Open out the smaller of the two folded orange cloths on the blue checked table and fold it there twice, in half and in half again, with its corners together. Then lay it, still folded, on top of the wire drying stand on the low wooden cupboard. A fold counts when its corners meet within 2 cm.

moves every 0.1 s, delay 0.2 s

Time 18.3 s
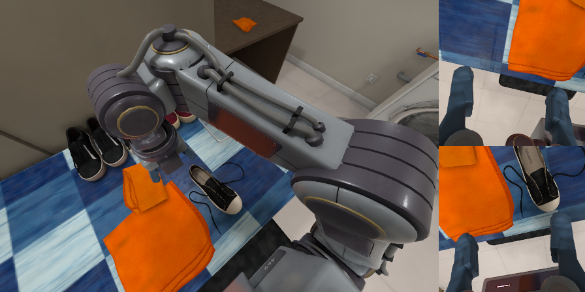C561 R476573276500600500579500561072e532529258 L414566213500600500579500562072e464521185 E463561

hold
E510501
E536505
E569509
E598513
E612515
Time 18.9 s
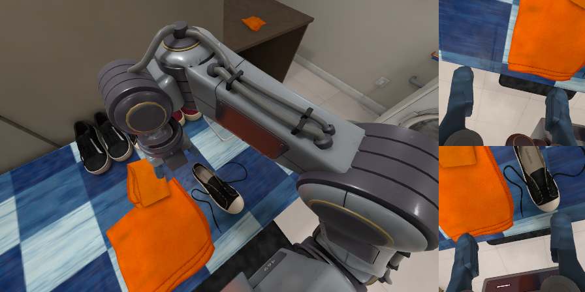C562 R482572279500600500586500551072e535529254 L412565225500600500586500551072e458521190 E470562

E606514
E581511
hold
hold
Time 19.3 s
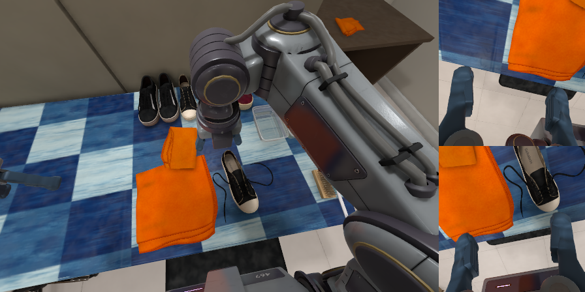C565 R505571284500600500600500508072e542528238 L418564265500600500600500509072e445519214 E496565

hold
hold
hold
hold
hold
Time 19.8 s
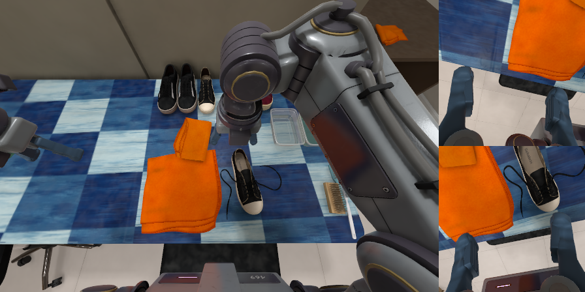C566 R509571284500600500600500501072e542528235 L421564271500600500600500501072e444519219 E500566

R500499500 L500499500
R500494500e500494500 L500494500e500494500
R500485500e500485500 L500485500e500485500
R500476500e501477501 L500476500e498477499
R500469500e504474502 L500469500e492473497
R500469500e504474502 L500469500e493473497
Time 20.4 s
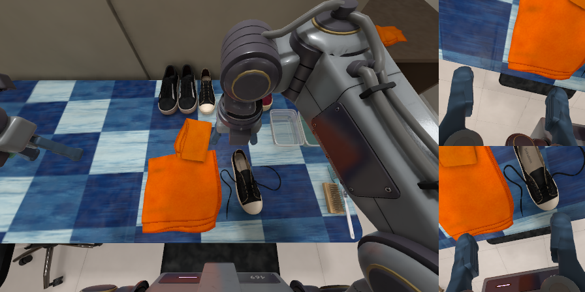C566 R509571284500600500600500501072e542527235 L421564271500600500600500501072e443519218 E500566

R500471500e502474501 L500471500e495474498
R500474501e500474500 L500473500e499474500
R500474501e500474500 L500474500e500474500
R500475500e499474500 L500475500e502474500
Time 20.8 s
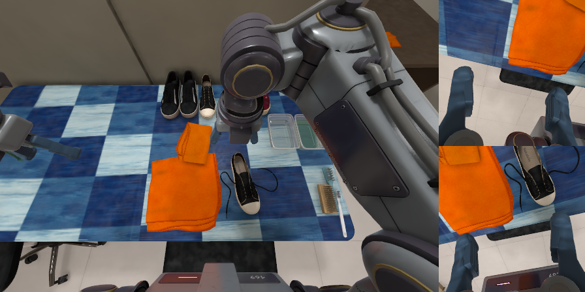C566 R509569284500600500600500501072e543528236 L421562271500600500600500501072e441519217 E500566

R500480500e495474498 L500480500e509475504
R500488500e494481498 L500488500e510482504
hold
L500499500
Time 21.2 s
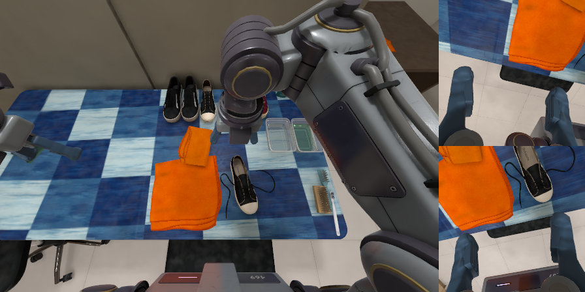C566 R509571284500600500600500501072e542528235 L421564271500600500600500501072e443519218 E500566

hold
hold
hold
B501503500
B503509500
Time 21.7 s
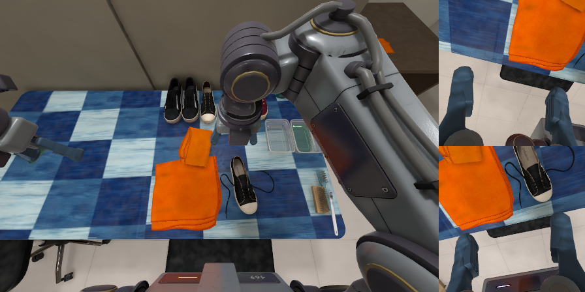C566 R509571284500600500600500501072e542528235 L421564271500600500600500501072e444519219 E500566

B505517500
B506524500
B508531500
B510537500
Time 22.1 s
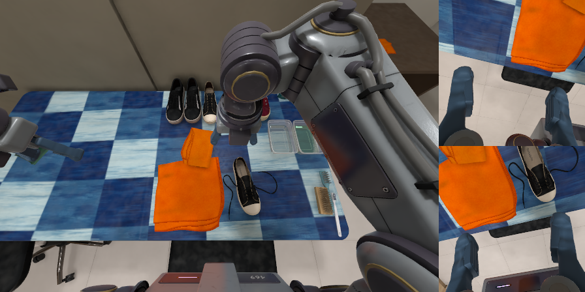C566 R509571284500600500600500501072e542528235 L421564271500600500600500501072e444519219 E500566

B512543500
B514548500
B515553500
B516557500
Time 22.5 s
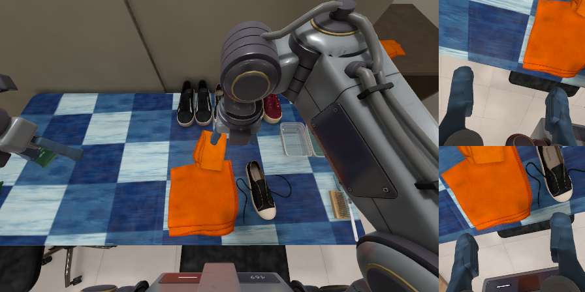C566 R509571284500600500600500501072e542528235 L421564271500600500600500501072e444519219 E500566

B517561501
B518564501
B519566500
B519567500
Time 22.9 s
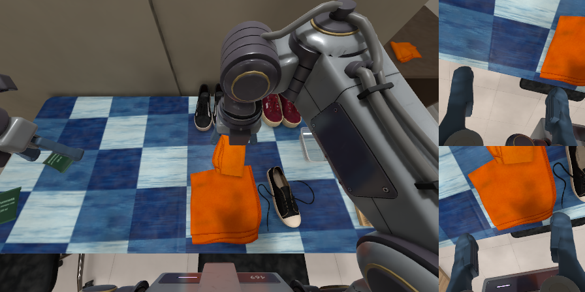C566 R509571284500600500600500501072e546528234 L421564271500600500600500501072e448519218 E500566

B519568500
B519568500
B519567500
B519566500
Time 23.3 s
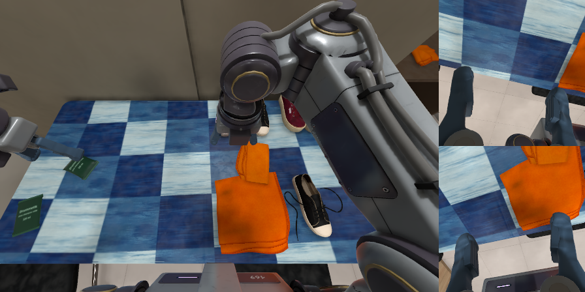C566 R509571284500600500600500501072e542528235 L421564271500600500600500501072e444519219 E500566

B518563500
B517560500
B516557501
B514552501
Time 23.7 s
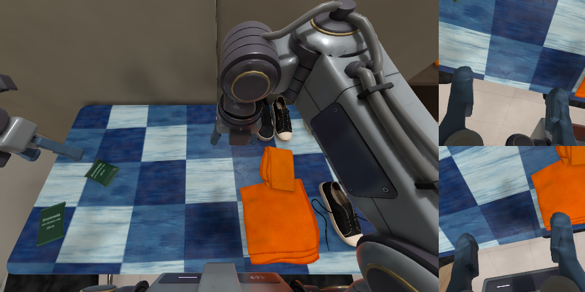C566 R509571284500600500600500501072e542528235 L421564271500600500600500501072e444519219 E500566

B513547500
B512542500
B510536500
B508529500
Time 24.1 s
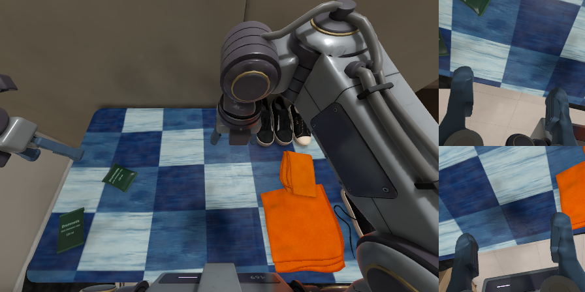C566 R509571284500600500600500501072e542528235 L421564271500600500600500501072e444519219 E500566

B505522500
B502516500
B500509500
hold
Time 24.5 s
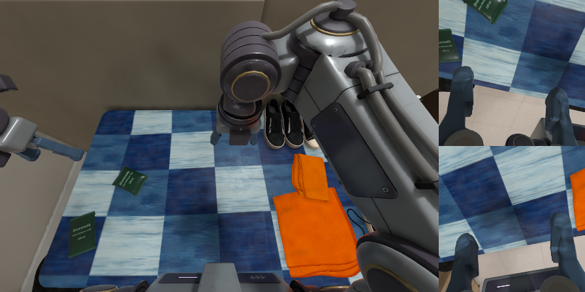C566 R509571284500600500600500501072e542528235 L421564271500600500600500501072e444519218 E500566

hold
hold
hold
hold
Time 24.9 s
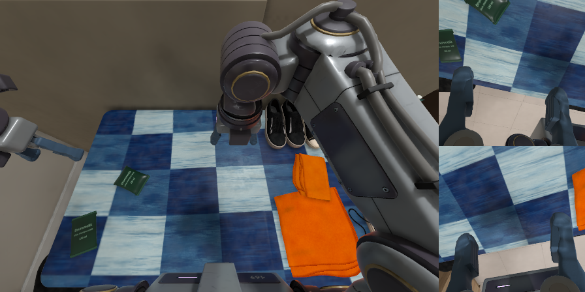C566 R509571284500600500600500501072e542528235 L421564271500600500600500501072e444519219 E500566

hold
hold
Re500496493
Re500492485
Re500490481
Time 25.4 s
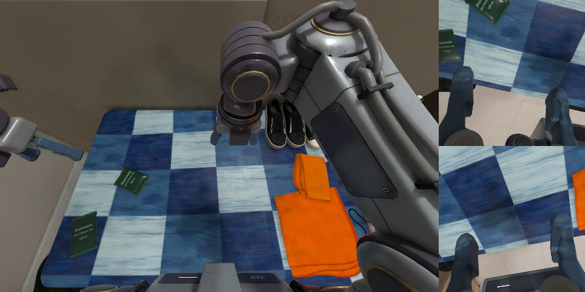C566 R509571284500600500600500501072e542527235 L421564271500600500600500501072e444519219 E500566

Re501490481
Re502491482
Re503493485
Re503494487
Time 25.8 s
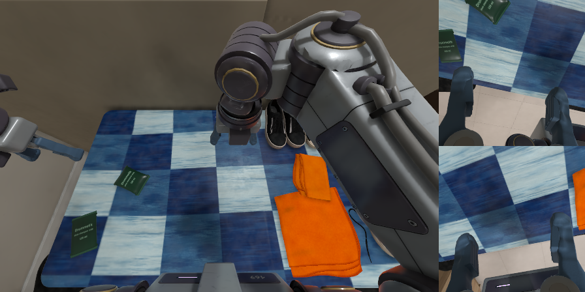C566 R509571284500600500600500501072e543524229 L421564271500600500600500501072e444519219 E500566

hold
hold
hold
hold
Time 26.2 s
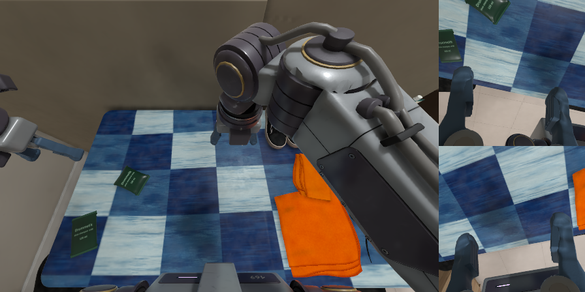C566 R509571284500600500600500501072e544523226 L421564271500600500600500501072e444519219 E500566

hold
hold
Re496503506
Re493506509
Re490508511
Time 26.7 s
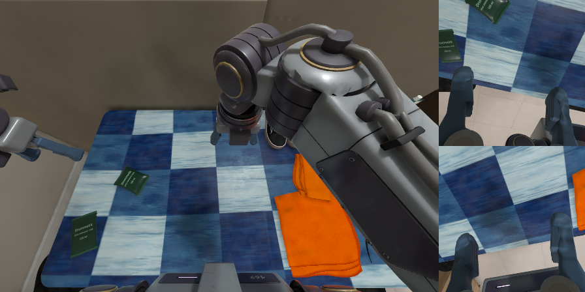C566 R509571284500600500600500501072e543523226 L421564271500600500600500501072e444519219 E500566

R503502500e490510512
R518512500e507506515 Le499501499
R538523501499501500497e531503516 Le498501499
R552533501499502500500e551491494 Le497502498
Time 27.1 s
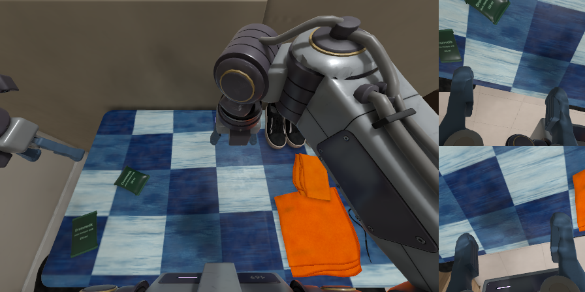C566 R510573285500600501600500501072e541525230 L421565271500600500600500501072e445519219 E500566

R558537501502502499495e574504518
R568540496504502496500e585509522
R591543485
R612546475502501487500
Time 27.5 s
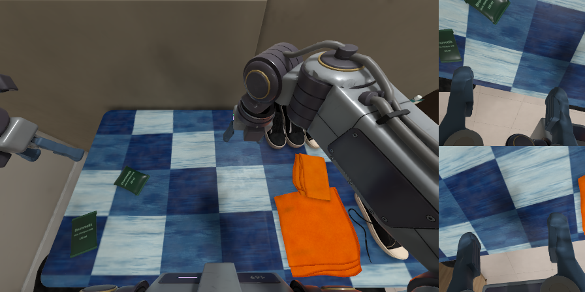C566 R515581292488599499599512498067e550524231 L421564271500600500600500501072e444519218 E500566

R617547473499499485496
R598543481498499488500
R569538495
R560537501499502497500
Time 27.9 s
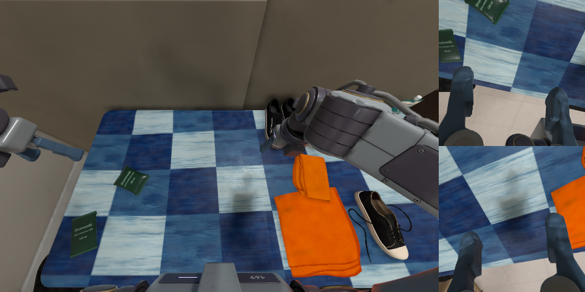C566 R548597287497600501600503497063e577529235 L421564271500600500600500501072e444519219 E500566

R560537501500502498497
R560538501500502499500
R559538502500502499500
R559537502500502499500
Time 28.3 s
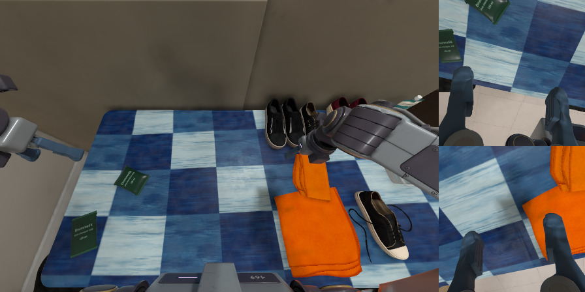C566 R569610288499600500600501495060e589535235 L421564271500600500600500501072e444519219 E500566

R559537502500502499497
R558539502500502499500e523524503
R556541502500502499497
R552545502500503499500
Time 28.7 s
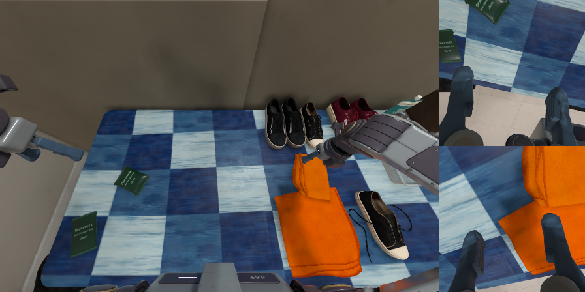C566 R589623289499600500600501493057e597542236 L421564271500600500600500501072e444519219 E500566

R548548502501503499500
R543553502501503499500
R539556502501503499496
R535559502501503499500
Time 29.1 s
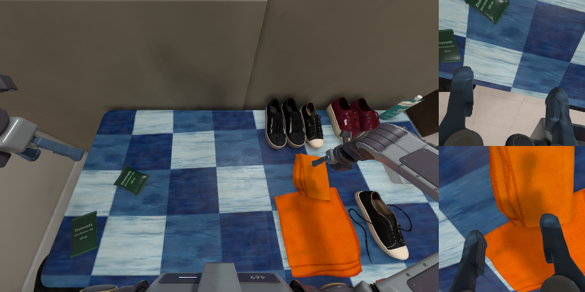C566 R606639290499600499599501489054e602552240 L421564271500600500600500501072e444519219 E500566

R532559502501504499500
R523543500
R513523500
hold
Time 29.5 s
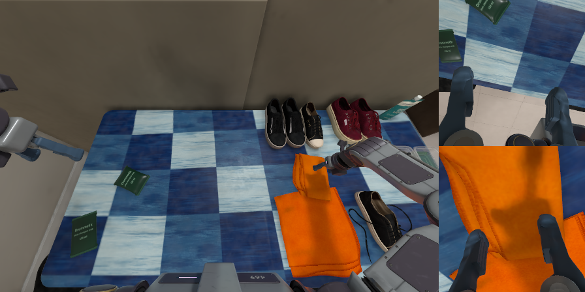C566 R616658291500600499599500486050e604565246 L421564271500600500600500501072e444519219 E500566

hold
hold
hold
R499517497
R498532494
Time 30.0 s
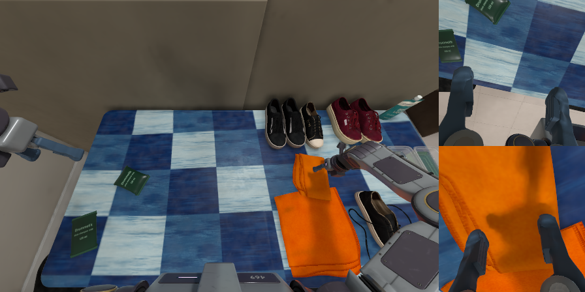C566 R618660291500600500599500485050e604566246 L421564271500600500600500501072e444519219 E500566

R498537494
R499529496
R500517499
hold
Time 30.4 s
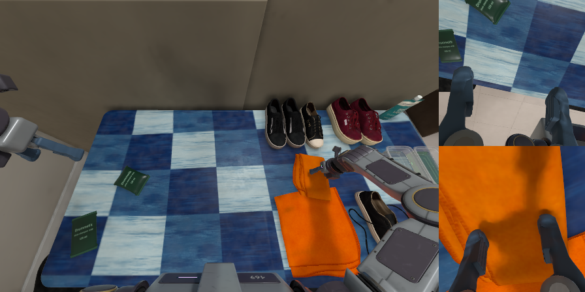C566 R617670289500600500599500485050e604572248 L421564271500600500600500501072e444519219 E500566

hold
hold
R484501500500499500500
R467501500500498500500
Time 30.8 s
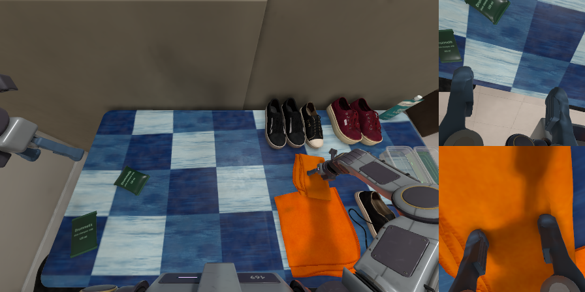C566 R617672289500600500599500485050e604573248 L421564271500600500600500501072e444519219 E500566

R454501500e495495504
R450501500500497501500
R451501500
R451501500499497501500
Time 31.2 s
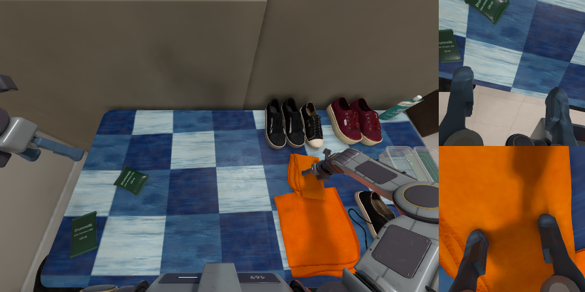C566 R607672289501600501599500487050e602571249 L421564271500600500600500501072e444519218 E500566

R450501500499497500500
R450501500
R450501500500497500500
R450501500500497501500
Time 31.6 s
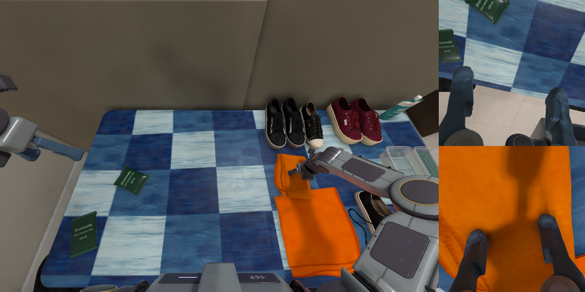C566 R590672289500600500600500490050e597570253 L421564271500600500600500501072e444519218 E500566

R450501500500497501500
R450501500
R450501500500498500500
R450501500500498500500
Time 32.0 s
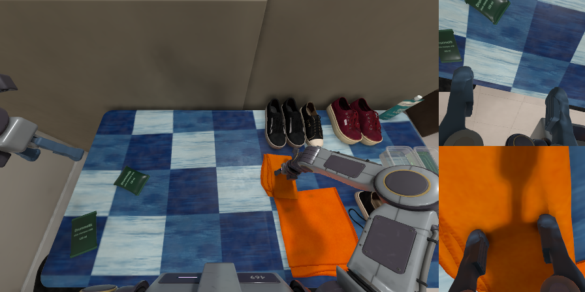C566 R572672290500600500600500493050e590569258 L421564271500600500600500501072e444519218 E500566

R450501500500498501500
R451501501499498501500
R451501501e471506512
R450501501500498500500e470507511
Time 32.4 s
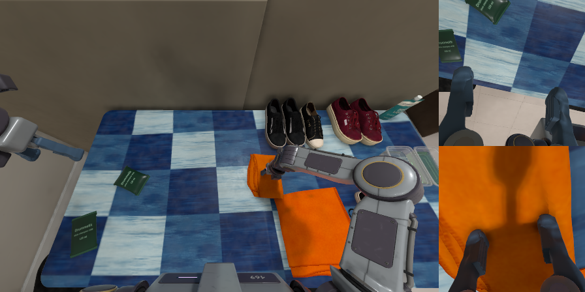C566 R557672290500600500600500495050e580570263 L421564271500600500600500501072e444519218 E500566

R450501500500498500500
R450501501500498500500
R450501501
R450501501500498501500
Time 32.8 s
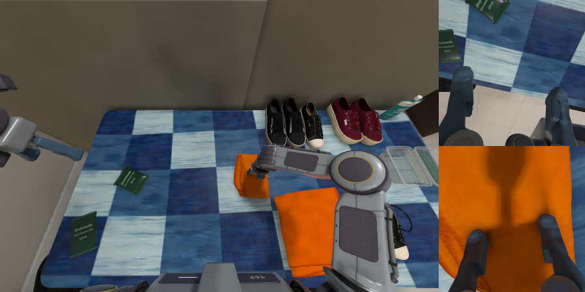C566 R540672290501600500600499497050e569572267 L421564271500600500600500501072e444519218 E500566

R450501501
R451501500500498500500
R450501500500498500500
R452499500
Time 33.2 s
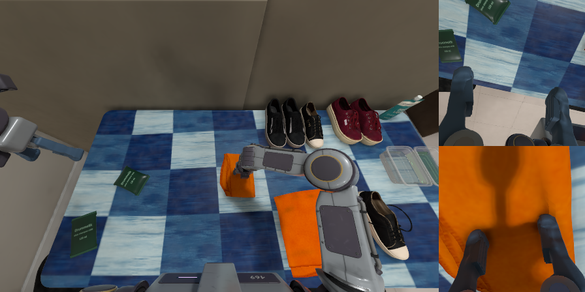C566 R522672290500600500600500499050e556574268 L421564271500600500600500501072e444519218 E500566

R466489500
R479478499500499501494
R482473496
R476474491500500500492
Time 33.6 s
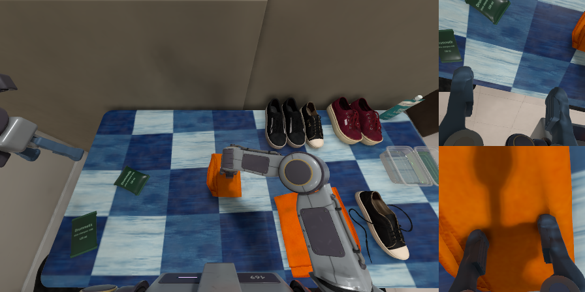C566 R509669290500600500600500501050e546574267 L421564271500600500600500501072e444519218 E500566

R467477487
R463479486
R474486490
R487493495
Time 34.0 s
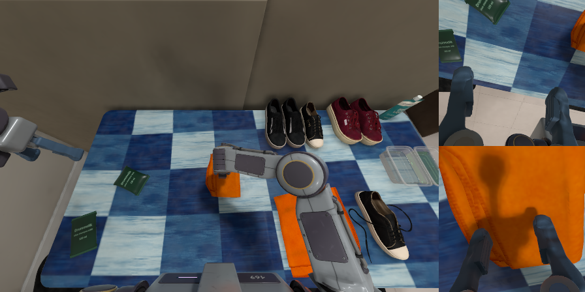C566 R501661287500600500600500501042e540569265 L421564271500600500600500501072e444519218 E500566

hold
hold
hold
R498514507500500498495
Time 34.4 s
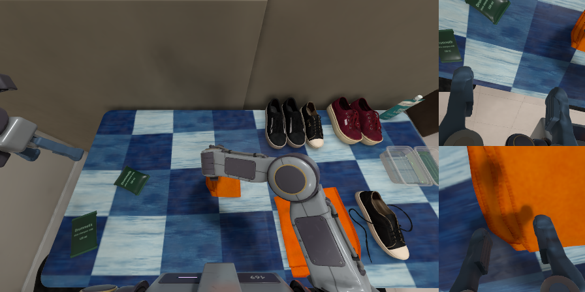C566 R496658285500600500600500501042e538568264 L421564271500600500600500501072e444519218 E500566

R497527514500500495494
R496532514500499495500
R497528510
R499523506501500498500
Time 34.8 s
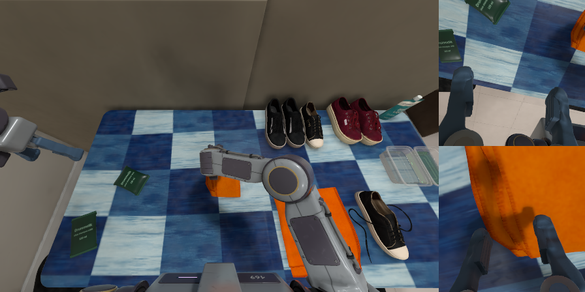C566 R495664288504600499600496500040e532575263 L421564271500600500600500501072e444519218 E500566

R501518503501500499491
R501512501
R504506500501500500487
R506502500
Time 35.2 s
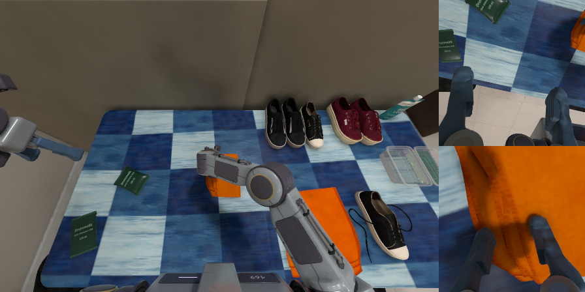C566 R495672290506600500600494501027e529581262 L421564271500600500600500501072e444519218 E500566

R506501500500500500490
R505501500500500500490
R506501500500500500493
R506501500500500500495
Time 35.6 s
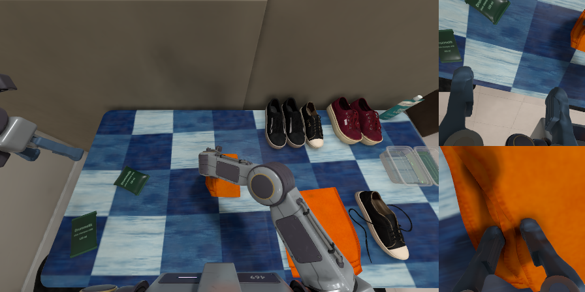C566 R497672290506600500600494501009e530580263 L421564271500600500600500501072e444519218 E500566

R506500500
R504500500
hold
hold
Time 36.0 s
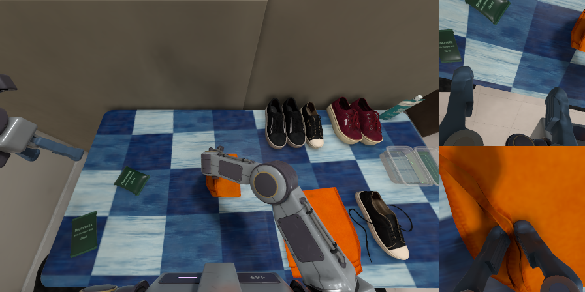C566 R498672290506600500600494501005e532579264 L421564271500600500600500501072e444519218 E500566

hold
R501501500500500500504
R502498499
R509483499500500499500
R518466500e522474505
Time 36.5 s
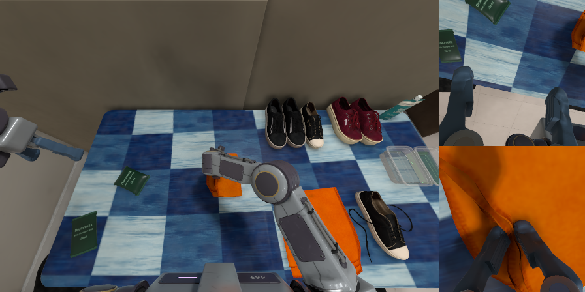C566 R499672290506600500600494501006e533579264 L421564271500600500600500501072e444519218 E500566

R529457501
R536458501499500501500
R544465500499500504500
R549473500499500507500
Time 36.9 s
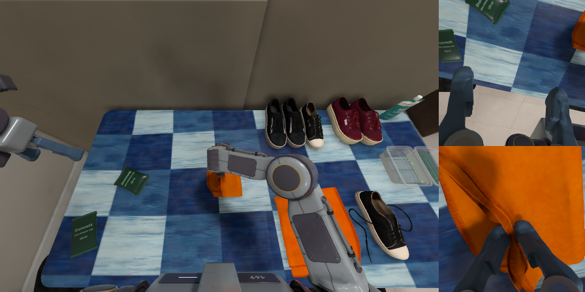C566 R507660290506600501600494501005e543569265 L421564271500600500600500501072e444519218 E500566

R553481499499500510500
R554490499499500511500
R554501499499500512500
R553512500500500512500 L500503501500501500497
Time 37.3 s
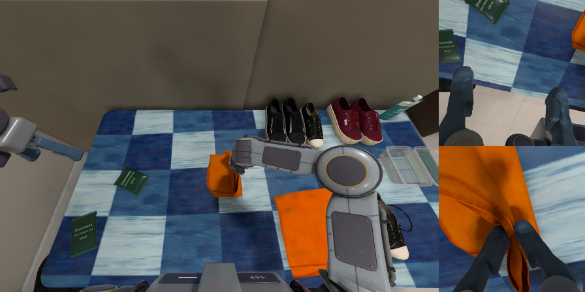C566 R524652291496600500600504501005e565561265 L421564271500600500600500501072e444519218 E500566

R550521499500500512500 L501516504500503500500
R546526499500500512507 L502531507500506500495e532507518
R538529499500501510500 L502541509500508501500e537509520
R531531500500501509500 L502545510500509501497e533512521
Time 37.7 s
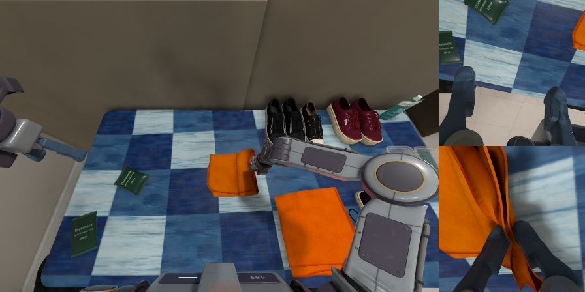C566 R542658291482598500598518501004e585565260 L421569273501600500600499498067e449520222 E500566

R524533500500500508500 L501545510501510501500
R520533500500500508500 L501543510501510501500
R515523499 L501530507e511508512
L500516504e501499497
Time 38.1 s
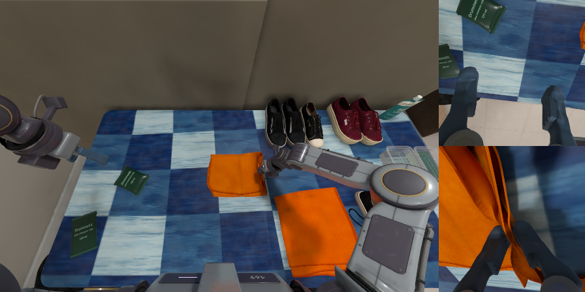C566 R551669291472596499596529501004e592573258 L422585276501600500599499487064e458525230 E500566

R502503500501500501500 Le494492487
R500501500501500500510 L500507501500502500497e494493489
R502500500500500500500 L501520504500504500500
R505499500500500500524 L503534507500507500494
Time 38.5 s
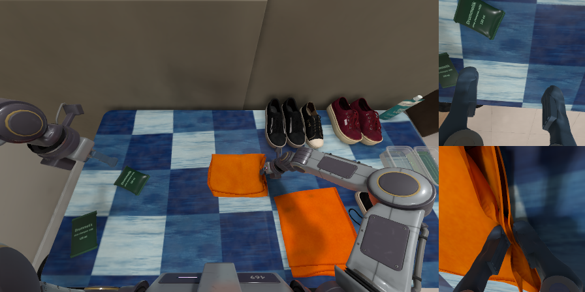C566 R553672291469595500595531501004e594575257 L422589277500600500599500484064e458524228 E500566

R507497501 L505541509500509501500
R508495501500500500528 L507542508500510501497
R507491500 L509541506501510500500
R506484499500500500515 L512539504501510500500e506511514
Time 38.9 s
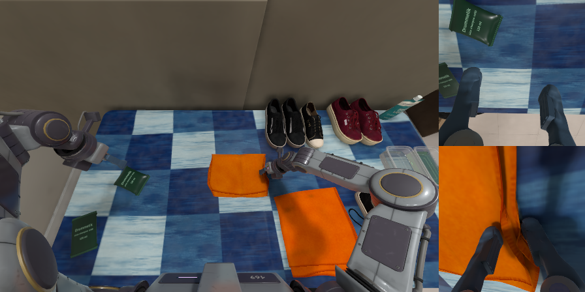C566 R555671291469595500595531501029e595575256 L423602280500600499597500475055e459527234 E500566

R504473500 L515536503501512500500e503507508
R502469499500497499500 L518533501500514500496e501504504
R499476495501490498500 L521531500500516500500e500502502
R497486491502483497497 L523528498500517500497e500500500
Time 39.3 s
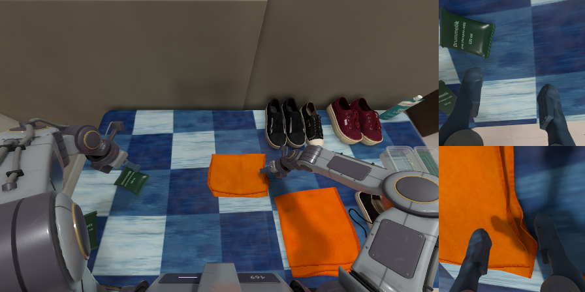C566 R557663291469595500595531502044e597570253 L428615281500600500592500461051e461530238 E500566

R497493489503478497500 L525526496501517500500e501499499
R497495489503477497500 L527524494501517500500e500498498
R497496489504476496496 L529523494500517500500e499498499
R497496488504476496497e494492502 L530523494500517500496e498499500
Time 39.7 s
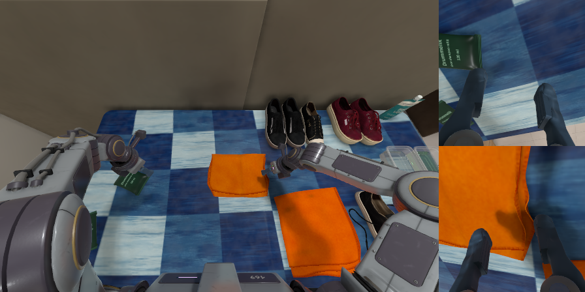C566 R556660287473596497593527524041e596565253 L436624280500600500583500444048e461530239 E500566

R497496488504476496500e494492501 L530523493500517500500e497500502
R497496489503477496500e494492501 L530522493500517500497e496501503
R497496489503477496500 L531521493500517500500e496502505
R497495489503477496497 L532520493500517500500e496504506
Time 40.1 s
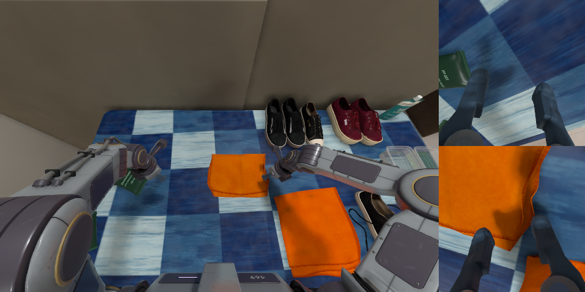C566 R555658283480598494582520554038e594562253 L448633278500600500567500426042e460531239 E500566

R497495489503477496500 L533520493500517500500e496505508
R497496488503477496500 L534519493500517500496e496506509
R497496489503476497500 L535517493501517500500e498507510
R497496489504476497497 L535516493501517500497e503509510
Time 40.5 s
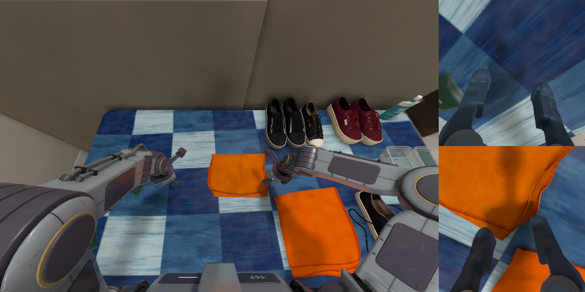C566 R554657279485599493567515573035e591559254 L458640276500600499553500415038e458532242 E500566

R497495489504477496500 L536516492500517500500e504510510
R497496489504477496500 L538515492500517499500e507511510
R497496489503477496500 L539514492500517499500e508512510
R497496489503477496497 L539513492500517500495e508513510
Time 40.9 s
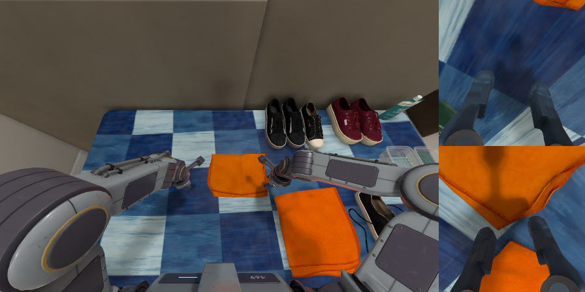C566 R553655276491599495544508589032e588555254 L471645273500600500534500406035e460536246 E500566

R497495489503477496500 L539513492500517500500e507515512
R497495489503476497500 L540512491500517500497e507517512
R497496490503476497500 L540512492500517499500e509519513
R498496491503480497500 L535511492500515499500e509518511
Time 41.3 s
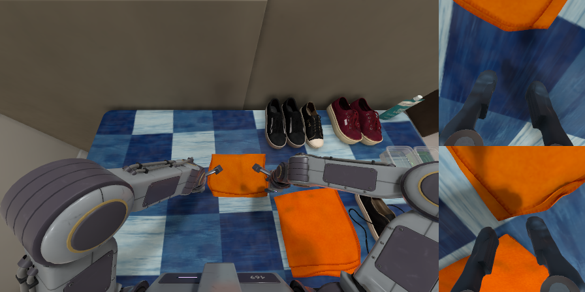C566 R552653272497600497518503598029e585552254 L484650271499600500514500401028e463541250 E500566

R498498494502487498500 L522507495e506512507
R499499497 Le502506503
hold
hold
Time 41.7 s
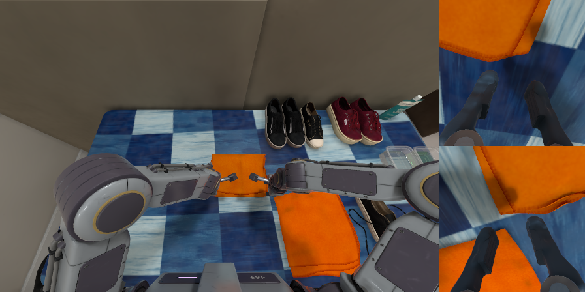C566 R551652269500600500499500600029e583550254 L493653269500600500501500400028e465546252 E500566

hold
R499514500498500500497 L505514500499500500500e500515511
R497528500497500500496 L509528501497500500497e500531520
R497537500496500500500 L512537501496500500500e499544525
R497538499495500500500 L511538501496500500500e502544520
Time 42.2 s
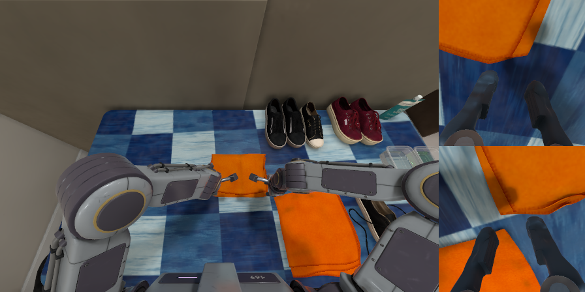C566 R551655269500600499499501600029e582553256 L494655269500600499501499400028e465550256 E500566

R498533499 L509533500497500500500e501538515
R498526499 L506527499e500531511
R499520500 L502520500
R500516500 L500516500
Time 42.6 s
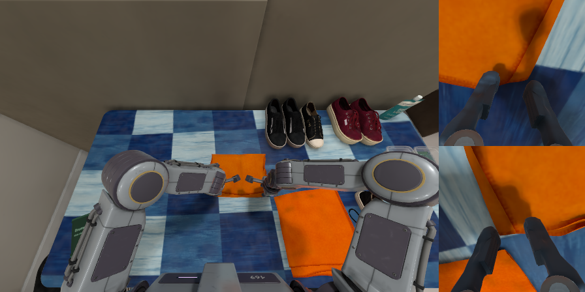C566 R550667269500600493499507600025e578562262 L498667269500600494501494400025e465564262 E500566

R500510500 L500510500
R500505500
hold
L500501500
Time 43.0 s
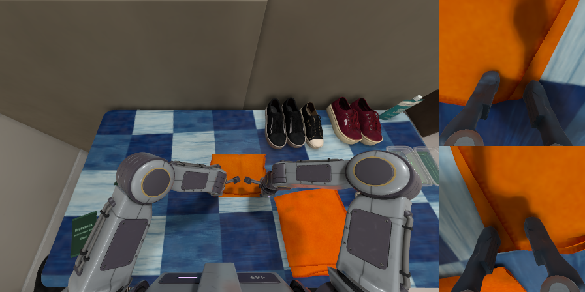C566 R550673269500600493499507600025e577565263 L498673269500600494501494400025e465568263 E500566

hold
hold
R500501501500500500490 L500501501500500500494
R500501503500500500490 L500501503500500500488
R500501504500500500490 L500501504
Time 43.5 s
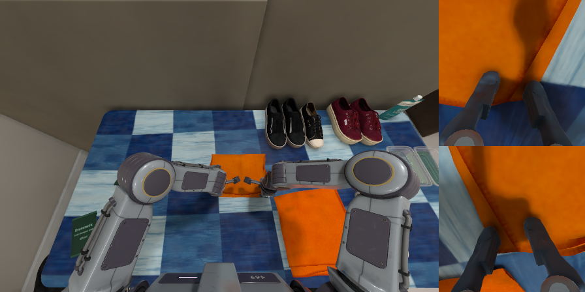C566 R550673269500600494499506600024e577566263 L498673269500600494501494400025e465568263 E500566

R500501504499500500491 L500502504499500500490
R500501504 L500502503499500500492
R500501504500500500495 L500501504500500500494
R500501505500500500495 L500501504
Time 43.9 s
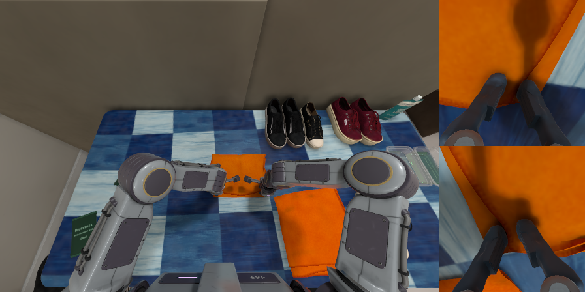C566 R550673271500600493499507600010e577566263 L498673271500600494501494400008e465569263 E500566

R500501504 L500501504
hold
hold
hold
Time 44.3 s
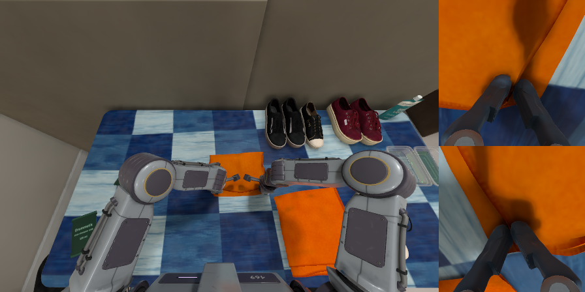C566 R550673272500600493499507600000e576566264 L498673272500600494501494400004e465569263 E500566

hold
R500496500500500500514
R500492500501500500525
R500490502502500500500
R500493503503500500500
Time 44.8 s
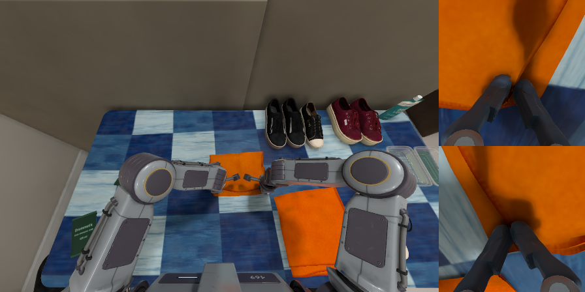C566 R550672272500600493499507600001e577565263 L498673272500600494501494400004e465569263 E500566

R500497503
R500502502
R500507501
R500510500
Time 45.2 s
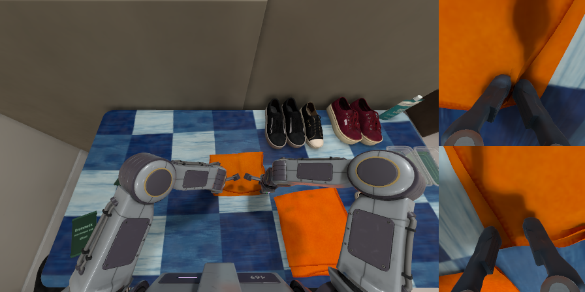C566 R550671273500600496499504600025e577564263 L498673272500600494501494400004e465569263 E500566

R500508500
hold
hold
hold
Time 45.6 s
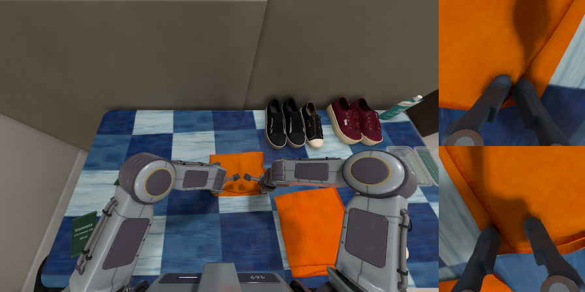C566 R550673273500600496499504600025e576566263 L498673272500600494501494400004e465569263 E500566

R500502501500500500491
R500502503500500500490
R500502504500500500490
R500502504500500500490
R500502503500500500492
R500502504500500500494
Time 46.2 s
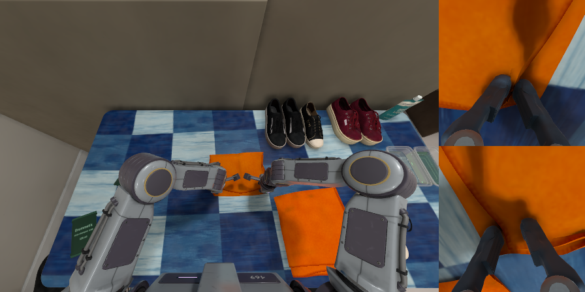C566 R550673274500600497499503600014e576566264 L498673272500600494501494400004e465569263 E500566

R500502504
R500501504500500500495
R500501503
hold
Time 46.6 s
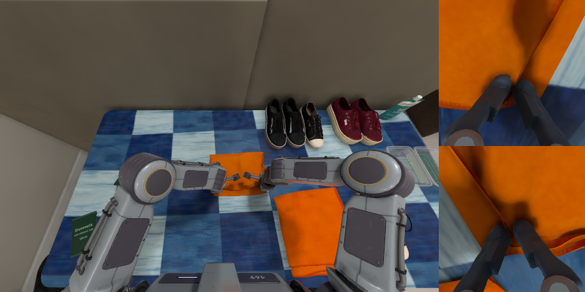C566 R550673276500600496499504600004e576566264 L498673272500600494501494400004e465569263 E500566

hold
hold
hold
hold
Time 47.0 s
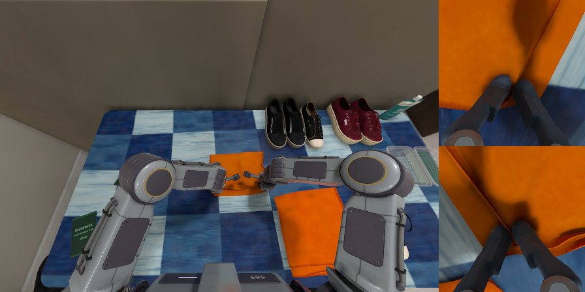C566 R550673276500600496499504600002e576566264 L498673272500600494501494400004e465569263 E500566

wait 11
R499493499502500500500 L499493505503500500500
R498484500504500500500 L499484510506500500500
R497475503505500500500 L498476514508500500495
R496470507506500500500 L498471515508500500500
R496467510507500500500 L497468514508500500500
R495468511507500500500e505477488 L496468513507500500500
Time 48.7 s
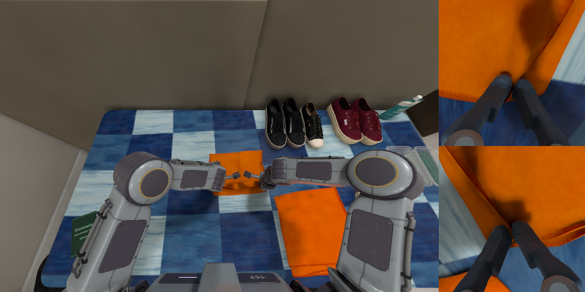C566 R549668277500600501499499600002e577560262 L498668275500600501501501400002e464563261 E500566

R496477509505500500500 L497477509
hold
hold
hold
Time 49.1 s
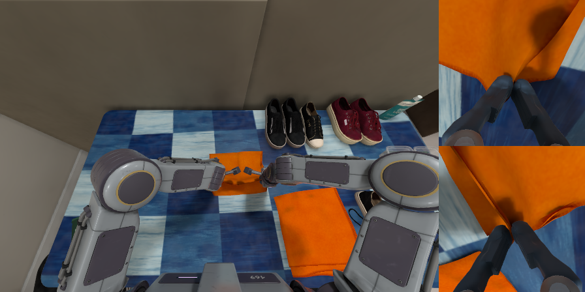C566 R548658280500600509499491600002e578554258 L497658279500600508501508400000e462556259 E500566

hold
hold
L500500500
hold
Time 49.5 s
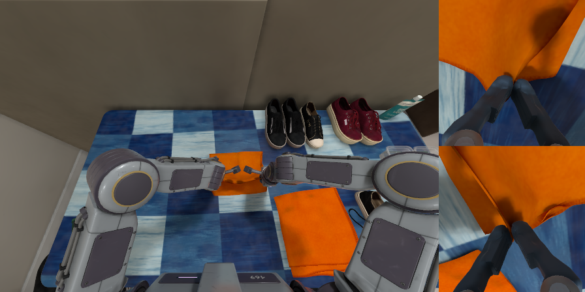C566 R548657280500600509499491600002e578554258 L496657280500600508501508400000e462555259 E500566

hold
hold
hold
hold
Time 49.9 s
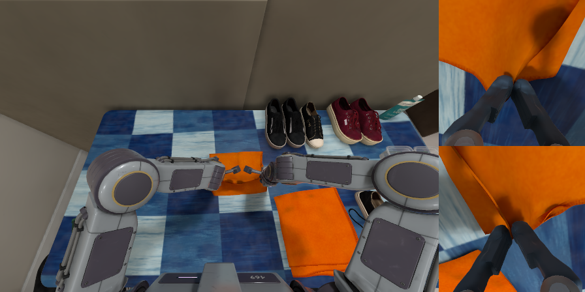C566 R548657280500600509499491600002e578554258 L497657280500600508501508400000e462555259 E500566

hold
hold
hold
hold
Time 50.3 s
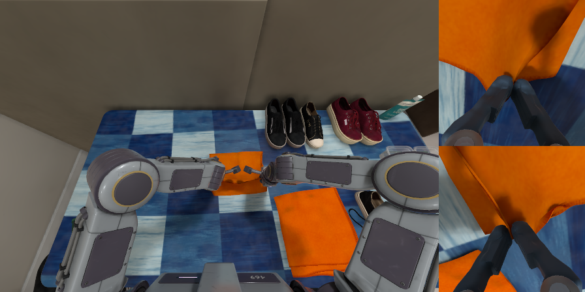C566 R548657280500600509499491600001e578554258 L497657280500600508501508400000e462555259 E500566

hold
hold
hold
hold
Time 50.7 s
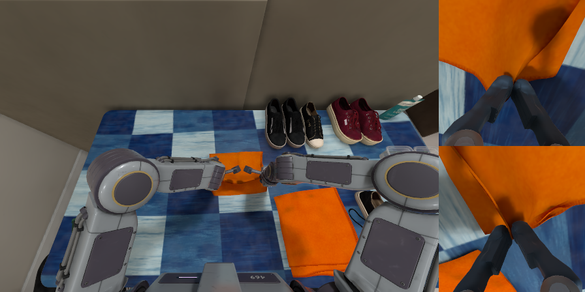C566 R548657280500600509499491600001e578554258 L497657280500600508501508400000e463555259 E500566

hold
hold
hold
hold
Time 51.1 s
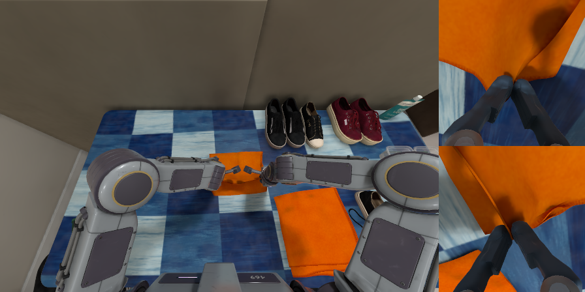C566 R548657280500600509499491600001e578554258 L497657280500600508501508400000e462555259 E500566

hold
L500500500501500500500
hold
hold
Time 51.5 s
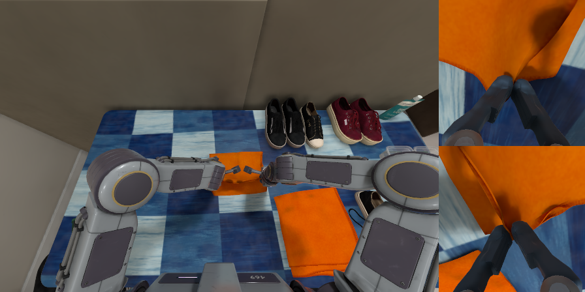C566 R548657280500600508499492600001e578554258 L497657280500600508501508400000e462555259 E500566

hold
hold
hold
hold
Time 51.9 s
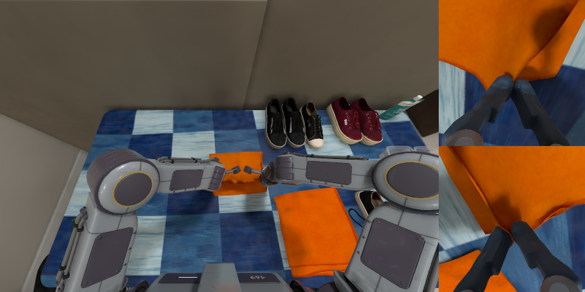C566 R548658280500600509499491600001e578554258 L497657280500600509501509400000e463555259 E500566

hold
hold
hold
hold
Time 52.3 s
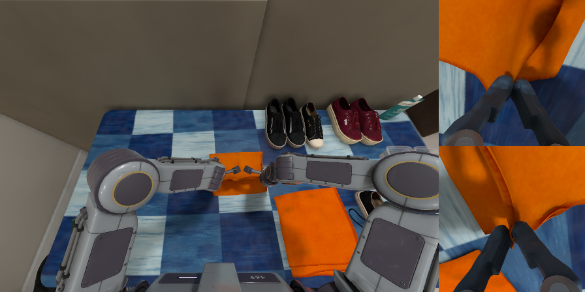C566 R548657280500600509499491600001e578554258 L497657280500600509501509400000e463555259 E500566

hold
hold
hold
hold
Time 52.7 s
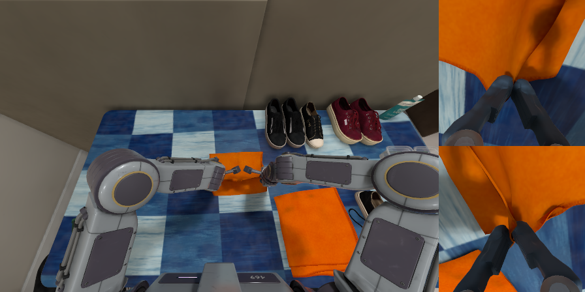C566 R548657280500600509499491600001e578554258 L497657280500600509501509400000e463555259 E500566

hold
hold
hold
hold
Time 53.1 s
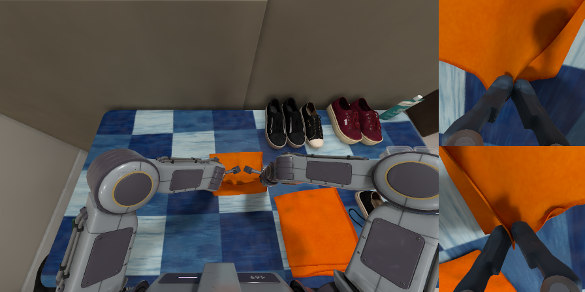C566 R548657280500600509499491600001e578554258 L497657280500600509501509400000e463555259 E500566

hold
hold
hold
hold
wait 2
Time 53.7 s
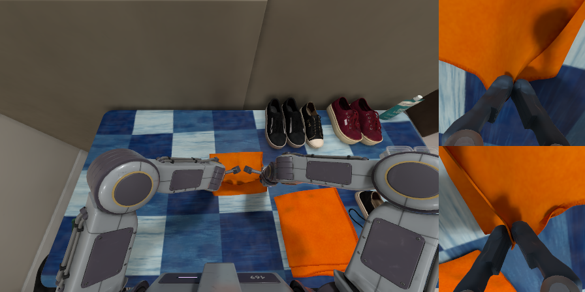C566 R548657280500600509499491600002e578554258 L497657280500600509501509400000e463555259 E500566

hold
hold
hold
hold
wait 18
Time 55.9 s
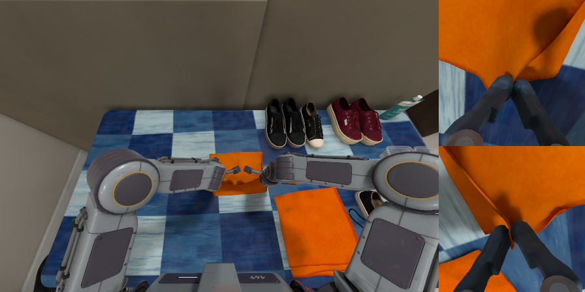C566 R548657280500600509499491600002e578554258 L497657280500600509501509400000e463555259 E500566

hold
hold
hold
hold
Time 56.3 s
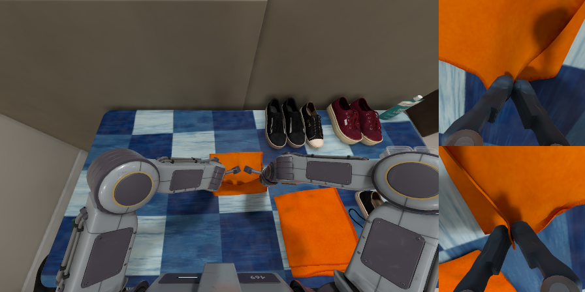C566 R548657280500600509499491600002e578554258 L497657280500600509501509400000e463555259 E500566

hold
hold
hold
hold
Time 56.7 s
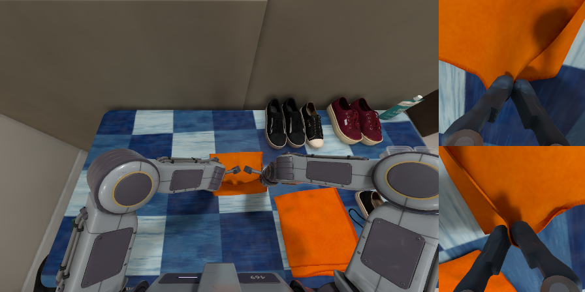C566 R548657280500600509499491600002e578554258 L497657280500600509501509400000e463555259 E500566

hold
hold
hold
hold
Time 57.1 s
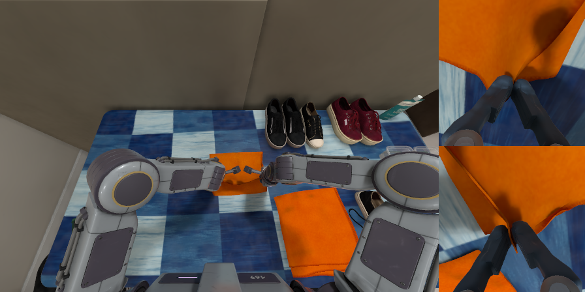C566 R548657280500600509499491600002e578554258 L497657280500600509501509400000e463555259 E500566

hold
hold
hold
hold
hold
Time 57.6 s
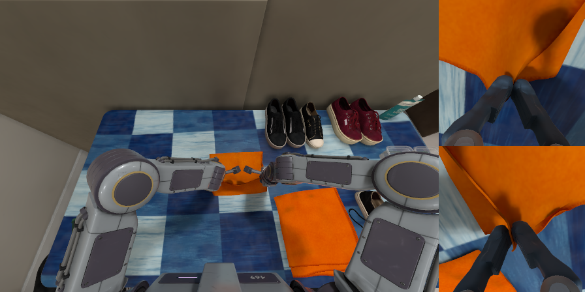C566 R548657280500600509499491600002e578554258 L496657280500600509501509400000e463555259 E500566

hold
hold
hold
hold
hold
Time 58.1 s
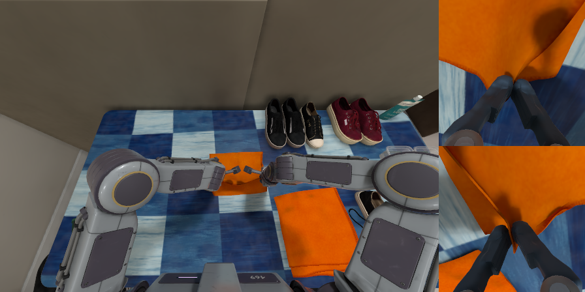C566 R548657280500600509499491600002e578554258 L496657280500600509501509400000e463555259 E500566

hold
hold
hold
hold
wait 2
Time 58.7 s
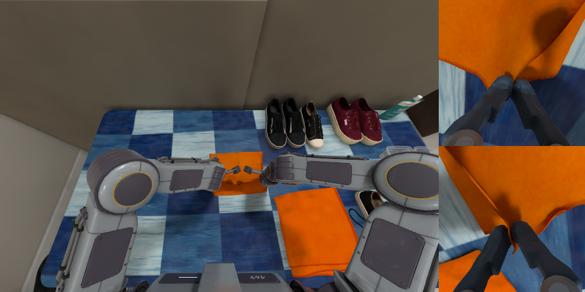C566 R548657280500600509499491600002e578554258 L497657280500600509501509400000e463555259 E500566

hold
hold
hold
hold
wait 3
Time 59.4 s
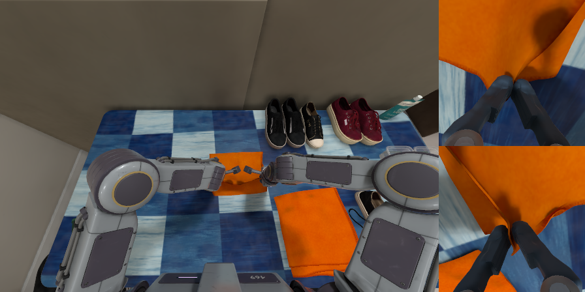C566 R548657280500600509499491600002e578554258 L497657280500600509501509400000e463555259 E500566

hold
hold
hold
hold
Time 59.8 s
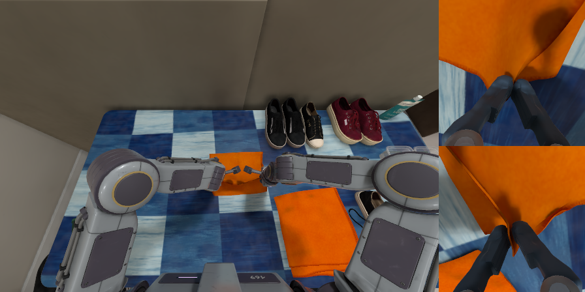C566 R548657280500600509499491600002e578554258 L496657280500600509501509400000e463555259 E500566

hold
hold
hold
R499496513501500500500 L500496514501500500500
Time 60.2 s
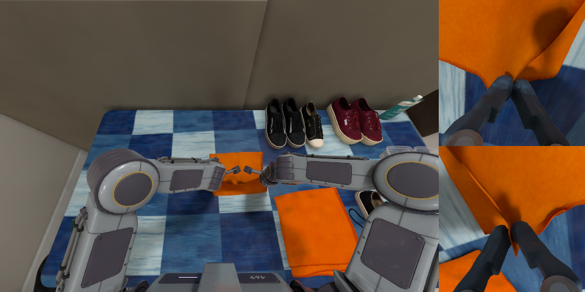C566 R548657280500600509499491600002e578554258 L497657280500600509501509400000e463555259 E500566

R498493527502500500500 L500492528502500500500
R498492539503500500500 L499492538503500500500
R498494542504500500500 L499494541503500500500
R498499541504500500500 L499499541503500500500
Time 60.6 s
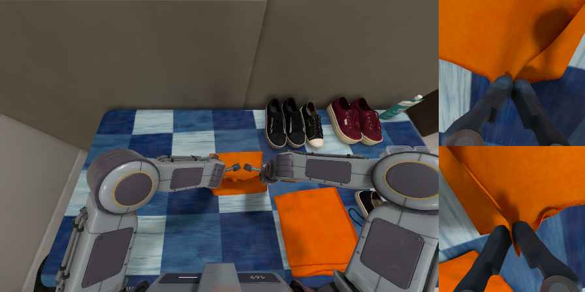C566 R547656286500600510499490600002e576554259 L496656285500599510501510401000e463556259 E500566

R498503540504500500500 L499503541503500500500
R499507541504500500500 L499508541504500500500
R499510540504500500500 L499510540504500500500
R499513536504500500500 L500513536504500500500
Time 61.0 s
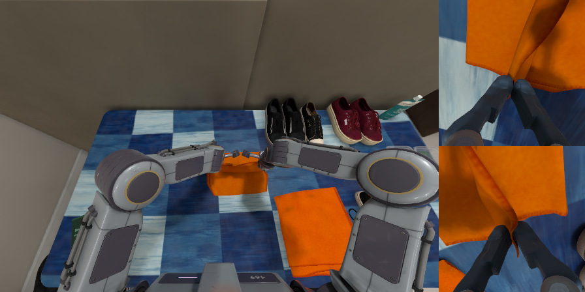C566 R547656300500599513499487599002e571557262 L496656299500599513501513401000e465561261 E500566

R500516532 L500516531504500500500
R500520526503500500500 L500520525
R500523521503500500500 L500524520503500500500
R500526517504500500500 L500526517503500500500
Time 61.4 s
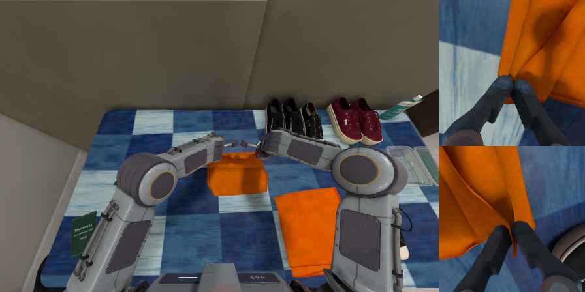C566 R546660312500599517499483599002e566565266 L496660312500599517501517401000e468570262 E500566

R500526514 L501526514503500500518
R500519509 L501518510
L500509505502500500536
L500501500500500500500
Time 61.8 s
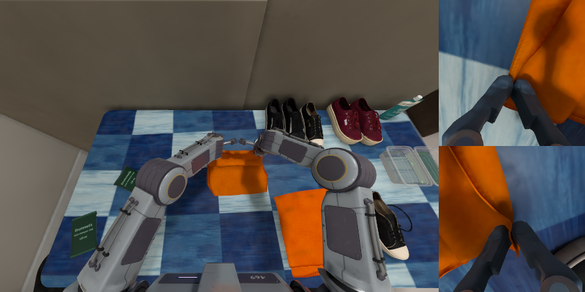C566 R546669318500598520499480598002e563573268 L495669318500598519501520402001e471581262 E500566

L500497497499500500540
L500495496498500500500
L500495496498500500500
L500496497498500500500
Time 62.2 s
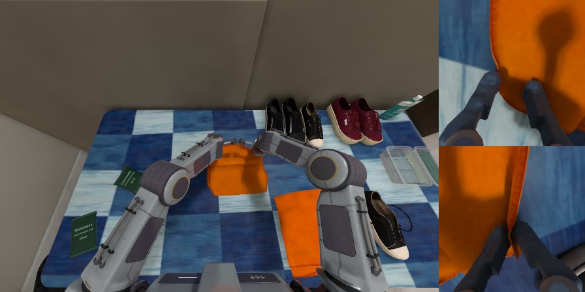C566 R546670319500598520499480598002e563574268 L496669318500598520501520402032e470580262 E500566

hold
hold
hold
hold
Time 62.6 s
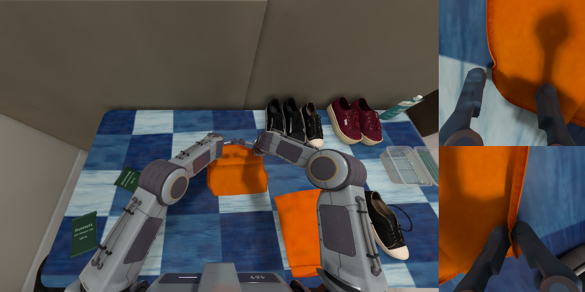C566 R546670319500598520499480598002e563574268 L496668317500598518501518402050e470579262 E500566

hold
hold
hold
hold
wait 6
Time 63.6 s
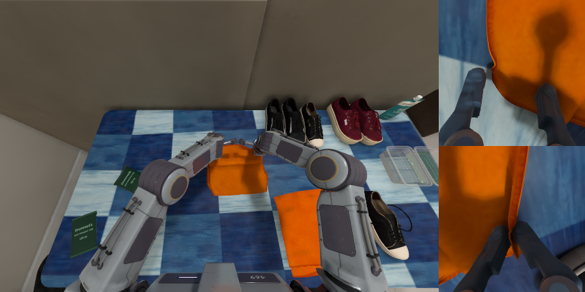C566 R546670319500598520499480598002e563574268 L496668317500598518501518402050e470579262 E500566

hold
hold
hold
hold
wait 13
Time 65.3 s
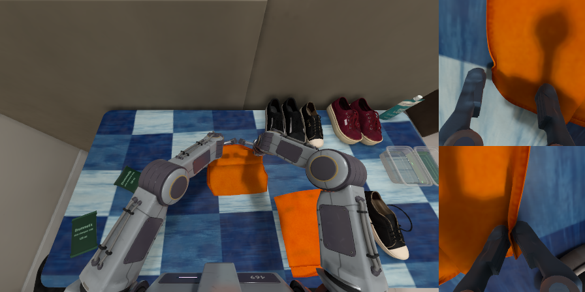C566 R546670319500598520499480598002e563574268 L496668317500598518501518402050e470579262 E500566

hold
hold
hold
hold
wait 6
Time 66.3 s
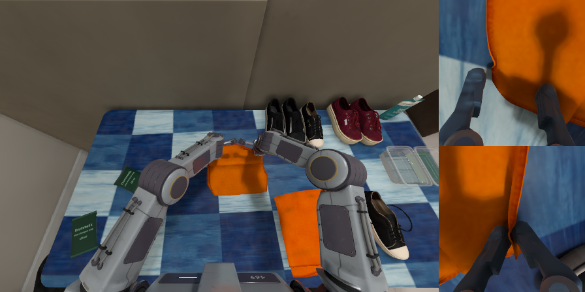C566 R546670319500598520499480598002e563574268 L496668317500598518501518402050e470579262 E500566

hold
hold
hold
hold
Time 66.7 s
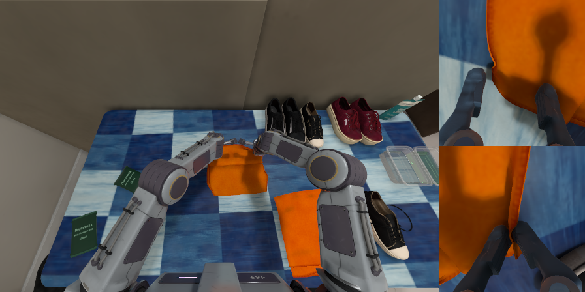C566 R546670319500598520499480598002e563574268 L496668317500598518501518402050e470579262 E500566

hold
hold
hold
hold
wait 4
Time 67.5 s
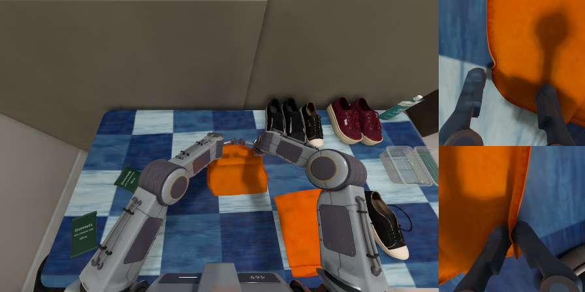C566 R546670319500598520499480598002e563574268 L496668317500598518501518402050e470579262 E500566

hold
hold
hold
hold
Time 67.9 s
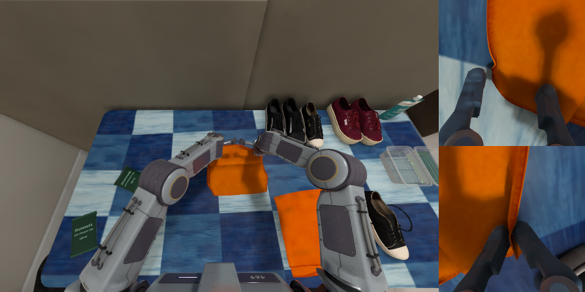C566 R546670319500598520499480598002e563574268 L496668317500598518501518402050e470579262 E500566

hold
hold
hold
hold
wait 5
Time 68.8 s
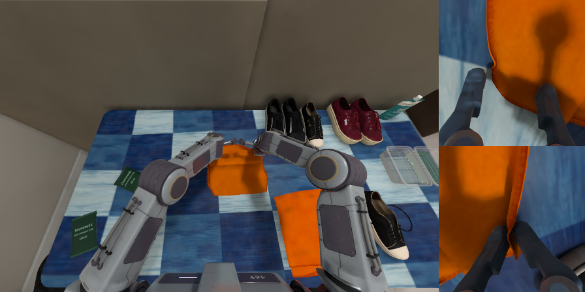C566 R546670319500598520499480598002e563574268 L496668317500598518501518402050e470579262 E500566

hold
hold
hold
hold
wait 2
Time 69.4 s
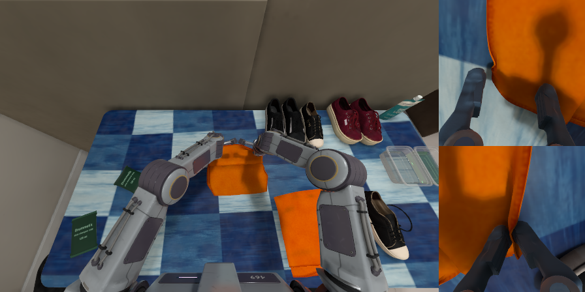C566 R546670319500598520499480598002e563574268 L496668317500598518501518402050e470579262 E500566

hold
hold
hold
hold
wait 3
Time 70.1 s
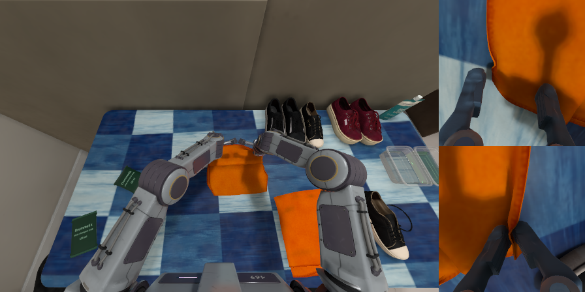C566 R546670319500598520499480598002e563574268 L496668317500598518501518402050e470579262 E500566

hold
hold
hold
hold
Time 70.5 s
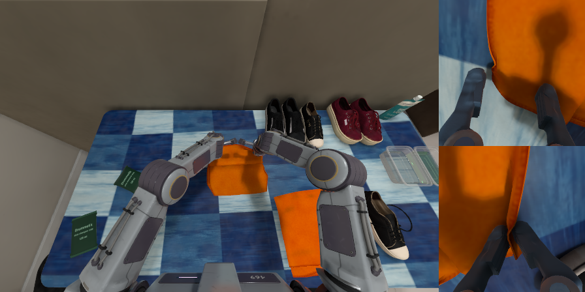C566 R546670319500598520499480598002e563574268 L496668317500598518501518402050e470579262 E500566

hold
hold
hold
hold
hold
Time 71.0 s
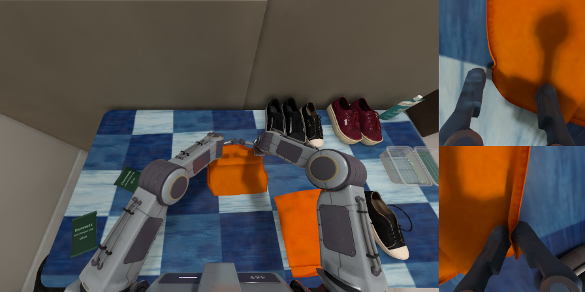C566 R546670319500598520499480598002e563574268 L496668317500598518501518402050e470579262 E500566

hold
hold
hold
hold
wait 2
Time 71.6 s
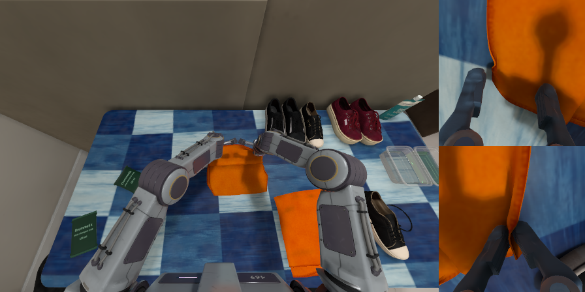C566 R546670319500598520499480598002e563574268 L496668317500598518501518402050e470579262 E500566

hold
hold
hold
hold
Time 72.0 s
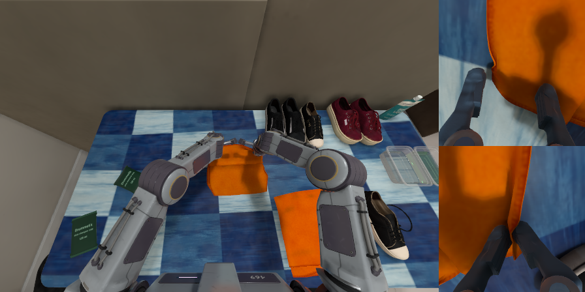C566 R546670319500598520499480598002e563574268 L496668317500598518501518402050e470579262 E500566

hold
hold
hold
hold
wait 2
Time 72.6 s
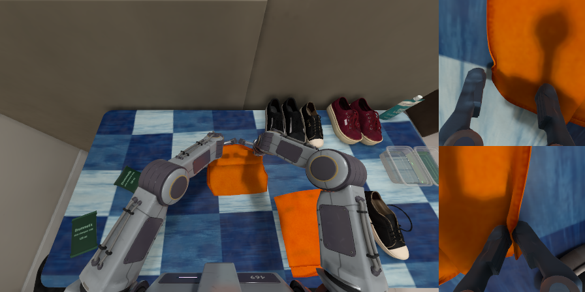C566 R546670319500598520499480598002e563574268 L496668317500598518501518402050e470579262 E500566

hold
hold
hold
hold
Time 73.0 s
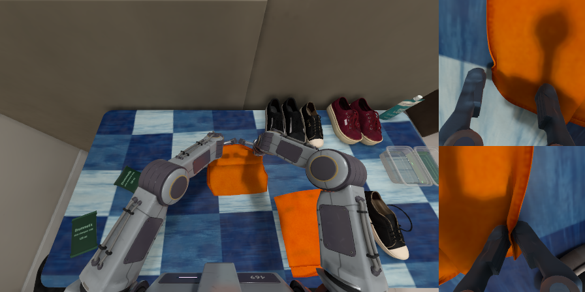C566 R546670319500598520499480598002e563574268 L496668317500598518501518402050e470579262 E500566

hold
hold
hold
R500502499 L500504506499500500494
R500504498 L501507511498500500500
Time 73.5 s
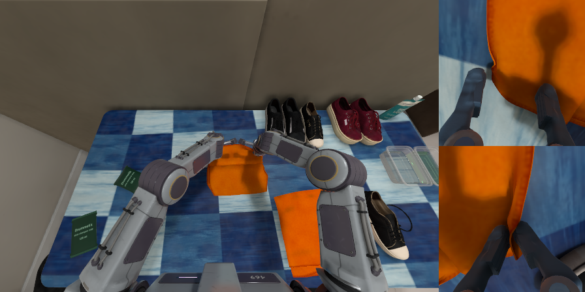C566 R546670319500598520499480598002e563574268 L496668317500598518501518402050e470579262 E500566

R500506498 L502509510498500500500
R500506497 L502509504
R499505489e507500499 L499507492499500500500
R497502480 L497505481498500500500
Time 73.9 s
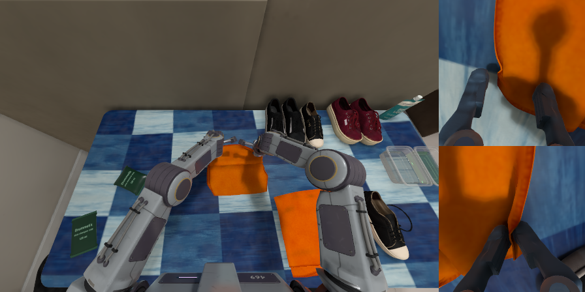C566 R546672318500598520499480598002e563575268 L496670320500599515501515401044e472587262 E500566

R496501473 L496502473
R495501470500500500500 L496501469497500500500e487476505
R495500469 L495501468e487479504
R495500470 L495501470496500500500e488484503
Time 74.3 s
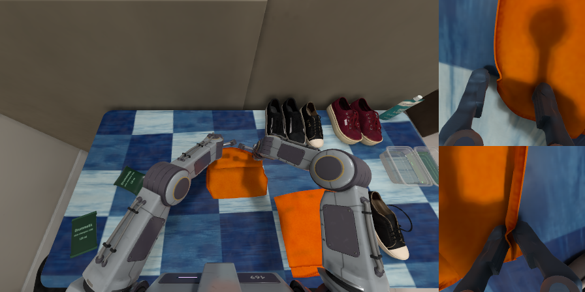C566 R545673312500598521499479598002e566572267 L495672313500599514501514401044e469580263 E500566

R497498478 L497502478493500500500e493494502
R498496487 L498503487490500500500
R500494496 L499504495487500500500
R500493499 L500504499486500500500
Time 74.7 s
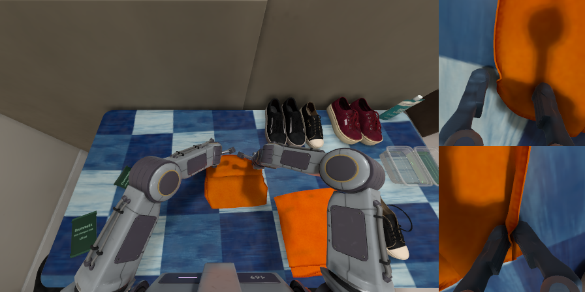C566 R544672302500598521499479598002e568569266 L494672304500600508501508400044e466577264 E500566

L500502500490500500500
hold
hold
hold
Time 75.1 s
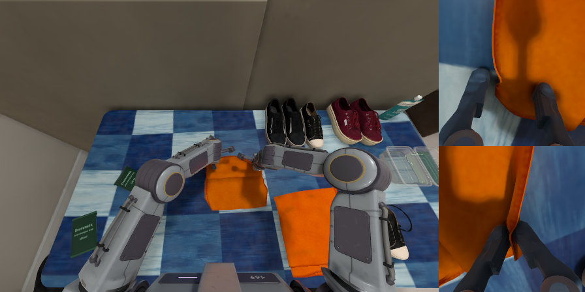C566 R544670302500598521499479598002e569568266 L494673304500600494501494400044e468582263 E500566

hold
hold
hold
hold
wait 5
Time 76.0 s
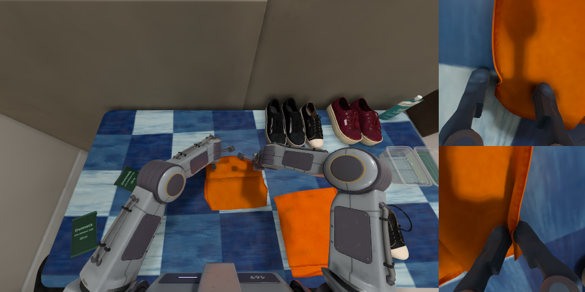C566 R544670302500598521499479598002e569568266 L494673304500600494501494400044e468582263 E500566

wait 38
L500501499500500500489
L500500497
L500500494500500500478
L500500493
L500500492500500500490
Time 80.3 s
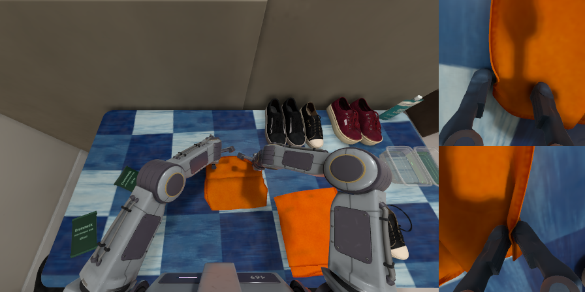C566 R544670302500598521499479598002e569568266 L494673303500600494501494400033e468581264 E500566

L500500493500500500490
L500499492499500500490
L500497492499500500490
L500494492500500500490
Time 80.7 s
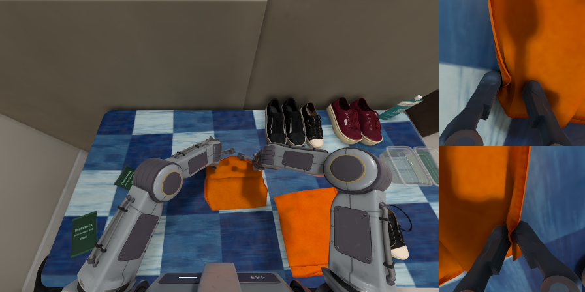C566 R544670302500598521499479598002e569568266 L494673300500600494501494400021e467579264 E500566

L500493495500500500493
R500497500 L500490497501500500488
R500484498 L499480498504500500500
R500470496499500500500 L498469498508500500500
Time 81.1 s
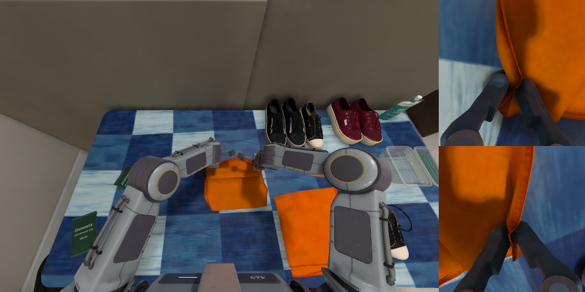C566 R544670302500598521499479598002e569567266 L494670298500600495501495400002e466576264 E500566

R500460494498500500500 L497462497511500500500
R500456493e508469486 L498459496513500500500
R499455493497500500500e509469484 L498458496513501500500
R499457493e507472484 L498461496512501500500
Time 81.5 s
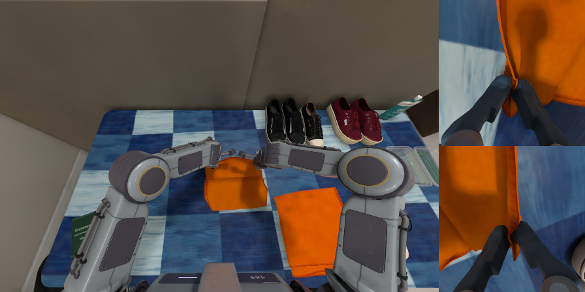C566 R544658300499598520499480598002e571558262 L493659297500600506501506400002e462562262 E500566

R500470496 L498473498508500501500
R500484498 L499486499
hold
hold
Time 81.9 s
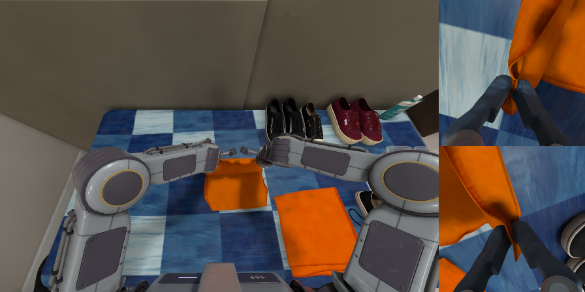C566 R544647298499598518499482598002e573550258 L492648296500599517501517401002e460552258 E500566

hold
hold
hold
hold
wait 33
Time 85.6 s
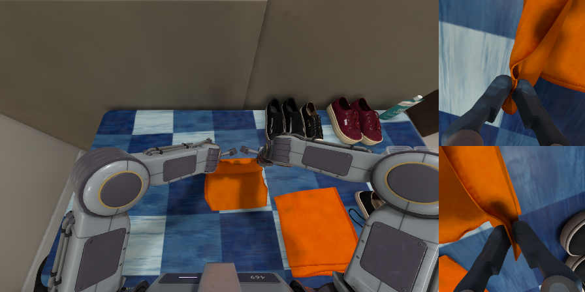C566 R544646298500598518499482598002e573550258 L493648296499599517501517401002e460552258 E500566

hold
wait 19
R497479502504500500500 L496478503505500500500
R493458505508500500500 L493456506509500500500e485471485
R491443506511500500500 L491440508512500500500e481461478
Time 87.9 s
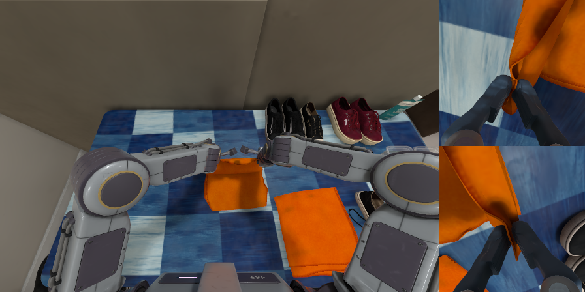C566 R543645298499598519499481598002e573549257 L492647296499598518501518402002e459551258 E500566

R490439507512501500500 L490437509512500500500e482462474
R490438507513501500500 L490435510512500500500
R491437508513500499500 L490435511512500500500
R490438511513500499500 L490436512513500500500
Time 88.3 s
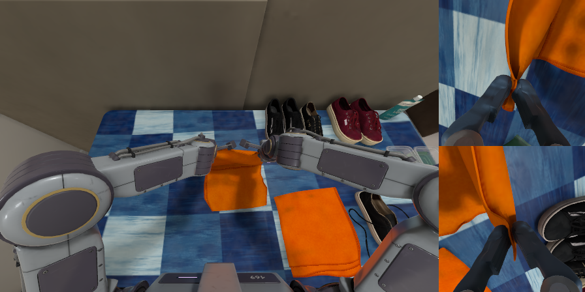C566 R540625301499595532499468595002e574538248 L489625299500595533501533405002e453538249 E500566

R490438514513500499500e496480476 L490437515513500500500
R490439518513500500500 L490437518514500500500
R491439522514500500500 L491438522514500500500
R491440526515500500500 L491439526515500500500
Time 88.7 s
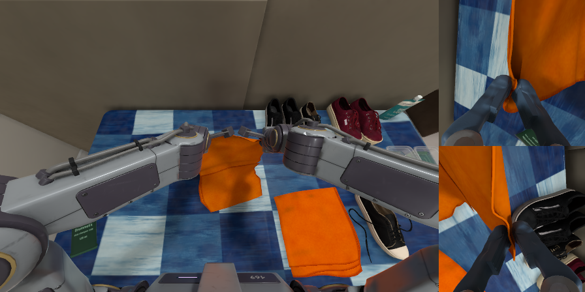C566 R537603305500589546499454589002e573530239 L486603304500588547501547412002e449529239 E500566

R491440529516500500500 L491440529515500500500
R491440531516500500500 L491440532516500501500
R491441532516500500500 L491441533516500501500
R491441533516500500500 L491441533516500500500e503498496
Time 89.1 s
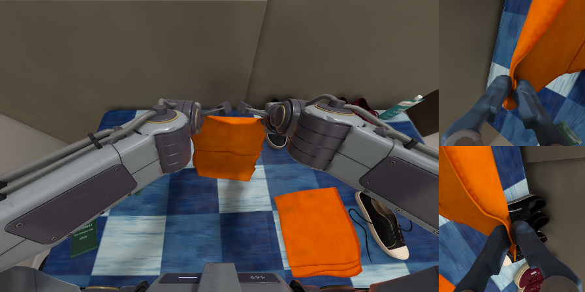C566 R534583314499579561499439579002e569526234 L482583314500579561501561421002e449525232 E500566

R491441534516500500500 L491441533516499500500e503500500
R491442535516500500500 L491442534516499500500e506502503
R492443536516500500500 L492443536516500500500
R492445538517500500500 L493445538517500500500
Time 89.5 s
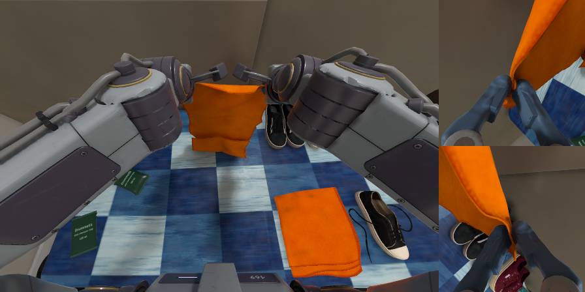C566 R530562326499567574499426567002e561525234 L479562325499567574501574433002e450524232 E500566

R493446541518500500500 L493446541518500500500
R494447544519500500500 L494448543519500500500
R495449545519501500500 L495450545519500500500
R496454544518501500500 L495454543518500500500
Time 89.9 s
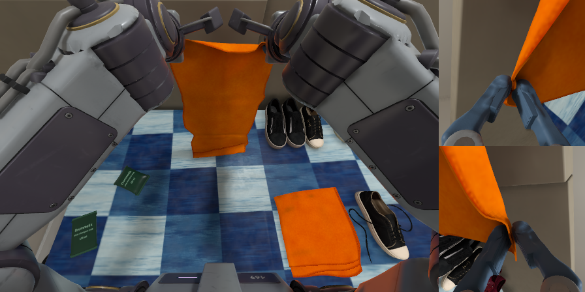C566 R528544339499552586499414552002e552528239 L476543339499551586500586449002e455528236 E500566

R498458542517501501500 L495458541517500499500
R497466533514500500500 L497467532514500500500
R495479519510499499500 L501480520
hold
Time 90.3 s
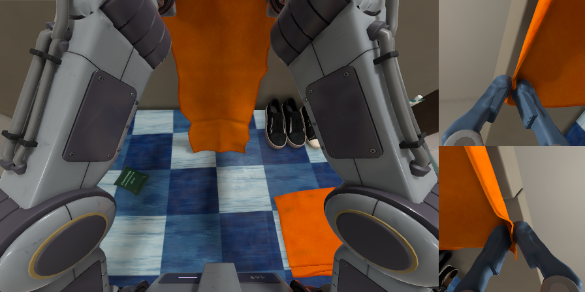C566 R527529354500536593501407536002e541540250 L474529353499535594501594465002e461539248 E500566

hold
hold
hold
R500500500
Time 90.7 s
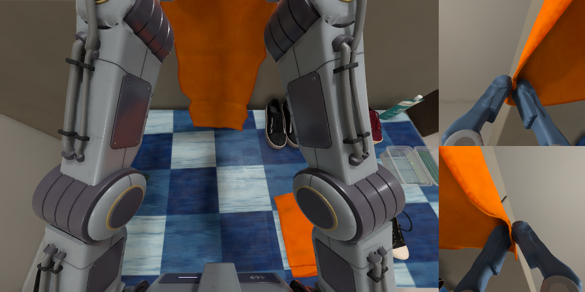C566 R526526355499531595499405531002e539544253 L475526355499531595500595469002e463544252 E500566

hold
hold
hold
hold
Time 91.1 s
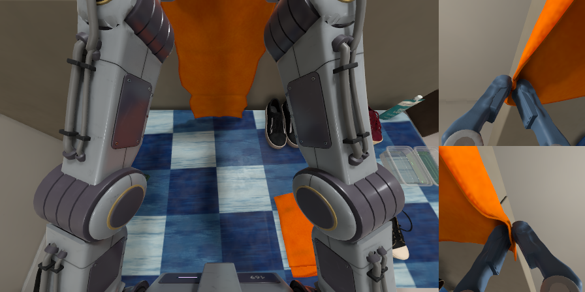C566 R526526355499531595499405531002e539544253 L475526355499531595500595469002e463544252 E500566

hold
hold
hold
hold
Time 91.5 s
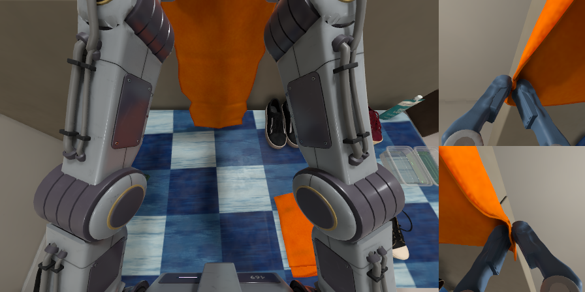C566 R526526355499531595499405531002e539544253 L475526355499531595500595469002e463544252 E500566

hold
hold
hold
hold
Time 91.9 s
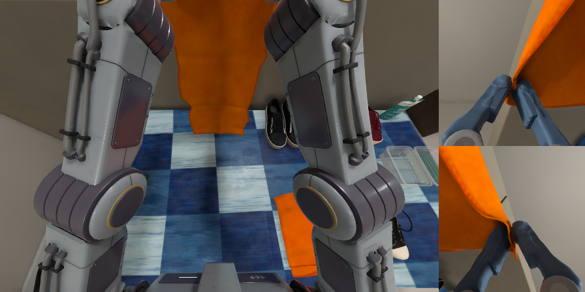C566 R526526355499531595499405531002e539544253 L475526355499531595500595469002e463544252 E500566

hold
hold
hold
hold
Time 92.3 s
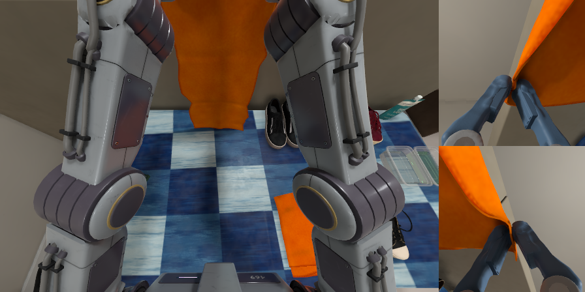C566 R526526355499531595499405531002e539544253 L475526355499531595500595469002e463544252 E500566

hold
hold
hold
hold
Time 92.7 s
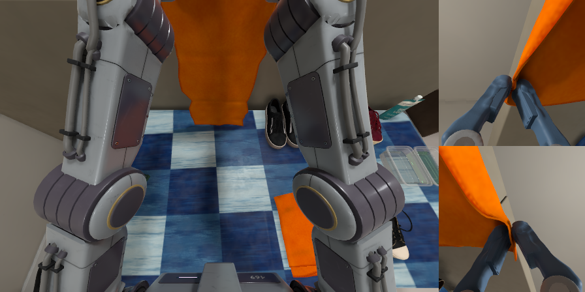C566 R526526355499531595499405531002e539544253 L475526355499531595500595469002e463544252 E500566

hold
hold
hold
hold
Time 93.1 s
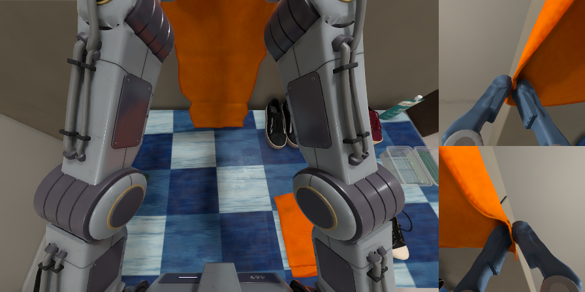C566 R526526355499531595499405531002e539544253 L475526355499531595500595469002e463544252 E500566

hold
hold
hold
hold
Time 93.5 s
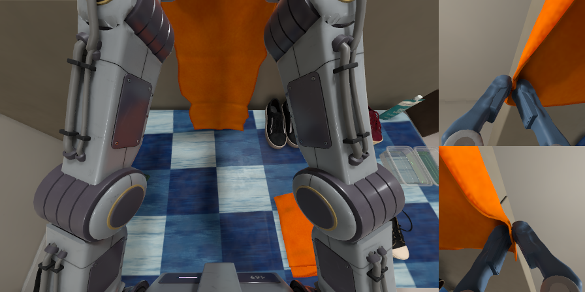C566 R526526355499531595499405531002e539544253 L475526355499531595500595469002e463544252 E500566

hold
hold
hold
hold
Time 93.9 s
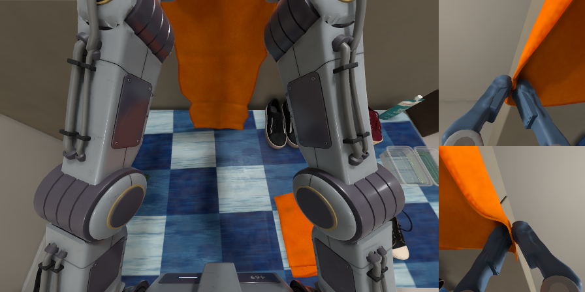C566 R526526355499531595499405531002e539544253 L475526355499531595500595469002e463544252 E500566

hold
hold
hold
hold
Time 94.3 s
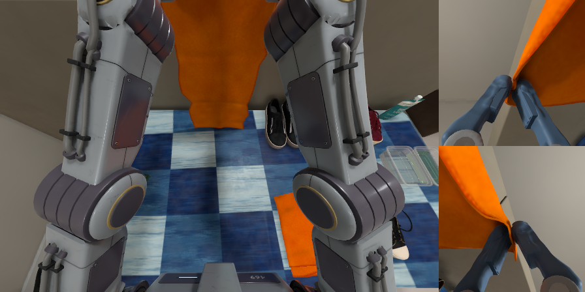C566 R526526355499531595499405531002e539544253 L475526355499531595500595469002e463544252 E500566

hold
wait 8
R502510492498500501500e514475483 L497510491499500499500
R501519481496500501500e526461472 L498519481497500500500
R498524470495500500500e534458467 L502524469495501501500
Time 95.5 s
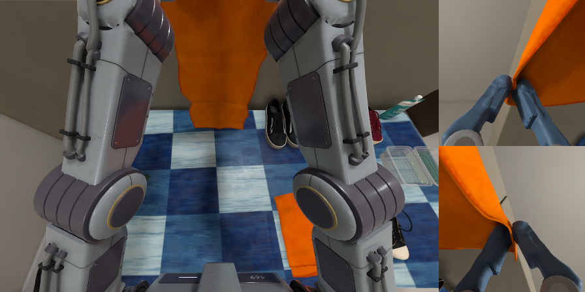C566 R526527355499531595500405531002e540542252 L475527355499531595501595469002e462542251 E500566

R497531461493500499500 L504531461493500502500e466467469
R498538456492499499500 L502538456492500501500
R499544453490499499500 L501544453490501500500
R500548451488498500500 L501547452488502499500
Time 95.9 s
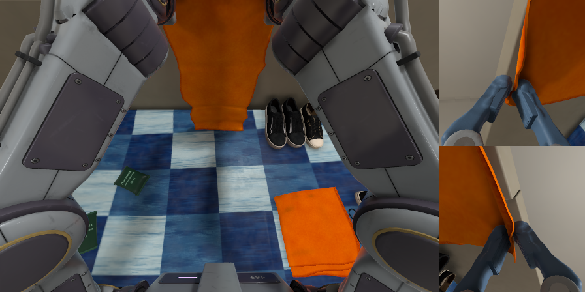C566 R526536346499536593500407536002e553529240 L474536345499536593501593464002e451529239 E500566

R500551453486498501500 L500550453487502499500
R501553455486498502500 L500552455486503499500
R501554457485497502500 L499554457485503498500
R501555458485497502500e524501494 L499555458485503498500
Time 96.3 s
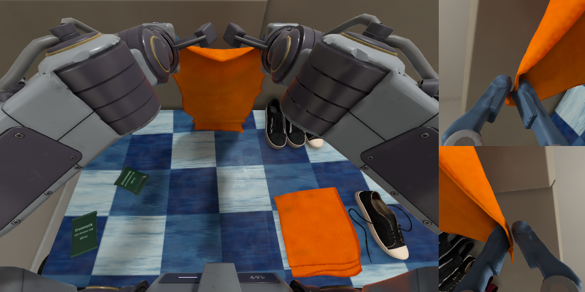C566 R526552329497547588500412547002e563524232 L475552329501547589500589453002e440524231 E500566

R501556460485497502500e522504498 L499556460485502498500
R501558462485498502500 L499558462485502498500
R501560465486498502500 L499559465485502498500e483508507
R501561467486498502500 L499561468486502497500
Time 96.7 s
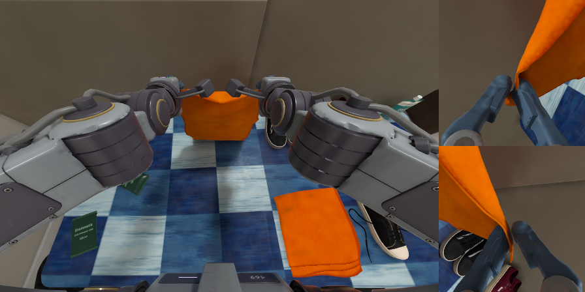C566 R526572313492561579499421561002e571525231 L475573312506561579500579439002e433524228 E500566

R501562470486498502500 L499562470486502497500
R501563471486498502500 L499563471487502497500
R501564472487498502500 L499563472487502498500
R501563473487498503500 L499564473487502498500
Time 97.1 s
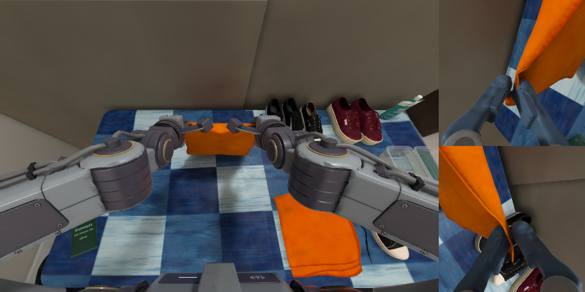C566 R526591303489571570499430571001e575527234 L475591303509571570501570429002e428527232 E500566

R500562474e502518526 L500563475490502498500
R501562476495499502500 L500563476495502498500
R500562477500499502500 L500562477500502498500
R500561478504499502500 L500561477504501498500
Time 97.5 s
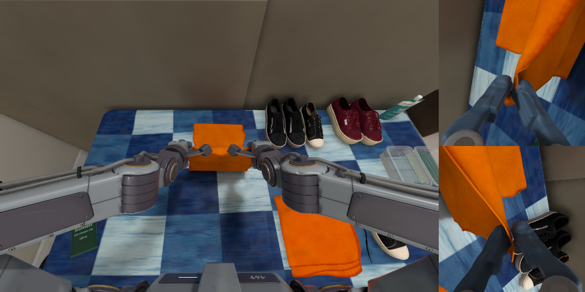C566 R526615293486579559499440580001e575533243 L475615293513579560501560420002e429533241 E500566

R500562479507499501500 L499561479507501499500
R500562479508499501500 L499562479508501499500
R500562479508499501500e460553541 L500562480508501499500
R500560480508498501500 L500561480508501499500
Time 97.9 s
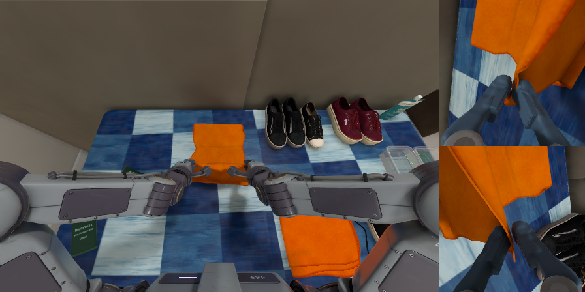C566 R526634287484576563500436577001e565544256 L475634287515576564501564423002e438543254 E500566

R500546484506498501500 L501546484506501499500
R499526490 L501526490
hold
hold
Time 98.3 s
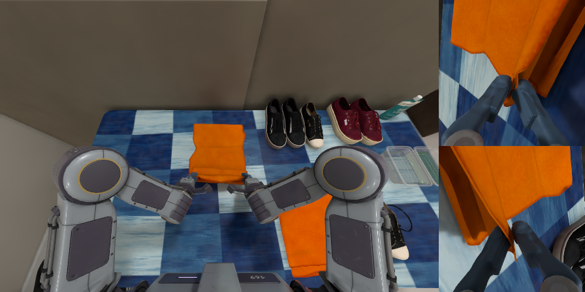C566 R527653281482570569499430571001e553561265 L475653280516570570501570429002e451560263 E500566

hold
hold
hold
hold
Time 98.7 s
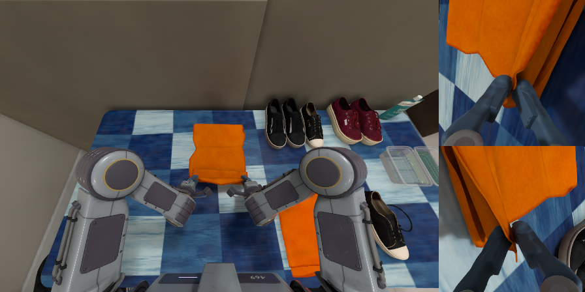C566 R527654280482570569499430571001e553562265 L475654280516570570501571429002e452561263 E500566

hold
hold
hold
hold
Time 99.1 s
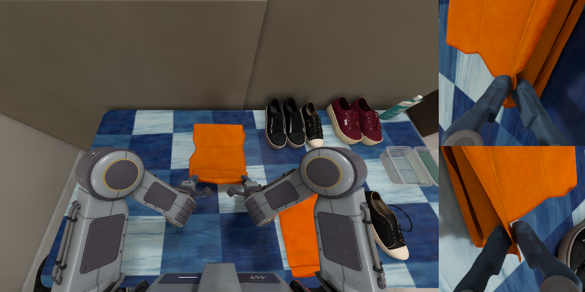C566 R527654280482570569499429571001e553562265 L475654280516570570501571429002e452561263 E500566

hold
hold
hold
hold
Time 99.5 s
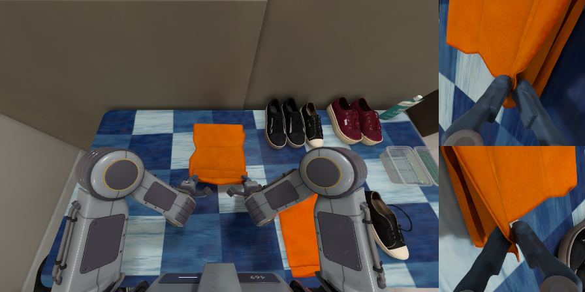C566 R527654280482570569499429571001e553562265 L475654280516570570501571429002e452561263 E500566

hold
hold
B498500500
B491500500
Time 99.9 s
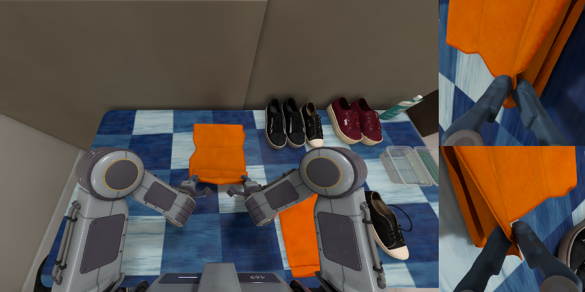C566 R527654280482570569499429571001e553562265 L475654280516570570501571429002e452561263 E500566

B482500500
B471500500
B462500500
L500501498 B453500500
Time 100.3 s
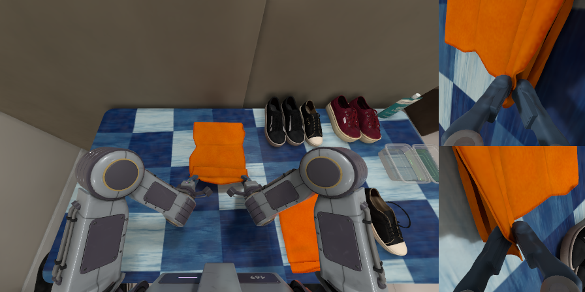C566 R526654281482570569499429571001e553562265 L475654280516570570501571429002e452561263 E500566

B446500500
B441500500
B437500500
B434500501
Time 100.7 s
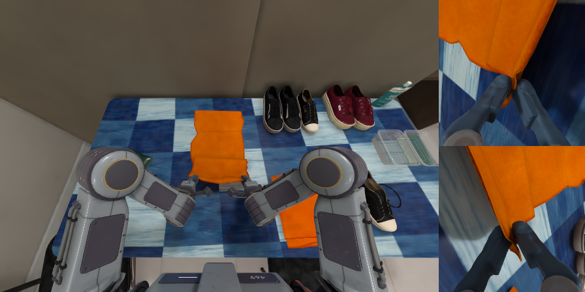C566 R527654280482570569499430571001e553562265 L475655280516570570501571429002e452561263 E500566

B433500501
B434500500
B436500500
B440500500
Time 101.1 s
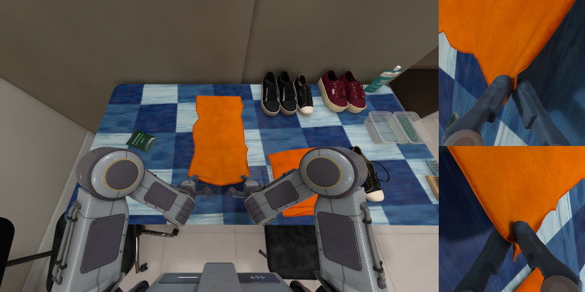C566 R527654280482570569499430571001e553562265 L475655280516570570501571429002e452561263 E500566

B445500500
B452500500
B460500500
B469500500
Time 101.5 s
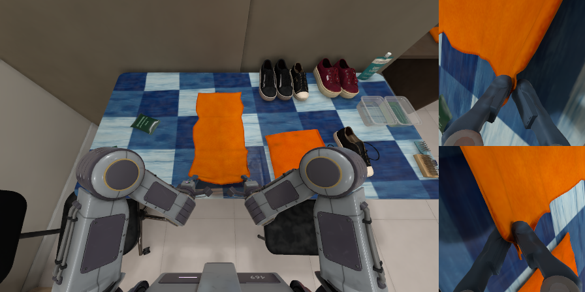C566 R527654280482570569499430571001e553562265 L475655280516570570501571429002e452561264 E500566

B479500500
R500500502 B489500500
hold
hold
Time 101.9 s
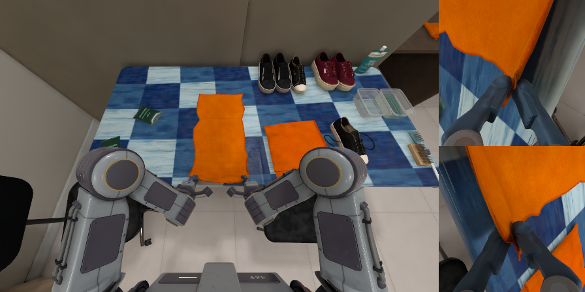C566 R527654280482570569499430571001e553562266 L475655280516570570501571429002e452561264 E500566

hold
hold
hold
hold
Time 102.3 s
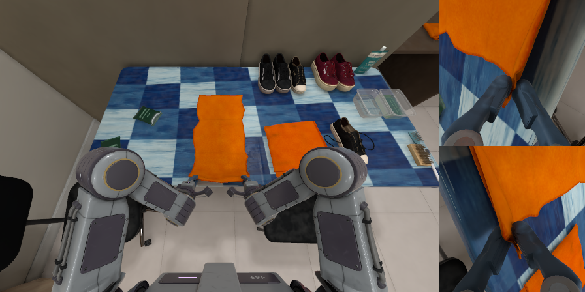C566 R527654280482570569499429571001e553562265 L475655280516570570501571429002e452561263 E500566

hold
hold
hold
hold
hold
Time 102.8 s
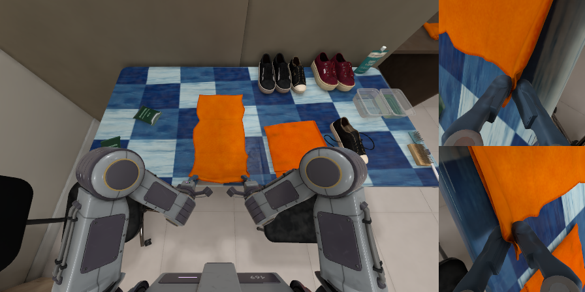C566 R527654280482570569499429571001e553562265 L475655280516570570501571429002e452561263 E500566

hold
hold
hold
hold
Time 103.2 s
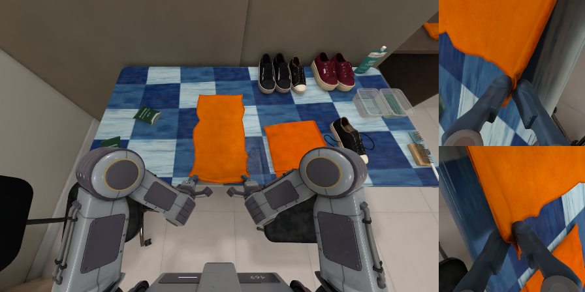C566 R527654280482570569499429571001e553562265 L475655280516570570501571429002e452561263 E500566

hold
hold
hold
hold
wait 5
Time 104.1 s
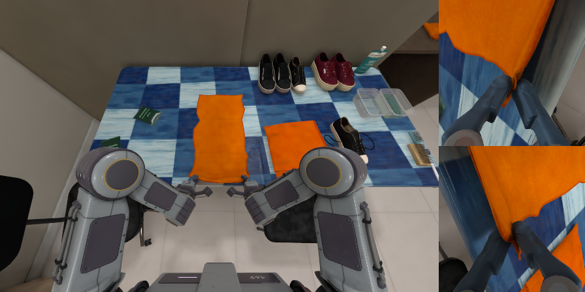C566 R527654280482570569499429571001e553562265 L475655280516570570501571429002e452561263 E500566

hold
hold
hold
hold
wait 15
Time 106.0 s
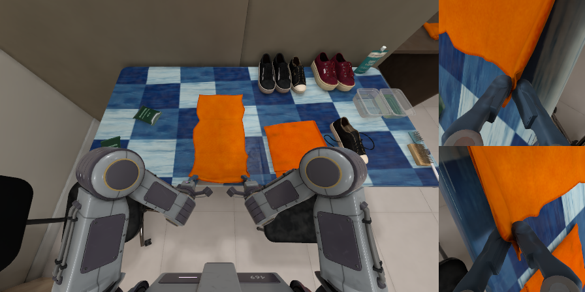C566 R527654280482570569499429571001e553562265 L475655280516570570501571429002e452561263 E500566

hold
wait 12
Le488506503
Le468518507
L500500500e452530508
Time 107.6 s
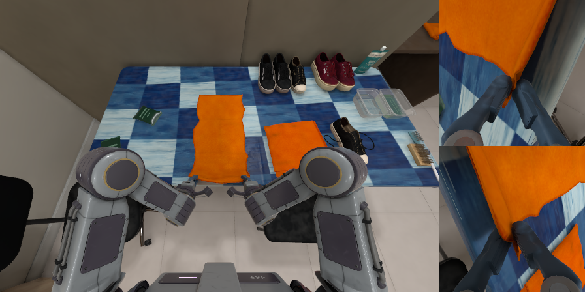C566 R527654280482570569499429571001e553562265 L475655280516570570501571429002e451562264 E500566

L500500500e447538505
Le449543501
Le453546496
Le458548492
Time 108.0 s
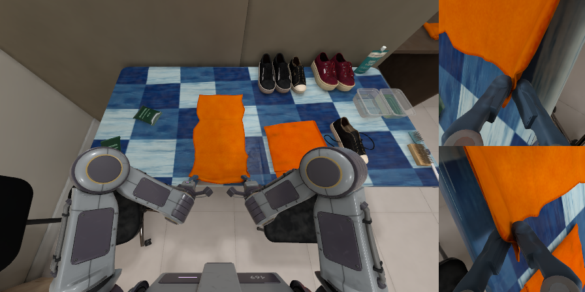C566 R527654280482570569499429571001e553562265 L476654280516570569501570429002e435573266 E500566

Le462549488
Le467550485
Le473549482
Le479547480
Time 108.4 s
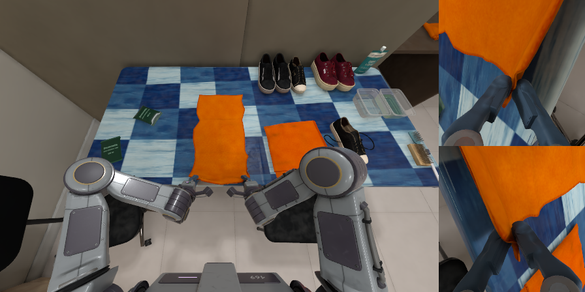C566 R527655280482570569499430571001e553562265 L476655280516570569501570429002e421590262 E500566

Re513507503 L499500500e486535484
Re532520505 Le493520490
R500500500e547533506
Re552541503
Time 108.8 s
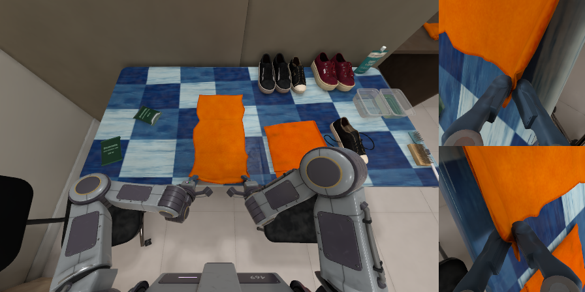C566 R526654280482570569499430571001e557565266 L475655280516570570501570429002e416602256 E500566

Re550545498
R500500501e546548493
Re540549489
Re535550486
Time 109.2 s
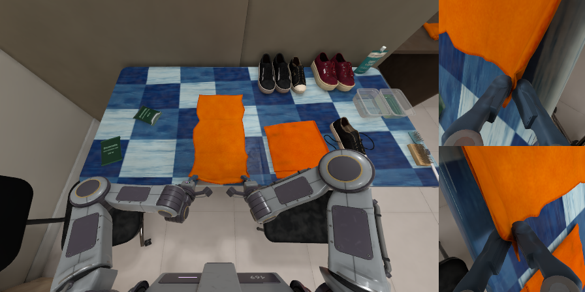C566 R526655280482570569499430571001e574579266 L475655280516570570501571429002e415603256 E500566

Re529549483
Re524549481
Re518546479 L500501500
R500508494504500501500 L501508495503500500500
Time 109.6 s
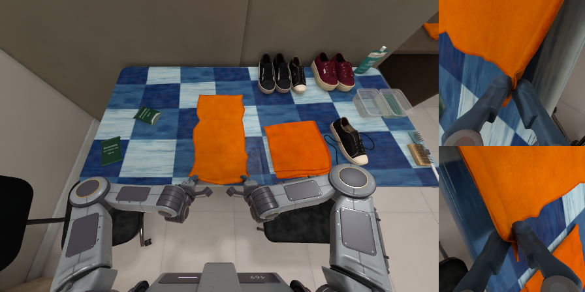C566 R526655281482570569499430571001e585596261 L475655280516570570501571429002e415603256 E500566

R499518487507500501500e498502500 L502518488506500500500e506489507
R499526482509500500500e480484515 L501526483508500500500e522478518
R501529482510500500500e467485520 L498528483510500500500e534479521
R503528486509500500500e462495517 L496527486509500500500e540493517
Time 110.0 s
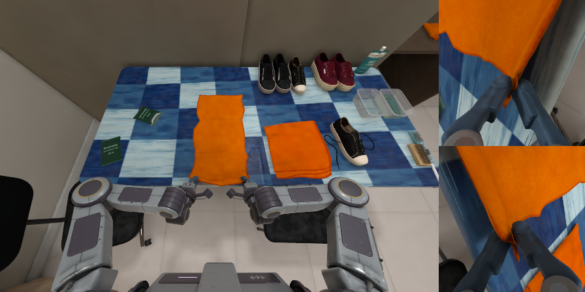C566 R526660277482566573499425567001e585601260 L476660277516566574501575433002e418601258 E500566

R503527489508500500500e464506511 L496527489508500500500e537505511
R502526491507500500500e468512505 L498526491507500500500e533512505
R501525493507500500512 L499525493507500500512
R501519495505500500500 L500518495
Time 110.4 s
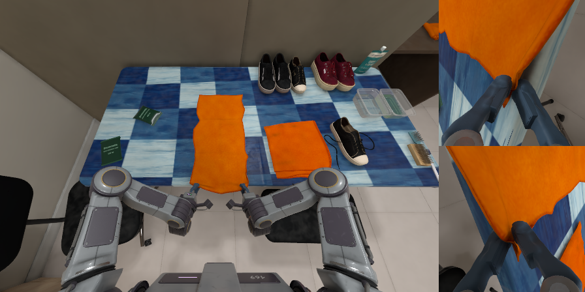C566 R527668273482558579500419559001e572601264 L475668273517558580501581441002e431600263 E500566

R500511497503500500525 L500511497503501500524
R500505499 L500505499
R500503500500500499531 L499503500500500501521
R500503500 L500502500
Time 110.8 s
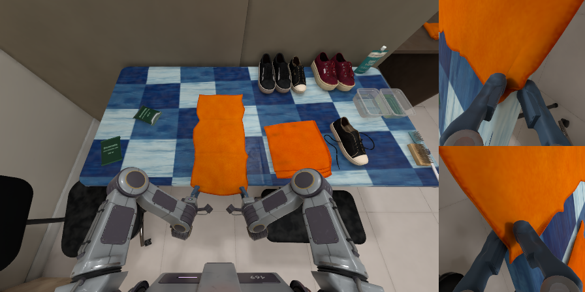C566 R527674272482553583500416554011e566605264 L475674271517553583501584446021e437603263 E500566

L500502500
hold
L500501500
hold
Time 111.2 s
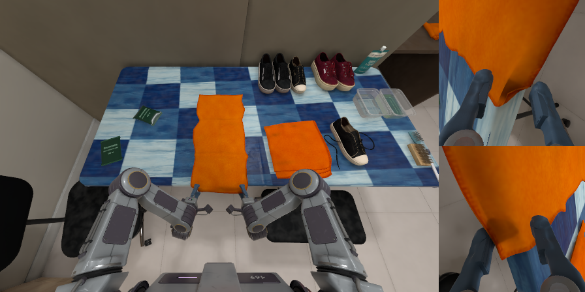C566 R527675272482554582499416554038e566605264 L475675271516554583500584445037e437604263 E500566

hold
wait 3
L500506502500500500510
L500511503500500500516
L500515503
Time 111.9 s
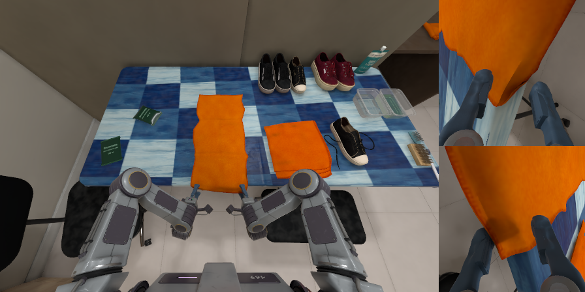C566 R527675272482554582499416555038e566605264 L475675271516554583500584445037e438604263 E500566

L501514502
L500510501
L500505501
L499501505
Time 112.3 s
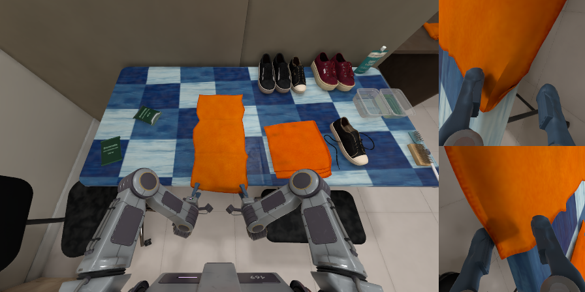C566 R527675272482554582499416555038e566605264 L475680272517554583500584446053e444604263 E500566

L500500508
L500501511
L500501511
L500501508
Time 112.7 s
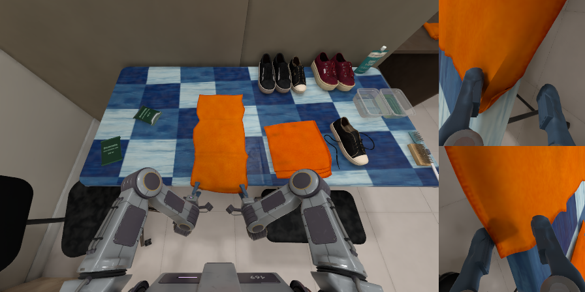C566 R527675272482554582499416554038e566605264 L475680274517554583500584446054e447603264 E500566

hold
hold
hold
R500502500 L500499498500500500492
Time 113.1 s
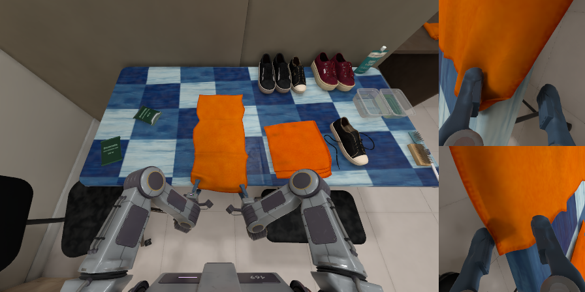C566 R527675272482554582499416555038e566605264 L475680276517553583500584446054e449601264 E500566

R500504501 L500497495500500500480
R500505503 L500495493
R500505505 L500494492499500500474
R500504506 L500495492
R500503506 L500496493
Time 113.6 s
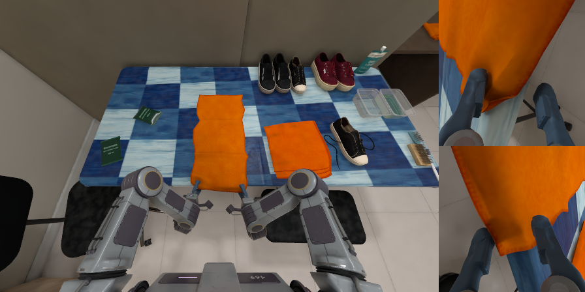C566 R527676272482554582499416554038e563605264 L475679275516553583500584446040e445602264 E500566

R501502504 L500498494
hold
hold
hold
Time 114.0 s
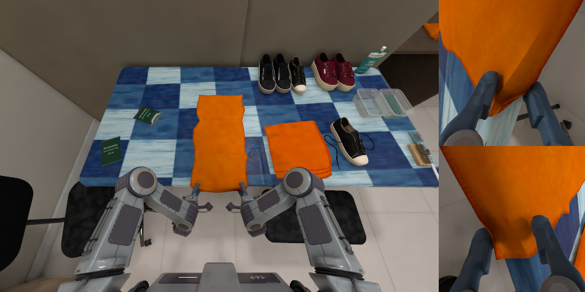C566 R527677274482554582499416554038e560603265 L475677273516554583500584446024e442603264 E500566

hold
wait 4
R500498496500500500494 L500498497
R499496493500500500487 L500496495
R500494491 L500494494
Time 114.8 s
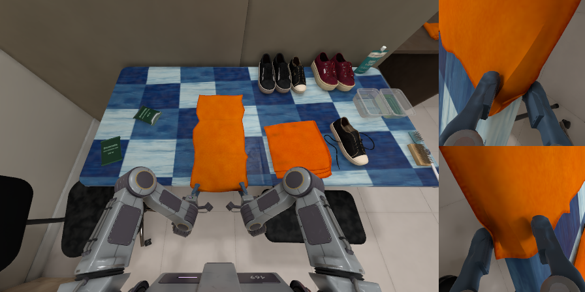C566 R527677274482554582499416554038e561603265 L475677273517554583500584445024e441603264 E500566

R500493492500500500481 L500493494500500500491
R500492495 L500492495
R500493497 L500493497500500500495
R500495500 L500495501
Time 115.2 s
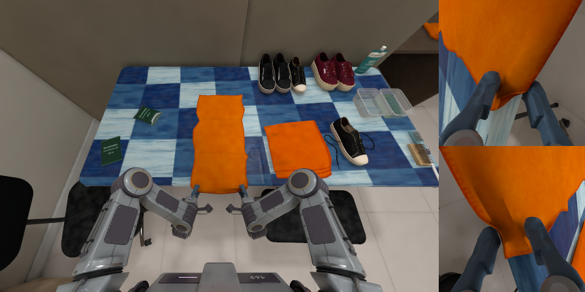C566 R527675272482554582499416555018e566605264 L475675271516554583500584445021e437604263 E500566

R500496503500500501495 L500496504500500500497
R500497506 L500497506501500500495
R500498507 L500498507
hold
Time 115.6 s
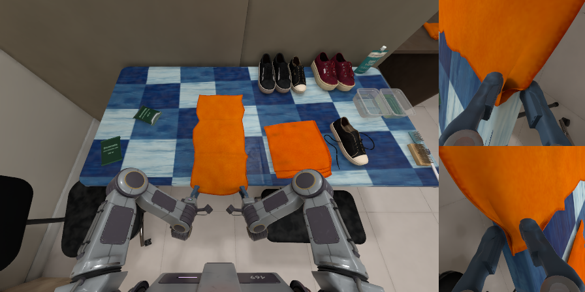C566 R527673272482554582500416555012e567604264 L475673271516554583500584445015e435603263 E500566

R500500503
hold
R500500500500500500487 L500500500500500500487
R500500500
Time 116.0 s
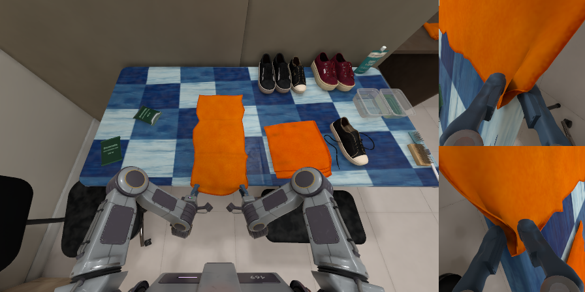C566 R527673273482554582500416555012e566603265 L475673273516553583500584446013e436602264 E500566

hold
hold
hold
hold
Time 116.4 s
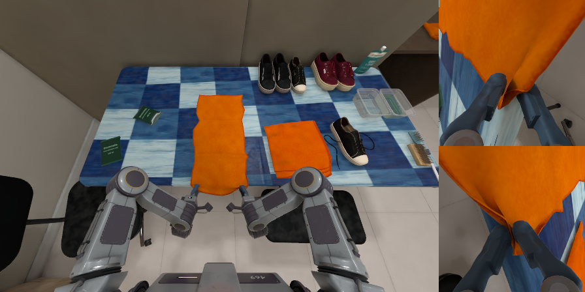C566 R527673273482554582500416555002e566602265 L475673273516553583500584446005e436602264 E500566

hold
hold
hold
hold
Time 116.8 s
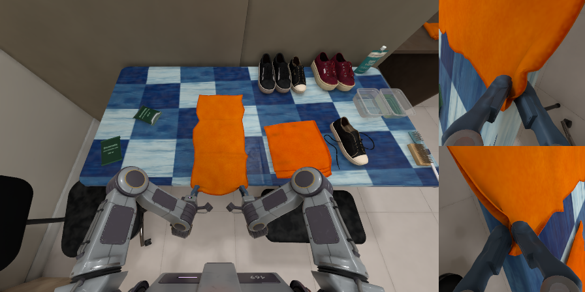C566 R527673273482554582500416555001e566602265 L475673273516553583500584446001e436602264 E500566

hold
hold
hold
hold
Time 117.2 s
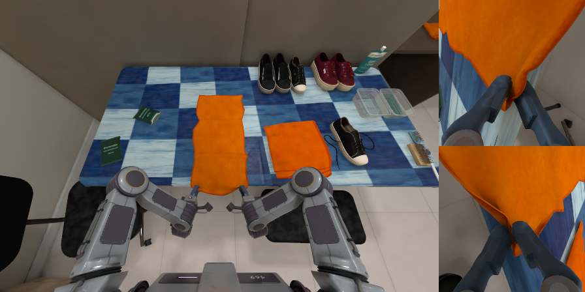C566 R527673273482554582500416555001e566602265 L475673273516553583500584446001e436602264 E500566

hold
L500500501
hold
hold
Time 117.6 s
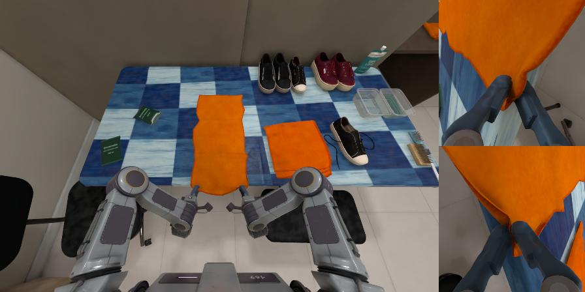C566 R527673273482554582500416555001e566603265 L475673273516553583500584446001e436602264 E500566

hold
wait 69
R500490508493501498500 L500490508492499501500
R500480515486503497500 L500480516485497502500
R499471523481503497500e539473496 L501471523481497503500e465468499
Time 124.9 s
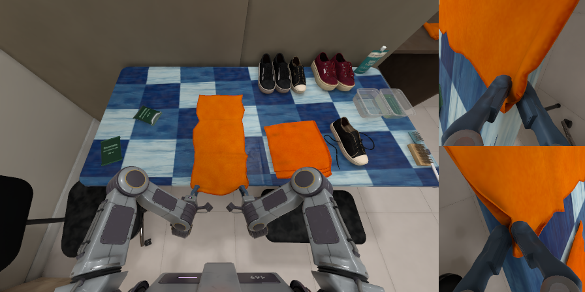C566 R527672274482555581500417556001e567601265 L475672273516555582500583444002e436600264 E500566

R500468525480503497500e530470498 L501468525480497503500e468470497
R500467525479503497500e515459502 L500467525479497504500e477466498
R501468527479504496500e507452503 L500467527479496504500
R502468530479504495500e501448502 L500468530479496505500
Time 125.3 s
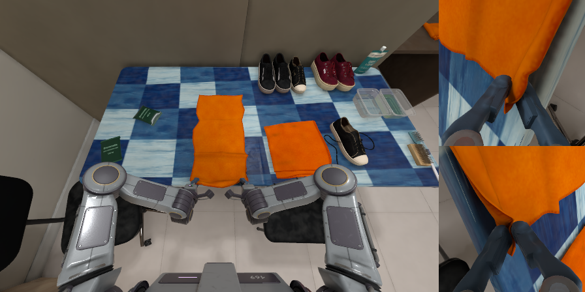C566 R527662282488573567499433574001e578591265 L475662281511573567500568426002e425589263 E500566

R501467531479504494500e498455500 L501468531479496505500e502457499
R501467531479503494500e494461499 L501468531479496506500e511456500
R500469530479503495500e488465499 L502469529480497505500e517458500
R500478521485502497500e489474499 L502477520485498503500e514471499
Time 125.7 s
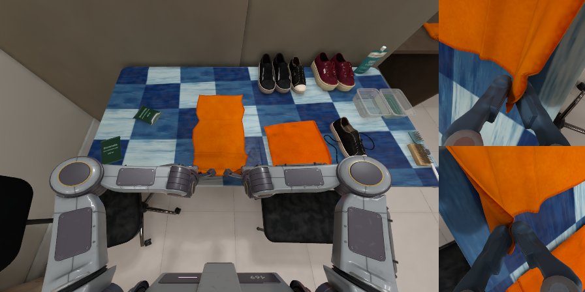C566 R527650294497589545499455589001e578575265 L475650293502589545500545411002e425576263 E500566

hold
L500496502
R500500499
hold
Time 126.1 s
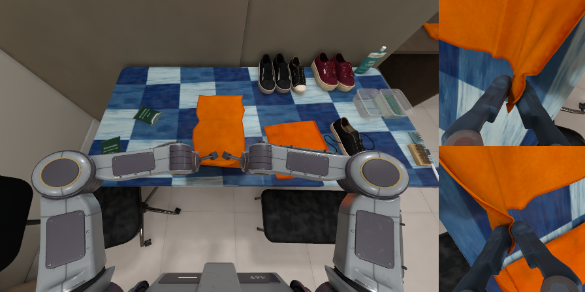C566 R527645298500593536499464593001e575569265 L475645297500593536501536407002e428568263 E500566

hold
R500500500
hold
hold
hold
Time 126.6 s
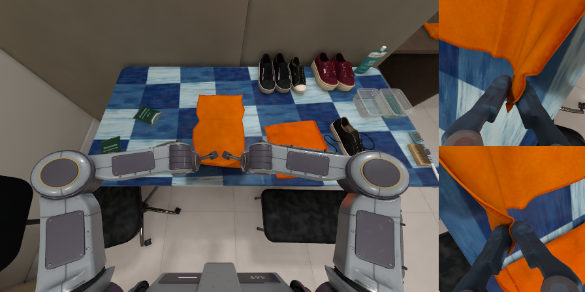C566 R527645298500593536499464593001e575569265 L475645297500593536501536407002e428568263 E500566

B503500500
B510500500
B520500500
B530500500
B539499500
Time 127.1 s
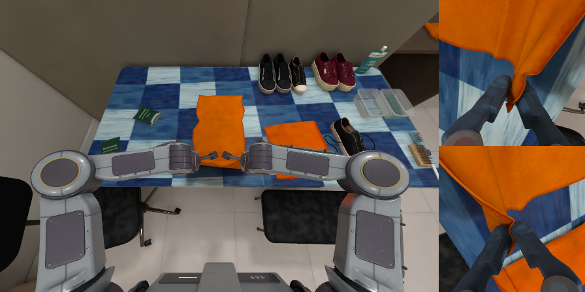C566 R527645297500593536499464593001e575568265 L475645297500593536501536407002e428568263 E500566

B547499500
B554499500
B560499499
B564499499
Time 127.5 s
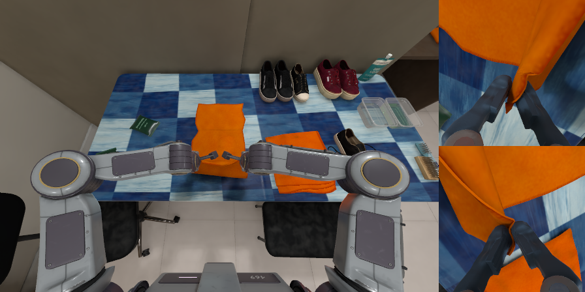C566 R527645297500593536499464593001e575569261 L475645297500593536501536407002e428568260 E500566

B566500500
B567500500
B566499500
B564499500
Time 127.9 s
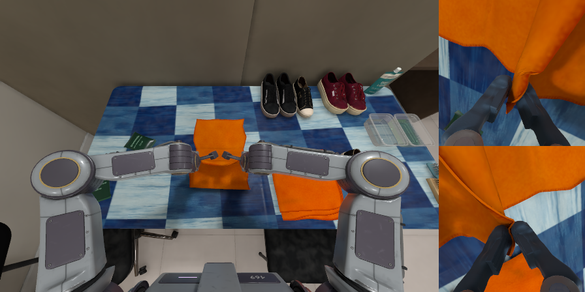C566 R527645298500593536499464593001e575569265 L475645297500593536501536407002e428568263 E500566

B560499500
B554499500
B547499500
B539500499
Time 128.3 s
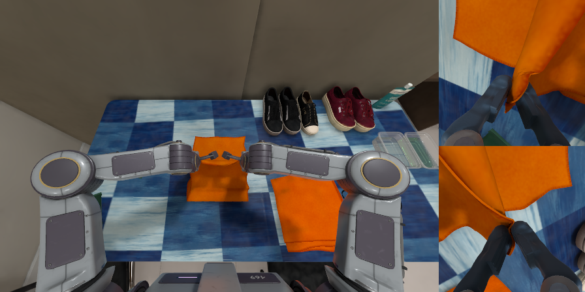C566 R527645298500593536499464593001e575569264 L475645297500593536501536407002e428568263 E500566

B530500499
B520500500
L500501498 B509500501
hold
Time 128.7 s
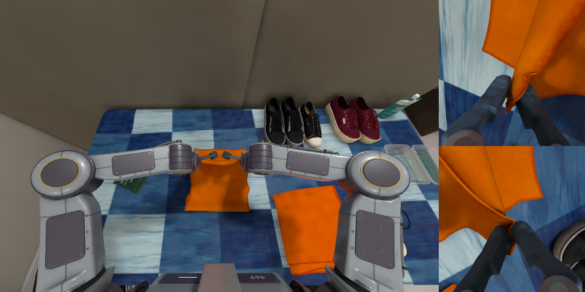C566 R527645298500593536499464593001e575569264 L475645297500593536501536407002e428568262 E500566

hold
hold
hold
hold
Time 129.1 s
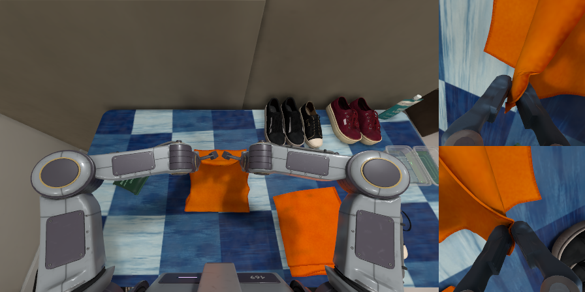C566 R527645298500593536499464593001e575569265 L475645297500593536501536407002e428568263 E500566

hold
hold
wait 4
R500516509497500500500 L500516509497500500500
R501533518494500500500 L501533518494500500500
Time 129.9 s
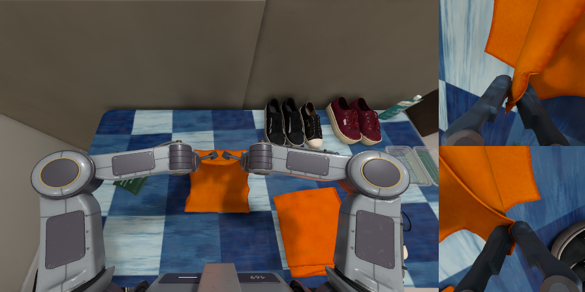C566 R527645298500593536499464593001e575569265 L475645297500593536501536407002e428568263 E500566

R502545524492500500500 L501545524492500500500
R502545525493500500500 L502545525493500500500
R501532517 L501532517495500500500
R501517508498500500500
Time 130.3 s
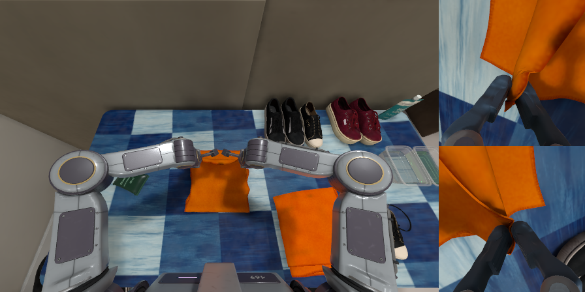C566 R527656303500596528499472596001e570576267 L476656303500596529501529404002e433576266 E500566

L500505503
R500501500
hold
L500500500
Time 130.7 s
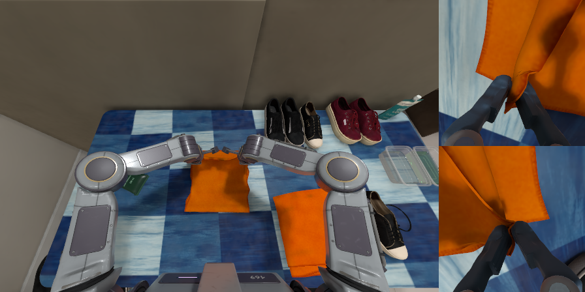C566 R528662307500597526499474597001e569579268 L476662306500597526501526403002e436578266 E500566

hold
hold
hold
hold
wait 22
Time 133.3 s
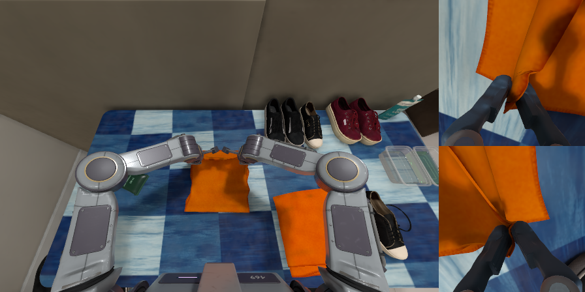C566 R527662307500597526499474597001e568579268 L476662306500597526501526403002e436578266 E500566

hold
hold
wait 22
R501506511494500500500 L500506508495500500500
R501511521489500500500 L500511515489500500500
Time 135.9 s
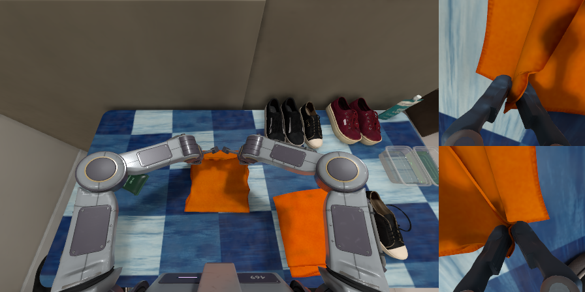C566 R527662307500597526499474597001e568579268 L476662306500597526501526403002e436578266 E500566

R502514527486500500500 L500514520486500500500
R501514526488500500500 L500514520487500500500
R501514519492500501500 L501514516
R500514514 L500514512
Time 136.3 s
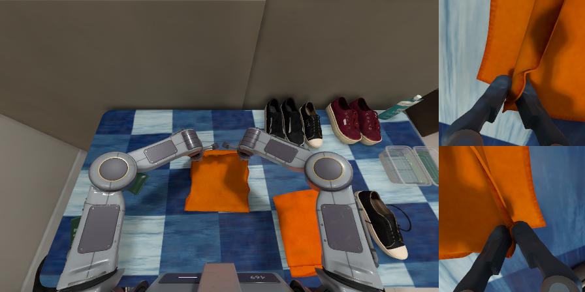C566 R528666313500599513499487599001e558583269 L476666311500599513501513401002e445583267 E500566

R500514511 L500514510
R500513509500500499512 L500513509500500500512
R500508509 L501509508
R500504507501500500525 L500503507501500500526
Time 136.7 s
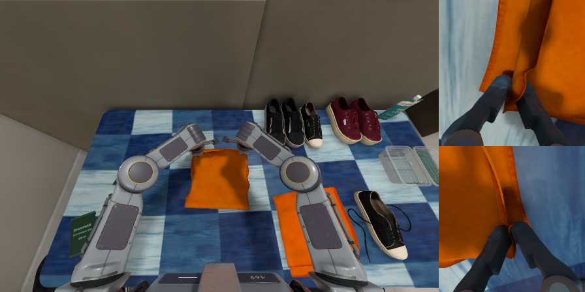C566 R528671318499600508499492600001e549589268 L476671315500600508501508400002e452588267 E500566

R500499508503500500500 L500499508503500500500
R500497508504500500525 L500496508504500500531
R500493507506500500500 L500493507505500500500
R500487505506500500513 L500487505506500500520
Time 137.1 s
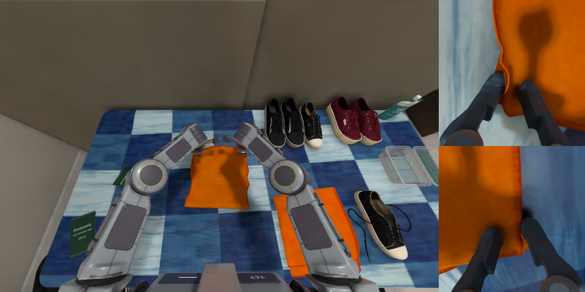C566 R528672321500600510499490600028e547591267 L476672318500600510501510400022e454589266 E500566

R499474501505500500500e522481504 L500475501505500500500e481483503
R499465498504500500500 L500465498504500500500
R500470497 L500471497
L500484498
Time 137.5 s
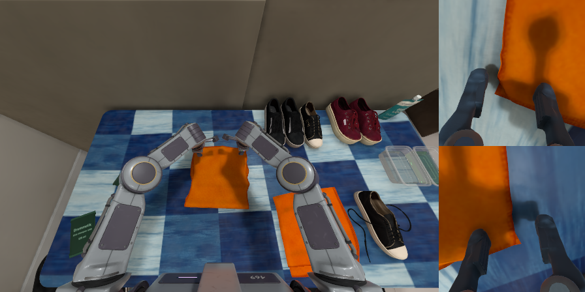C566 R528666322500599516499484599046e553585269 L476666319500599516501516401046e449584267 E500566

hold
L500499499
hold
hold
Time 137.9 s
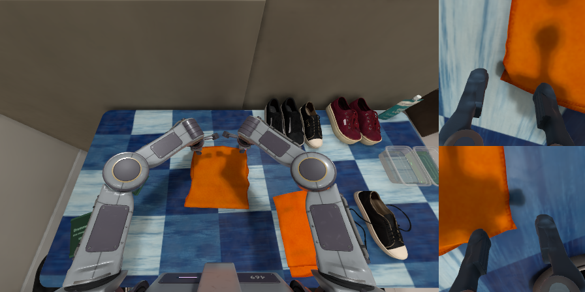C566 R528660322500598517499483598046e556582269 L476661319500598517501517402046e447581267 E500566

L496503505502500500486
L493506510504500500473
L490512514505500500500
L491516514505500500473
R500500500 L493520512505500500500
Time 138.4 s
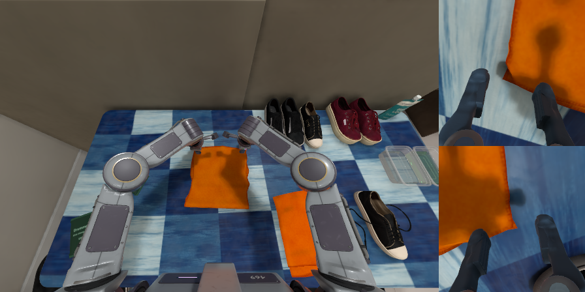C566 R528661321500598517499483598046e556582269 L474662321500598520501520402037e446582267 E500566

L496521508504500500500
L498518504503500500500
L500513500
L502508498
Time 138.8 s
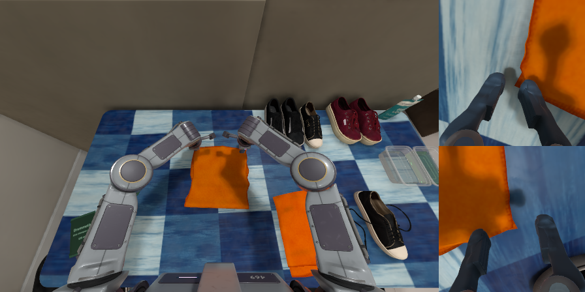C566 R528661321500598517499483598046e556582269 L472668325500597525501525403014e447587267 E500566

L503505496
L503503496
L502502496
L500502499
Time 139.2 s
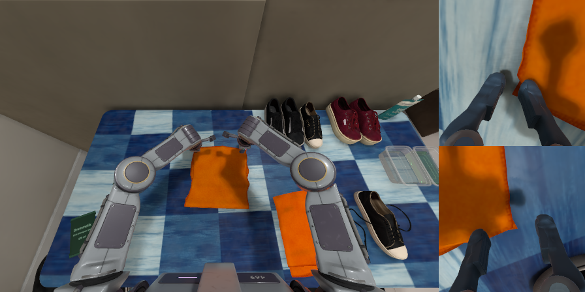C566 R528661321500598517499483598046e556582269 L472671324500597526501526403014e447588267 E500566

L498502502
L497502504
L497502505
hold
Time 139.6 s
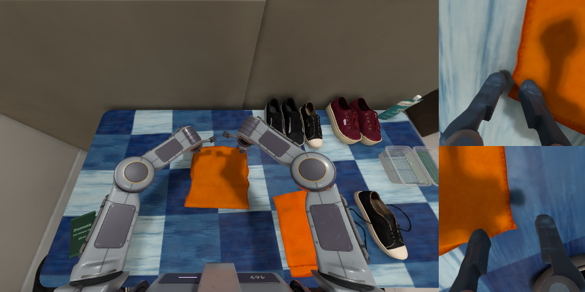C566 R528661321500598517499483598046e556582269 L472672324500597526501526403014e447589267 E500566

L499500502
L501491499499500500500
L503480496498500500512
L506466490497500500500
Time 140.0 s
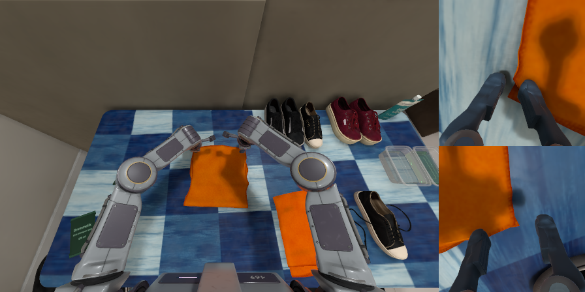C566 R528661321500598517499483598046e556582269 L472672324500597525501525403014e448589267 E500566

L509459486496500500500
L508467488496500500500
L504482493
hold
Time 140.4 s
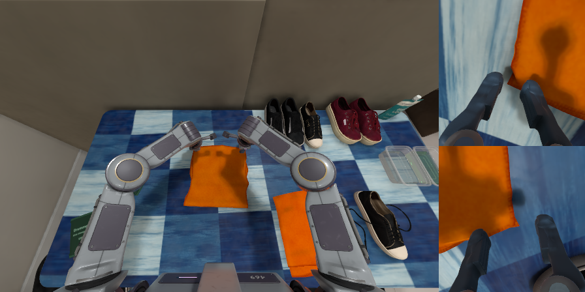C566 R528661322500598517499483598046e556582269 L474661321500597523501523403025e445580267 E500566

hold
hold
hold
hold
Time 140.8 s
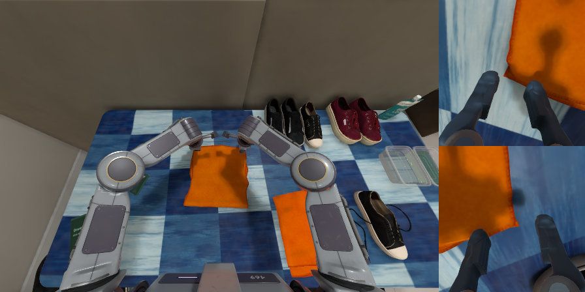C566 R528661321500598517499483598046e556582269 L475658320500598521501521402026e445579267 E500566

hold
R487498485496500500509 L492497491499500500506e484498500
R473495471492500500517 L484494482497500500511
R462493460489500500500 L476492476496500500500
R459495457488500500521 L474493474496500500510
R462501456490500500500 L475492473496500500500
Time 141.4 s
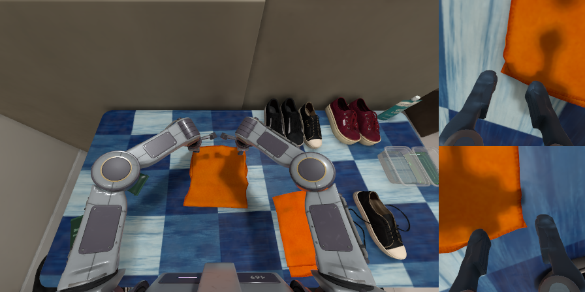C566 R523660316500599512499488599050e553581268 L471658317500598519501519402036e438578267 E500566

R464508457492500500509 L476493473495500500508
R466517458 L477493472495500500500
R467522460 L479495471495500500505
R473525466 L481496469495500500500
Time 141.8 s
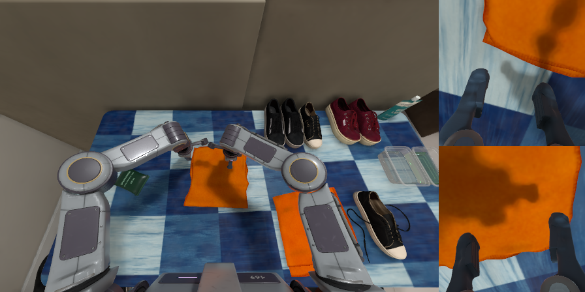C566 R510661301500600501499499600071e548582268 L463655307500599515501515401049e427575264 E500566

R479526474 L483497468495500500504
R488525485 L485498467496500500500e475500488
R494523492500501500500 L487499466496500500504
R498516494500508500500 L489500465496500500500
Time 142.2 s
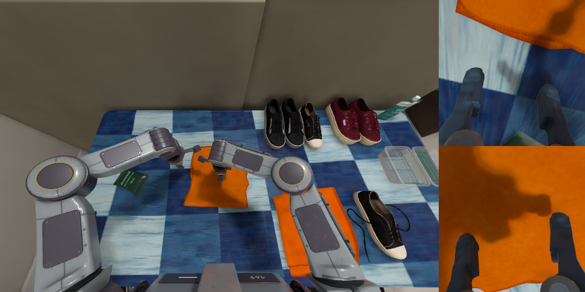C566 R501670290500600500499500600071e543587267 L457654297500600510501510400056e417573260 E500566

R500507491500515500500 L490501464495500500503
R500502489500520500500 L491502464495500500500e483494489
R500502487500523500500 L491502463496500500504e486493489
R500501487500524500500 L491502462496500500500
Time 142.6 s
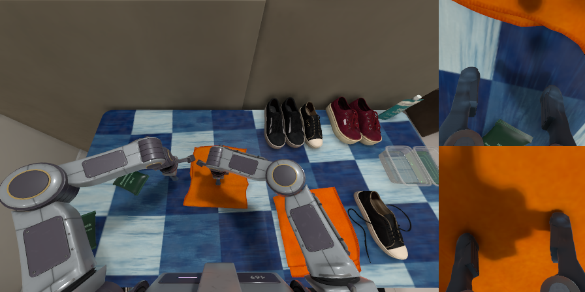C566 R500674287500600500510500600071e543590267 L453653285500600505501505400062e411572256 E500566

R500501487500524500500 L491502464496500500500
R500501487500524500500 L493502475
R500502487500523500500
R500501487500523500500e504502500 L499500496
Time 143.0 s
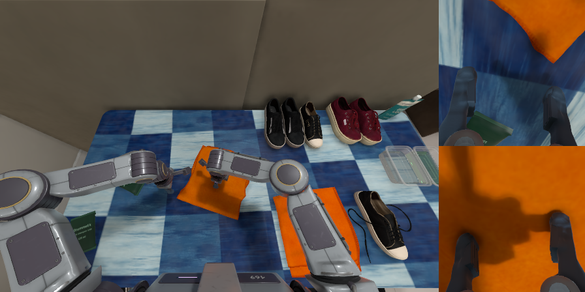C566 R500673283500600500537500593071e546591267 L450653272500600502501502400066e406570252 E500566

R500501487500524500500e504501500 L500500499499500500500
R500502486500524500500e503497500 L500500499
R500502486499524500500e503498500
R500501487499523500500
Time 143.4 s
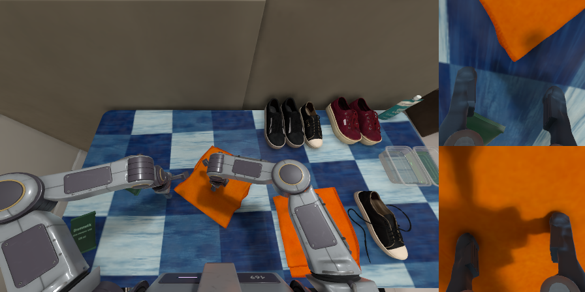C566 R500674278500600500561500579071e547592267 L450654271500600500501500400066e405570252 E500566

R500501487500523500500e503501500
R500501487500524500500e500498501
R500501486500524500500
R500501486500524500500
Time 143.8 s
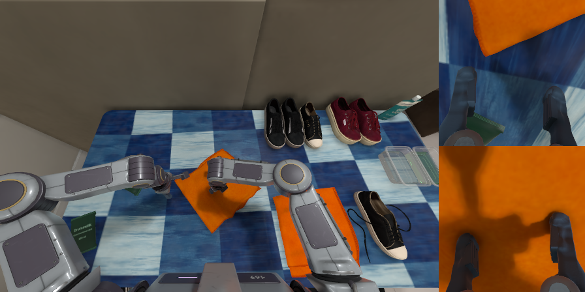C566 R500674274500600500581500559071e548592267 L450654271500600500501500400066e405570252 E500566

R500501486499524500500e500499500
R500501487499524500500e499499500
R500501487499523500500
R500502487500523500500
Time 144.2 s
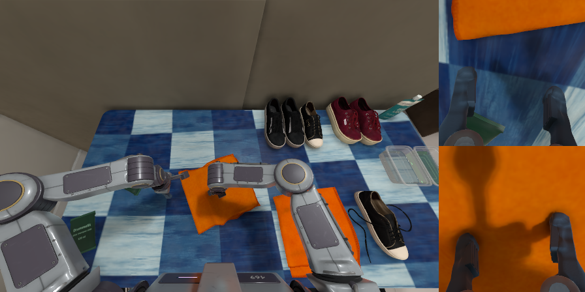C566 R500674270500600500594500534071e548591267 L450653271500600500501500400066e405570252 E500566

R501499488500522500493e501497500
R506486496500516500500e503482503
R513473505500508500490e511467504 L503501499
R525470515501503500500 L516504497
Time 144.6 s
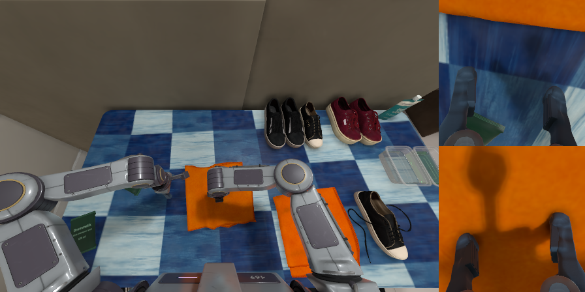C566 R500674266500600500600500507071e548590268 L450654271500600500501500400066e405570252 E500566

R535474521501501500490 L532507495500500500503
R544481524502501500500 L543510493
R548485525502501499493 L547511491500500500504e540509524
R549487526503501499500 L547510491e541511521
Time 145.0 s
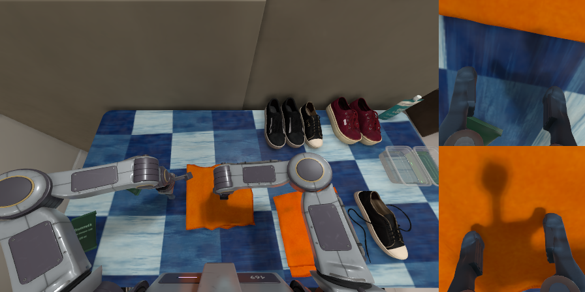C566 R510664272499600502600501502055e559580269 L458656269500600500501500400069e413571257 E500566

R549488526503501500493 L547510491
R550487526503500500500 L547511491
R547488524502500500500 L545510492
R533492517 L531507494
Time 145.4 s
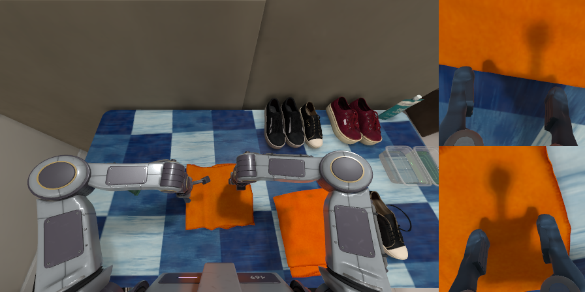C566 R525659280500600505600500501044e574575266 L472658267499600500501500400070e428574264 E500566

L516503497
hold
R500500500
hold
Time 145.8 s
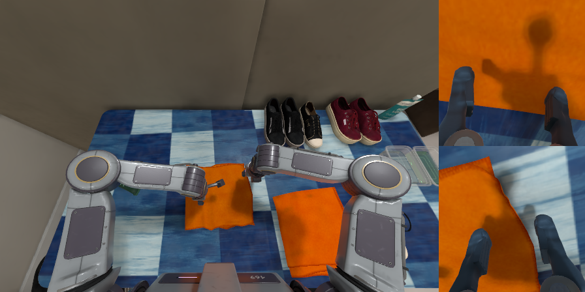C566 R536656285499600506600501501044e581573264 L482661265500600500501500400070e436575266 E500566

hold
hold
R496509503499500498496 L513507500
R492519505497501497492 L526513500
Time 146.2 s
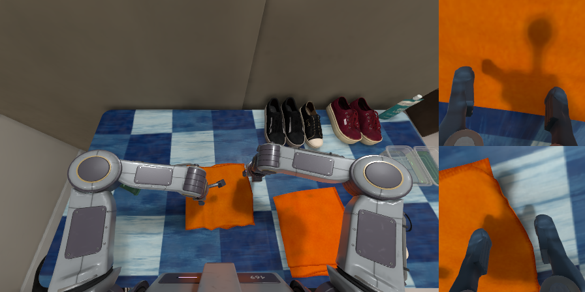C566 R536656285500600506600500501044e581573264 L482661265500600500501500400070e435575266 E500566

R490525506496501496500 L536517500e535518504
R490526506496500496491 L538518500e537519502
R492525505497500497500 L531518499
R494523503498500498500 L522519499
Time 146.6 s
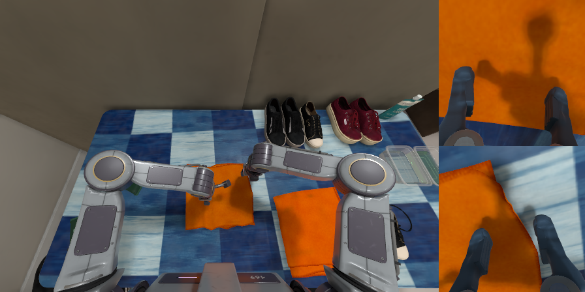C566 R533662287503600503600497501036e573577266 L491665265500600500501500400070e446580267 E500566

R497521502 L512518500
R499518500500500500491 L507517500
R497512500 L503511500
R495506500500500500485
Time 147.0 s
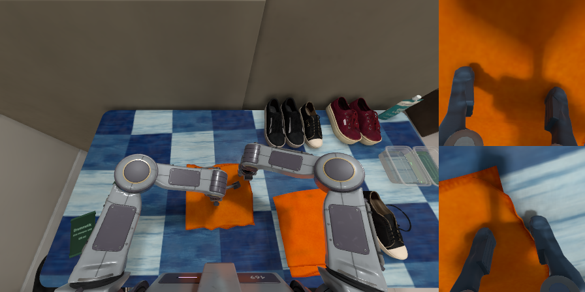C566 R532672288506600500600494501031e568582268 L498673265500600500501500400070e453585267 E500566

R494502501500500500500
R494502500500500500490
R494502500500500500492
R493502500
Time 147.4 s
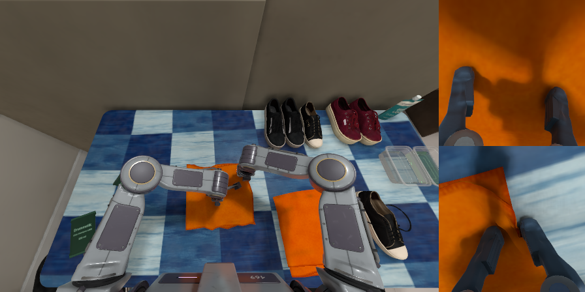C566 R530673288506600500600494501014e566583268 L499674265500600500501500400071e453586267 E500566

R495501500500500500497
hold
R499501499
R500501499500500500505
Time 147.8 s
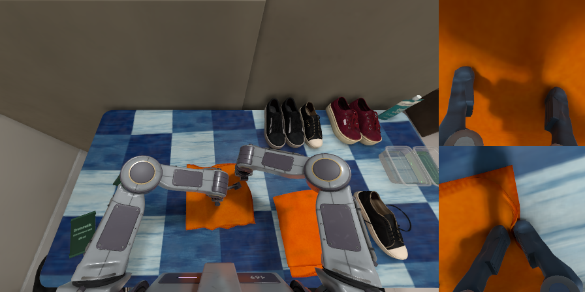C566 R528673288506600500600494501002e565584268 L499674265500600500501500400071e453586267 E500566

hold
hold
hold
hold
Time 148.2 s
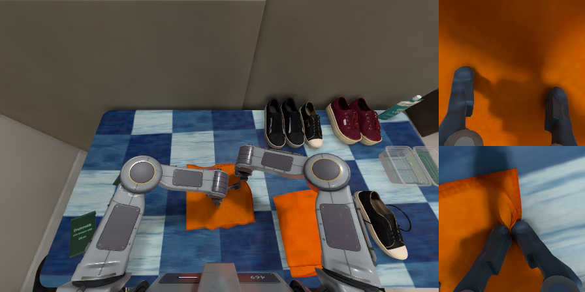C566 R528673288506600500600494501005e565584268 L499674265500600500501500400071e453586267 E500566

hold
R500500500
R500499501
R500499505
R500499509e498504500
R500499513e496503500
R500500515
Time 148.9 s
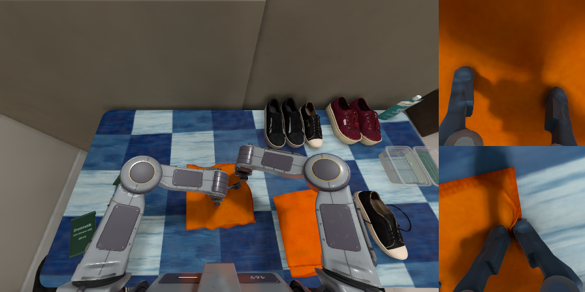C566 R528673289506600500600494501005e564584268 L499674265500600500501500400071e453586267 E500566

R500500517 L500501500
R500500516
R500500511
hold
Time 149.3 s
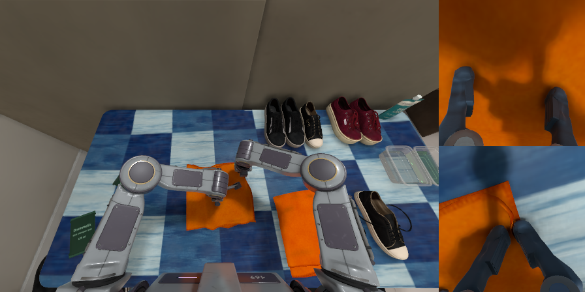C566 R528673294506600500600494501005e562584268 L499673265500600500501500400071e453586267 E500566

hold
hold
R500501500500500500495
hold
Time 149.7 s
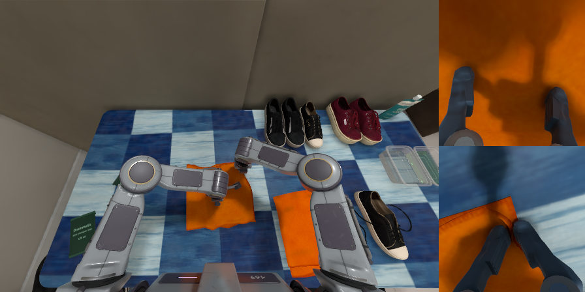C566 R528673296506600500600494501005e561584269 L499673265500600500501500400071e453586267 E500566

hold
hold
R500496499
R501491499
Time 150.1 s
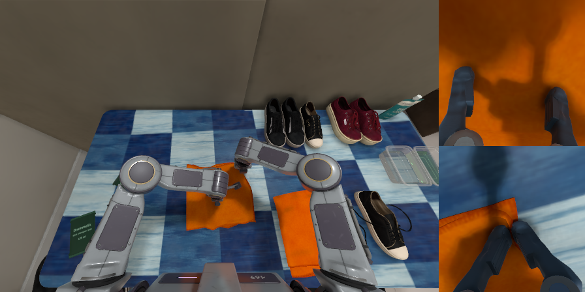C566 R528673296506600500600494501002e561584269 L499673265500600500501500400071e453586267 E500566

R501485498
R501482498
R500486498
hold
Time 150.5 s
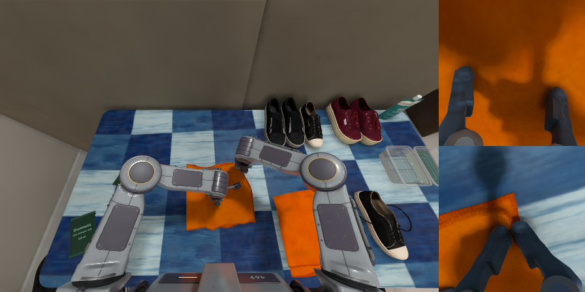C566 R528669296506600500600494501002e562581268 L499673265500600500501500400071e453586267 E500566

hold
R500499500
hold
hold
hold
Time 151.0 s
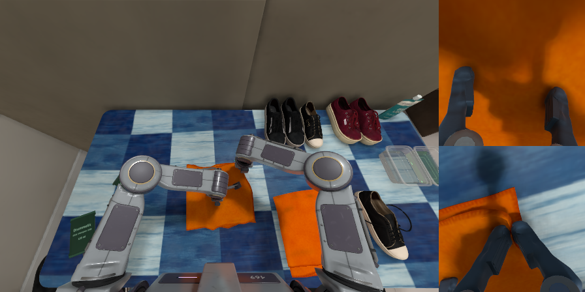C566 R528667295506600500600494501002e563580268 L499673265500600500501500400071e453586267 E500566

hold
hold
hold
hold
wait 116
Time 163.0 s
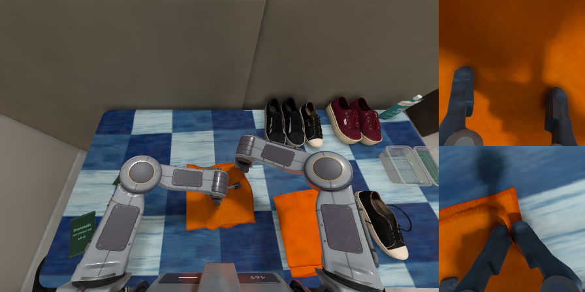C566 R528667295506600500600494501001e563580268 L499673265500600500501500400071e453586267 E500566

hold
hold
hold
R500503501500500507500
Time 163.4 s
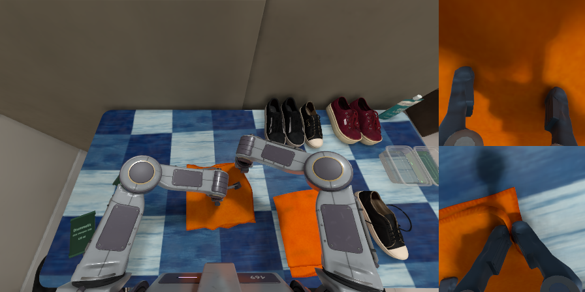C566 R528667295506600500600494501001e563580268 L499673265500600500501500400071e453586267 E500566

R501505501500500513500
R502507500500500518500
R502507500500500520500
R501507500500500520500
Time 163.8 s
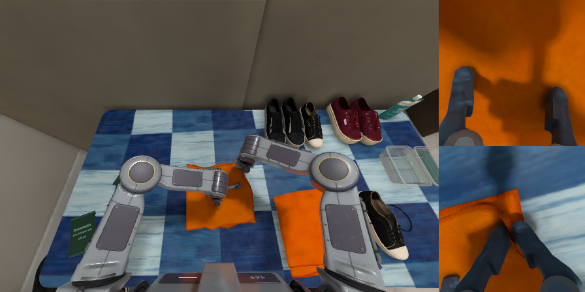C566 R528668296491600500600509501001e569581267 L499673265500600500501500400071e453586267 E500566

R501507501500500520500
R501507501500500520500
R502506500500500520500
R502504500501500514500
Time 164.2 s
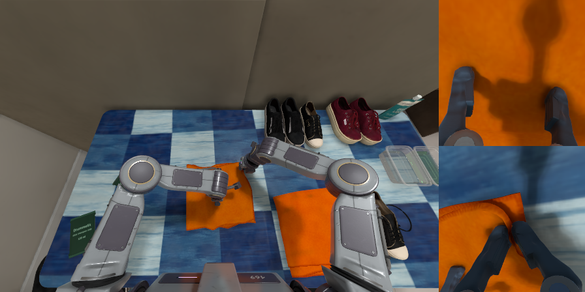C566 R528671296471596499596529501001e581585264 L499673265500600500501500400071e453586267 E500566

hold
hold
hold
hold
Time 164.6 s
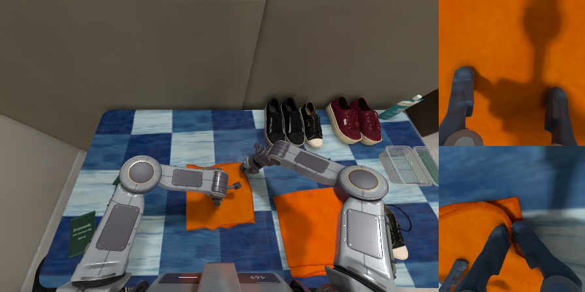C566 R529672296460592500592540501001e586588262 L499673265500600500501500400071e453586267 E500566

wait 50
R500500500500500501510
R502499500
R504499500500500500520
R506497500
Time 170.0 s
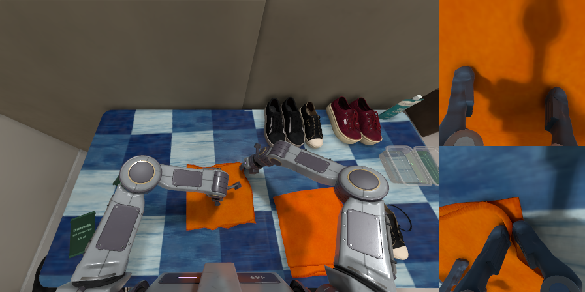C566 R529672296459591500591541501008e586588262 L499673265500600500501500400071e453586267 E500566

R507496500500500500515
R507494500
R507490500499500500508
R504480500e507493495
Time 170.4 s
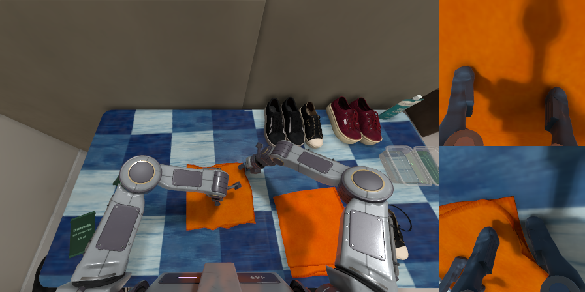C566 R531670296459591500591541501030e588587261 L499673265500600500501500400071e453586267 E500566

R502470500500500500505e509488496
R501465500e509482496
R500468499e507481497
R500478500e504488498
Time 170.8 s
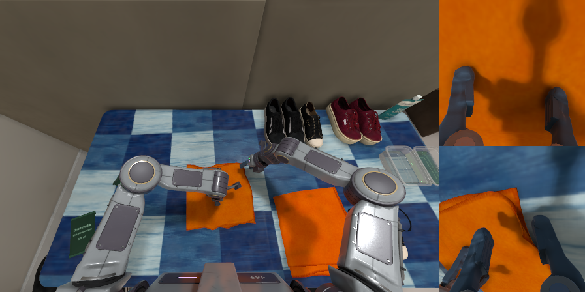C566 R532662296459591500591541501039e591583259 L499674265500600500501500400071e453586267 E500566

hold
hold
hold
hold
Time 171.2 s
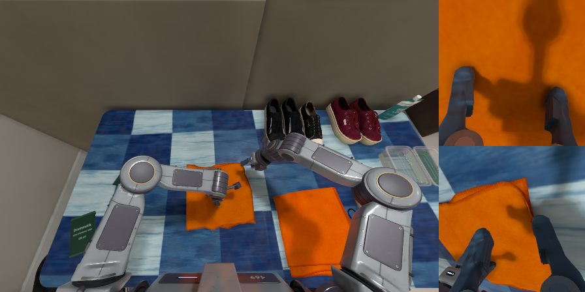C566 R532656296459591500591541501039e592580259 L499674265500600500501500400071e453586267 E500566

R499507498499500493496
R498514496499500486491
R496518495500500481500
R496519495500500479490
R497520495500500479500
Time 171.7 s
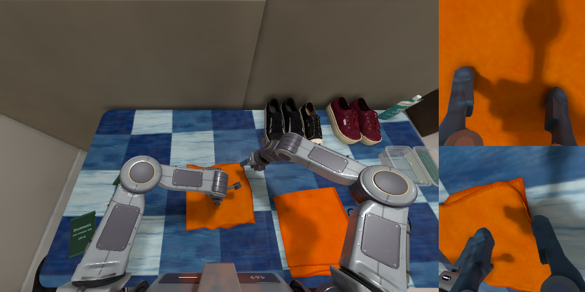C566 R532659295468595499595532501032e586580262 L499674265500600500501500400071e453586267 E500566

R497519496501500479500
R498519496501500483500
R498518497501500487500
R499518498
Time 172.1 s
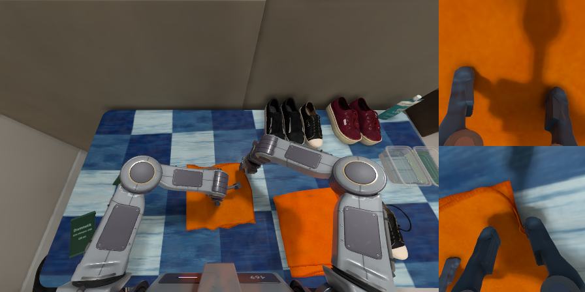C566 R530666294492600500600508501025e573580267 L499674265500600500501500400071e453586267 E500566

R500517499500500496491
R498513500
R496507500500500500484
R495502500
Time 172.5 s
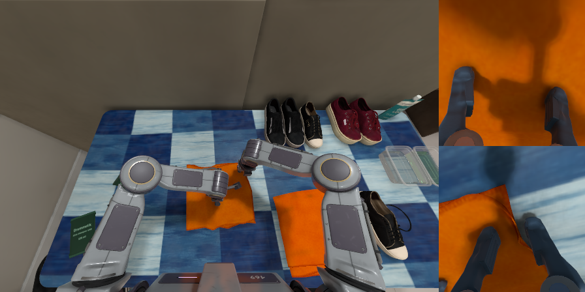C566 R530672293501600500600499501024e567583268 L499674265500600500501500400071e453586267 E500566

R495501499500500500493
R494501500500500500495
R494501500
hold
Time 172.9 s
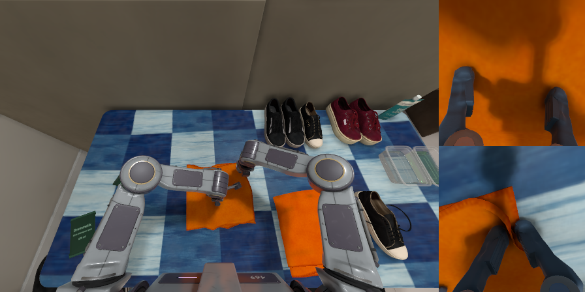C566 R528673293501600500600499501002e566584268 L499674265500600500501500400071e453586267 E500566

hold
hold
hold
hold
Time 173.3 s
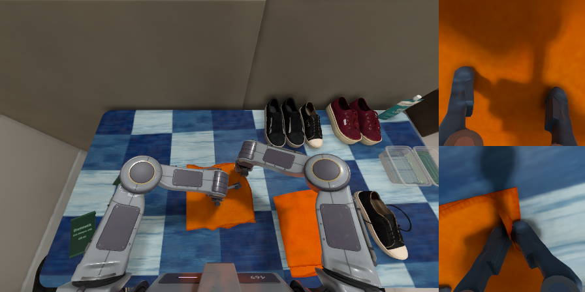C566 R527673293501600500600499501002e565584268 L499674265500600500501500400071e453586267 E500566

R497492497503493501500 L498488500
R494484494507486501500 L494476502
R491479492509482502500e513484498 L482471506
R490481492509480502500e511487498 L468474510
R489485491507479502500 L457478514e454482499
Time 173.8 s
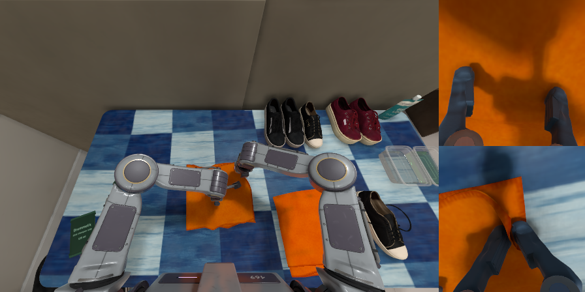C566 R526669291499600506599500514002e567581268 L497668266500600500501500400070e450581267 E500566

R489489491505478502500 L451481515e451484495
R489492490504478502500 L449482516e449485491
R490493490503478502500 L451483515e454487489
R490495490503478502500 L466488510e468490491
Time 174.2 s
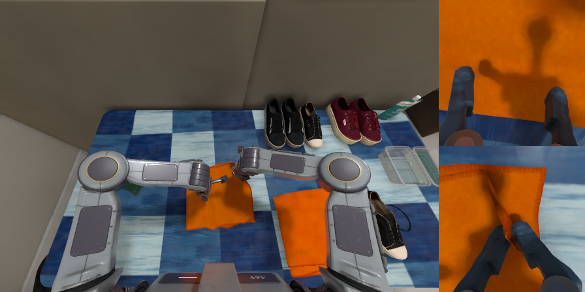C566 R522664288494599513592501538002e570578267 L481660271500600500501500400070e434575266 E500566

R489496491504478502500 L482494505
R490498491504478500500
R491498491503479498500
R491500491502480495500
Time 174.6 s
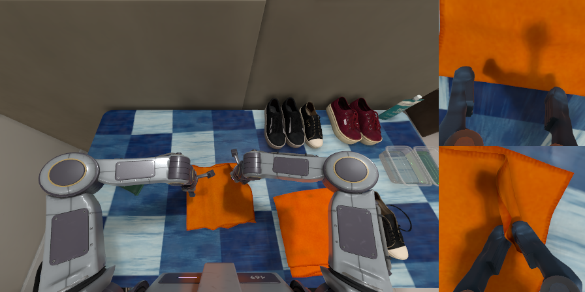C566 R518663285489598515579500561002e571576267 L472657273500600500501500400070e426573263 E500566

R490502491502481491500
R491503491502481489500
R491504492502481488500
R491505492502481488500
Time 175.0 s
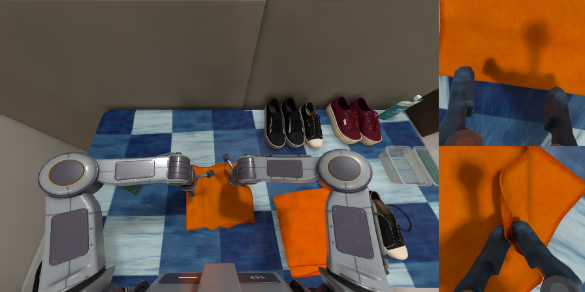C566 R515663282493599516562492578002e564574268 L472657273500600500501500400070e426573263 E500566

R491506492503481488500
R491509492503481489500
R491512492503480491500
R492516492503480494500
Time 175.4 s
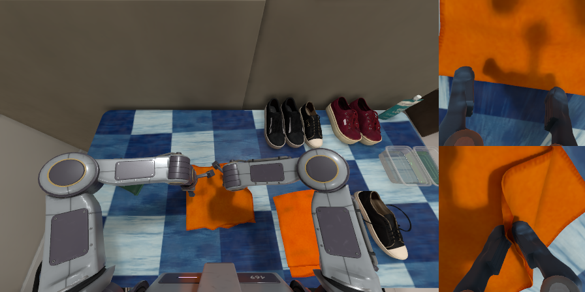C566 R512665279503598518540482590002e553573268 L472657273500600500501500400070e426573263 E500566

R492518492504480496500
R494514494503486498500
hold
R499502499
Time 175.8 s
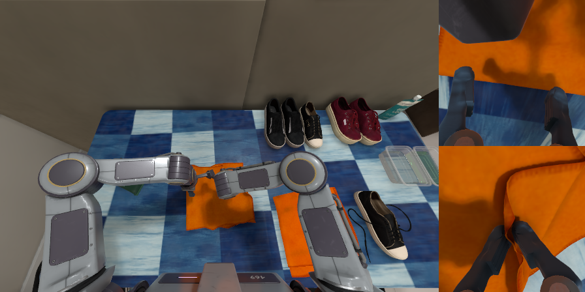C566 R510671276505597523518476595002e546576267 L472657273500600500501500400070e426573263 E500566

R500501500500499500500
hold
hold
hold
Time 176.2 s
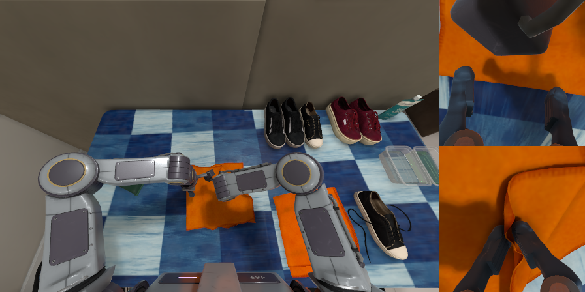C566 R509672276504597524516476596002e546576267 L472657273500600500501500400070e426573263 E500566

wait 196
R500499498498503501511
R499499496496506501524
R499499495493510502500
R499499495491513502531
R499498495490515503500
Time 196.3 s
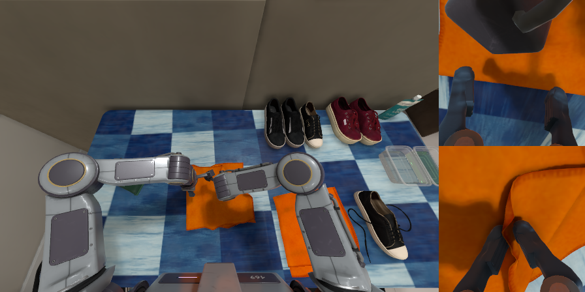C566 R509672275504598521520479596011e546576267 L472657273500600500501500400070e426573263 E500566

R500498495490515504500
R500499497493511503500
hold
hold
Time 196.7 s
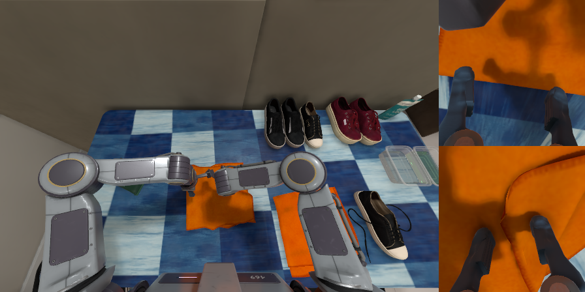C566 R509671274503600509537491593038e549577268 L472657273500600500501500400070e426573263 E500566

hold
hold
R496499500498508501496
R493499501497515502493e500509500
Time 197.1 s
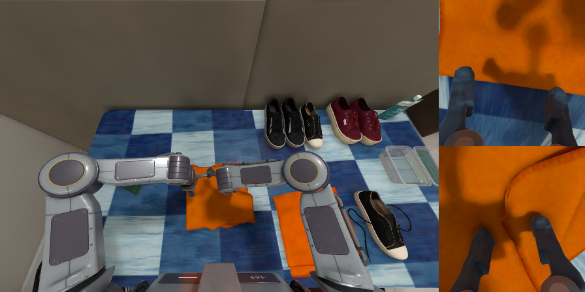C566 R509671274503600507540493591038e550577268 L472657273500600500501500400070e426573263 E500566

R490499502497520502500
R490500502497522502492
R489499502497523502500
R490501501497522502493
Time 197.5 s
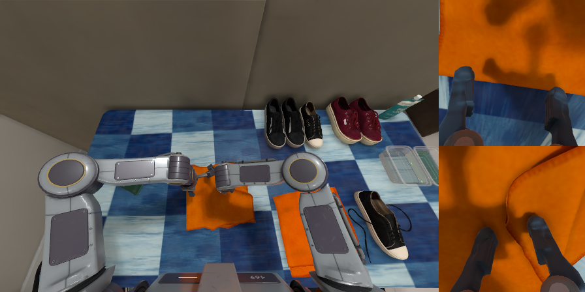C566 R506670274502600503557496582028e549580268 L472657273500600500501500400070e426572263 E500566

R492504501498515502500
R496507501499508501490
R499507501
R502504502500501500492
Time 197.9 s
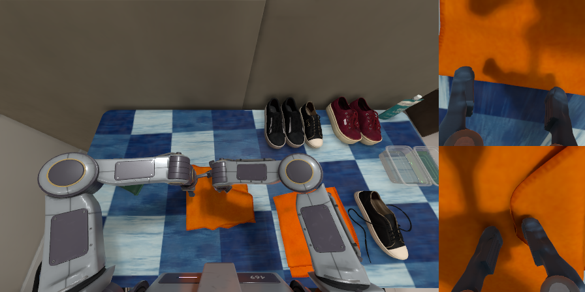C566 R503672274500600500573500569017e548582268 L472657273500600500501500400070e426572263 E500566

R503502503
R503501503500500500495
R503500503500500500492
R503500503
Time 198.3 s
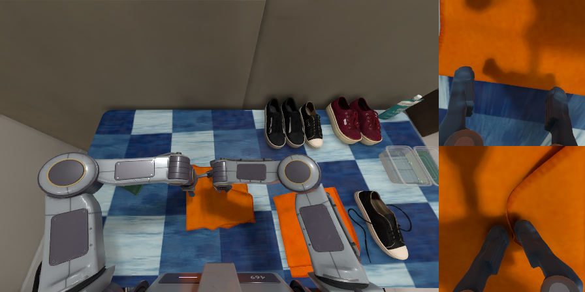C566 R504673275500600500573500568003e548583268 L472657273500600500501500400070e426572263 E500566

hold
hold
hold
hold
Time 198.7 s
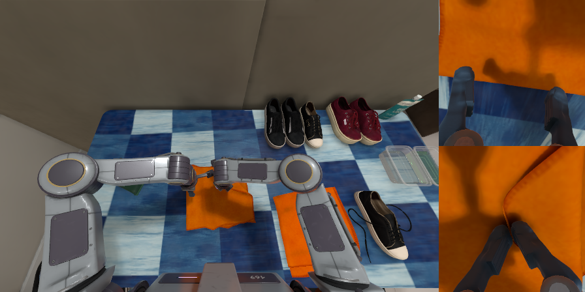C566 R505673276500600500573500568001e549583268 L472657273500600500501500400070e426572263 E500566

R502493502
R504485504
R505480505
R505480504
R504486503
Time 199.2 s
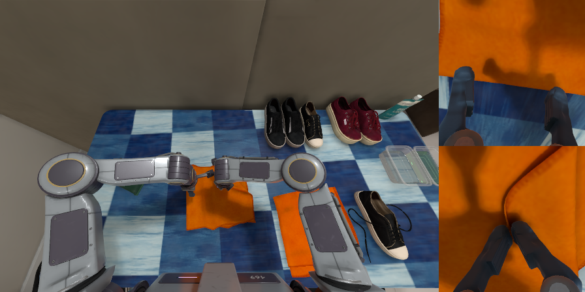C566 R506668277500600500573500568001e551580268 L472657273500600500501500400070e426572263 E500566

hold
hold
hold
hold
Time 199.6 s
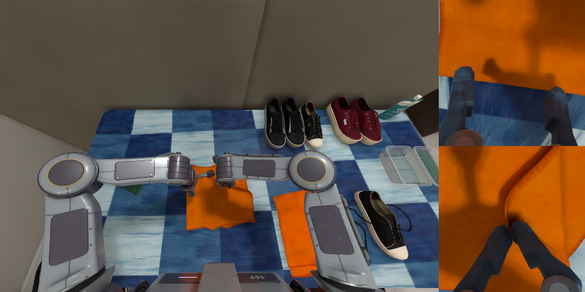C566 R507665278500600500573500568001e552577268 L472657273500600500501500400070e426572263 E500566

R507493507498500503500
R515486513496500505500
R522483519493500507500
R524485521492500509500
R525492523491500511500
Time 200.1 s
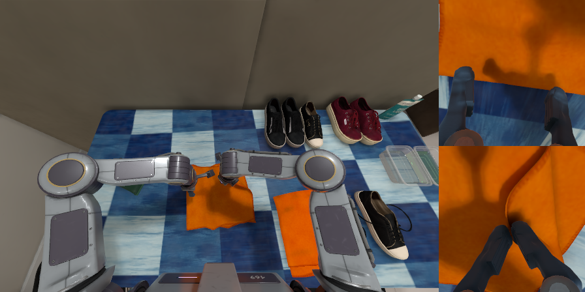C566 R511662281496600496573506568001e558575268 L472657273500600500501500400070e426572263 E500566

R525498524490500512500
R525505524489500512500
R523511522488500513500
R520517520488500513500
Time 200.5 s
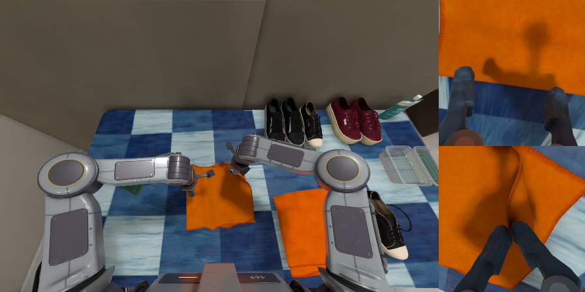C566 R519660290483597484571524566001e567576267 L472657273500600500501500400070e426572263 E500566

R519520518489500512500
R515520515492500510500
R512518512494501508500
R509517509495501506500
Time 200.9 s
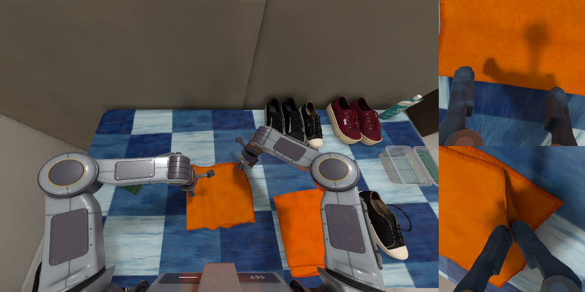C566 R526667297468590470566544561001e567583268 L472657273500600500501500400070e426572263 E500566

R507515507496500504500
R504510504498500503500
hold
R501502501
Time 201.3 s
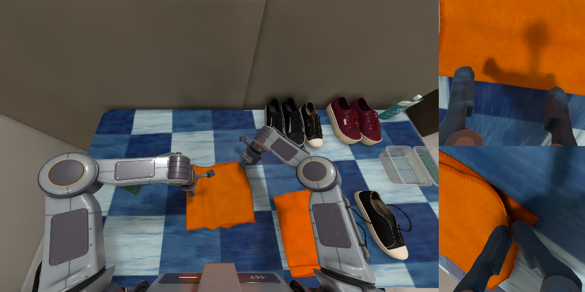C566 R528671299464587466564550559001e563589268 L472657273500600500501500400070e426572263 E500566

hold
hold
hold
R501499501500500500511
R503497502500500499519
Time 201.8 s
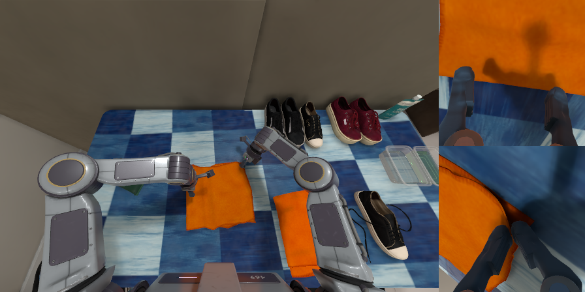C566 R529672299463587466564550559001e563590268 L472657273500600500501500400070e426572263 E500566

R504496503502500497500
R504495503505500494523
R502492502509500490500
R499488499513500486513e513481499
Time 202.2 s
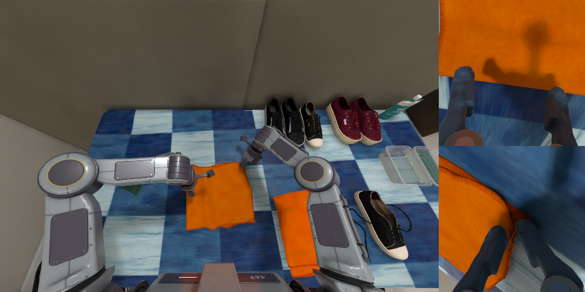C566 R530671300466588468565547560017e563588268 L472657273500600500501500400070e426572263 E500566

R496486496515500483500
R494487494515500483500
R495491495511499488500
hold
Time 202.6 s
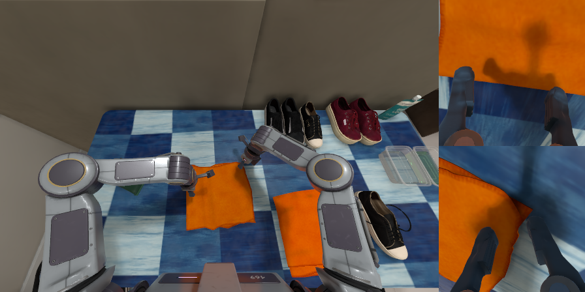C566 R529667299484598486572521566030e567582268 L472657273500600500501500400070e426573263 E500566

hold
hold
R500500500
hold
B497500500
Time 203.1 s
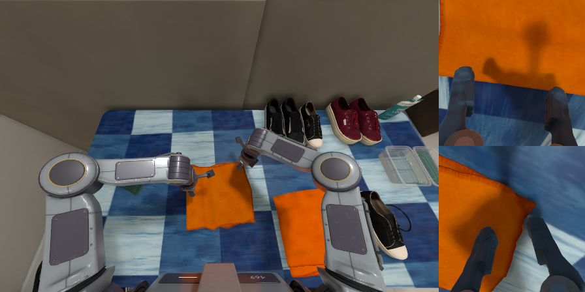C566 R528666298487599489572517567030e567580268 L472657273500600500501500400070e426573263 E500566

B490500500
B481500500
B471501499
B461501499
B453501499
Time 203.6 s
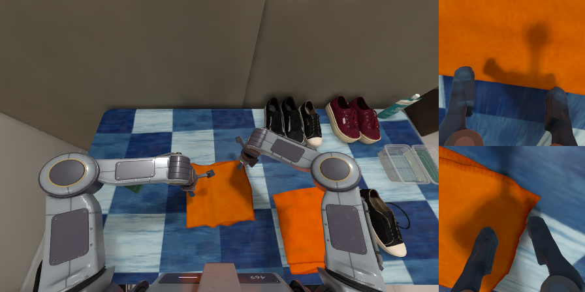C566 R528666298487599488572517567030e567580266 L472657273500600500501500400070e426573261 E500566

B446501500
B441502500
B437502499
B434502499
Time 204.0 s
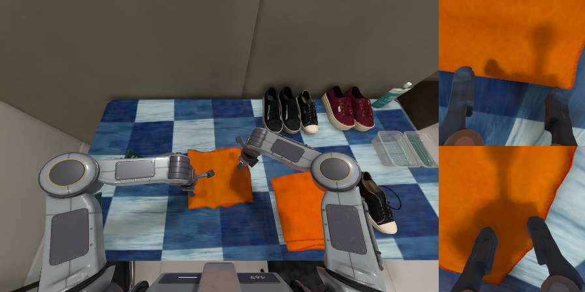C566 R528666298487599488572517567030e567580264 L472657273500600500501500400070e426573260 E500566

B433501499
B433501499
B436502499
B440502499
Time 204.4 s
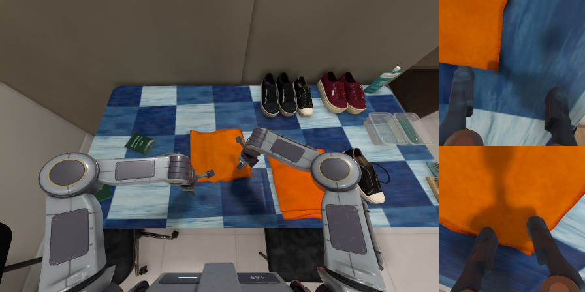C566 R528666298487599488572517567030e567580268 L472657273500600500501500400070e426573263 E500566

B445501499
B451501499
B458501499
B467501500
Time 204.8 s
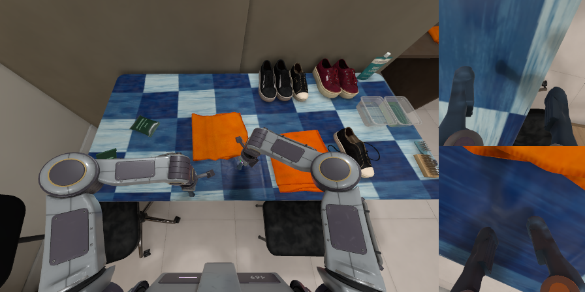C566 R528666298487599488572517567030e567580266 L472657273500600500501500400070e426573261 E500566

B477501500
B487500500
hold
hold
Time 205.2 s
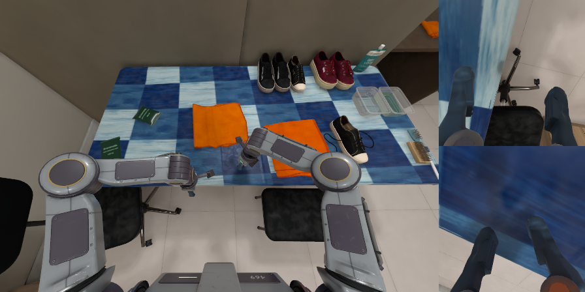C566 R528666298487599488572517567030e567580268 L472657273500600500501500400070e426573263 E500566

hold
hold
hold
hold
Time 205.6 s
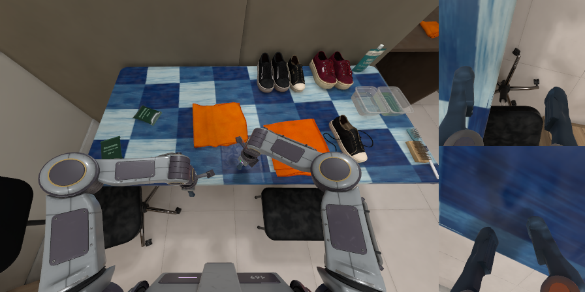C566 R528666298487599488572517567030e567580268 L472657273500600500501500400070e426573263 E500566

hold
R501499511505495498500 L501500515504500500500
R502497523510490496503 L501501530508500500495
R503496532514486494500 L502501542511500500500
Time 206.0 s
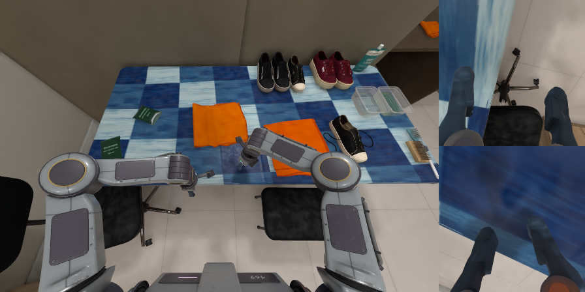C566 R528666298488599489572517567030e566580268 L472657273500600500501500400070e426573263 E500566

R503495535515485493505 L502501545512500500492
R503495534515484493500 L502501545513500500500
R503495534515484493500 L502501545513500500494e509505503
R503495534515484493500 L502500546514500500500
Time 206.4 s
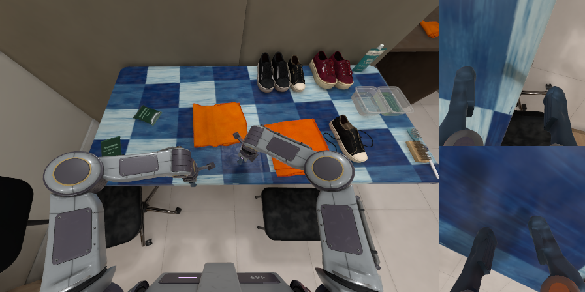C566 R529665309495600502561501579035e561578268 L473658287500599512501512401063e429572264 E500566

R502495535515484494503 L502500546513500500496
R502495535516485494500 L502500545513500500500
R502495535516485494500 L503501545513500500497
R503494534516485493500 L503500545513500499500
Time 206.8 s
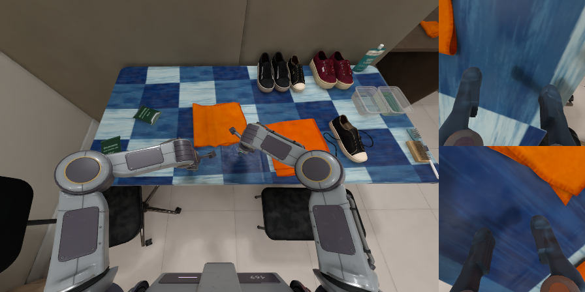C566 R530663322500598521542481589038e556577268 L473658305499596528501528404055e433574265 E500566

R503494534516484493503 L502500545514499500496
R502495534516484493500 L502500545514500500500e513510503
R502495534515484494500 L502500545513500500497e513514503
R502495534515485494500 L502500544513500500500
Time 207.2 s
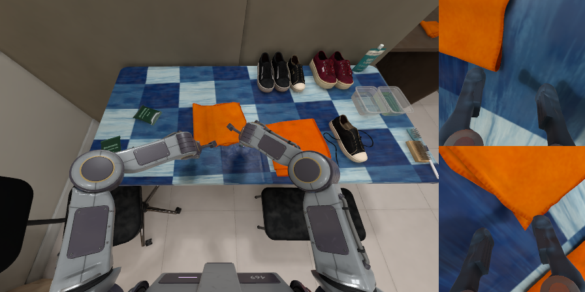C566 R530661332502593537526464590041e553578268 L474659318499591540501541409049e437576266 E500566

R501496533515485494503 L503501543513500500500
R501501529513487494500 L502504538512500500500
R501506524511489496500 L502508532509500499500
R501512519 L501514523506500499500
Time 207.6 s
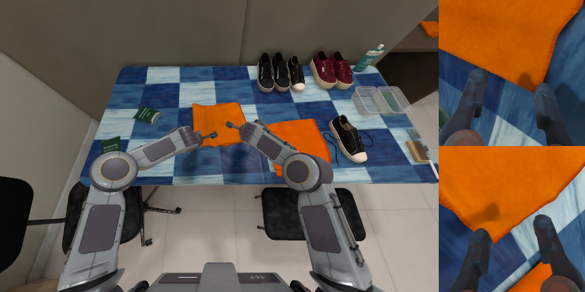C566 R531660344501585552506448585044e551582268 L474659333499585553501553415046e443582267 E500566

R501517515504497499500 L501519516503500500497
R501521511 L501522511
R500521508 L501522508501500500500
R499515505 L501516505
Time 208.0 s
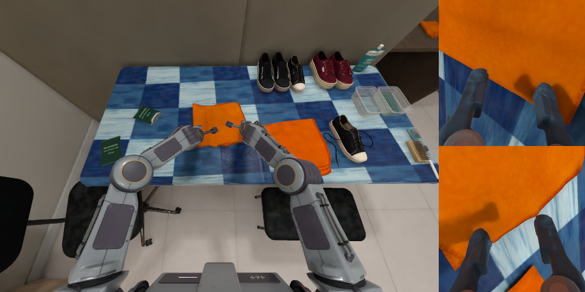C566 R531664350499581558499442581044e547592267 L474664341499581558502558419045e449589267 E500566

hold
R499503501
hold
hold
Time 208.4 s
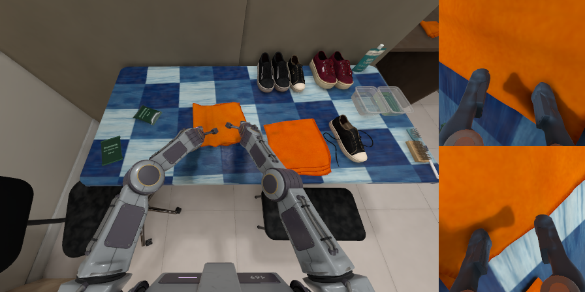C566 R531669352499581559498441581044e543600265 L474669343499581559502559419043e451593266 E500566

hold
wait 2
R501502490 L499501492
R500502480 L498501484
R498501471e531461511 L498501476
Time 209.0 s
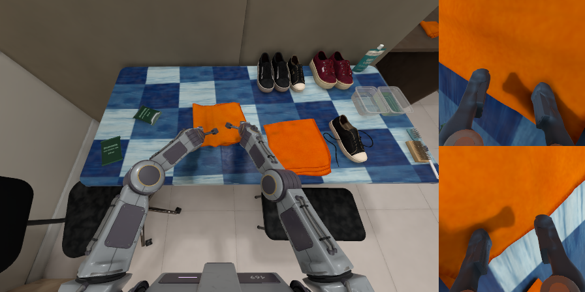C566 R531669352499581559498441581044e544599265 L474669343499581559502559419043e451592266 E500566

R496501463e529467507 L498501470
R496501458e528471505 L498501466e474489500
R497501456 L498501465
R498501455 L498501464
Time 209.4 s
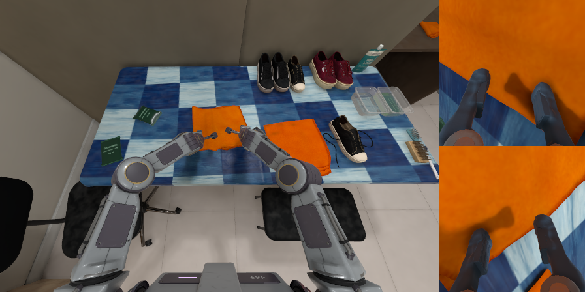C566 R531669342499581559499441581043e555586268 L474669335499581559502559419043e443588267 E500566

R497501456 L497501464
R497501456 L497501464
R498501456 L497501465
R498501456e511491498 L498501465e487497498
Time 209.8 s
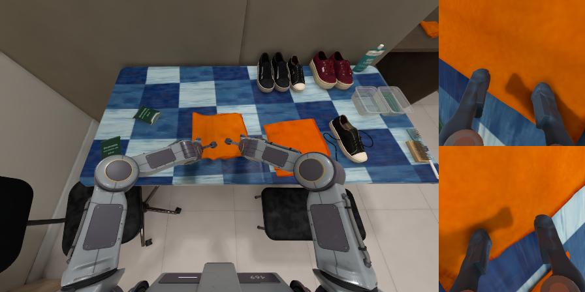C566 R530669328499581559499441581044e560579268 L473669323499581559502559419043e436584266 E500566

R499501456e509494499 L497501465e487499498
R498501460e507497499 L498501467
R498501472e503497499 L499501477
R499501486
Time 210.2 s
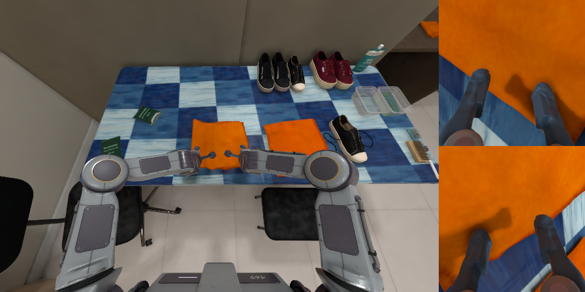C566 R530669313499581559499441581044e564576268 L472669311499581559502559419043e431584265 E500566

hold
hold
hold
R502496494492499500494
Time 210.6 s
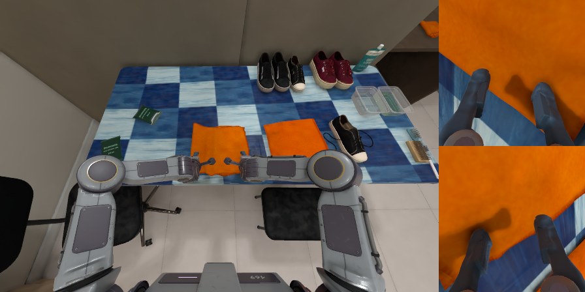C566 R529669308499581559499441581044e564575268 L472669307499581559502559419043e431584265 E500566

R503492489485499500490
R505492485480497499500
R505497482479494498491
R505501481479492498500
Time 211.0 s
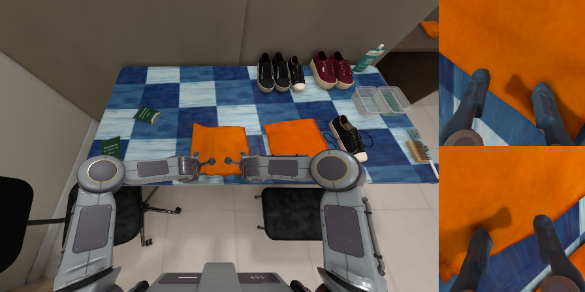C566 R530667305499588548497452588034e566572267 L472669306499581559502559419043e431583265 E500566

R505504480478492498496
R505504480478492497500
R505505480478491497497
R505505480479491498500
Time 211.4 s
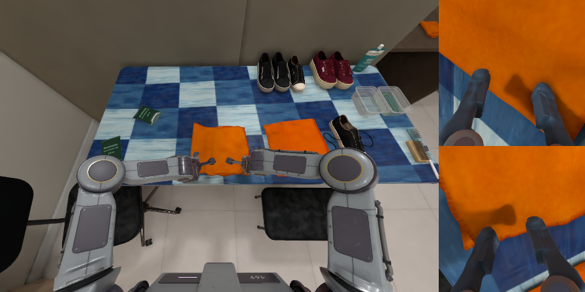C566 R532668299498596527489473596026e567570267 L472669306499581559502559419042e431583265 E500566

R505507482481492498500
R504511488487495498500e495512503
R502514494493498499491
R500511500
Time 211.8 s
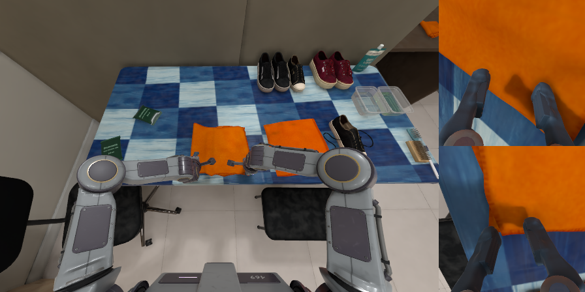C566 R534670292500600502478498597023e565571267 L472669306499581559502559419043e431584265 E500566

R500506503499500500489
R499502504500500500500
R499501505500500500495
R499501504
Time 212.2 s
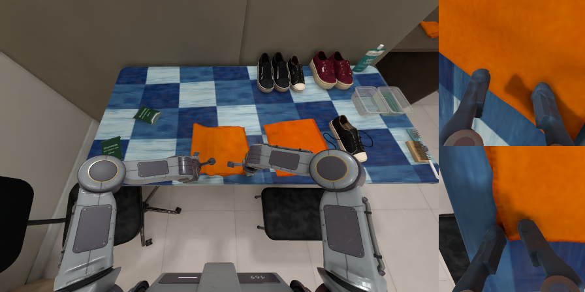C566 R534674293500600499477501597007e564574268 L472669306499581559502559419043e431584265 E500566

R499500504
hold
R500500501
hold
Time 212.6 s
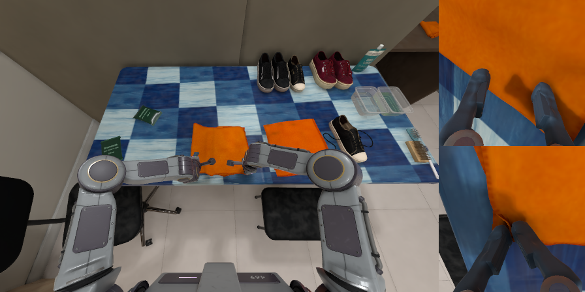C566 R533674294500600499477501597002e563575268 L472669306499581559502559419043e431584265 E500566

hold
R500499499508501501500
R500498498515501503500
R501497497520502504500
R501497496521503504500
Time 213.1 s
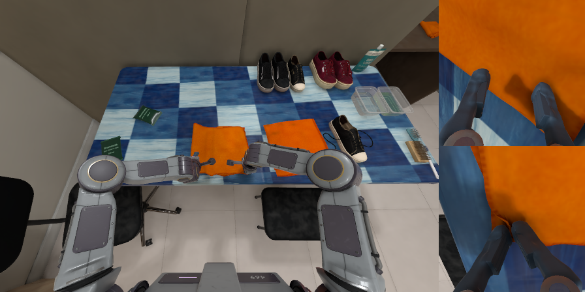C566 R533674294500600504478496597002e565574267 L472669306499581559502559419043e431584265 E500566

R501498495521503504500
R501498495522503504500
R501499495522503505500
R501499495520503504500
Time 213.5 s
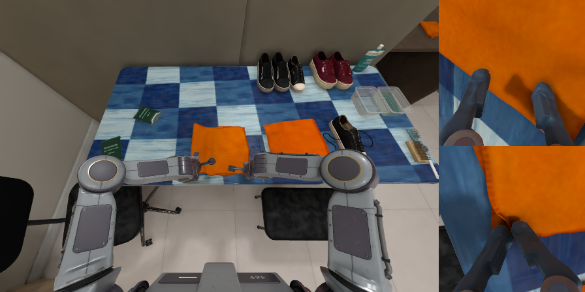C566 R534673293495596529482471594002e571572266 L472669306499581559502559419043e431584265 E500566

R501499496514502503500e505508500
Re504507500
R500500499
R500500500501500500500
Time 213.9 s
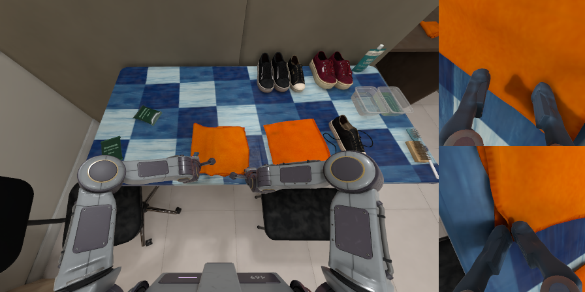C566 R534672291492587548486451586001e573574266 L472669306499581559502559419042e431584265 E500566

R500500500
hold
hold
R500499498500500500510
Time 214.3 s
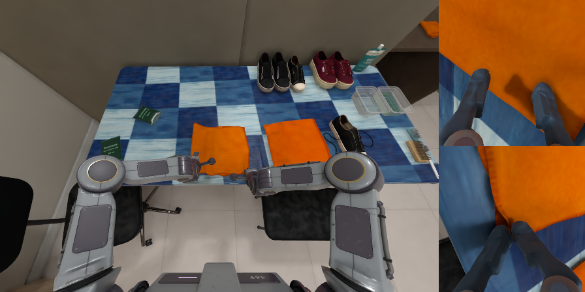C566 R534672291492586550486450585001e573575266 L472669306499581559502559419043e431583265 E500566

R500498496500500500519
R500496494
R500495495500501500527
R498488502501507500500
R496483511503512500521
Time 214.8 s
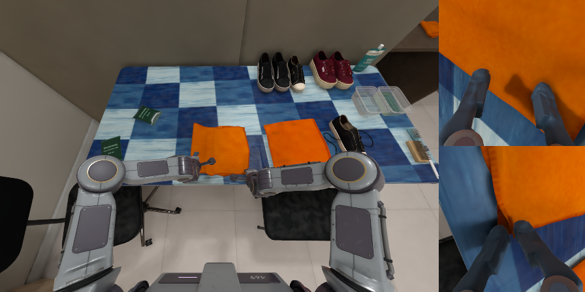C566 R534671290492586550486450585013e573574266 L472669306499581559502559419043e431583265 E500566

R494483522505512500500
R492488530506508500509
R492495534507504500500
R492500534506502500500
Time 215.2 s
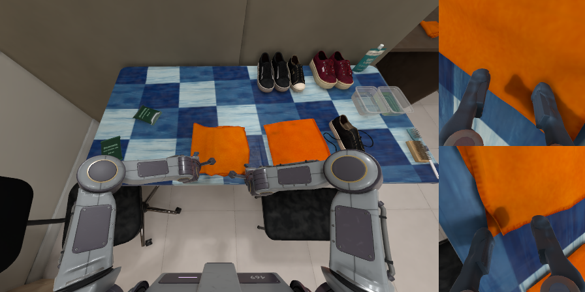C566 R533666294498585553496447584039e569571267 L472669306499581559502559419043e431583265 E500566

R493508526
R495512517502500500500e495515503
R497511509
hold
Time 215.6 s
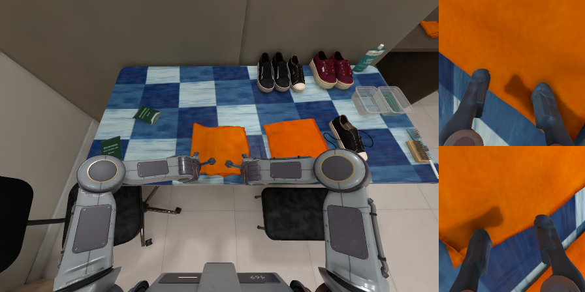C566 R530667306499581558499442581043e565574268 L472669306499581559502559419043e431583265 E500566

hold
hold
hold
R500501492 L500501493
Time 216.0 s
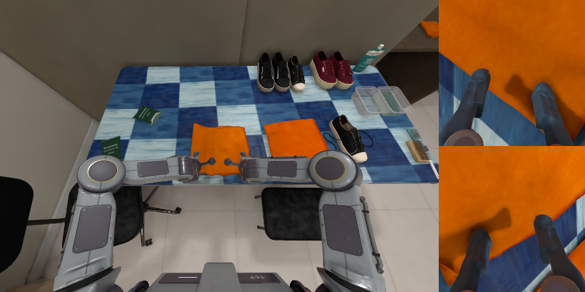C566 R529669307499581559498441581043e565576268 L472669306499581559502559419043e431583265 E500566

R500501484 L500501485
R500501475 L500501475
R500501469 L500501469
R500501467 L500501468
R500501469 L500501470
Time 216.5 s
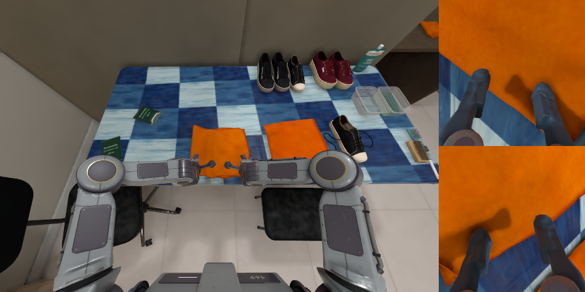C566 R529669301499581559498441581043e565576268 L472669301499581559502559419042e430583265 E500566

R500501475500500500500 L500501476
R500499482 L500499482e501504501
R501491488502499501500 L499491487502501499500e495500499
R502482490506498503503e506493499 L498484489506502497500
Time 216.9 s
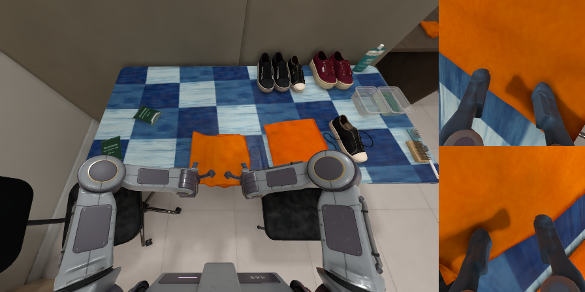C566 R530669291499581559499441581043e564576268 L472669292499581559502559419042e431584265 E500566

R504481483511496504500e506498499 L497482482511504496500
R504486475514495505500e500512501 L497486475515505495500
R502492478512496504500e509528501 L498492478512504496500
Re525537497 L500497487
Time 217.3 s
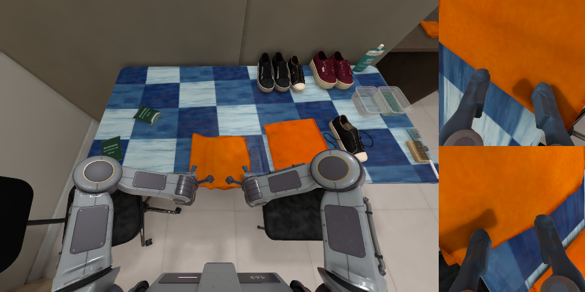C566 R531663286494576565498435576046e565575268 L471664286503576565501565424043e429584265 E500566

R500499497503499501500e538539492
R501500501e542539487
Re540538483 L500500500
Re536537480
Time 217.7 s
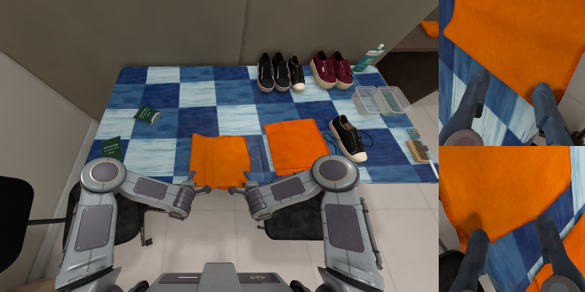C566 R531662282490570571498429570046e575588266 L471663282507570571501571430043e430587265 E500566

R502499496503499501500e527527481 L497500496502501500500
R503498489506498502500e516516489 L504501485504503497500e491535493
R503498482509497503500e505506496 L504499479507504496500e457569470
R502497478510497503500e497503500 L497497479510503497500e448568461
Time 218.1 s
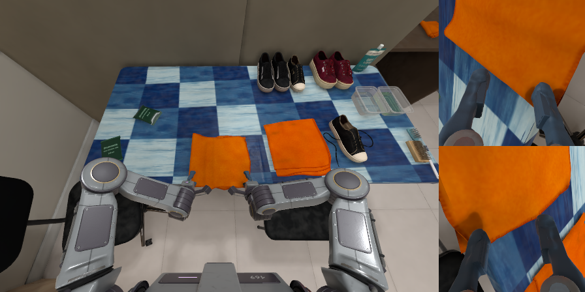C566 R531662281490569572498428569046e586598260 L471662281508569572501572431043e429590265 E500566

R502501476510497503500 L489499479513501499500e463545468
R502506473511497503500 L490504474514502498500e491521486
R504517473510497503500 L496515471512503497500e513512501
R503530475 L499528474e529510509
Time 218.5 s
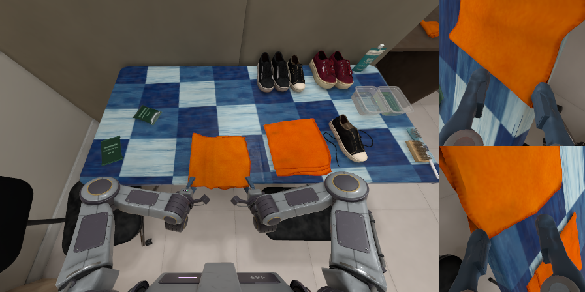C566 R532662273484559579499419559046e584600260 L470663272513559580501580440043e417608254 E500566

R500532482 L499530482e530508509
R499522491 L499520492e520505506
Le508502502
R501503499500500500500
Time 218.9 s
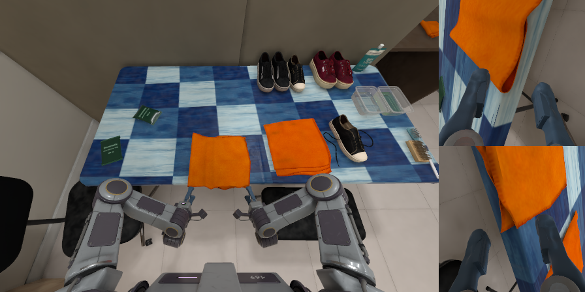C566 R533670266481554582499416554046e576608261 L470671265516553583501584446043e425611257 E500566

hold
R500500500
R500500502500500500503 L500500501
R500503510 L500501511e511489509
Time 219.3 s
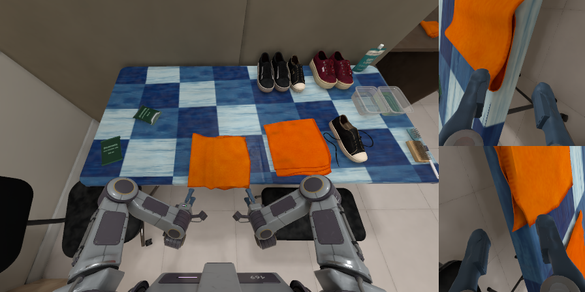C566 R533672266481553582499416554046e575609261 L470672265516554583501584445043e426611257 E500566

R499507520 L500503521e522478516
R499506528e463474518 L500503529e531472519
R500504531500500500493e456468518 L500502530500500501497
R500501527e459469513 L500501525
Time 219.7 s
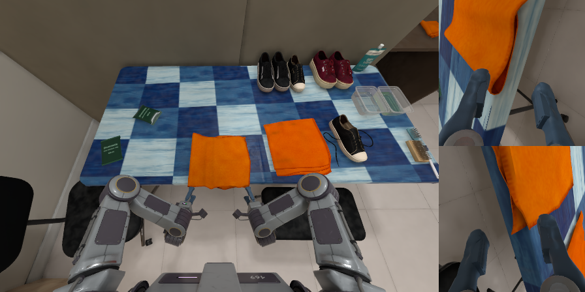C566 R533673270481553582499416554049e568605264 L470672269516554583501584446043e432605262 E500566

R501499521499500499480e467478507 L499500518500499501485
R501498512e483488502
R501497504499501499477e500497501 L499501502500499500481
R500499498e508502500 L500501499500500500500
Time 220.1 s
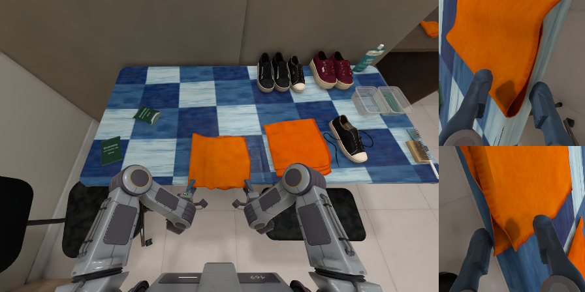C566 R533674278480553582499416554033e556596267 L470673277516553583501584446030e441599265 E500566

R500499497500501500481e510503499 L500501497500500500482
R500500497e507503499
R500500497e506503500 L500500498
Re503502500 L500500498
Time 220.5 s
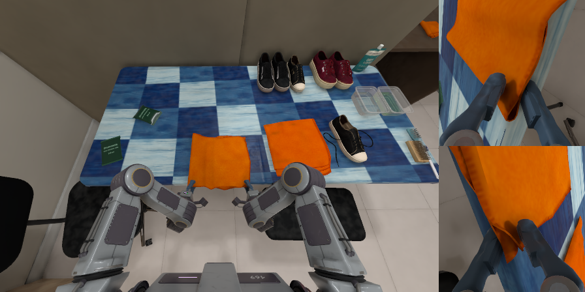C566 R533673278481554582499416555003e558597267 L470673277516553583501584446006e440600265 E500566

hold
hold
hold
hold
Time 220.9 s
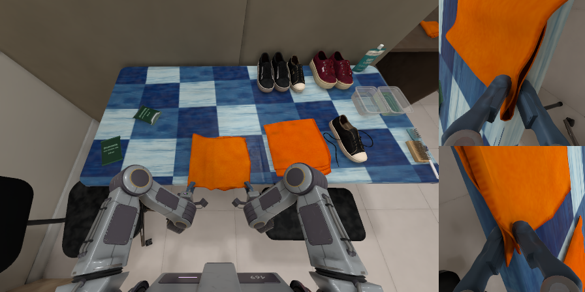C566 R533673278481554582499416554003e559598267 L470673277516553583501584446003e440600264 E500566

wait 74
R500490503496500500500 L500489504496500500500
R499481507492500500500 L501478509492500500500
R498475513489501499500e437427499 L503470516489499500500e549422506
R501474519487503497500e416407482 L500467523488497502500e568398494
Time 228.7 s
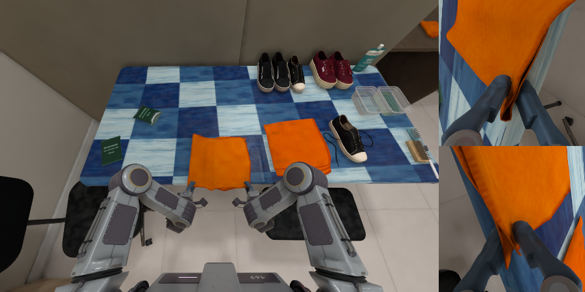C566 R532671278481557580500418558003e556592268 L470670278516557581501582443003e441594266 E500566

R505473524485505495500e433405470 L496467528486496505500e552394480
R505473527483505494500e476417472 L496467532484496505500
R500474530481503495500e517435481 L500469536483497504500
R497477532481502497500e535451488 L504471540483498503500
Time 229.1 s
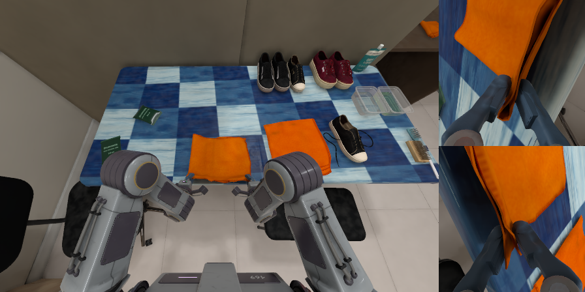C566 R533662286487569571499428570003e535562262 L469660287510568572502573431003e458562263 E500566

R497481534481501497500e532467491 L504477542483498503500
R498486536481501497500 L502482543484498503500
R498494537482501497500 L501492543486498503500
R499502537483501497500 L500503543488498503500
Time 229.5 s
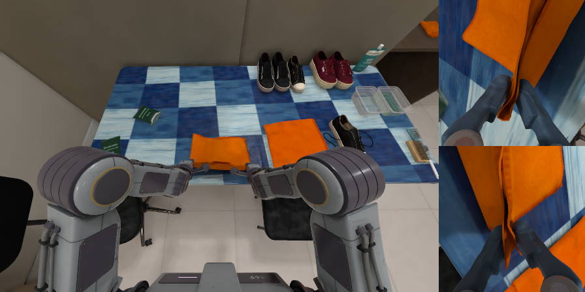C566 R532655299493585552498447585003e545549258 L470651303505582556502556417003e454548257 E500566

R499510536484501497500 L501514542489499502500
R500516536485501497500 L501522541489499502500
R500520536485502497500 L500526541490499502500
R500521536486502498500 L501527540491499503500
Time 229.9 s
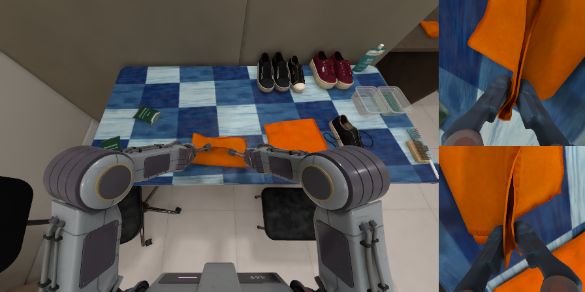C566 R532659312497594535498465594003e546554261 L470656317502590544502544410003e454555261 E500566

R500516526490501498500 L500520530493499502500
R500509514 L501511516
R500503504498500500500 L500505505
hold
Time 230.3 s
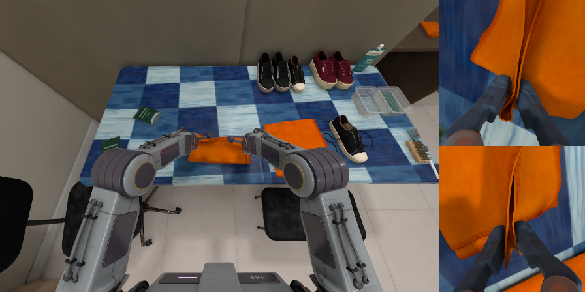C566 R532663320500597525498475597003e545566265 L470662327500593537502537407003e456568265 E500566

R500500500 L500501500
hold
hold
hold
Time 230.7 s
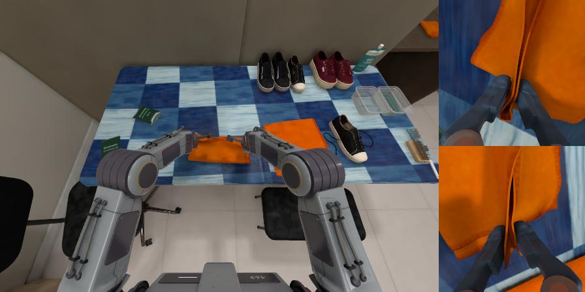C566 R532664321499597524498476597003e545566265 L470662327499593537502537407003e456568265 E500566

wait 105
R501504507498500500500 L500505509
R501507514496500500500 L500509519
R502510519495500500500 L500513525
R502511519495500500500 L500513526
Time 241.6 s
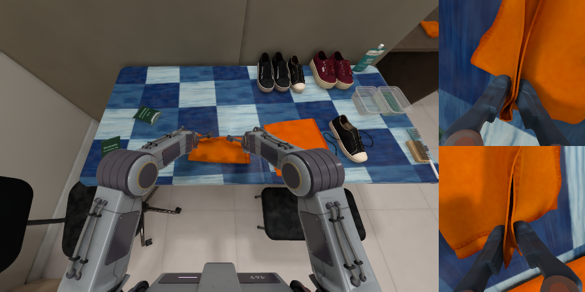C566 R532664322499597523498477597003e545569266 L470663328499593537502537407003e457571265 E500566

R501511516496500500500 L500513521
R501511512 L500512515
R501511510498500500500 L500511511
R501511507 L500511508
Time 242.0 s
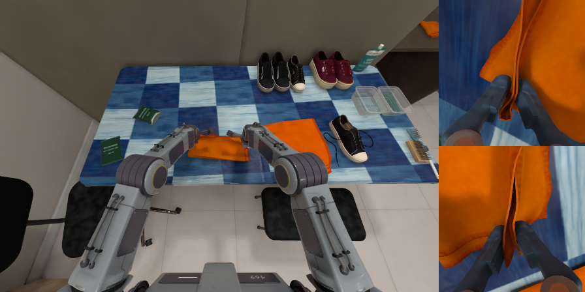C566 R532668328499599517498483599003e545580267 L469668337499593537502537407003e458583266 E500566

R501508505 L500508505
L500504503
hold
hold
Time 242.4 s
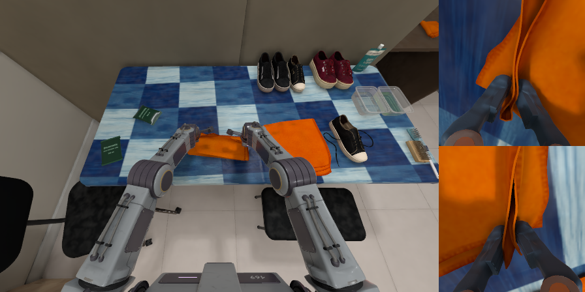C566 R533671330499599515498485599003e544586267 L469671339499593537502537407003e458589266 E500566

hold
L500493500
L500487501
L500485504501500500500
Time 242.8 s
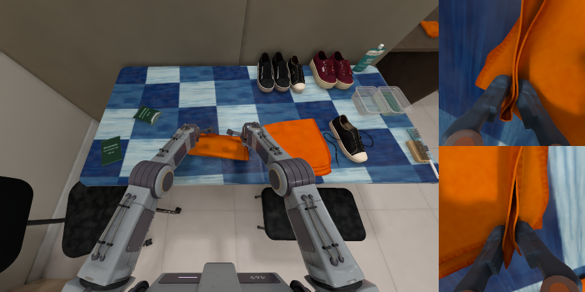C566 R533671330499599516498484599003e544586267 L469671339499593537502537407003e458589266 E500566

L500488508
L500494511501500500500
L500499511
L500506508501500500500
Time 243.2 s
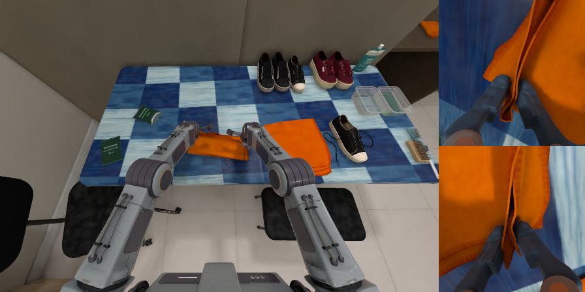C566 R533671330499599516498484599003e545586267 L470666342499592538502538408003e459587266 E500566

L500510503
L500512500
L500511500
hold
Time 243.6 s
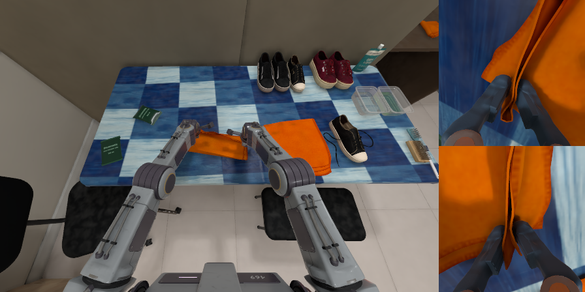C566 R533671330499599516498484599003e545586267 L470669343499592539502539408003e459594265 E500566

L500504500
hold
hold
hold
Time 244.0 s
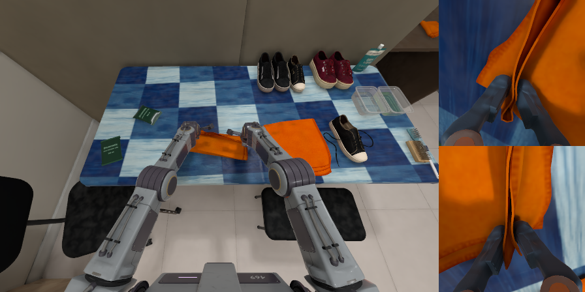C566 R533671330499599516498484599003e545586267 L470671343499592539502539408003e459597264 E500566

R500499503502500500511 L499498502503500500509
R500498507504500500524 L499496505506500500519
R500496511506500500500 L499493508510500500500
R500495513508500500532 L500491509512500500519
R500494515511500500500 L500489512513500500500
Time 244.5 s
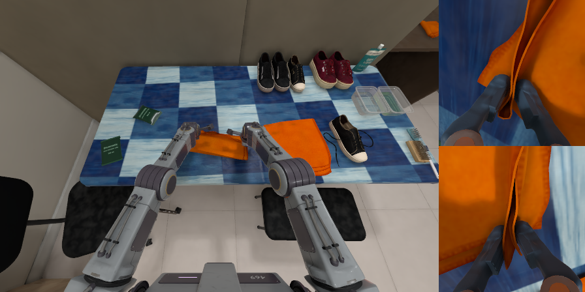C566 R533671332499598518498482598006e544586267 L469670344499590543502543410011e459593265 E500566

R500493517515500500521 L500489514512500500504
R500493518516500500500 L500489514511500500500
R499490518515500500505 L500488513509500500504
R499482513 L501481507505500500500
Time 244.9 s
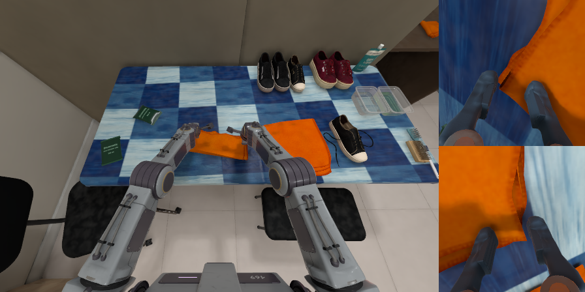C566 R533669337499595532498468595038e544584267 L469667348499583556502556417028e459590266 E500566

R500473505503500500500 L500473501500500500506
R500468496497500500500 L500468492495500500500
R500470489494500500500 L500469486493500500500e495459500
R500480490 L500478487494500500500e494471500
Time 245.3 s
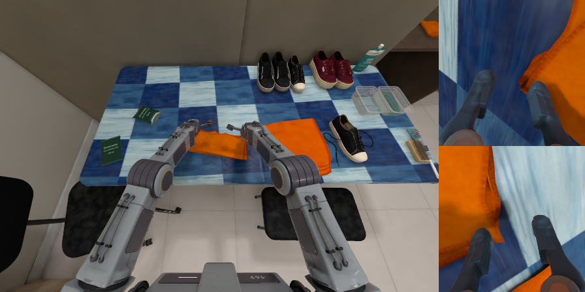C566 R533662341499591541498459591040e544577267 L469659350499580560502560420038e458582266 E500566

R500490493 Le497485499
R500497497498500500500
hold
R500500500
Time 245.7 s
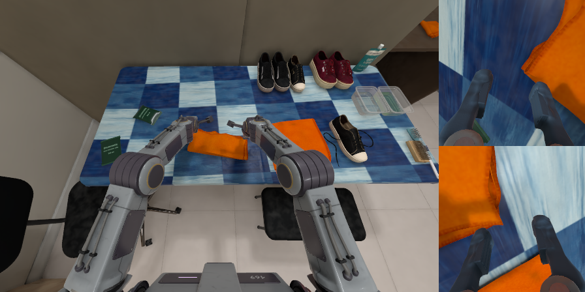C566 R533656338499593537498463593040e545571266 L469652347499583555502555417038e457574266 E500566

hold
hold
R490510490508500500503 L504514489499500500504
R482519480515500500504 L508527479498500500506
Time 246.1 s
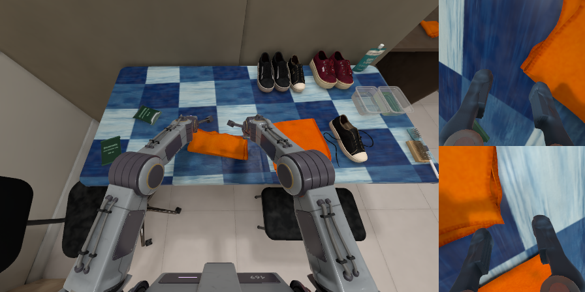C566 R532656338499593536498464593040e545571266 L469653347499584555502555416038e457574266 E500566

R479524476516500500500 L508534475
R483524480513500500500e491503498 L507533479
R489523489e498513502 L505528489
R494522494e503517504 L503523495
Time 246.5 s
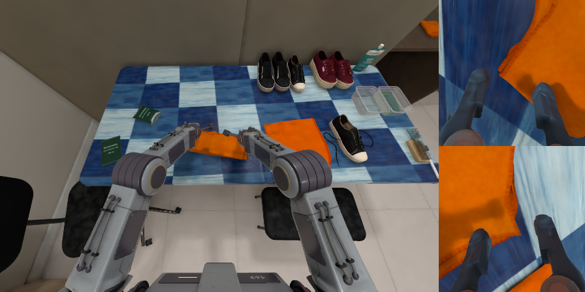C566 R527663331499586550499449586044e540569265 L472662340499585553502553415044e459576266 E500566

R498515497e504513503 L501516498
hold
hold
hold
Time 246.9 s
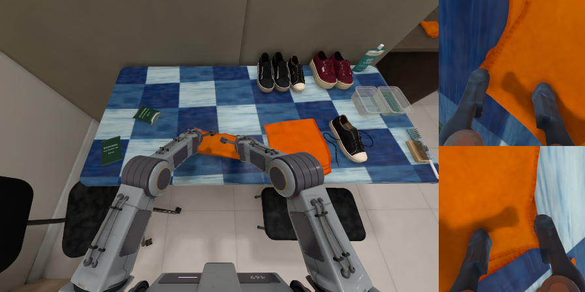C566 R525668330499585553499447585044e541574266 L472668339499585553502553415044e459581266 E500566

R500501500
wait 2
R500501493 L500501491
R500501486 L500501482
R501501477 L500501471
R501501470 L500501464e498476498
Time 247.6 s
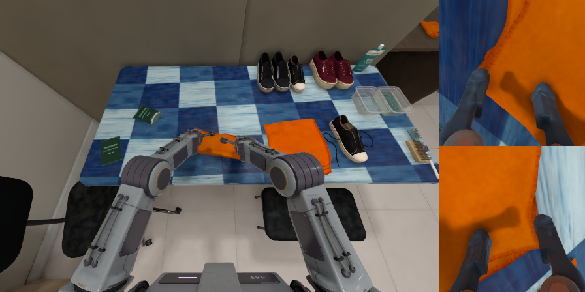C566 R525668329499585553499447585043e541573266 L472668337499585553502553415043e459579266 E500566

R501500467 L500501459e497477498
R500501464 L500501456e497478497
R501501463e506489499 L500501454
R501501463e508492500 L500501454
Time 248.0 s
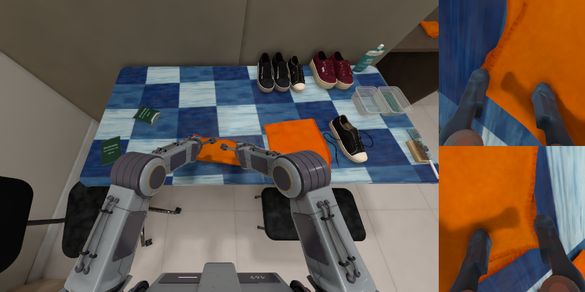C566 R526668319499585553499447585044e541568265 L473669325499584554502554416043e458571265 E500566

R501501463e505492499 L500501454
R500501464e500493498 L500501455
R500501466e498494498 L499501457
R501501469 L500501461
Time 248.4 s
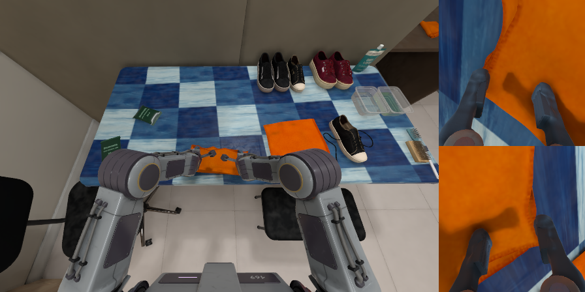C566 R526669306499585553499447585044e543564264 L473669310500584554502554416043e459565263 E500566

R501501476 L500501470e503496498
R500499482500500500503 L500500478500500500503e497498500
R500490489502499501503 L500490486501501499503
R501480491503498502500 L499480490502501498500
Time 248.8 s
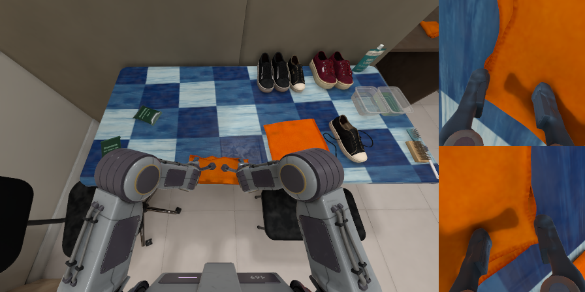C566 R526669296499585553499447585044e542563264 L473669296500585553502553415043e460563263 E500566

R504478485501497504500 L498478484500502496500
R506481475497497506500 L496482474497503494500
R507488464493496507500 L494488462494504493500
R507492459492496507500 L494492457492504493500e474485496
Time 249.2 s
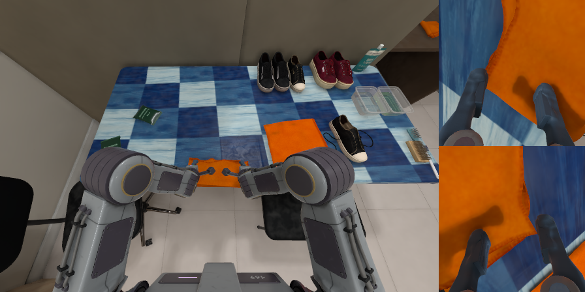C566 R527663292495584554498446584046e545556262 L473663292503584554502554416046e456556261 E500566

R505496469493497505503 L495496467493503495500e462498502
R503498484496499503503 L498498483496502497503e453511506
R500499496498500501503 Le448524508
R500500500500500501503 Le449530506
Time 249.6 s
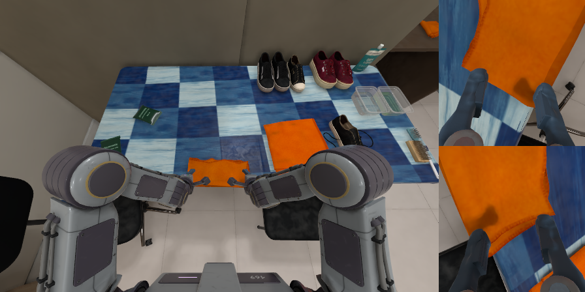C566 R529660280487587547498452588046e551552261 L471660279511587547502547412046e444554261 E500566

R500500500500500500500 Le452534503
Le457538501
R500500500 Le460540498
R501500496499499501500 L498501496e467538496
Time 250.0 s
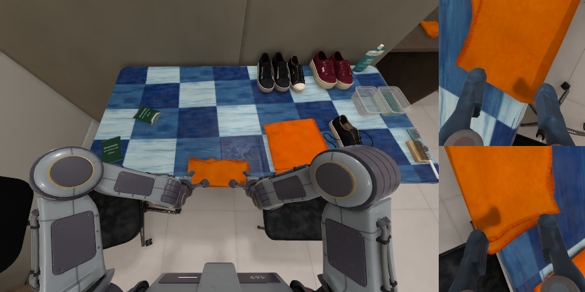C566 R530660280486587547499453588050e551552261 L471660279512588547502547412049e428565262 E500566

R503502482498498503500 L497502482498501498500e473528494
R505506471499498504500 L496506470499502496500e479522495
R505518468506498503500 L497518467506502496500
R504527474513499501500e481550518 L499527473513501498500
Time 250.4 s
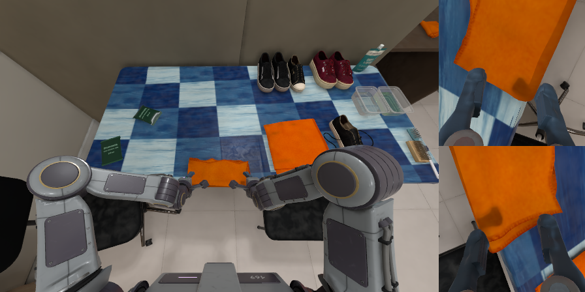C566 R530660276484588545499454589050e554553261 L470660276514588545502546411049e417575260 E500566

R502525483516500500500e475557516 L500524482516501499500
R499518489516500501500e495566513 L502517489516500500500e520520509
R492511492515498502500e531582511 L500511494516500500500e533504512
R491506496515498503500e579610494 L499507497516500500500e546499515
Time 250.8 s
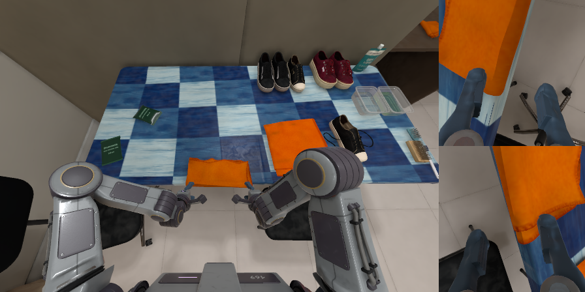C566 R532668268483581556498442582050e548570267 L470668267517581557501557418049e419586262 E500566

R500504502517500501500e592608477 L499505499516500500500e546503512
R509504506519502499500e573584467 L499504500517500500500e541513507
R511505504522502498500e538553472 L500505500519500500500e534525502
R506505501520501499500e512532483 L500504499518500500500e525529499
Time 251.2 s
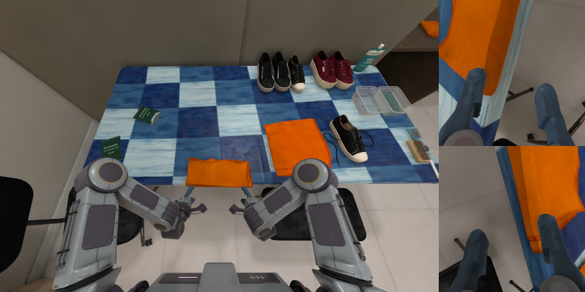C566 R529670266479570569499430571050e573603263 L470670266516569571501572430049e435587266 E500566

R503503500514501499500e501517492 L500503499513500500500e514521498
hold
hold
R500500500 L500500500
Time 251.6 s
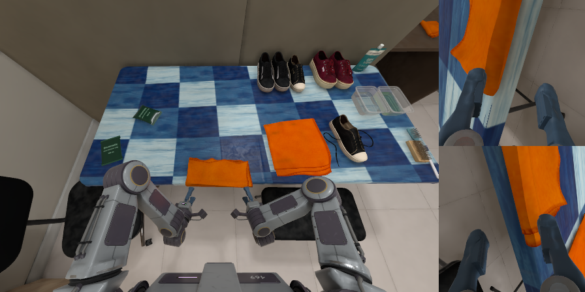C566 R531671267481555582499417556050e576611259 L470671266516554582501583445049e441595266 E500566

hold
hold
R500493502492500500497e504482507
R500487503484500500494e508464513
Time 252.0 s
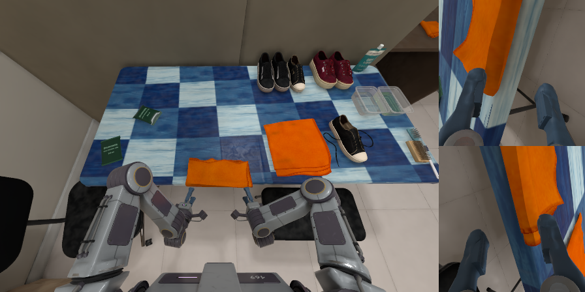C566 R531671267481554582499416555050e576611259 L470671266516553583501584446049e441595266 E500566

R500483504479500500500e507449516
R499483504477500501497e490431520
R499484504479505502500
R501486506482511503500
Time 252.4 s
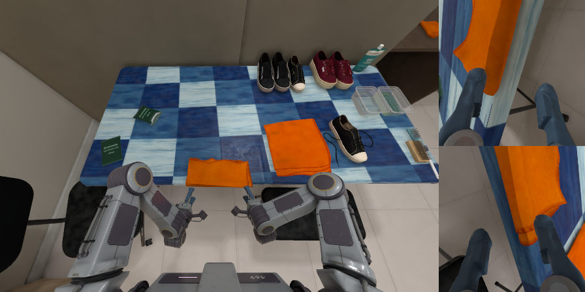C566 R531668268482567572499427568043e577596264 L470672266516553583501584446049e441595266 E500566

R503488509485516503500e494470504
R503489510487519504497e491467503
R502490511487520504500e494468501
R501491511487520505500
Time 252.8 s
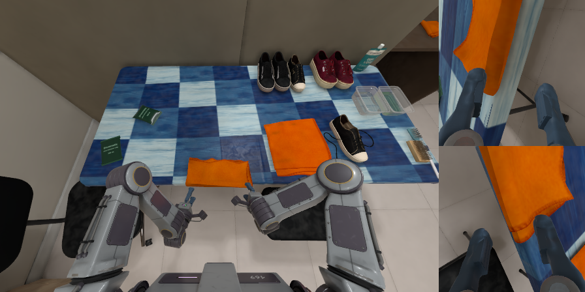C566 R531662271488581557514444582040e574583267 L470671266516553583501584446049e441595266 E500566

R501491511487520505500
R502491511487520505497
R501492511487519505500
R501493511487519505500
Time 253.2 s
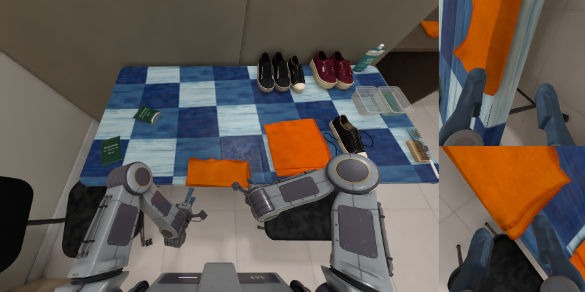C566 R532659274496589546537458583037e575576266 L470671266516553583501584446049e441595266 E500566

R501495512488520505500
R501497513489520504497
R501500514490521504500
R501502514490521504500e502504500
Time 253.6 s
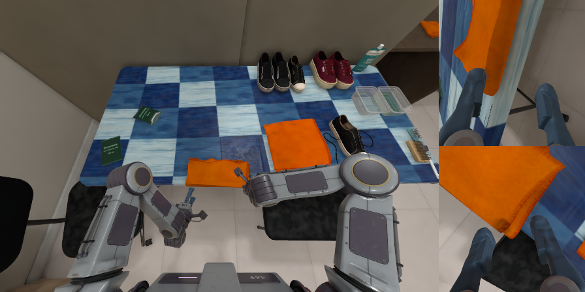C566 R532657278499594535556471578035e578573265 L470671266516553583501584446049e441595266 E500566

R502504515490521504500e500508501
R502505515490521504497
R502505515491521504500
R501505515491522504500
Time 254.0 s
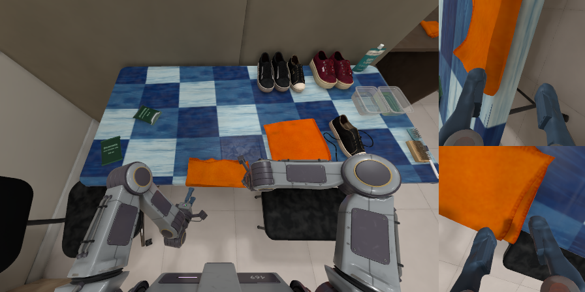C566 R533658283503597523575483564032e578575265 L470672266516553583501584446049e441595266 E500566

R501505516491522503500
R501505516491521503497
R501505516491521504500
R501505515491520504500
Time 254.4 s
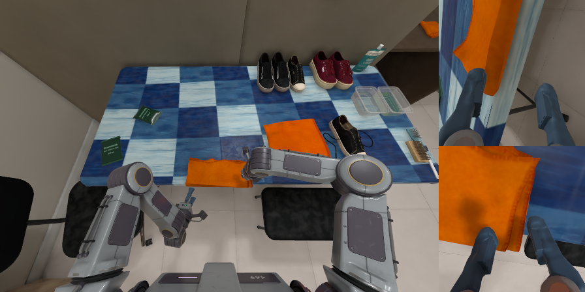C566 R533661289503600509591494541028e576578266 L470672266516553583501584446049e441596266 E500566

R501504511493515503500
hold
hold
L500500500
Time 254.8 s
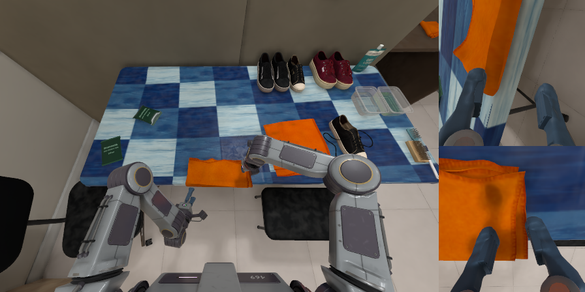C566 R533662293500600500597500524027e574580266 L470672266516553583501584446049e441596266 E500566

hold
hold
R500505501500507502495
R500511503500515504489
R500515504500520506500
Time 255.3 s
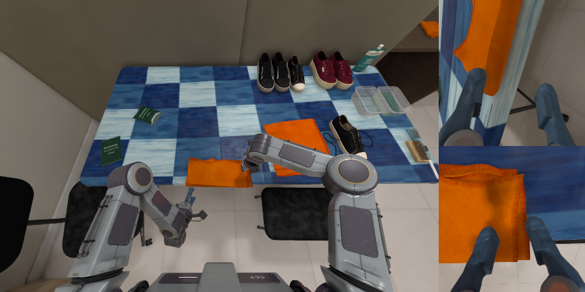C566 R533663293499600500598501521027e574580266 L470672266516553583501584446049e442595266 E500566

R499516504500520506487
R499516504500517505500
R500516503500513504500e506516497
R500516501
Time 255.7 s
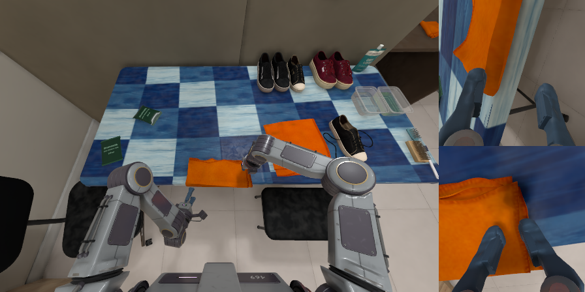C566 R533668295493600500600507498014e576585266 L470672266516553583501584446049e442595266 E500566

R500516500
R500511500500501501500
hold
hold
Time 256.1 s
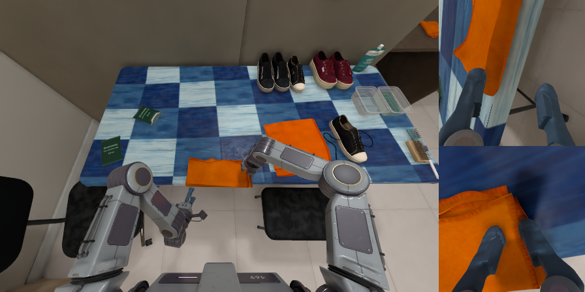C566 R533673295491600501599509492014e577589265 L470672266516554583501584446049e441595266 E500566

R500501500
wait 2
R499501499500494499503
R498500498500488499507
R497500498500484498500
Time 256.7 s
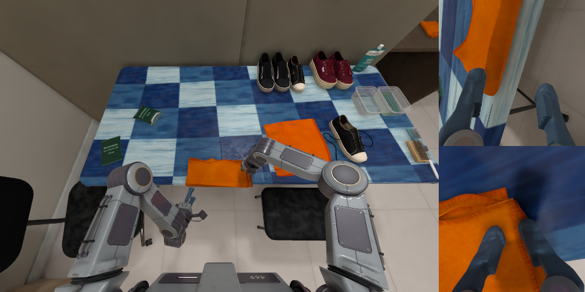C566 R533673295490600501599510492014e577589265 L470672266516553583501584446049e441595266 E500566

R497501497500483498505
R497501497500484498500
R498500497500485499500
R499500498500490499500
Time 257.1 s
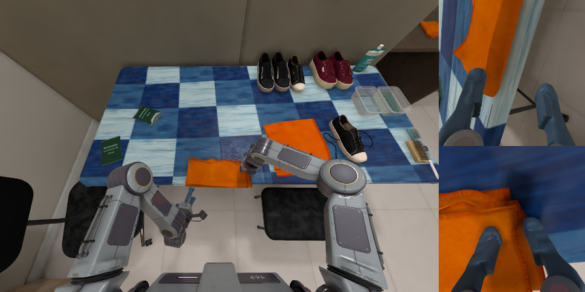C566 R532673294492600499599508510024e574587266 L470672266516553583501584446049e441595266 E500566

hold
hold
hold
R499496499500504501496
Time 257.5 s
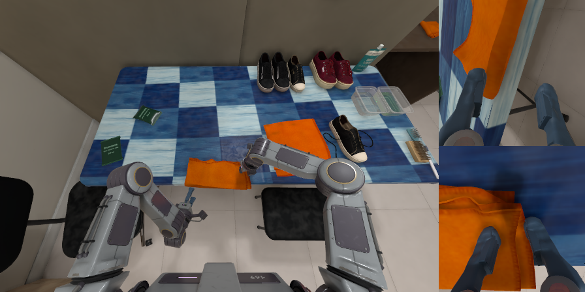C566 R532673294493600498598507521025e574587266 L470672266516553583501584446049e441595266 E500566

R499491499500508502490
R497491498500514504500
R496495497500518506500
R496501497500519506500
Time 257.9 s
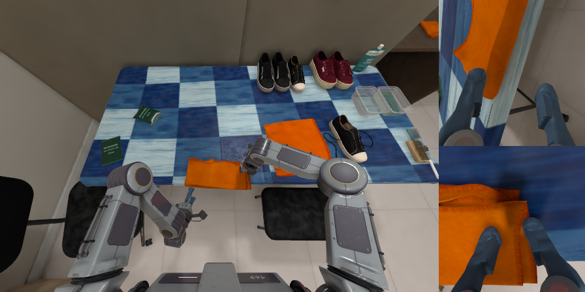C566 R531671293491600499599509513016e576586266 L470672266516553583501584446049e441595266 E500566

R497506497500516505500
R499508498500511502500
R499508499
hold
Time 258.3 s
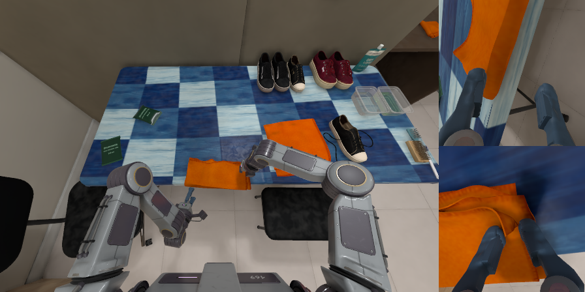C566 R530672292486599502599514492015e579588265 L470672266516553583501584446049e441595266 E500566

R500503500
hold
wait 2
R499498500499499499505
R499493500499497497511
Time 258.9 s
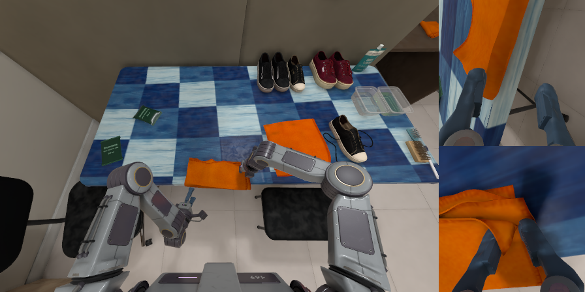C566 R530673292486599502599514491014e579589265 L470672266516553583501584446049e441595266 E500566

R498486500500495495500e493494503
R498480499500493494513e492489503
R499477499500491493500
R500477498499490492500
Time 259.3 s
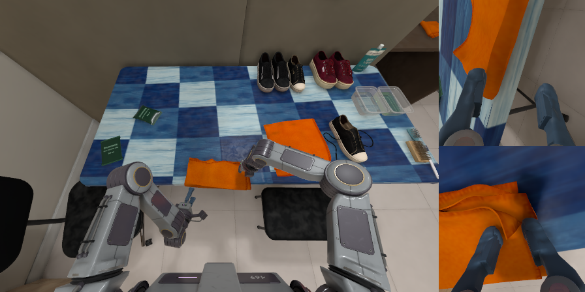C566 R530668292491600501600509497028e577586266 L470671266516554583501584446049e441595266 E500566

R500484499500493494500
hold
hold
hold
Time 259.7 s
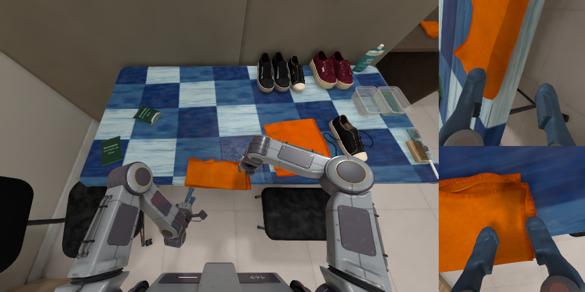C566 R530663292497600500600503505028e574582266 L470671266516553583501584446049e441595266 E500566

hold
R501500499499493501497
R502501497499486501496
R503501496499482502500
R503502495499481502496
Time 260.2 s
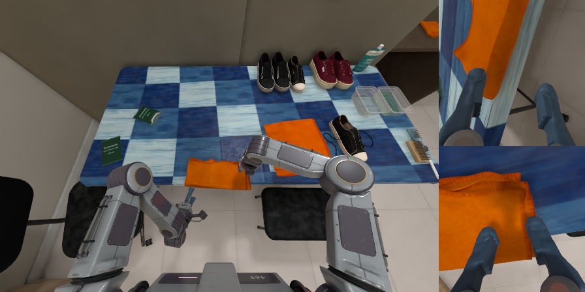C566 R530663292497600500600503509028e574582266 L470671266516553583501584446049e441595266 E500566

R503502495499481503500
R503502495499481503500
R503502495499481502500
R503501495499481502496
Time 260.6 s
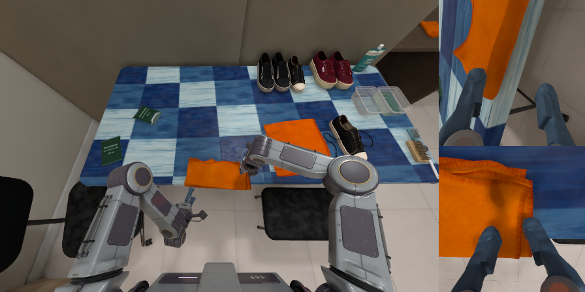C566 R531663290495600498595506531022e576581266 L470671266516553583501584446049e441595266 E500566

R503502495499481502500
R503502495499481503497
R503502495499481503500e504501498
R503501495499482502500e505501499
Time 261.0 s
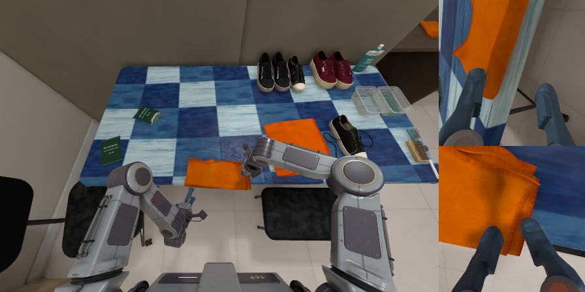C566 R532664288493600495585509552017e577580265 L470671266516553583501584446049e441595266 E500566

R503501497499487501500
hold
hold
R500500500
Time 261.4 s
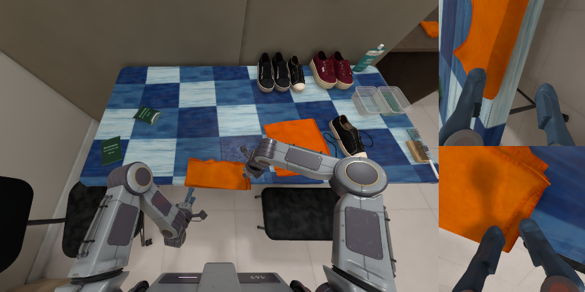C566 R533664287492599492573511567016e578580265 L470671266516554583501584446049e441595266 E500566

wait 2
R499509498
R498517496
R498521496
R499519498
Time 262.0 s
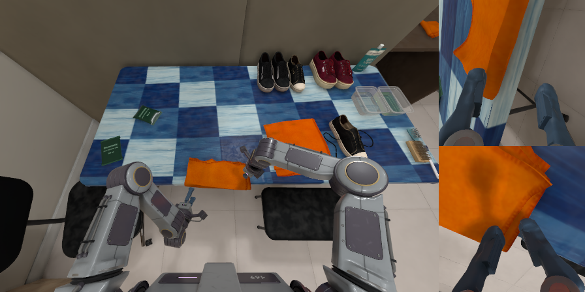C566 R533666287492599492573511568016e578581265 L470671266516553583501584446049e441595266 E500566

R500514500
R500510500
hold
hold
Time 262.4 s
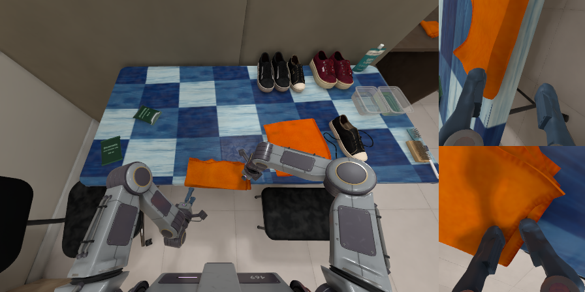C566 R533672286492599492573511568016e577584266 L470671266516553583501584446049e441595266 E500566

R500501500
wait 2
R499501499500500500505
R498501498501500499509
hold
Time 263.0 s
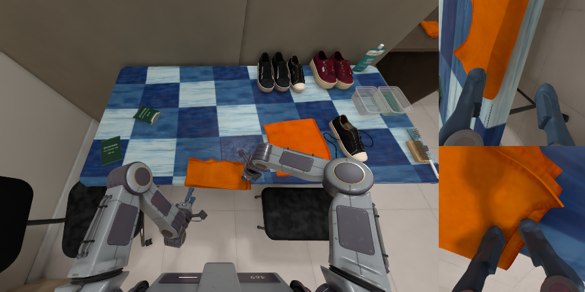C566 R533673286492599492573511568015e577585266 L470671266516553583501584446049e441595266 E500566

R498501498501500498511
R498501498501500498500
R498501497
R499501498501500499500
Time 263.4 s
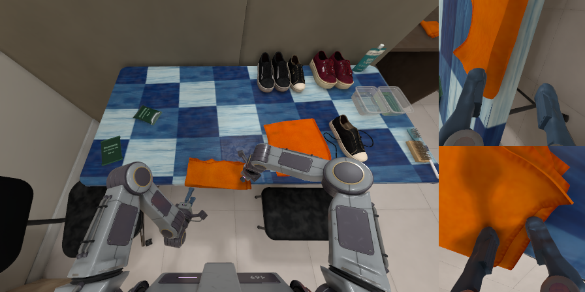C566 R532673285494600494573509568029e576584266 L470671266516553583501584446049e441595266 E500566

R499501498
hold
hold
hold
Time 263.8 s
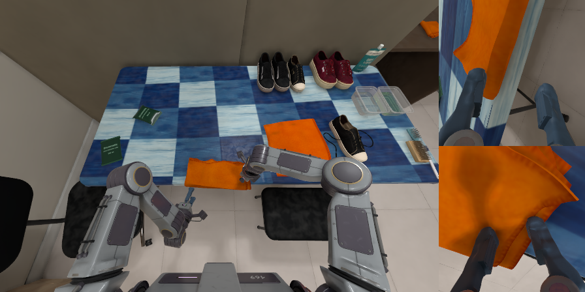C566 R532673285495600495573507568029e575584266 L470671266516553583501584446049e441595266 E500566

R500490500
R500481501500501500503
R501477504500506500500
R502481507500512498507
R502487509501518498500
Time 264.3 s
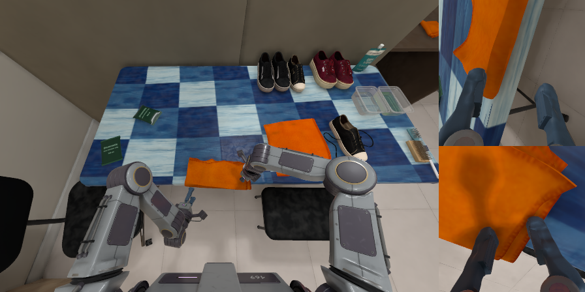C566 R532668285494600495574507567032e576581266 L470671266516553583501584446049e441595266 E500566

R502491511501521497504
R502493512502522497500e498501501
R503494513502523497504
R503494513502523497500
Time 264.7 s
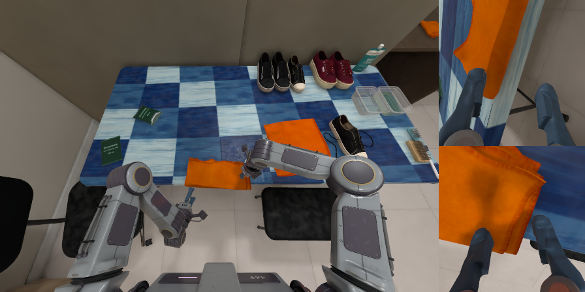C566 R532664289497600498588504548040e576580266 L470671266516553583501584446049e441595266 E500566

R503494512501521497500
R502496508501515498500
R501498504
hold
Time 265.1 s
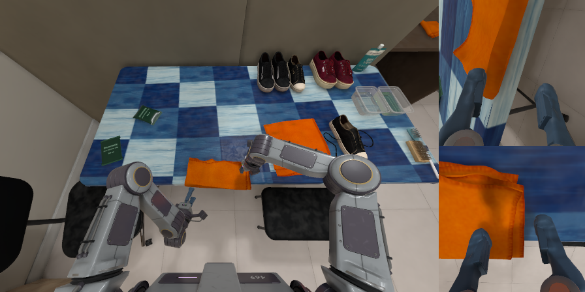C566 R533662293499600500597501525044e574580266 L470671266516553583501584446049e441595266 E500566

hold
hold
R499498495503493499500
R499497490506486497500
R499496487508482496500
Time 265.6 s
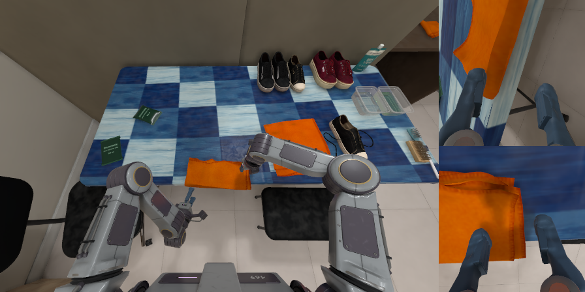C566 R533662293500600500597500523044e575579266 L470671266516553583501584446049e441595266 E500566

R499496486509481496503
R499495486509480497500
R499496486508480497500e505497498
R499496486508480497500
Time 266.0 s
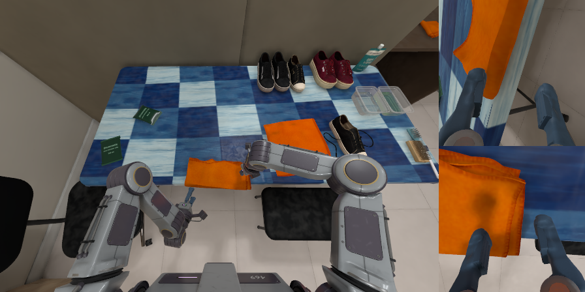C566 R533660289503599510590493542044e576576266 L470671266516553583501584446049e441595266 E500566

R498496486509480496500
R498496486509480496500
R498496486509480496500
R499498487508480497500
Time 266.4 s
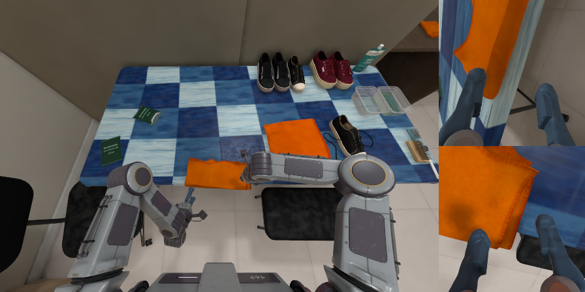C566 R533659284503598522577484562047e578575265 L470672266516553583501584446049e441595266 E500566

R499499487509480497500
R498500487509481496500
R498502487510482496503
R498503488511482496503e494507503
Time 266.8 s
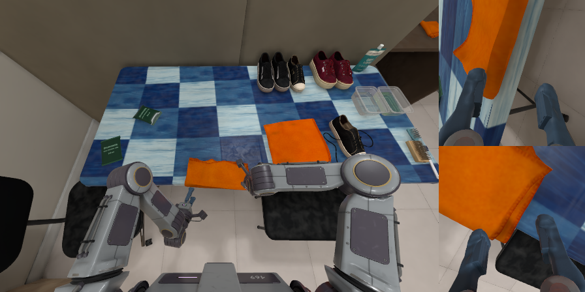C566 R532658279500595533560474576047e578574265 L470672266516553583501584446049e441595266 E500566

R498504488511482496500
R499505489511481495500
R499507489512482495500
R499508489512482495500
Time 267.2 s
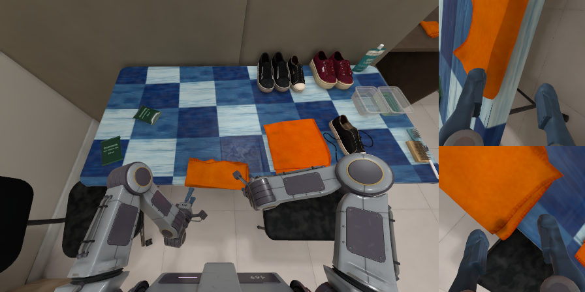C566 R531659275496590544541461583050e575576266 L470672266516554583501584446049e441595266 E500566

R498508489512482495500
R498508489511482495500
R498508489511482496500
R497509489512483496500e484525503
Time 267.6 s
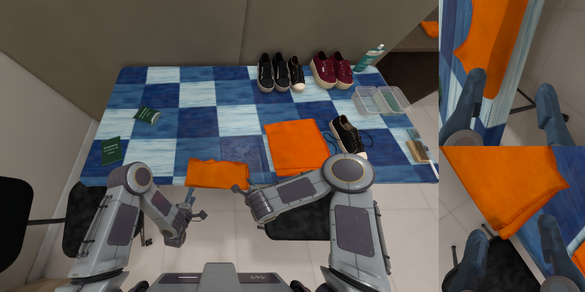C566 R531662271490583555519447583050e570580267 L470672266516554583501584446049e441595266 E500566

R494510489512485498500e518558489
R495512491515490499500e549590467
R502514494519496498500
R508516495522500497500e525561467
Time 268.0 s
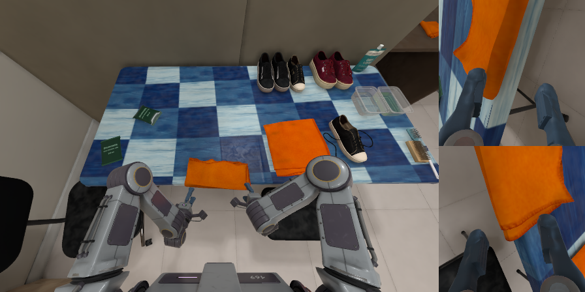C566 R529665267481575563501436577050e575597265 L470671266516554583501584446049e441595266 E500566

R505517494523501498500e496537484
R501513495518501500500e487520494
Re490510498
hold
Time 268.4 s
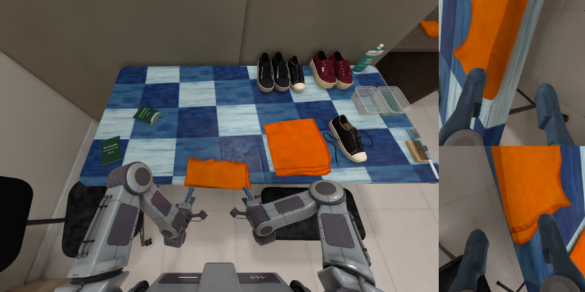C566 R530670265481559579499420559050e579614256 L470671266516554583501584446049e441595266 E500566

R501500500501500500500
hold
hold
R499504510 L499501510
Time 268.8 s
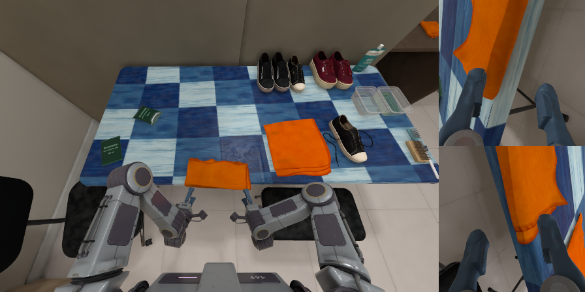C566 R530671265481554582499416554050e578615256 L470672266516553583501584446049e441595266 E500566

R498507519e477482518 L498502520
R498506526e468473524 L498502527
R499503527e466469523 L498502528
R500501523e470471517 L500501523
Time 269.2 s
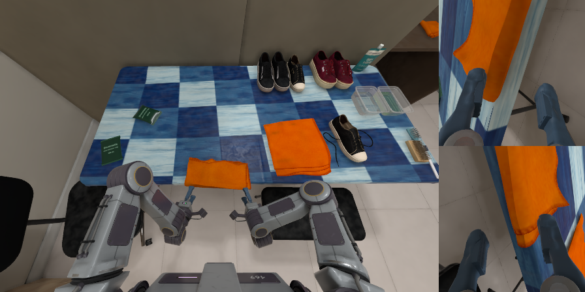C566 R530673269481553582499416554050e572610261 L470672270516553583501584446049e444592267 E500566

R501500517499500500486 L500501517500499500486
R500500510
R500500504500500499472 L499501502500500500473
R500500499 L500501498
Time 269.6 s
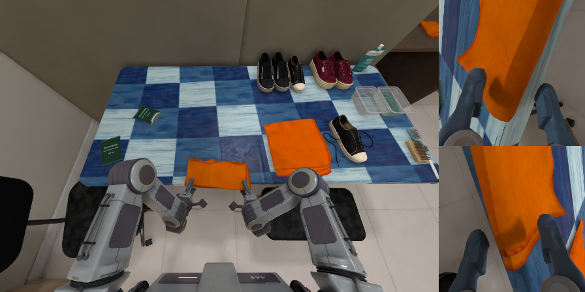C566 R529673276480553582499416554049e562601266 L469672278516553583501584446045e447588267 E500566

R501500498500500499466 L500501497499500500473
R500500498 L500501497
hold
R500500499
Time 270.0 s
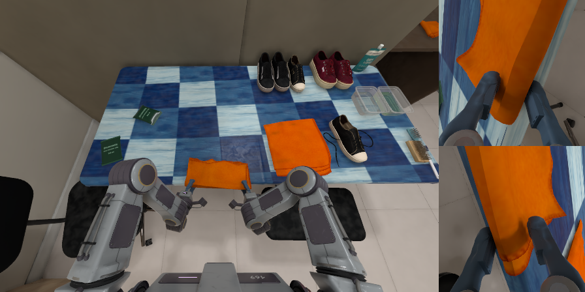C566 R529673276481554582498416554022e563602265 L469673277516554583501584446015e447588267 E500566

hold
hold
R500500500500501501497 L500500499500500500495
hold
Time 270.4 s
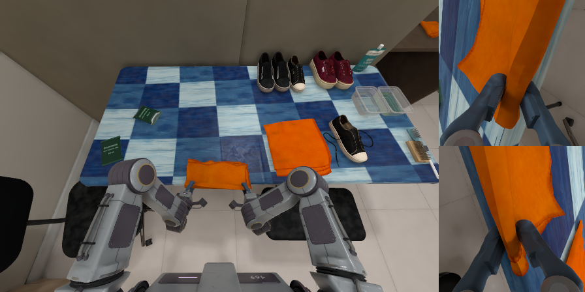C566 R529673276481554582498416554009e563602265 L469673277516554583501584445010e446588267 E500566

R500500500500500500497
hold
hold
hold
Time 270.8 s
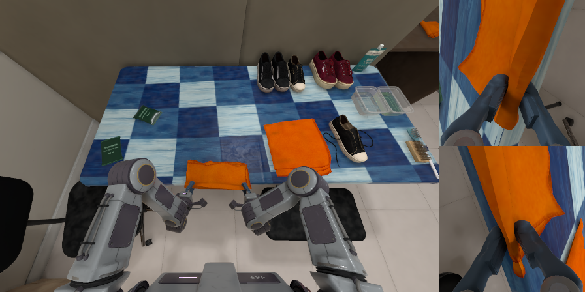C566 R529673276481553582499416554005e563602265 L469673277516554583501584445006e446589267 E500566

hold
R500500500500500500496
hold
hold
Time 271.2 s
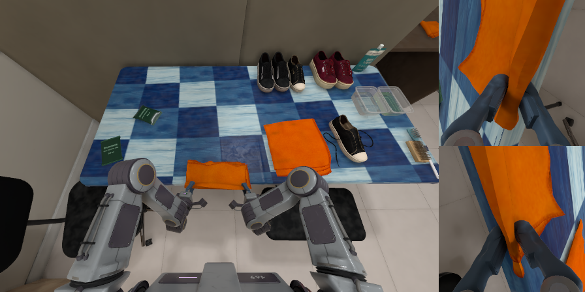C566 R529673276481554582499416554004e563602265 L469673277516554583501584445006e446589267 E500566

hold
hold
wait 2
R500488504497500500500e501478505 L500489504497500500500
R500475508494500500500e504459509 L500476508494500500500
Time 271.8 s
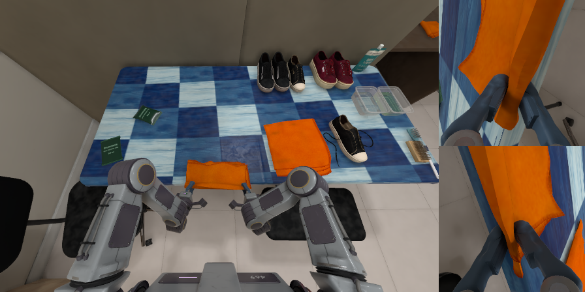C566 R529673276481554582499416554004e563602265 L469673277516554583501584445006e446589267 E500566

R500463513491500500500e499440510 L500465513492500501500
R499458516490501500500e485423505 L500460514490500501500
R500455517489501499500e478404497 L501456514489500501500e429475485
R501452518488502498500e491401484 L501451515488499501500e439480481
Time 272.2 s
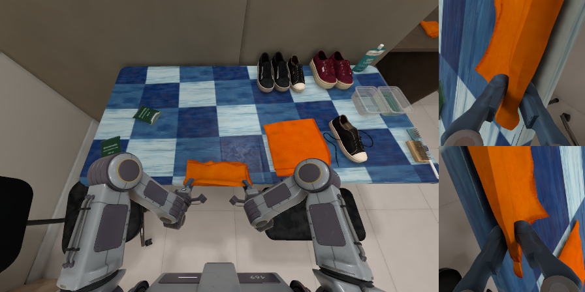C566 R529663280481560577499421561004e562584268 L469663280515561578501579438006e437576266 E500566

R501449518487502497500e512410474 L499447518489498501500e459472481
R499446518487501498500 L498445519490498502500e478458481
R498445520490501498500 L498446520492497502500e485456480
R498445522493500499500 L498446521494498502500
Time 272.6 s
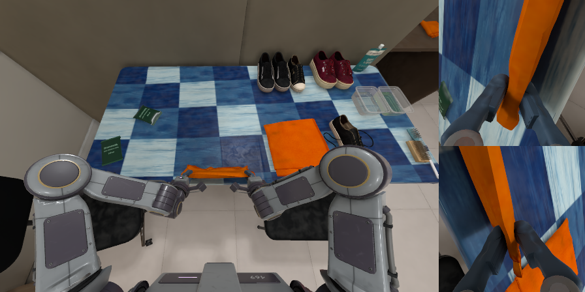C566 R530646286485571569499430571004e563554262 L469646285514571569501569428006e420566260 E500566

R499446524495501499500 L499446523495498502500
R499446525496501499500 L500446524496498502500
R499446525496501499500 L500447525496499501500
R499448524496501499500 L500449523496499501500
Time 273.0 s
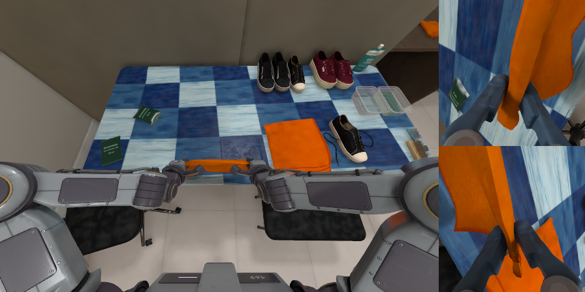C566 R529627294487576564499435576004e573539250 L469627293511576564501564423006e416553252 E500566

R500462517497501499500 L500463516
R500480509 L501480509
hold
hold
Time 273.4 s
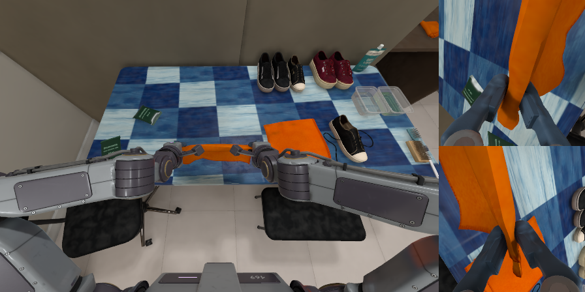C566 R529613300488578561499438579004e575534243 L469613299510578561501561421006e415547247 E500566

L500500500
hold
hold
hold
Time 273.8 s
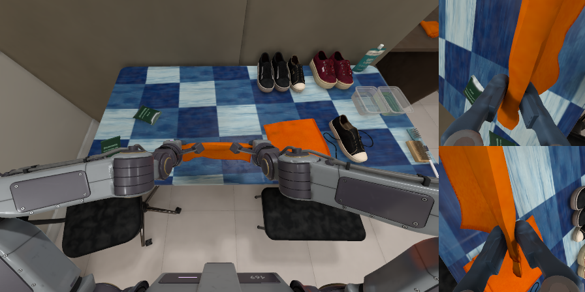C566 R529613301488578561499438579004e575534243 L469613299510578561501562421006e416546247 E500566

hold
hold
hold
hold
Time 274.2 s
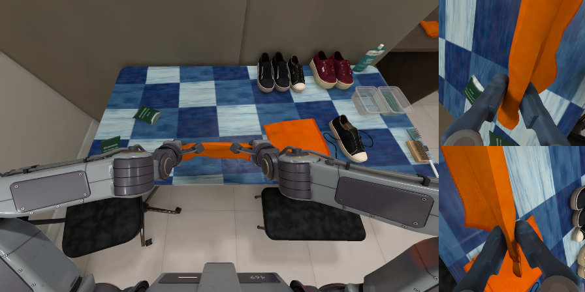C566 R529613300488578561499438579004e575534243 L469613299510578561501562421006e416546247 E500566

hold
hold
hold
hold
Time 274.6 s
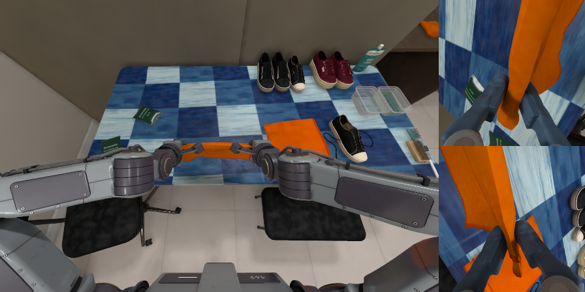C566 R529613300488578561499438579004e575534243 L469613299510578561501562421006e416546247 E500566

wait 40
E502499
E514493
E538482
E569468
E599453
E625440
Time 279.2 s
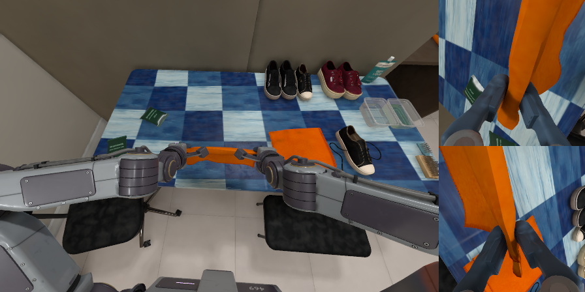C562 R538614295497578562509438578004e576535231 L478614302518578560491562422006e418548257 E508562

E644431
E655426
E657425
E650429
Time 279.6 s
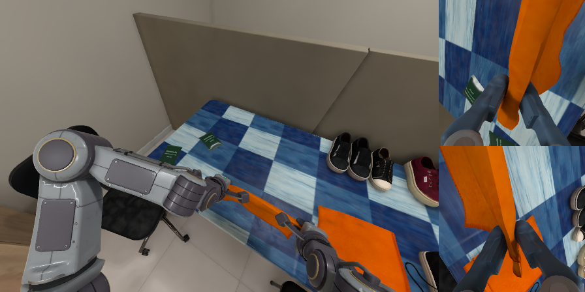C546 R567620258532578553551438560004e563541185 L521620297548578540449562440006e447554294 E541546

E634436
E611447
E581462
E547478
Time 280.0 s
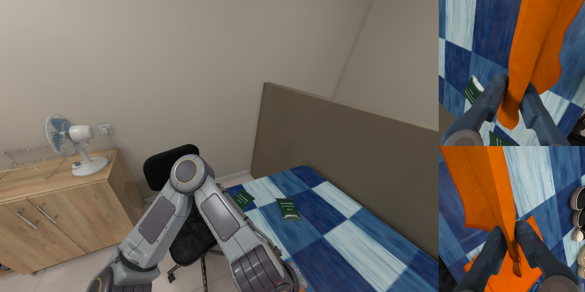C530 R574628211557578525576438519004e528549153 L559628269562578505424562481006e496561309 E576529

hold
hold
hold
hold
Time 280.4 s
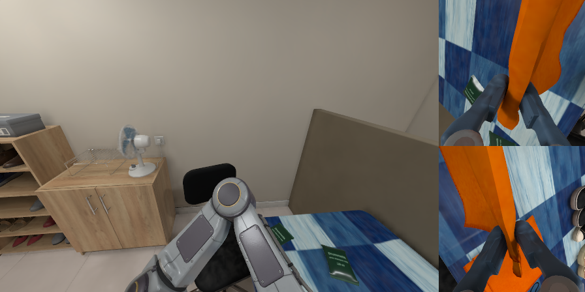C525 R571630199560578516578438507004e517551149 L566630259562578495422562493006e510563308 E586525

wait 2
L500499500
R500497500e501499498 L500497500e501499501
R500491500e501493498 L500491500e501494501
R500484500e501485498 L500484500e501486501
R500477500e500478499 L500477500e500478500
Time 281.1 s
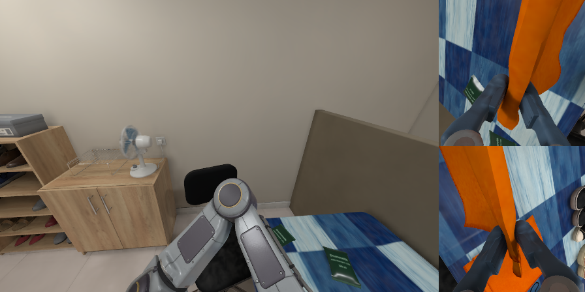C525 R571630199560578516578438507004e517551149 L566630259562578495422562494006e510564309 E586525

R500471500e498474499 L500471500e499473500
R500469500e497472499 L500469500e498471500
R500471500e498472500 L500471500e499472500
R500473500e500473500 L500473501e500473500
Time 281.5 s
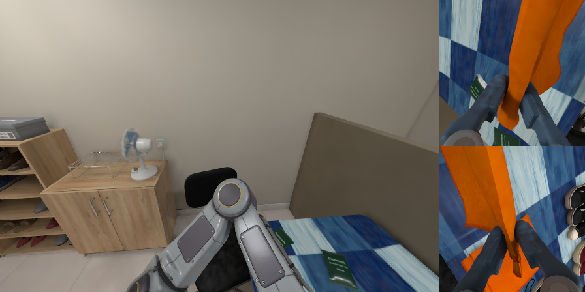C525 R571628199560578516578438507004e516552148 L566628259562578494422562494006e510564309 E586525

R500473500e500473500 L500473501e500473500
R500473500e500473500 L500473500e500473500
R500473500e499473500 L500473500e500473499
R500475500e500474500 L500475500e501474499
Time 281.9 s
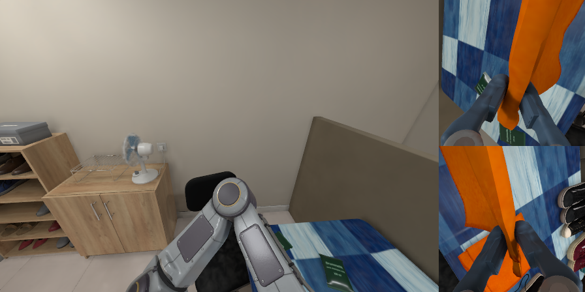C525 R571628199560578516578438507004e516550148 L566628259562578495422562494006e510563309 E586525

R500474500e500474500 L500474500e500474500
R500474500e500474500 L500474500e500474500
R500474500e500474500 L500473500e500474500
R500474500e500474500 L500474500e500474500
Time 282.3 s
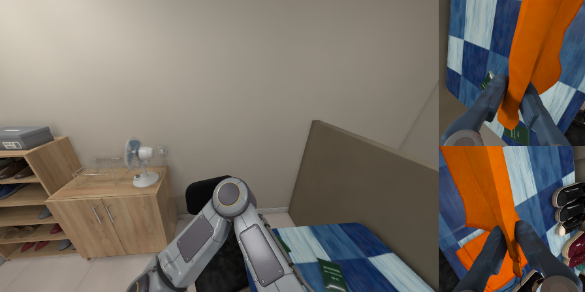C525 R571628199560578516578438507004e516550148 L566628259562578494422562494006e510563309 E586525

R500475500e501475500 L500475500e501475500
R500475500e501475500 L500475500e501475500
R500478500e502475501 L500478500e502476500
R500483500e503478501 L500482500e503479499
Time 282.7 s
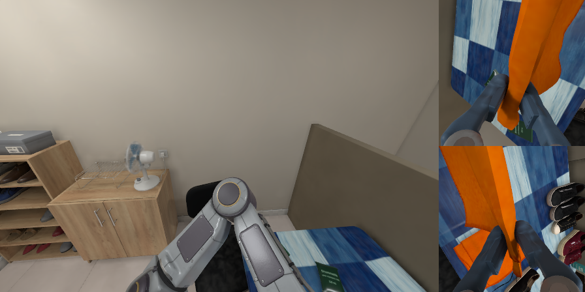C525 R571628199560578516578438507004e516551148 L566628259562578495422562494006e510563309 E586525

R500490500e503486501 Le502486499
hold
hold
hold
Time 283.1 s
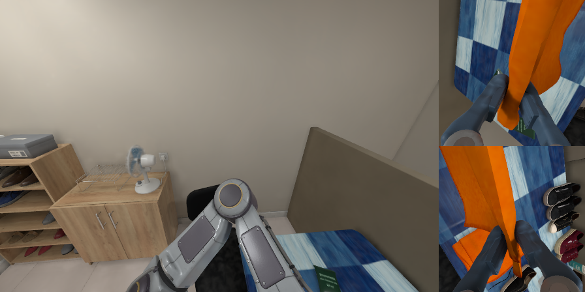C525 R571630199560578516578438507004e517551149 L566631259562578495421562494006e511564309 E586525

hold
hold
hold
E491502
E471506
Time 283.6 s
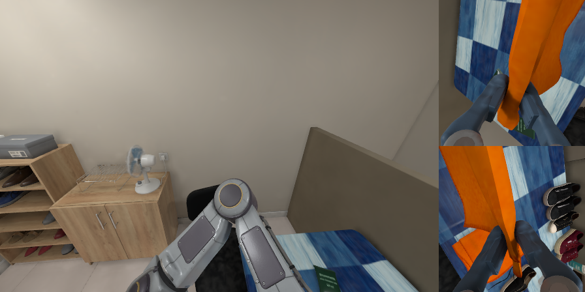C525 R571630199560578516578438507004e517551149 L566630259562578495422562494006e510564309 E586525

E441513
E410521
E382528
E361533
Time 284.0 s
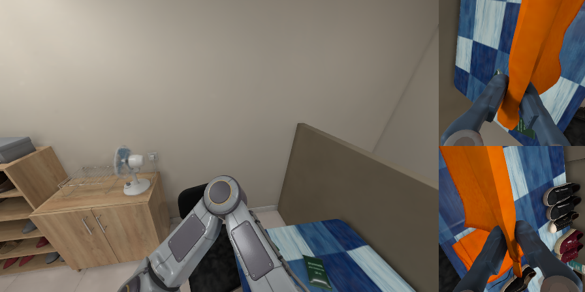C527 R574629210557578525577438518004e528550152 L559629268562578504423562482006e497563309 E577527

E347535
E343536
E347535
E360533
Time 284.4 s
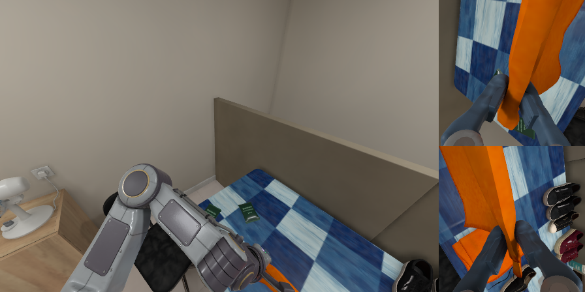C535 R568625255533578553552438559004e563546181 L523625294549578539448562441006e448559293 E542535

E381528
E410521
E443513
hold
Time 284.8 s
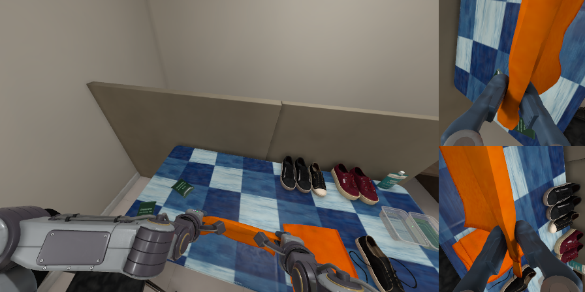C543 R539622288498578562510438578004e576543225 L479622296518578559490562422006e419555252 E508543

hold
hold
hold
hold
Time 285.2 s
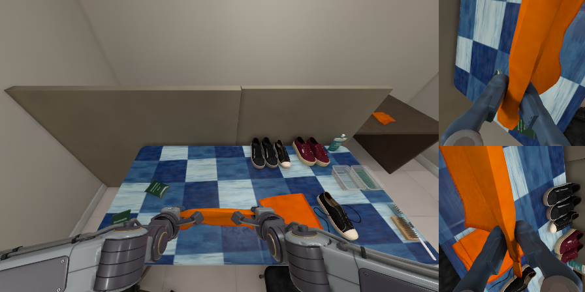C545 R529621294489578561499438579004e576542236 L469621292510578561501562421006e415555241 E500545

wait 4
B500501501
B500504503
B499508507
B497513511
B496517516
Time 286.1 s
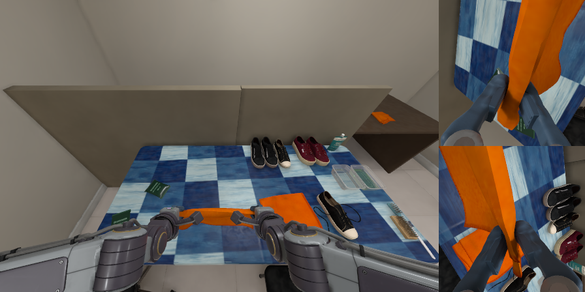C545 R529621294489578561499438579004e576542236 L469621292510578561501562421006e415555241 E500545

B495522520
B494526523
B493530527
B492534531
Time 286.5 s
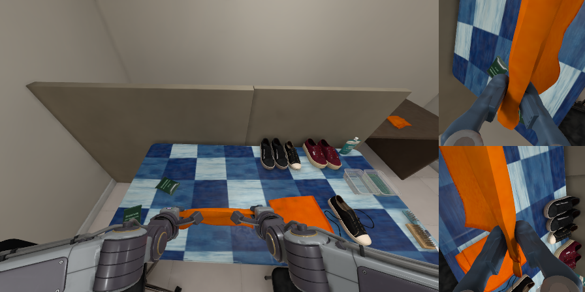C545 R529621294489578561499438579004e575542236 L469621292510578561501562421006e415555241 E500545

B491538534
B490542537
B489546541
B488549544
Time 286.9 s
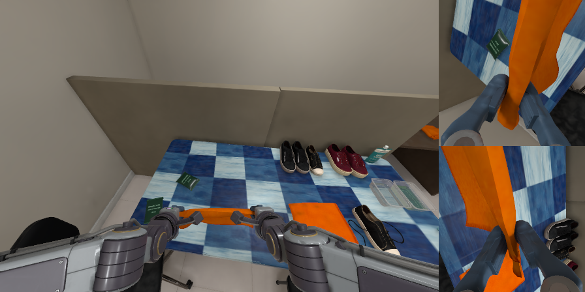C545 R529621294489578561499438579004e575542236 L469621292510578561501562421006e415555241 E500545

B487552547
B487555550
B486558552
B485560554
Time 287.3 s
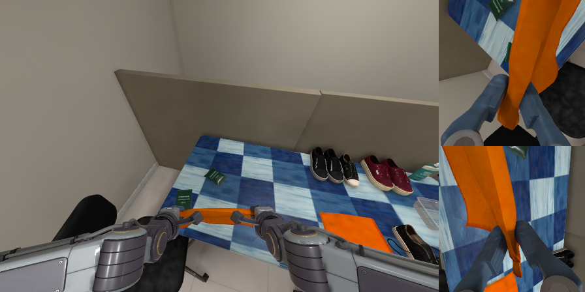C545 R529621294489578561499438579004e575542236 L469621292510578561501562421006e415555241 E500545

B484562557
B483565559
B482567560
B482568561
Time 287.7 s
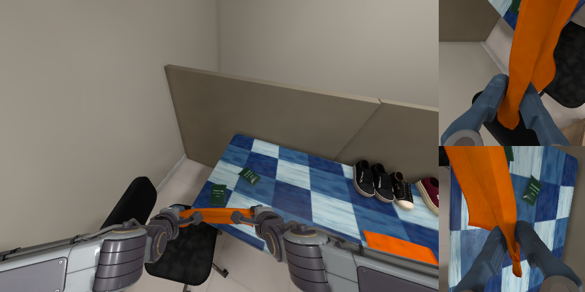C545 R529621294489578561499438579004e575542236 L469621292510578562501562421006e415555240 E500545

B482569563
B482570564
B481571564
B481572565
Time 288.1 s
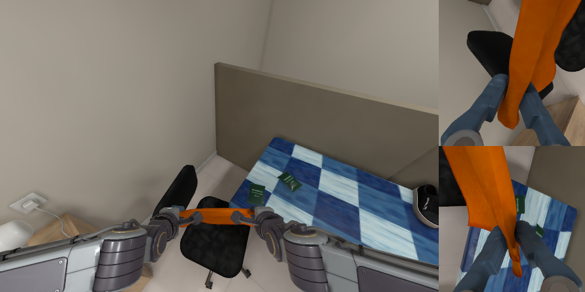C545 R529621294489578561499438579004e575542236 L469621292510578562501562421006e415555240 E500545

B481572565
B481571565
B481571564
B481571564
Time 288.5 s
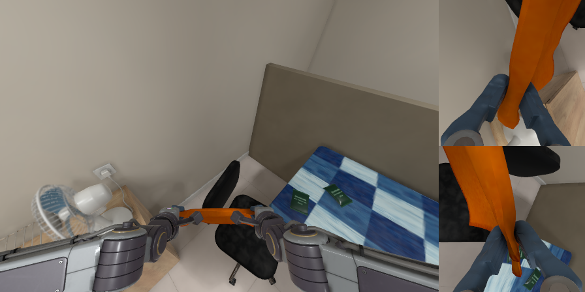C545 R529621294489578561499438579004e575542236 L469621293510578562501562421006e415555240 E500545

B482570563
B482568562
B483567560
B483565559
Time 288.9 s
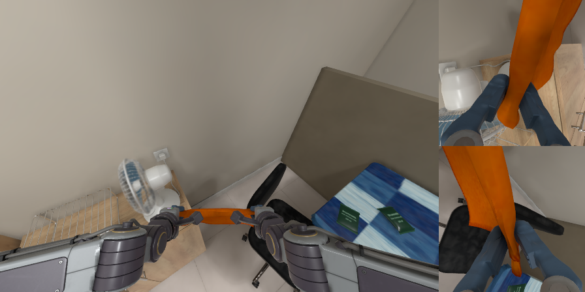C545 R529621294489578561499438579004e575542236 L469621292510578562501562421006e415555240 E500545

B484563557
B484561555
B485559553
B486556551
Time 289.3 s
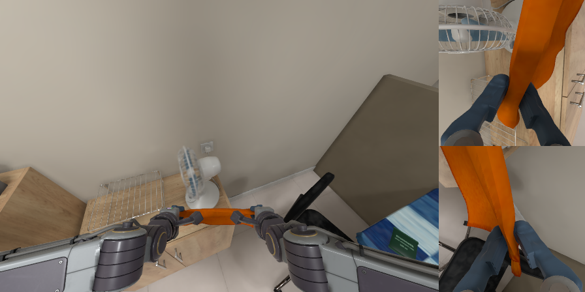C545 R529621294489578561499438579004e575542236 L469621292510578561501562421006e415555241 E500545

B487552548
B488549544
B489546541
B490543539
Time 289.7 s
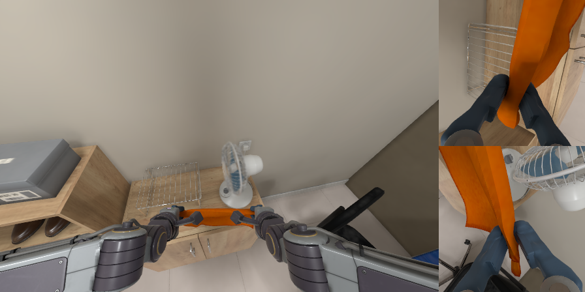C545 R529621294489578561499438579004e579542236 L469621292510578561501562421006e419555242 E500545

B491539536
B492535532
B493531528
B494527524
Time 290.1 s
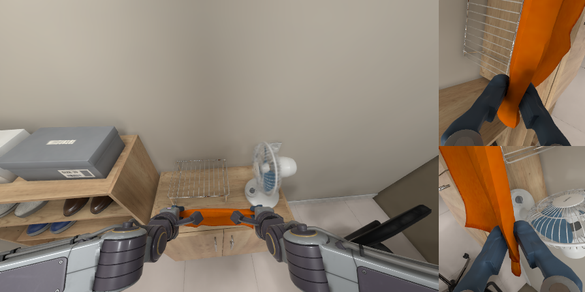C545 R529621294489578561499438579004e578542236 L469621292510578561501562421006e418555242 E500545

B495523520
B496519516
L500500500500499500507 B497514513
B498509509
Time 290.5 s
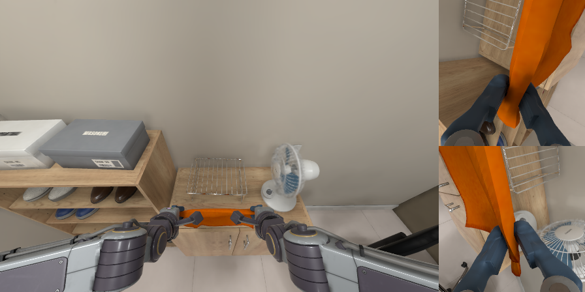C545 R529621294489578561499438579004e576542236 L469621292510578561501562421006e415555241 E500545

L501500500500500500500 B499505504
hold
hold
hold
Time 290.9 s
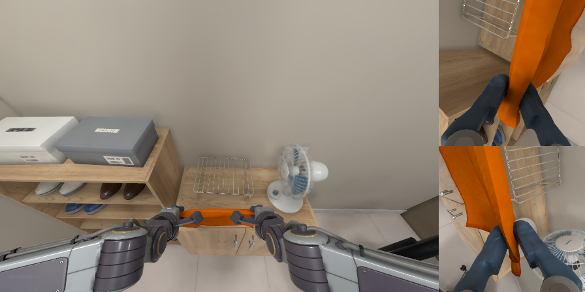C545 R529621294489578561499438579004e576542236 L469621292509578561501562421006e416555241 E500545

hold
hold
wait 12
B507501499
B520502496
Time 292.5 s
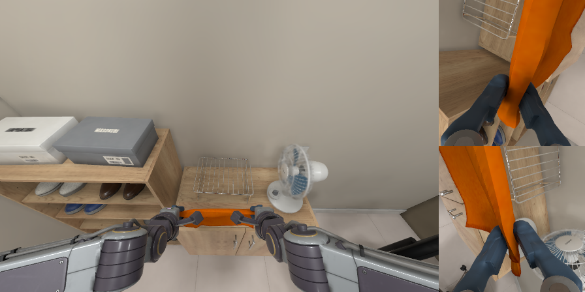C545 R529621294489578561499438579004e576542236 L469621292510578561501562421006e416555241 E500545

B535503494
B547504492
B555505491
B557506490
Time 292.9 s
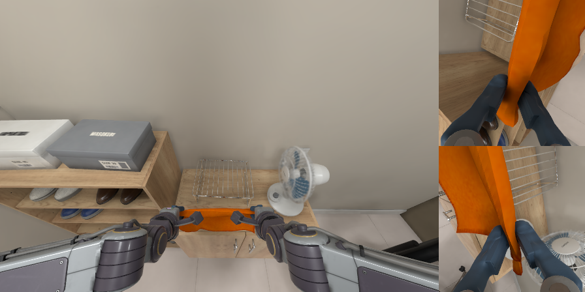C545 R529621293489578561499438579004e575542239 L469621292509578561501562421006e415555244 E500545

B555506490
B548505492
B538503494
B525502496
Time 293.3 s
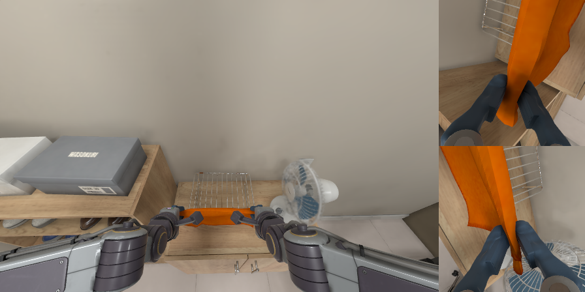C545 R529621294488578561499438579004e575542238 L469621293509578561501562421006e415555243 E500545

hold
hold
hold
hold
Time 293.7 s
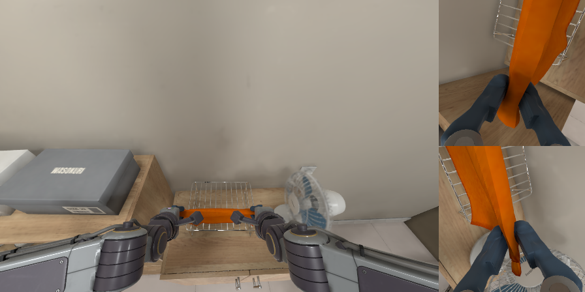C545 R529621294489578561499439579004e576542236 L469621292510578561501562421006e416555241 E500545

hold
hold
hold
hold
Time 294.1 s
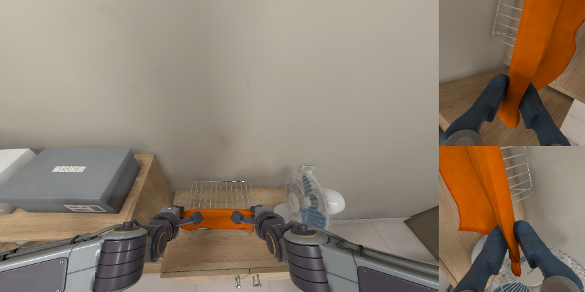C545 R529621294489578561499438579004e576542236 L469621292510578561501562421006e416555241 E500545

hold
hold
hold
hold
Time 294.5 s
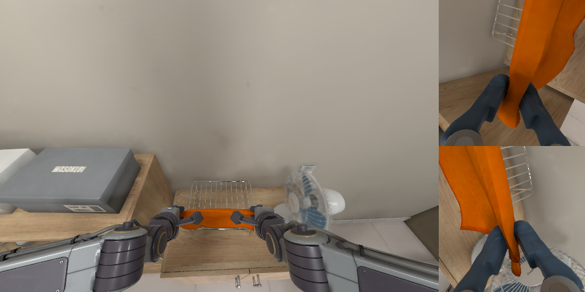C545 R529621294489578561499438579004e576542236 L469621292510578561501562421006e416555241 E500545

hold
hold
hold
hold
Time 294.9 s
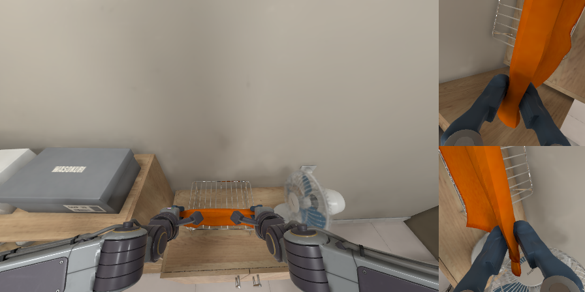C545 R529621294489578561499438579004e576542236 L469621292510578561501562421006e416555241 E500545

hold
hold
hold
hold
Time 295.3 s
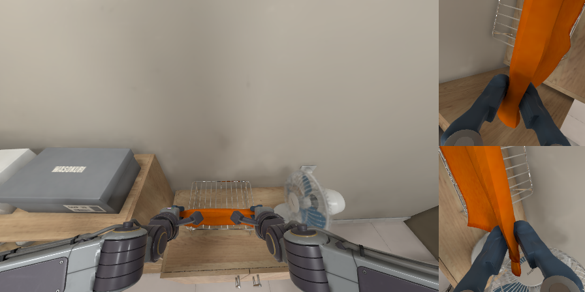C545 R529621294489578561499438579004e576542236 L469621292510578561501562421006e416555241 E500545

hold
hold
hold
R503503513501501499500 L503503514501500500500
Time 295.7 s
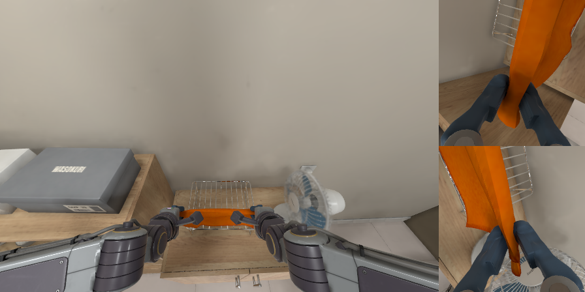C545 R529621294489578561499438579004e576542236 L469621292510578561501562421006e416555241 E500545

R506507528502501499500 L506507530502500501500
R506514544503501499500 L506513546503500501500
R504519554504501499500 L503519555504499501500
R501524559505501499500 L500524559505499501500
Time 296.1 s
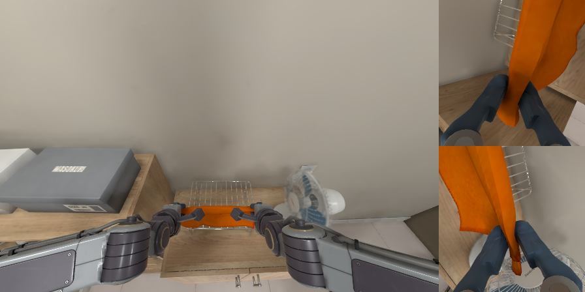C545 R530622299490578562499438578004e574545240 L470623298509578562501562422006e419557244 E500545

R500527561506501499500 L499527561506499501500e519529523
R500529561506501499500 L499528561506499501500e520532522
R500529561506501498500 L499529561506499501500
R500529561506501498500 L499530561506499501500
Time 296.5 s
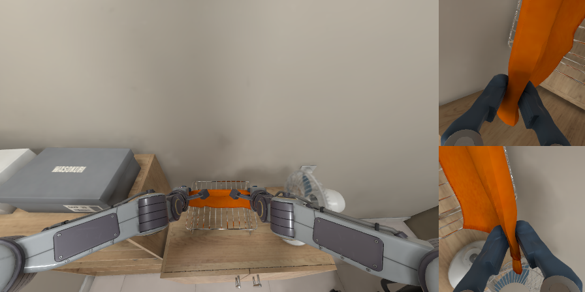C545 R530631319492575565500434575004e567555251 L471631319507575566501566425006e426566252 E500545

R500529560506501499500 L499530560507499501500
R500529556506501499500 L499529556507499501500
R500529547506501499500 L500528547506499501500
R500529520506500499500 L500528521505499501500
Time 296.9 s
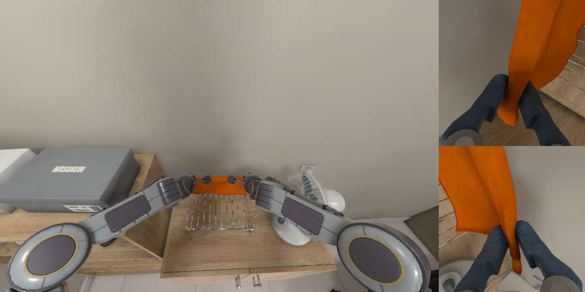C545 R530641341494572570500430572004e558572259 L470641340505571570501570428006e438578259 E500545

R500530491e506515503 L500529491504499501500
R500529467503500500500 L500529467e476502497
R500528455 L500529455502500500500e471500497
R500528451 L500528451e473501496
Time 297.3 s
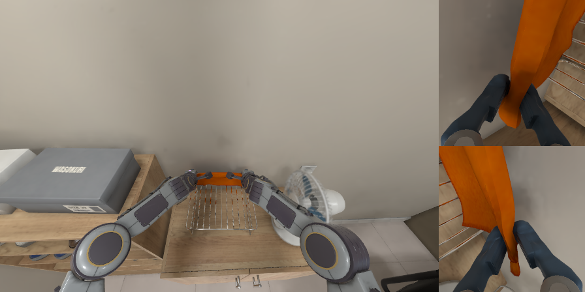C545 R530652346495568574499426568004e557580261 L470651345503567574501574432006e440585260 E500545

R500530450 L500530450
R500532452 L500532452
R500533457 L500534456499500500500
R500533462 L500534462
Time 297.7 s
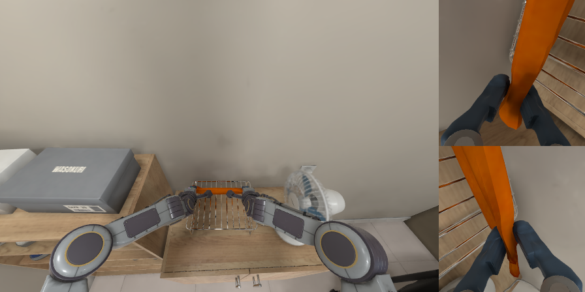C545 R530661329495567574500426567004e561578260 L470661329503566575501575434006e432586259 E500545

R500532468 L500533468
R500528474 L500527475e497517499
R500522481 L500522481e498514500
R500515487 L500515487e498510500
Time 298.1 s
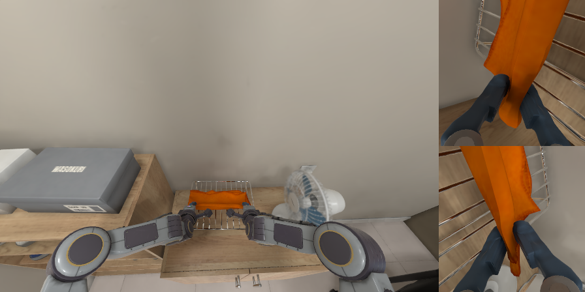C545 R530672317495567574499426567004e561583261 L470672316503567574501574433006e431591259 E500545

R500511492 L500511491
R500506495 L500506495
R500503498
hold
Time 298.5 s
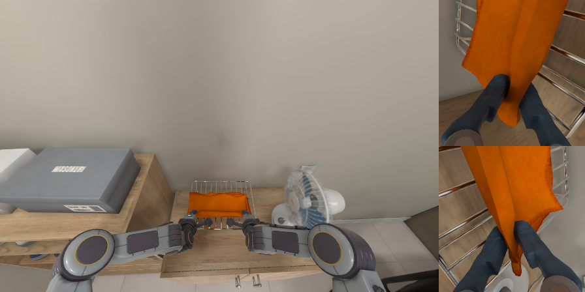C545 R530678312495567574499426567004e560586261 L471678311503567574501574433006e430594258 E500545

hold
R500497502500500500510 L500497501500500500510
R500495503500500500522 L500495503500500500520
R500493503e505496499 L500493503
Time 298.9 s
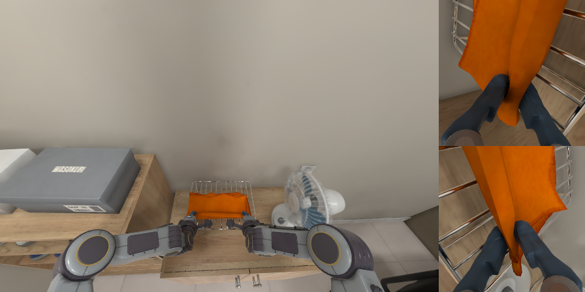C545 R530678312495567574499426567004e560586261 L470678311503567574501574433007e430594258 E500545

R500493502500500500531 L500493502500500500525
R500493498 L500493498
R500492492500500500523 L500493493500500500515
R500492483 L500492483
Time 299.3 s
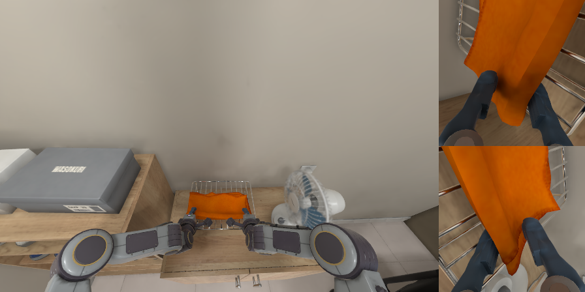C545 R530676312495567574499426567030e562585261 L470676312504567574501574433037e430592258 E500545

R500492474 L500492474
R500489464 L500489464
R500484459e508489498 L500485459e487498497
R500478457e508488497 L501478457
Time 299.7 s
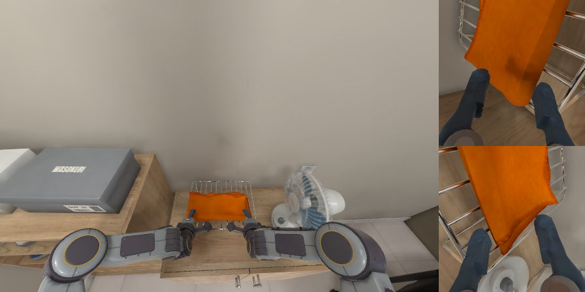C545 R531672304495567574500426567044e563581261 L470673304504567574501574433044e427590258 E500545

R500475461e506491498 L501475461
R500481474 L500480474
R500489488 L500489488
hold
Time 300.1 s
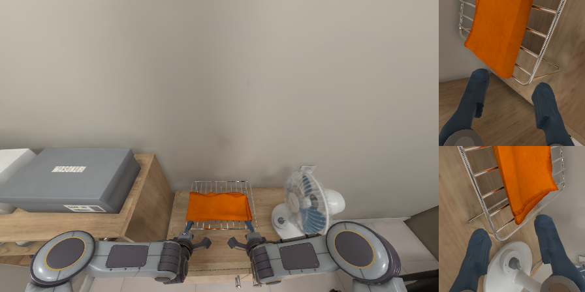C545 R531664290494567574499426567044e566577260 L471664290504567574501574433044e423589256 E500545

hold
hold
hold
hold
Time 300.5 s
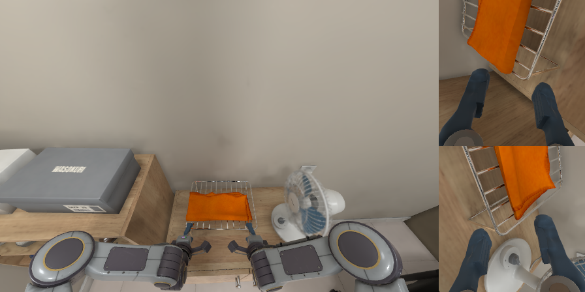C545 R531664290495567574499426567044e566577260 L471664289504567574501574433044e424590257 E500545

R501499515497500500500
R501497531494499500503
R502495544491499501500
R501493547490498501505
R501492547490498502500
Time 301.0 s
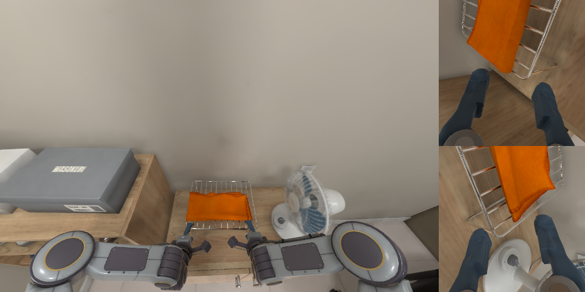C545 R531664296495570571499429570044e568574259 L471664289503567574501574433044e424590257 E500545

R501493547490498502500e503499499
R502495547489499502500e498506502
R502499547488499502504e492512504
R502503546486498503500
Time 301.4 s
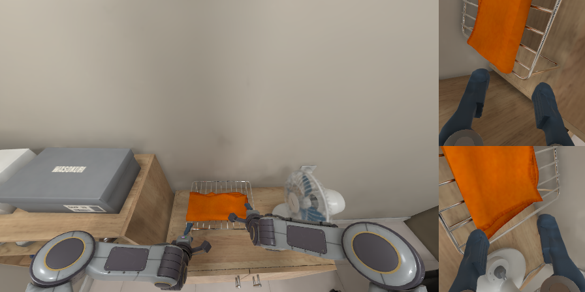C545 R531662313493578562499438578049e569574258 L471664289503567574501574433044e424590257 E500545

R502505546485498504503
R502507543485498504500
R503508540486498504500
R500505530490498503500
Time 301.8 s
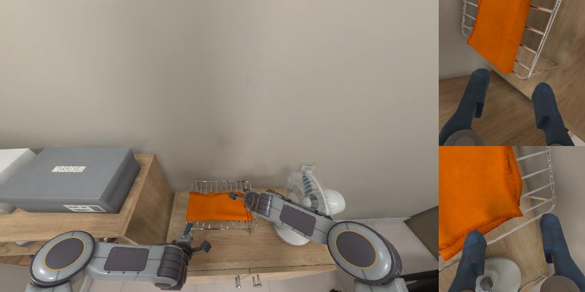C545 R532663329490587548499452588056e561581261 L471664289503567574501574433044e424590257 E500545

hold
R498499507498499501500
hold
hold
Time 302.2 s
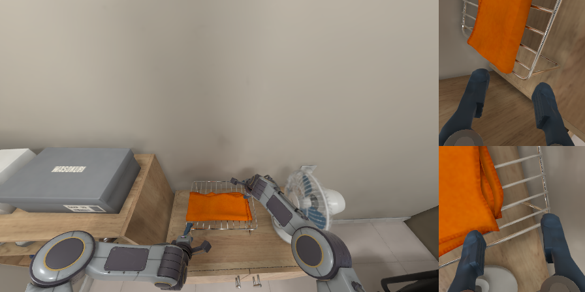C545 R532665338486592537499462593056e552592261 L471664289503567574501574433044e424590257 E500545

hold
R503502499507501499497
R504503498514502498494
R505503497519502498500
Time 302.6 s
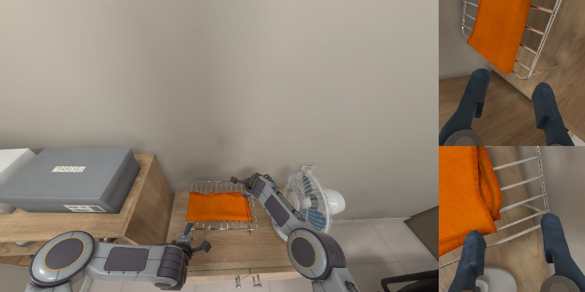C545 R532665338486592537499463593056e553592261 L471664289503567574501574433044e424590257 E500545

R504502497521501498492
R505503497521501498500
R506503497521502498496
R507504497521502498500
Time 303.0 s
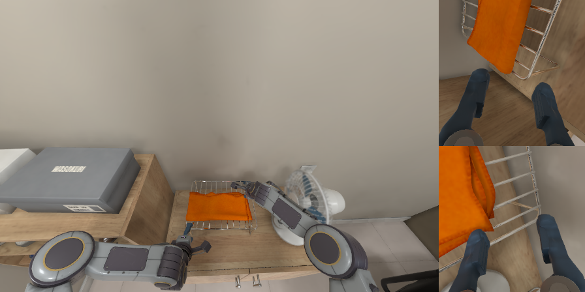C545 R534666338489582556499443582046e562586261 L471664289504567574501574433044e424590257 E500545

R508505496521502498500
R508506496521502499500
R510507496521502499496
R511508496521501499500
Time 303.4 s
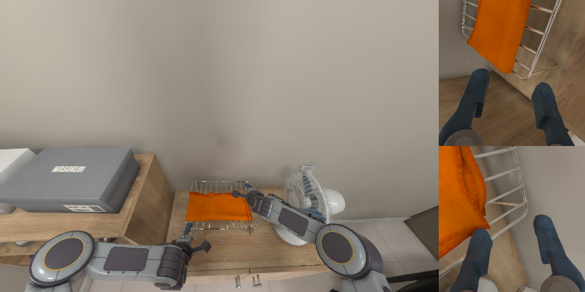C545 R537668336493563577499423563042e566588261 L471664289504567574501574433044e424590257 E500545

R511509496521501499497
R511510496521501499500
R511509496520502499500
R508506496514501500500e497520499
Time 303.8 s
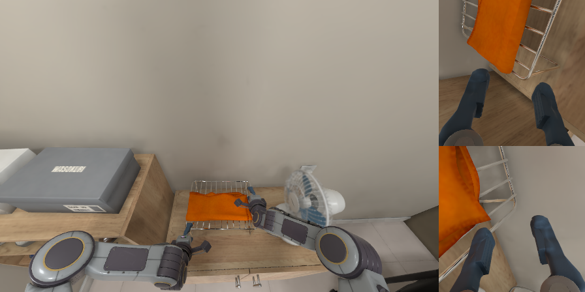C545 R540670335494545589499411545036e566594261 L471664289503567574501574433044e424590257 E500545

hold
R501501499503500500500
hold
hold
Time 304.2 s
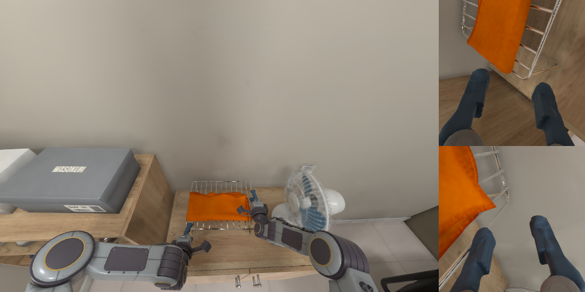C545 R543672334495531595500405531036e566599261 L471664289503567574501574433044e424590257 E500545

hold
R500500501500500500470
hold
hold
hold
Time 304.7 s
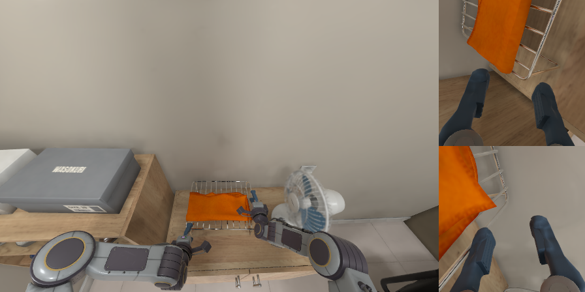C545 R542673334495531595500405531035e566599261 L471664289503567574501574433044e424590257 E500545

hold
hold
hold
hold
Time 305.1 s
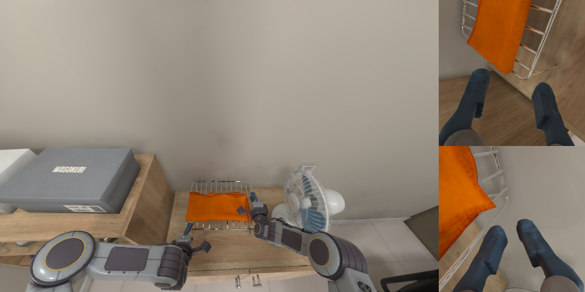C545 R542673334495531595500405531003e566599261 L471664289503567574501574433044e424590257 E500545

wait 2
R497498496497496494507
R494497492495492487512
R492496490493489483500
R491496491492488482513
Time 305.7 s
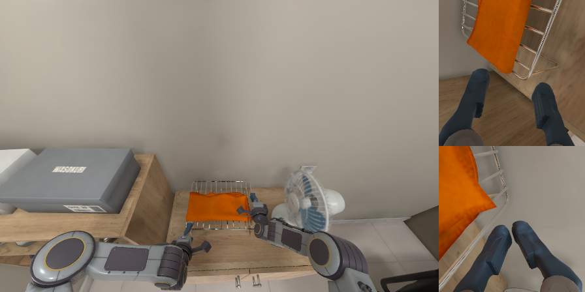C545 R542672333494533594495405532002e565597261 L471664289503567574501574433044e424590257 E500545

R492498494493486482500
R493500497494485483500
R495503499494484483500e489491501
R496505500494484484504e492492500
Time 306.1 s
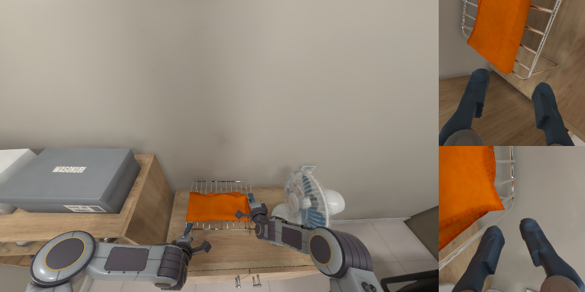C545 R539671331488542590470412537017e561590261 L471664289503567574501574433044e424590257 E500545

R496506502494483484500
R496506503495484485500
R496506506496488490500
R496507509498494495500
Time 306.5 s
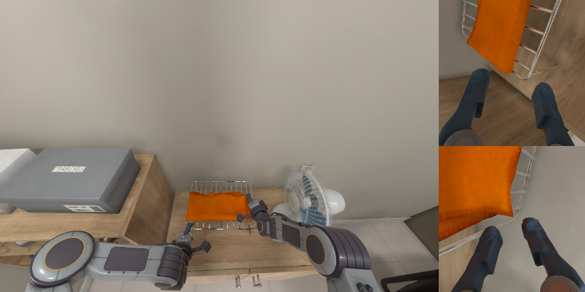C545 R537673331480551584447423534021e558588262 L471664289503567574501574433044e424590257 E500545

R497509512
R497509512
R498506509
R499503504
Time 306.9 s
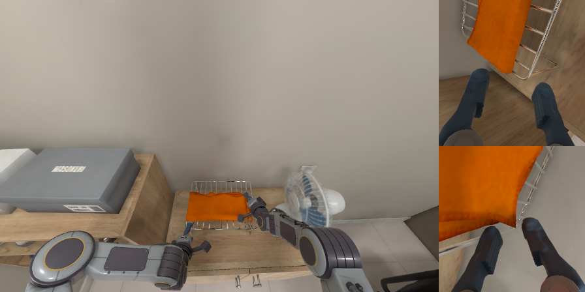C545 R536675334477554581439427532021e556591262 L471664289503567574501574433044e424590257 E500545

hold
hold
hold
hold
R499501500500500500494
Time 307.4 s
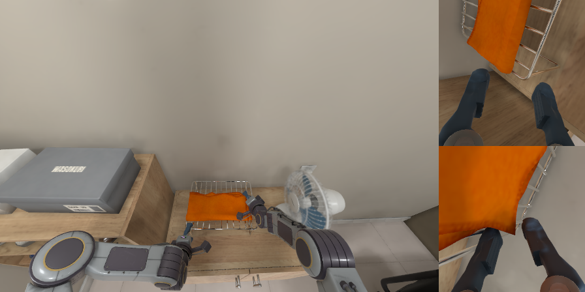C545 R536676336477554581439427532021e556593262 L471664289503567574501574433044e424590257 E500545

R498501499500500500488
R498501499
hold
hold
hold
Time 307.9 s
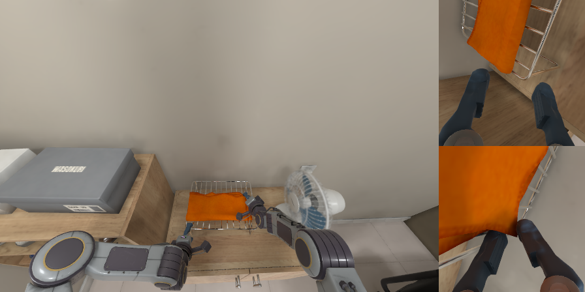C545 R535677335477554581439427532008e556593262 L471664289503567574501574433044e424590257 E500545

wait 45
R500500500500500500495
hold
hold
hold
hold
hold
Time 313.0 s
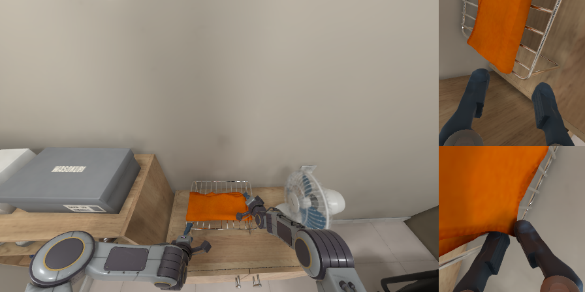C545 R535677335477554581439427532002e556593262 L471664289503567574501574433044e424590257 E500545

hold
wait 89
R498496499499504507500
R497492498497507513500
R497490497497509518500
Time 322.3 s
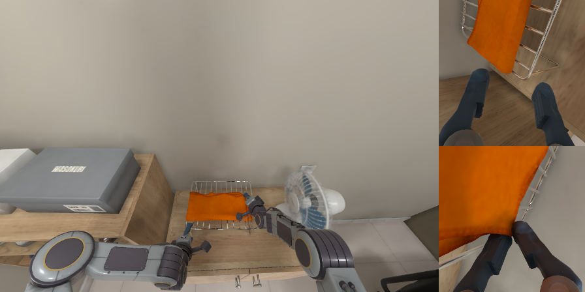C545 R535676335477554581441426533001e556593262 L471664289503567574501574433044e424590257 E500545

R497489497497510520500
R497489496496510520500
R497490496496510521500
R497491496496510521500
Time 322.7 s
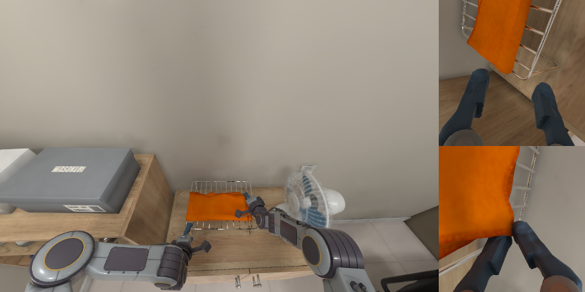C545 R534673334475552581463417542001e560590262 L471664289503567574501574433044e424590257 E500545

R497492497497509521500e517500499
R497492497497509521500e519502498
R497493497497509521500
R498494497496509520500
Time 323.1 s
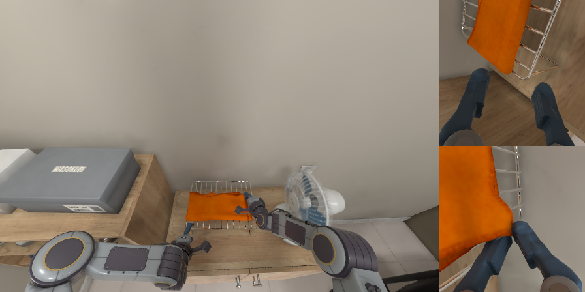C545 R533670333471549582490413548001e565590261 L471664289504567574501574433044e424590257 E500545

R498494497496509520500
R498495497496508520500
R498495498495508521500
R498496498495508521500
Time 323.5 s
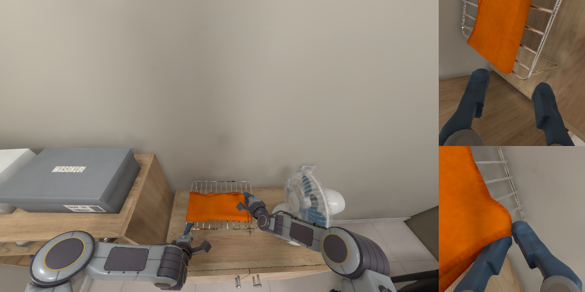C545 R532668332469546583519417553001e570590260 L471664289503567574501574433044e424590257 E500545

R498497498494508521500
R498497498494508521500
R499497499495508519500
R499498499496506513500
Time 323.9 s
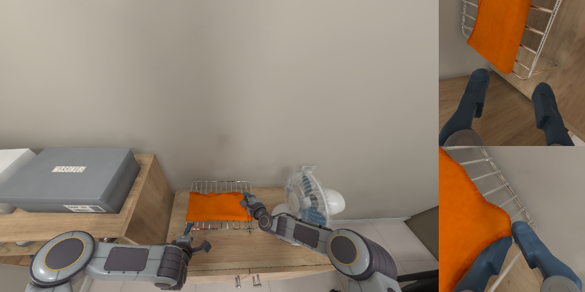C545 R531666331466543583544429555001e574592259 L471664289503567574501574433044e424590257 E500545

R500499500498503507500
hold
hold
hold
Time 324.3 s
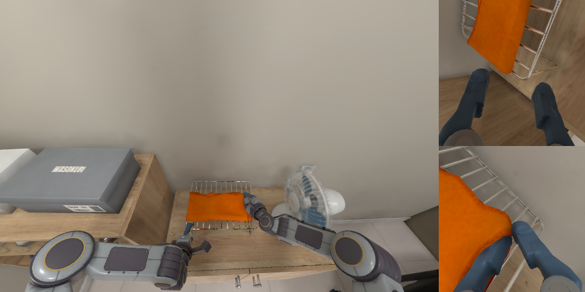C545 R531666331465542584553435555001e576593259 L471664289503567574501574433044e424590257 E500545

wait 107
R501503501502497493500
R502506502504495486500
R503507503505493481500e491500503
R503508504506492479500
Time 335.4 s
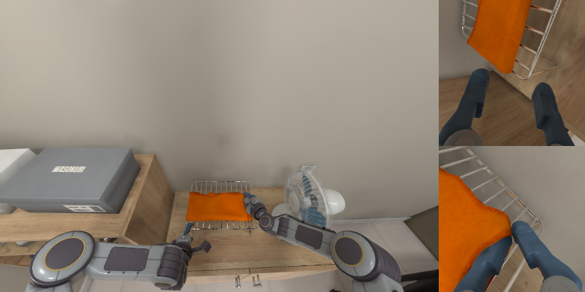C545 R532667331465543583549432555001e575593259 L471664289503567574501574433044e424590257 E500545

R504509504505492479500
R504510504505492479500
R504509504505492479500
R505510504505492478500
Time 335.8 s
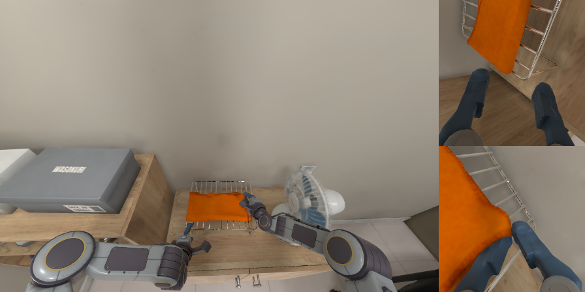C545 R533670332468545583525419554001e571594260 L471664289503567574501574433044e424590257 E500545

R505510505505492478500
R504511505504493479500
R504511505504493479500
R504511504503494481508
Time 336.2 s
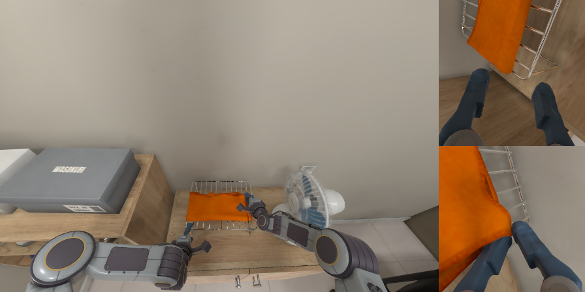C545 R534673334472548583498413549001e565594261 L471664289503567574501574433044e424590257 E500545

R503507503502496486500
R501501503501498493516
R501497502500501497500
R501493502500504500516
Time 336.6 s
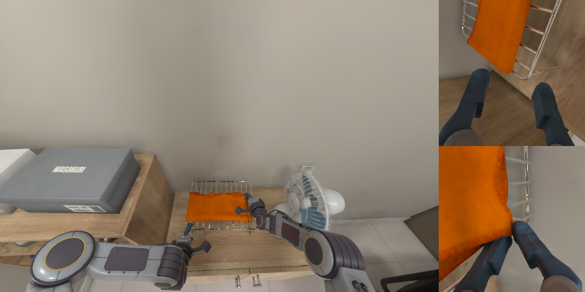C545 R535677335476550583477414545005e561596261 L471664289503567574501574433044e424590257 E500545

R504491499501509501500e505494501
R508490495502513502508
R509487490503515504500
R508486485504515505507
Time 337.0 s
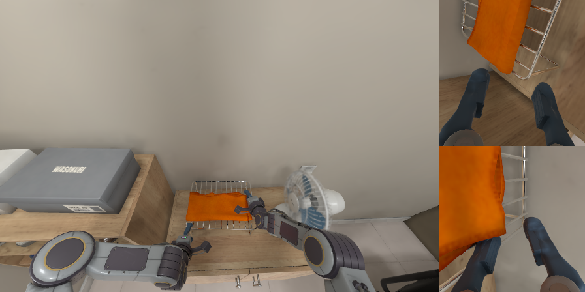C545 R537673335484549586481413546028e563593261 L471664289503567574501574433044e424590257 E500545

R508489481504513505500
R509494478505510504505
R511498477505508504500
R511501477504507504500
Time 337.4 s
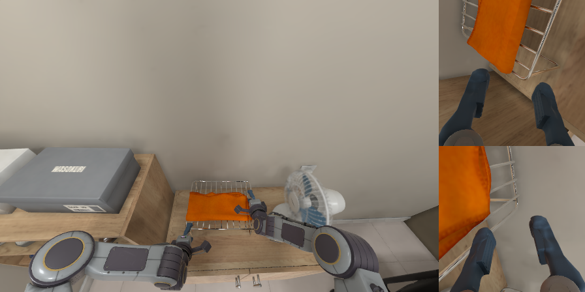C545 R539670330494545589492411545036e566589261 L471664289504567574501574433044e424590257 E500545

R509501484503505503500
hold
hold
hold
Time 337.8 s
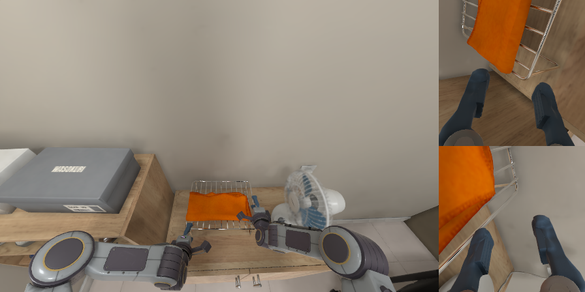C545 R543669323499541591499409541040e568589261 L471664289504567574501574433044e424590257 E500545

hold
R495495482497500500503 L500497495
R490490465493499501504 L500494491500500500503
R487486452490499501500e525482492 L500491487
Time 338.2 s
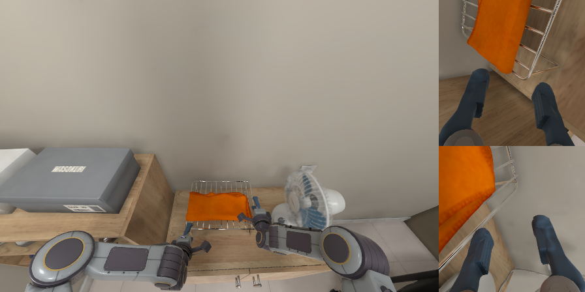C545 R543669322499541591499409541040e569588261 L471664289503567574501574433044e424590257 E500545

R486484449489499501506e530490491 L501491486500500500504e512495504
R485483449490499501500e533501489 L501491486e517493505
R484484449490498501500e533515489 L500491487e519490505
R485485451490498501500e528530490 L500491488e521488506
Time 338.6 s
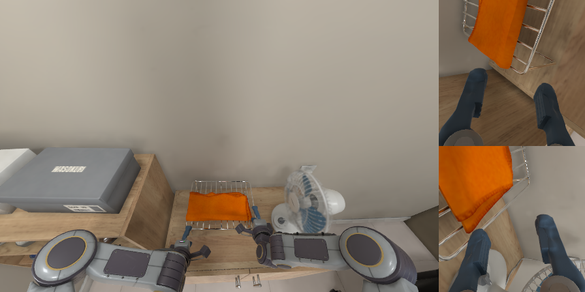C545 R538664305498552585500415552046e578584258 L471661284504567574501574433048e427589258 E500545

R486485453491498501504e506534497 L500491488e523485505
R485484456491498501500e465503513 L501491488500500500500e529479504
R486484458492499501500e426463520 L500492489500500500503e533477502
R492485467494501499500e418446515 L499493491e532476499
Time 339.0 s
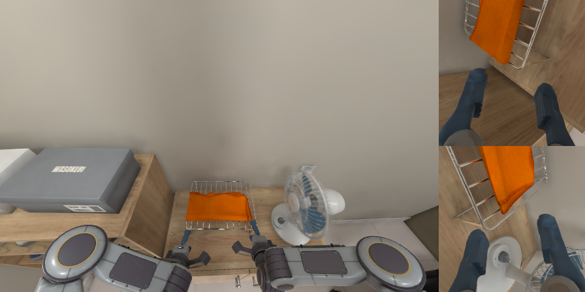C545 R533660287494563578499422563050e581592257 L471658280504567574501574433048e434584259 E500545

R500490481e440459505 L498495495500499501500
hold
R502499498
L500500500
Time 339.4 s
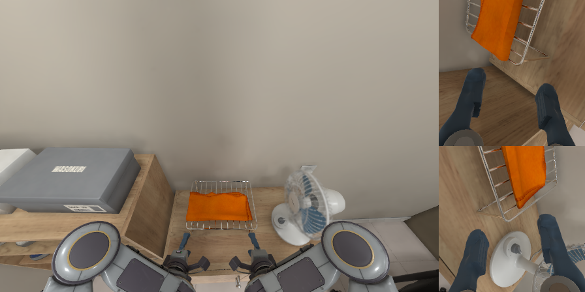C545 R531655278494566575499425566050e561578260 L471655277504567574501574433051e442577259 E500545

hold
hold
hold
hold
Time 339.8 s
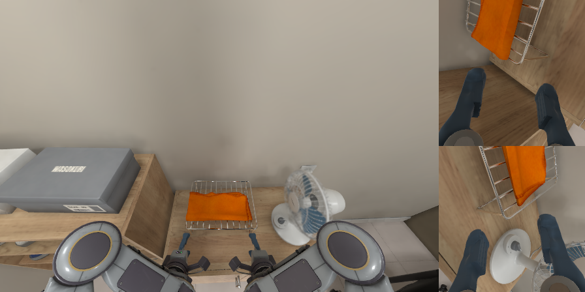C545 R531655278495567575499425567050e560577260 L471655277503567574501574433051e442577259 E500545

hold
hold
hold
hold
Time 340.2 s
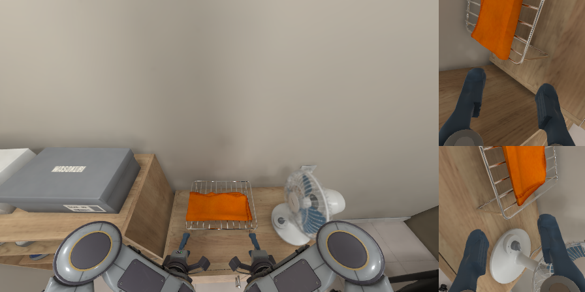C545 R531655278495567574499425567050e559577260 L471655277503567574501574433051e443577259 E500545

hold
hold
hold
hold
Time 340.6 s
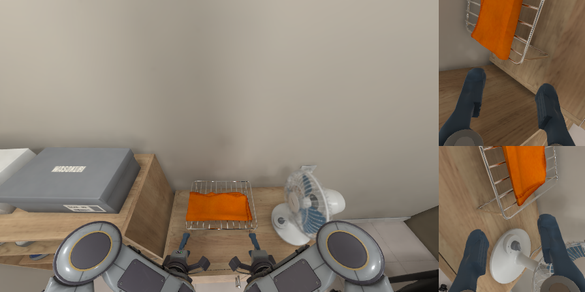C545 R531655278495567574499425567050e559577260 L471655277503567574501574433051e443577259 E500545

done
